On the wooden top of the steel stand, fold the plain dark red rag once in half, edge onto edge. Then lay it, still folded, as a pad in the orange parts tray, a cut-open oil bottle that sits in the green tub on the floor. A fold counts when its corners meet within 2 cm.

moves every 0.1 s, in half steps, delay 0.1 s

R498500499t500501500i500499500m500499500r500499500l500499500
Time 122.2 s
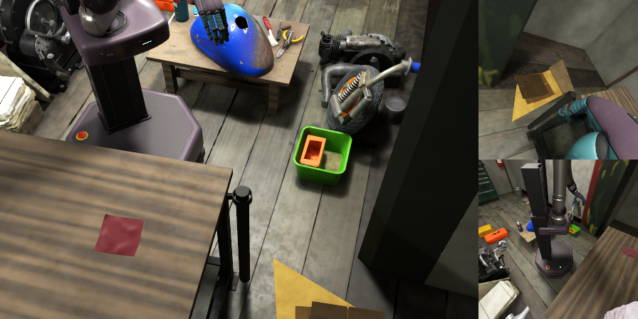C551 R480734568500600500547500412096t515488623i521606624m504606625r487607622l472604602e398625581

R487502473500502500500t500512501i500488501m500488500r500488500l500491505
R470506432500508500500t500512501i500486501l500492504
R453510392500512500500t500514501i500487500m500488500r500489500
R444514371500516500500t500513500i500488500m500488500r500488500l501489503
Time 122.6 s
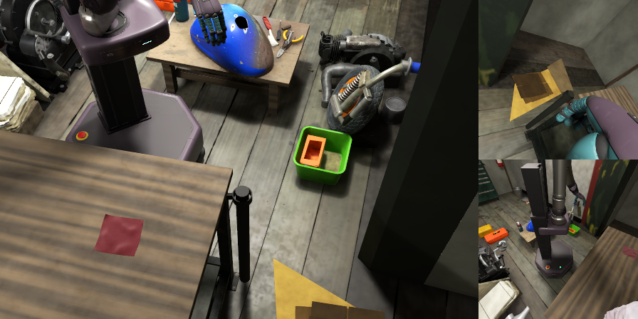C551 R478735563500600500545500411080t515499624i521592625m504595625r488595622l472595607e397625581

R451512388500514500500t500513500i500488500m500488500r500488500l500487502
R466508428t500512500i500488500m500488500r500489500l500488501
Rt500511500i500488500m500488500r500488500
Rt500509500i500488500m500488500r500488500l500492499
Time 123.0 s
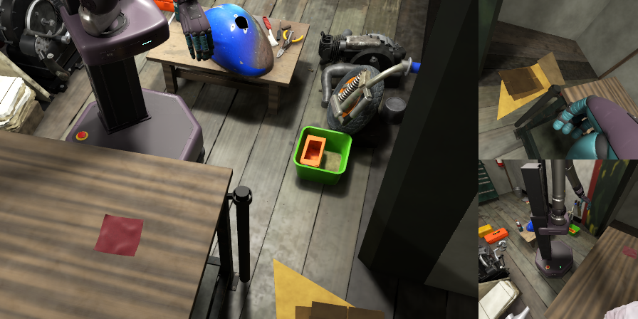C551 R472737547500600501539501408049t515515625i521577625m504580625r488581622l473579610e394625582

Rt500509500i500495500m500489500r500488500l500491499
Rt500503500i500496500m500495500r500494500l500497500
Rt500503500m500497500r500497500l500496500
Rt500502499
Rt500501500
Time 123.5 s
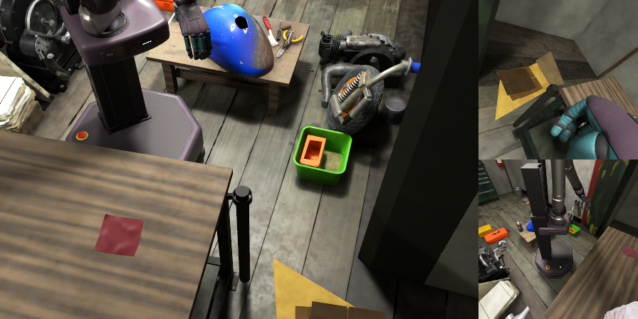C551 R471737546500600500539500408030t515524625i521568625m504568625r488568622l473572609e393625582

R502498496499500497500t501507498i500495499m500497499
R509496491498500495500t500499500i500499500m500499500
R521492482498498492500t500505499i500497499m500498499
R533490472497498489500t499499501i500502500m500501500
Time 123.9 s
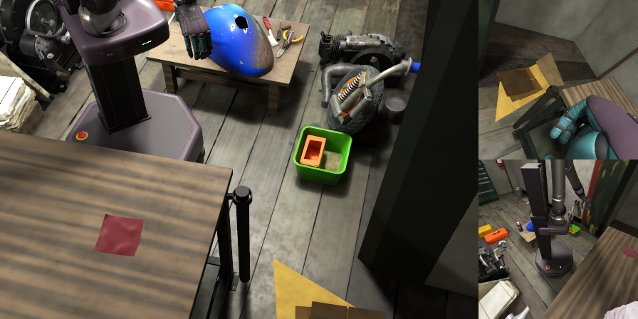C551 R472736545501600500539499408023t515527624i521565625m504566625r488568622l473569609e394625582

R546486461494496486500
R558482451493496483500t500498501
R569478442492494477500
R579478433493492476500
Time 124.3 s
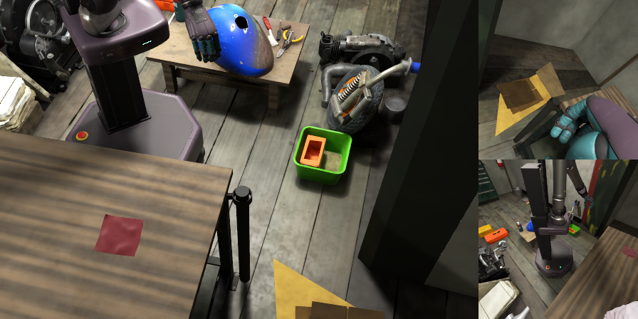C551 R480734539508600497541494409025t515527624i521566625m504567625r488568622l473569609e397625581

R582478426493490474500
R583480420495488475500e551508459
R582484414497486476500e551510450
R577490410499484477500e551514441
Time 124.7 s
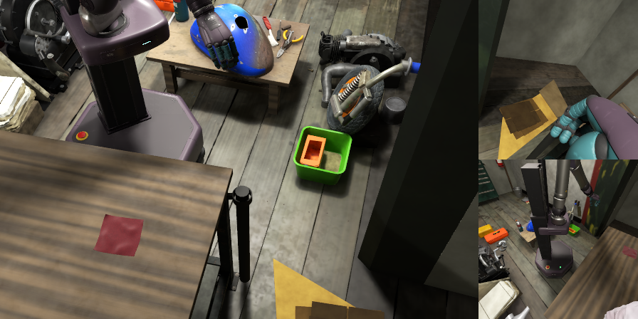C551 R493731528521598494544485411025t515527625i521566625m504567625r488568622l473569609e404626577

R568498405502482479500e550516436
R556508403507480483500
R540520399510480490500
R520532398514482496500
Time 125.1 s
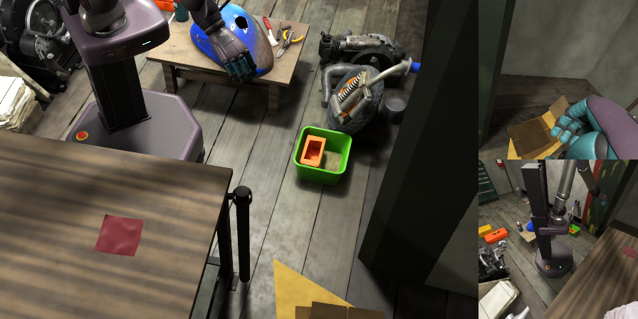C551 R503731515531595497550481415025t515527625i521566625m504567625r488568622l473569609e412628567

R499542391515486501500
R468544368515496506500e523534415
R436544344513508509500e513534416
R405544325513520514500e502536415
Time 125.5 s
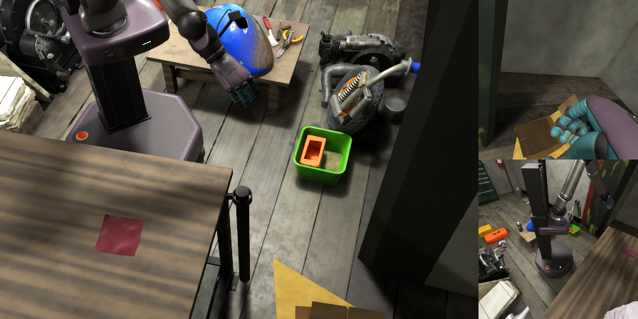C551 R504737496531595508556488418025t515527625i521566625m504567625r488568622l473569609e418633554

R376548319511528517500e494536418
R356552324511532522500e490538420
R339554333509534525500e486538425
R323546338507540526500e482536432
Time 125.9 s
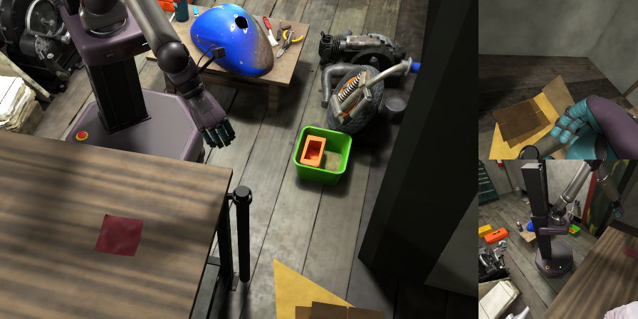C551 R489744472525596510547497412025t515527625i521566625m504567625r488568622l473569609e418638541

R311534341500546525500e478534439
R303522346497550523500e476530447
R303512359493550521500e477528454
R313506378491546520500e479526459
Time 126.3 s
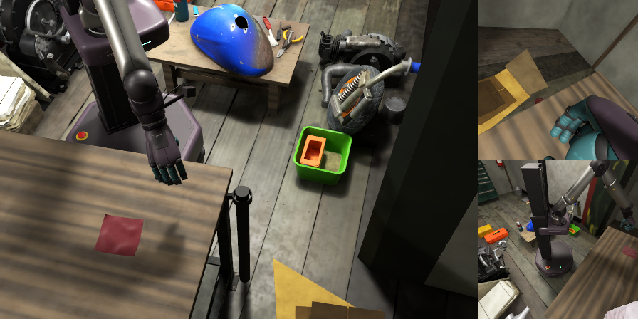C551 R461751447514599509526505404025t515527625i521566625m504567625r488568622l473569609e414643531

R329502400492542519500e479522466
R348498419493536517500e483520473
R372498439493530514500e487516477
R402496455493522512500e491512484
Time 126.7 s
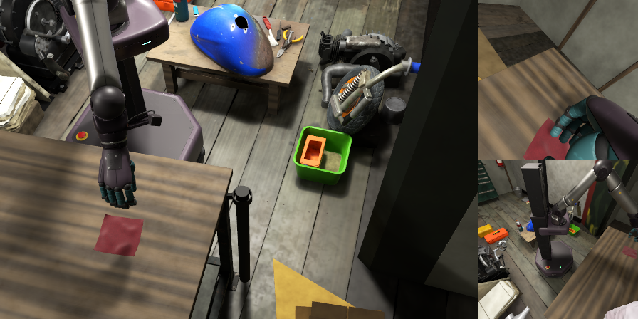C551 R430752429505600503500503400025t515527625i521566625m504567625r488568622l473569609e410647526

R430496470495516509500
R459498483
hold
hold
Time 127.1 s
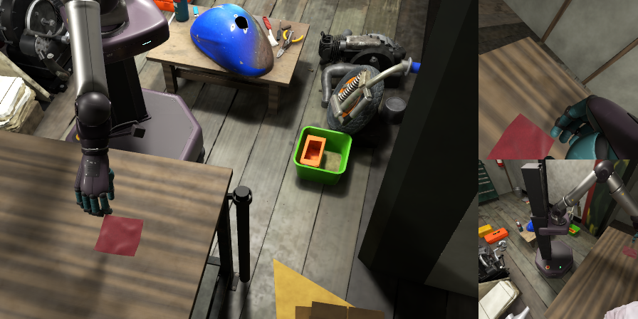C551 R419751424500600501492501400025t515527625i521566625m504567625r488568622l473569609e408649523

hold
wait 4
R500496504
hold
hold
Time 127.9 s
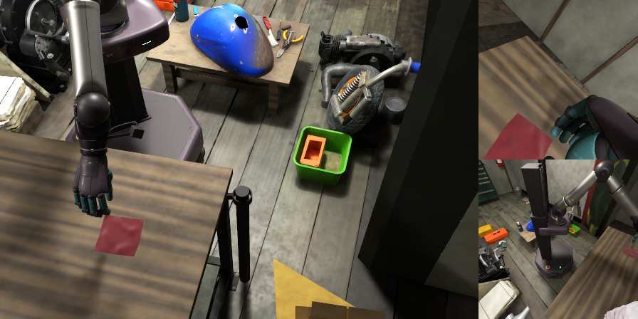C551 R418751424500600500491500400025t515527625i521566625m504567625r488568622l473569609e408649523

R499498502
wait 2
R508538489500498500500
R518574478498496499500
R524606472498494499500
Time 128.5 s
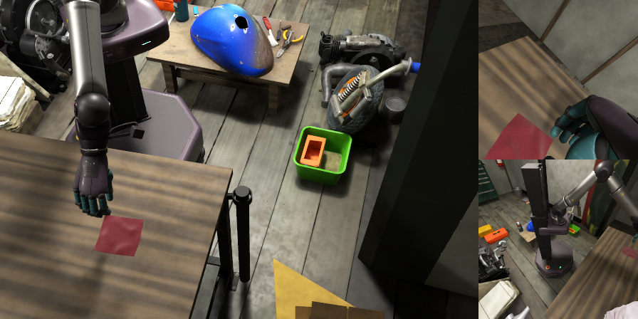C551 R419753423500600500492500400025t515527625i521566625m504567625r488568622l473569609e408649523

R524612472
R517604480498496499500
R512590486
R506560494
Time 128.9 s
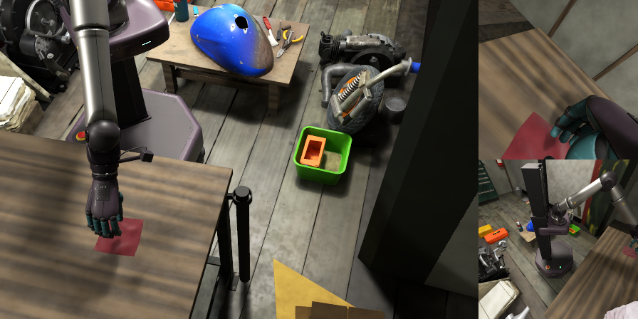C551 R422770419500600500494500400025t515527625i521566625m504567625r488568622l473569609e412659514

hold
R500512500
hold
hold
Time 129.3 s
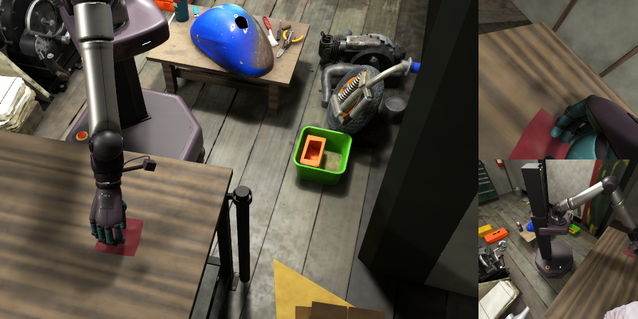C551 R423776418501600500495500400025t515527625i521566625m504567625r488568622l473569609e414664511

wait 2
R499502502
R499508502502498501500
R499512502
R499514502
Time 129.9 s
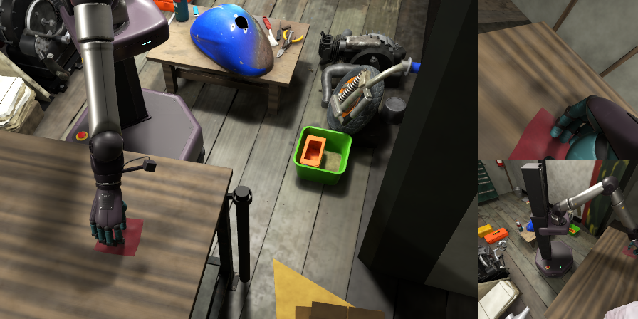C551 R423777418500600500495500400025t515527625i521566625m504567625r488568622l473569609e414665511

R499514502
R500514500
R499498502
hold
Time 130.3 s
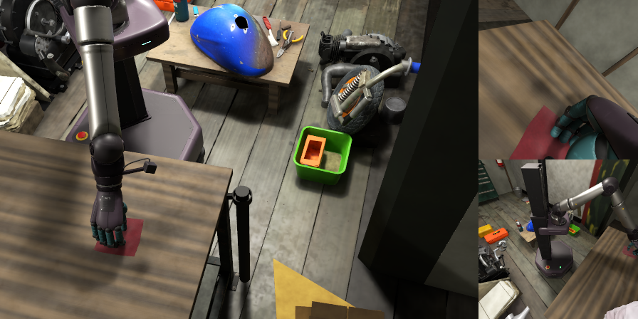C551 R423778418500600500496500400025t515527625i521566625m504567625r488568622l473569609e414666510

hold
hold
hold
hold
R499492502497500501500
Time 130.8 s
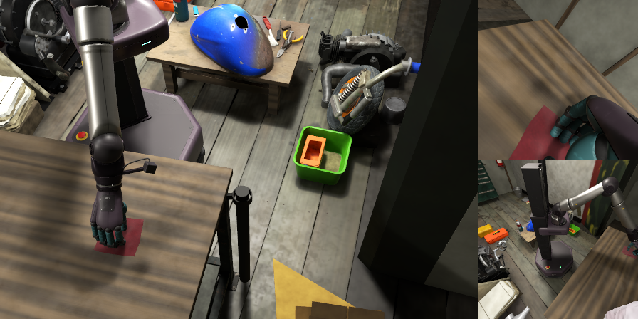C551 R423778418500600500496500400025t515527625i521566625m504567625r488568622l473569609e414666510

R499486502
R504486505
R508490506
R507502508
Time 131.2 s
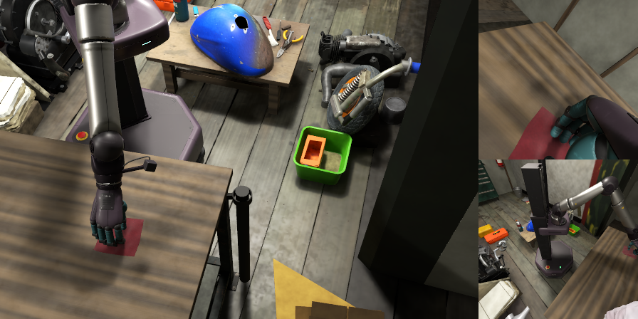C551 R423777418500600499496499400025t515527625i521566625m504567625r488568622l473569609e415665511

R503508506
R500510504
R501506503
hold
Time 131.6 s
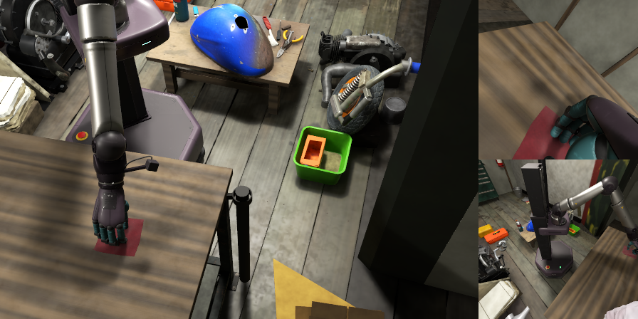C551 R424777419500600499496499400025t515527625i521566625m504567625r488568622l473569609e416665511

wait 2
R498496499
R498494499501502498500
R497492496
R497494496
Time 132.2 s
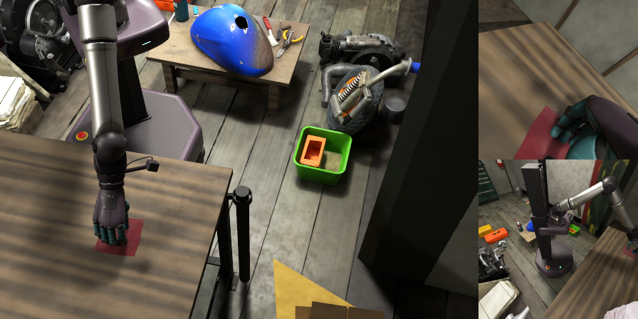C551 R424778419500600500495500400025t515527625i521566625m504567625r488568622l473569609e416665511

R497500496
R498504499
hold
hold
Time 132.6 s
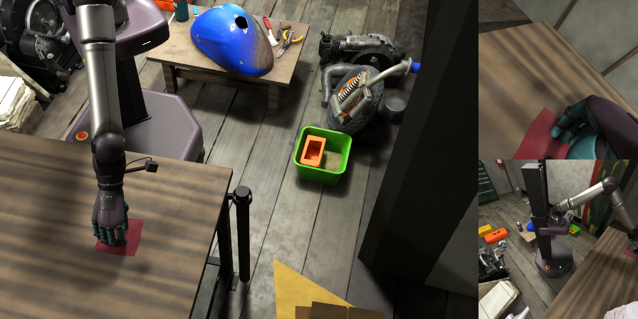C551 R424777418500600500495500400025t515527625i521566625m504567625r488568622l473569609e415665511

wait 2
R499500502
R499502502t500501499r500497500l500498500
R499504502t500507499i500499500m500499500
R499506502t500502500i500498500m500498500
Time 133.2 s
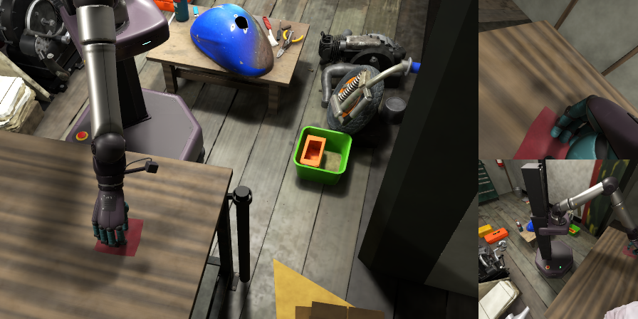C551 R424778418500600500495500400024t515528624i521566625m504567625r488566622l473568609e415666510

Rt501506499m500499500r500497500l500497500
Rt501513496i500493498m500496499r500496500l500496500
Rt502516495i500492498m500496499
R499504502t501513496i500493498m500496499r500498500l500498500
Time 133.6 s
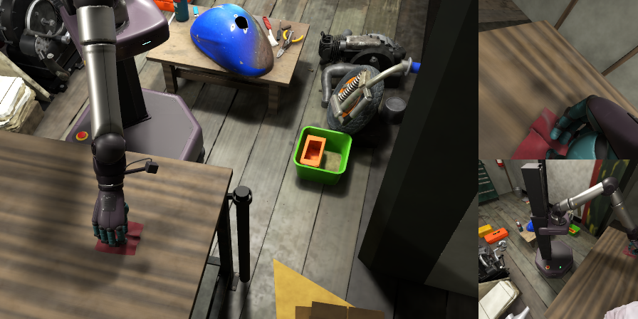C551 R424778418500600500495500400008t516539622i521561624m504563624r488562622l473564609e416666510

Rt501508497i500495499m500497499r500498500l500498500
Rr500498500l500497500
R499502502t500502500r500498500
Rt500500501i500498500m500499501r500498500l500498500
R499504502t500498501i500499500r500498500
Rt500496502i500500501m500500501r500498500l500498500
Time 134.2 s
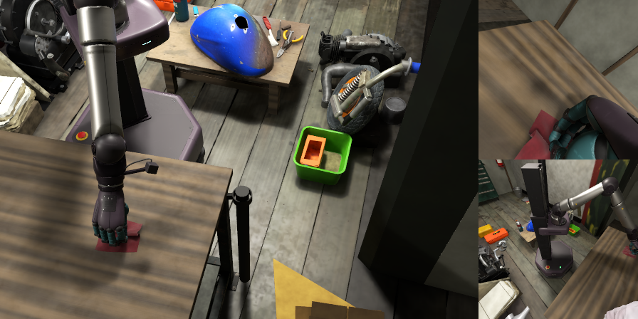C551 R424778418500600500495500400000t516546620i521557623m504559623r488559622l472560609e416666510

Rt499495502i500501501r500498500
Rt499497502
Rt500502500i500499500m500499501l500499500
Rt500505498i500498499m500499500r500499500
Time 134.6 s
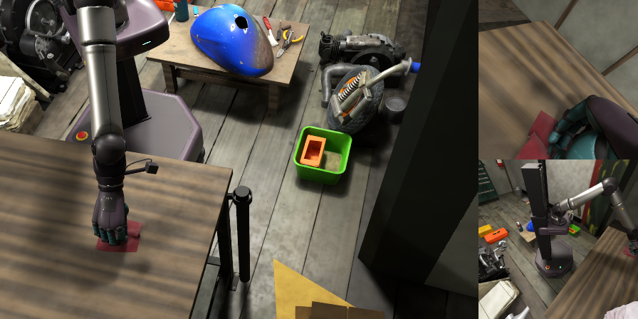C551 R424778418500600499495499400000t516543622i521556624m504558624r488556622l472558609e416666510

R498504504t501511495i499494498m500497499l500499500
Rt501511495i499494498m500497499r500499500l500499500
hold
Ri500494498
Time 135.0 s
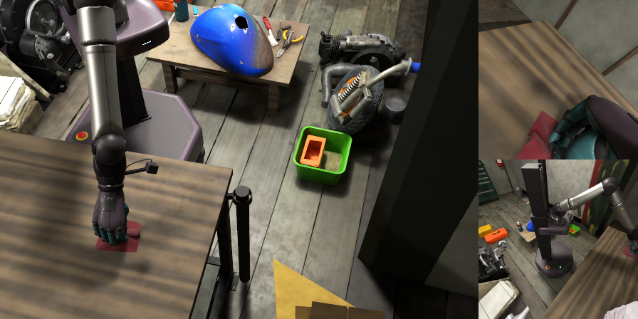C551 R424778418500600499495499400000t515547620i520555623m504555623r488555622l472557609e416666510

Rr500499500l500499500
Rt502509497i500493498m500499500
hold
Rt502509496m500498500r500499500
Rt502510496i499492498l500499500
Rm500498499r500499500
Rm500498499r500499500l500499500
Rt502511495i500492497m500497499r500499500l500499500
R499496502r500499500
R498482508511500501500
R501464516520498501500i499492497l501499500
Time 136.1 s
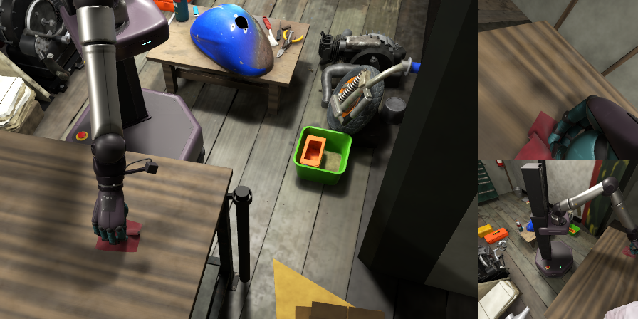C551 R424778418500600499495499400000t515547621i521555624m504553623r488553622l472555609e415666510

R498452526531498501500
R497450539538498500500t502511495l500499500
R495458552544500498500t500495504i500498501m500498502r500495500l500496500
R497472544535500498500l500495500
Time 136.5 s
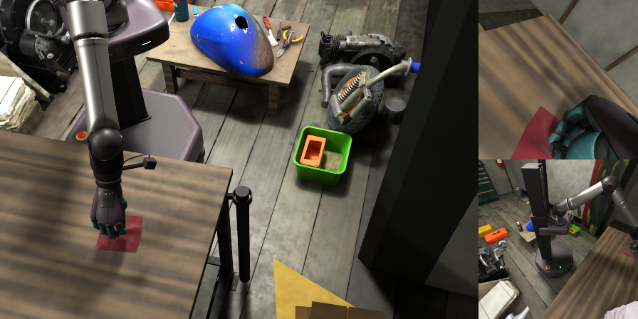C551 R423773422500599513495513401000t515547621i521555625m504553624r488552622l473554609e409663511

R498484529t500497502i500496500m500497501r500500499l500501500
Rt501505498i499495498m500498499l500502500
Rt502515495i499491497m501496498
Rt502512495i499493497l500501500
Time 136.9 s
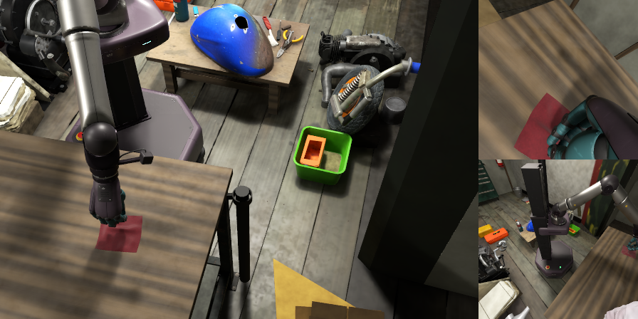C551 R423769428501596527495527404000t515543624i521553626m504551625r488550621l472552609e405661511

R499498502t501503499i500497499m500499500
R498500499496500500500
R498506490484496501500t500498500i500501500m500502500r500503501l500503500
R499514481473494499500t500492500i500505500m500507500r500507501l500506500
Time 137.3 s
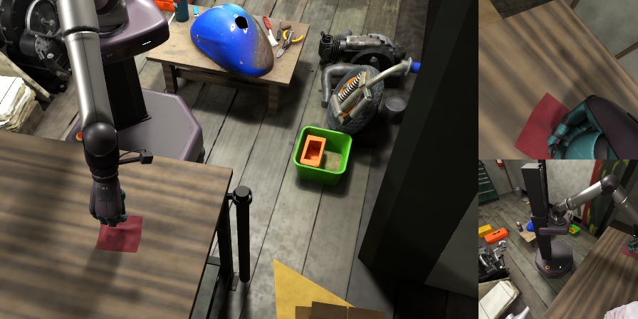C551 R423769428501596527495527404000t515544624i521553626m504551626r487551621l472553609e405661511

R499518477466492500500t500484500i500514501m500513500r500513500l500511500
R499522477466492500500t500491501i500506500m500507500r500507500l500507500
R499522481469492499500t500490500i500508499m500510500r500509500l500510500
R499522484476494499500i500505499r500507500l500508500
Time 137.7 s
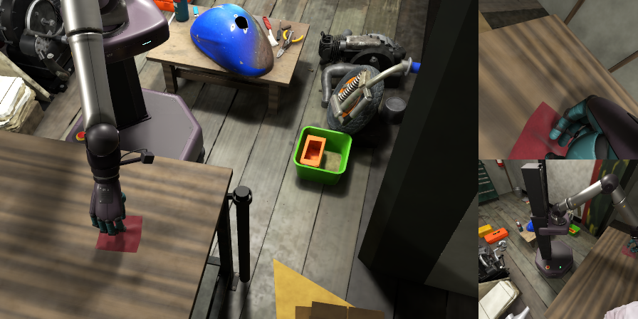C551 R423772423500599511499511401016t515531624i521563626m504561625r487562622l472563609e407661512

R499520488482496500500t500495500m500506500
R499520493489498499500
R499518497494500499500
R500516500496500500500
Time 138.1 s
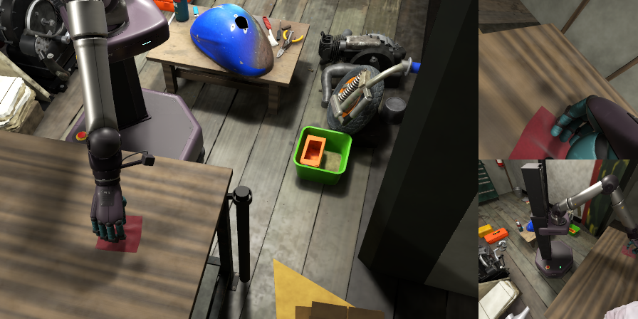C551 R423776421500600501501501400028t514526624i521568625m504568625r487569622l472570609e410663511

hold
hold
hold
R499500502
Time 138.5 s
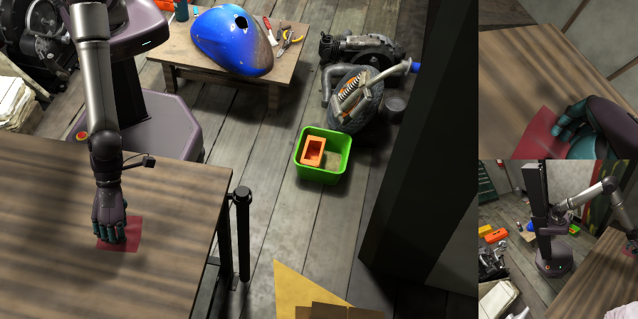C551 R423778421500600500501500400028t514525624i521568625m504569625r487569622l472570609e412664511

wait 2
R500500500
R500502500
Rt501502500m500499500r500494500l500495500
R499504502t501509498i500497499m500498499
R499506502t502516496i500493499m500496499r500496500
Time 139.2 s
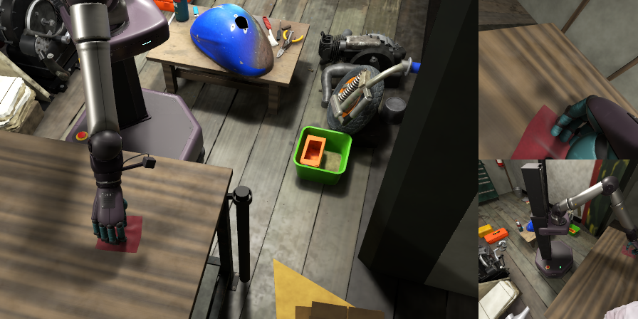C551 R423778421500600500501500400027t515526624i521568625m504568625r487565622l472568609e412664511

Rt502518495i500491498m500495499
Rt501511496r500499500l500499500
Rt500504499r500498500l500497500
Rt499496502i500501501r500497500
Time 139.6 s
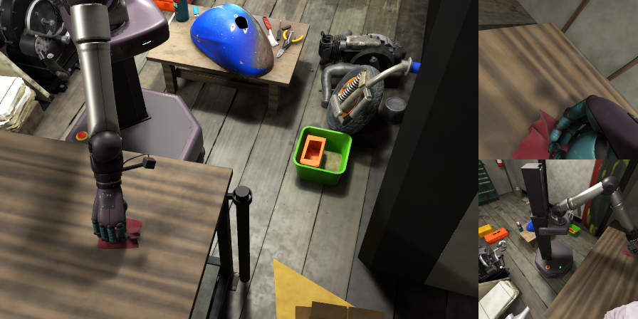C551 R423778420500600500501500400002t517544619i521559623m504562624r487563622l472565609e412664510

Rt499493503i500503501m500501501
Rt499493503i500503501r500498500l501498500
R499504502t499494502i500503501
Rt500498501i500501501m500500501l500499500
Rr500499500
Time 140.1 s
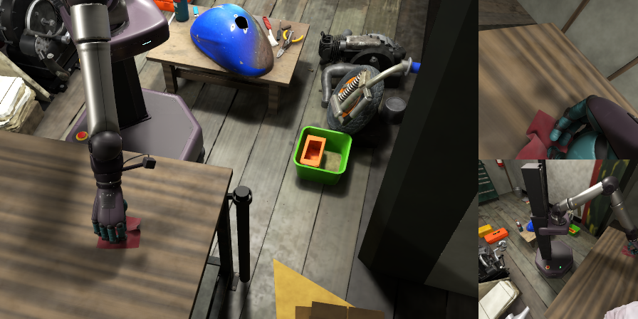C551 R423778420500600499501499400007t516539622i521560624m504562624r487559622l472561609e412664511

Rt500503499i500498500m500499500l500499500
Rt501512496i500494498m500496499r500499500
Rt502518492i499490496m500494498l500499500
Rt502516493i499491497r500499500l500499500
Rm500497499r500498500l500499500
Rm500498500l500498500
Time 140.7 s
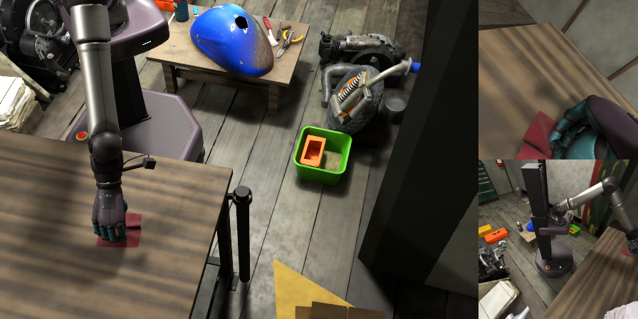C551 R423779420500600500501500400000t515548619i520556623m504556623r487558622l472560609e412665510

R499498502500500500500t500491505i501501502m500500503r500495500l500495500
Rt500492505r500495500l500495500
Rt500495504i501500502m500498502r500495500l500495500
Rt500501502i500498501m500496501r500495500l500495500
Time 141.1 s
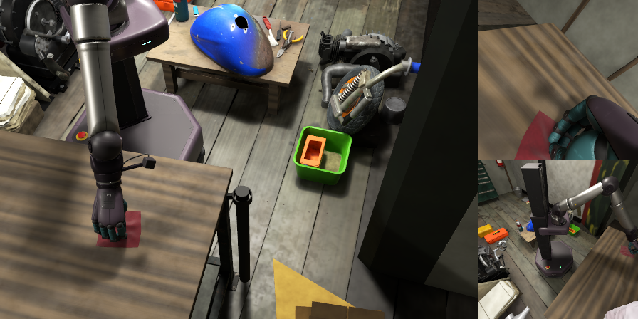C551 R423778420500600499501499400000t515545622i521556624m504556624r487554622l472556609e412664511

R499502502t500503501i500496500m500495500r500495500l500495500
Rt500504500i500495500m500495500
Rt500504500i500495500m500495500
R499504502i500494499
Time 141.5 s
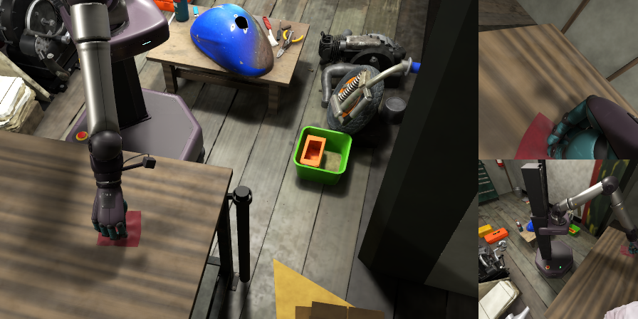C551 R423778420500600499501499400000t515543625i521554626m504551626r487548622l472550609e412664511

Rt501508498i499494498m500496499
Rt502519493i498488496m500494497
Rt503529487i498483493m501492495
Rt504532485i498481492m501491495
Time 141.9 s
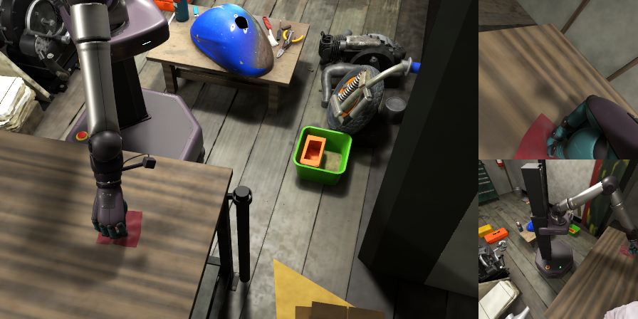C551 R423778420500600499501499400000t515544625i521552626m504548626r487547622l472549609e412664511

hold
hold
hold
hold
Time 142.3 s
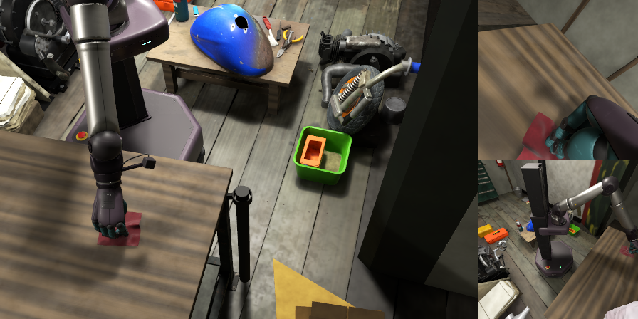C551 R423778420500600499501499400000t514548624i523551626m503546625r487547622l472549609e412664511

hold
R499498502t505527487i496483492m502494496
R500494504t503518492i497488495m502497498r500502500l500502500
R499488506t502494499i498503499m501511500r500510500l499511500
R500480509t501493501i498502500m501506501r500505500l500505500
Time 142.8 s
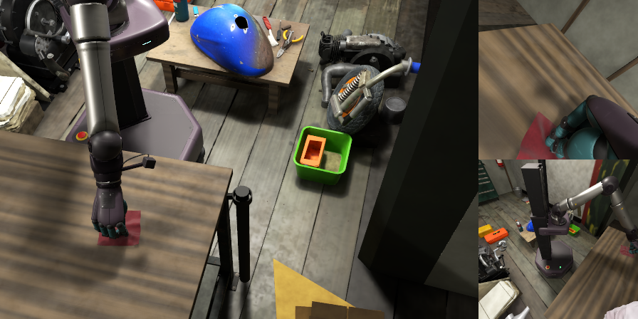C551 R423778420500600500501500400000t514548624i523552626m504547625r487548622l472551609e412664511

R499474511t501484500i500509499m500512501r500514501l500513500
R500468513t500491501i499503500m500506501r500505500l501504500
R499466515t500483500i499515500m500513500r501509499l500511500
R500466518i499511500m500512500r500509499l500509500
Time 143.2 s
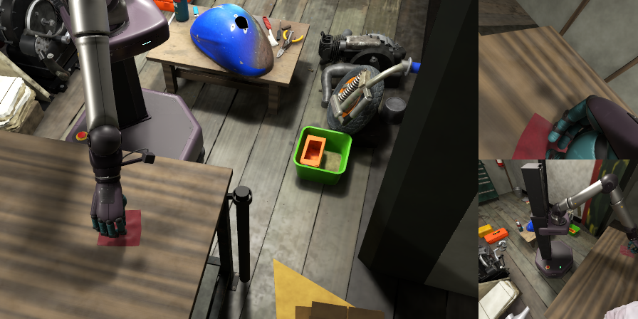C551 R423774422500600500501500400009t515535624i521559626m504558625r487560622l472562609e412662512

Rr500510500l501509500
R500486509
hold
hold
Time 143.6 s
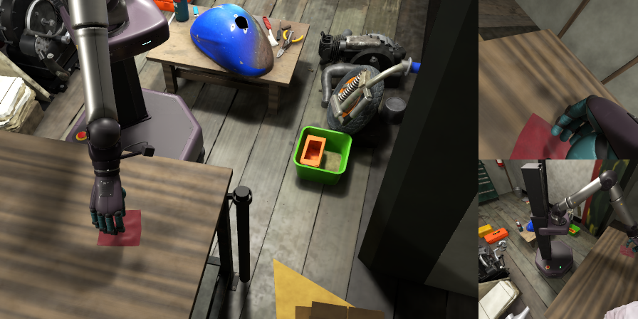C551 R423771424500600500501500400031t515524624i521570626m504569625r488570622l473572610e411658515

hold
R499498502
R499500502
R499508502500494500500
R498516504498490499500
R498524504498486499500
R496526503496484498500
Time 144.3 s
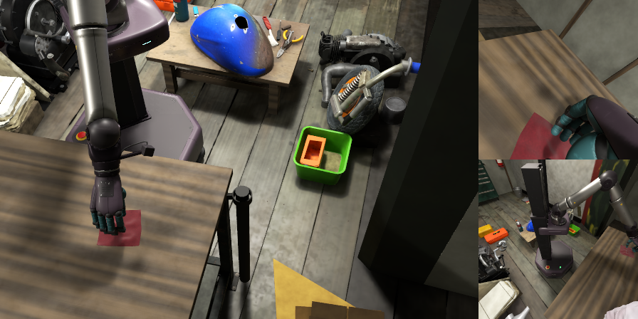C551 R423772424500600500504500400031t515524624i521570626m504570625r488571622l473572610e410658515

R498524504498486499500
R496522503498490499500
R499520502
R499516502
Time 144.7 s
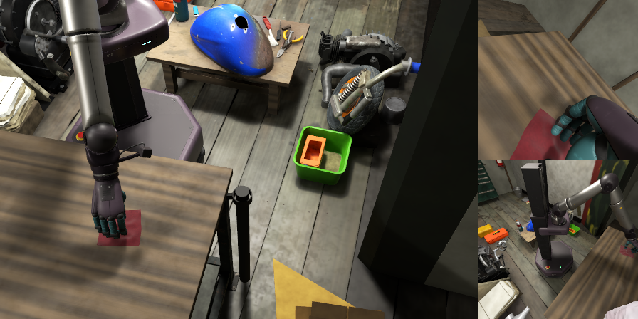C551 R423775424500600498511498401031t515524624i521570626m504570625r488571622l473572610e406660512

R499510502
R499504502
hold
hold
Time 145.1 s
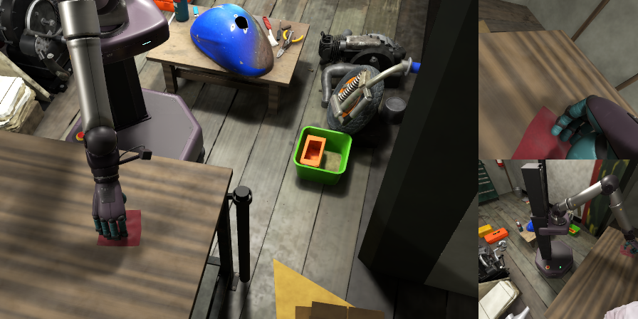C551 R423778424500600498512498401031t515524624i521570626m504570625r488571622l473572610e405662511

hold
R500502500
hold
R499504502
hold
hold
R499506502
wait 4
R499504502502500501500
Rt501501501
hold
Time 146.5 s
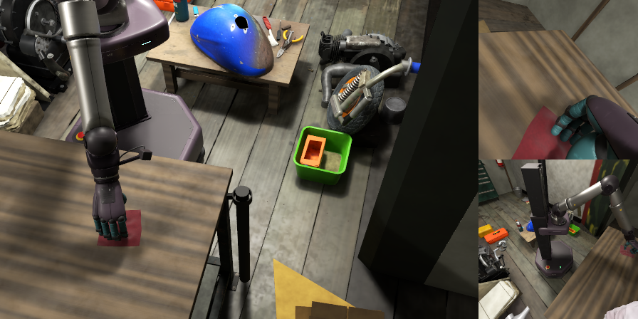C551 R423778424500600499512499401032t515523624i521570626m504570625r488571622l473572610e405662511

R498506504
Rt501501500
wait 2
R499506502t501503500i500498500m500498500r500498500l500498500
Rt501504499
R499504502t501507498i500497499r500493500l500493500
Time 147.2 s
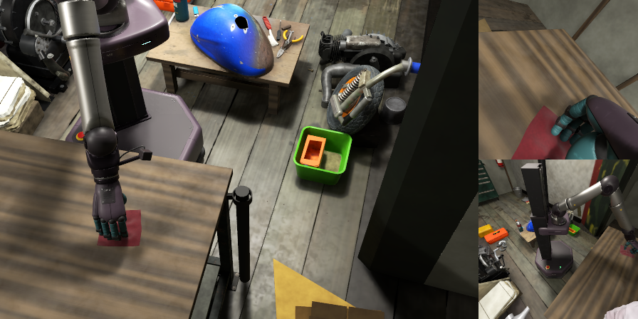C551 R423778424500600499512499401030t515524625i521569626m504569625r488570622l473572610e405662511

Rt501513497i500493498m500497499r500493500
R498504504t501518495i500490497m500496498
R498504504
Rt500507498i500496499m500498500r500499500l500498500
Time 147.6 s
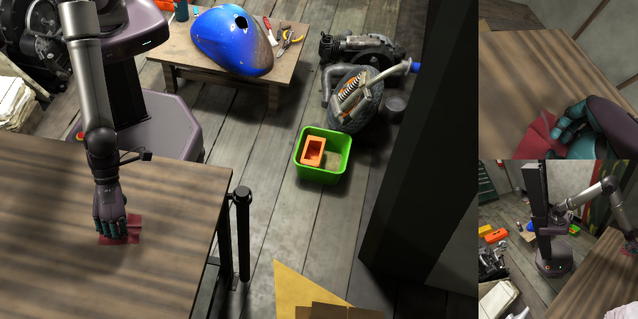C551 R423778424500600499512499401011t516538622i521561624m504565624r488563622l473565610e405662511

R499504502t500498501i500500501r500498500
Rt499494502i500502501m500500501l500498500
Rt499493503i500502501r500498500l500498500
R499506502t499494502i500503501m500501501
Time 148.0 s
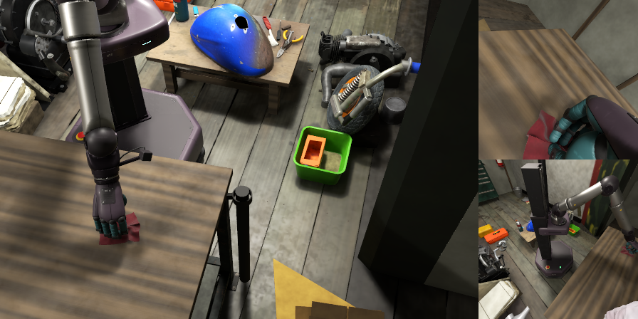C551 R423778424500600499512499401004t516541621i521558623m504563624r488561622l473563610e406662511

Rt500495502i500504502r500499500
hold
Rt500494502m500501501r500502500l500502500
R500506504t500498501m500501501r500499500l500499500
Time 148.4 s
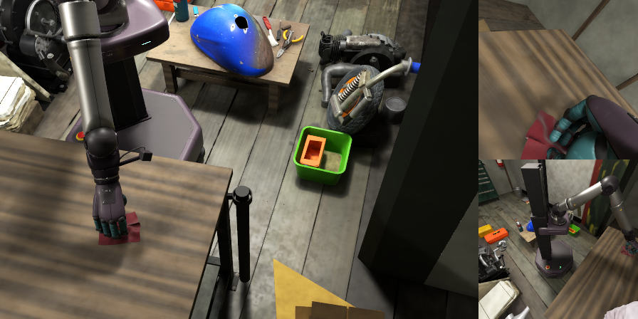C551 R423778424500600499512499401009t515537622i521559624m504563624r488559622l473562610e406662511

Rt500504499i500499500m500499500
Rt501510497i500496499m500498499
hold
R498504504t501504499i500498500m500499500
Rt500500501i500500501r500499500l500499500
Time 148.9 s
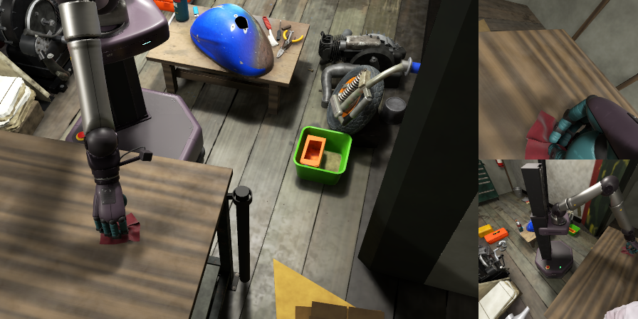C551 R423778424500600499512499401002t516542621i521557624m504562624r488559622l473561610e406662511

Rt500499501i500501501m500500501
Rt500498501r500499500l500498500
Rt500497501r500498500
Ri500502501
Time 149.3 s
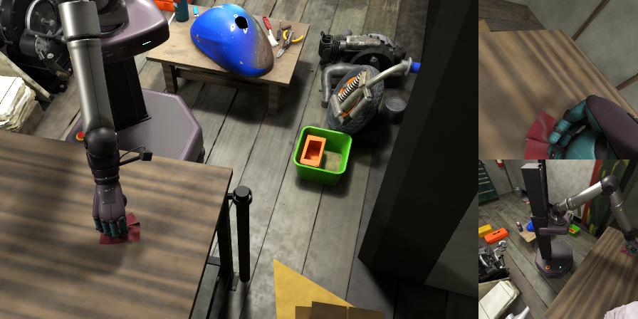C551 R423778424500600499512499401003t516541622i521557624m504561624r488557622l472559610e406662511

Rt500497501
Rt500497501i500503501
Rt500497501l500499500
hold
Rt499497501
hold
Rt500501500i500501500m500499500
Rt500504499i500499500m500498500
R498504504t501510496i500496498m500497499
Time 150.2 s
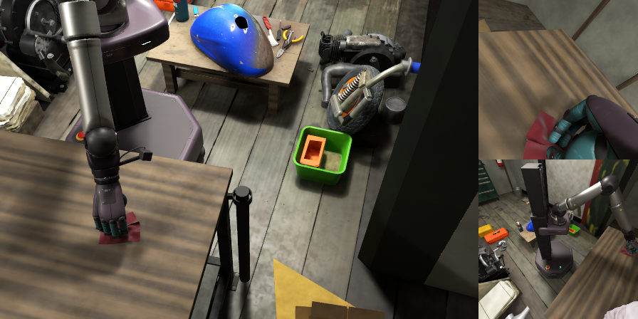C551 R423778424500600499512499401005t515539623i520557624m504561624r488556621l472557609e405662511

Rt502517493i500491497m500495498
R498502504t502517493i500491497r500499500
hold
Rt502516493m500497500l500499500
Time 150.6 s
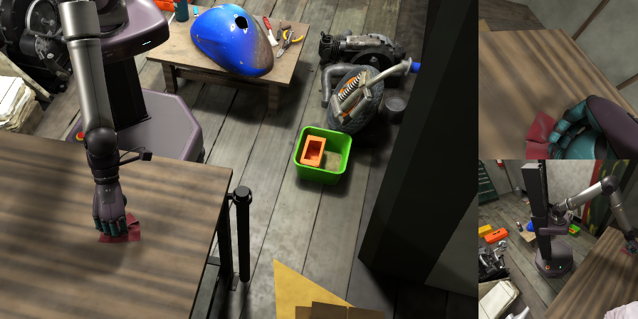C551 R423778424500600499512499401000t516543622i521557624m504557623r488556622l472557609e405662511

Rt502516492i499489496r500499500
Rt502517492l500499500
Rm501498499r500499500l500499500
R499504502t502516493
hold
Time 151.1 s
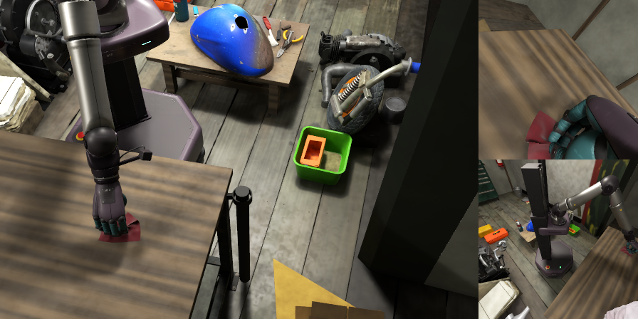C551 R423778424500600499512499401000t515545621i521557624m504556624r488554621l472556610e405662511

hold
Rm500497499
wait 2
Rr500499500
Ri499488496
R499498502
R500484504508500502500l500499500
R497468510519498503500
R497454519529498504500t503516493
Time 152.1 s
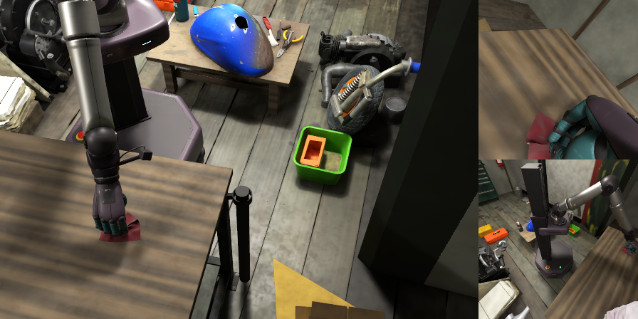C551 R423778425500600501512501401000t515546622i520557625m504556624r488553621l472555610e405662511

R494448528537498504500
R494456542543500505500i500487495m500496498
R492464550546500506500
R492470554549500506500r500499500
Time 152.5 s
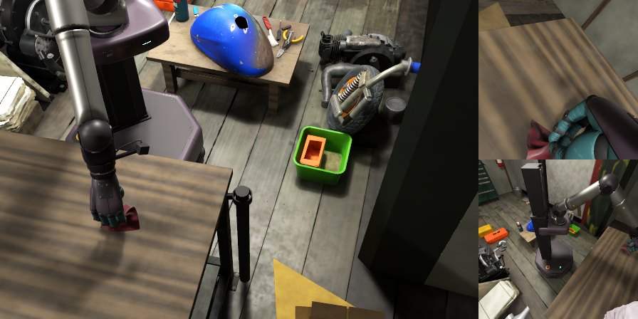C551 R422771430498598520512520403000t515546622i521557625m504556624r488553621l472555609e398659512

R490474558551500507500
R491476559551500507500
R491478559553500508500
R492484554549500506500
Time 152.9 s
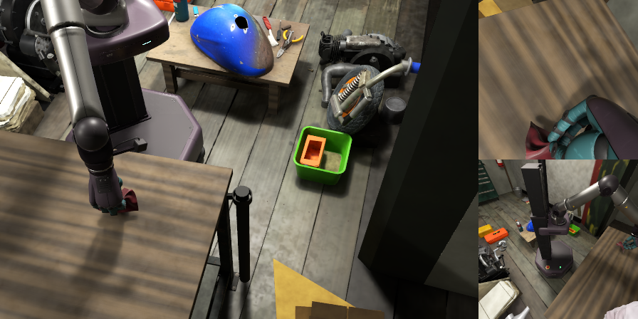C551 R421767439494589545511545411000t515547622i522557625m504556624r488552621l472555609e396660512

R492492545546500506500
R495506527538500504500
R499520506529498504500l500499500
R502530488521498502500
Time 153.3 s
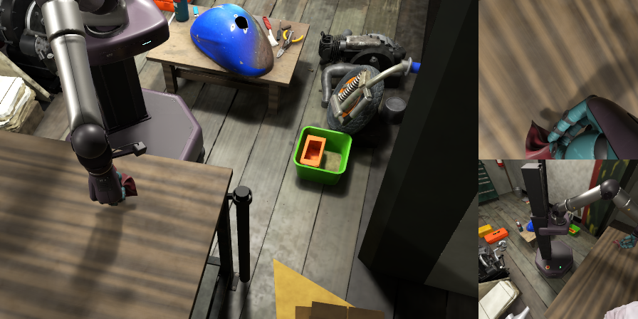C551 R420765446492576564509565424000t515547622i522557625m504556624r488552621l472555609e396664509

R505534473
R505534464508500502500
R506530458
R506528455
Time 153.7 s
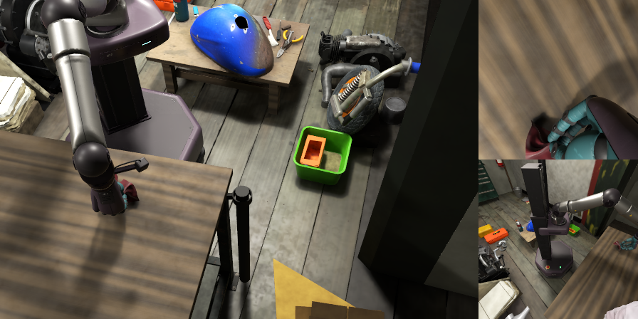C551 R420770443491571570509570429000t515547622i522557625m504556624r488552621l472554609e398674503

R506524455
R505522457
R505518460
R503514470
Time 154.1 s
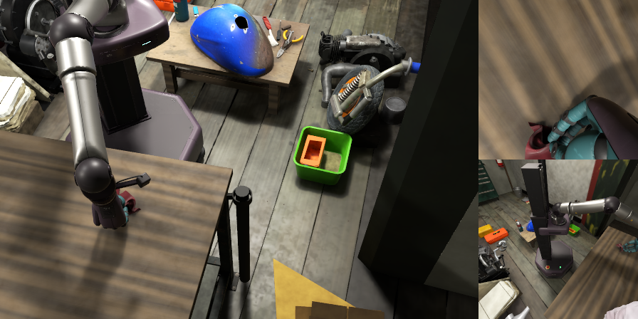C551 R421774435491570570509571430000t515547622i522557625m504556624r488552621l472554609e400685499

R502508483
hold
hold
hold
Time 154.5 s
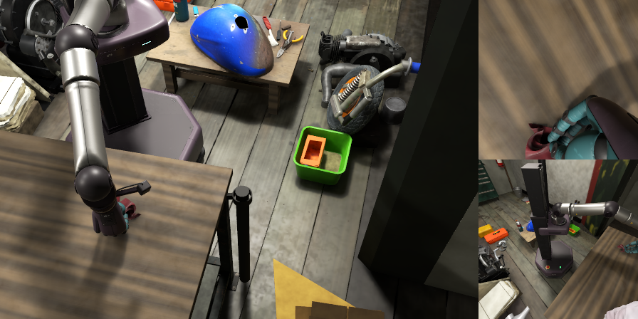C551 R421776432491571570509571430000t515547622i522557625m504556624r488552621l472554609e402692497

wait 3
R497480510500502500500
R492462519503504499500
R481452531505512498500
R471458541512518499500
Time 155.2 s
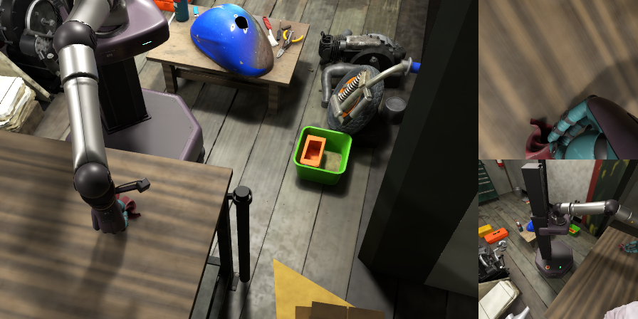C551 R421773433492570571508571430000t515547622i522557625m504556624r488552621l472554609e401689497

R459472548518528500500
R449486554522534501500
R441496559525540500500
R437500564526542498500
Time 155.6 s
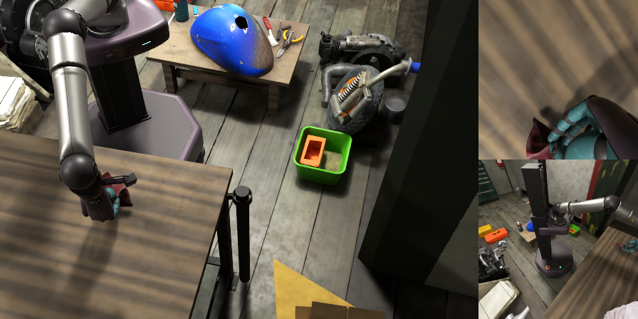C551 R415768441502564577499577436000t515547622i522557625m504556624r488552621l472554609e397682500

R436500566527542496500e438480510
R438500567528542494500e435484511
R438502567529542493500
R439502563527540492500
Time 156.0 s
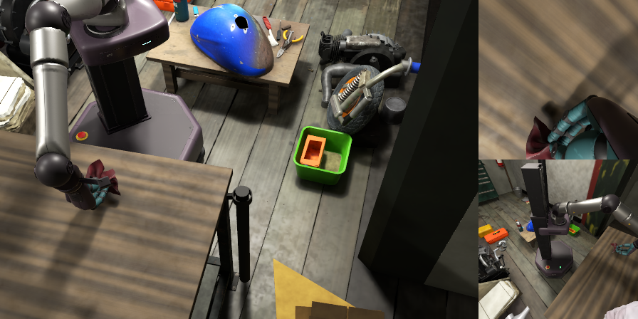C551 R407768451522552583488586450000t515547622i522557625m504556624r488552621l472554609e388678502

R455500546519530494500
R473500529511518497500
hold
hold
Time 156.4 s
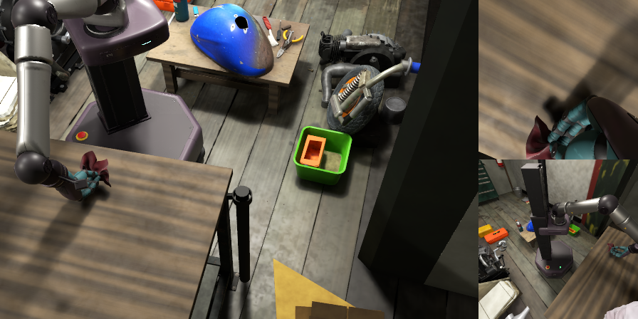C551 R401768458537543583483590461000t515547621i522557625m504556624r488552621l472554609e380676504

R499498502
hold
R500500500
R497506494
R493512487
R490518481
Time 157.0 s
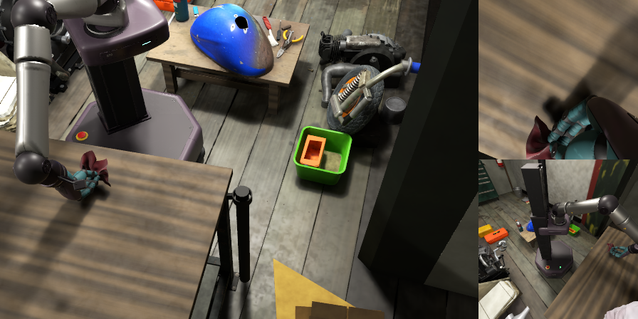C551 R400769458537542583483591461000t515547621i522557625m504556624r488552621l472554609e380677504

R489518478499500502500
R488516476
R487512473496500503500
R488510471494500503500
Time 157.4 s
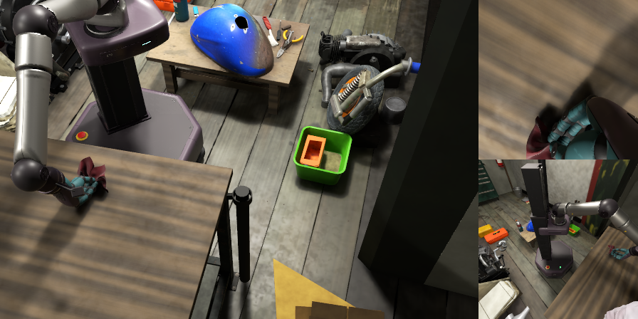C551 R399771455537543583483590461000t515547621i522557625m504556624r488552621l472554609e380681501

R486508470491500504500
R488506471486500506500
R488506471479500509500
R487504473474500511500
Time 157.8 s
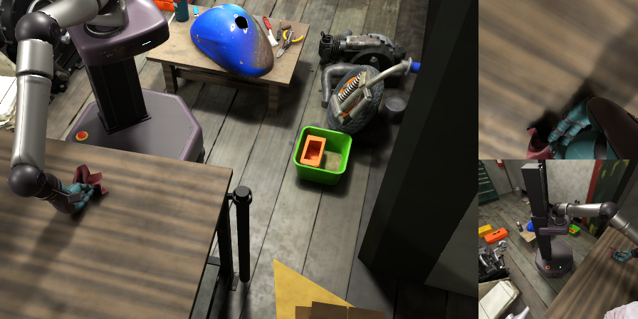C551 R396773450536547581481589458000t515547621i522557625m504556624r488552621l472554609e380685500

R488502476471500512500
R491500482476500510500
R496500491
hold
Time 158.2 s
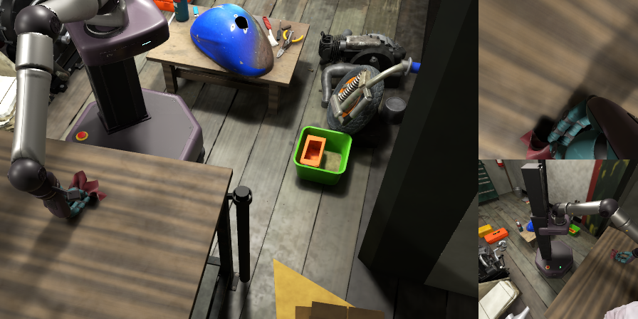C551 R394775445533559574476581446000t515547621i522557625m504556624r488552621l472554609e381680502

hold
hold
hold
hold
R498498499491500504500
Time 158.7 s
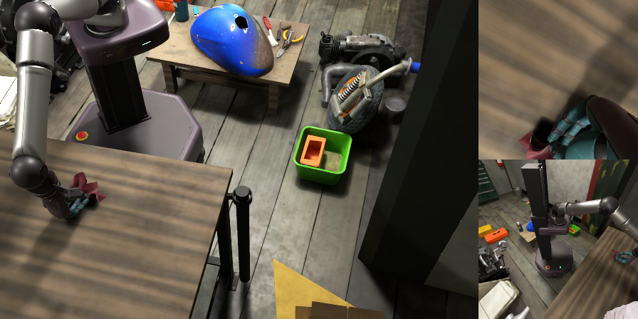C551 R394775445532561572475579444000t515547621i522557625m504556624r488552621l472554609e381679502

R497500496481500506500
R498500495474500511500
R497498494471500512500
R498496495t501508496i499491497m500498499r500503500l500503500
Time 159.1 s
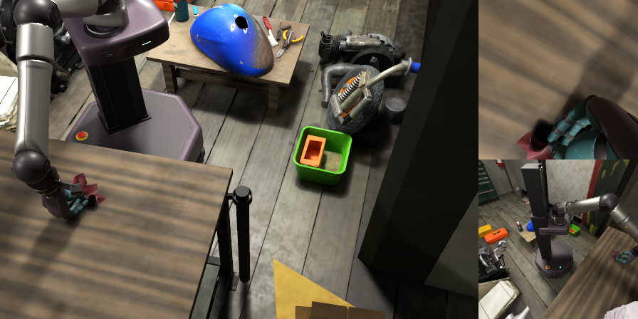C551 R394775444530569566472573437000t515547621i522557625m504556624r488552621l472554609e382675504

R496494495486500504500t500495501i499499499m500502501r500507500l500506500
R497494496t500486503i499504500m500505501r500509500l501507500
Rt500485503i499505500m500506501r500507500l500506500
Ri500505501l500505500
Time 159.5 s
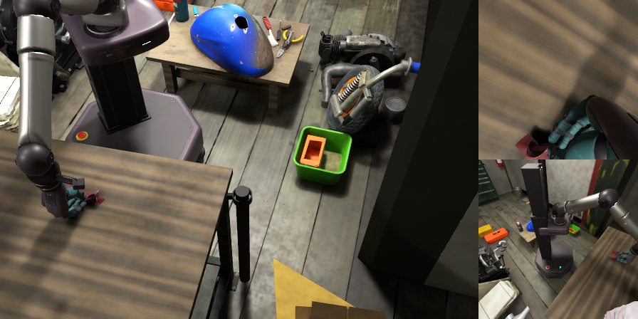C551 R393775442528574561470567432006t515538623i521559625m504559625r488560621l473560609e383671506

Rt500496500m500501500
hold
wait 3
R498490492496500503500t500499500i500501500m500502500r500502500l500502500
R493482483491498504500t500497500i500503500m500503500r500503500l500503500
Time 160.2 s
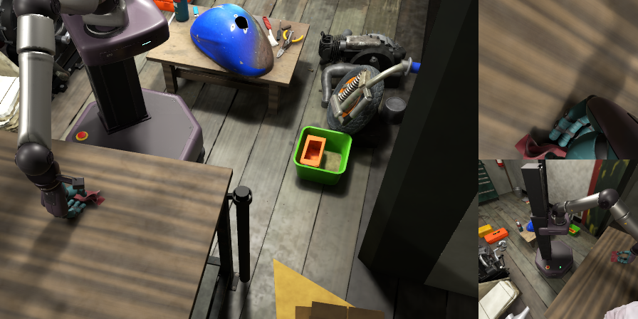C551 R393775442528574561470567432015t515532624i521562626m504562625r488562621l472564609e383671506

R490472476487496507500r500503500
R491468479482492509500t500496500i500504500m500503500r500503500l500503500
R494464486479484509500i500502500
R499460493474476511500t500497500i500503500m500503500r500503500l500503500
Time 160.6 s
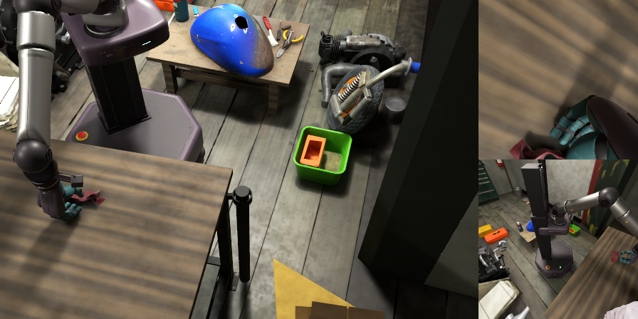C551 R392772439524578557470562428022t515528624i521565626m504565625r488566621l472567609e384669507

R501454498470470509500
R503454504468464510500t500497500i500503500m500504500r500504500l500504500
R505454507467462507500
R503460511468458505500t500497500i500503500m500503500r500503500l500503500
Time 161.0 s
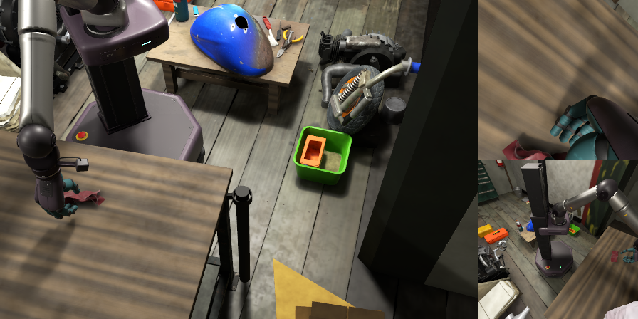C551 R391766438513587548478549416028t515525624i521568626m504568625r488569621l472571610e385660512

R502468513471456503500
R499476515477454501500t500498500i500502500m500502500r500502500l500502500
R500484518480452499500
R497488519483450498500t500498501i500502500m500502500r500502500l500502500e442486528
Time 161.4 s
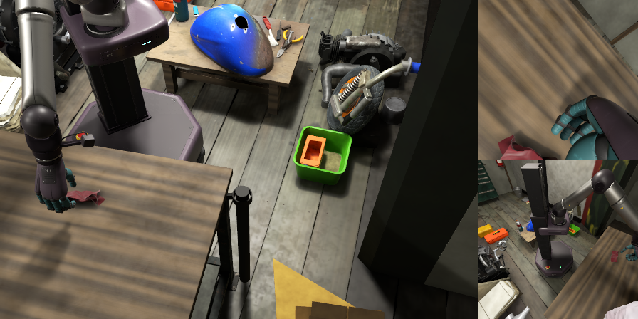C551 R391761439501594535497535406034t515523624i521571626m504572625r488572621l472574610e383653519

R496490520484450496500
R496490520484448496500t500497500i500502500m500502500r500502500l500502500
R496492520485448494500t500498500
R496492520487448495500t500498500i500502500m500502500r500502500l500502500
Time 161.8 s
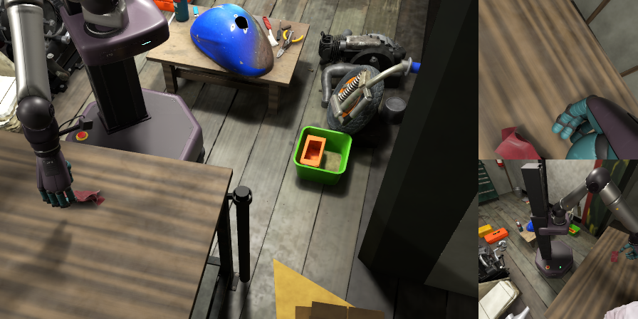C551 R390760441493596526523527406039t515520625i521574626m504574625r488574621l472576610e374651524

R494494520488450493500
R494492520486450493500t500498500i500502500m500502500r500502500l500502500
R493492521487450491500
R493492521487448491500t500497500i500502500m500502500r500502500l501502500
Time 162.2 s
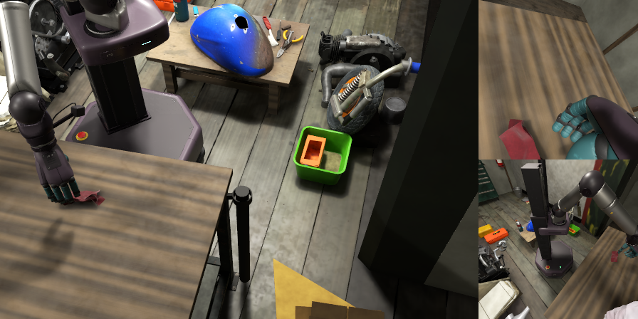C551 R390759443490598518545520413042t515518625i521575626m504576625r488576621l472578610e362652528

R493492521490448490500
R492494519490448490500t501498500i500502500m500502500r500502500l500502500
R492494519490450488500i500502500
R492492519491450486500t500498500i500503500m500502500r500502500l500502500
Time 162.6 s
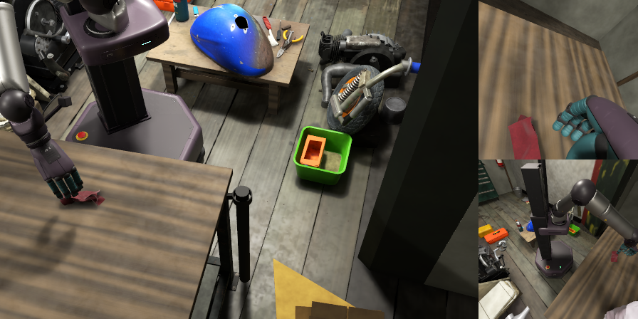C551 R389758446491599509568512428047t514516625i521577626m504578625r488578621l473580610e350658531

R492492519491450486500t500498500i500502500r500502500
R492492519493452487500
R493494512494464490500
hold
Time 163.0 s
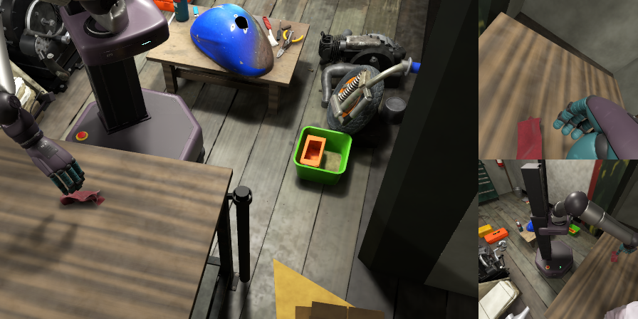C551 R388757448497600501587503451052t515514625i521580626m504580625r488581621l473582610e339666534

R500498504
hold
hold
hold
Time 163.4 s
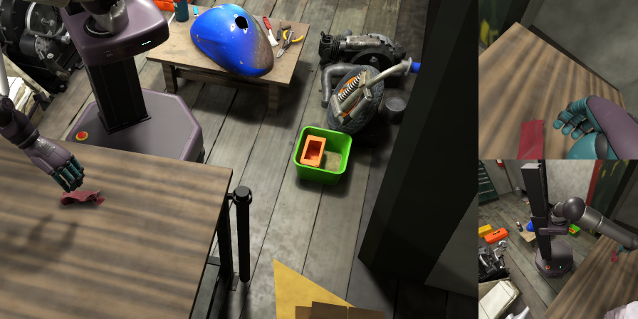C551 R388757449500600500591500459052t515513625i521580626m504580625r488581621l473582610e336669534

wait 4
R504504500503512504500t500501500i500499500m500499500r500499500l500499500
R506508497505526507500r500497500l500498500
R508512493506538510500t500506500i500497500m500498500
R506514492507544513500t500503500i500497500m500497500r500497500l500497500
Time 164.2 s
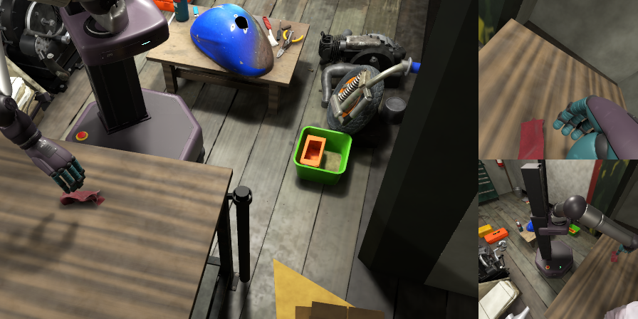C551 R388758449498600501589502455051t515514625i521580626m504579625r488580621l473581610e338668533

R508516493507546513500t500507499i500496499
R507514490507546513500t500502500i500497500m500497500r500497500l500497500
R507514490508546511500t500505500i500497500m500499500r500498500
R507514490510546510500t500500501m500497500r500497500l500498500
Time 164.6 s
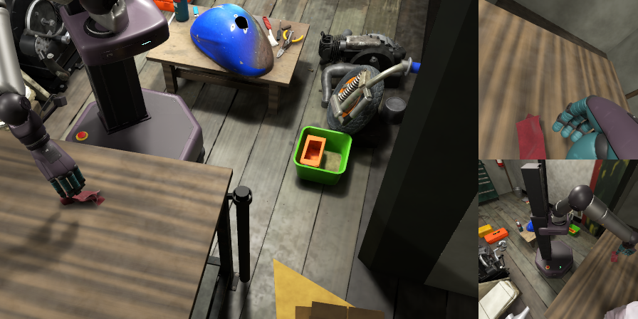C551 R389761448492599507574511433040t515520624i521575625m504576625r488576622l473578610e346660531

R507514490510546510500t500505500i500498500
R506514492510546510500t500500499i500499500m501500500r500498500l500498500
R506512489510546510500t500500499i500499500m500498500
R506514489511546508500t500499500m499500500r500498500l500497500
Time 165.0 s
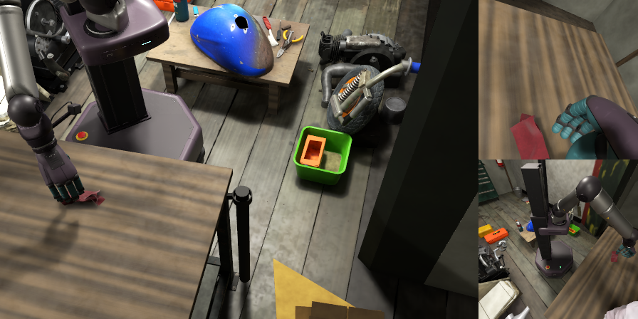C551 R390763446490598516555518418036t515523624i521573625m504574625r488573621l472576610e358655528

R506514489512546507500t500505500i500498500m500499500r500498500
R506514489512546507500t500502500i500497500m500496500r500497500l500497500
R504512488512546507500t500505499i500496499m500497499e565498476
R504512488512546507500t500501500i500497500m500496500r500497500l500498500
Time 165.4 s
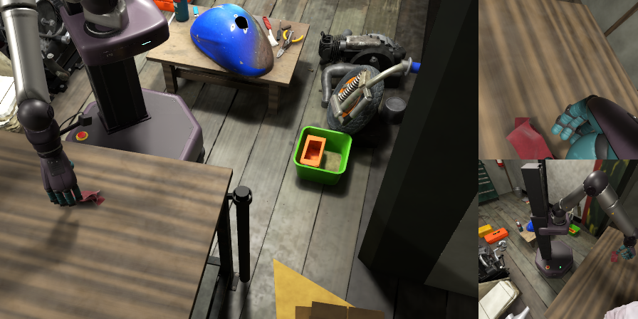C551 R391766445492597525532526409031t515525624i521570625m504571625r488570621l472572610e369652524

R503514490512546504500t500505500i500498500m500499500
R503514490512544502500t500499501m500498501r500499500
R503510495508532502500t500506499i500497500m500498500
Rt500498500i500500501m500499500
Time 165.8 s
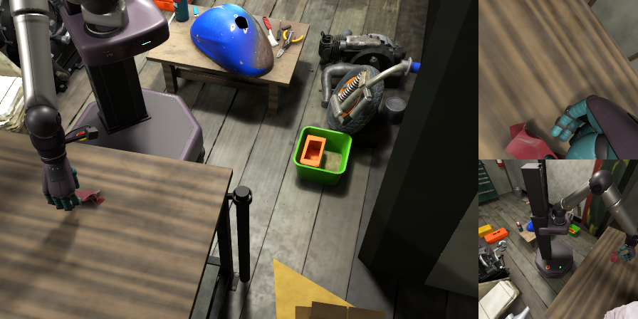C551 R391768443497594533509533406025t515528624i521568625m504568625r488568621l472571610e378653520

R500502500502508501500i500501500
Ri500501500
hold
hold
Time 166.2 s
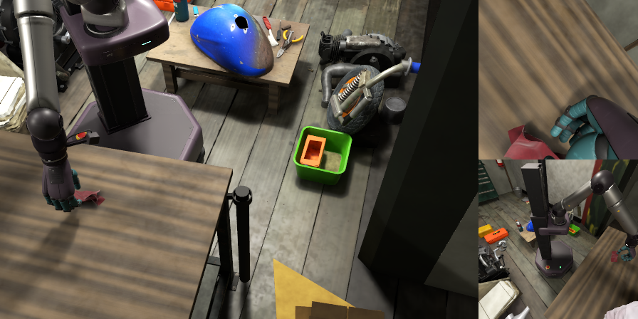C551 R392768443499594534504534406026t515527624i521568625m504568625r488568621l472571610e381654519

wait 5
R499498502t500498501i500502501
Rt500490502i499511502m500492494r500495498l500498499
Rt500478502i497524501m501481478r501479485l503486495
Rt500472500i495531498m502479463r502474467l506472480
Rt500473497i495522497m502488462r502481458l506472463
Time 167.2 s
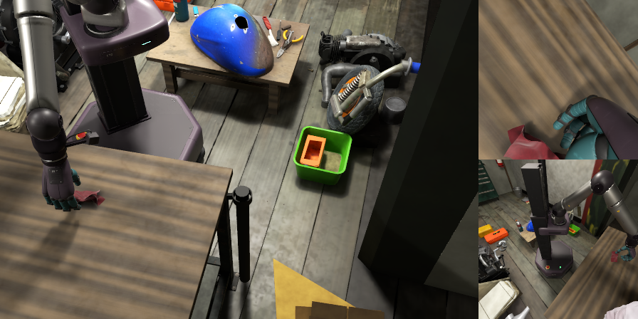C551 R391768443499594534504534406044t515510627i519587628m505552609r488552611l475561606e381654519

Rt500482497i497513497m501495474r501492466l501484460
Rm500499489r501499480l501497476
Rm500499495l501500491
Rt500499500r500501496l501501496
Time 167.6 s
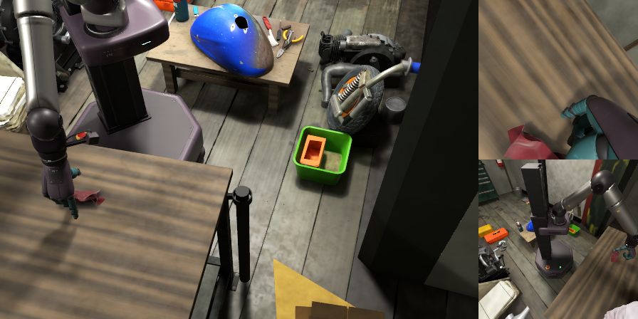C551 R391768443499594534504534406071t515488623i515604624m506544576r490540569l478538563e381654519

Rt500502501i500499501
R495504502t500518502i500488501
R489512503t500513501i500489501
R486514504502502501500t500512500i500487500
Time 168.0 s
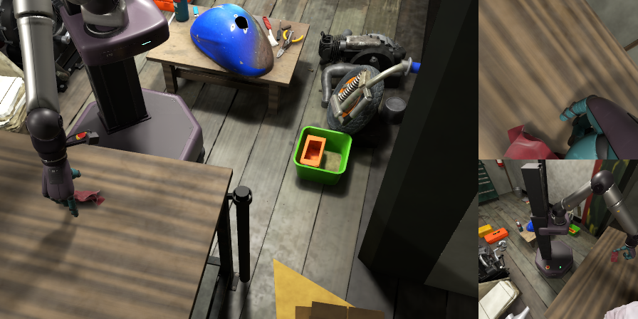C551 R391769443499594534504534406056t515498625i515596625m506543574r490540566l479539560e381654519

R489510503t500509499i500488500
Rt500512500i500488500
R499500502500500500500t500513500i500488500
Rt500512500i500488500
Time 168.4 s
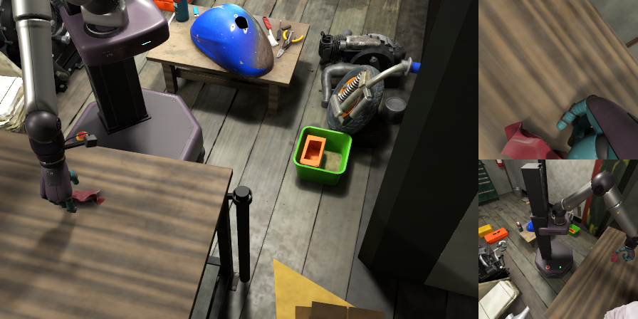C551 R390770443499594535503535406036t515511624i515581625m506543574r490540566l479539560e380655518

Rt500509500i500488500
Rt500508500i500489500
Rt500509500i500495500
Rt500502500
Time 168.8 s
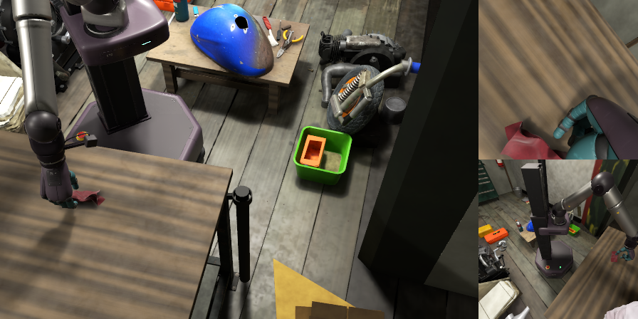C551 R390771443499594535503535406016t515524624i515566626m506543574r490540566l479539560e380655518

Rt500505498i500492498m500500499r500500499l500500499
Rt500503500i500498500m500501500r500500499
Rt501508498i501493498m500500499r500500499l500500499
R498504504t500498501i500502501m500500501
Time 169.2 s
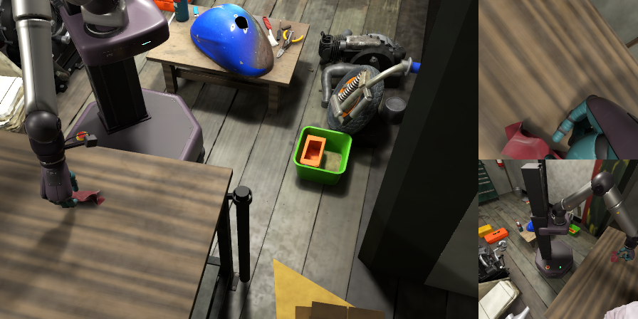C551 R390771443499594535503535406009t515529624i516562625m506544574r490540565l479539559e380655518

R499510506t500502500i500497500
R499518511t499497501i499503501r500500501
R499520511498500499500t499500500
R501520512
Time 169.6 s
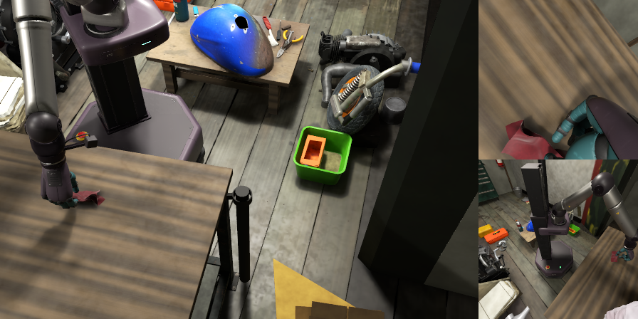C551 R390772444499594535503535406008t515530624i516562625m506543574r490540566l479539559e380655517

R499520511
R499518511
R499516511
hold
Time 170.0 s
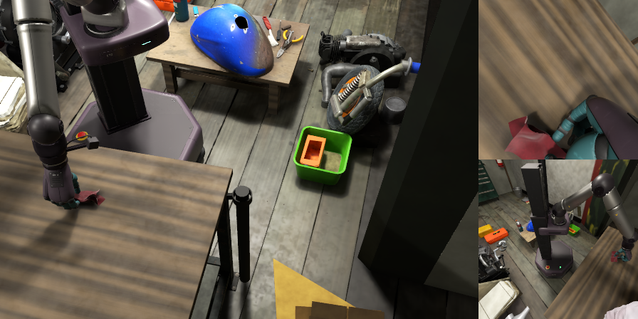C551 R389775445499594534503534406009t515530624i515563625m506544574r490540566l479539559e380656517

hold
R501502503
hold
hold
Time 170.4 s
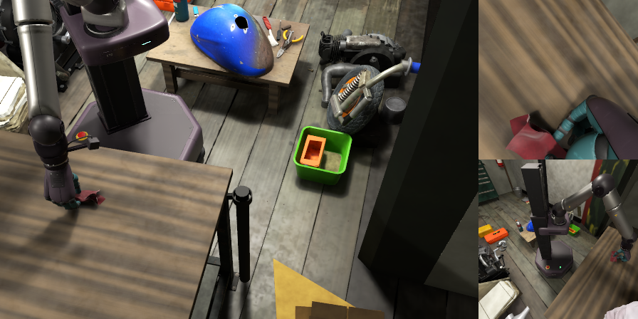C551 R389777446499594534503534406009t515530624i515563625m506544574r490540566l479539559e380656517

hold
Rt500504500i500496500
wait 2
Ri500497499
Rt501506499i501493498m500500498r500500498l500500499
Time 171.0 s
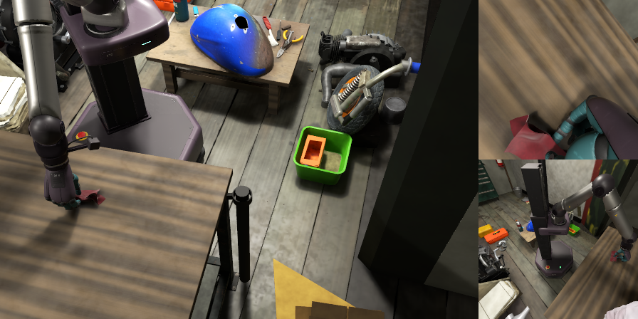C551 R390777446499594534503534406003t515533624i516559625m506543574r490540566l479539559e380656516

Rt501511497i502489496m500500497r500500497l501500497
Rt501511497i502490497m500500497r500500497
Rt501508497m500500497r500500497l501501497
Ri501492497m500500497r500500497
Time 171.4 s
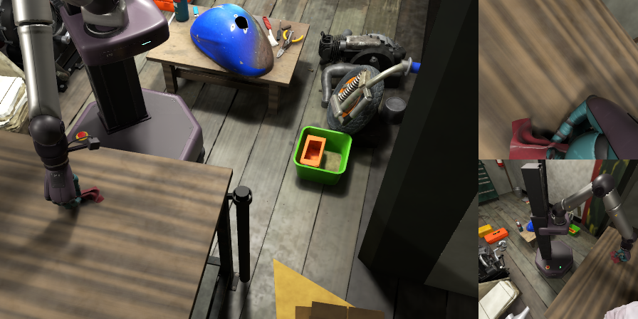C551 R390777446499594534503534406000t515538623i517553624m506544572r490540563l479539557e380656516

Rt501509497m500500497r500500497l500500498
Rm500500497r500500497l500500498
Rm500500497l500501498
Rm500500497r500501497l500501498
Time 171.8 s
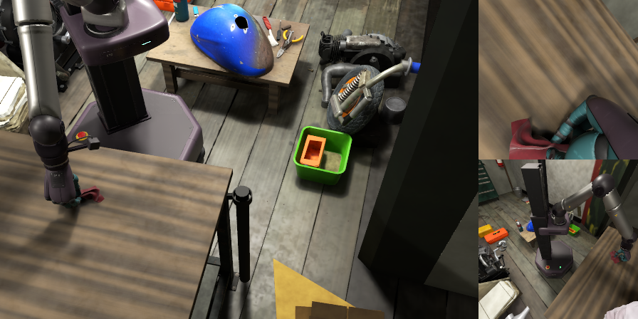C551 R390777446499594534503534406000t515538623i517553624m506544568r490540560l479540554e380656517

Rm500500497l500501498
Rm500500497
Rm500501498r499501499l500501499
hold
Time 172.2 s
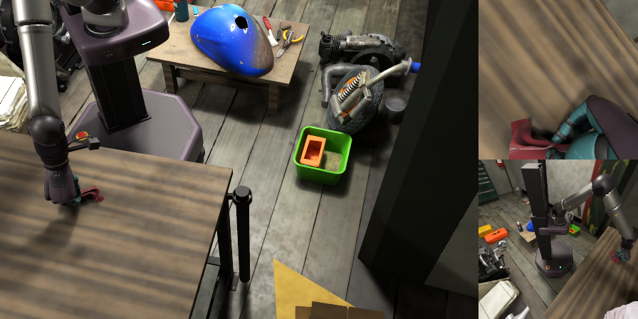C551 R390777446499594534503534406000t515538623i517553624m506544564r490541557l478541551e380656517

Rm500501499r500502499
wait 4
R500492500506500501500
R500486496514500503500
R501478494523502503500
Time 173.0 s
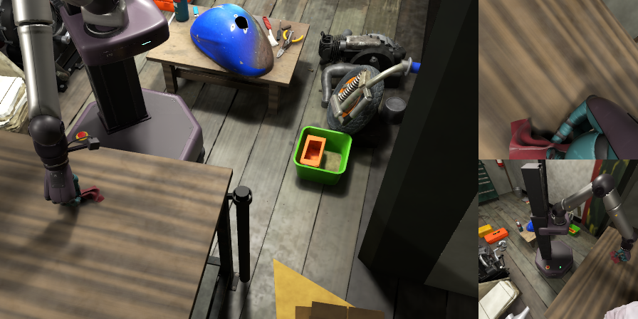C551 R389776446499594535503535406000t515538623i517553624m507545563r490543556l478542551e380656516

R499476493529504502500
R499476493534508500500
R499476493538510500500
R499476493543512500500
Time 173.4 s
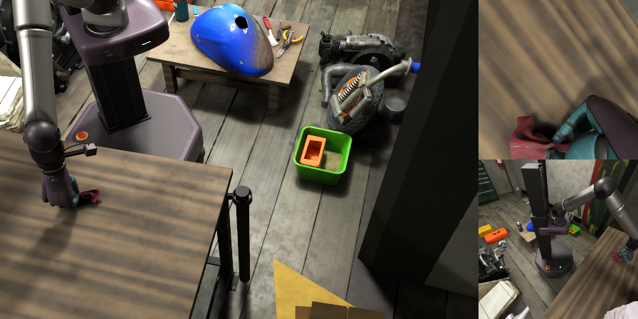C551 R389773445499587549501549413000t515538623i517553624m507545563r490543556l478542551e381659514

R498476495546514499500
R498476495547516500500
R497476496546514499500
R499482497534510500500
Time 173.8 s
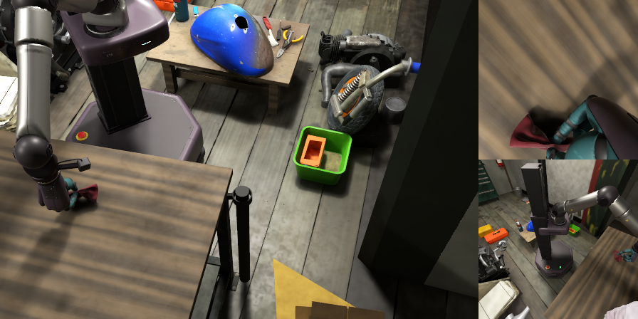C551 R389769445504573568495568427000t515538623i517553624m507545563r490543556l478542551e382667508

hold
R501494503
R501496503503502499500
hold
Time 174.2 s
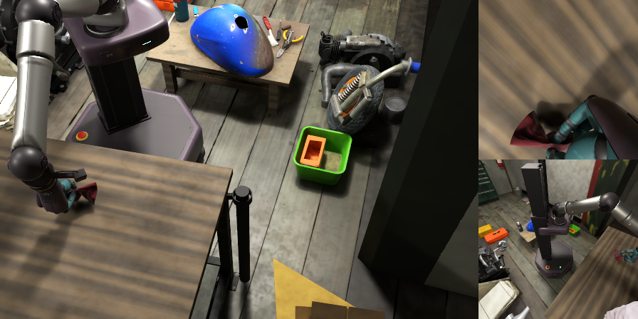C551 R389767445507565576493576436000t515538623i517553624m507545563r490543556l478542551e383675504

hold
hold
hold
hold
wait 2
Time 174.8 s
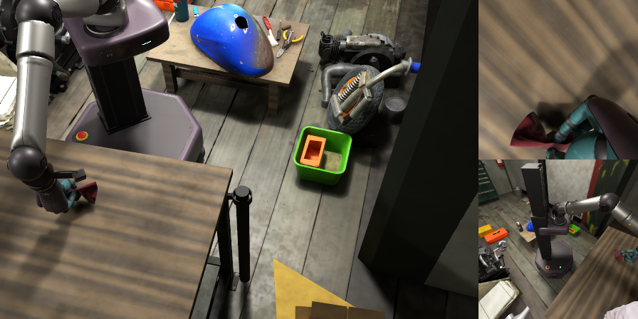C551 R389767445507564576493577436000t515538623i517553624m507545563r490543556l478542551e383675504

hold
hold
hold
hold
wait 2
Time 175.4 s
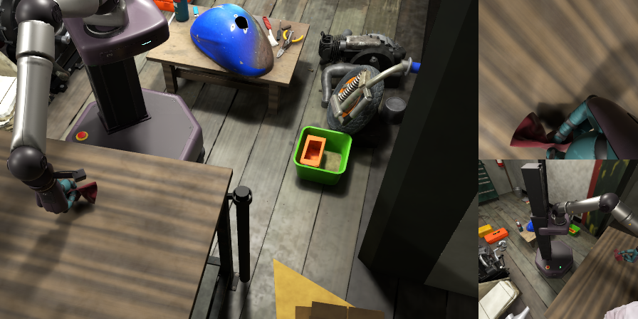C551 R389767445507564576493576436000t515538623i517553624m507545563r490543556l478542551e383675504

hold
hold
hold
hold
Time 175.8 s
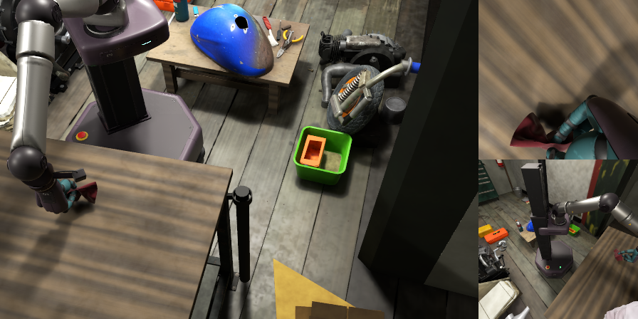C551 R389767445507564576493576436000t515538623i517553624m507545563r490543556l478542551e383675504

hold
hold
hold
hold
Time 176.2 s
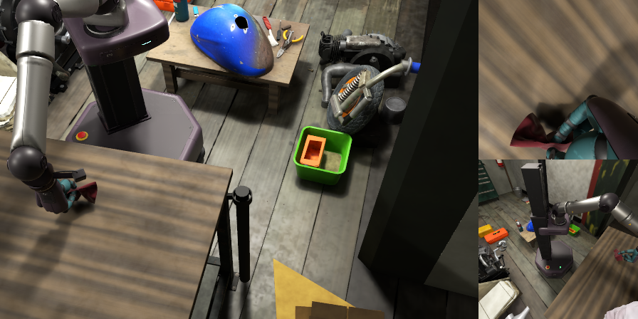C551 R389767445507564576493576436000t515538623i517553624m507545563r490543556l478542551e383675504

hold
hold
hold
hold
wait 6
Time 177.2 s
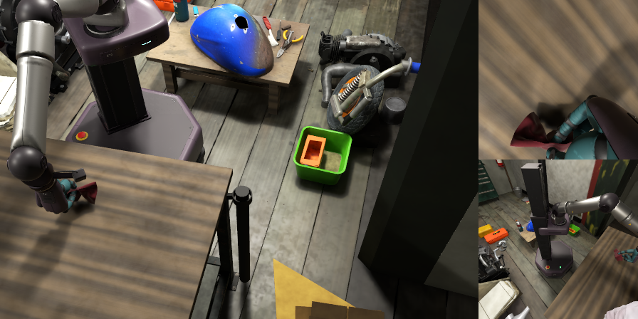C551 R389767445507564576493576436000t515538623i517553624m507545563r490543556l478542551e383675504

hold
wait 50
R499496497486504501500
R499494493471510503500
R498490490460516504500
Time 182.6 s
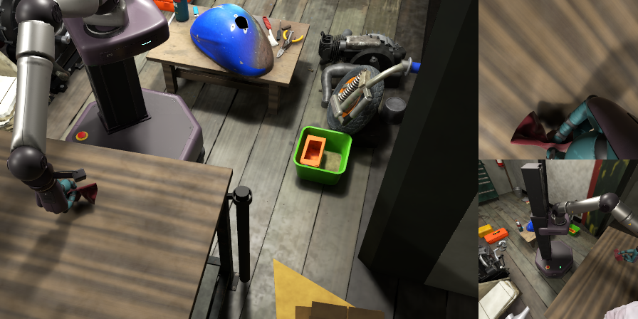C551 R390767444507565575493576435000t515538623i517553624m507545563r490543556l478542551e383674504

R499490488456518506500
R502490488455518508500
R502492488454518510500
R502492488453518511500
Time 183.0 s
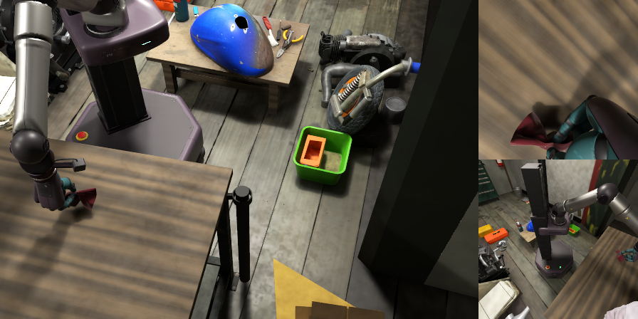C551 R389766442511580559484560422000t515538623i517553624m507545563r490543556l478542551e383664510

R502492488453518511500
R502492488453518511500
R504492488455518512500
R504492488454518514500
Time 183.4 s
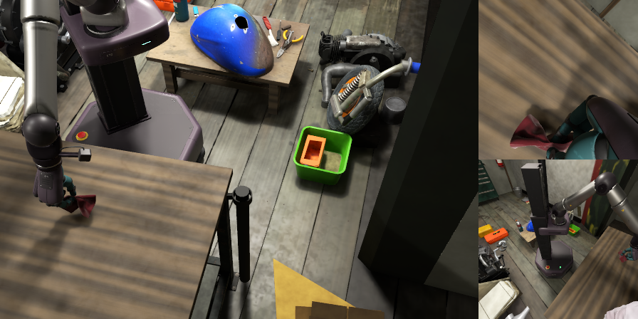C551 R390766438510592537473538412000t515538623i517553624m507545563r490543556l478542551e388655516

R504492488456518515500
R504494488455518517500
R504496488457518518500
R504496488457518518500
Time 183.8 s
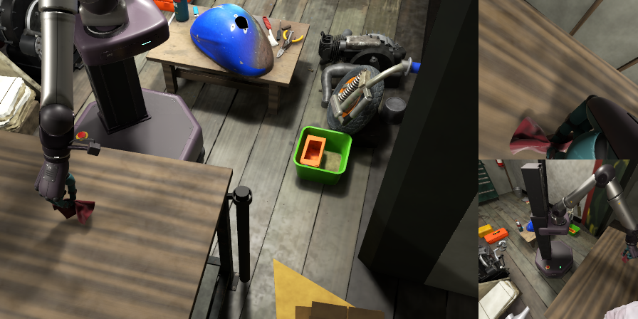C551 R390766436505599514462514409000t515538623i517553624m507545563r490543556l478542551e400651520

R504494488456518520500
R505494487457518520500
R506492485457518522500
R507490483457518525500
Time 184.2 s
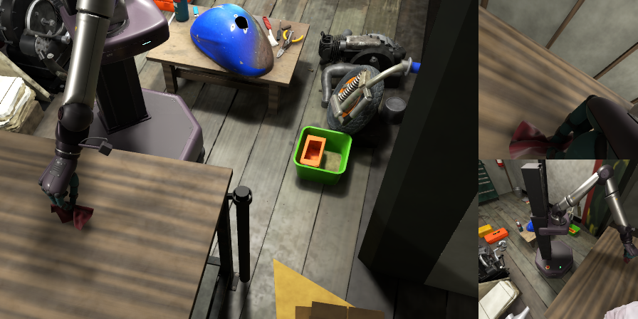C551 R390766433495600491453490412000t515538623i517553624m507545563r490543556l478542551e426656522

R507490483457516525500
R507488488467512519500
hold
hold
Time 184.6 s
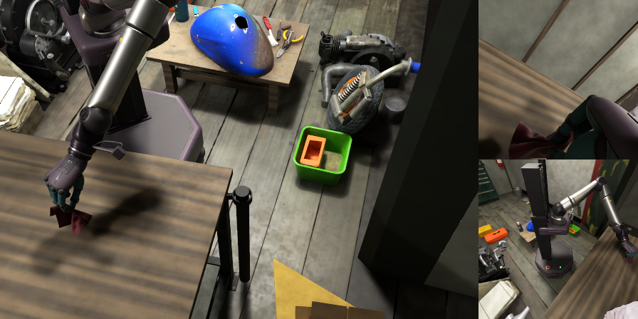C551 R391765430482594472448467421000t515538623i517553624m507545563r490543556l478542551e453676527

hold
hold
hold
hold
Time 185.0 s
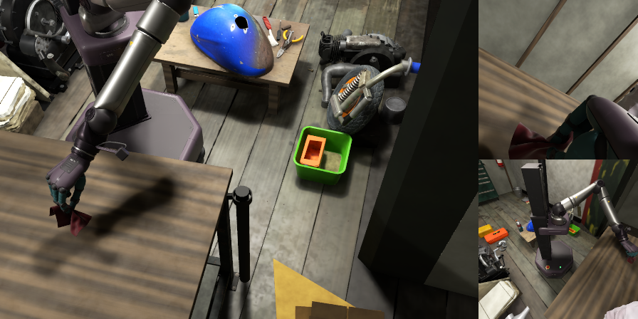C551 R391764429480593469448463423000t515538623i517553624m507545563r490543556l478542551e457681529

hold
R498500499
hold
R496500500
R497500501
hold
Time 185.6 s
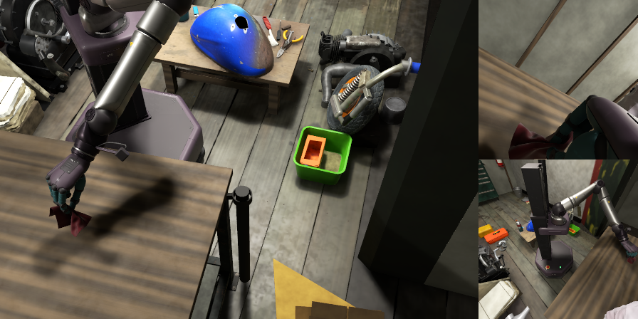C551 R391764429479593469448462423000t515538623i517553624m507545563r490543556l478542551e457681529

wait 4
R515498510500484496500
R533498520501470489500
R546498529501456485500e466436505
R553498533502452483500e456430502
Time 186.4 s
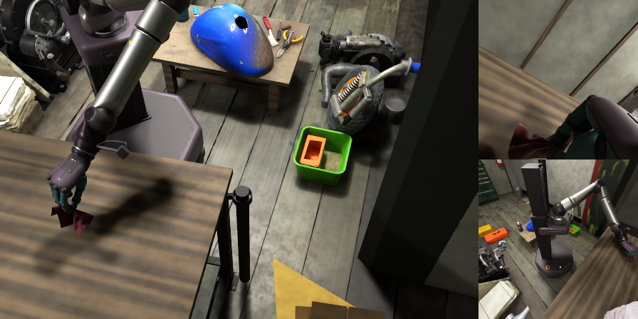C551 R393764430483593468452463420000t515538623i517553624m507545563r490543556l478542551e456678529

R555498534502450483500
R557498533505450482500
R557496533505448482500
R556496532507448483500
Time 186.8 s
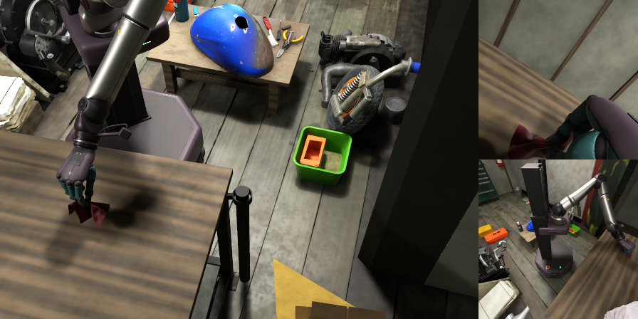C551 R402764434499594466471468410000t515538623i517553624m507545563r490543556l478542551e449668529

R557496530507448483500
R557498530508450484500e438462485
R557498530508450484500e445472484
R557498530510450485500e450480483
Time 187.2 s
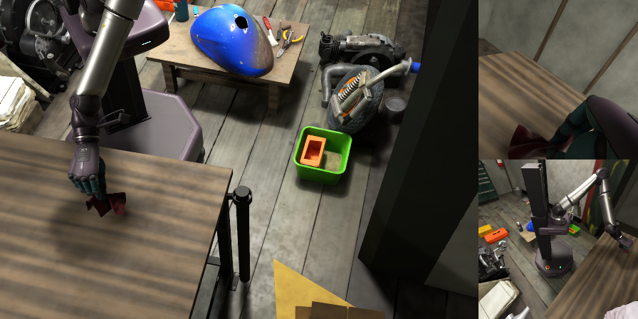C551 R411764439515595472494472404000t515538623i517553624m507545563r490543556l478542551e439660527

R557496528510450485500e455484483
R557498528512450486500e460492481
R557498528514450487500
R557498528514450487500
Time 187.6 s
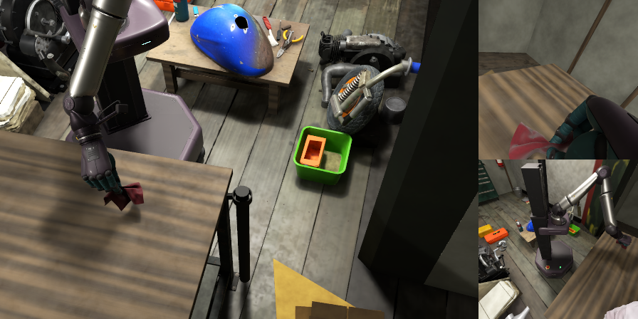C551 R421764443529594482518477404000t515538623i517553624m507545563r490543556l478542551e432657525

R558496526515452488500
R558498526515452488500
R557500526515454490500
R552504525514456491500
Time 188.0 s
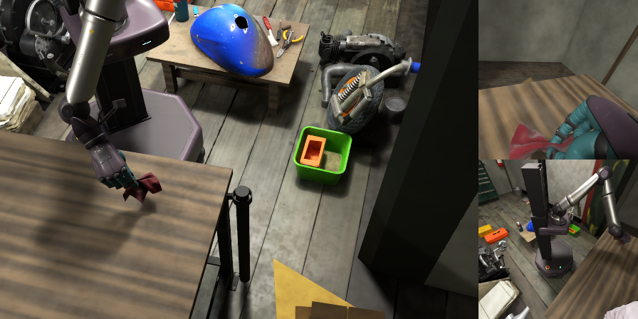C551 R431764448537593498541482410000t515538623i517553624m507545563r490543556l478542551e428657523

R542512522512464495500
R532520517509472496500
R521528511
R511536506504490497500
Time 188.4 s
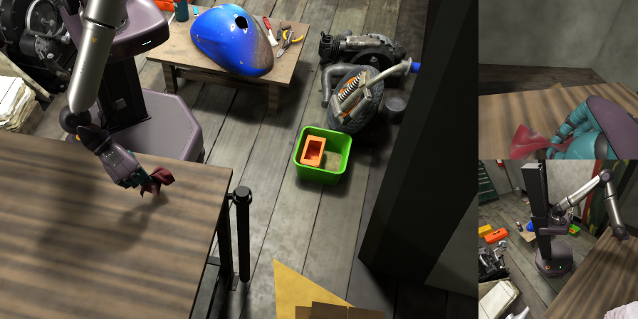C551 R438765452539591512558486420000t515538623i517553624m507545563r490543556l478542551e428660519

R505542503
R499542502
R499532502
hold
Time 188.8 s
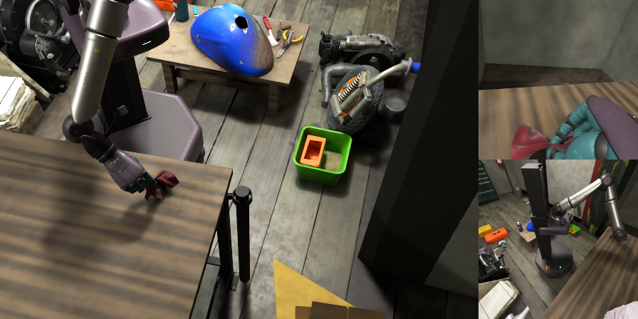C551 R440771453540590515561486422000t515538623i517553624m507545563r490543556l478542551e428665516

hold
hold
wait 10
R499494502
R499490502
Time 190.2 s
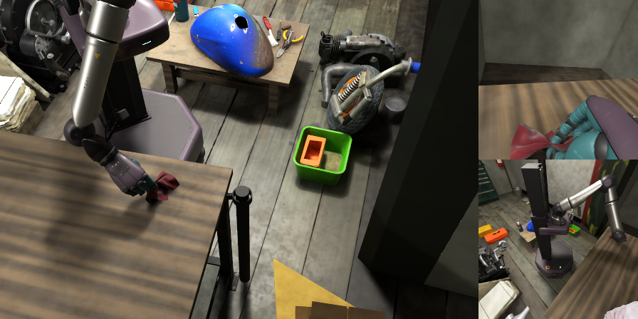C551 R440773453540590515561486422000t515538623i517553624m507545563r490543556l478542551e427666515

R499486502
R500484500t501509497
R500488500500502500500t501505498i501497499m500500502r500499502l500499501
Rt500497500i499505501m500499507r500499503l500499503
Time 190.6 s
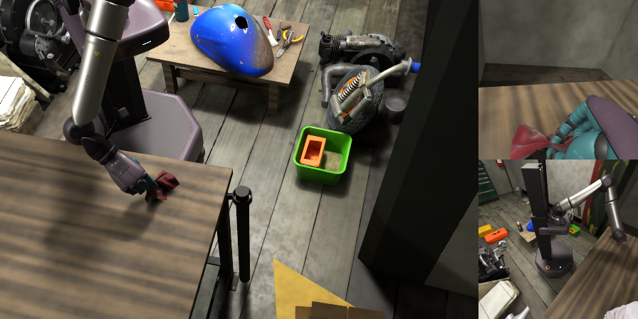C551 R440772453540590515561486422000t515538623i517553624m507545563r490543556l478542551e427665516

R499496502t500492501i499511502r500498508l501497506
Rt500490502i498512502m500499508r500499505l501498507
Rt500493501i499507501
Rt500497500r500500502
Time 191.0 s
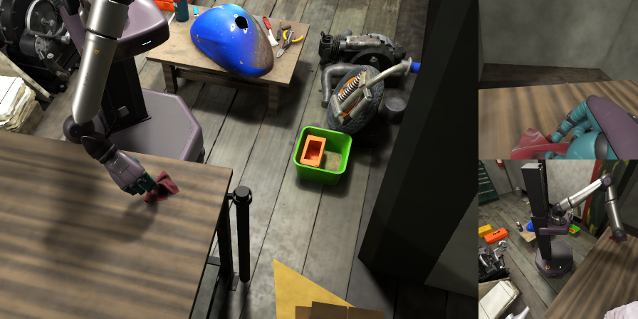C551 R440771452540590515560486422007t515531624i516562625m507544571r490541563l479539557e427664516

Rm500500502
R499496502499502502500t500497500i500504500r500500502
R501482503496510507500r500500502
R503466504494522515500t500495500i500505499e532460551
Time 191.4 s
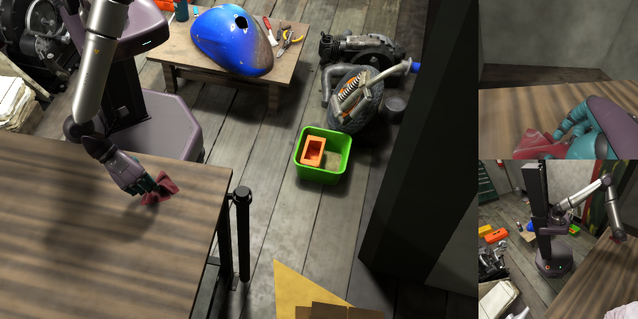C551 R440771453540591515560486421012t515528624i515565626m507544574r490541565l479539559e428664516

R503456506492532523500i500503500
R504454509493538526500t500496500i500504500
R504458514495540527500t500497500
R503462515497540528500t500496500i500504500
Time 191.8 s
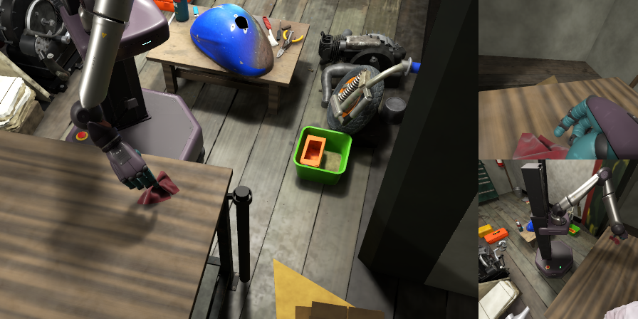C551 R440766453532594507550489414019t515523624i515571625m507544575r490541566l479539559e433657525

R505466516498540529500
R507468517498540529500t500497500i500503500
R507470517499540527500
R507470517501540528500t500497500i500503500e524472574
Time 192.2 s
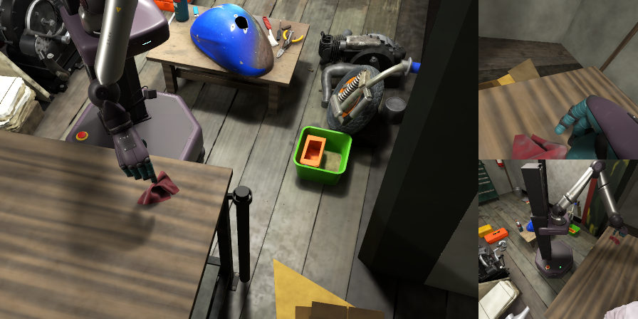C551 R440761455519598501532494405025t515519624i515575625m507544575r490541566l479539559e438650538

R506470514502540526500e547492574
R505470512502538526500e579522578
R505474507500528521500e577530564
Re554526542
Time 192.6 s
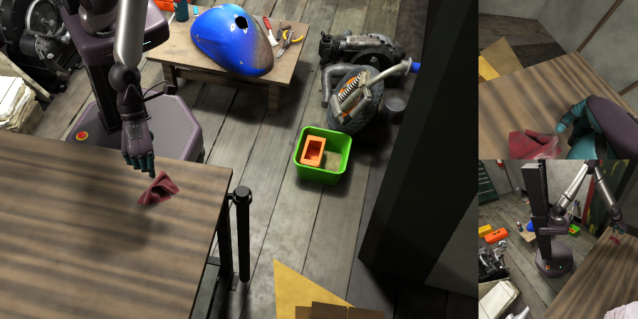C551 R441757457505600500512499401029t515517624i515577625m507544575r490541566l479539559e444647549

hold
hold
hold
hold
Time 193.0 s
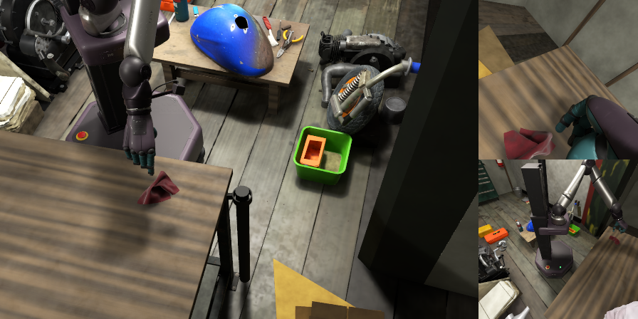C551 R441755458500600500505500400029t515516624i515578625m507544575r490541566l479539559e450650554

hold
R500498496498500499500
R505496487495502497500
R513492471487504495500
R523488456479508493500e500506487
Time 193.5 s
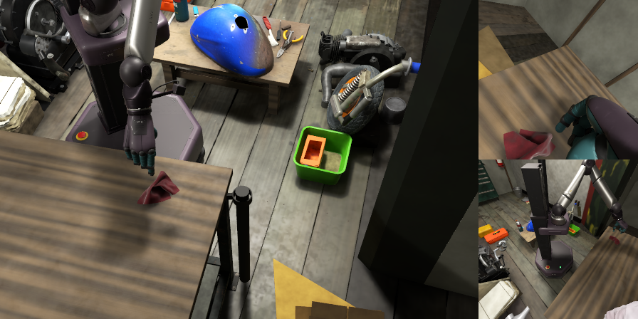C551 R442755457500600499505499400029t515516624i515578625m507544575r490541566l479539559e450650554

R529484441472514492500e502510483
R530480430469522490500e504514480
R528480426467528489500e501514473
R520484429469536490500e498514470
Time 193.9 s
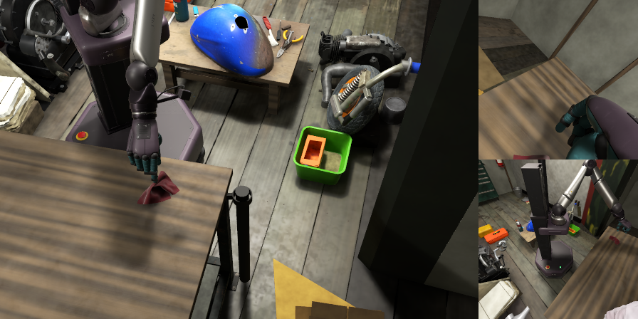C551 R446753448503599486498487401029t515516624i515578625m507544575r490541566l479539559e451652552

R509492439474544493500e495514466
R501502455483552493500e498516465
R495516475492558494500e498518465
R492534498506560494500e498518465
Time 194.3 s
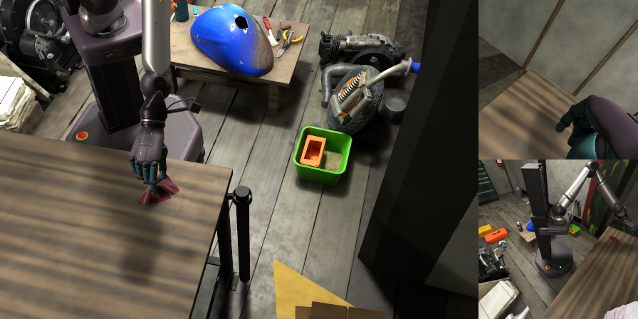C551 R448751437503596471477472407029t515516624i515578625m507544575r490541566l479539559e450653547

R493548521516558495500e496518464
R496556541526554493500e493516467
R504560556533548493500e492514468
R510558562536542492500e493514471
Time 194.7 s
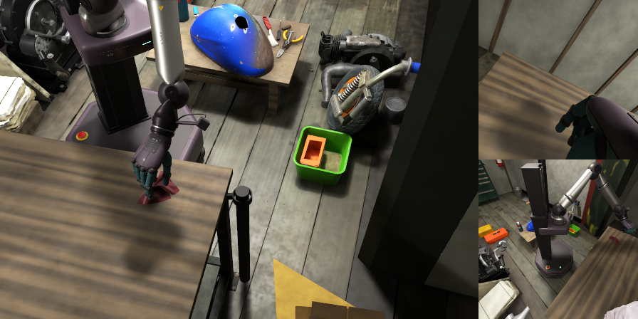C551 R447756437497596474452476416029t515516624i515578625m507544575r490541566l479539559e449656542

R516550560534534491500e493512476
R515538553532524492500e492510480
R512526541523516494500e494506486
R507514524
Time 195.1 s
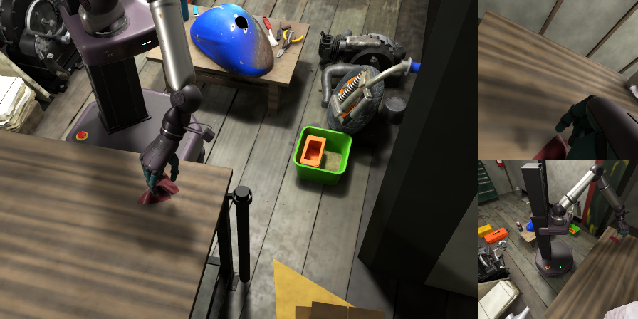C551 R449765448498600494432494427029t515516624i515578625m507544575r490541566l479539559e448658538

hold
hold
hold
R497508501t500503500i500498500
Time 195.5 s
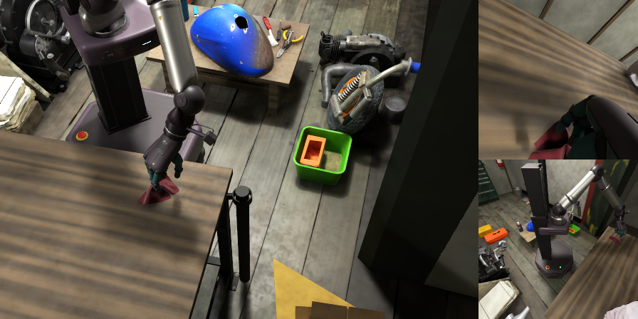C551 R451767451500600500429500429029t515516624i515578625m507544575r490541566l479539559e448658537

R497516501t500504500i500496500m500500499
R497526501t500508499i500492499m500500497r500500498l500501499
R497528501501500498500t500504500i500495500m499500500r499500500l500500501
R500528500t500503500i500496500l500500501
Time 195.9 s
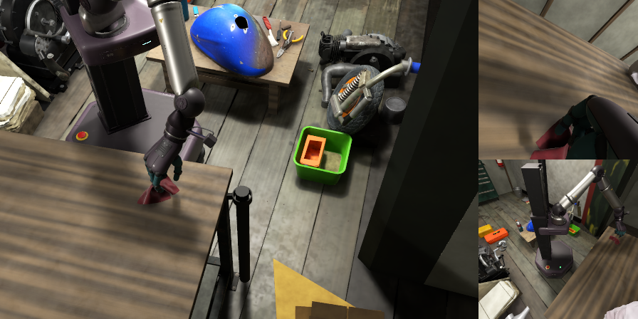C551 R451770451500600500429500429021t515522624i515572625m507544573r490541565l479539559e448659537

R500526500t500502501r500500501
R499522502t500502500i500496499m501500500l500500499
R497520501t500501500i500499500l501500500
R497518501t500503499i500496499
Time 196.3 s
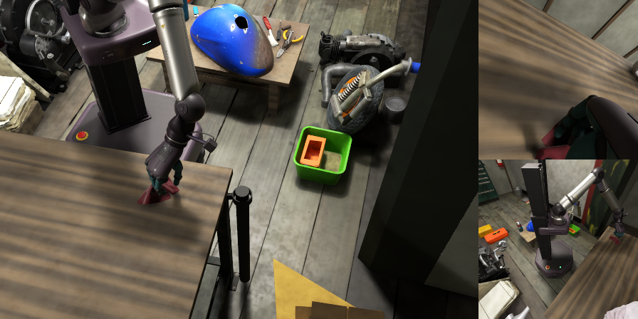C551 R451774451500600500429500429016t515525624i516568625m506544574r490541566l478539559e450662535

R497516501t500499500i500502500
R498512499t500503500i500498500m499500500r500500499l500500499
Rt500507499i500494499m499500497r500500497l500500498
Rt501511498i501489498l500500497
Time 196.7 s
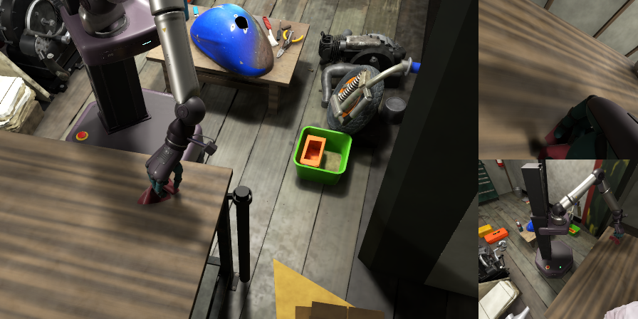C551 R451777451500600501429500429014t515527624i516567625m506544574r490541565l479539559e450664535

Rt500496501i500503501m500500501r500500501l500500501
R499498502
Ri499507501
Rm500500501
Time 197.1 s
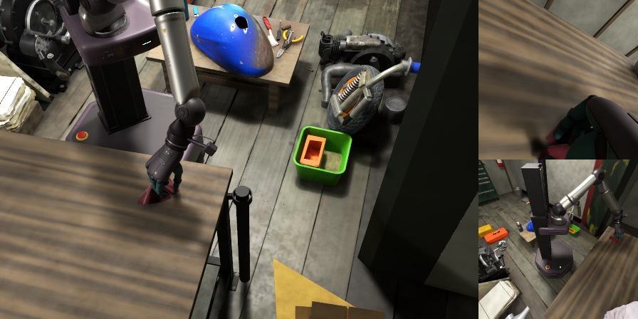C551 R451777451500600500429500429015t515526624i516567625m506543574r490541566l479539559e451664534

hold
R497500501
R497506501
R497508501
R497510501
hold
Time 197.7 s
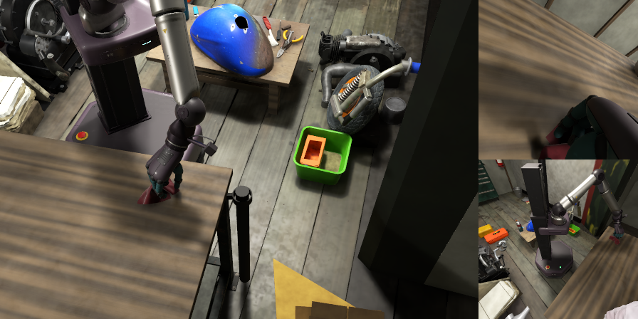C551 R451778451500600500429500429017t515524625i515569625m506543574r490541566l479539559e451664534

R498506499
hold
hold
R499504502t500501500
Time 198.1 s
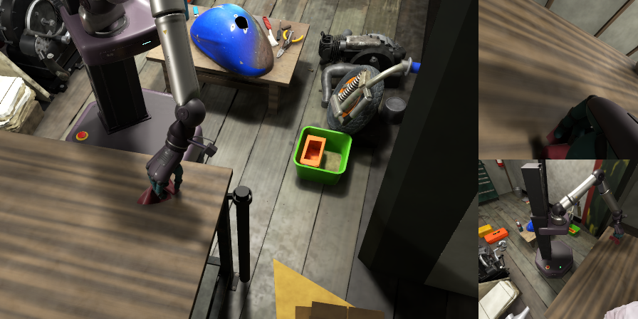C551 R451778451501600500429501429017t514524625i515568625m506543574r490541566l479539559e451665534

hold
Ri499501501
hold
Rt501501499
hold
Rt501500500
Rt500498500i500502500
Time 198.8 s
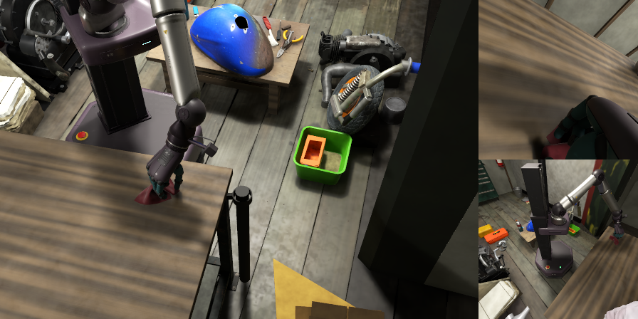C551 R451778451500600500429500429015t515526624i515568626m506543574r490541566l479539559e451665534

R496504503500498500500t500497500i500505500
R497504501500494500500t500499500i500504500
R497504501500490500500t500495500i500509500
R498502499501488498500t500497500i500506500
R497502501501488498500t500491501i500511500
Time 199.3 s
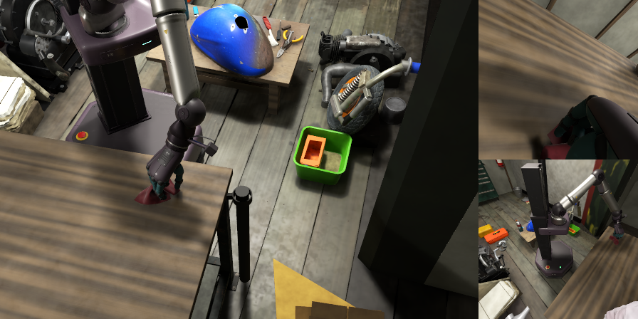C551 R451778451500600500430500428018t515524624i515570625m506543574r490541566l479539559e451665535

R499502502500488500500t500493501i500507500
R499504502500486500500t500489500i500510500
R500504500500486500500i500503500
R500502500500486500500t500489499
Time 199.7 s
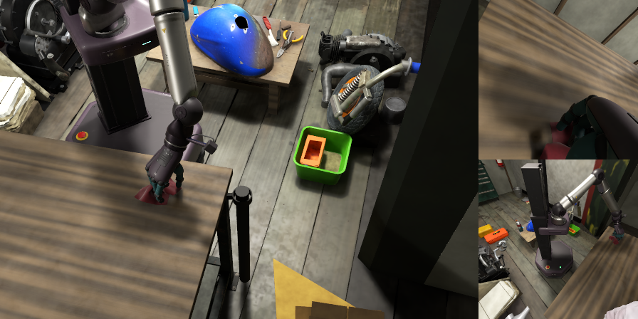C551 R451778451500600500436500423032t515516624i515582625m506543574r490541566l479539559e451664535

R500502500500486500500t500492500
Ri500498500
Rt500506500i500496500
Rt501514500i501491500m500500497r500500498l500500498
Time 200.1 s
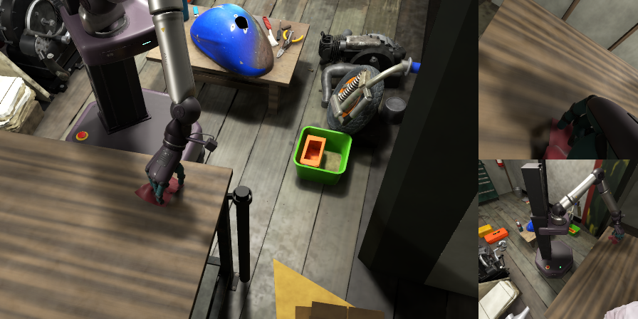C551 R451778451500600500441500419044t515505624i515583625m506543574r490541566l479539559e450663535

Rt501518499i502487499r500500497l501500497
Rt501514499i501489499m500500497
Rm500500497r500500497l501501497
Rt500502500i500499500m500500497r500500497
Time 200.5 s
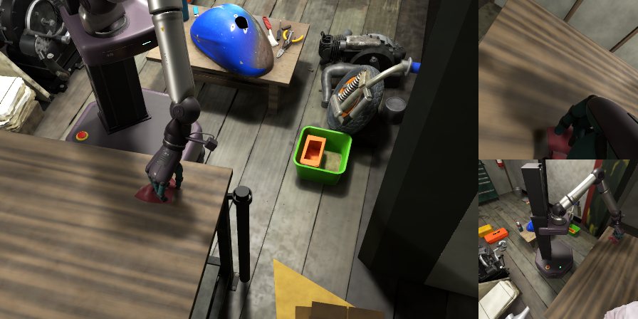C551 R451778451500600500442500418021t516521623i516571624m506543571r490541563l479539557e450663535

Rm500500497l500500498
Rt500500501i500500501m500500497r500500498l500500499
R499502502500498500500t499498501i499502501m500500499r499500500
R500502500500496500500t499496501i499504501m500500504r500500502l500500502
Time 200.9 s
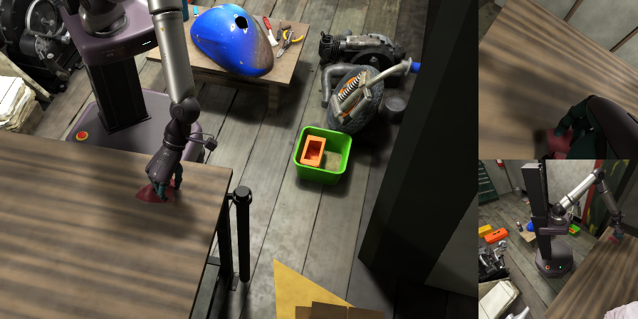C551 R451778451500600500442500418018t516524623i516569624m506544567r490540560l479540554e450663535

R500502500500494500500t499484501i499516501m500500506r500500504
R500502500500492500500t500495500i500505500m500500506r500500504l500499505
R500504500t500485500i500515500r500501503
R500502500500492500500t500495500i500506500r500500502l500500502
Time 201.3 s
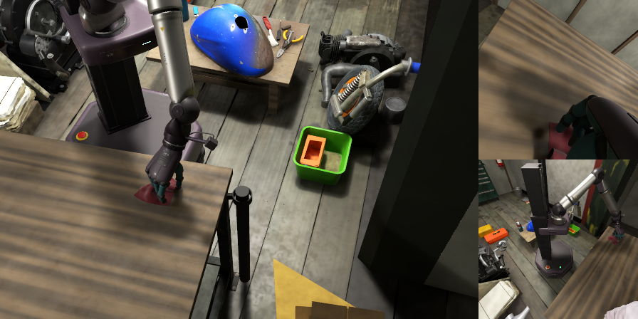C551 R452778451500600500444500417032t515515625i515579626m506543573r490540564l479539557e450663535

R500502500t500483499i500518499
R500502500500492500500t501491499i501509499
R502502501t501485498i501515498
R500500500500492500500t501489499i500505500
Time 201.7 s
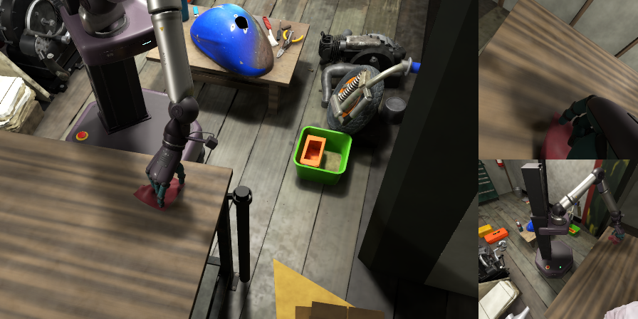C551 R452778450500600500447500415053t515501624i515594625m506543574r490540566l478539559e450662535

R500500500t500490499i500505500
R500500500500494500500t500501501i500498501
Rt500505501
R500502500500496500500t500506501i500497501
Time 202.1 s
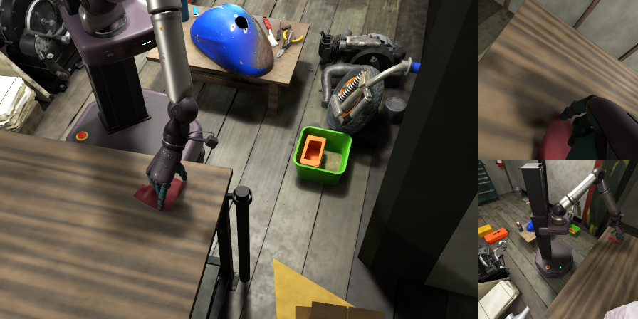C551 R452778450500600500450500413067t515490623i515600625m506543574r490540566l478539559e450662535

Ri500497501
Ri500497501
Ri500497500
Rt499501500i500496500
hold
Rt499502501i500497501
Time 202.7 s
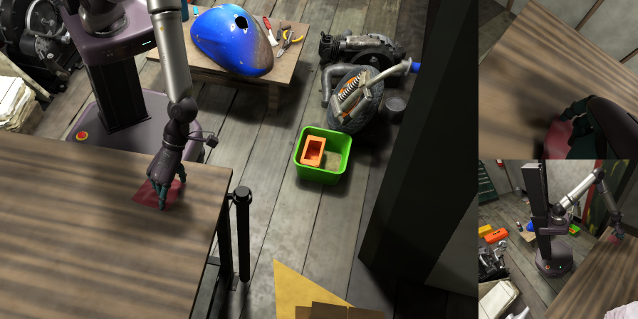C551 R452779450500600500452500413059t515496624i515597625m506543574r490540566l478539559e450662535

hold
hold
R496484503t500503500i501495500
R492468507i500496501
R486454513t500508501i500492501m500500498r500500498l500500499
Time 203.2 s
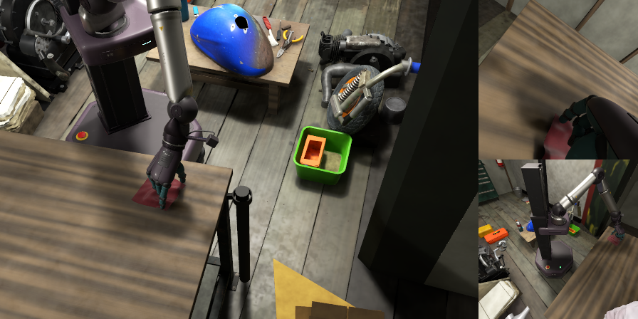C551 R452778450500600500452500412055t515499625i515593626m506543574r490540566l478539559e450662535

R479448518t500513501i500488501m500500497r500500497l501500497
R473450526i501489500m500500497
R469452529t500503499i500499499m500500502r500500502l500500502
R465454531t500503499i500495499l500500503
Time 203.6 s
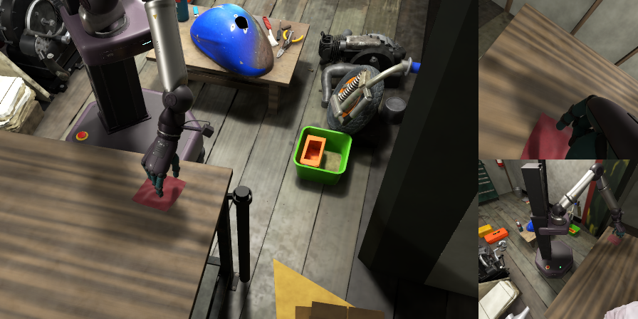C551 R449770453500600500452500413037t515511626i515581626m506543571r490540563l479539557e446656538

R465458531t500504499i500491499
R473468524t500508499i500489499
Rt500510500i500494500
Rt500502500i500499500
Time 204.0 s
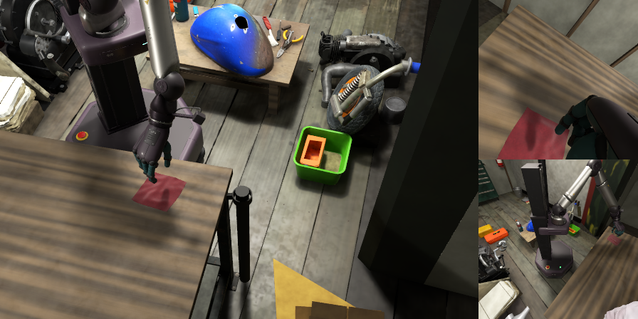C551 R445764457500600500452500413027t515516624i515573625m506543574r490540566l479539560e443650543

Rt500503499i500494499m500500499r500500499l500500499
Rt500504500i500497500m500500501r499500500l501500500
Rm500500501l501500500
Rt500501500r500500501l500500501
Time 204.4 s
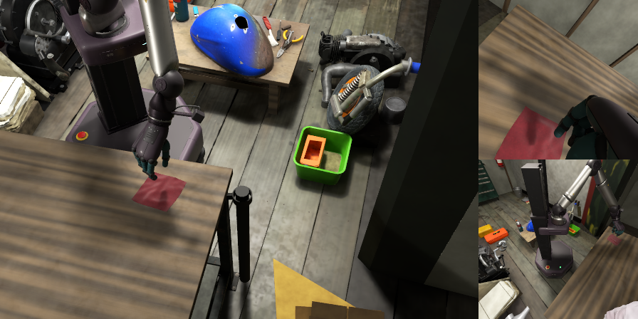C551 R445764458500600500452500413020t515522624i515569625m506543574r490540565l479539559e442649544

R496502498t500506499i500494499m500500499r500500499l500500499
R496516491500494500500t500501500i499500500m500501500r501500500l500499500
R494530486500486500500i500501500l501500500
R494542481500482500500r500500501l500500501
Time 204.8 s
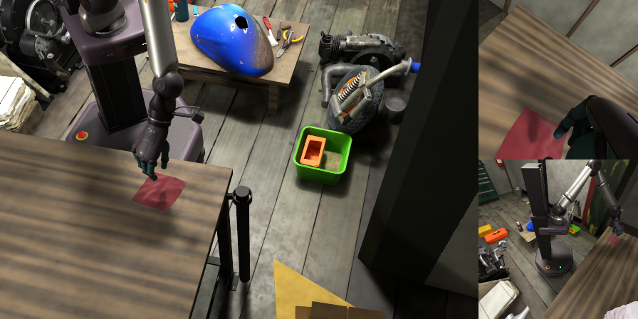C551 R444765457500600500453500412016t515525624i515568625m506544574r490540566l479539559e442649544

R492546480500482500500i500501500
R493542483498484499500
R496538486498488499500m500499500
R498530492
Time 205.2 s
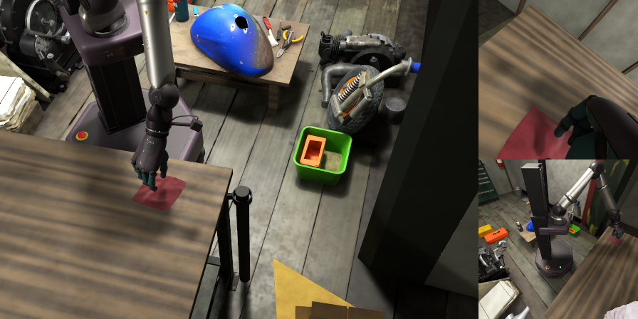C551 R444771455500600500460500408018t515524624i515570625m506544575r490540566l479539560e444653539

R497526496
R498524499
R498522499
hold
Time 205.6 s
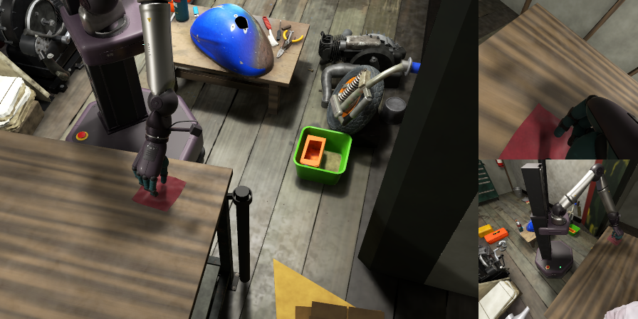C551 R443776454500600500463500407018t515524624i515570625m506543575r490540566l479539560e447657538

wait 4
R497500501
R497502501
hold
R499504502
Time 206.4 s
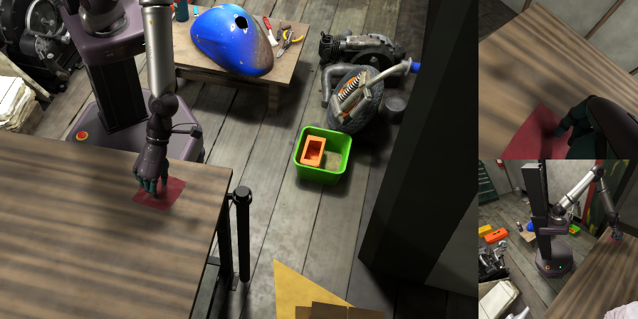C551 R443778453500600499463500407018t515524624i515570625m506543575r490540566l479539560e448659537

hold
R500502504500498500500
R500502513499496502500
R503502524499494502500
R505502537499492502500
R508502545499492502500
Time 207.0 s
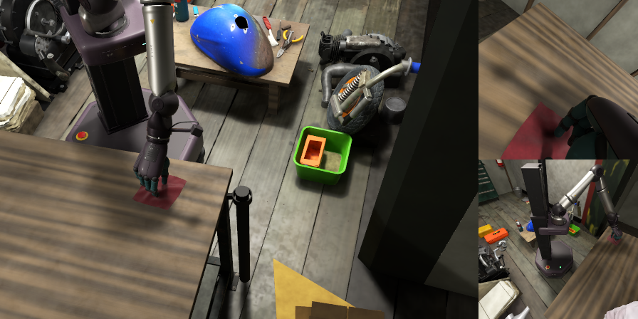C551 R444778455500600499465499406016t515525624i515570625m506543575r490540566l479539560e449658538

R509502552499490502500t500498500
R511502556500490500500t499497500
R510502558500490500500
R510502558500490500500t499497501
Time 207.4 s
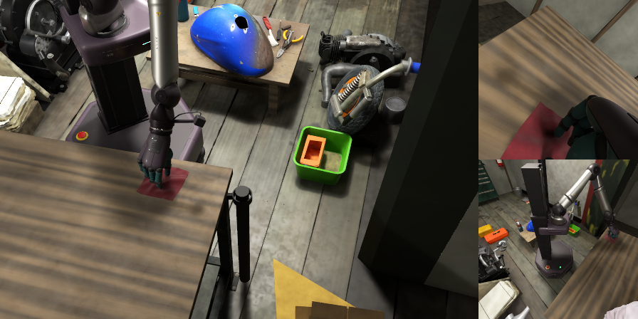C551 R446778463499600499470499405017t515525624i515570625m506543575r490540566l479539560e452658544

R510502558500490500500t500497501
R509502552500490500500
R507502547500492500500
R505502537500492500500
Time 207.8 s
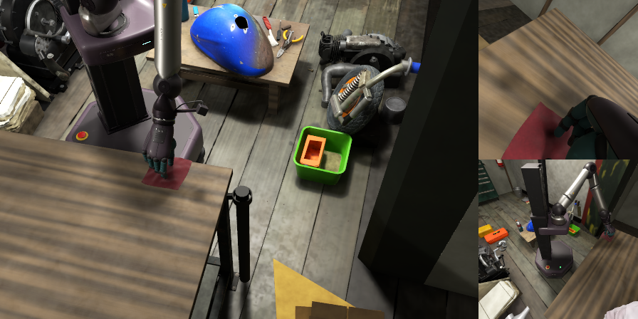C551 R448778471499600499475499403018t515524624i515570625m506543575r490540566l479539560e456657552

R504502527
hold
hold
hold
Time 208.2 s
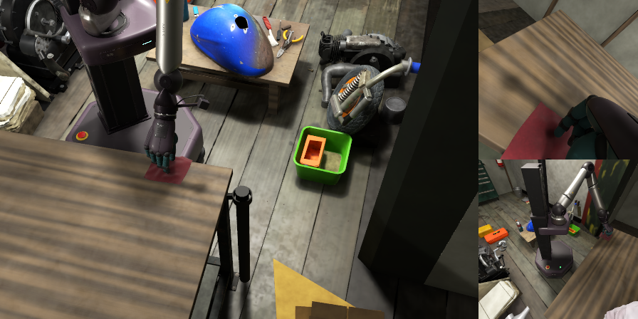C551 R448778474499600499477499403018t515524624i515570625m506543575r490540566l479539560e458657556

hold
Rt501497501
hold
R498494504497500501500t501496501i500501500
R499482511487500502500
R501474519478502504500t501496500i500501500
R504468531469502506500t500500499i500501500
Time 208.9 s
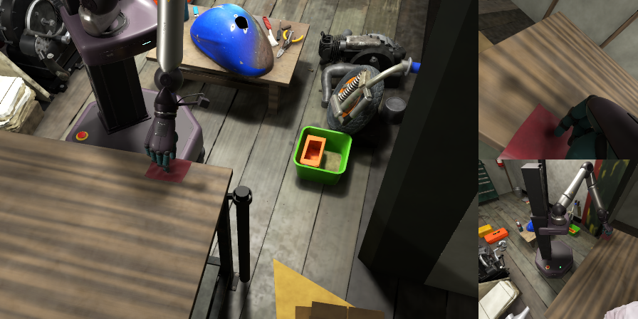C551 R449777475499600498478498403021t515521625i515570625m506543575r490540566l479539560e459657558

R506470540462502507500i500501500
R510476546457500509500
R512482549452500509500i500501500
R513486552450498510500
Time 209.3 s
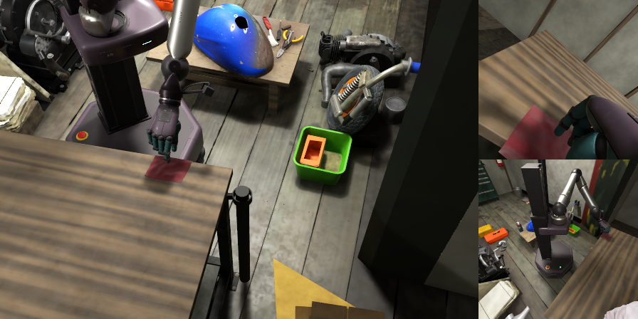C551 R450773481494597478477477405022t516521624i515571625m506543575r490540566l479539560e472670581

R512490554449500511500i500501500
R510494553449500511500
R510502549449500511500t500499500i500501500
R509516543450500510500
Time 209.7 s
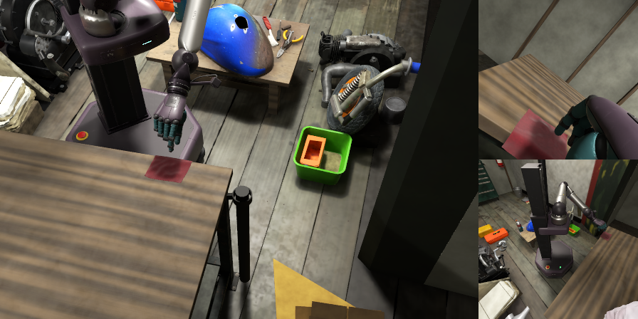C551 R452772488488588453480452415022t516521624i515573625m506543575r490540566l479539560e477699611

R506524535455498508500
R502520522469500506500e450610560
R499512511e478542525
R498504504495500502500e501494498
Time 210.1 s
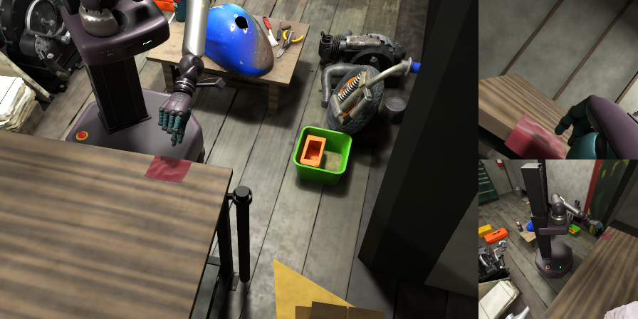C551 R453774492485575435483433428023t515520624i515573625m506543575r490540566l479539560e467726630

R499504502497500501500i500501500e506484497
R501520507485500503500e487530507
R502536513474500507500
R502536513474500507500
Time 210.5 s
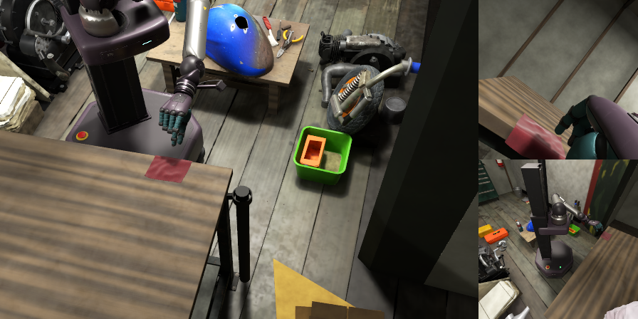C551 R453775493484573433483431429024t515520624i515574625m506543575r490540566l479539560e467726630

R502524510
hold
hold
hold
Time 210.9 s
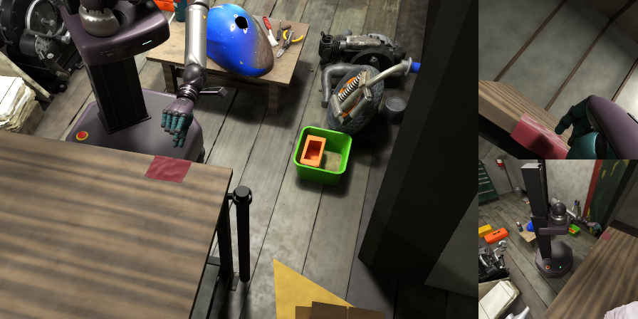C551 R453779494482564425485423438024t515520624i515574625m506543575r490540566l479539560e463736633

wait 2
Re508488493
Re516474491
Re525460484
Re528452481
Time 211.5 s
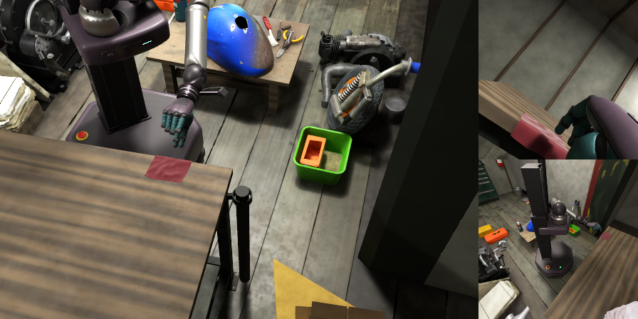C551 R453779494482564425485423438024t515520624i515574625m506543574r490540566l479539560e463735632

Re531446476
R497504494498498499500t500495500i500504500e527466471
R495512484496498500500
R495520475
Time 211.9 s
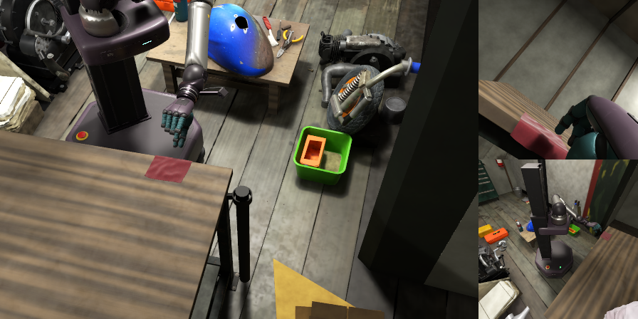C551 R453779494482564425485423438025t515519624i515575625m506543574r490540566l479539560e468727629

R494522469496500500500
R493520467496500500500
R491514466
R489508465
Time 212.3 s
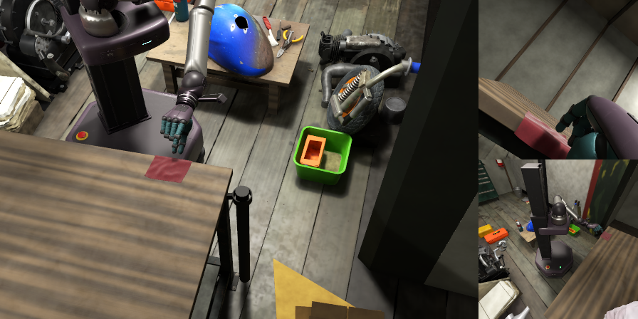C551 R452782490482562424486422439030t515515624i515578625m506543574r490540566l479539560e469732624

R490504463e509524471
R491500466e511514470
R493496471e513504471
R495492479e509500482
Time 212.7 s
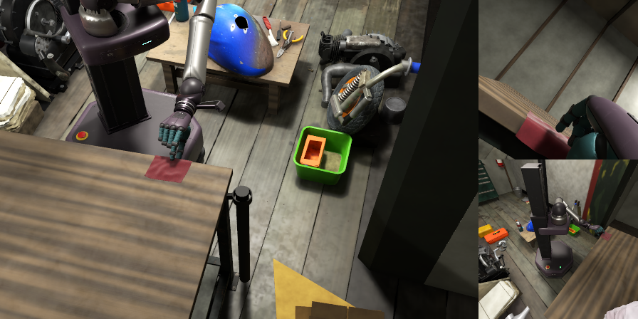C551 R451783484482562423486421440030t515515624i515578625m506543574r490540566l479539560e470736620

R495486488e504500493
R497484496e498500504
R498482504e493502514
R501484507
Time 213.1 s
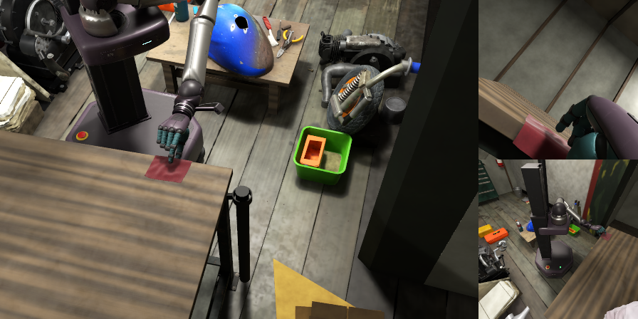C551 R450782482482562423486421440030t515515624i515578625m506543575r490540566l479539560e471736618

R502484510
R500484509e492498516
R500482509e492498516
R499482506e491502518
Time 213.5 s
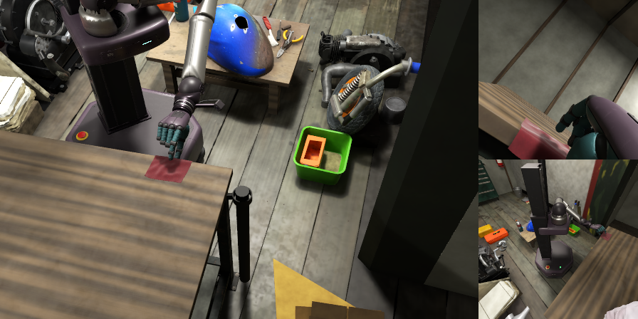C551 R451780483482562423486421440030t515515624i515578625m506543574r490540566l479539560e470736620

R501482507e492500516
R500484504
hold
hold
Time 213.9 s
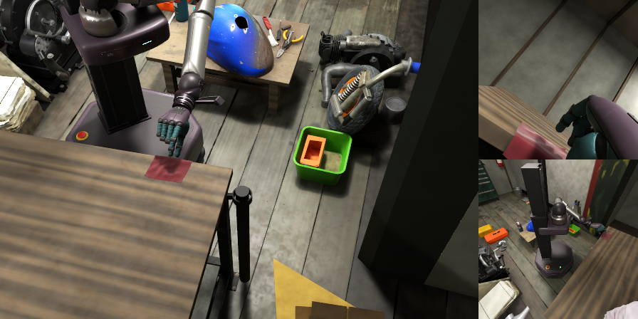C551 R451777484482562423486421440030t515515624i515578625m506543574r490540566l479539560e469736623

hold
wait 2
Re504492497
Re509484491
Re513476489
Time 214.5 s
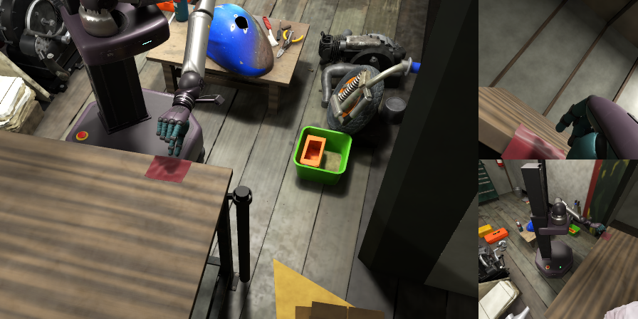C551 R451776484482561423486421440030t515515624i515578625m506543574r490540566l479539560e469736623

R498506499
R498514499
R496524498
R496528498
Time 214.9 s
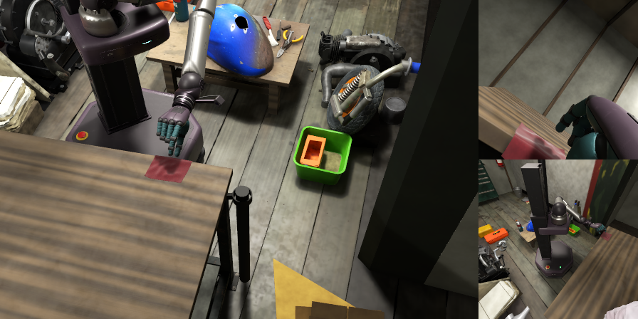C551 R451777484482561423486421440030t515515624i515578625m506543575r490540566l479539560e470734621

R496530498
R496528498e502512488
R496522498
hold
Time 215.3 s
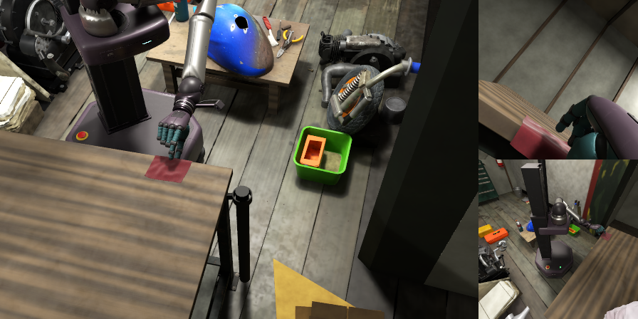C551 R451781484482561423486421440030t515515624i515578625m506543574r490540566l479539560e470736620

hold
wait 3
R498500499
R498502499
R498504499
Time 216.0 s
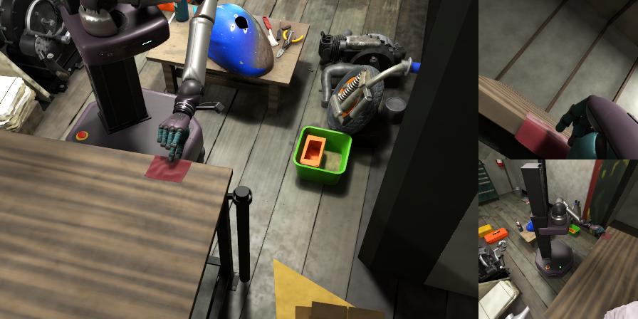C551 R451783483482561423486421440030t515515624i515578625m506543574r490540566l479539560e470737619

R500506500
Re505494496
R497504501
R497504501
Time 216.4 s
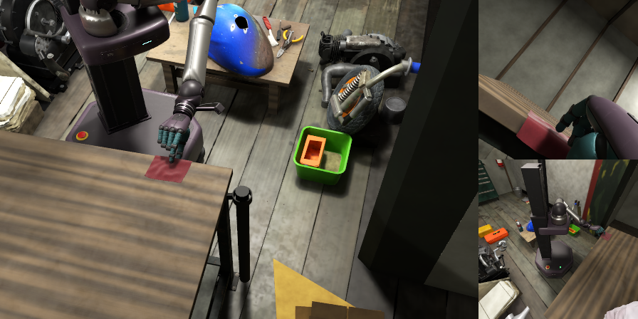C551 R451784483482561423486421440030t515515624i515578625m506543574r490540566l479539560e470737619

R497506501
hold
R500504500
R500504500502500501500
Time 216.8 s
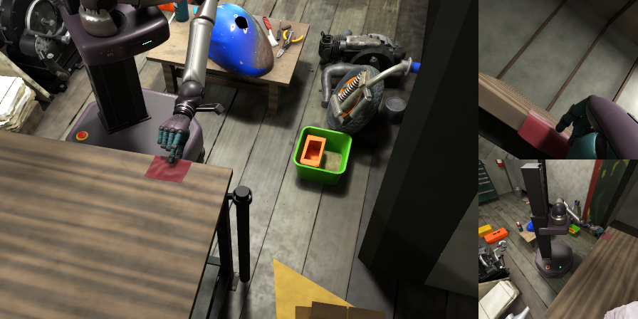C551 R450785483482561423486421440030t515515624i515578625m506543574r490540566l479539560e471737619

R500504500
hold
R498502499500500500500
R498502499
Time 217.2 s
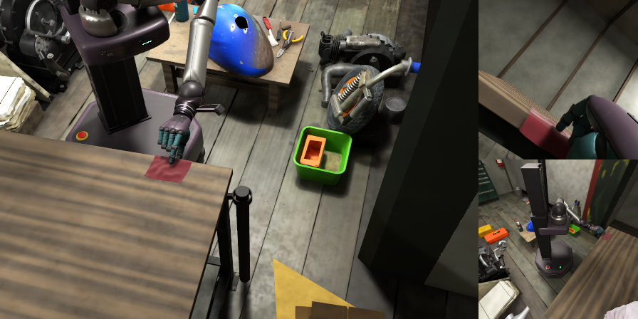C551 R451785483482562424486421440031t515515624i515579625m506543575r490540566l479539560e471737618

Ri500498500
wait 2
R499502497i500497500
R497502496
R498502492i500496500e506498489
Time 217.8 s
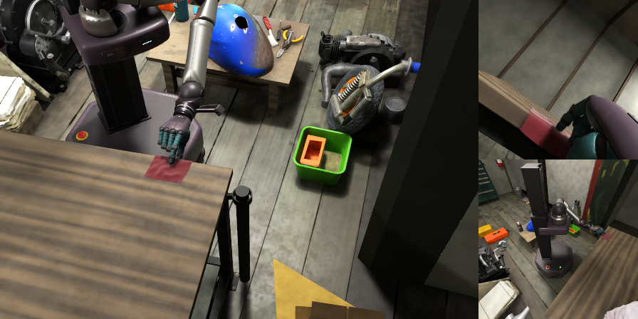C551 R451785483482561423486421440032t515515624i515580625m506543574r490540566l479539560e471737618

R496502491e508494489
R497502489e508496484
R495502488i500495500
hold
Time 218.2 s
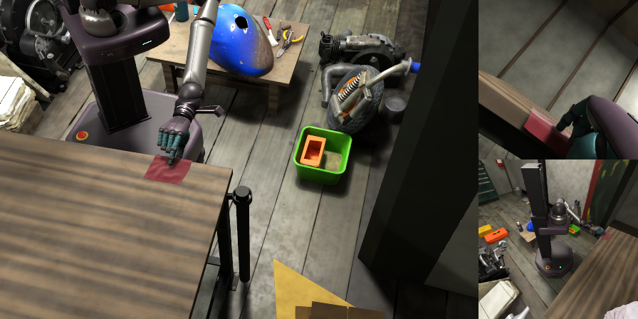C551 R450786482482561423486421440032t515515624i515580625m506543574r490540566l479539560e472737617

hold
Ri501494499
hold
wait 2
R499502497
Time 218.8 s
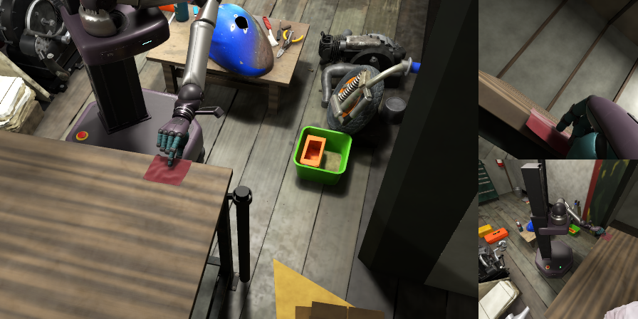C551 R450785481482561423486421440031t515515624i515579625m506543574r490540566l479539560e472737616

R498502495i501494500
hold
hold
Ri500494500
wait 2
R498496499503500499500
R499490497
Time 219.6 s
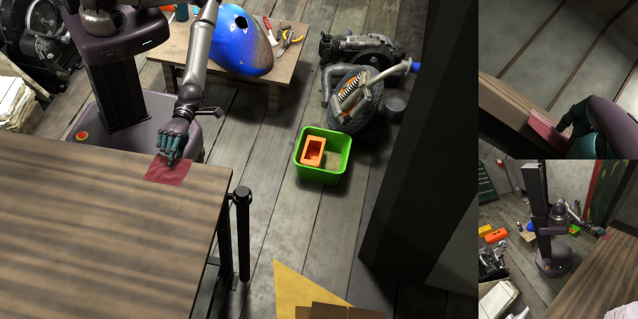C551 R450785481482561423486421440031t515515624i515578625m506543574r490540566l479539560e472738616

R499484497
R499480497
R498476499e498494508
R498476499i500503500e494500511
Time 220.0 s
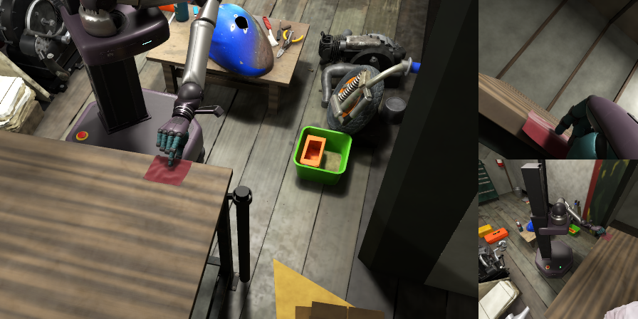C551 R450784480482562424486422440028t515515624i515573625m506543574r490540566l479539560e472737616

R497478501i500505500e493504514
R496480503e493504514
R498480504e493502514
R500480504e493500512
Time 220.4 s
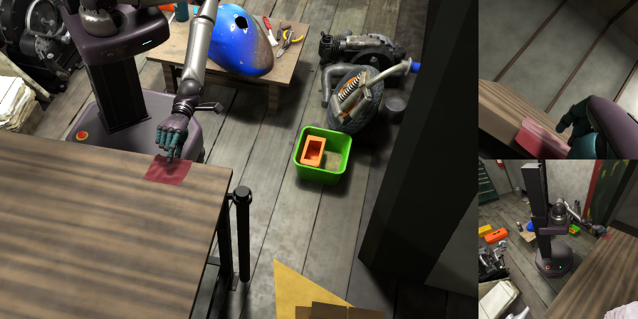C551 R450780480482562424486422439030t515515624i515577625m506543574r490540566l479539560e471737618

R498482504
R499482502
R499482502
R500484500
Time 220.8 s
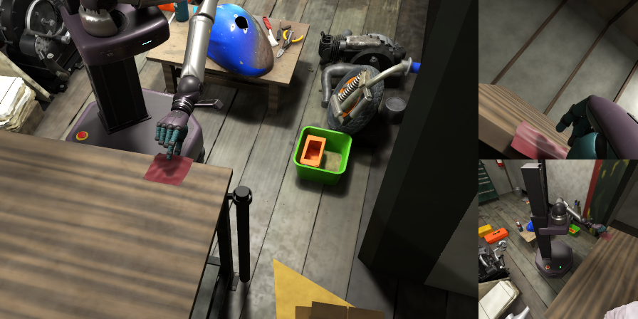C551 R450778481482562424486422439031t515515624i515578625m506543574r490540566l479539560e471737619

Re497500505
R498494499
hold
R497498501
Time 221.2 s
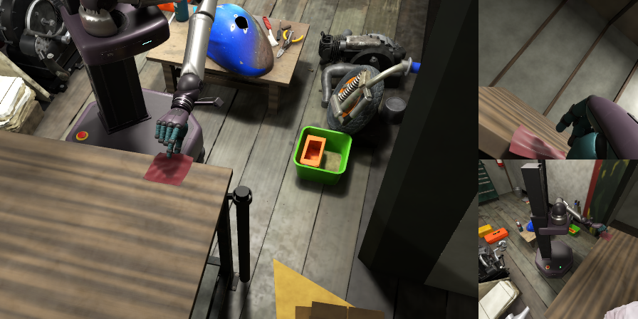C551 R450776481482562424486422439031t515515624i515578625m506543574r490540566l479539560e470736620

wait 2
R499500502t500504500i500497500l500500499
R498502504498500499500t500508499i500493499m500500497r500500497l501500498
R500504504t500502500i500499500m500501500r500500499l501500500
R500506504t500505500i501496500m500500499r500500499l500500499
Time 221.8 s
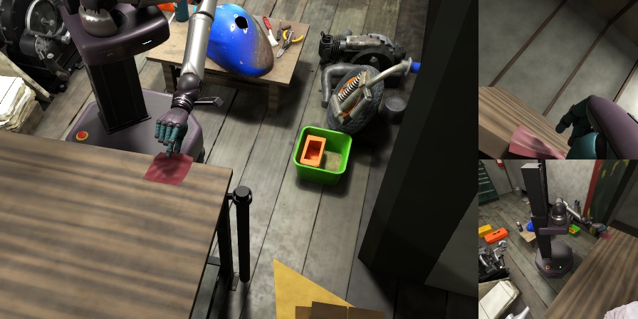C551 R450776481482562424486422440028t515517624i515576625m506543574r490540566l478539560e470736620

R500506504t500499500i500500501m500500501r500500501l500500501
R500504504t500504500i500495500m500500499r500500499l500500499
R500504504t499500500i499500500m500500501r500500501l500500501
R500504504t500505499i500495499m500500499r500500499l500500499
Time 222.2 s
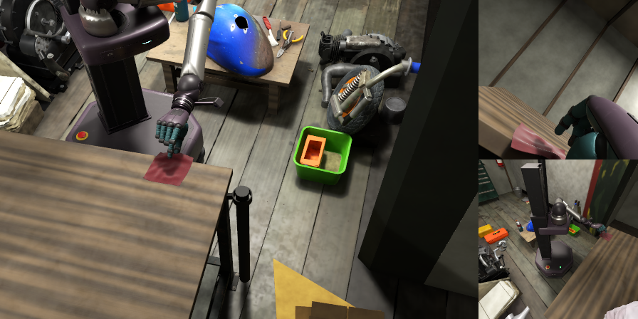C551 R450777482482562423486421440022t515521624i515572625m506543573r490540565l479539559e470737621

R499504506t500503500i500496500m500500501r500500501l500500501
R499504506t500503500
R499504506t500502501i500497501
R500506504t500503500i500496500
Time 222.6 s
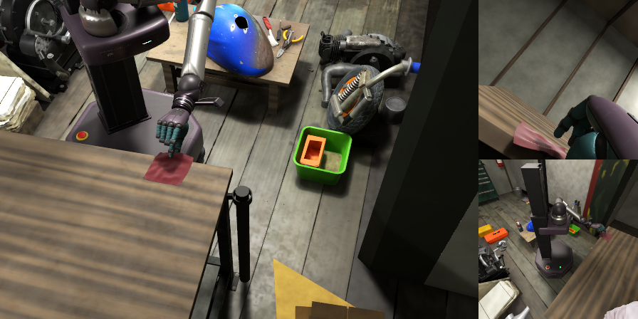C551 R451777483482562423486421440016t515525624i515568625m506543574r490540565l478539559e469737621

R500506504t500503500i500495500
R500506504t500504500i500495500
R500504504
R500504504t499504500i500496500
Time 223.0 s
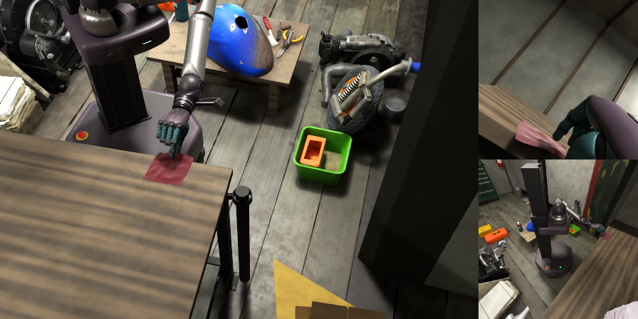C551 R451778483482562423486421440010t516529624i515563626m506543574r490540566l478539560e469737622

R500504504t499504500
R499504506t500504500i501496500
R499504506t500504500
R499504506t500501500
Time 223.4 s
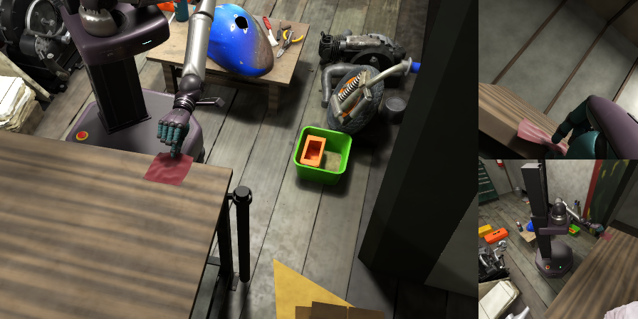C551 R451779484482562423486421440003t515533624i516559626m506543574r490540566l478539560e469737622

Rt500505499i500494498m500500499r500500499l501500499
R499502502t501508498i501490497m500500497r500500497l501500497
hold
Rm500500497r500500497l501500497
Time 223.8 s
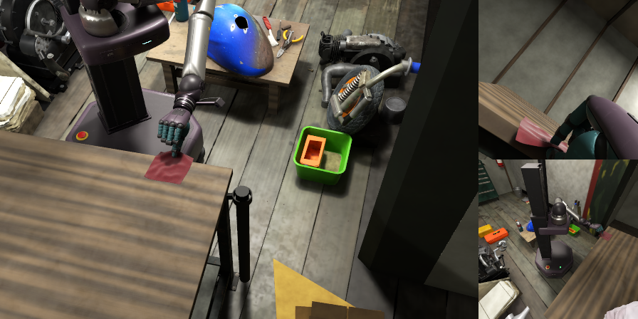C551 R451780485482562423486421440000t515538624i517553624m506543573r490540565l479539558e469736622

Rt501506498m500500497r500500497l501500497
Ri501494498m500500497r500500497
Rm500500497r500500497l500500498
Rm500500497r500501497l500500498
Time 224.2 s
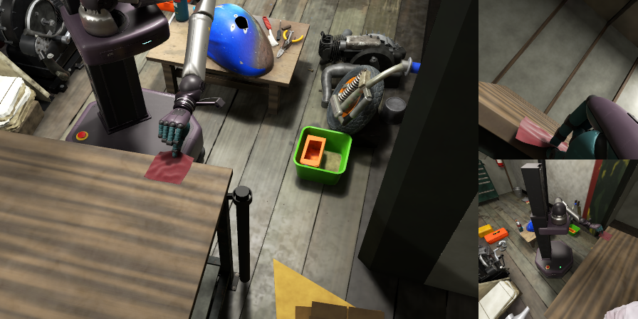C551 R451780485482562423486421440000t515538624i517552625m507544569r490540561l480539555e469736622

Rm500500497l500501498
Rt501507498m500500497r499501498
Rl500501499
Rm500501498r500501499l500501499
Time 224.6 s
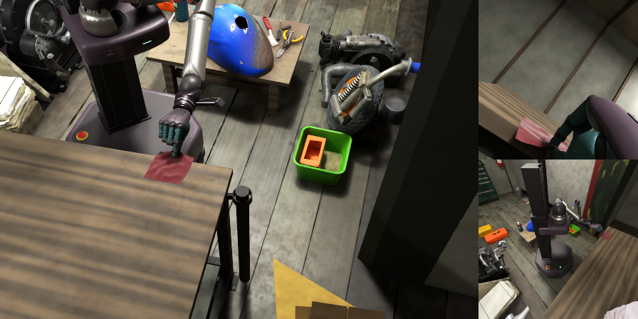C551 R451780485482562423486421440000t515538624i517552625m507544565r491541558l479540552e469736622

Rl500501499
Rm500501499r500501499l500501499
R498498499503500499500r499501499
R497490496515500497500r499501499
R495482493531500494500e520450492
R494474490543500491500r500501500e530424477
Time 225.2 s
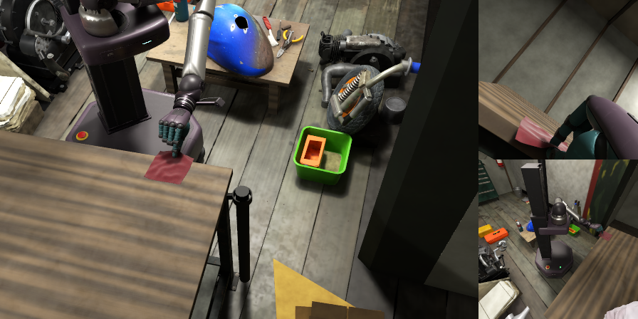C551 R451780485482563424485422439000t515538624i517552625m507545563r490542556l478541551e469736622

R493472487549500490500
R495472484549500488500
R494474481549500488500
R492476480551500489500
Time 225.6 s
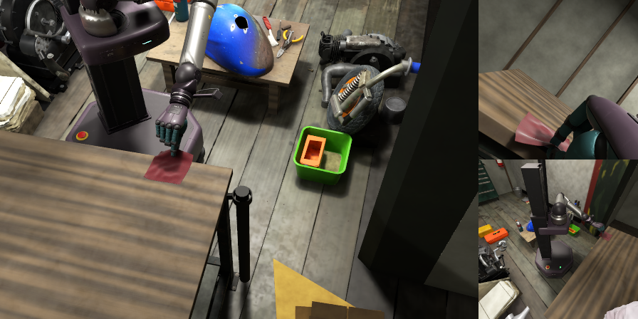C551 R451777484486580441482440422000t515538624i517552625m507545563r490543556l478541551e475722617

R493478478551500489500
R492480477551500489500
R492482477549500488500
R492484477548500487500
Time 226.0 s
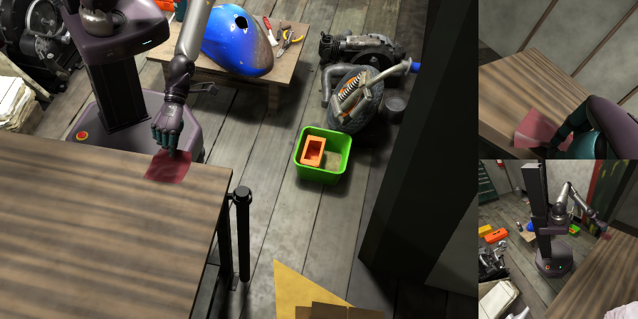C551 R450774482490592462479461411000t515538624i517552625m507545563r490543556l478541551e479694599

R493484478545500488500
R496484478542498488500e329294294
R499480477540498489500e310334308
R499478477537498490500e311382336
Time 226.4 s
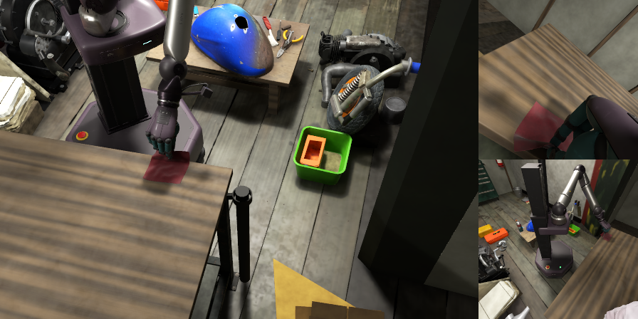C551 R449774479497599490476489403000t515538624i517552625m507545563r490543556l478541551e464659569

R497478476540500489500e320422357
R494482477542500488500e334454373
R494484481537498490500
hold
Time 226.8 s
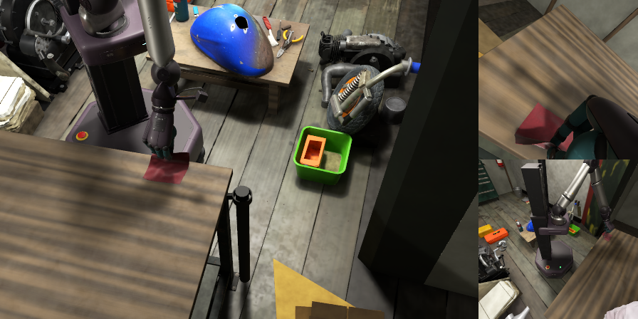C551 R449771476502599510476510403000t515539624i517552625m507545563r490543556l478541551e436644546

hold
hold
Rt501506498
hold
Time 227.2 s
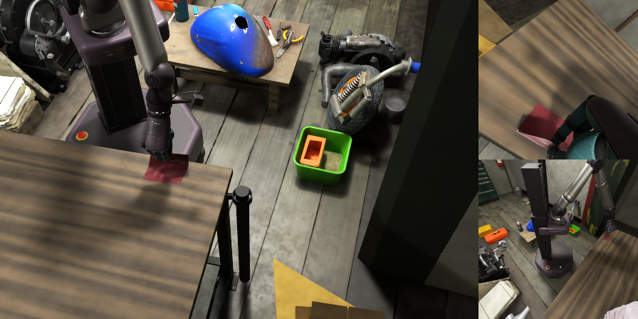C551 R449770475504598520478521405000t515539624i517552625m507545563r490543556l478541551e426642539

hold
hold
hold
hold
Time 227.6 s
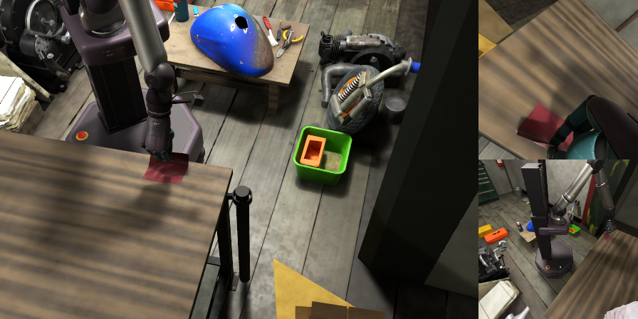C551 R448770475505598520478521405000t515539623i517552625m507545563r490543556l478541551e426642539

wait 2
R497502489515500497500
R495506479531502494500
R491508470543502491500
R492508468548500487500
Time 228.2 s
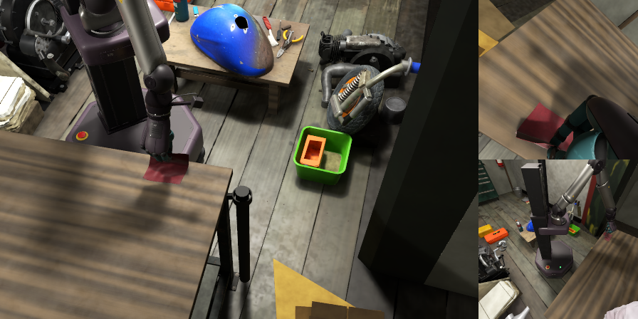C551 R448770474505597526478526406000t514539623i517552625m507545563r490543556l478541551e422643535

R492506468550500486500
R492508468550500486500
R492510468550500486500
R494514469550500486500
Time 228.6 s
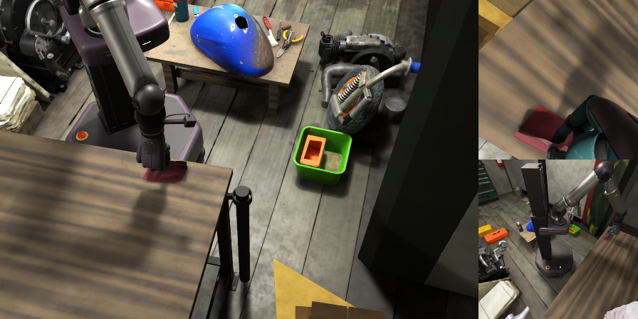C551 R447771470511586549479551416000t514539623i517552625m507545563r490543556l478541551e410651522

R493518471548500487500
R492520473545500488500
R493520476540500489500
R492520480534500491500
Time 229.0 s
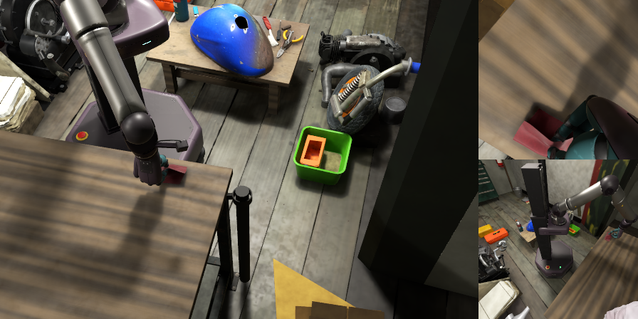C551 R446773466517570570484572432000t514539623i517552625m507545563r490543556l478541551e403663510

R496514486523500494500
hold
hold
hold
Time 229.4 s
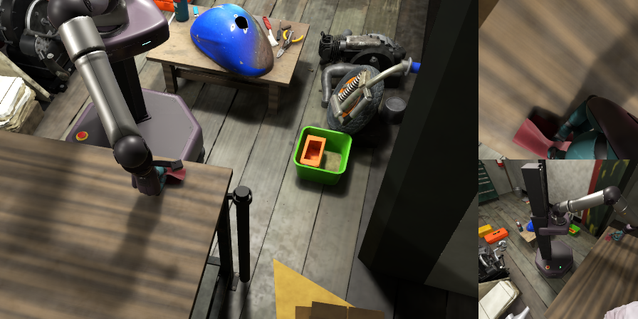C551 R446776464519558579487582444000t514539623i517552625m507545563r490543556l478541551e401673504

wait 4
R502498501
hold
hold
hold
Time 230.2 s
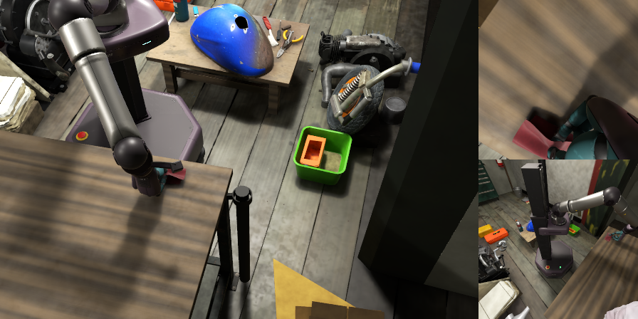C551 R446776464519557580487582444000t514539623i517552625m507545563r490543556l478541551e402674504

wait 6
R497500501500504500500
R493500501500510500500
R491500500500514500500
R489500499500514500500
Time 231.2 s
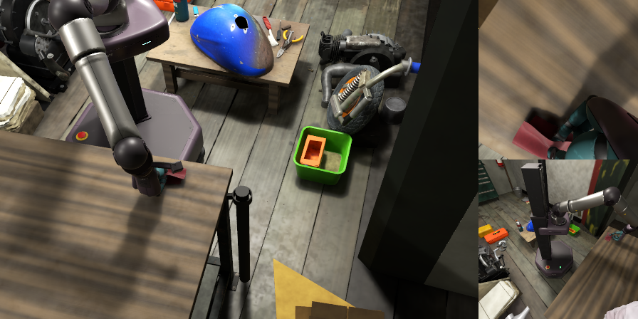C551 R446776464520557579486582444000t514539623i517552625m507545563r490543556l478541551e401673504

R492500498500510500500t501503499i500498499m500500502r500499502l500499501
Rt501497500i499504500m500498504r500498506l501498506
Rt501494501i499508501m500499507l501498505
R499498502500502500500t501493501i499508501r500499507l500499503
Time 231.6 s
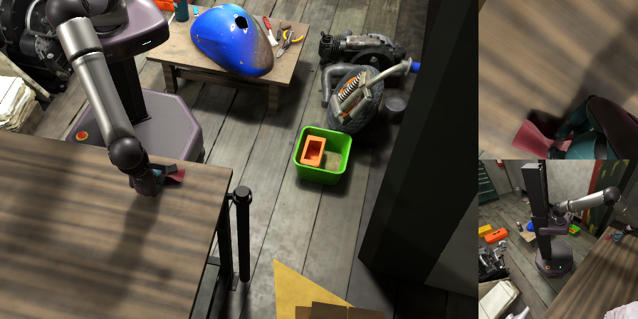C551 R445776463525557578482582446000t514539623i516553625m507544565r490542559l478540553e400673504

Rm500500503r500499505l500500502
Rm500500502r500499503
Rm500500502r500500501l501500502
Rm500500502
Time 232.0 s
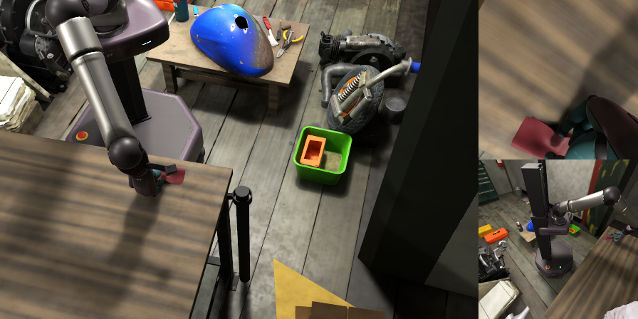C551 R445776463526557578482582446005t515532624i516561626m507544572r490540566l479539558e400673504

Rm499500502l500500502
hold
Rm500500502l500500501
Rm500500501
R498498499t500499500i500502500
R497498489497500501500
R495496479495500502500t499497500i499503500
R494492472490498502500t500498500i499503500
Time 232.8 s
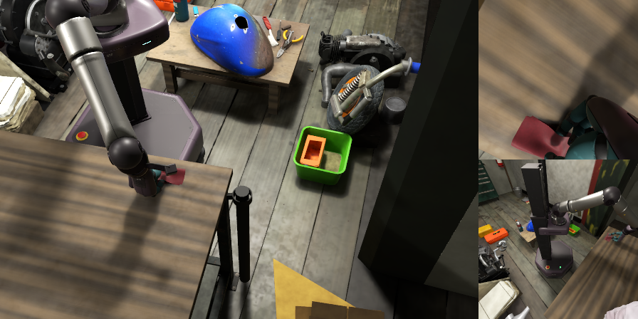C551 R445776463526557578482582446006t515531624i516562625m506544574r490540566l478539559e400673504

R494488472487496502500t500497500i499505500
R494482477482490504500
R496474482477484506500t500498500
R498466490471478507500i500501500
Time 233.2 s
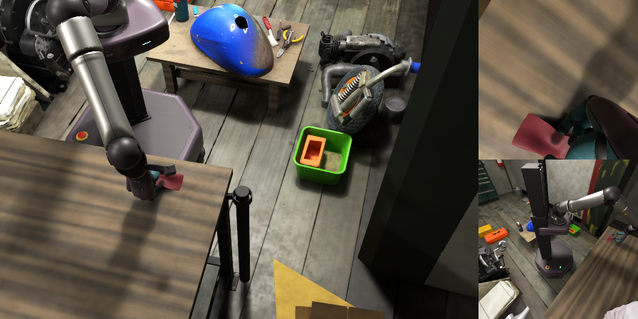C551 R444775458524562575482578441012t515528624i515566625m506544574r490540566l478539559e401672504

R502462496464474508500t500498500i500501500e508442536
R503458499462470507500
R504456502460468506500t500498500i500502500
R503456504460466504500t500498500i500502500
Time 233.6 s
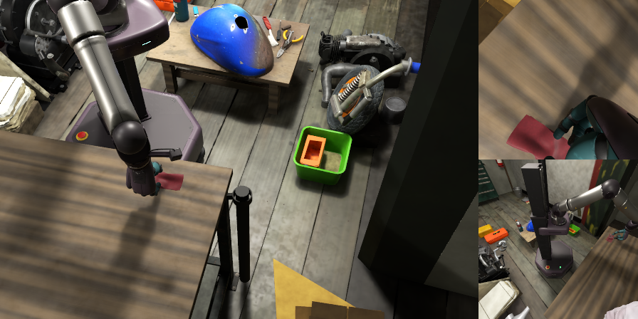C551 R443770457512575565487567426014t515526624i515567625m506544574r490540566l478539559e402664509

R503460506461466502500
R500466509466462500500
R501474512471458498500i500501500
R498480512477454497500
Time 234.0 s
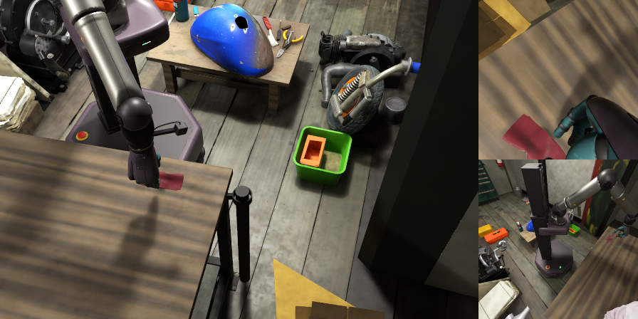C551 R443764457500587550501550413016t515525624i515568625m506544574r490540566l478539559e403654517

R499486515480454496500t500499500
R496488516480452494500
R496488516480452494500
R498490517483450493500
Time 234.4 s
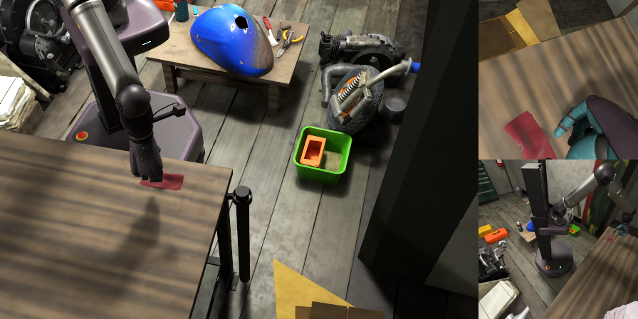C551 R443762458491592539520540411017t515524624i515569625m506544574r490540566l478539559e399650521

R496490516483450493500i499501500
R496490516484450492500
R495490518485450490500i500501500
R495490518486452488500t500499500
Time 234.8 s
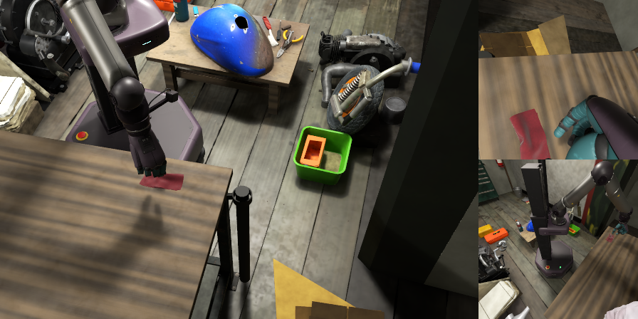C551 R442761460485595526548530417018t515524624i515570625m506544574r490540566l478539559e393648523

R493490517487452486500i500501500
R493490517487452486500
R494490515488450485500
R494492515488450485500e400542488
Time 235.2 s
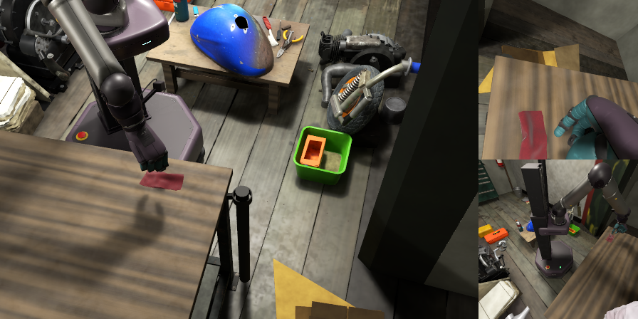C551 R442760462486598515569520431019t515523624i515570625m506544574r490540566l478539559e382648524

R494490515489450483500e394552487
R493492517491452484500e394560487
R493490514491452482500t501499500i500501500e397568486
R493490514493452483500e403576487
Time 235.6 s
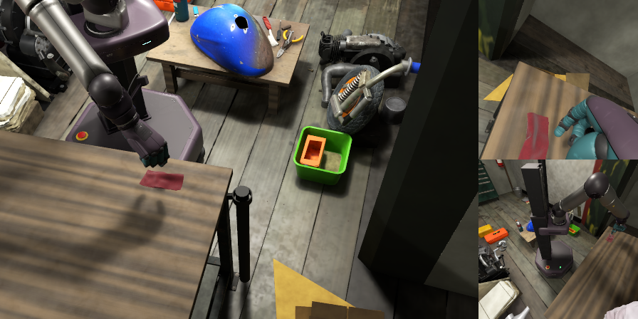C551 R441759464491599505586511451019t515523624i515571625m506544574r490540566l478539559e367655522

R492490511493452483500t500499500
R494492511496464486500
R496494507
hold
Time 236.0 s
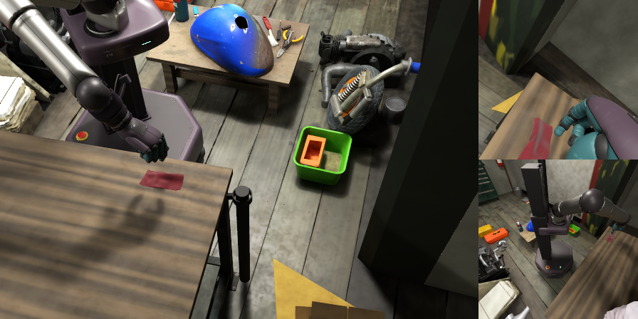C551 R440757465499600500596501474020t515522624i515571625m506544574r490540566l478539559e353666521

hold
hold
hold
R506522497
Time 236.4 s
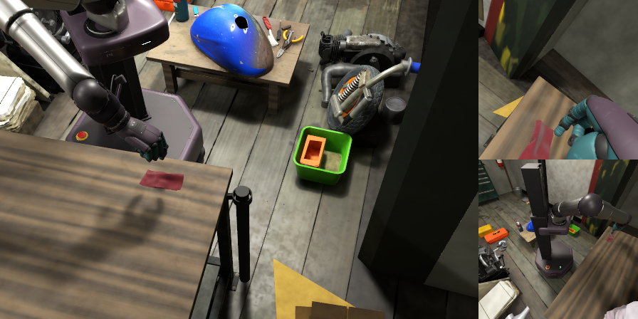C551 R440757466500600500597500477020t515522624i515571625m506544574r490540566l478539559e351668520

R512544490
R516562486
R518568487500498500500
R515564490
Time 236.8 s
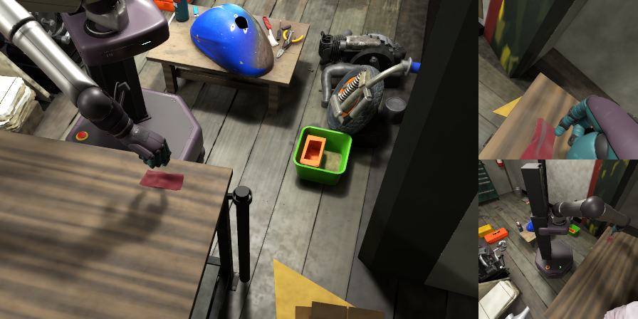C551 R442763464500600500597500477020t515522624i515571625m506544574r490540566l478539559e353671517

R510560494
R506550497
R503544499
R502536501
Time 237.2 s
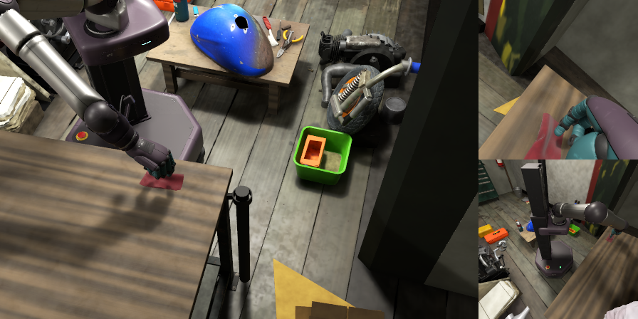C551 R444773463500600500598500478020t515522624i515571625m506544574r490540566l478539559e355677513

R502530501
hold
R499510502
hold
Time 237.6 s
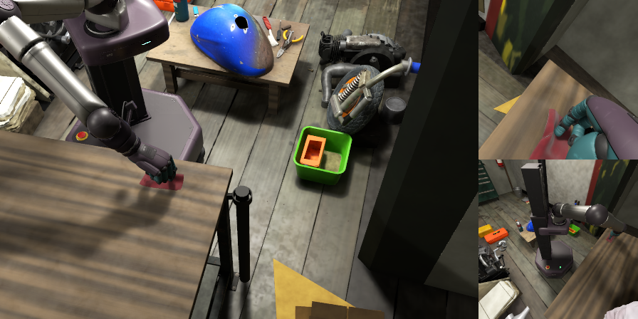C551 R444777463500600500598500478020t515522624i515571625m506544574r490540566l478539559e356680511

hold
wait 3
R502502501
hold
R501504503
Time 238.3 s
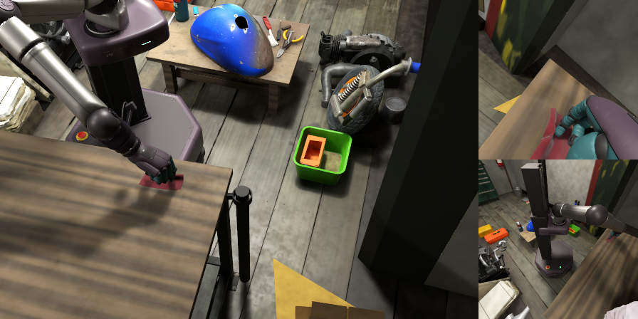C551 R444778463500600500598500478020t515522624i515571625m506544574r490540566l478539559e355680511

R499506502
R499504502
hold
Rt500500501
hold
Ri499501500
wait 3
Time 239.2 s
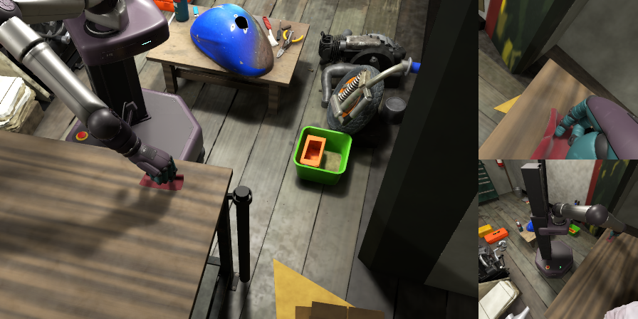C551 R444778463500600500598500478021t515522625i515572625m506544574r490540566l478539559e356680511

hold
R499504502500500500500
Rt500505499i500497500
Rt501511497i502490498m500500498r500500498l501500498
R499502502500500500500t501517496i502484496m500500497r500500497
R499502502t501514497m500500497r500500497l501500497
R499502502t501513496i501488496m500500497r500500497
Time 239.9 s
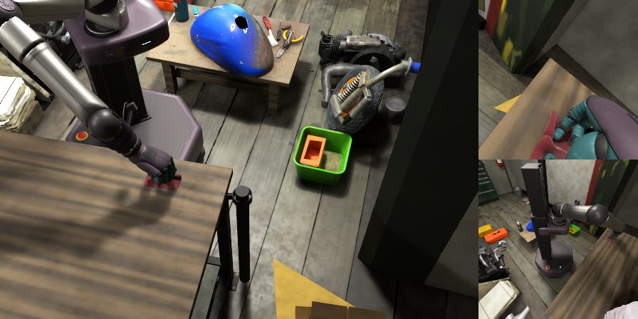C551 R444778463500600500598500478006t516532622i516562623m506544572r490540564l479539558e356680510

Rt501508498i501493498m500500497r500500497l501500498
R499502502t500503500i500497500m500500497r500500497l500500498
R499504502t500500501i500500501m500500497r500500497l500500498
Rt500498501i500501501m500500497l500501498
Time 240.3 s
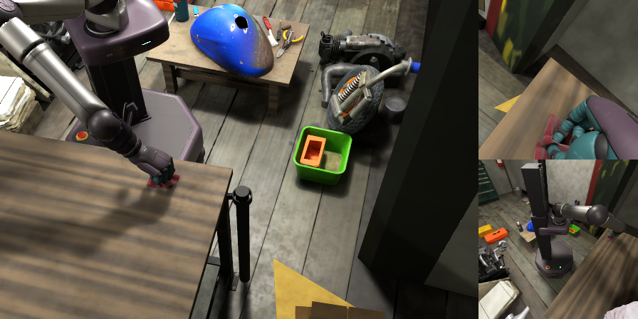C551 R444779463500600500598500478000t516540621i517556622m506544568r490540561l479539555e356680510

R499506502t500497501i500502501m500500497r500501498l500501498
Rt499496502i499503502m500501498l500501499
R499504502t499495502i499504502m500500501r500502500l500501501
Rm500500502r500501501l500500501
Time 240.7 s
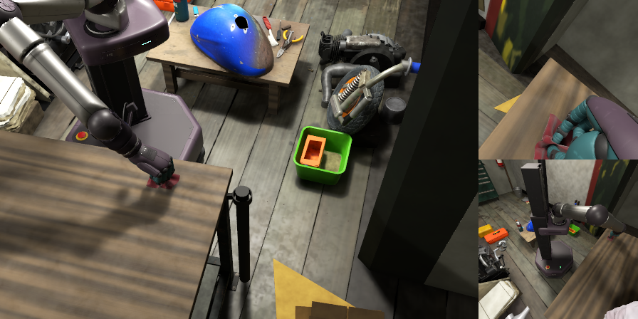C551 R444779463500600500598500478000t516539622i517556623m506544565r490541558l479540553e356680510

Rt500494502i499505502m500499505r500500502l500500503
Rt500493502i499506502m500500504r500497504l500500503
Rt500492502i499506502m500500503r500499506l500500503
Rt500492501i499507501m500500502
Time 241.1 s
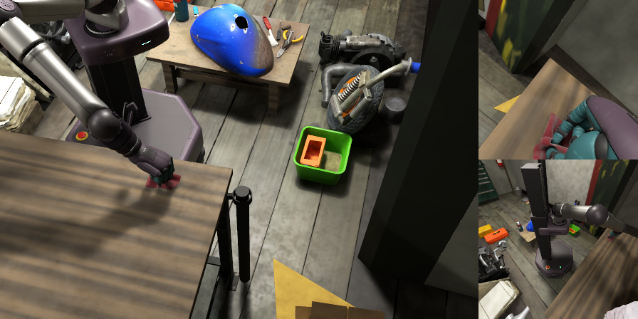C551 R444778463500600500598500478000t516536623i516558624m506544570r490540562l478541556e356680510

Rt499493501i499507501m500500502r500501503l500500502
Rt499493501i499507501m500500502
Rm500500502
Ri499506501m500500502l501499502
Rt500498501i499503501
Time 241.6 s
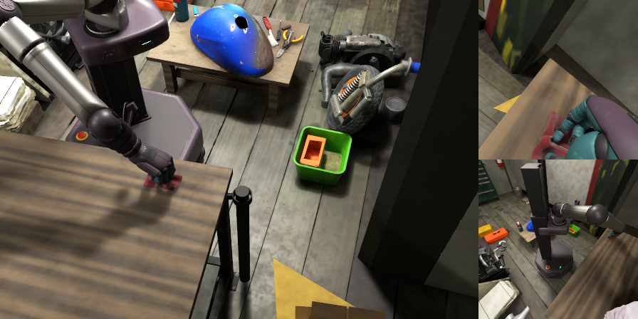C551 R444778463500600500598500478008t515530624i515563625m506544573r490540566l478540559e356680510

R498506504t500503500i500497500l501499500
R498504504t501512497i502489497m500500498r500500498l500500498
Rt502520493i503481493m500500497r500500497
R499502502t502518494i503483494m500500497l500500497
Ri502488495m500500497r500500497
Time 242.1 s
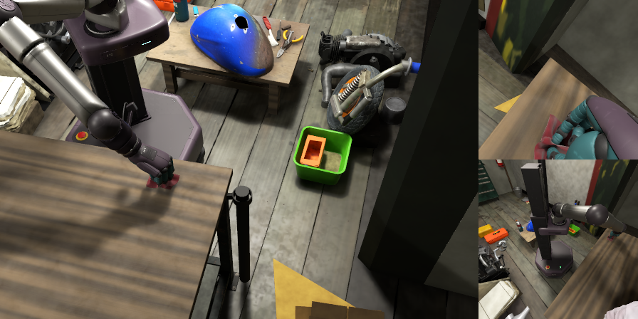C551 R444778463500600500598500478000t515539622i517555623m507544572r491540564l479540558e356680510

R499500502m500500497r499500497l501501498
R499502502t502514495i503487495m500500497l501501498
Rm500500497r500500497l500501498
Rt502514495i502486494m500500497l500500498
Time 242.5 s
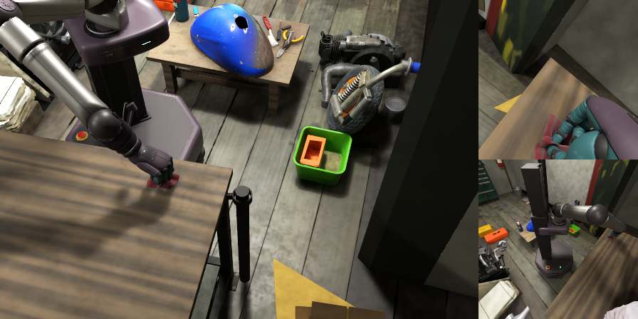C551 R444778463500600500598500478000t516540622i517555623m507544568r490540561l479540555e356680510

Rt501515495i501485494m500500497r500501497l500500498
Rm500500497l500501498
Rt501515494m500501498l500501498
Rt501516494i501484493r500501499
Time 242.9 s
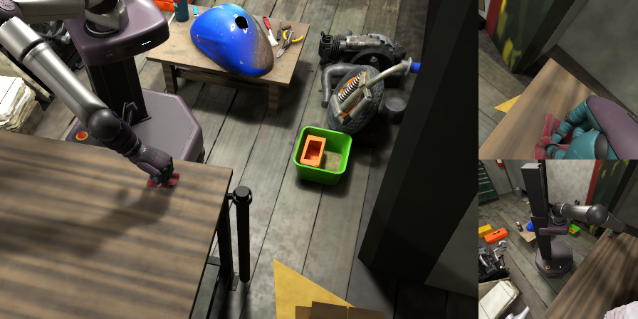C551 R444778463500600500598500478000t516540623i518555624m507544564r490541558l478541552e356680510

Rm500501499r500501499
hold
Rr499501499
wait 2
R499486502
R499470502
R500450500
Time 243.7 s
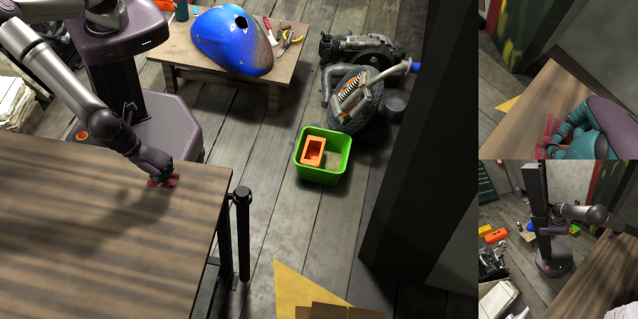C551 R444778463500600500598500478000t516540623i517555624m507545563r489543556l478542551e356680510

R501432503i503483493
R501420503t502516493
R501416503
R501436503t501517493
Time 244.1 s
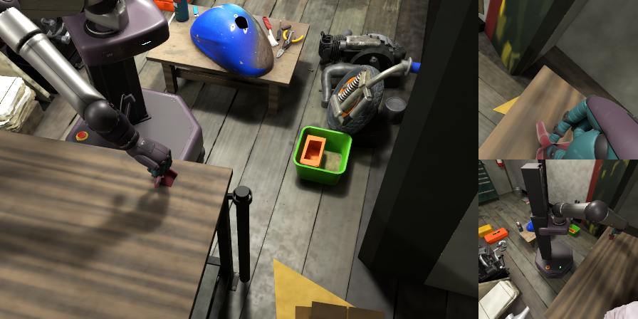C551 R444771463500600500598500478000t516540623i521554624m507545563r489543556l478542551e356675513

R499462502
hold
R500494500
hold
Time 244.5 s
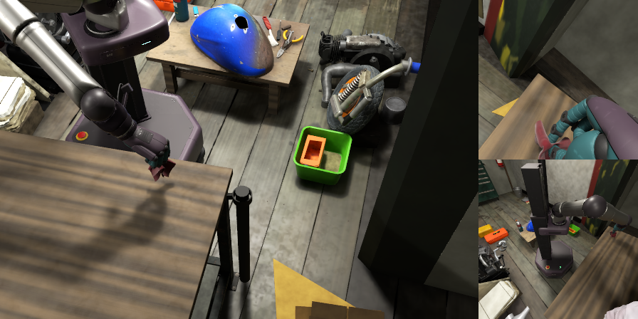C551 R444762463500600500598500478000t514541622i523553624m507545563r489543556l478542551e355671516

hold
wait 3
R503492506500484500500
R508486511500470500500
R512480515500456500500
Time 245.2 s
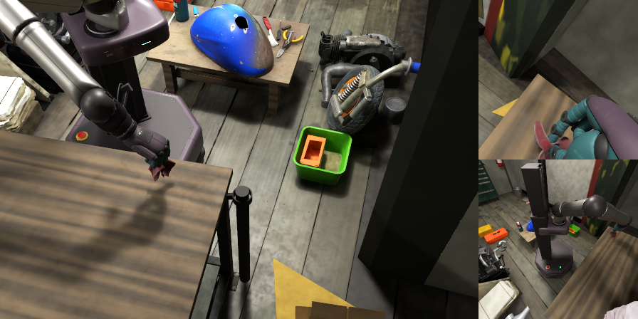C551 R444761463500600500598500479000t514542622i523553624m507545563r489543556l478542551e355671516

R516478517500452500500
R516478517500450500500
R516478517500448500500
R516478517500448500500
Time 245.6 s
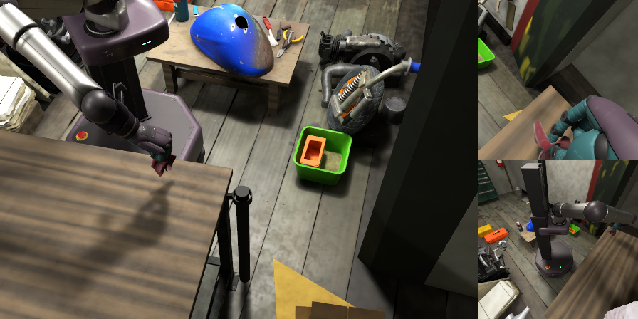C551 R446758465500600500600500503000t514542622i523553624m507545563r489543556l478542551e355676513

R516478517500448500500
R516478517500450500500e523532474
R516476517500450500500
R516476517500450500500
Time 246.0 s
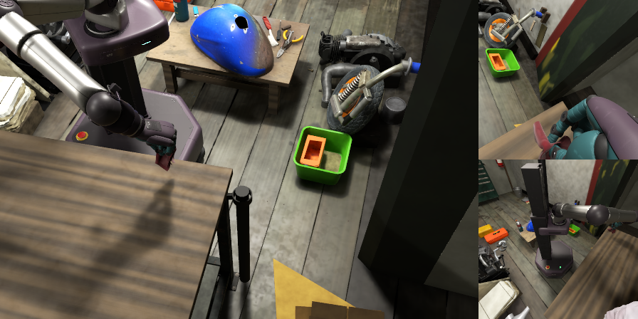C551 R448755467500600500595500530000t514542622i523553624m507545563r489543556l478542551e357681510

R516476517500448500500
R516478517500448500500
R516478517500448500500
R516478517502448501500
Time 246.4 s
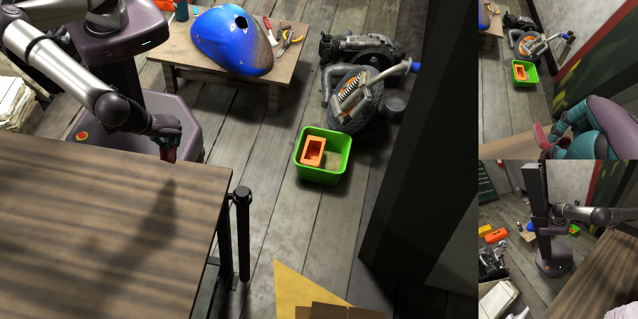C551 R451752470500600499584501555000t513542622i523553624m507545563r489543556l478542551e362684506

R514480516502452501500
R511484513500464500500
hold
hold
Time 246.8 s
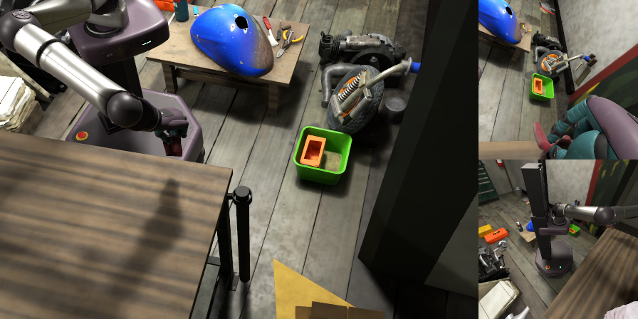C551 R453749472500600500567500574000t513542622i523553624m507545563r489543556l478542551e369685503

hold
hold
hold
R537496524
R575494547500498500500e542500488
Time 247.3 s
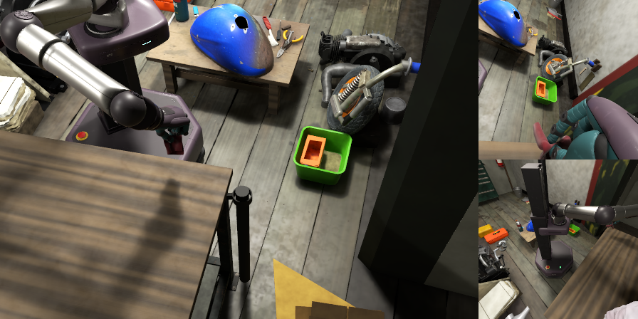C551 R454748472500600500564500577000t513542622i523553624m507545563r489543556l478542551e370685502

R609492567502496501500
R622492574500494500500
R624492577
R624492577500496500500
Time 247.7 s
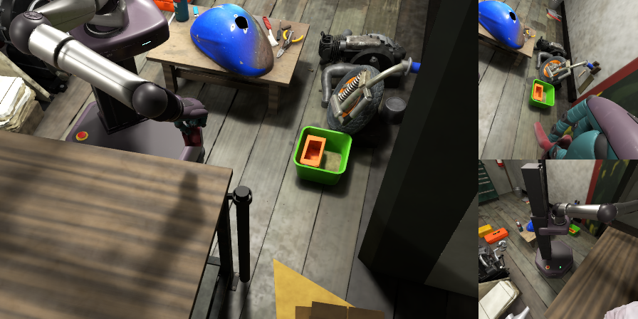C551 R467747480500600500563500578000t513542622i523553624m507545563r489543556l478542551e378685501

R625494580500496500500
R624496582501496498500e594504493
R621502584501496498500e595508496
R616510589501496498500e593512500
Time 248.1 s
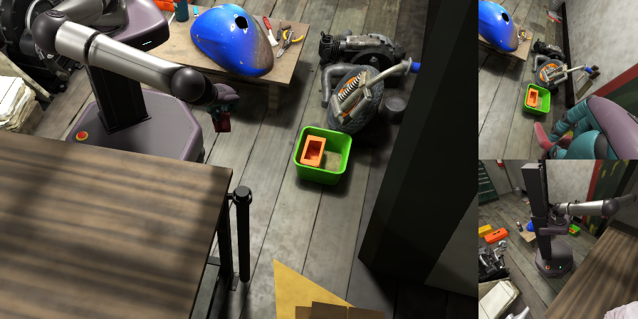C551 R487747491499600500561501579000t513542622i523553624m507545563r489543556l478542551e392683499

R611518593500496500500e596514503
R608524596500496500500
R607526597498496499500
R607526597499496497500
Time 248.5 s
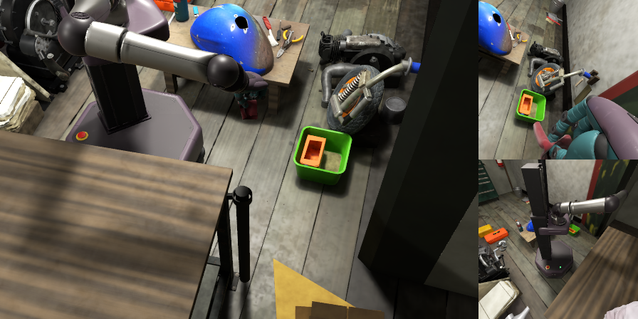C551 R505749505499600500559500581000t513542622i523553624m507545563r489543556l478542551e406685499

R607526597499496497500
R607528597501496498500
R604528598500496500500
R603528600500496500500e608532539
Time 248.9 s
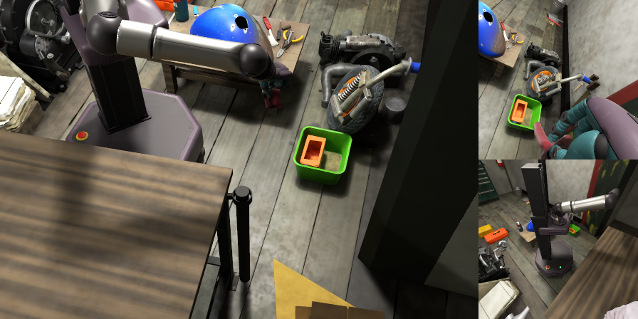C551 R522753519499600500557500582000t513542622i523553624m507545563r489543556l478542551e422687502

R600524603498496499500
R596520605499496497500
R590516611499496497500
R586510616
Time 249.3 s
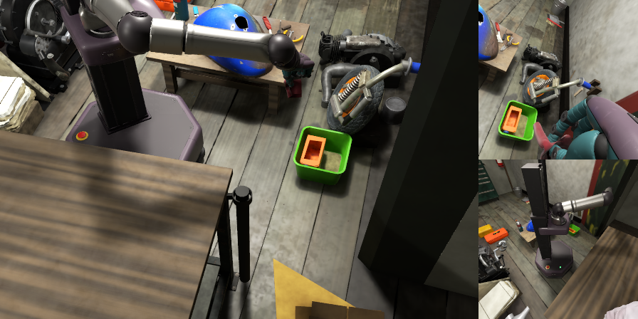C551 R538758535499600500555500583000t513542622i523553624m507545563r489543556l478542551e439691509

R583508621501496498500
R581506624
R578506625501496498500
R578504625498496499500
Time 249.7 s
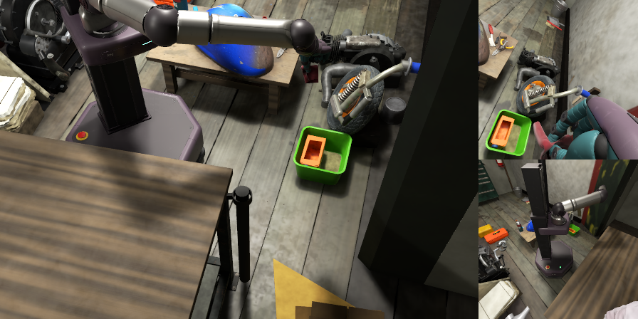C551 R552760552499600501554500584000t513542622i523553624m507545563r489543556l478542551e453694519

R579504624
R578504625498496499500e582536609
R578504625
R576504622501496498500
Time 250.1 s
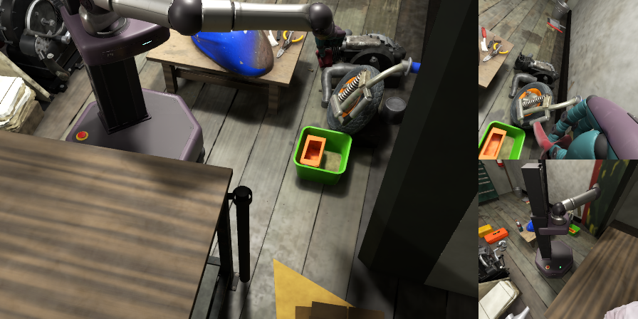C551 R564761571499600500552500585000t513542622i523553624m507545563r489543556l478542551e467697534

R565504604
R551504584
R540502566
R535502557
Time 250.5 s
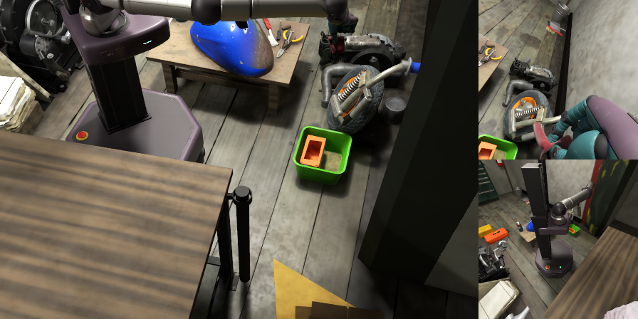C551 R576761588499600501550500586000t513542622i523553624m507545563r489543556l478542551e477703553

R527500548
R514500533498498499500e517538604
hold
hold
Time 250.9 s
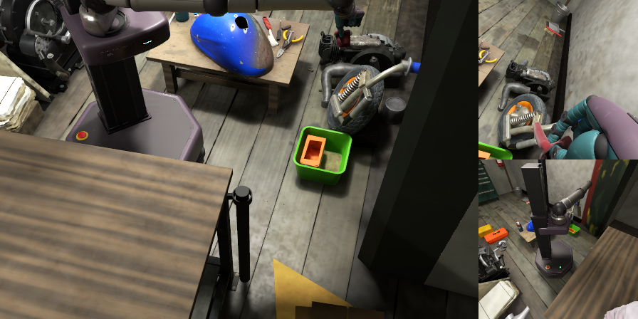C551 R581762595500600501550500586000t513542622i523553624m507545563r489543556l478542551e482709570

hold
hold
hold
hold
R496500500
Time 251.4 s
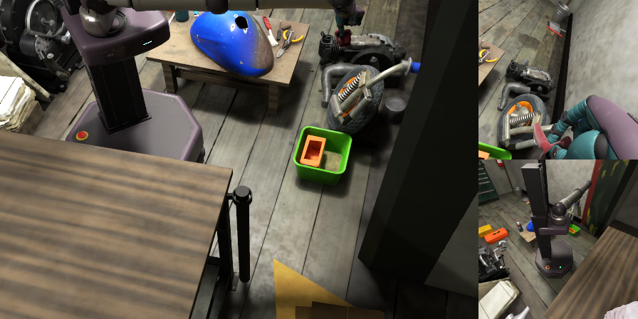C551 R581762596500600500550500587000t513542622i523553624m507545563r489543556l478542551e482711574

R496506500
R495514502e501516503
R495522502e500526500
R495532502e499536497
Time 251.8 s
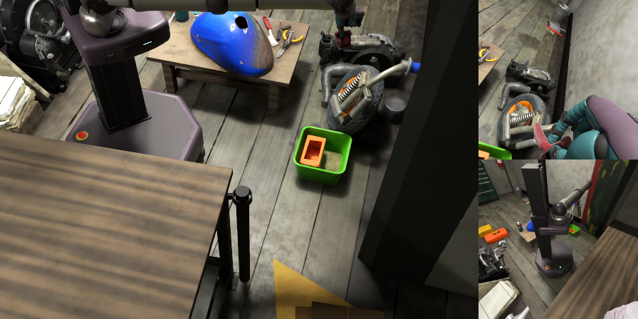C551 R581763596500600500550500587000t513542622i523553624m507545563r489543556l478542551e483711574

R496538500e500544500
R496546500e500552500
R496556500e500560500
R496564500e500566500
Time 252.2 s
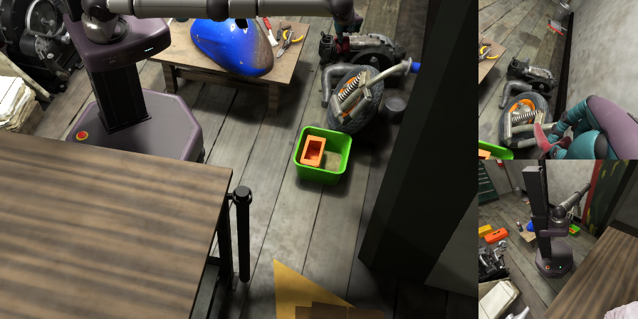C551 R581770596500600500550500587000t513542622i523553624m507545563r489543556l478542551e483717574

R495572502e500570500
R495572502e500570500
R496570503e499570502
R496566500e501568503
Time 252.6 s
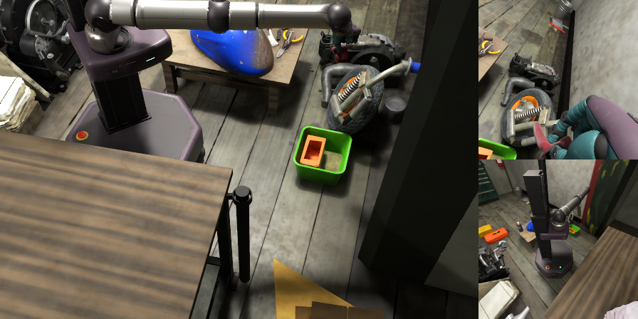C551 R581781596500600500550500587000t513542622i523553624m507545563r489543556l478542551e482727574

R496564500e501566503
R496558500e501562503
R496556500e499560502
R497554501e499560502
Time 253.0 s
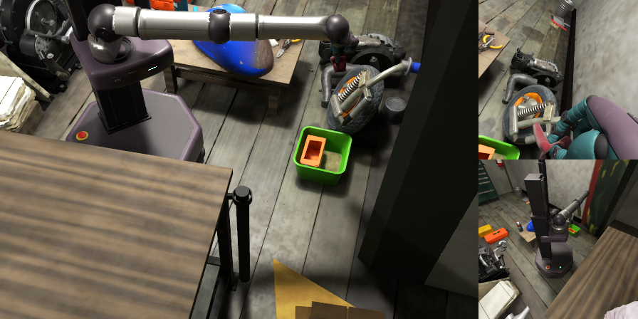C551 R581791596500600500550500587000t513542622i523553624m507545563r489543556l478542551e483737574

R497556501e500562500
R497560501e500564500
R496562500e500564500
R496560500e499562502
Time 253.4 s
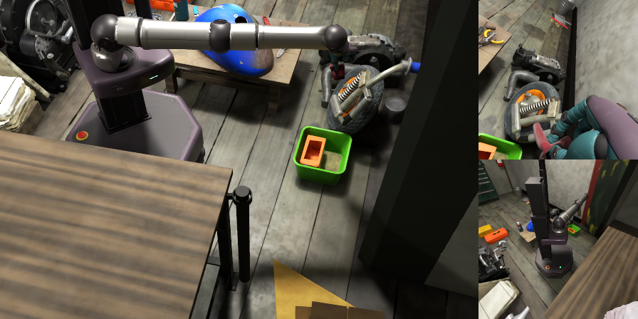C551 R581800596500600500550500587000t513542622i523553624m507545563r489543556l478542551e482747574

R496556500e499560502
R497554501e501560503
R496554503e501560503
R496558503e499562502
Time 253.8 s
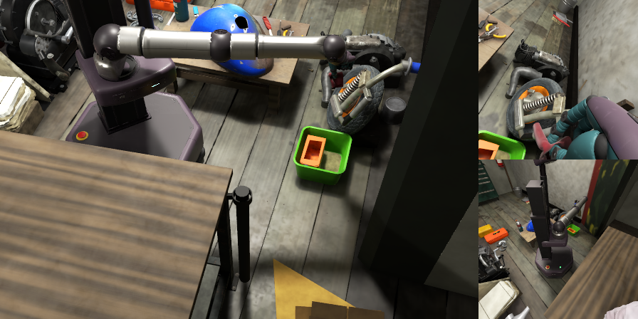C551 R581809596500600500550500587000t513542622i523553624m507545563r489543556l478542551e482756574

R496558500e500562500
R496560500e500564500
R496560500e500564500
R497558501e501564503
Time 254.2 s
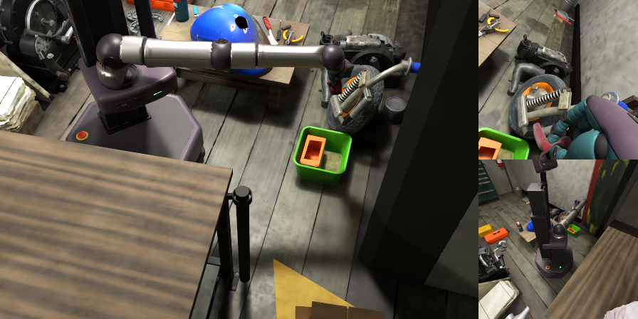C551 R581819596500600500550500587000t513542622i523553624m507545563r489543556l478542551e482765574

R497560501e501564503
R497560501e501564503
R497560501e500564500
R497560501e500564500
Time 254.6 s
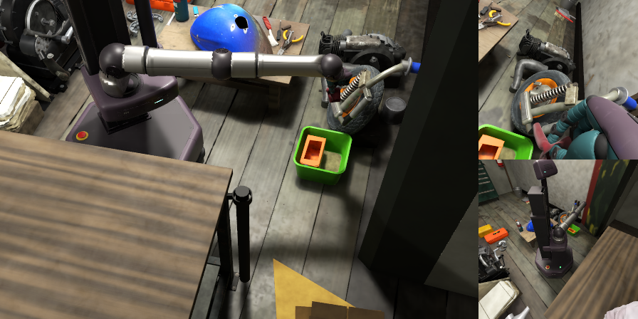C551 R581828596500600500550500587000t513542622i523553624m507545563r489543556l478542551e483775574

R497562501e500564500
R497556501e499562502
R496558500e499562502
R496558500e499562502
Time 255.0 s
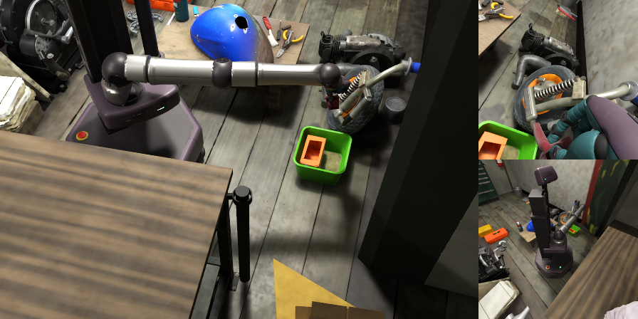C551 R581838596500600500550500587000t513542622i523553624m507545563r489543556l478542551e482784574

R497558501e500562500
R497560501e500564500
R497560501e500564500
R498560499e499564502
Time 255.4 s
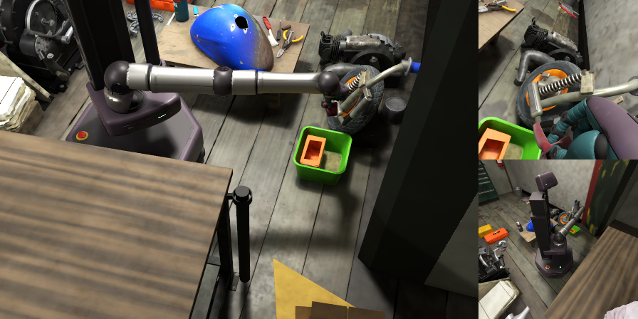C551 R581846597500600500550500587000t513542622i523553624m507545563r489543556l478542551e482794574

R498558499e501562503
R498554499e501560503
R497548501e501556503
R497540501e499552502
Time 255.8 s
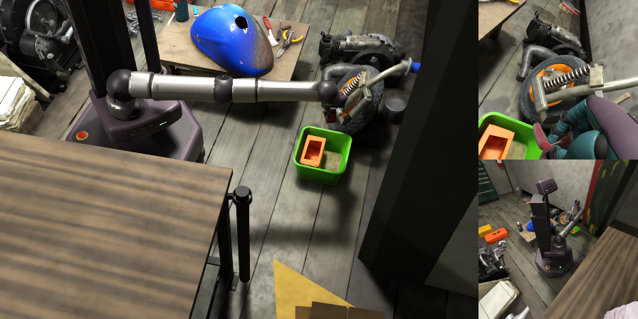C551 R581855596500600500550500587000t513542622i523553624m507545563r489543556l478542551e483803574

R497532501e498540499
R497522501e501528498
R497512501e500516500
Re501510503
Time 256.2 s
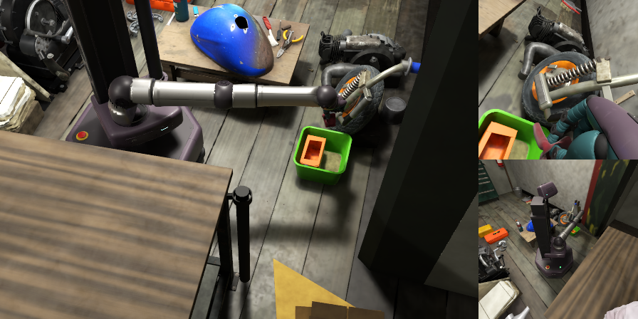C551 R581861596500600500550500587000t513542622i523553624m507545563r489543556l478542551e482810574

hold
hold
hold
R497500501
R497506501
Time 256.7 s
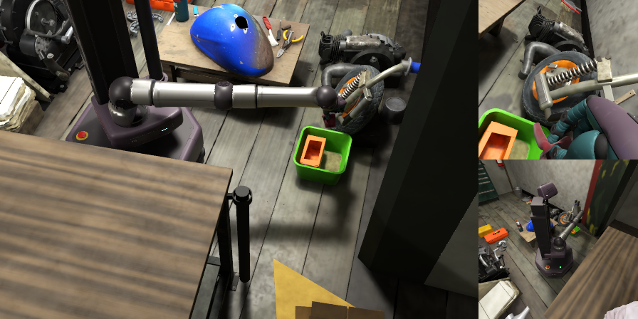C551 R581862596500600500550500587000t513542622i523553624m507545563r489543556l478542551e482811574

R497518501e500520500
R497536501e500538500
R497556501e499554497
R498566499e501562498
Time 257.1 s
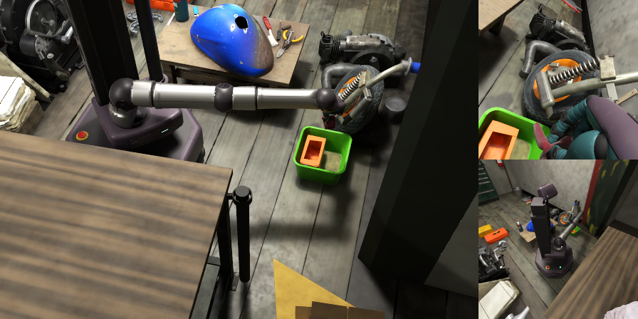C551 R581865597500600500550500587000t513542622i523553624m507545563r489543556l478542551e483813574

R498564499e501562498
R498560499e500562500
R497558501e500562500
R497558501e500562500
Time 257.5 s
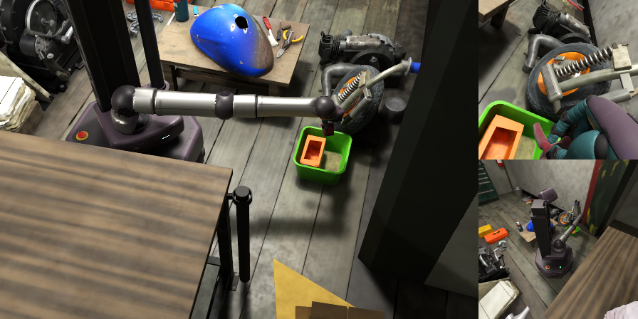C551 R581875596500600500550500587000t513542622i523553624m507545563r489543556l478542551e482822574

R497554501e499560502
R498542499e501554503
R498526499
hold
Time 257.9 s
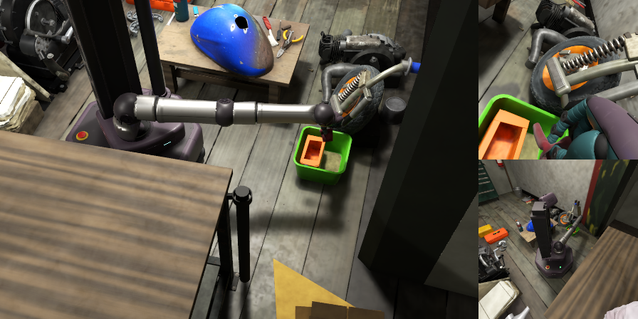C551 R581884596500600500550500587000t513542622i523553624m507545563r489543556l478542551e482831574

hold
hold
hold
R496508503500506500500
R487516507499510497500
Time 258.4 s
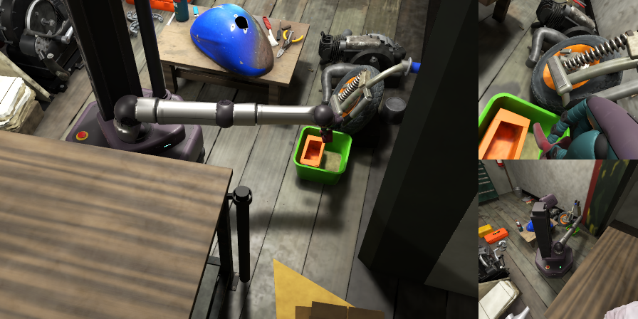C551 R581885596500600500550500587000t513542622i523553624m507545563r489543556l478542551e483833574

R478522507499514497500
R472526510499514497500
R471528512501514498500
R470534514499516497500
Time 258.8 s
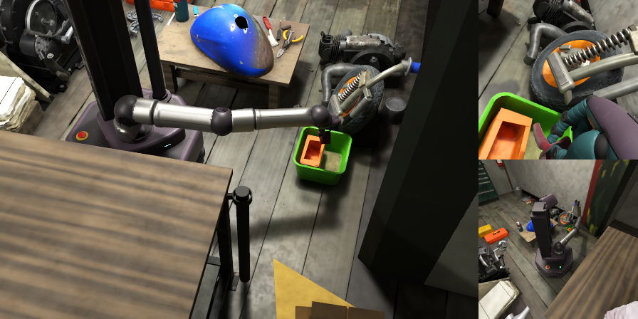C551 R579888597501600499555500584000t513542622i523553624m507545563r489543556l478542551e480828559

R463546514497522496500
R458558516498526495500
R460568515498526495500
R469568511498522495500
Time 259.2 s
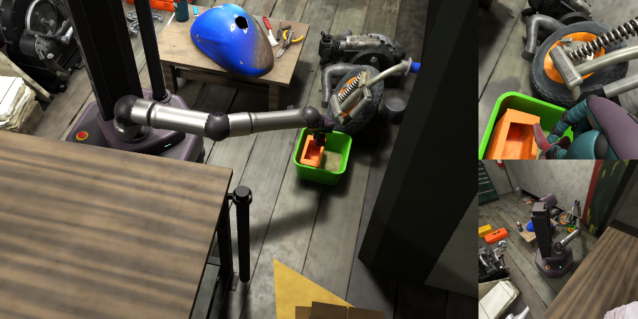C551 R574894600502600498563500578000t513542622i523553624m507545563r489543556l478542551e476824550

R481566506496518495500
R489556503496512495500
R495538502
hold
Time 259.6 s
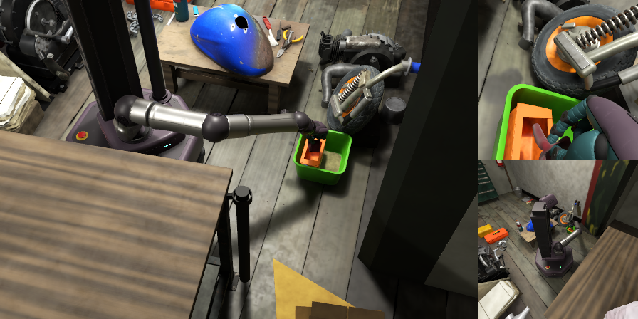C551 R571905601504600496571500570000t513542622i523553624m507545563r489543556l478542551e475822548

hold
hold
hold
R497510501498500499500
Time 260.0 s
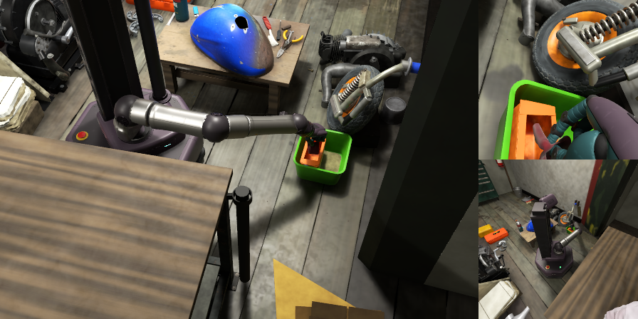C551 R570907601505600495572500569000t513542622i523553624m507545563r489543556l478542551e475823548

R497520501
R496530503497500496500
R496532503497500496500
R497532501497500496500
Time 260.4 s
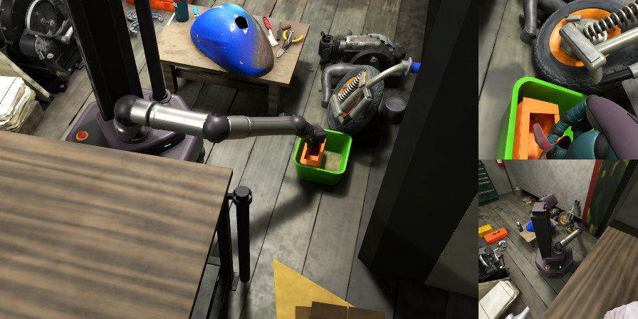C551 R570911601506600494572500569000t513542622i523553624m507545563r489543556l478542551e476824549

R500530500497500496500
R500530500497500496500
R501530498496498495500
R500530500
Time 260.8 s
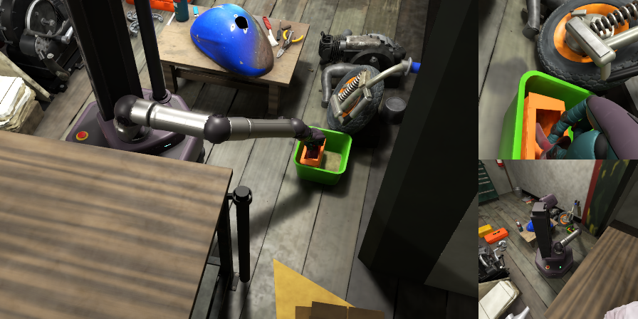C551 R570915601507599493572500569000t513542622i523553624m507545563r489543556l478542551e476826549

R500528500
R502520501
R500510500498500499500
hold
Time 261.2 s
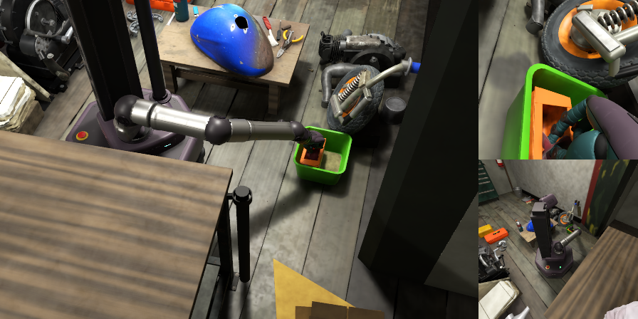C551 R570920601508599492571500570000t513542622i523553624m507545563r489543556l478542551e477828550

hold
hold
R502506501499494497500
R501514503497490496500
R501522503496486495500
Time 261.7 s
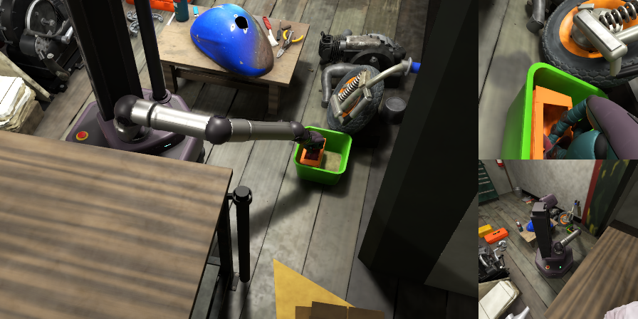C551 R570920601509599491571500570000t513542622i523553624m507545563r489543556l478542551e477829550

R503522504496484495500
R503524504496484495500
R504524502496484495500
R502516501
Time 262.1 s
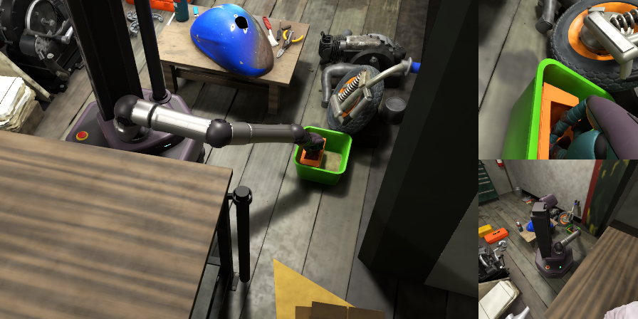C551 R571924602512599490565500576000t513542622i523553624m507545563r489543556l478542551e477834550

hold
R500502500
hold
hold
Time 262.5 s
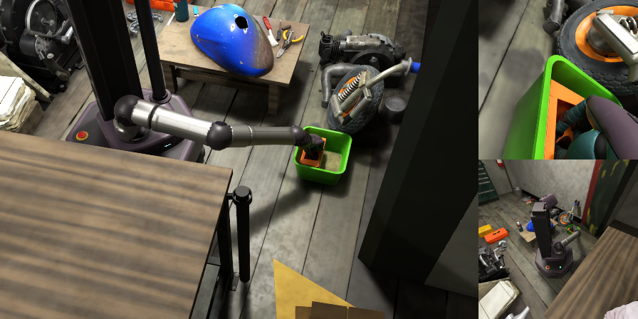C551 R571926602513598489562500579000t513542622i523553624m507545563r489543556l478542551e477836551

hold
R500498500501498498500
R500502500497490496500
R500506500497482494500
R500512500497476494500
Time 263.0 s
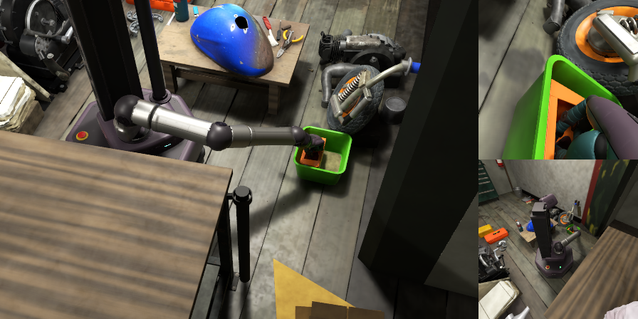C551 R571926602514598489561500579000t513542622i523553624m507545563r489543556l478542551e477837550

R500514500497478494500
R500514500498482495500
R500512500498488495500
R500512500499490497500
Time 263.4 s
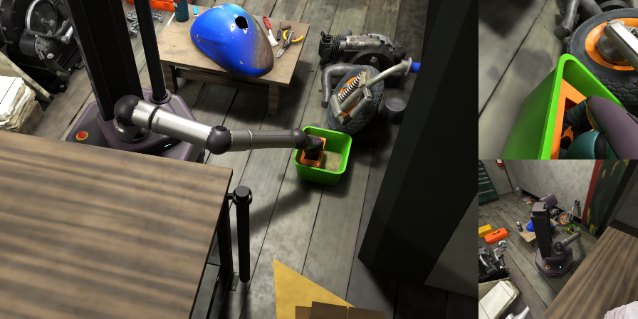C551 R571929602518598489551500586000t513542622i523553624m507545563r489543556l478542551e477842550

R500512500
R500510500t504512496i496488495
R498506499500498500500t504509497i496491496
Rt505511496i498488495
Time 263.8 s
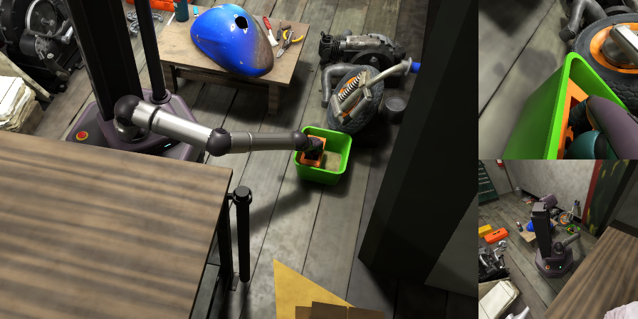C551 R572930602520597490547500588000t512542622i521553624m507545563r489543556l478542551e476844550

Rt507514495i501485493
Rt507516494i501483492
hold
hold
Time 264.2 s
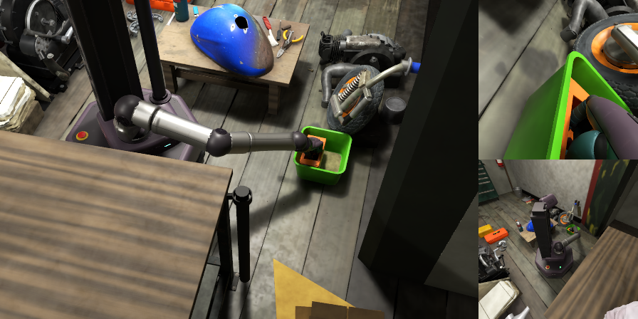C551 R571931602520597490547500588000t511543622i521553624m507545563r489543556l478542551e476845550

Ri496486493
Rt506507498i495493497
hold
Rt508507498i498491496
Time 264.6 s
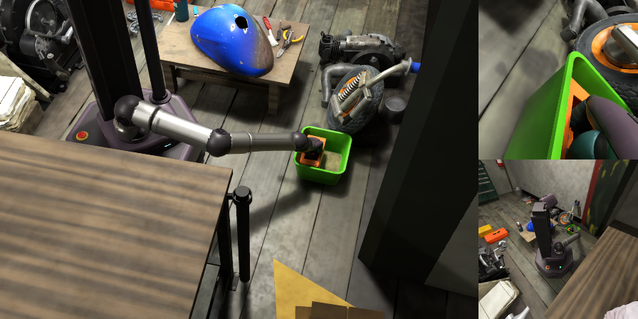C551 R571931602520598490547500588000t508545621i521551624m507545563r489543556l478542551e476845550

Rt509508497i499489495
Rt510509497
Rt510503500i500495498
hold
hold
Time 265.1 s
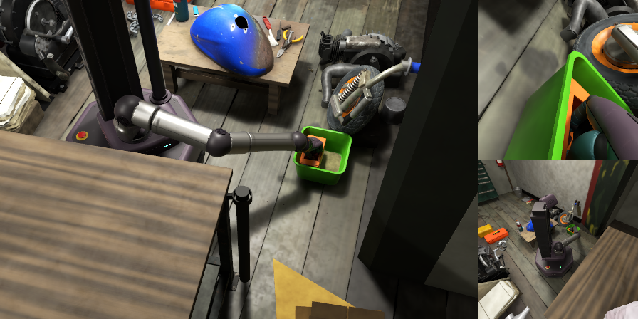C551 R571931602520597490547500588000t505544621i517551624m507545563r489543556l478542551e476845550

Rt510501501i500498499m500500502r500500501l500500501
Rt510495502i499504500m500499505r500499504l501498503
Rt510489503i499509502m500498509r501498508l501498507
Rt509490502i499510502m500499505r500499505l500499504
Rt504492501i499507501r500500504l500500502
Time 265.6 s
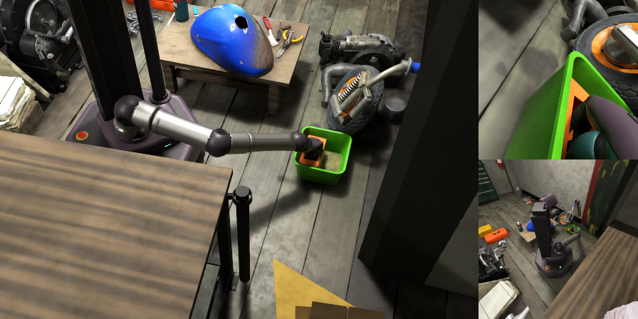C551 R571931602520597490547500588000t512538623i516556624m507544568r490541560l479540555e476845550

Rt503495501i500503500m499500502r500500504l500500502
Rt502496501m500499503r500500504
Rt502494500i499502500m500500503r500500505l501500502
R500496500498494499500m500500502l501500502
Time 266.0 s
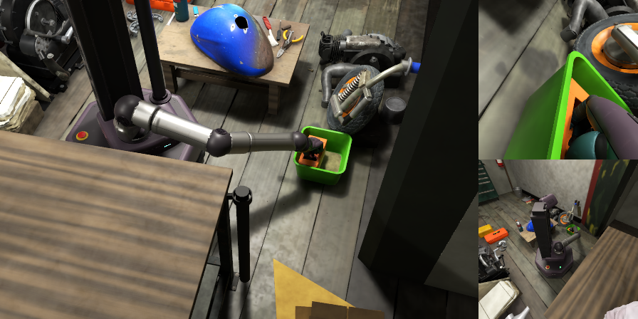C551 R571931602520597490547500588007t515531625i516562625m506543572r490540565l478539558e476845550

R500492500498486499500t501495500i499503500
R500484500498482499500
R500478500500482500500e496514498
R500468500t500501500r500500499
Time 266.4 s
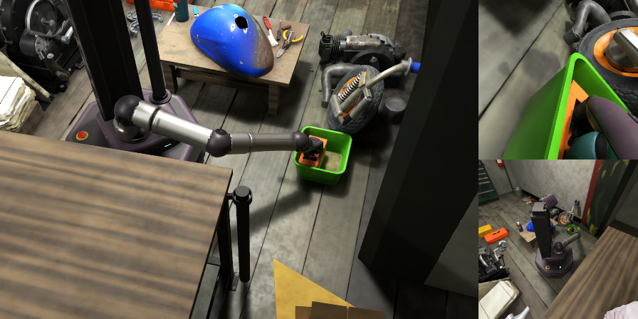C551 R571930602521597490542500591014t516525624i515565625m506543574r490540569l479539560e476846550

R500458500t499503500r500500498
R501448498
R500440500500502500500t499502500r500500498
R500438500501504503500
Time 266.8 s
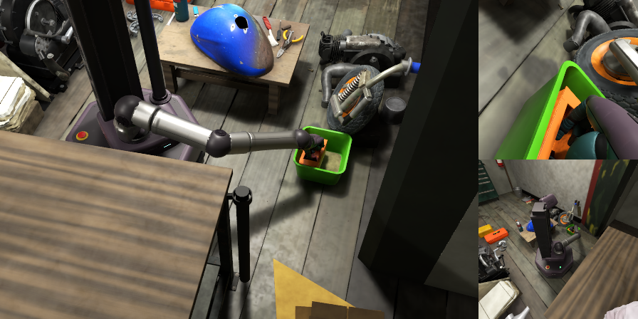C551 R572925602521597491538500593012t516527625i515565625m506543574r490540567l479539560e476844549

R503432499501506503500t499497500i500503500
R506426497502508505500
R515418492504512509500t500497500i500503500
R527406487508516515500t500491500i500510500
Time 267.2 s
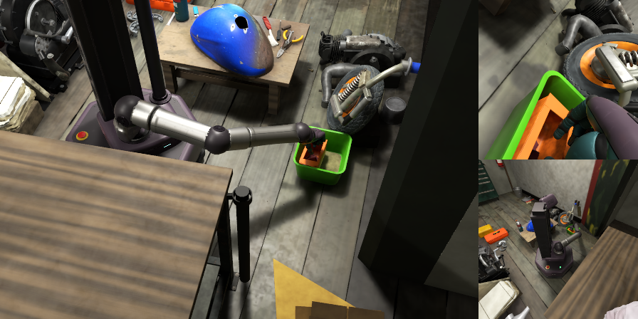C551 R572915601519598491540500592015t515526625i515567625m506543574r490540566l479539560e476837547

R540394480510520519500t500498500i500503500
R546390477511522522500t500488500i500512500
R548394473513522523500t500488500i500512500
R542406477512520520500
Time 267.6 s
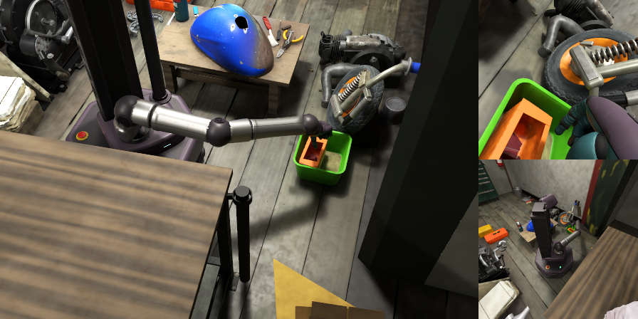C551 R577900599510599494548500588025t515519625i515575626m506543574r490540566l479539560e478832552

R528434485509514514500
R513462493505508507500
R504484497
hold
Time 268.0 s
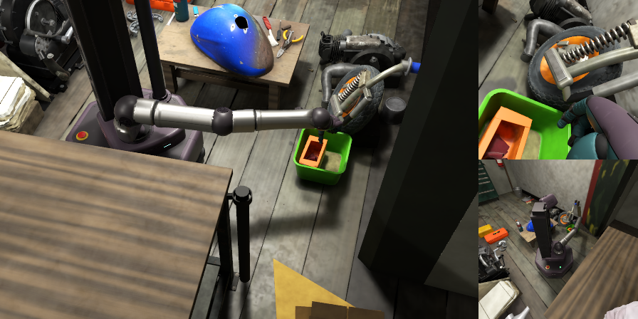C551 R582889596501600500556500583041t515509625i515585625m506543574r490540566l479539560e481832564

hold
hold
R486522509500490500500t500505500i500495500
R475546518500478500500t500511500i500489500
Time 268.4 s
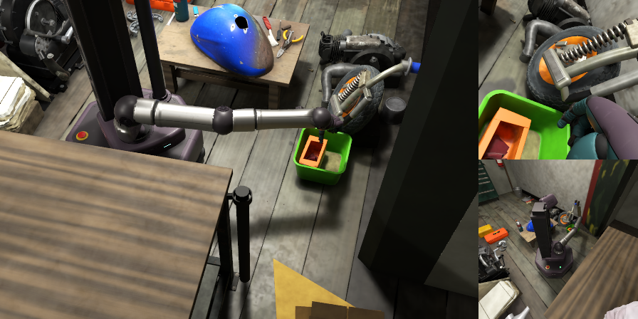C551 R582888596500600500556500583041t515508625i515585625m506543574r490540566l479539560e481832565

R464568526500468500500t500511500i500488500
R460572529500466500500t500502500i500497500l500500499
R471554521500474500500t501509498i501491498m500500498r500500498l500500498
Rt500503500i500498500m500501500r501500500l500499500
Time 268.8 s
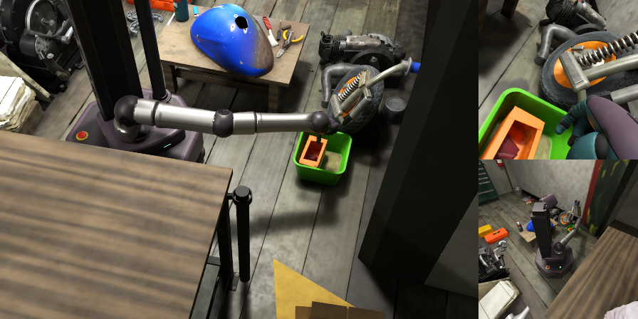C551 R578897599500600500545500589026t515518625i515574626m506543574r490540566l479539560e481836564

R492510507t500501500i500499500m500500501r500500501
Rt500507499i500492499m500500499r500500499l500500499
R497498501t500499500i499500500m500500501r499500500l500501500
Rt500499500
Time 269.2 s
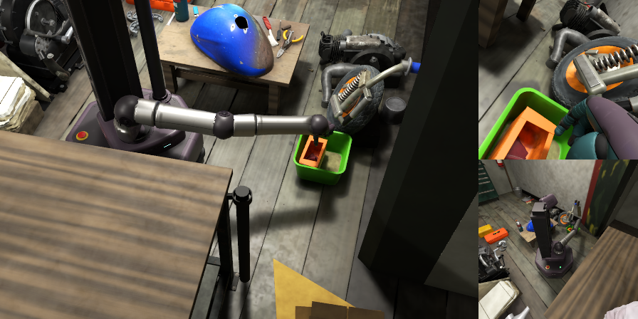C551 R575901601500600500539500592019t515523624i515570625m506543574r490540566l479539559e481838564

R498502499t500498501i500502501r500500501
R491520500497498496500t501505499i501495499m500500499r500500499
R484544501497496494500t500504500i500496500m499500500r500500501
R479560500494496490500t500506499i500495499m500500499r500500499e485516447
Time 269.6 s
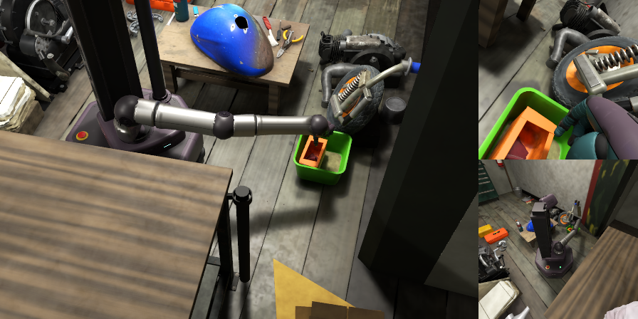C551 R575901601501600500539500592017t515524624i515569625m506543574r490540566l478540560e481838564

R479566500495496488500t499500501i499500501m500500501r500500501
R483562502493496487500t500505499i500494499m500500499r500500499l500500499
R487560502493498487500t500499500i500501500m500500501r500500501l500499500
R490556502491498486500t500498500i500502500
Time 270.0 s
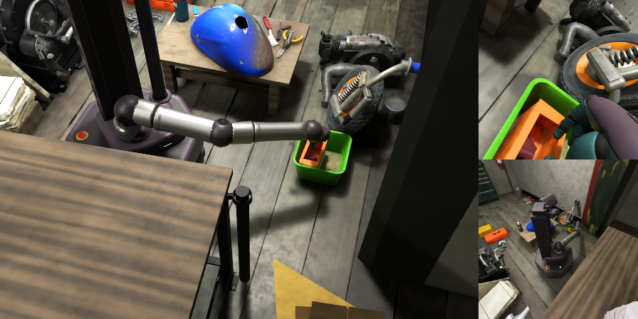C551 R573911601506600497537501593011t515528624i515565625m506543574r490540566l478540559e479840556

R493554501491498486500t500497501
R495554502491498486500
R495552502493500487500
R496536503494500490500
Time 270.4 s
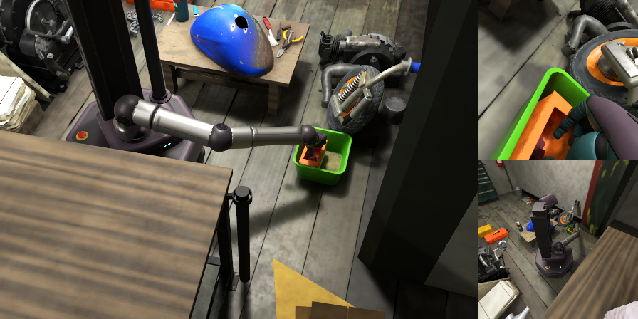C551 R572919601512599493536503593014t515526624i515567625m506543575r490540566l478539560e478842553

hold
R500506500
hold
R500498500500500500500
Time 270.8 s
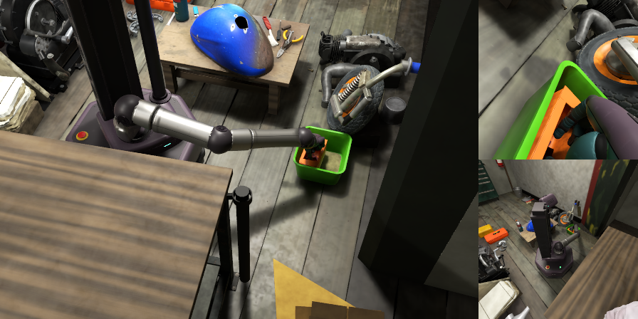C551 R572925601517598490536504593014t515526624i515567625m506543575r490540566l478539560e477844552

R500498500
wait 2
R500502500
R499508502499500497500
R499512502
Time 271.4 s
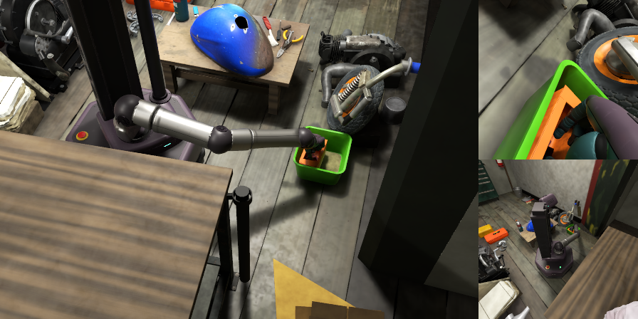C551 R572925601516598490536504593014t515526625i515567625m506543575r490540566l478539560e477844553

R499514502498500495500
R500514500
R500514500
R500514500499500497500
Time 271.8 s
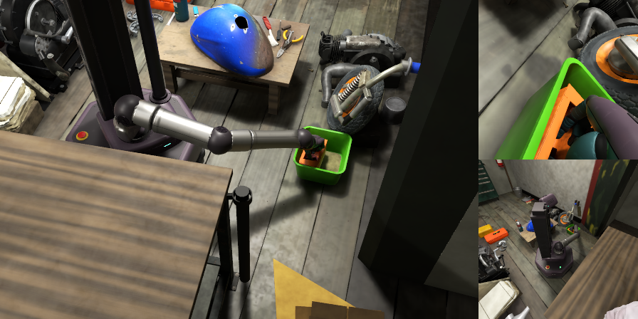C551 R572927601518598489536504593014t515526625i515567625m506543575r490540566l478539560e477845552

R500514500
R500514500
R498514499
R498512499
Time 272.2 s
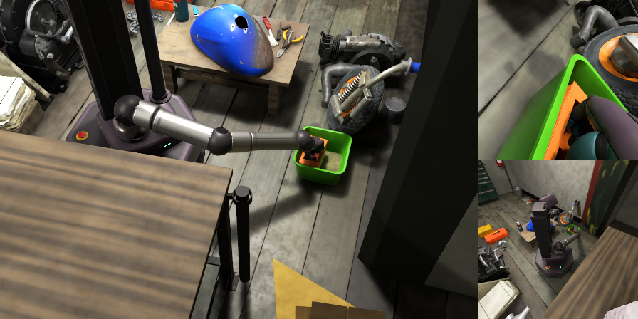C551 R572930601519597489536504593014t515526625i515567625m506543575r490540566l478539560e477847553

hold
R499502502
R499500502
Rl501501500
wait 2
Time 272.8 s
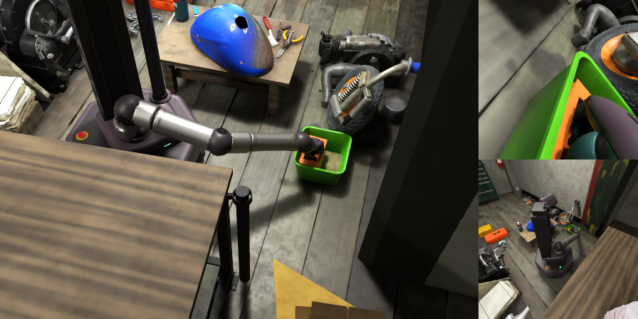C551 R572931601519597489536503593014t515526625i515567625m506543575r490540566l479539559e477848553

Rt500506500i500496500
hold
Rt500505500i500496500
Rt500505500i500496500
Rt500505500i500496500
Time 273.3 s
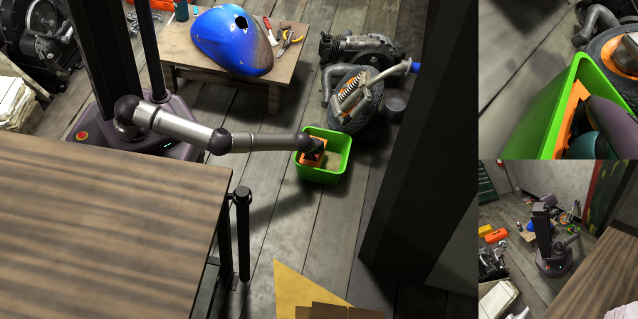C551 R572931601519597489536503593007t515532625i515564625m506543575r490540567l479539559e477848553

Rt500505500i501495500
Rt500505500i501495500
Rt500505500i501495500
Rt500505500i500495500
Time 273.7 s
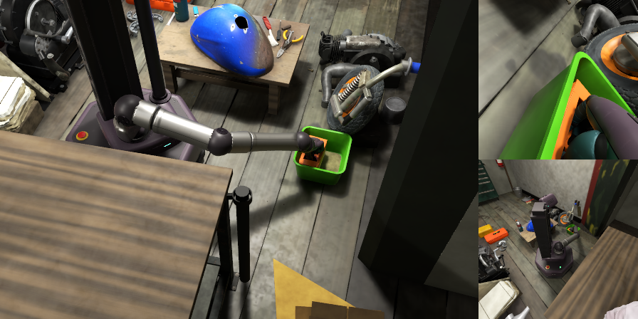C551 R572931601519597489536503593000t515538625i516558626m506543575r490540567l479539559e477848553

Rt500506500i500495500
Rt500506500i501494500
Rt500507499i501493499
Ri502491498
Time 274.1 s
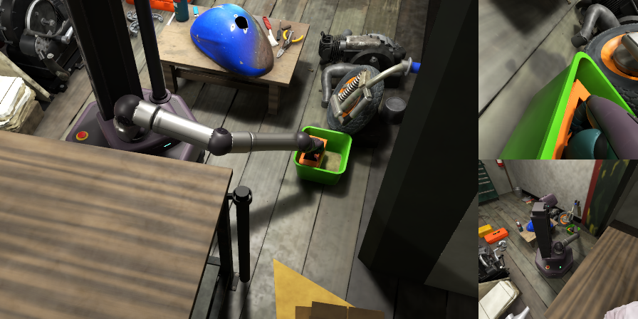C551 R572931601519597489536503593000t515541626i516556627m506543575r490540567l479539559e477848553

Rt500511497m500500499r500500499
Rt501516495i502486495m500500497r500500497l500500498
Rt501521493i502482494
Rm500500497r500500497l501500497
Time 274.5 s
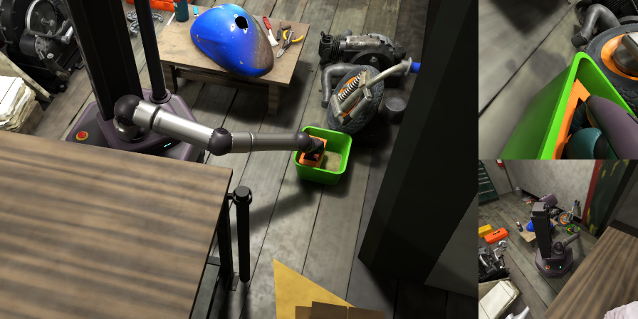C551 R572931601519597489536503593000t516540626i517555626m506543573r490540565l479540559e477848553

Rm500500497r500500497
Rm500500497r500500497l501500498
Rm500500497r500500497l500500498
Rm500500497r500500497l500500498
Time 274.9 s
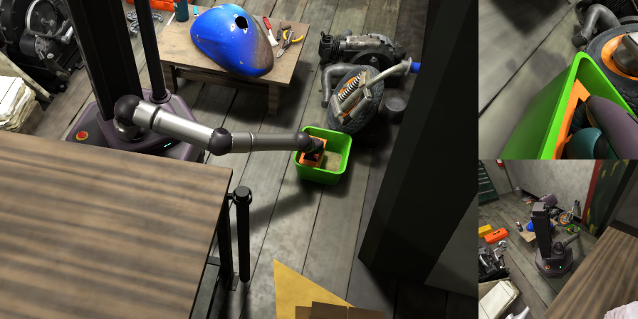C551 R572931601519597489536504593000t515541626i516555626m506543569r490540561l479540556e477848553

Rm500500497l500500498
Rm500500497r500501497l500501498
Rm500500497l500501498
Rm500501498l500501498
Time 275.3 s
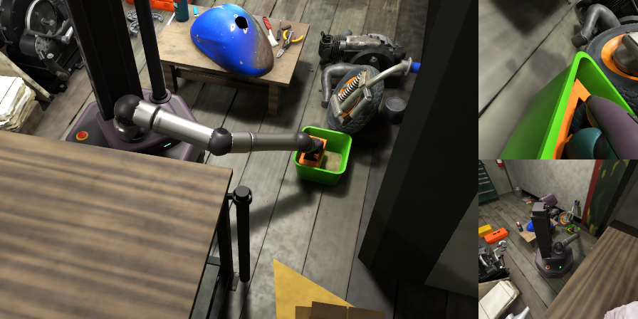C551 R572931601519597489536504593000t515541626i516555626m506543565r490540558l478540553e477848553

Rt501518494i503484495r500501499
Rt501515495i502487496m500501499l500501499
R500492500t501513496i502490497m500501500r500502500
R500484500m500500501l501500501
R500474500m500500502r500500501
R500468500
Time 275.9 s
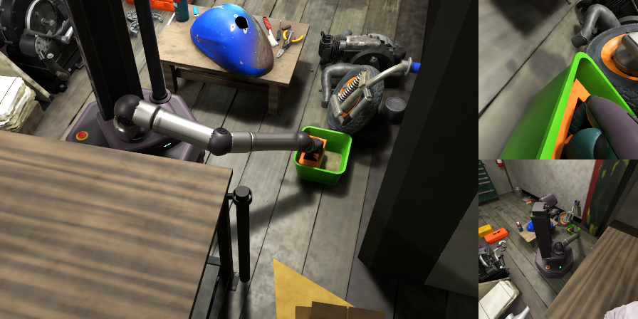C551 R572931601519597489536504593000t515540626i517555626m506545564r490542557l478542551e477847553

R501462498504498502500l500500501
R503458499504498505500m500499501r499500501
R503454499507500508500
R503452499508500511500
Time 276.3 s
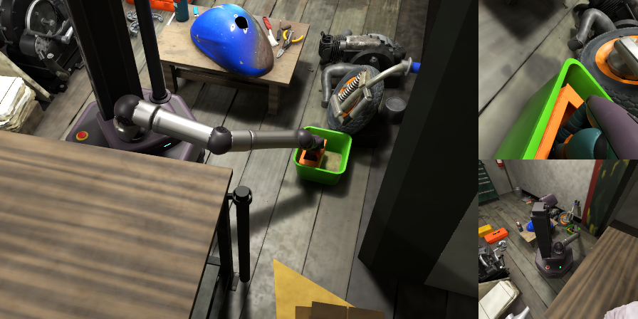C551 R572926601519598490536503593000t516540626i517555626m506544565r490542558l478541553e477844552

R505448498509500514500
R506444497509500518500
R509442496511500522500
R509442496512500524500
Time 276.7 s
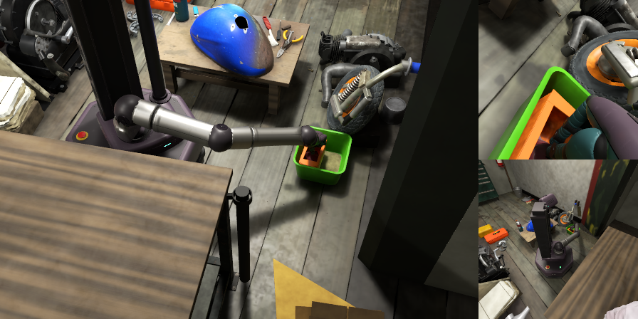C551 R572919601512599494535501594000t516540626i517555626m506544566r490542559l478541553e478842554

R506454497510500519500
R503470499507500513500
hold
hold
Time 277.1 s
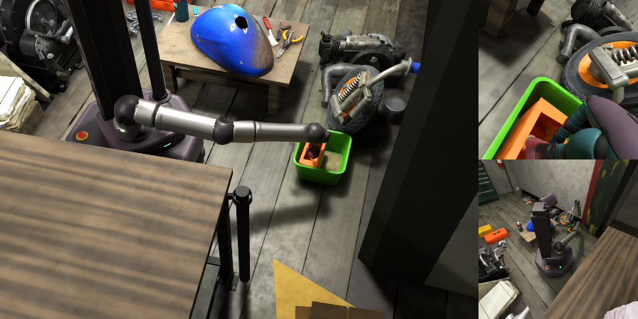C551 R573911600501600500535500594000t516540626i517555626m506544566r490542559l478541553e480843563

hold
hold
hold
hold
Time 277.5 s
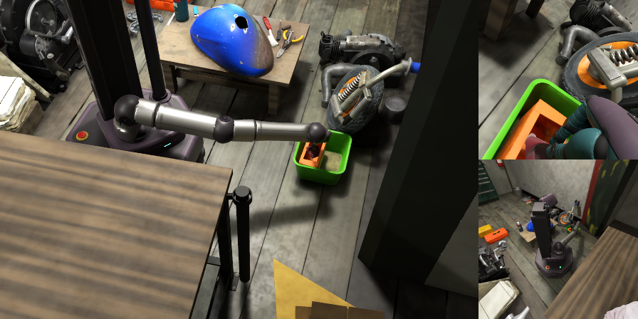C551 R573911601500600500535500593000t516540626i517555626m506544566r490542559l478541553e481843564

hold
hold
hold
hold
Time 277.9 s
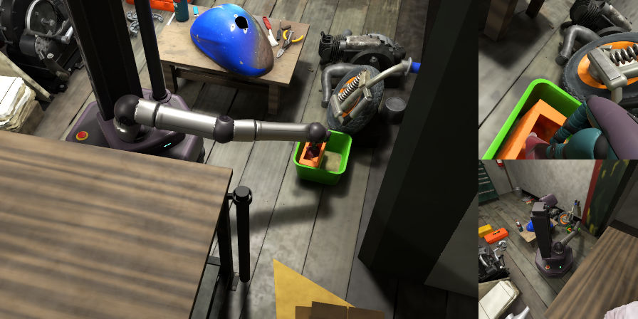C551 R573911601500600500535500593000t516540626i517555626m506544566r490542559l478541553e481843564

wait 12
R500484500500502500500
R501470498500504500500
R502456496498506499500
R503452495498508499500
R504446493500510500500e493472474
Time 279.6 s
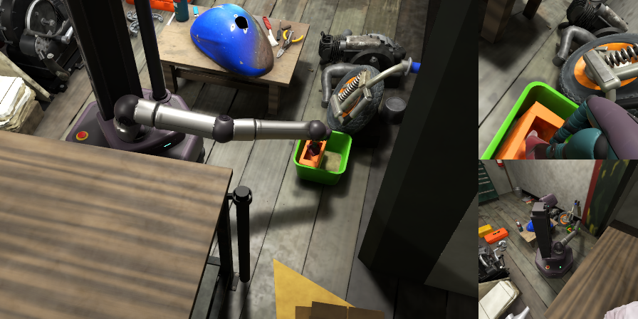C551 R573908600500600500537500593000t516540626i517555626m506544566r490542559l478541553e481840562

R505440491500512500500
R507434488500516500500
R507428486500520500500
R508424484500524500500
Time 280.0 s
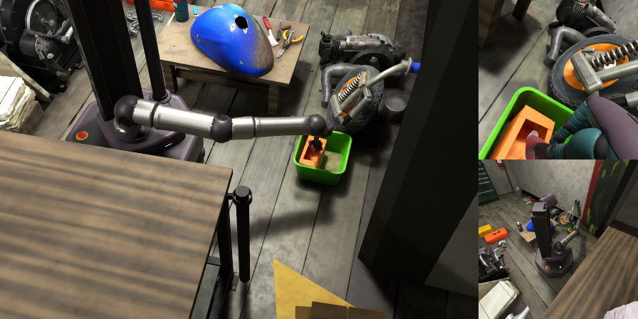C551 R574898599500600500544500590000t516540626i517555626m506544566r490542559l478541553e480835558

R508428484500524500500
R506444489500518500500
hold
R499486497
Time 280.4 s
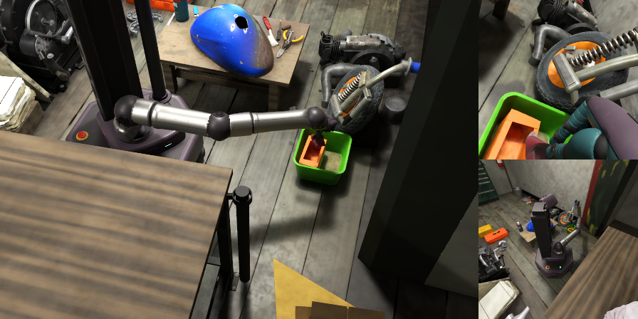C551 R576888597500600500554500584000t516540626i517555626m506544566r490542559l478541553e478828554

hold
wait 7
R500496500
R500492500e502500501
R500484500e498494499
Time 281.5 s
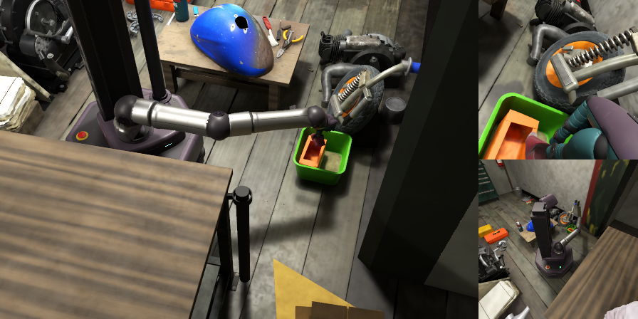C551 R576887596500600500554500584000t516540626i517555626m506544566r490542559l478541553e478826554

R498476499e500482500
R498468499e500470500
R499458502e501460503
R499448502e501450503
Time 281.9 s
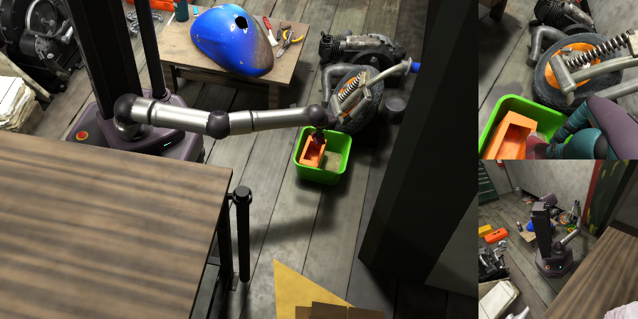C551 R576884596500600500554500584000t516540626i517555626m506544566r490542559l478541553e478824553

R499442502e501446503
R500434500e499440502
R498424499e499434502
R498432499e499440502
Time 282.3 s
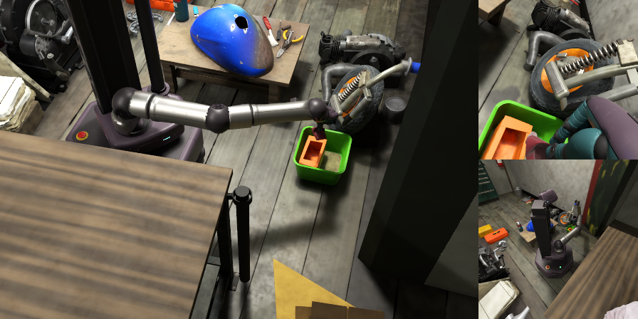C551 R576877597500600500554500584000t516540626i517555626m506544566r490542559l478541553e478816553

R498440499e499448502
R498450499e502454501
R499444502e502450501
R499442502e502444501
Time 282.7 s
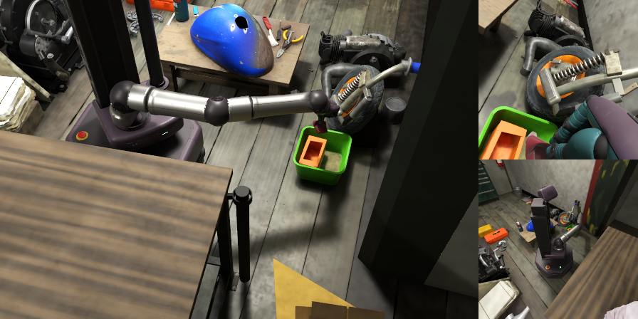C551 R576867596500600500554500584000t516540626i517555626m506544566r490542559l478541553e478807553

R499436502e501440503
R499434502e501438503
R498434499e501438503
R498436499e501442503
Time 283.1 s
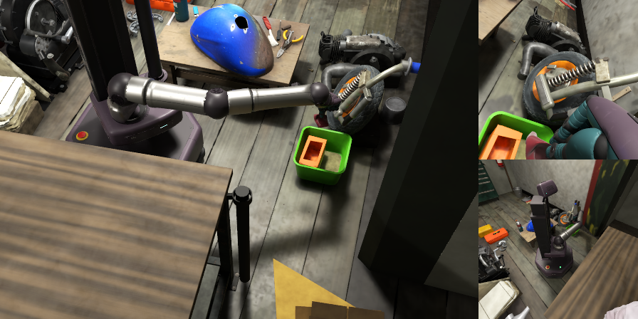C551 R576857596500600500554500584000t516540626i517555626m506544566r490542559l478541553e478798553

R498444499e501446503
R498446499e502448501
R499442502e502446501
R499436502e502442501
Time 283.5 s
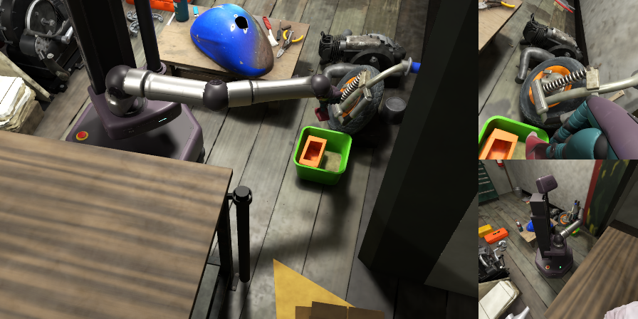C551 R576848596500600500554500584000t516540626i517555626m506544566r490542559l478541553e478789553

R499432502e501438503
R497434501e501438503
R498442499e501444503
R498444499e501446503
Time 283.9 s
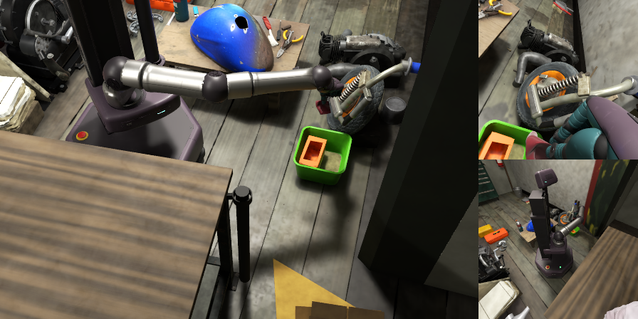C551 R576839596500600500554500584000t516540626i517555626m506544566r490542559l478541553e478779553

R498442499e501446503
R497442501e500448500
R499440502e501446503
R499438502e501442503
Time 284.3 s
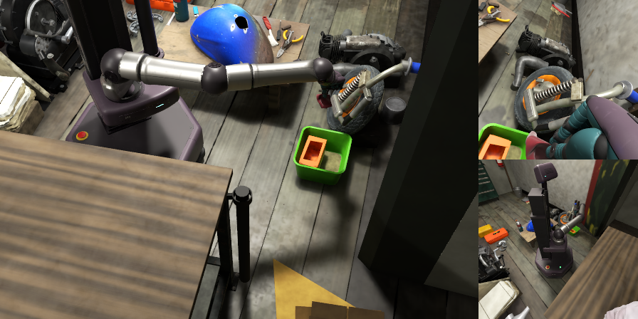C551 R576830596500600500554500584000t516540626i517555626m506544566r490542559l478541553e478771553

R499436502e501438503
R497434501e501438503
R498438499e501442503
R498438499e501442503
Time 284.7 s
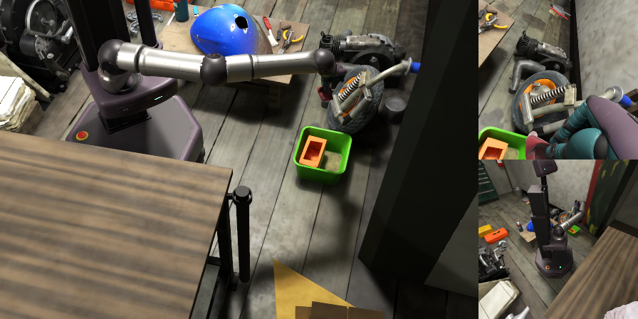C551 R576821597500600500554500584000t516540626i517555626m506544566r490542559l478541553e478761553

R498436499e501442503
R497436501e501442503
R497442501e501446503
R497446501e501448503
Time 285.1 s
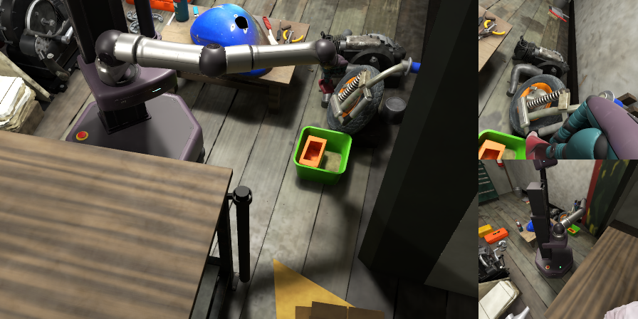C551 R576812596500600500554500584000t516540626i517555626m506544566r490542559l478541553e478752553

R497444501e501448503
R497446501e501450503
R497446501e501452503
R498452499e501456503
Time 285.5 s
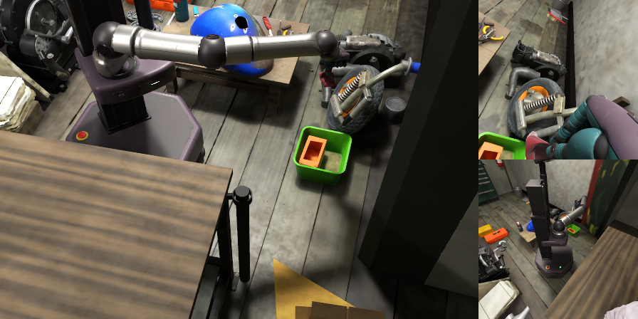C551 R576803596500600500554500584000t516540626i517555626m506544566r490542559l478541553e478744553

R500450500e503454504
R500446500e503450504
R499446502e503446504
R497448501e501446503
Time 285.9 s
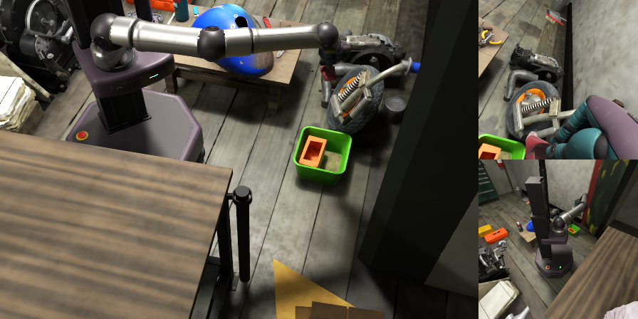C551 R576797596500600500554500584000t516540626i517555626m506544566r490542559l478541553e478736553

R497456501e501454503
R497464501e501466503
R497474501e501478503
R497482501
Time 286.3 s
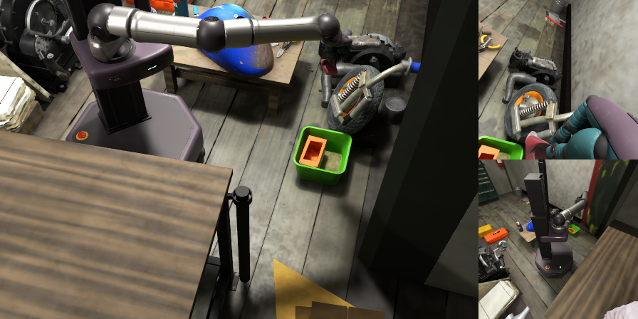C551 R576789596500600500554500584000t516540626i517555626m506544566r490542559l478541553e478728553

hold
hold
hold
hold
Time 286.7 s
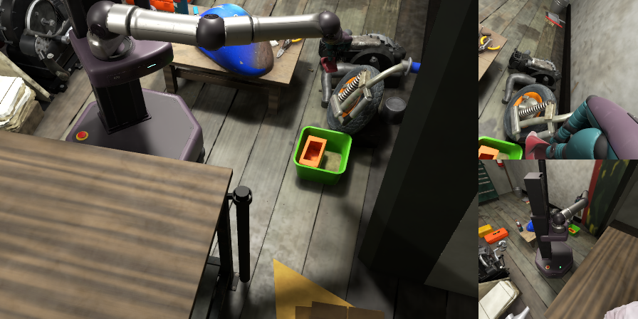C551 R576787596500600500554500584000t516540626i517555626m506544566r490542559l478541553e478727553

hold
R497494501
R497484501e501488503
R497468501e501472503
R498448499e503454504
R498434499e502442505
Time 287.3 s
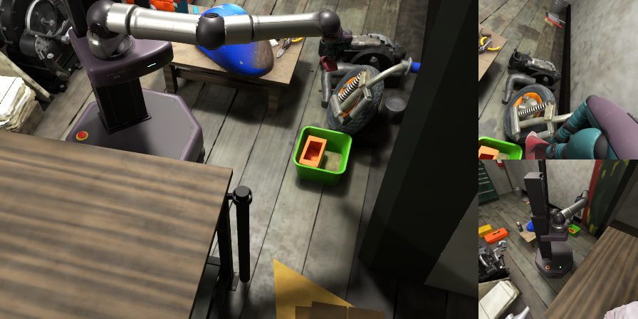C551 R576786596500600500554500584000t516540626i517555626m506544566r490542559l478541553e478725553

R498430499e502440505
R497434501e502442505
R497442501e501448503
R497442501e501448503
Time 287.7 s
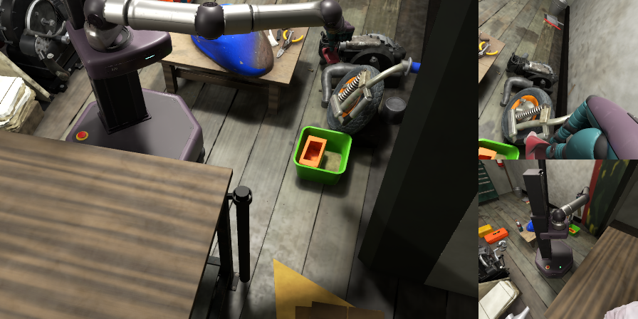C551 R576776596500600500554500584000t516540626i517555626m506544566r490542559l478541553e478716553

R497440501e501446503
R497446501e503448504
R497458501e503456504
hold
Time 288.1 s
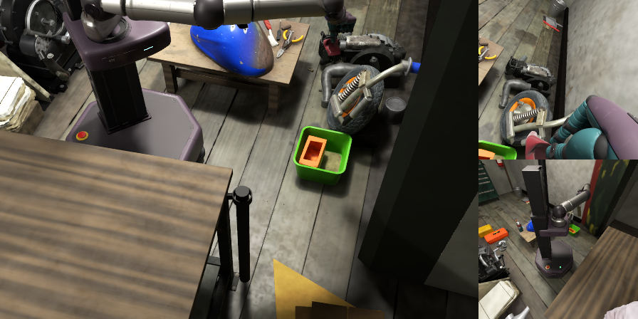C551 R576767596500600500554500584000t516540626i517555626m506544566r490542559l478541553e478707553

hold
hold
hold
hold
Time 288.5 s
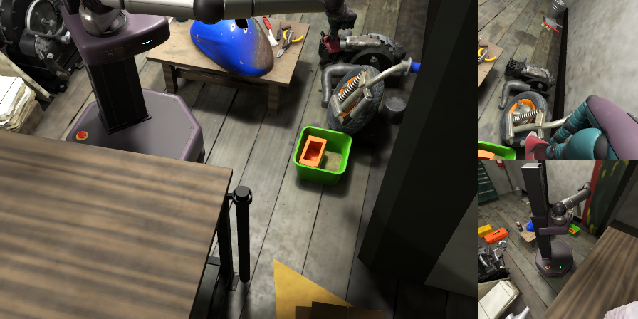C551 R576765596500600500554500584000t516540626i517555626m506544566r490542559l478541553e478704553

hold
hold
hold
hold
hold
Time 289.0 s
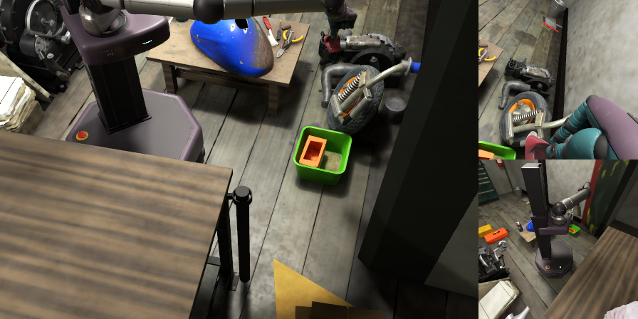C551 R576764596500600500554500584000t516540626i517555626m506544566r490542559l478541553e478704553

hold
R497498501
hold
hold
hold
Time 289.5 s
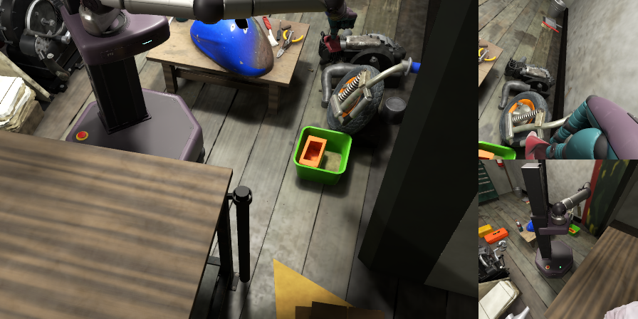C551 R576764596500600500554500584000t516540626i517555626m506544566r490542559l478541553e478704553

hold
hold
hold
hold
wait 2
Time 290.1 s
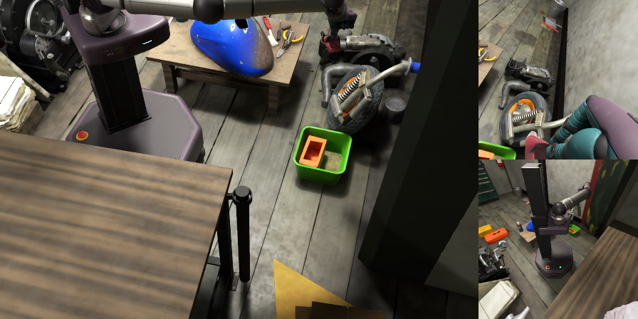C551 R576764596500600500554500584000t516540626i517555626m506544566r490542559l478541553e478704553

hold
hold
hold
hold
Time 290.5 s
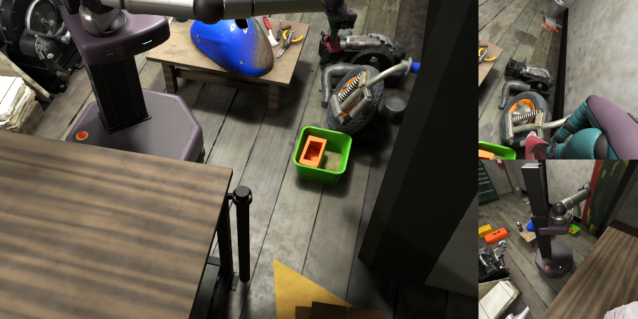C551 R576764596500600500554500584000t516540626i517555626m506544566r490542559l478541553e478704553

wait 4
R477484463500516500500
R455470426500532500500
R436458389500546500500
R426456379501552498500
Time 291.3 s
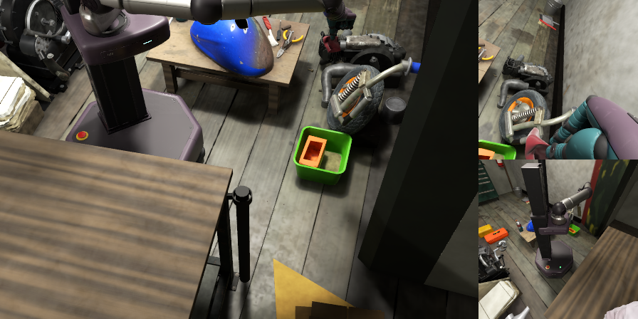C551 R575764595500600500557500582000t516540626i517555626m506544566r490542559l478541553e475700547

R423458376500552500500t500515496i501489497
R423458376500554500500t500516495i501487496m500501499r500501499e400406415
R423458376500554500500t500518494i502486495m500501498r500501498l500500499e400408433
R423456376500554500500t501518494i503484494e400408449
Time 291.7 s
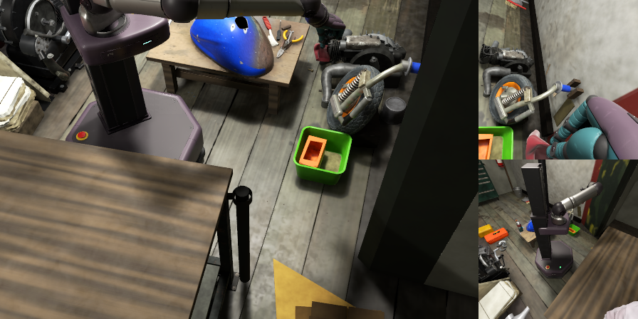C551 R563756574500600500579500561000t515541626i516555627m506544566r490542558l478541553e460685530

R422456377500552500500t501520493i503483494m500500498l500500498e401404468
R421460381500552500500t501521493r500500499e405404483
R419464389500552500500t500519494i502485495
R417468397500554500500t500515496i501489497
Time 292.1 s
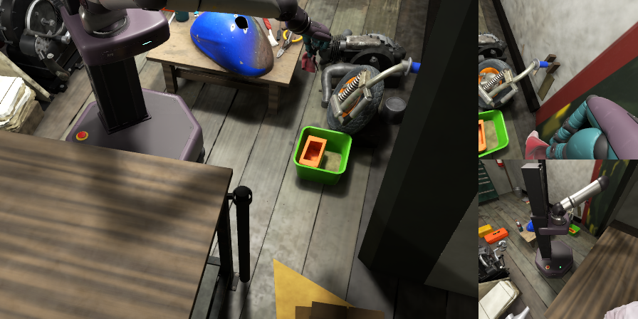C551 R551750555501600500593500537000t516540626i516554626m506545563r490543557l478541551e444670523

R414472402502554501500t500514496i501491497m500500501r500500501l501500501
R412474406502554501500i502490497m500500502l501500502
R411476408500552500500
R412476410499552502500m500500502r500500501
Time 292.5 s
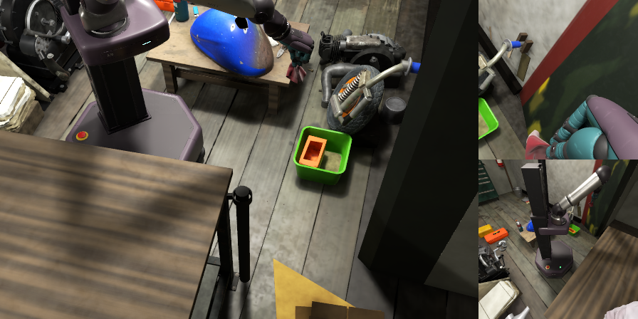C551 R538746539501600500600499509000t515540626i516554626m506545564r490543557l478541552e431655526

R411476412499554502500
R411476412500554500500
R410476409500554500500
R410476409500554500500e456452554
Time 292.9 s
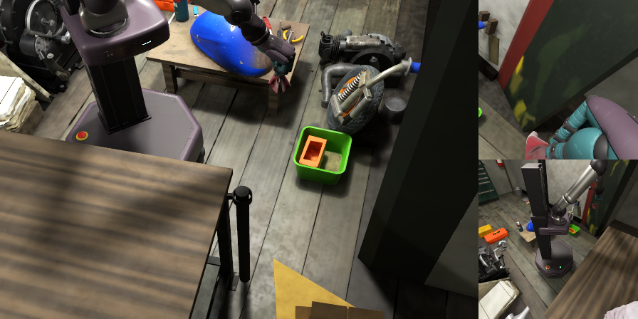C551 R525742526500600500598500480000t516540626i517554626m506545566r490543558l478541553e422644535

R411478412500554500500
R411484416500552500500
R410490423500552500500
R410496427499552502500
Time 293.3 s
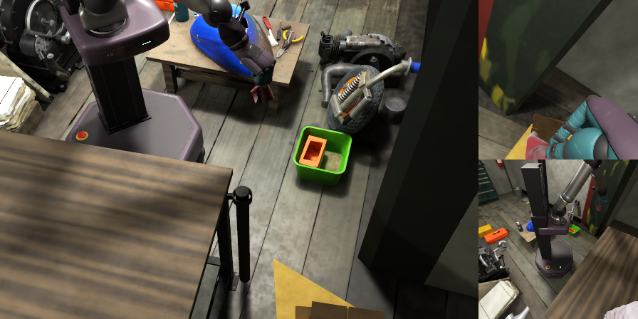C551 R511739512501600500588499453000t516540626i517554626m506545566r490543558l478541553e416637543

R409502432499554502500
R408506435499554502500
R409508436500554500500
R409508436500554500500
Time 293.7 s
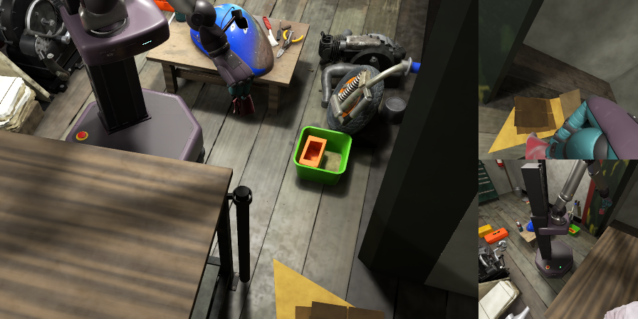C551 R497739501500600500572500431000t516540626i517554626m506545566r490543558l478541553e415633552

R409508436500554500500
R409510436499552502500
R408510438499552502500e507498513
R408512438499552502500e508502506
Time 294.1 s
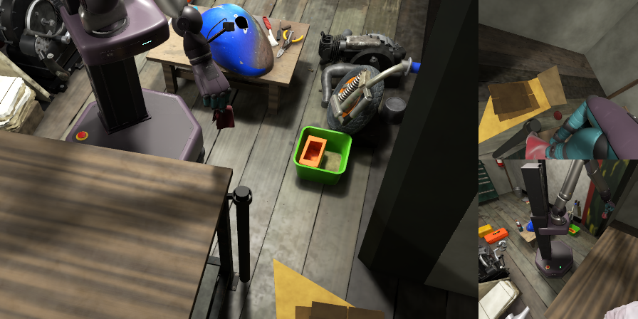C551 R485741493501600501552500415000t516540626i517554626m506545566r490543558l478541553e416631556

R407516440498552499500e512504499
R410522443498552499500
R410534448500550500500
R412546453499550502500
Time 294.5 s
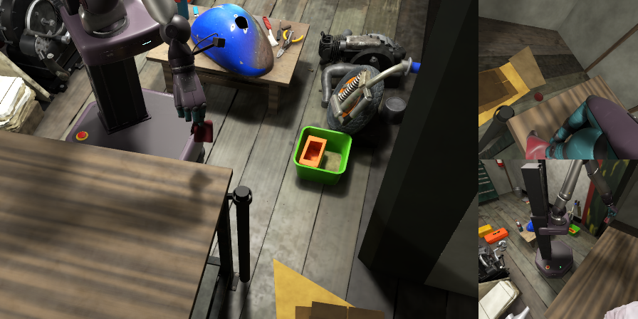C551 R470744482501600500524500403000t516540626i517554626m506545566r490543558l478541553e417632557

R412556456499548502500
R415560460499548502500
R415562460500548500500
R419558461500546500500
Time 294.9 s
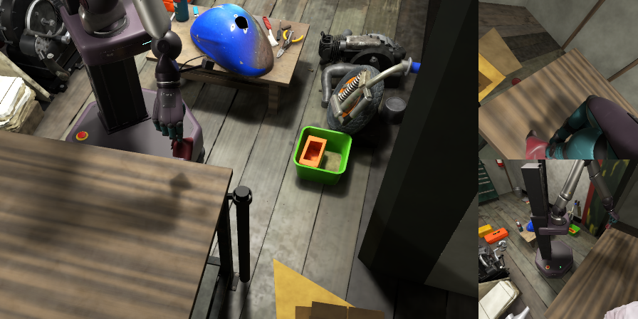C551 R457751475500600500498500400000t516540626i517554626m506545566r490543558l478541553e423635554

R438542472500534500500
R463524485
hold
hold
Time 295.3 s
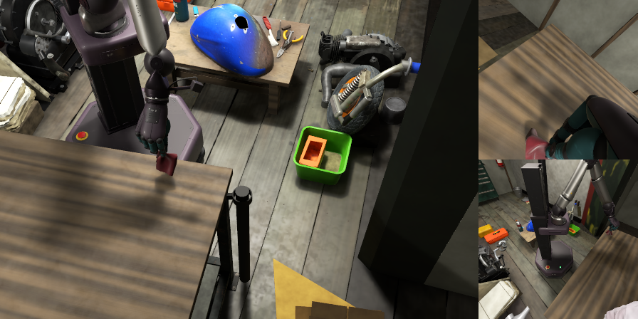C551 R446759470501600501477501403000t516540626i517554626m506545566r490543558l478541553e429639549

hold
hold
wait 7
R502508496501500514500
R506518494504498527500
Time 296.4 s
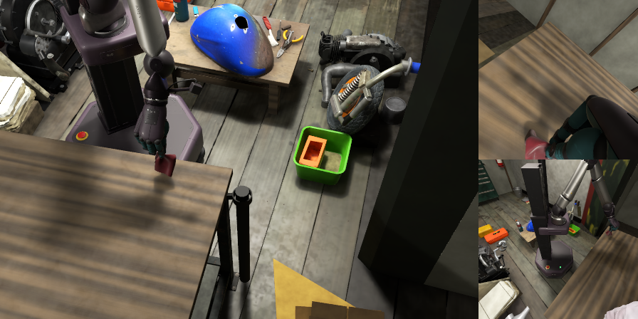C551 R446760470500600500476500403000t516540626i517554626m506545566r490543558l478541553e430639549

R507528495507498538500
R506532497508498540500
R501532498508500536500
R496530500506500531500
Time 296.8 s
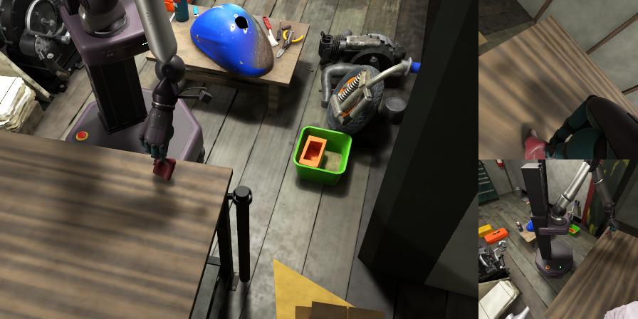C551 R446762469487599503477500403000t516540626i517554626m506545566r490543558l478541553e434643546

R490528502506500523500
R487528502503500515500
R485526503e510518485
R482524504500500500500e506510489
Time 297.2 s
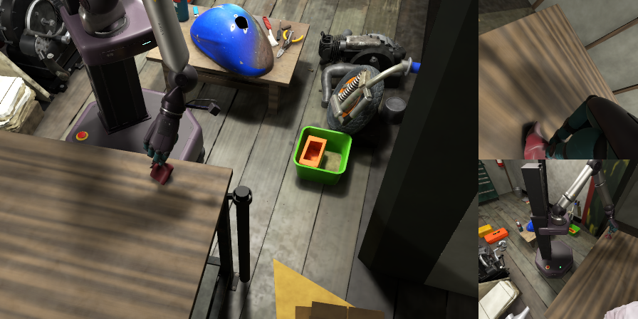C551 R445768469470595507477500403000t516540626i517554626m506545566r490543558l478541553e439648543

R479522505498500495500
R479520505498500492500
R484514505
hold
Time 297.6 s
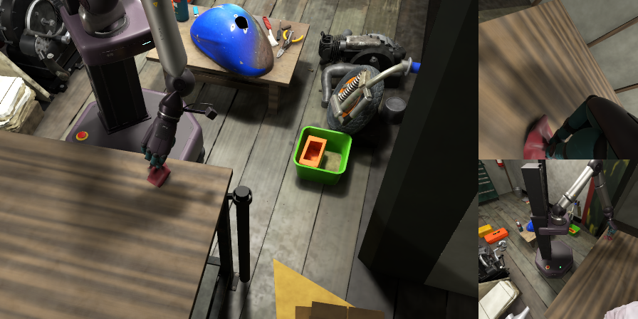C551 R442771470471596506477500403000t516540626i517554626m506545566r490543558l478541553e440649541

R493502501499500497500
hold
hold
hold
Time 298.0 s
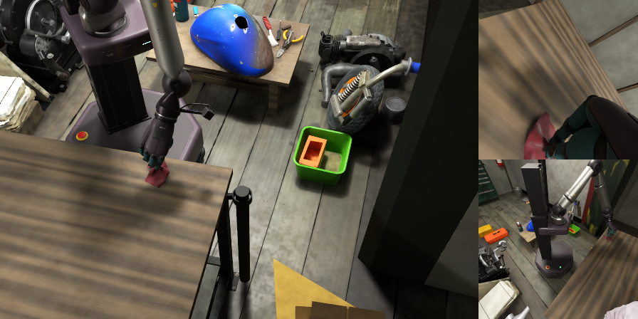C551 R441772470473596506477499403000t516540626i517554626m506545566r490543558l478541553e440649541

hold
hold
hold
R497498501
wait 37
R495504502500500496500
R492508502498500490500
R487512502499500486500
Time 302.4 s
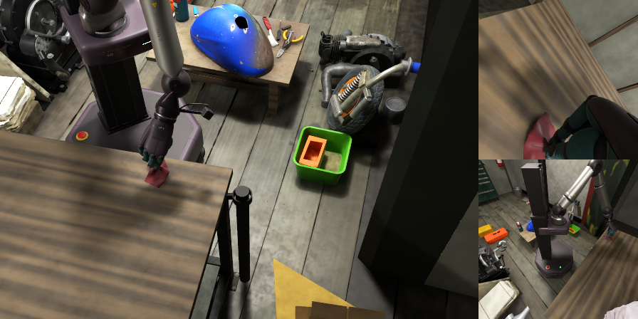C551 R441772470473596506477499403000t516540626i517554626m506545566r490543558l478541553e440649541

R487514502498500483500
R486516504496500482500
R488514505496500482500
R491510504
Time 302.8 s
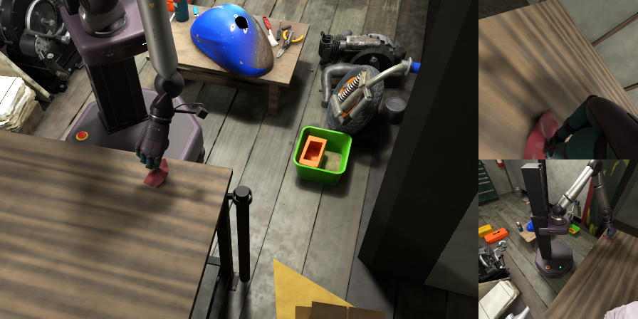C551 R440775470481598505477500403000t516540626i517554626m506545566r490543558l478541553e441649542

hold
hold
hold
R497500501
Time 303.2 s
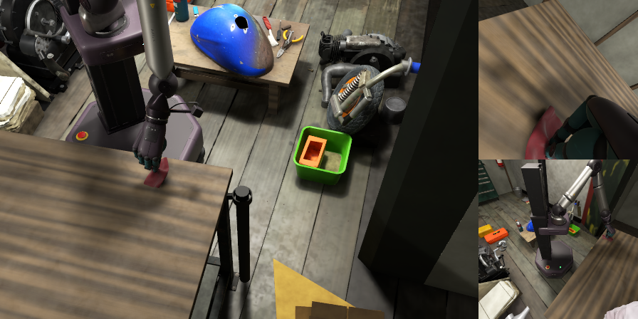C551 R439776471486599503477500403000t516540626i517554626m506545566r490543558l478541553e442650543

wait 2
Rt499513496i501491497r500499501
Rt499508497i500495498m500499502r500500502l501500502
Rt499497499i499505500m500499505r500500503l500500503
Rt499491498i499511500m500500506r500498506l500499504
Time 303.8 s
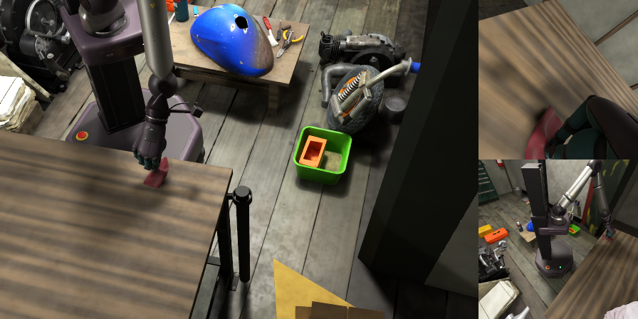C551 R439776471486599503477500403000t516539626i516553626m506544567r490542560l479541554e442650543

Rt499490498i498515500m500500506r500498505
Ri499510499
Rt500496500i500503499r500500502l500500502
Rt500499500
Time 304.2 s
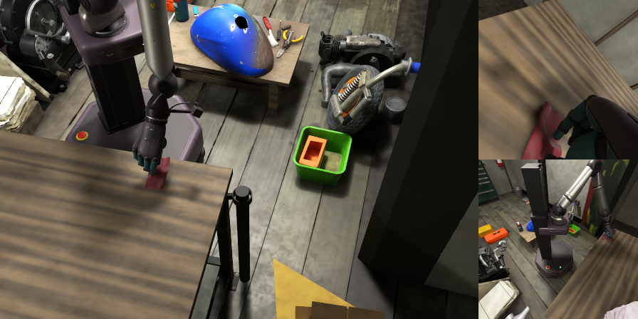C551 R439776471486599503477500403011t515529624i515566626m506544574r490540565l478540557e442650543

R497496501501500498500t500496500i500503500
R497484501498500495500l501499501
R495470502498500490500t500495500i499505500
R496456503497502485500t501493500i500507500
R498444504498502483500t500496500i500505500
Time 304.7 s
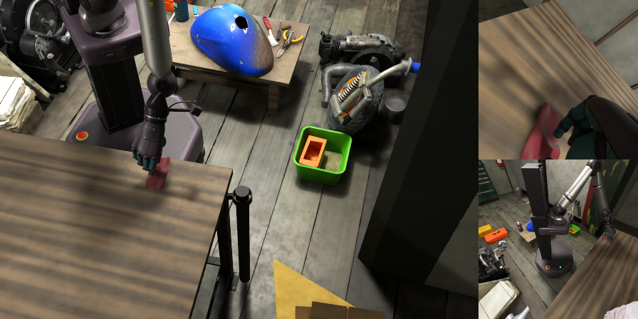C551 R439775471488599503477500403017t515525624i515569626m506544574r490540566l479539559e441649544

R501436503496500482500t500491500i500509500
R504434502495500484500
R504450502498500487500t500494500
hold
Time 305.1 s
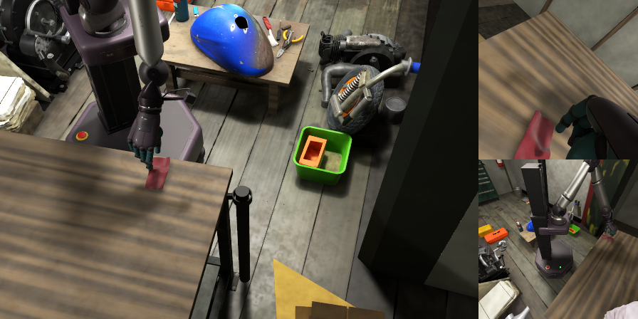C551 R439767471496600501477500403028t515517624i515577626m506544574r490540566l479539559e434642548

hold
hold
hold
hold
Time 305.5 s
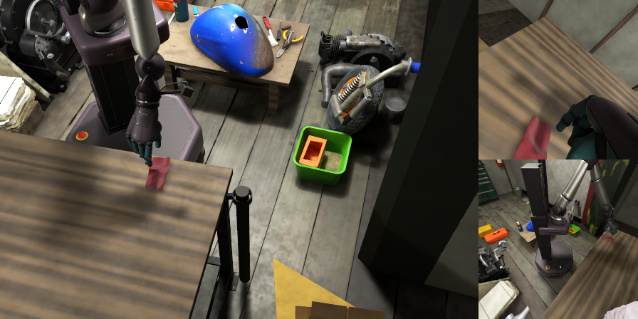C551 R440762471500600501477501403033t515513624i515580626m506544574r490540566l479539559e431639549

R497514496498494499500t500505500i500497500
R495532493497490501500t501509499i501492499m500500498r500500498l500500498e549528497
R493548492497484501500t500503500i500498500m499500500r500500499l500499500e589552507
R490554493497484501500t500502500i500497500m500500501l500500501e638584530
R492548494498486499500t500501500i500498500m500500501l500500501e658606548
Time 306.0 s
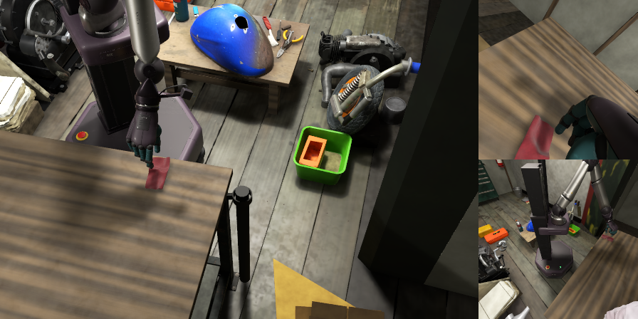C551 R440766470500600500481500402025t515520624i515574625m506544573r490540565l479539558e436643548

R494540494497488501500r500500501
R498528495497490501500t500504500i500496500
R497524496t500501500i499500500
R499522497
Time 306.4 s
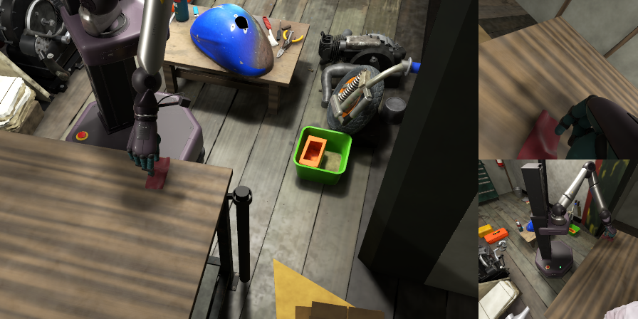C551 R439774469500600499488499401022t515521624i516572625m506544574r490540566l479539559e458658554

R498520499i500501500
R498514499498500499500t500499500
hold
hold
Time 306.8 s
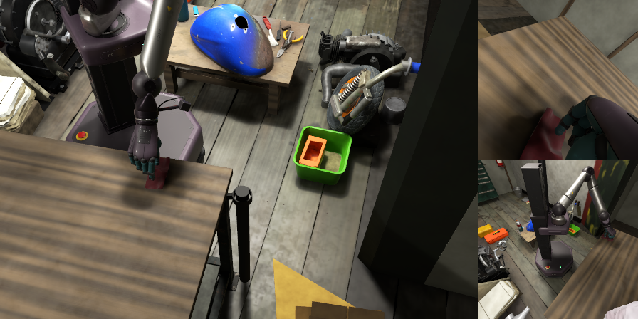C551 R439777469499600499489499401022t515521624i515573625m506544574r490540566l479539559e463664555

hold
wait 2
R497500501
hold
R497502501
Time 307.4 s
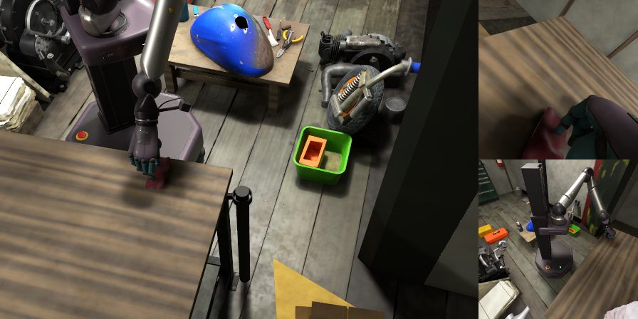C551 R439777469500600498489498401023t515521624i515573625m506544574r490540566l479539559e464666556

hold
R498502499
R500502500
R508502506500504500500
R517502511501510498500
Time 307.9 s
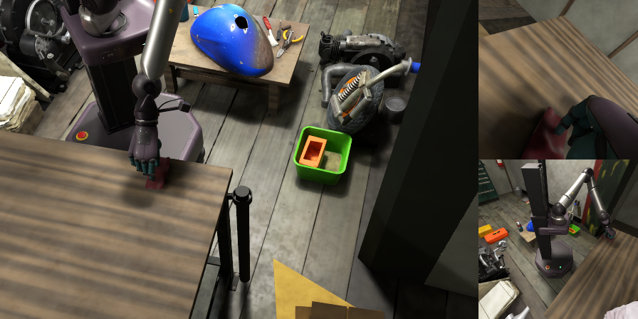C551 R439778469500600498489498401023t515521624i515573625m506544574r490540566l479539559e465666556

R527502517501514498500
R531502519501516498500t500499501
R533500520500518500500
R533500520500518500500t501497501i500502500
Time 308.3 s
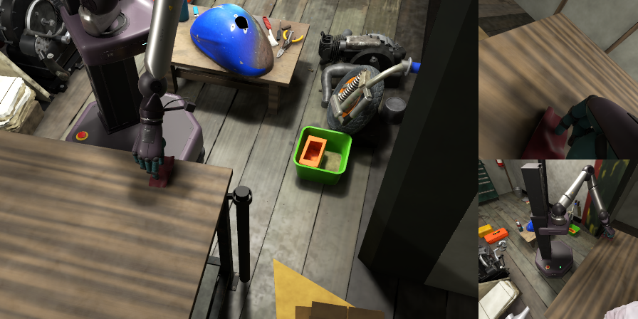C551 R442778470500600499483499401022t514522624i515573625m506544574r490540566l479539559e461661555

R526502516t501496501
hold
R506502506t502496500
hold
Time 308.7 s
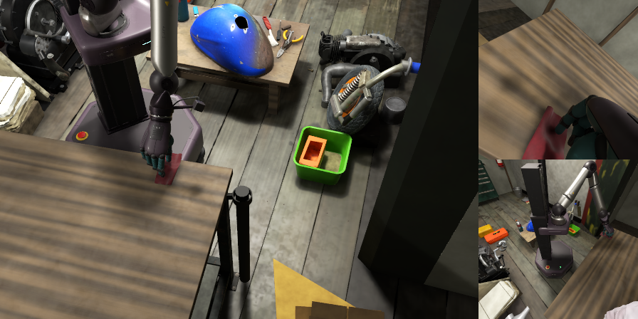C551 R446778473500600499476499403024t514520625i515575625m506544574r490540566l479539559e454655552

hold
hold
hold
R500502504
R501502507
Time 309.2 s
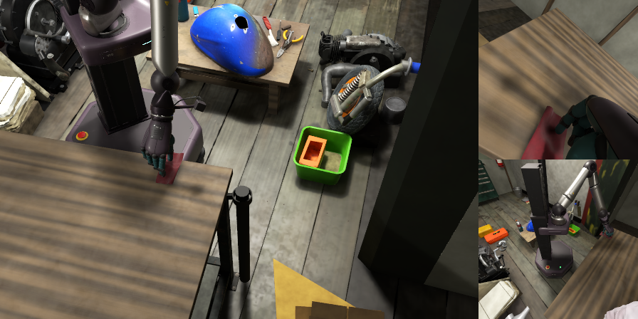C551 R446778473500600499476499403026t515518624i515575625m506544574r490540566l479539559e453654552

Rt501499500
R499502506
hold
hold
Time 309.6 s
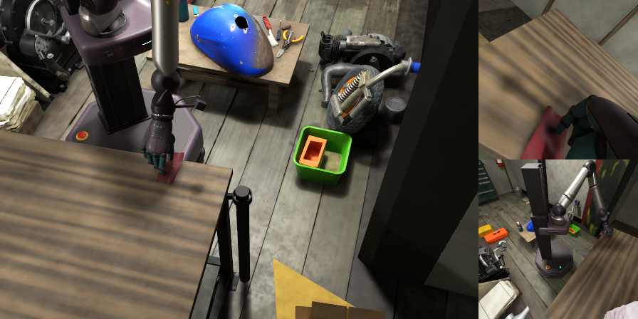C551 R447778474500600499476499403026t516519624i515575625m506544574r490540566l479539559e454655552

hold
R501490503497500501500t500499500
R501480507492498502500i500499500
R504470514484498505500t499505499i500494499m500500499r500500499
R505464521476498507500t500511498i501490498m500500497r500500497l501500497
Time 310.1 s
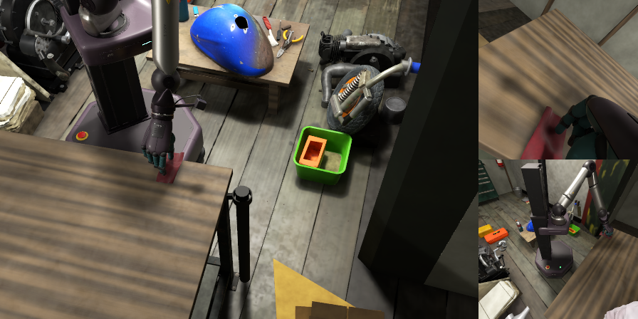C551 R447777474500600498475498403026t516518624i515575625m506544574r490540566l479539559e455654554

R507470517477498506500t499500500i500501500m500500501r500501500l501500500
R506478510t499497501i499504501m500500502r500500501l500500501
R502488505t500496501i499503501m500500502
R501492514485500503500t500504500i500495500m500500499r500500499l500500499e549572583
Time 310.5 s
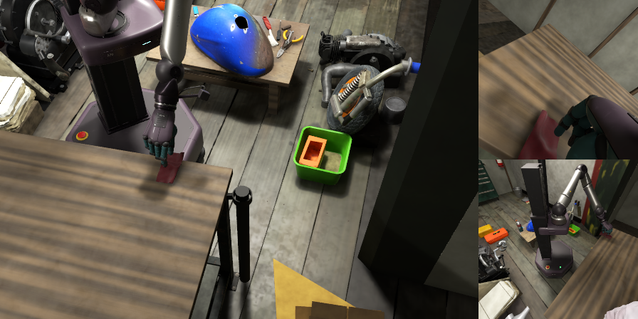C551 R448773476496599487477487404021t515522624i516572625m506543574r490540565l479539559e466663571

R507488529471500507500t500501500i499500500m500501500r500500501l501500500e568628640
R516488542459500510500i500501500m500500501r500500501e572680688
R519490549451500510500m500500501r500500501l500500501e546692694
R518496551448500509500
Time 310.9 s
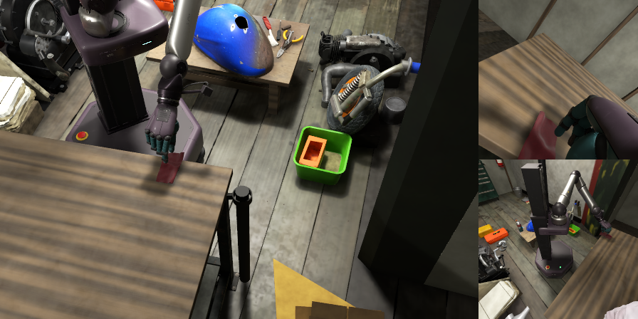C551 R448772478494598479477478405020t515523624i515571625m506544574r490540566l479539559e475677587

R516504551447500510500
R516512551447498510500e469648640
R512520549449500511500
R508530540449500511500e457630590
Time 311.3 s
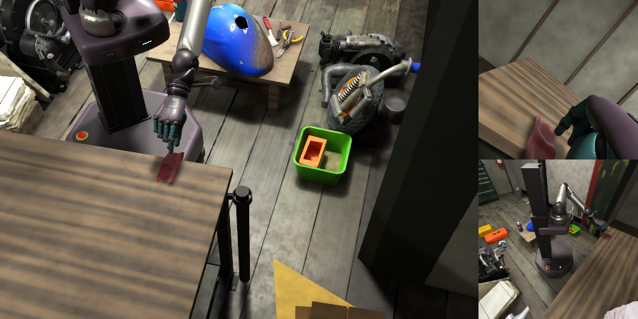C551 R452771486488586451480449416021t515522624i515572625m506544575r490540566l479539560e476704613

R505540532451500510500e457624568
R501544519457500509500e462620541
R497544505467500507500
R494534490477500506500
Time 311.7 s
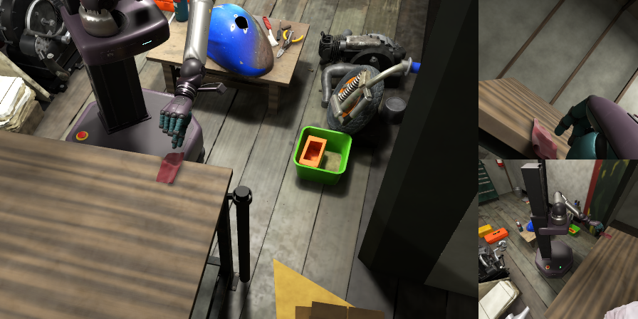C551 R453776491483570430484428432021t515522624i515572625m506544575r490540566l479539560e470724626

R492522477
R493512471
R491504470
R493500471
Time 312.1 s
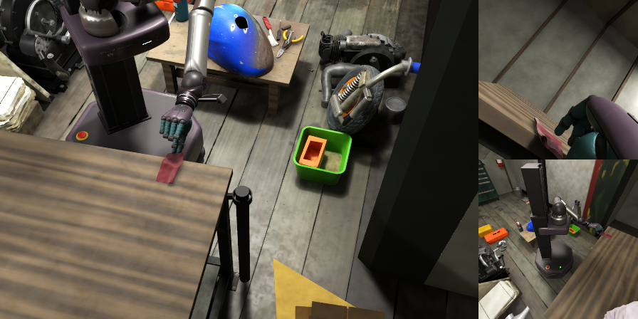C551 R452780488482562423486421440021t515522624i515572625m506544575r490540566l479539560e468734625

R492498473e510510476
R495498479
hold
hold
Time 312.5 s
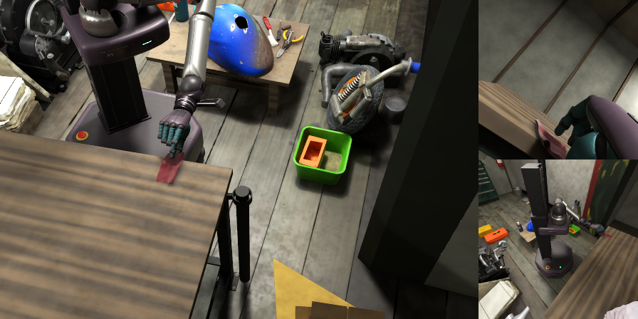C551 R451780484481562423486421440021t515522624i515572625m506544575r490540566l479539560e469737621

hold
hold
R498492499
R496486498
R497478496
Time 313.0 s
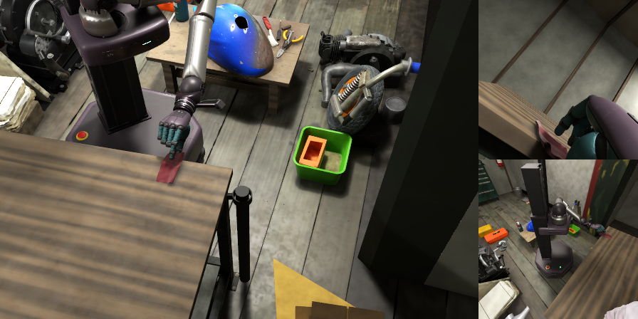C551 R451780483481562423486421440021t515522624i515572625m506544575r490540566l479539560e470737621

R497478496
Rt500505499i500496499m500500499r500500499l500500499
R499494502t500504500i499496500m500500499l501500500
R500502504t500504500m499500500
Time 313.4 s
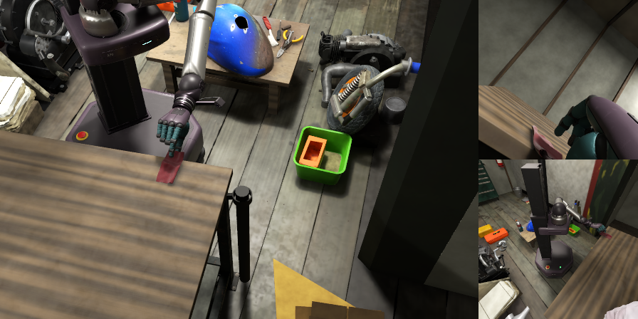C551 R451777483481562424486421440018t515524624i515570625m506544574r490540566l479539559e470736621

Rt500502501i500497501m500500501
R499506506t500503500i500495500
R499506506t500504500i500494500
R499508506t500504500i500495500
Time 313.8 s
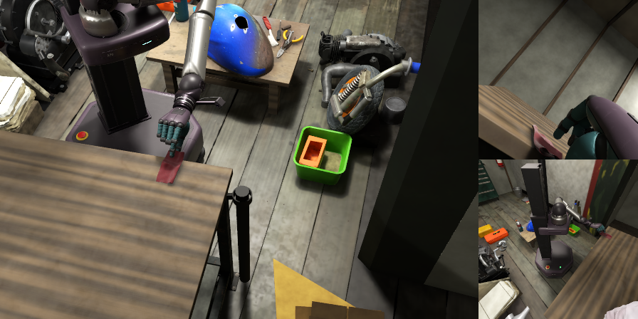C551 R451777483481562423486421440012t515528624i515566626m506543574r490540566l479539560e470735621

R501508507t500504500i501494500
Rt500504500
R500506504t500504500i501495500
R500506504t500504500
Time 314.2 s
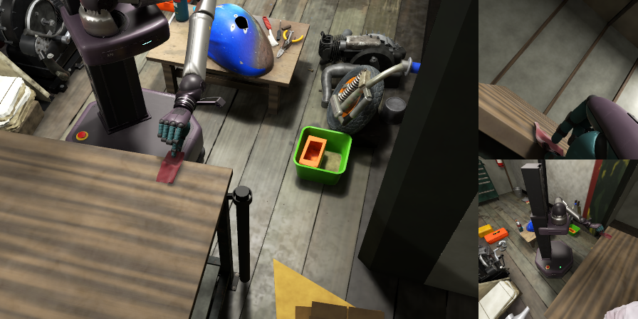C551 R451779484482562423486421440004t515533624i516559626m506543575r490540566l479539560e470735622

R499506506t500502500i500499500
Rt500504499i500494498m500500499l500500499
Rt500502500i500499500l499500500
Rt500503499i501496499
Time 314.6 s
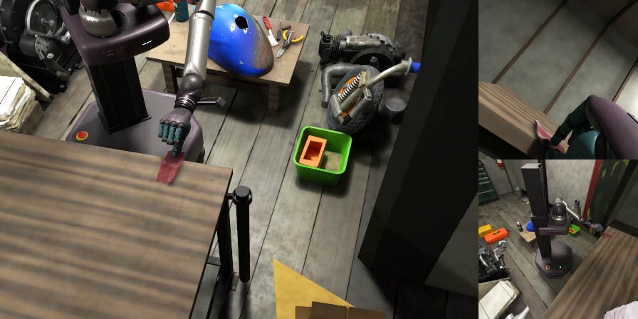C551 R452780485482562423486421440000t515537624i516554625m506543574r490540566l479539559e469736622

Rt500502501i500498501r500500501
Rt499503500i500496500m500500501
Rt500504500i501495499l501500500
Rt500506500i501494498
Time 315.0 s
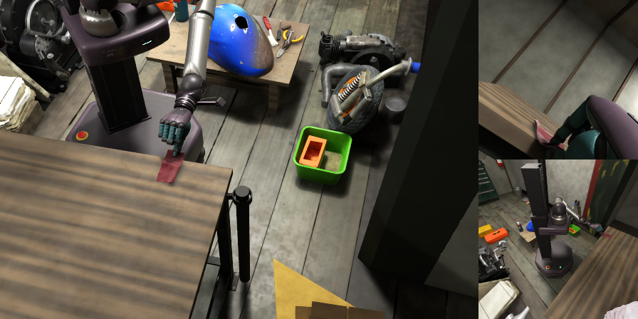C551 R452780485481562423486421440000t515538625i516553626m506543574r490540566l478539560e469735622

hold
Rt500504499i500496499
Rt501509497i501491498m500500498r500500498l500500499
Rt501512496i502488496m500500497r500500497l500500497
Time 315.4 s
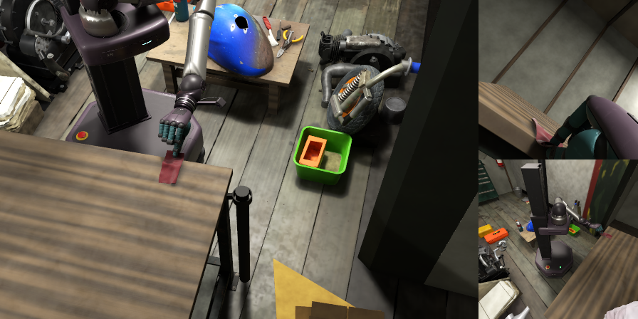C551 R452780485481562423486421440000t515539626i516553626m506543575r490540566l479539560e469735622

Rm500500497r500500497l501500497
Rm500500497r500500497
Rm500500497r500500497l501501497
Rm500500497r500500497
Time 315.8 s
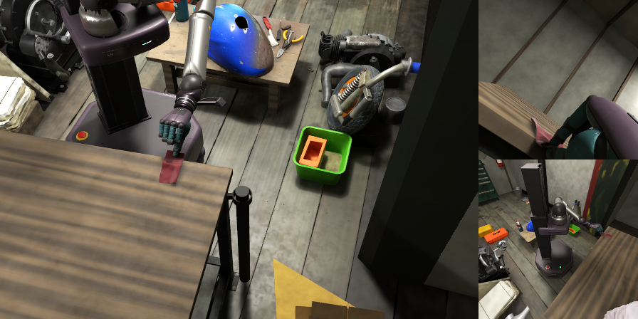C551 R452780485481562423486421440000t515539625i516553626m506544570r490540562l479539556e469735622

Rm500500497r500500497l500500498
Rm500500497r500500497l500500498
Rm500500497l500500498
Rm500500497r499501498l500501498
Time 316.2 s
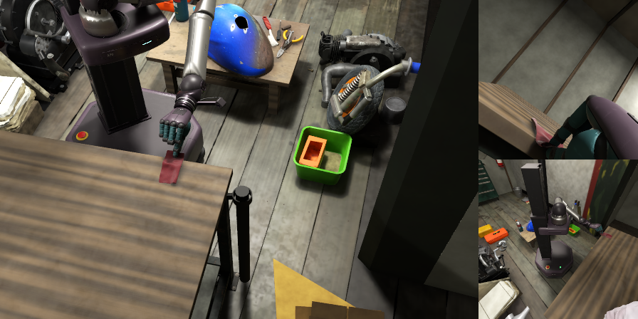C551 R452780485481562423486421440000t515539625i516553626m506544567r491540559l479540553e469735622

Rm500500497
R498498499501500498500m500501498l500501499
R499486497504500497500r500501499l500501499e496500507
R498472495511498497500m500501499e497492510
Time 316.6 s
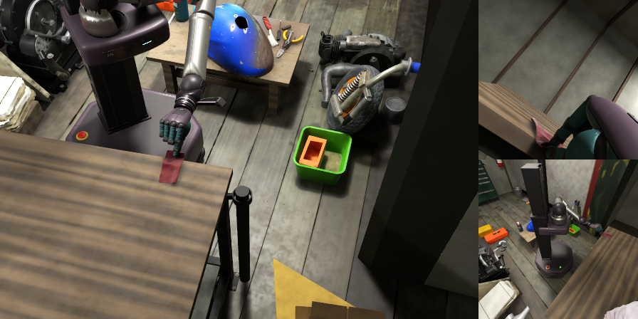C551 R452780485482562424486421440000t515539625i516553626m506544563r490541557l479541551e469735622

R498456492519496494500r500501499e503474506
R497444489529494493500r500502499e514450499
R495436484537492490500
R492430480543490491500
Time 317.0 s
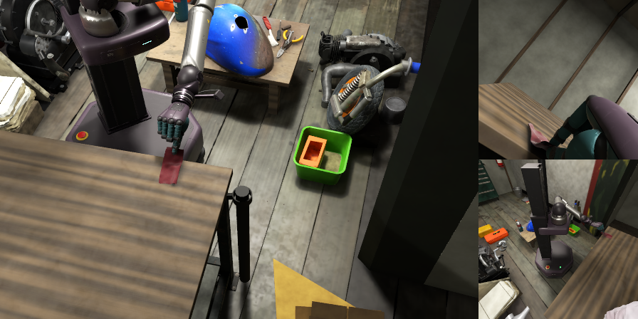C551 R452774484485570430485428432000t515539625i516553626m506545562r490542556l478542551e470733623

R492428477548488491500
R492430477549484492500
R490434476548482494500
R490438476548480494500
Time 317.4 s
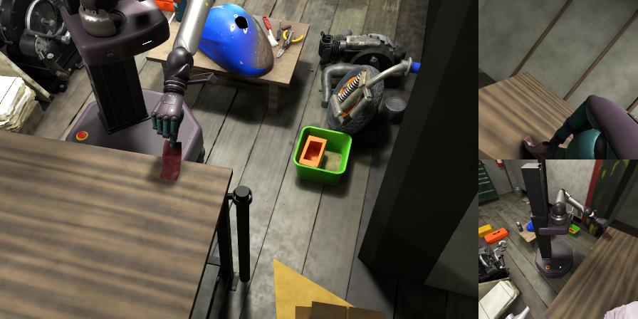C551 R451765482491584446486446417000t515539625i516553626m506545562r490543556l478542551e476716616

R490440476548478496500
R492442477548476496500e488330394
R493446478545474497500e473342397
R494450481544472498500e463364403
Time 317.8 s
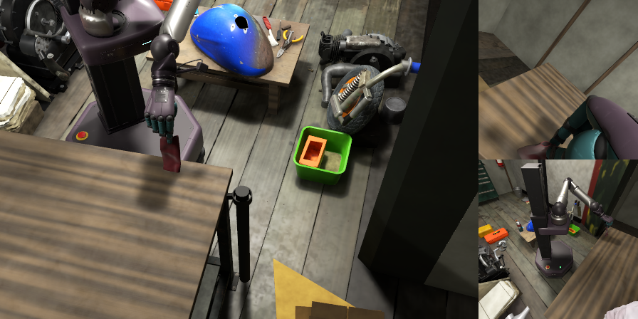C551 R451755479499596472497472404000t515539625i516553626m506545562r490543556l478542551e478690600

R496454482544470503500e460386409
R495456484541472504500
R496468491530478503500
R496480495
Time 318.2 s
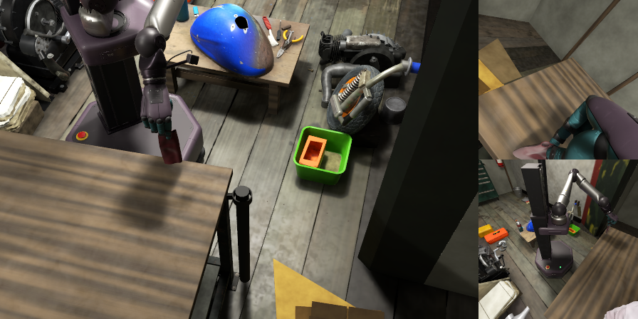C551 R450749477501600494512494401000t515539625i516553626m506545562r490543556l478542551e472671586

hold
hold
hold
hold
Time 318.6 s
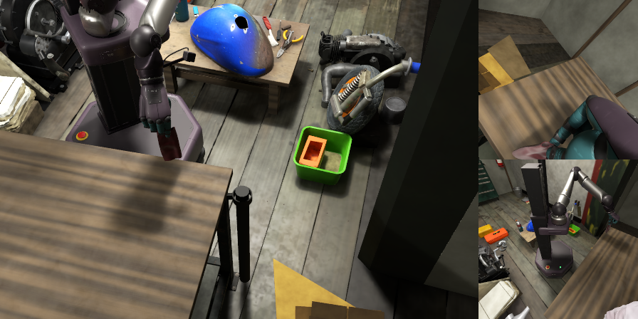C551 R450747477501600500516499401000t514539625i516553626m506545562r490543556l478542551e470667582

hold
hold
hold
hold
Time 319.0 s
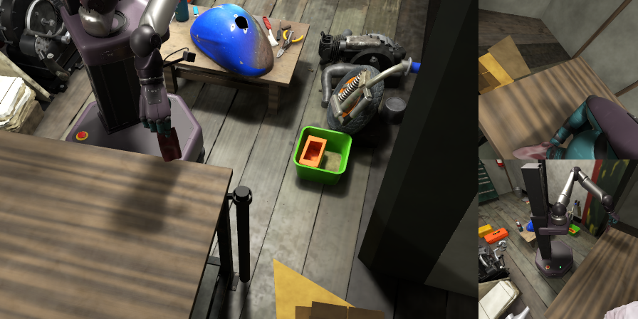C551 R450747477501600500516499401000t514539625i516553626m506545562r490543556l478542551e470667582

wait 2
R525486513502484501500
R554474526501468503500
R580462538501454503500
R590458543499450502500
R593462547500448500500
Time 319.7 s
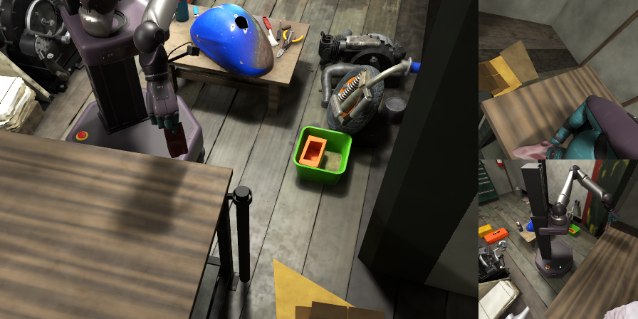C551 R456744479500600500527500404000t514539625i516553626m506545562r490543556l478542551e468665585

R593466551500448500500
R591476555501446498500e478476529
R592484558501446498500e480480525
R590492561501446498500
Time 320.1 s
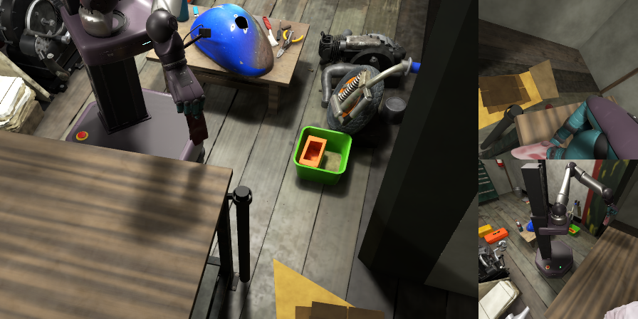C551 R469740485499600500550500413000t514539625i516553626m506545562r490543556l478542551e464660591

R592494562500446500500
R589496563500446500500
R588498565500446500500
R588498565501446498500
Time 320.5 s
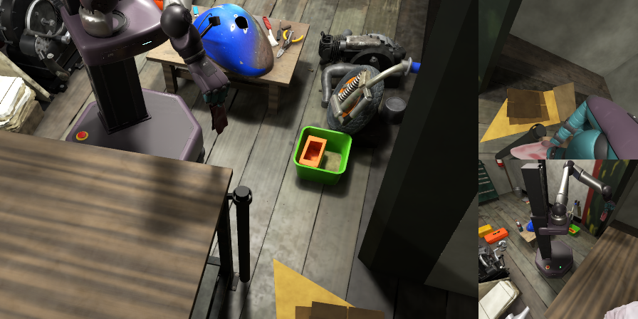C551 R485738496499600500575501434000t514539625i516553626m506545562r490543556l478542551e462657594

R590498566501446498500
R590500566501446498500e501500503
R589500567501446498500
R589504572501446498500
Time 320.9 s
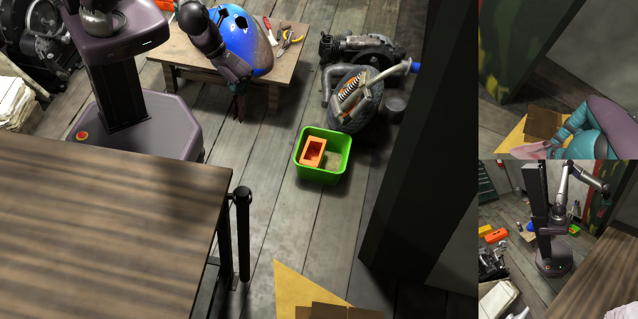C551 R498738504499600500589501455000t514539625i516553626m506545562r490543556l478542551e460656595

R586508577501448498500
R586512582500448500500
R585516588500448500500
R586518591500446500500e517522507
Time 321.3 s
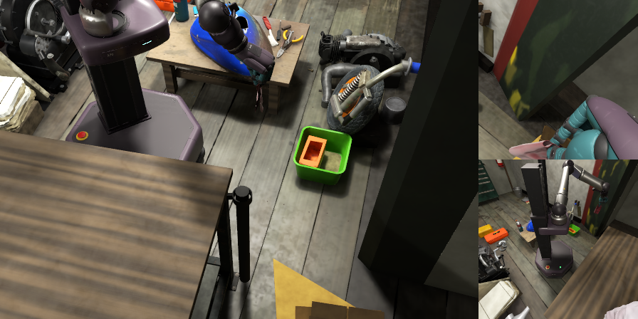C551 R514740516499600500599501485000t514539625i516553626m506545562r490543556l478542551e461657595

R586518593501446498500
R585520592501446498500
R585518592503446499500
R585520592503448499500
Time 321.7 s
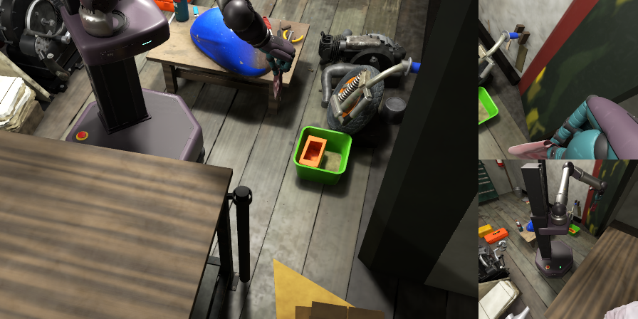C551 R528743530499600500599501514000t514539625i516553626m506545562r490543556l478542551e464660596

R585520592501448498500
R583520596501452498500
R577520598501454498500
R574524600501462498500e526546511
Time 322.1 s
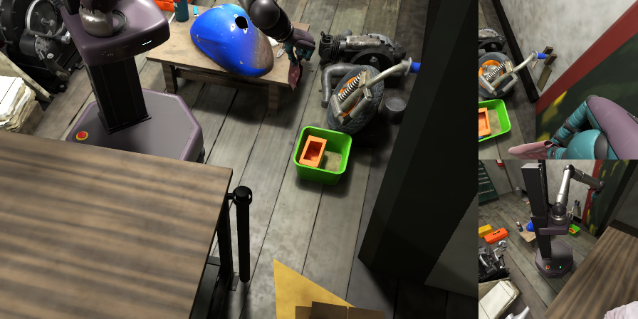C551 R539746542499600500593501537000t514539625i516553626m506545562r490543556l478542551e467665596

R567526604501466498500
R565528607500472500500
R561528611500476500500
R561528611501478498500
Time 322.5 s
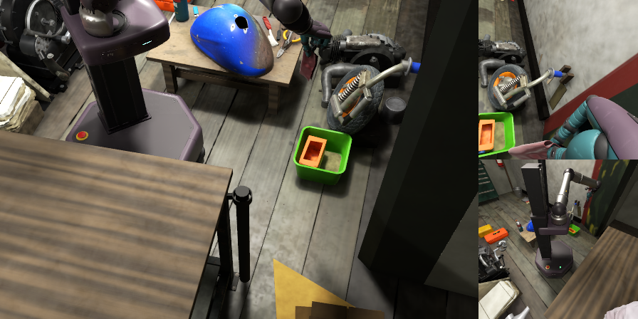C551 R551749557499600500583500556000t514539625i516553626m506545562r490543556l478542551e471672598

R559528611501478498500
R559528611501478498500
R559528611501478498500
R559528611501478498500
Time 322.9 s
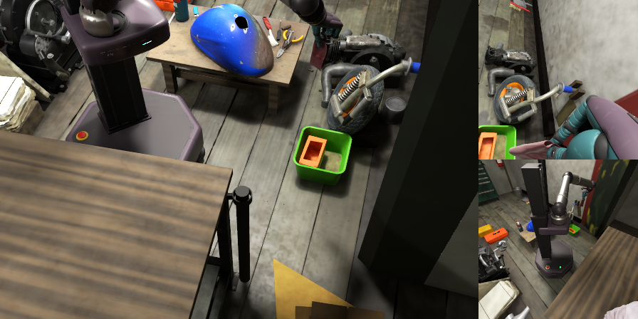C551 R563755576499600500574500567000t514539625i516553626m506545562r490543556l478542551e473678601

R557528605501480498500
R540520578500484500500
hold
R506502519
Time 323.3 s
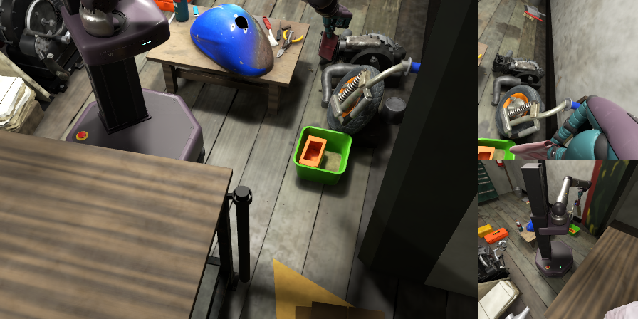C551 R572759592499600500566501575000t514539625i516553626m506545562r490543556l478542551e477687601

hold
R499498502501500498500
R499498502
hold
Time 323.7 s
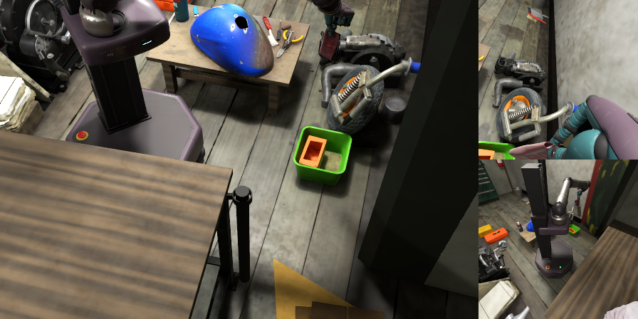C551 R573760595499600500565501576000t514539625i516553626m506545562r490543556l478542551e477689601

hold
hold
hold
hold
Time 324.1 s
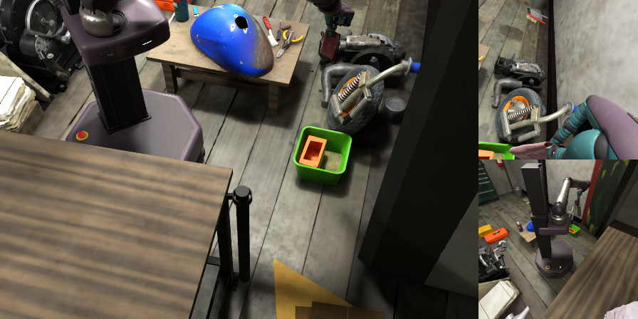C551 R573760595499600500565500576000t514539625i516553626m506545562r490543556l478542551e477689601

hold
hold
hold
hold
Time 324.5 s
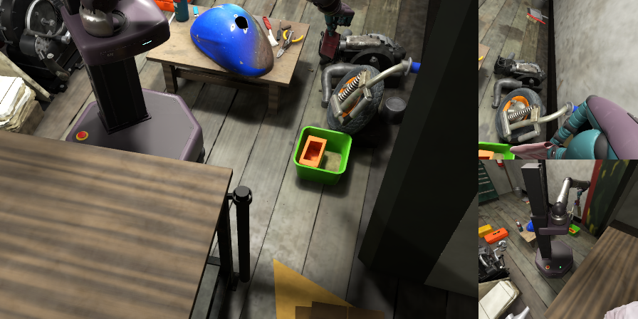C551 R573760595499600500565500576000t514539625i516553626m506545562r490543556l478542551e477689601

hold
hold
hold
hold
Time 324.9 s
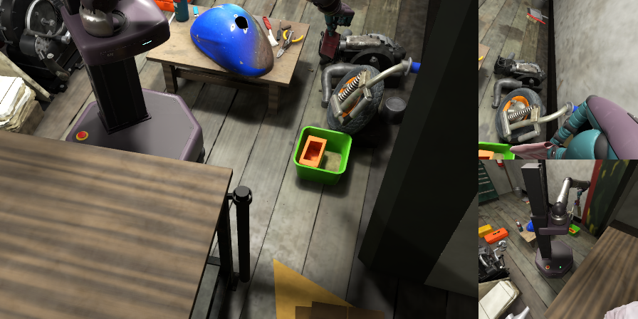C551 R573760595499600500565500576000t514539625i516553626m506545562r490543556l478542551e477689601

hold
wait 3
R497502501
R497510501e502518501
R497520501e502526501
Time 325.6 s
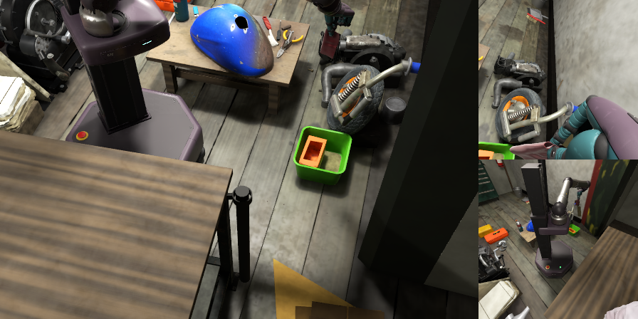C551 R573760595500600500565500576000t514539625i516553626m506545562r490543556l478542551e477689601

R497528501e502536501
R497536501e500542500
R498544499e500552500
R498554499e501558498
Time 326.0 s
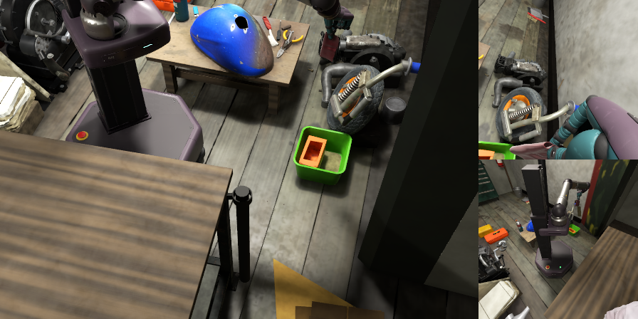C551 R573764595500600500565500576000t514539625i516553626m506545562r490543556l478542551e477693601

R498560499e503562499
R497564501e503562499
R497560501e503560499
R497556501e501558498
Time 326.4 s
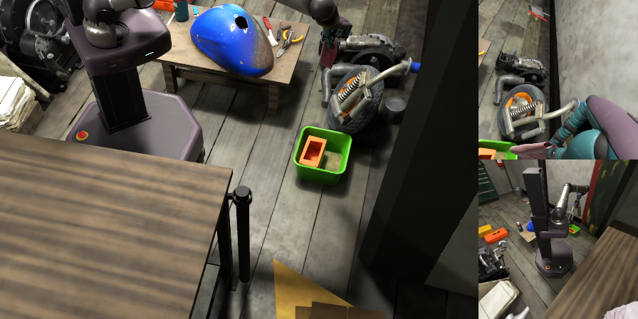C551 R573773595500600500565500576000t514539625i516553626m506545562r490543556l478542551e477701601

R497556501e501560498
R497556501e501562498
R497560501e500564500
R497556501e500562500
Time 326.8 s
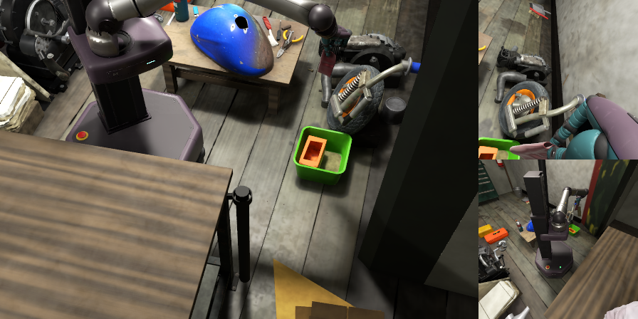C551 R573782595500600500565500576000t514539625i516553626m506545562r490543556l478542551e477710601

R497556501e500562500
R498558499e501564498
R498560499e501566498
R498562499e503566499
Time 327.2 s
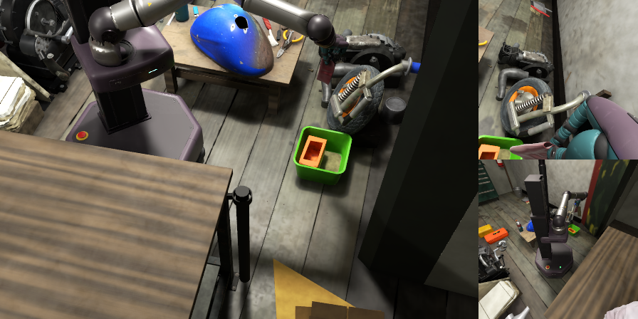C551 R573791595500600500565500576000t514539625i516553626m506545562r490543556l478542551e477719601

R497556501e500560500
R497556501e500560500
R499554502e500560500
R499552502e501560498
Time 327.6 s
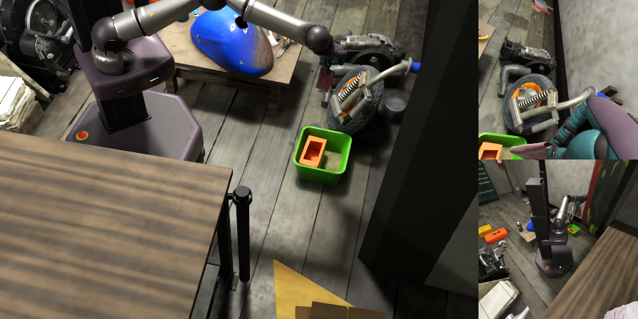C551 R573801595500600500565500576000t514539625i516553626m506545562r490543556l478542551e477729601

R499554502e501562498
R498558499e501564498
R498558499e500564500
R498558499e500562500
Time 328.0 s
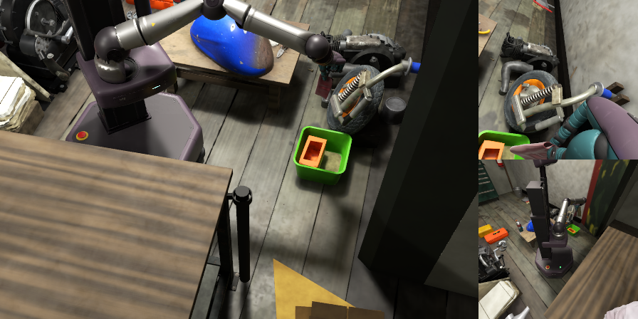C551 R573809595500600500565500576000t514539625i516553626m506545562r490543556l478542551e477738601

R497556501e500560500
R497558501e500562500
R497560501e500564500
R500560500e501566498
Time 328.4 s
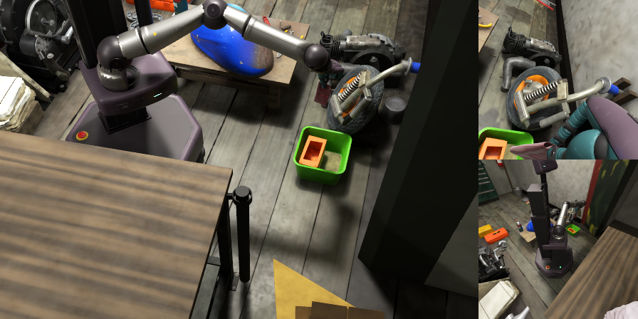C551 R573819595500600500565500576000t514539625i516553626m506545562r490543556l478542551e477747601

R500558500e501564498
R500558500e501562498
R497554501e500558500
R497554501e500560500
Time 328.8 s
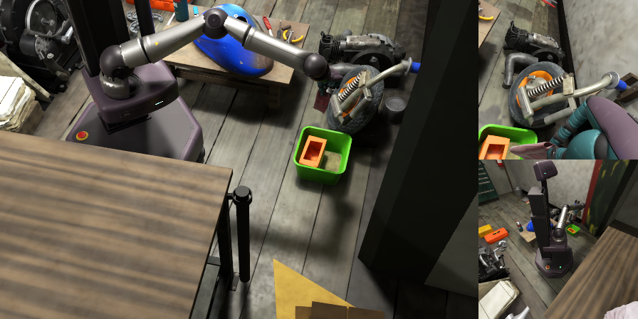C551 R573828595500600500565500576000t514539625i516553626m506545562r490543556l478542551e478756601

R497558501e500562500
R497560501e500564500
R498560499e500566500
R498562499e501566498
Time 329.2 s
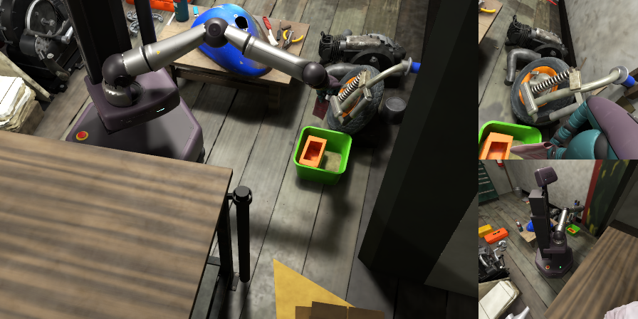C551 R573837595500600500565500576000t514539625i516553626m506545562r490543556l478542551e477765601

R500560500e501566498
R500560500e501564498
R500558500e500562500
R497554501e500558500
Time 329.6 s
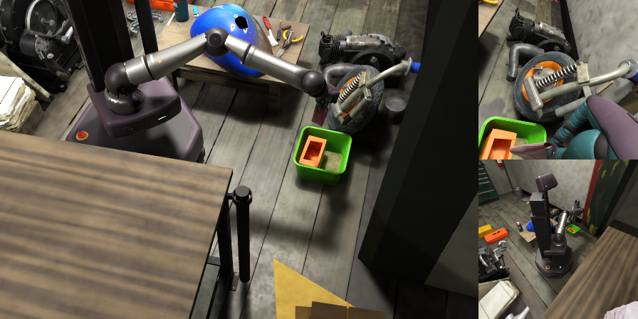C551 R573847595500600500565500576000t514539625i516553626m506545562r490543556l478542551e478775601

R497550501e500558500
R497546501e498556499
R500538500e500550500
R500530500e500540500
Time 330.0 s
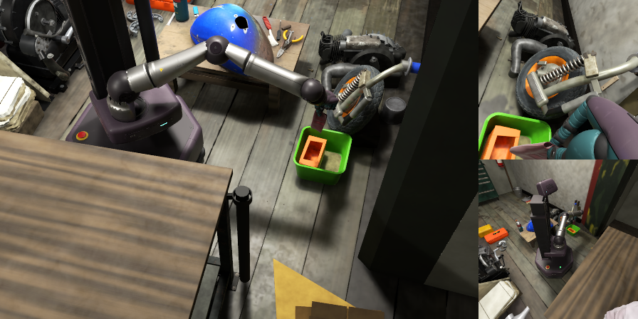C551 R573854595500600500565500576000t514539625i516553626m506545562r490543556l478542551e477784601

R500520500e500528500
hold
hold
hold
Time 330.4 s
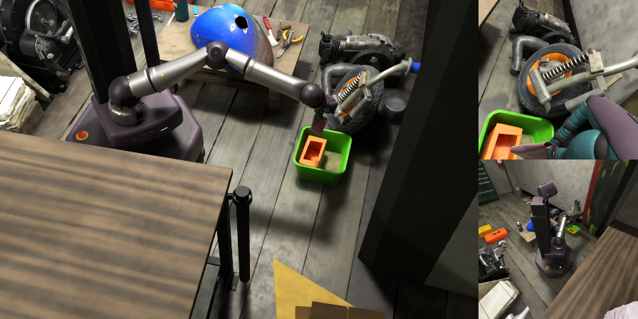C551 R573859595500600500565500576000t514539625i516553626m506545562r490543556l478542551e477789601

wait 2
R500506500e500510500
R499520502e500524500
R499538502e500542500
R497558501e500556500
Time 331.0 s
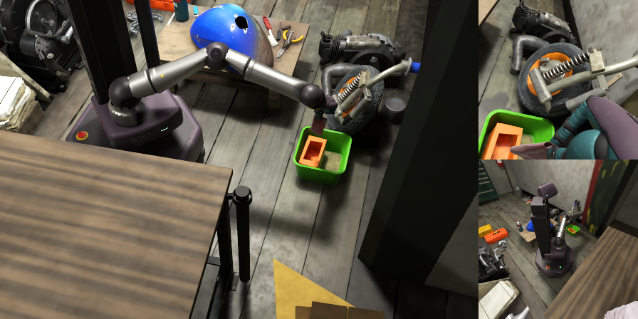C551 R573860595500600500565500576000t514539625i516553626m506545562r490543556l478542551e477790601

R498570499e503566499
R498568499e503566499
R500562500e503564499
R500554500e500558500
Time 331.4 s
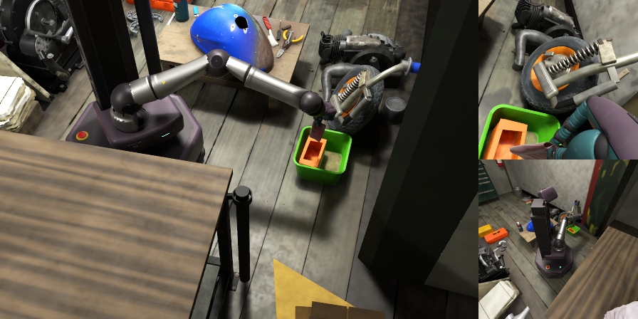C551 R573869595499600500565500576000t514539625i516553626m506545562r490543556l478542551e477799601

R500552500e500556500
R498548499e500552500
R498542499e500550500
R497528501e498538499
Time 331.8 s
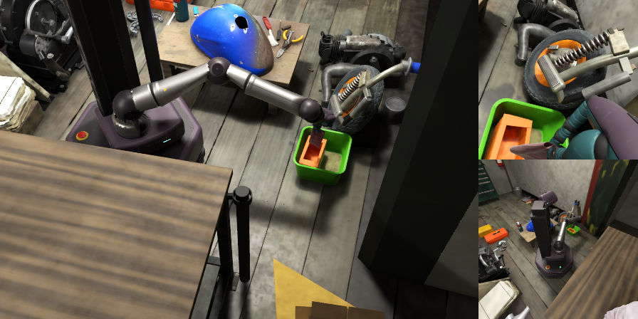C551 R573879595500600500565500576000t514539625i516553626m506545562r490543556l478542551e478807601

R499512502
hold
hold
R500500500
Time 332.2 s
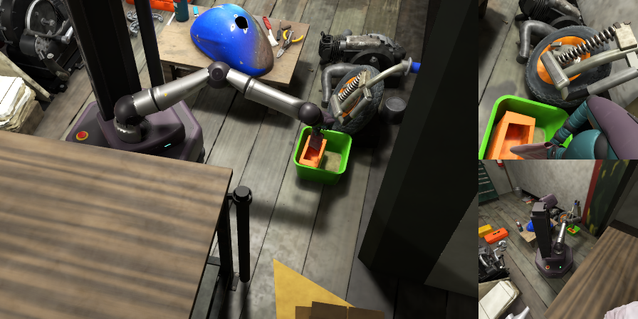C551 R573882595500600500565500576000t514539625i516553626m506545562r490543556l478542551e477812601

hold
hold
R497510501500516500500
R496522500500532500500
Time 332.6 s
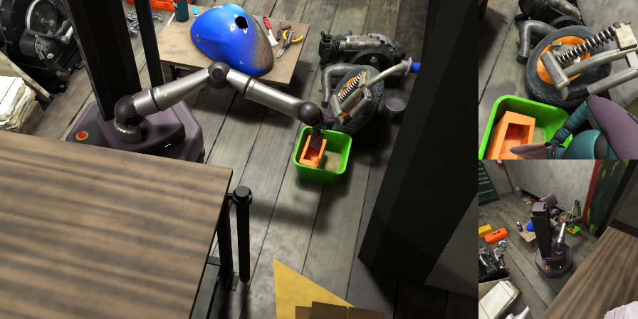C551 R573882595499600500565500576000t514539625i516553626m506545562r490543556l478542551e477812601

R495532502500546500500
R496536500498552499500
R495536502498552499500
R495534502499550497500
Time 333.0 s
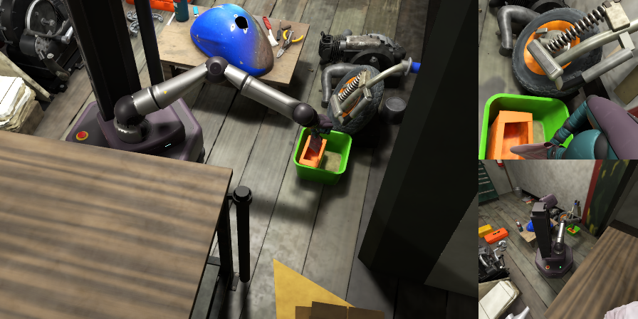C551 R572887595499600501581500559000t514539625i516553626m506545562r490543556l478542551e475810607

R495524502499538497500
R496514500
hold
hold
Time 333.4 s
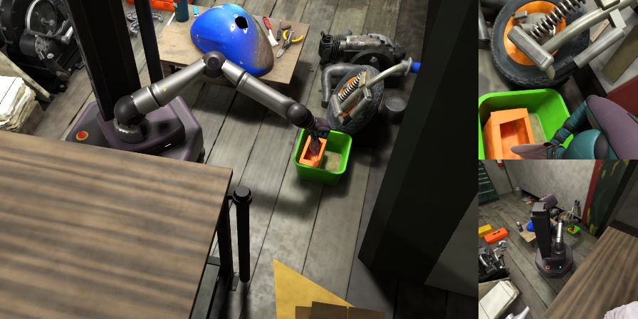C551 R572891595500600500591499542000t514539625i516553626m506545562r490543556l478542551e473810614

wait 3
R500500500
R499510502499500502500
R497522501
R496534500499498502500
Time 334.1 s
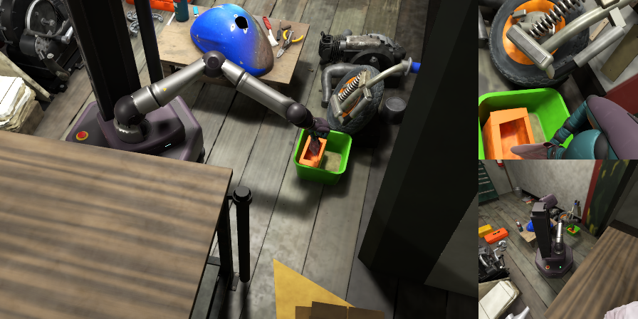C551 R572892595500600500591500542000t514539625i516553626m506545562r490543556l478542551e472810614

R496540500500494500500
R496542500499486502500
R496542498498478504500
R496538495496470507500
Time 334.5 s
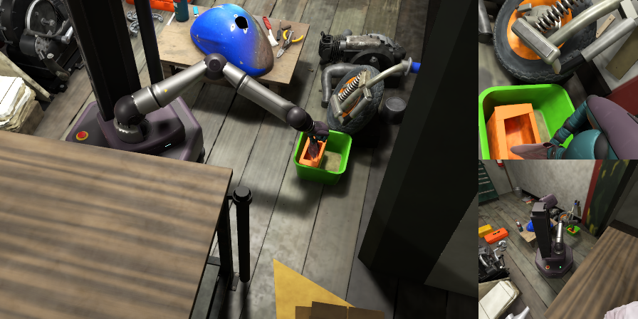C551 R571897595499600500590501544000t514539625i516553626m506545562r490543556l478542551e474813613

R497534494495462509500
R496532495493456510500
R496532495492454511500
R495532497489452512500
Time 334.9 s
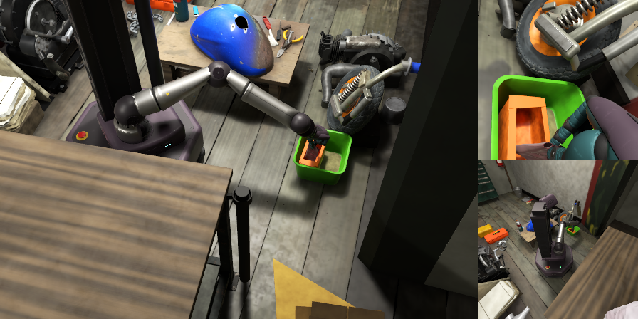C551 R571903594496600497582505557000t514539625i516553626m506545562r490543556l478542551e477818608

R496530498487452511500
R496530498485452512500
R498532499484452514500
R500532500482452513500
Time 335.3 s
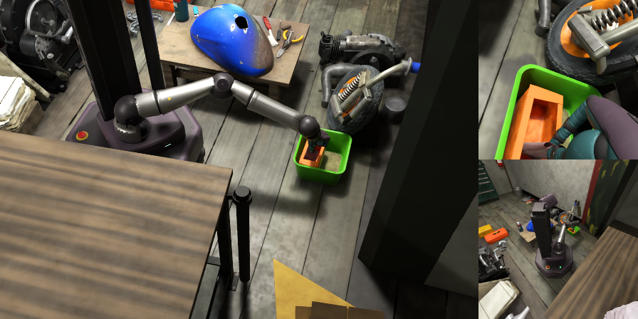C551 R570908594491599490564513575000t514539625i516553626m506545562r490543556l478542551e480827601

R500532500481456510500
R497524501485468508500
hold
hold
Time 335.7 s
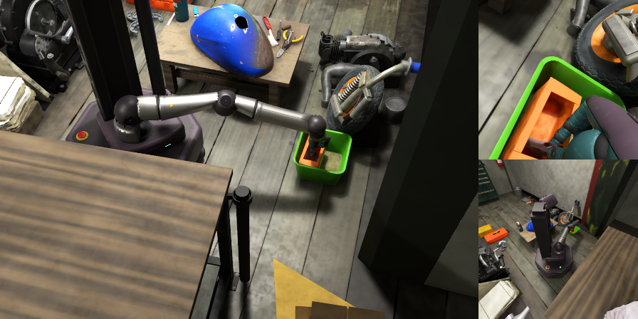C551 R570913593489597476541526587000t513539625i516553626m506545562r490543556l478542551e482839591

hold
hold
hold
hold
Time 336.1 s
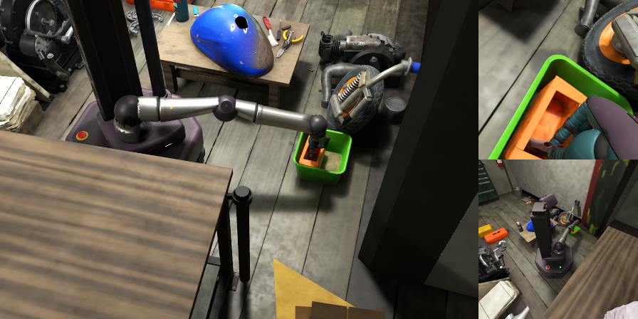C551 R570914593489596474538528588000t513539625i516553626m506545562r490543556l478542551e482841588

hold
R500496500
hold
hold
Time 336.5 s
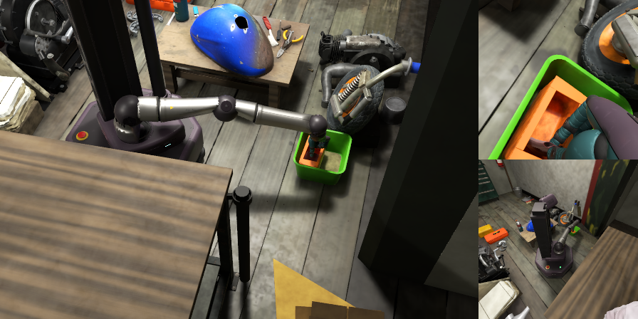C551 R570914593489596474538528588000t513539625i516553626m506545562r490543556l478542551e482841588

hold
hold
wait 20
R499504506504498497500
R501510512505496496500
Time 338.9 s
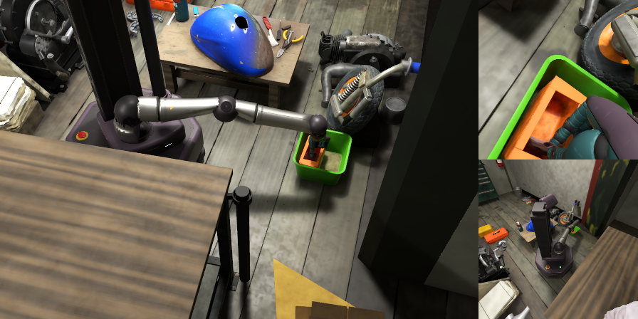C551 R570914593489596474538528588000t513539625i516553626m506545562r490543556l478542551e482841588

R501516516506496494500
R502518517506496492500
R502518517509496491500
R502518517510496490500
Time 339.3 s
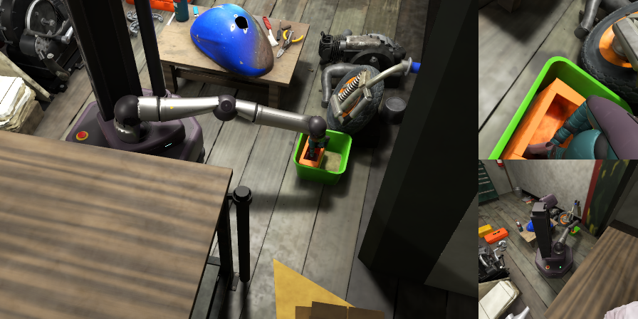C551 R570916595492597477537525590000t513539625i516553626m506545562r490543556l478542551e482841590

R502518517510496490500
R501518519511496488500
R501518516511496488500
R501520516510496485500
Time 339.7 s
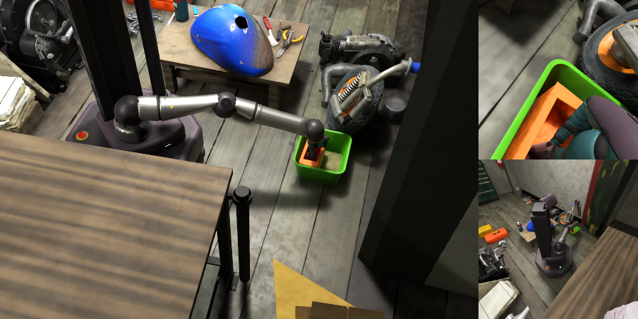C551 R571919598497598482536518592000t513539625i516553626m506545562r490543556l478542551e482840593

R501520516510498485500
R501520516511498483500
R500520513511498483500
R500518513511496483500
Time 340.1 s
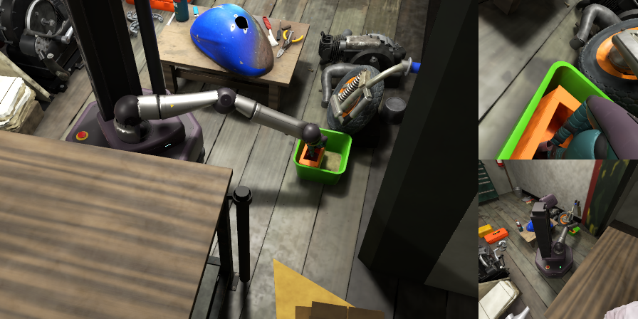C551 R572922600504599487536511593000t513539625i516553626m506545562r490543556l478542551e482839596

R500518513511496483500
R498518512510498485500
R500514509508498489500
hold
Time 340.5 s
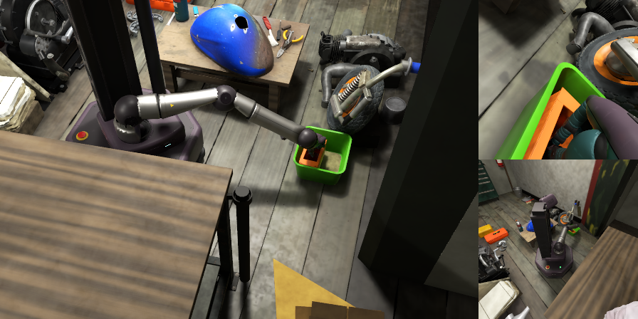C551 R572926603514599494534501594000t513539625i516553626m506545562r490543556l478542551e481837598

R499502502
hold
hold
hold
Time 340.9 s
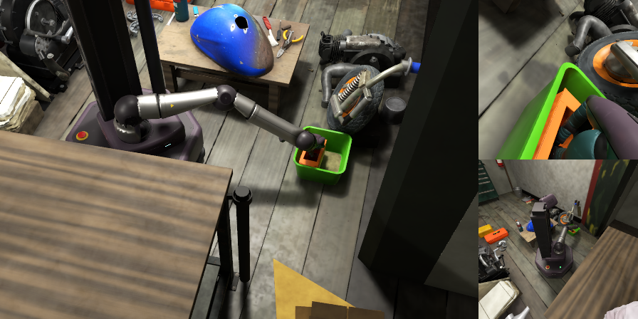C551 R572927604517598496534498594000t513539625i516553626m506545562r490543556l478542551e481837598

hold
hold
hold
hold
hold
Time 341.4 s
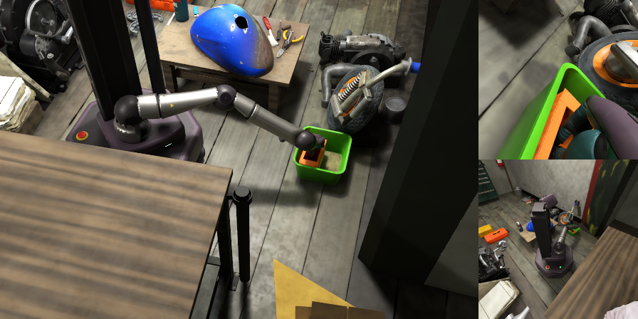C551 R572927604517598496534498594000t513539625i516553626m506545562r490543556l478542551e481837598

hold
R500502500502500496500
R499506502505502496500
R499512502508502493500
R498514504509502491500
R499514502509500491500
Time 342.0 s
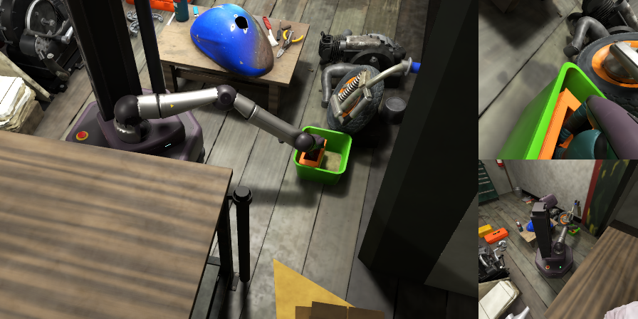C551 R572928604519598498535495594000t513539625i516553626m506545562r490543556l478542551e481837598

R501514503509500491500
R501512503509500491500
R499508502
hold
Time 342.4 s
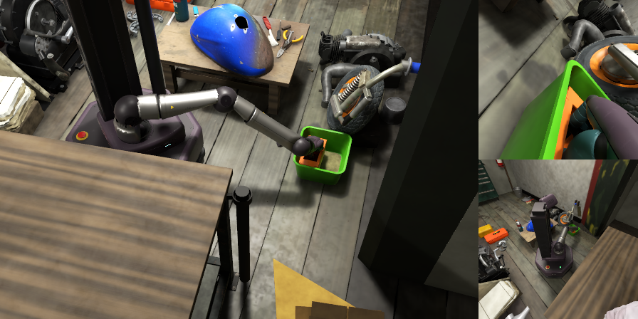C551 R573931604524597503534489593000t513539625i516553626m506545562r490543556l478542551e481838597

Rt502509497i501491497m500500501
Rt502507498i501493498m500500502r500499502l500500502
Rm500499503r500499503l500499503
Rm500499503r500499503
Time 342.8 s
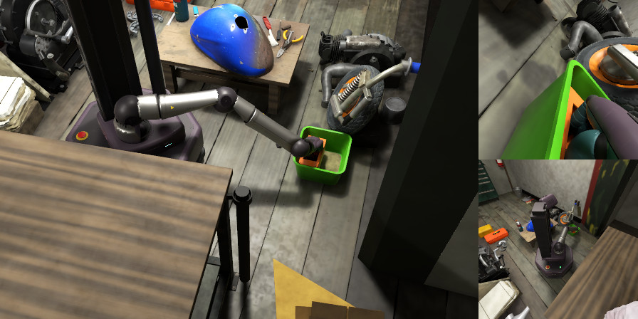C551 R572931605524597504534488593000t513539625i516553626m506545564r490542557l478541552e482838597

Rm500499503l501499502
Rt502506498i501495498r500500502
Rt502499499i500502500m500500504r500500502l500500502
Rt501491499i498514501m500500506r500501503l500500503
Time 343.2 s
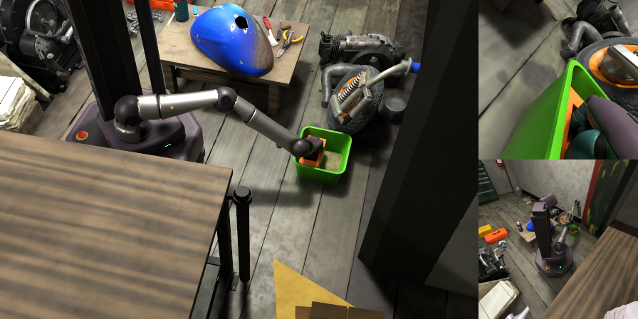C551 R572931605524597504534488593000t514537625i517551625m506544567r490542560l479540554e481838597

Rt501489499i498518501m500500506r499501503l500500503
Ri498519500r500500502
Ri500507499r500500502l500500502
Ri500500499r500499501
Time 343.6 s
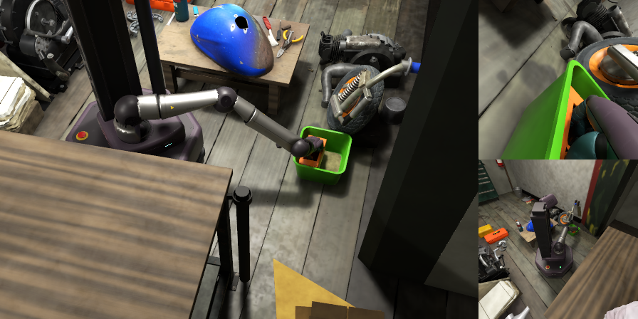C551 R572931605524597504534488593015t515527624i515570626m506544574r490542563l478540558e481838597

Rr500499501
R500496500504500497500t500499500i500499500r500499501l501499501
R500488500514500496500
R500482500521500495500t500499500i500501500r500499501
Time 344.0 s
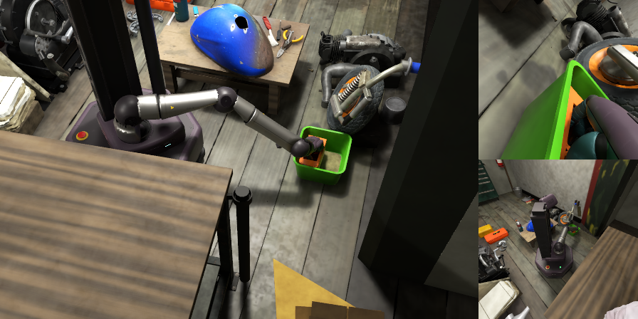C551 R572931605525597504534487593015t515526624i515568626m506544574r490541565l478540559e482838597

R500476500523500494500r500499501
R502474501522500496500
R502470501520500497500
R502466501513500500500
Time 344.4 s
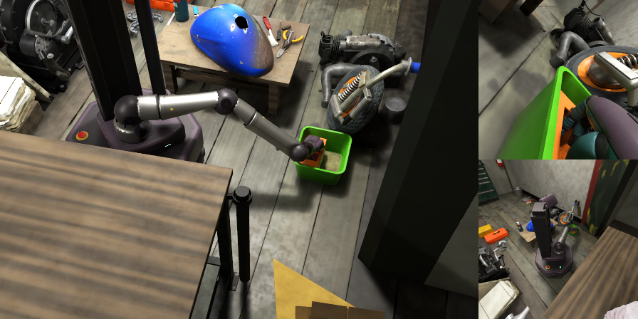C551 R573927605527595516534475591017t515525624i515569626m506544574r490540566l479539560e482837593

R504460502509500505500
R504452500502502508500
R506442501496504512500
R511430497493508514500t501497500i500503500
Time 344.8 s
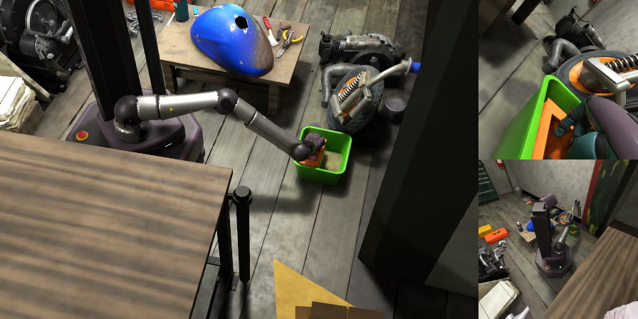C551 R573922606525595520535472589017t515525624i515569626m506544574r490540566l479539560e482835591

R515420490488512519500
R522406480484516521500t500491500i500509500
R532392469481522526500
R540382462481526528500t500492500i500508500
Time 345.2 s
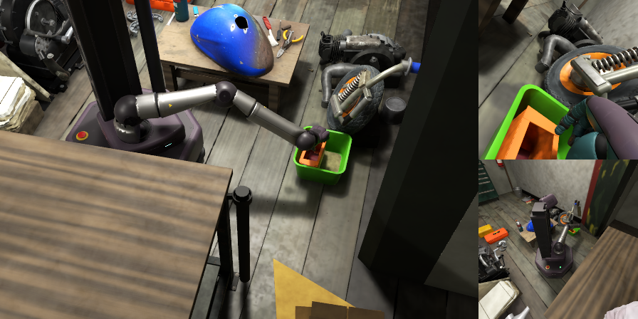C551 R575910604517598513542481588026t515519624i515576626m506544574r490540566l479539560e482829594

R543380457481528528500t500491500i500508500
R541388456482526525500
R529418468488520519500
hold
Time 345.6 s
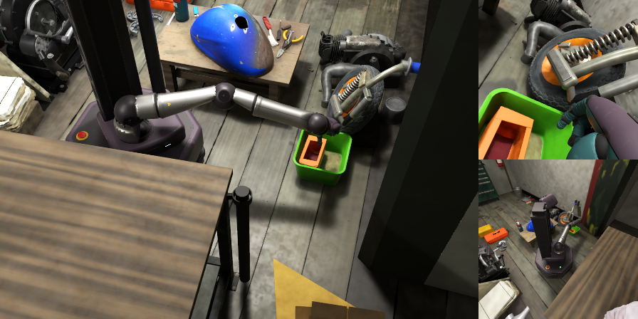C551 R581892597504600502556496583040t515509624i515584626m506544574r490540566l479539560e482826590

R506480494497506505500
hold
hold
hold
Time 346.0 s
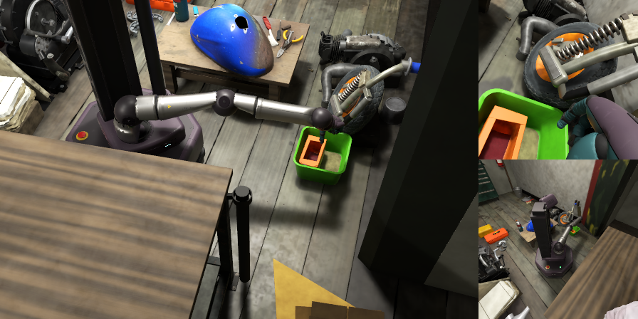C551 R583888595500600500559500581041t515509624i515585626m506544574r490540566l479539560e483829584

hold
hold
hold
hold
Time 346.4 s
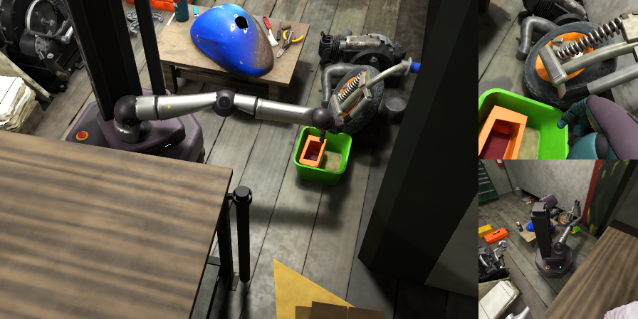C551 R583888595500600500559500581041t515509624i515585626m506544574r490540566l479539560e483829584

hold
hold
hold
hold
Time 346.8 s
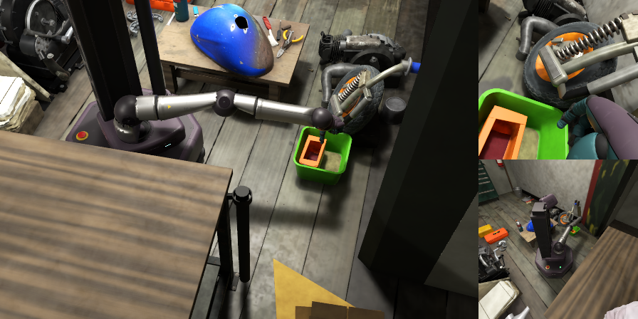C551 R583888595500600500559500581041t515509624i515585626m506544574r490540566l479539560e483829584

done
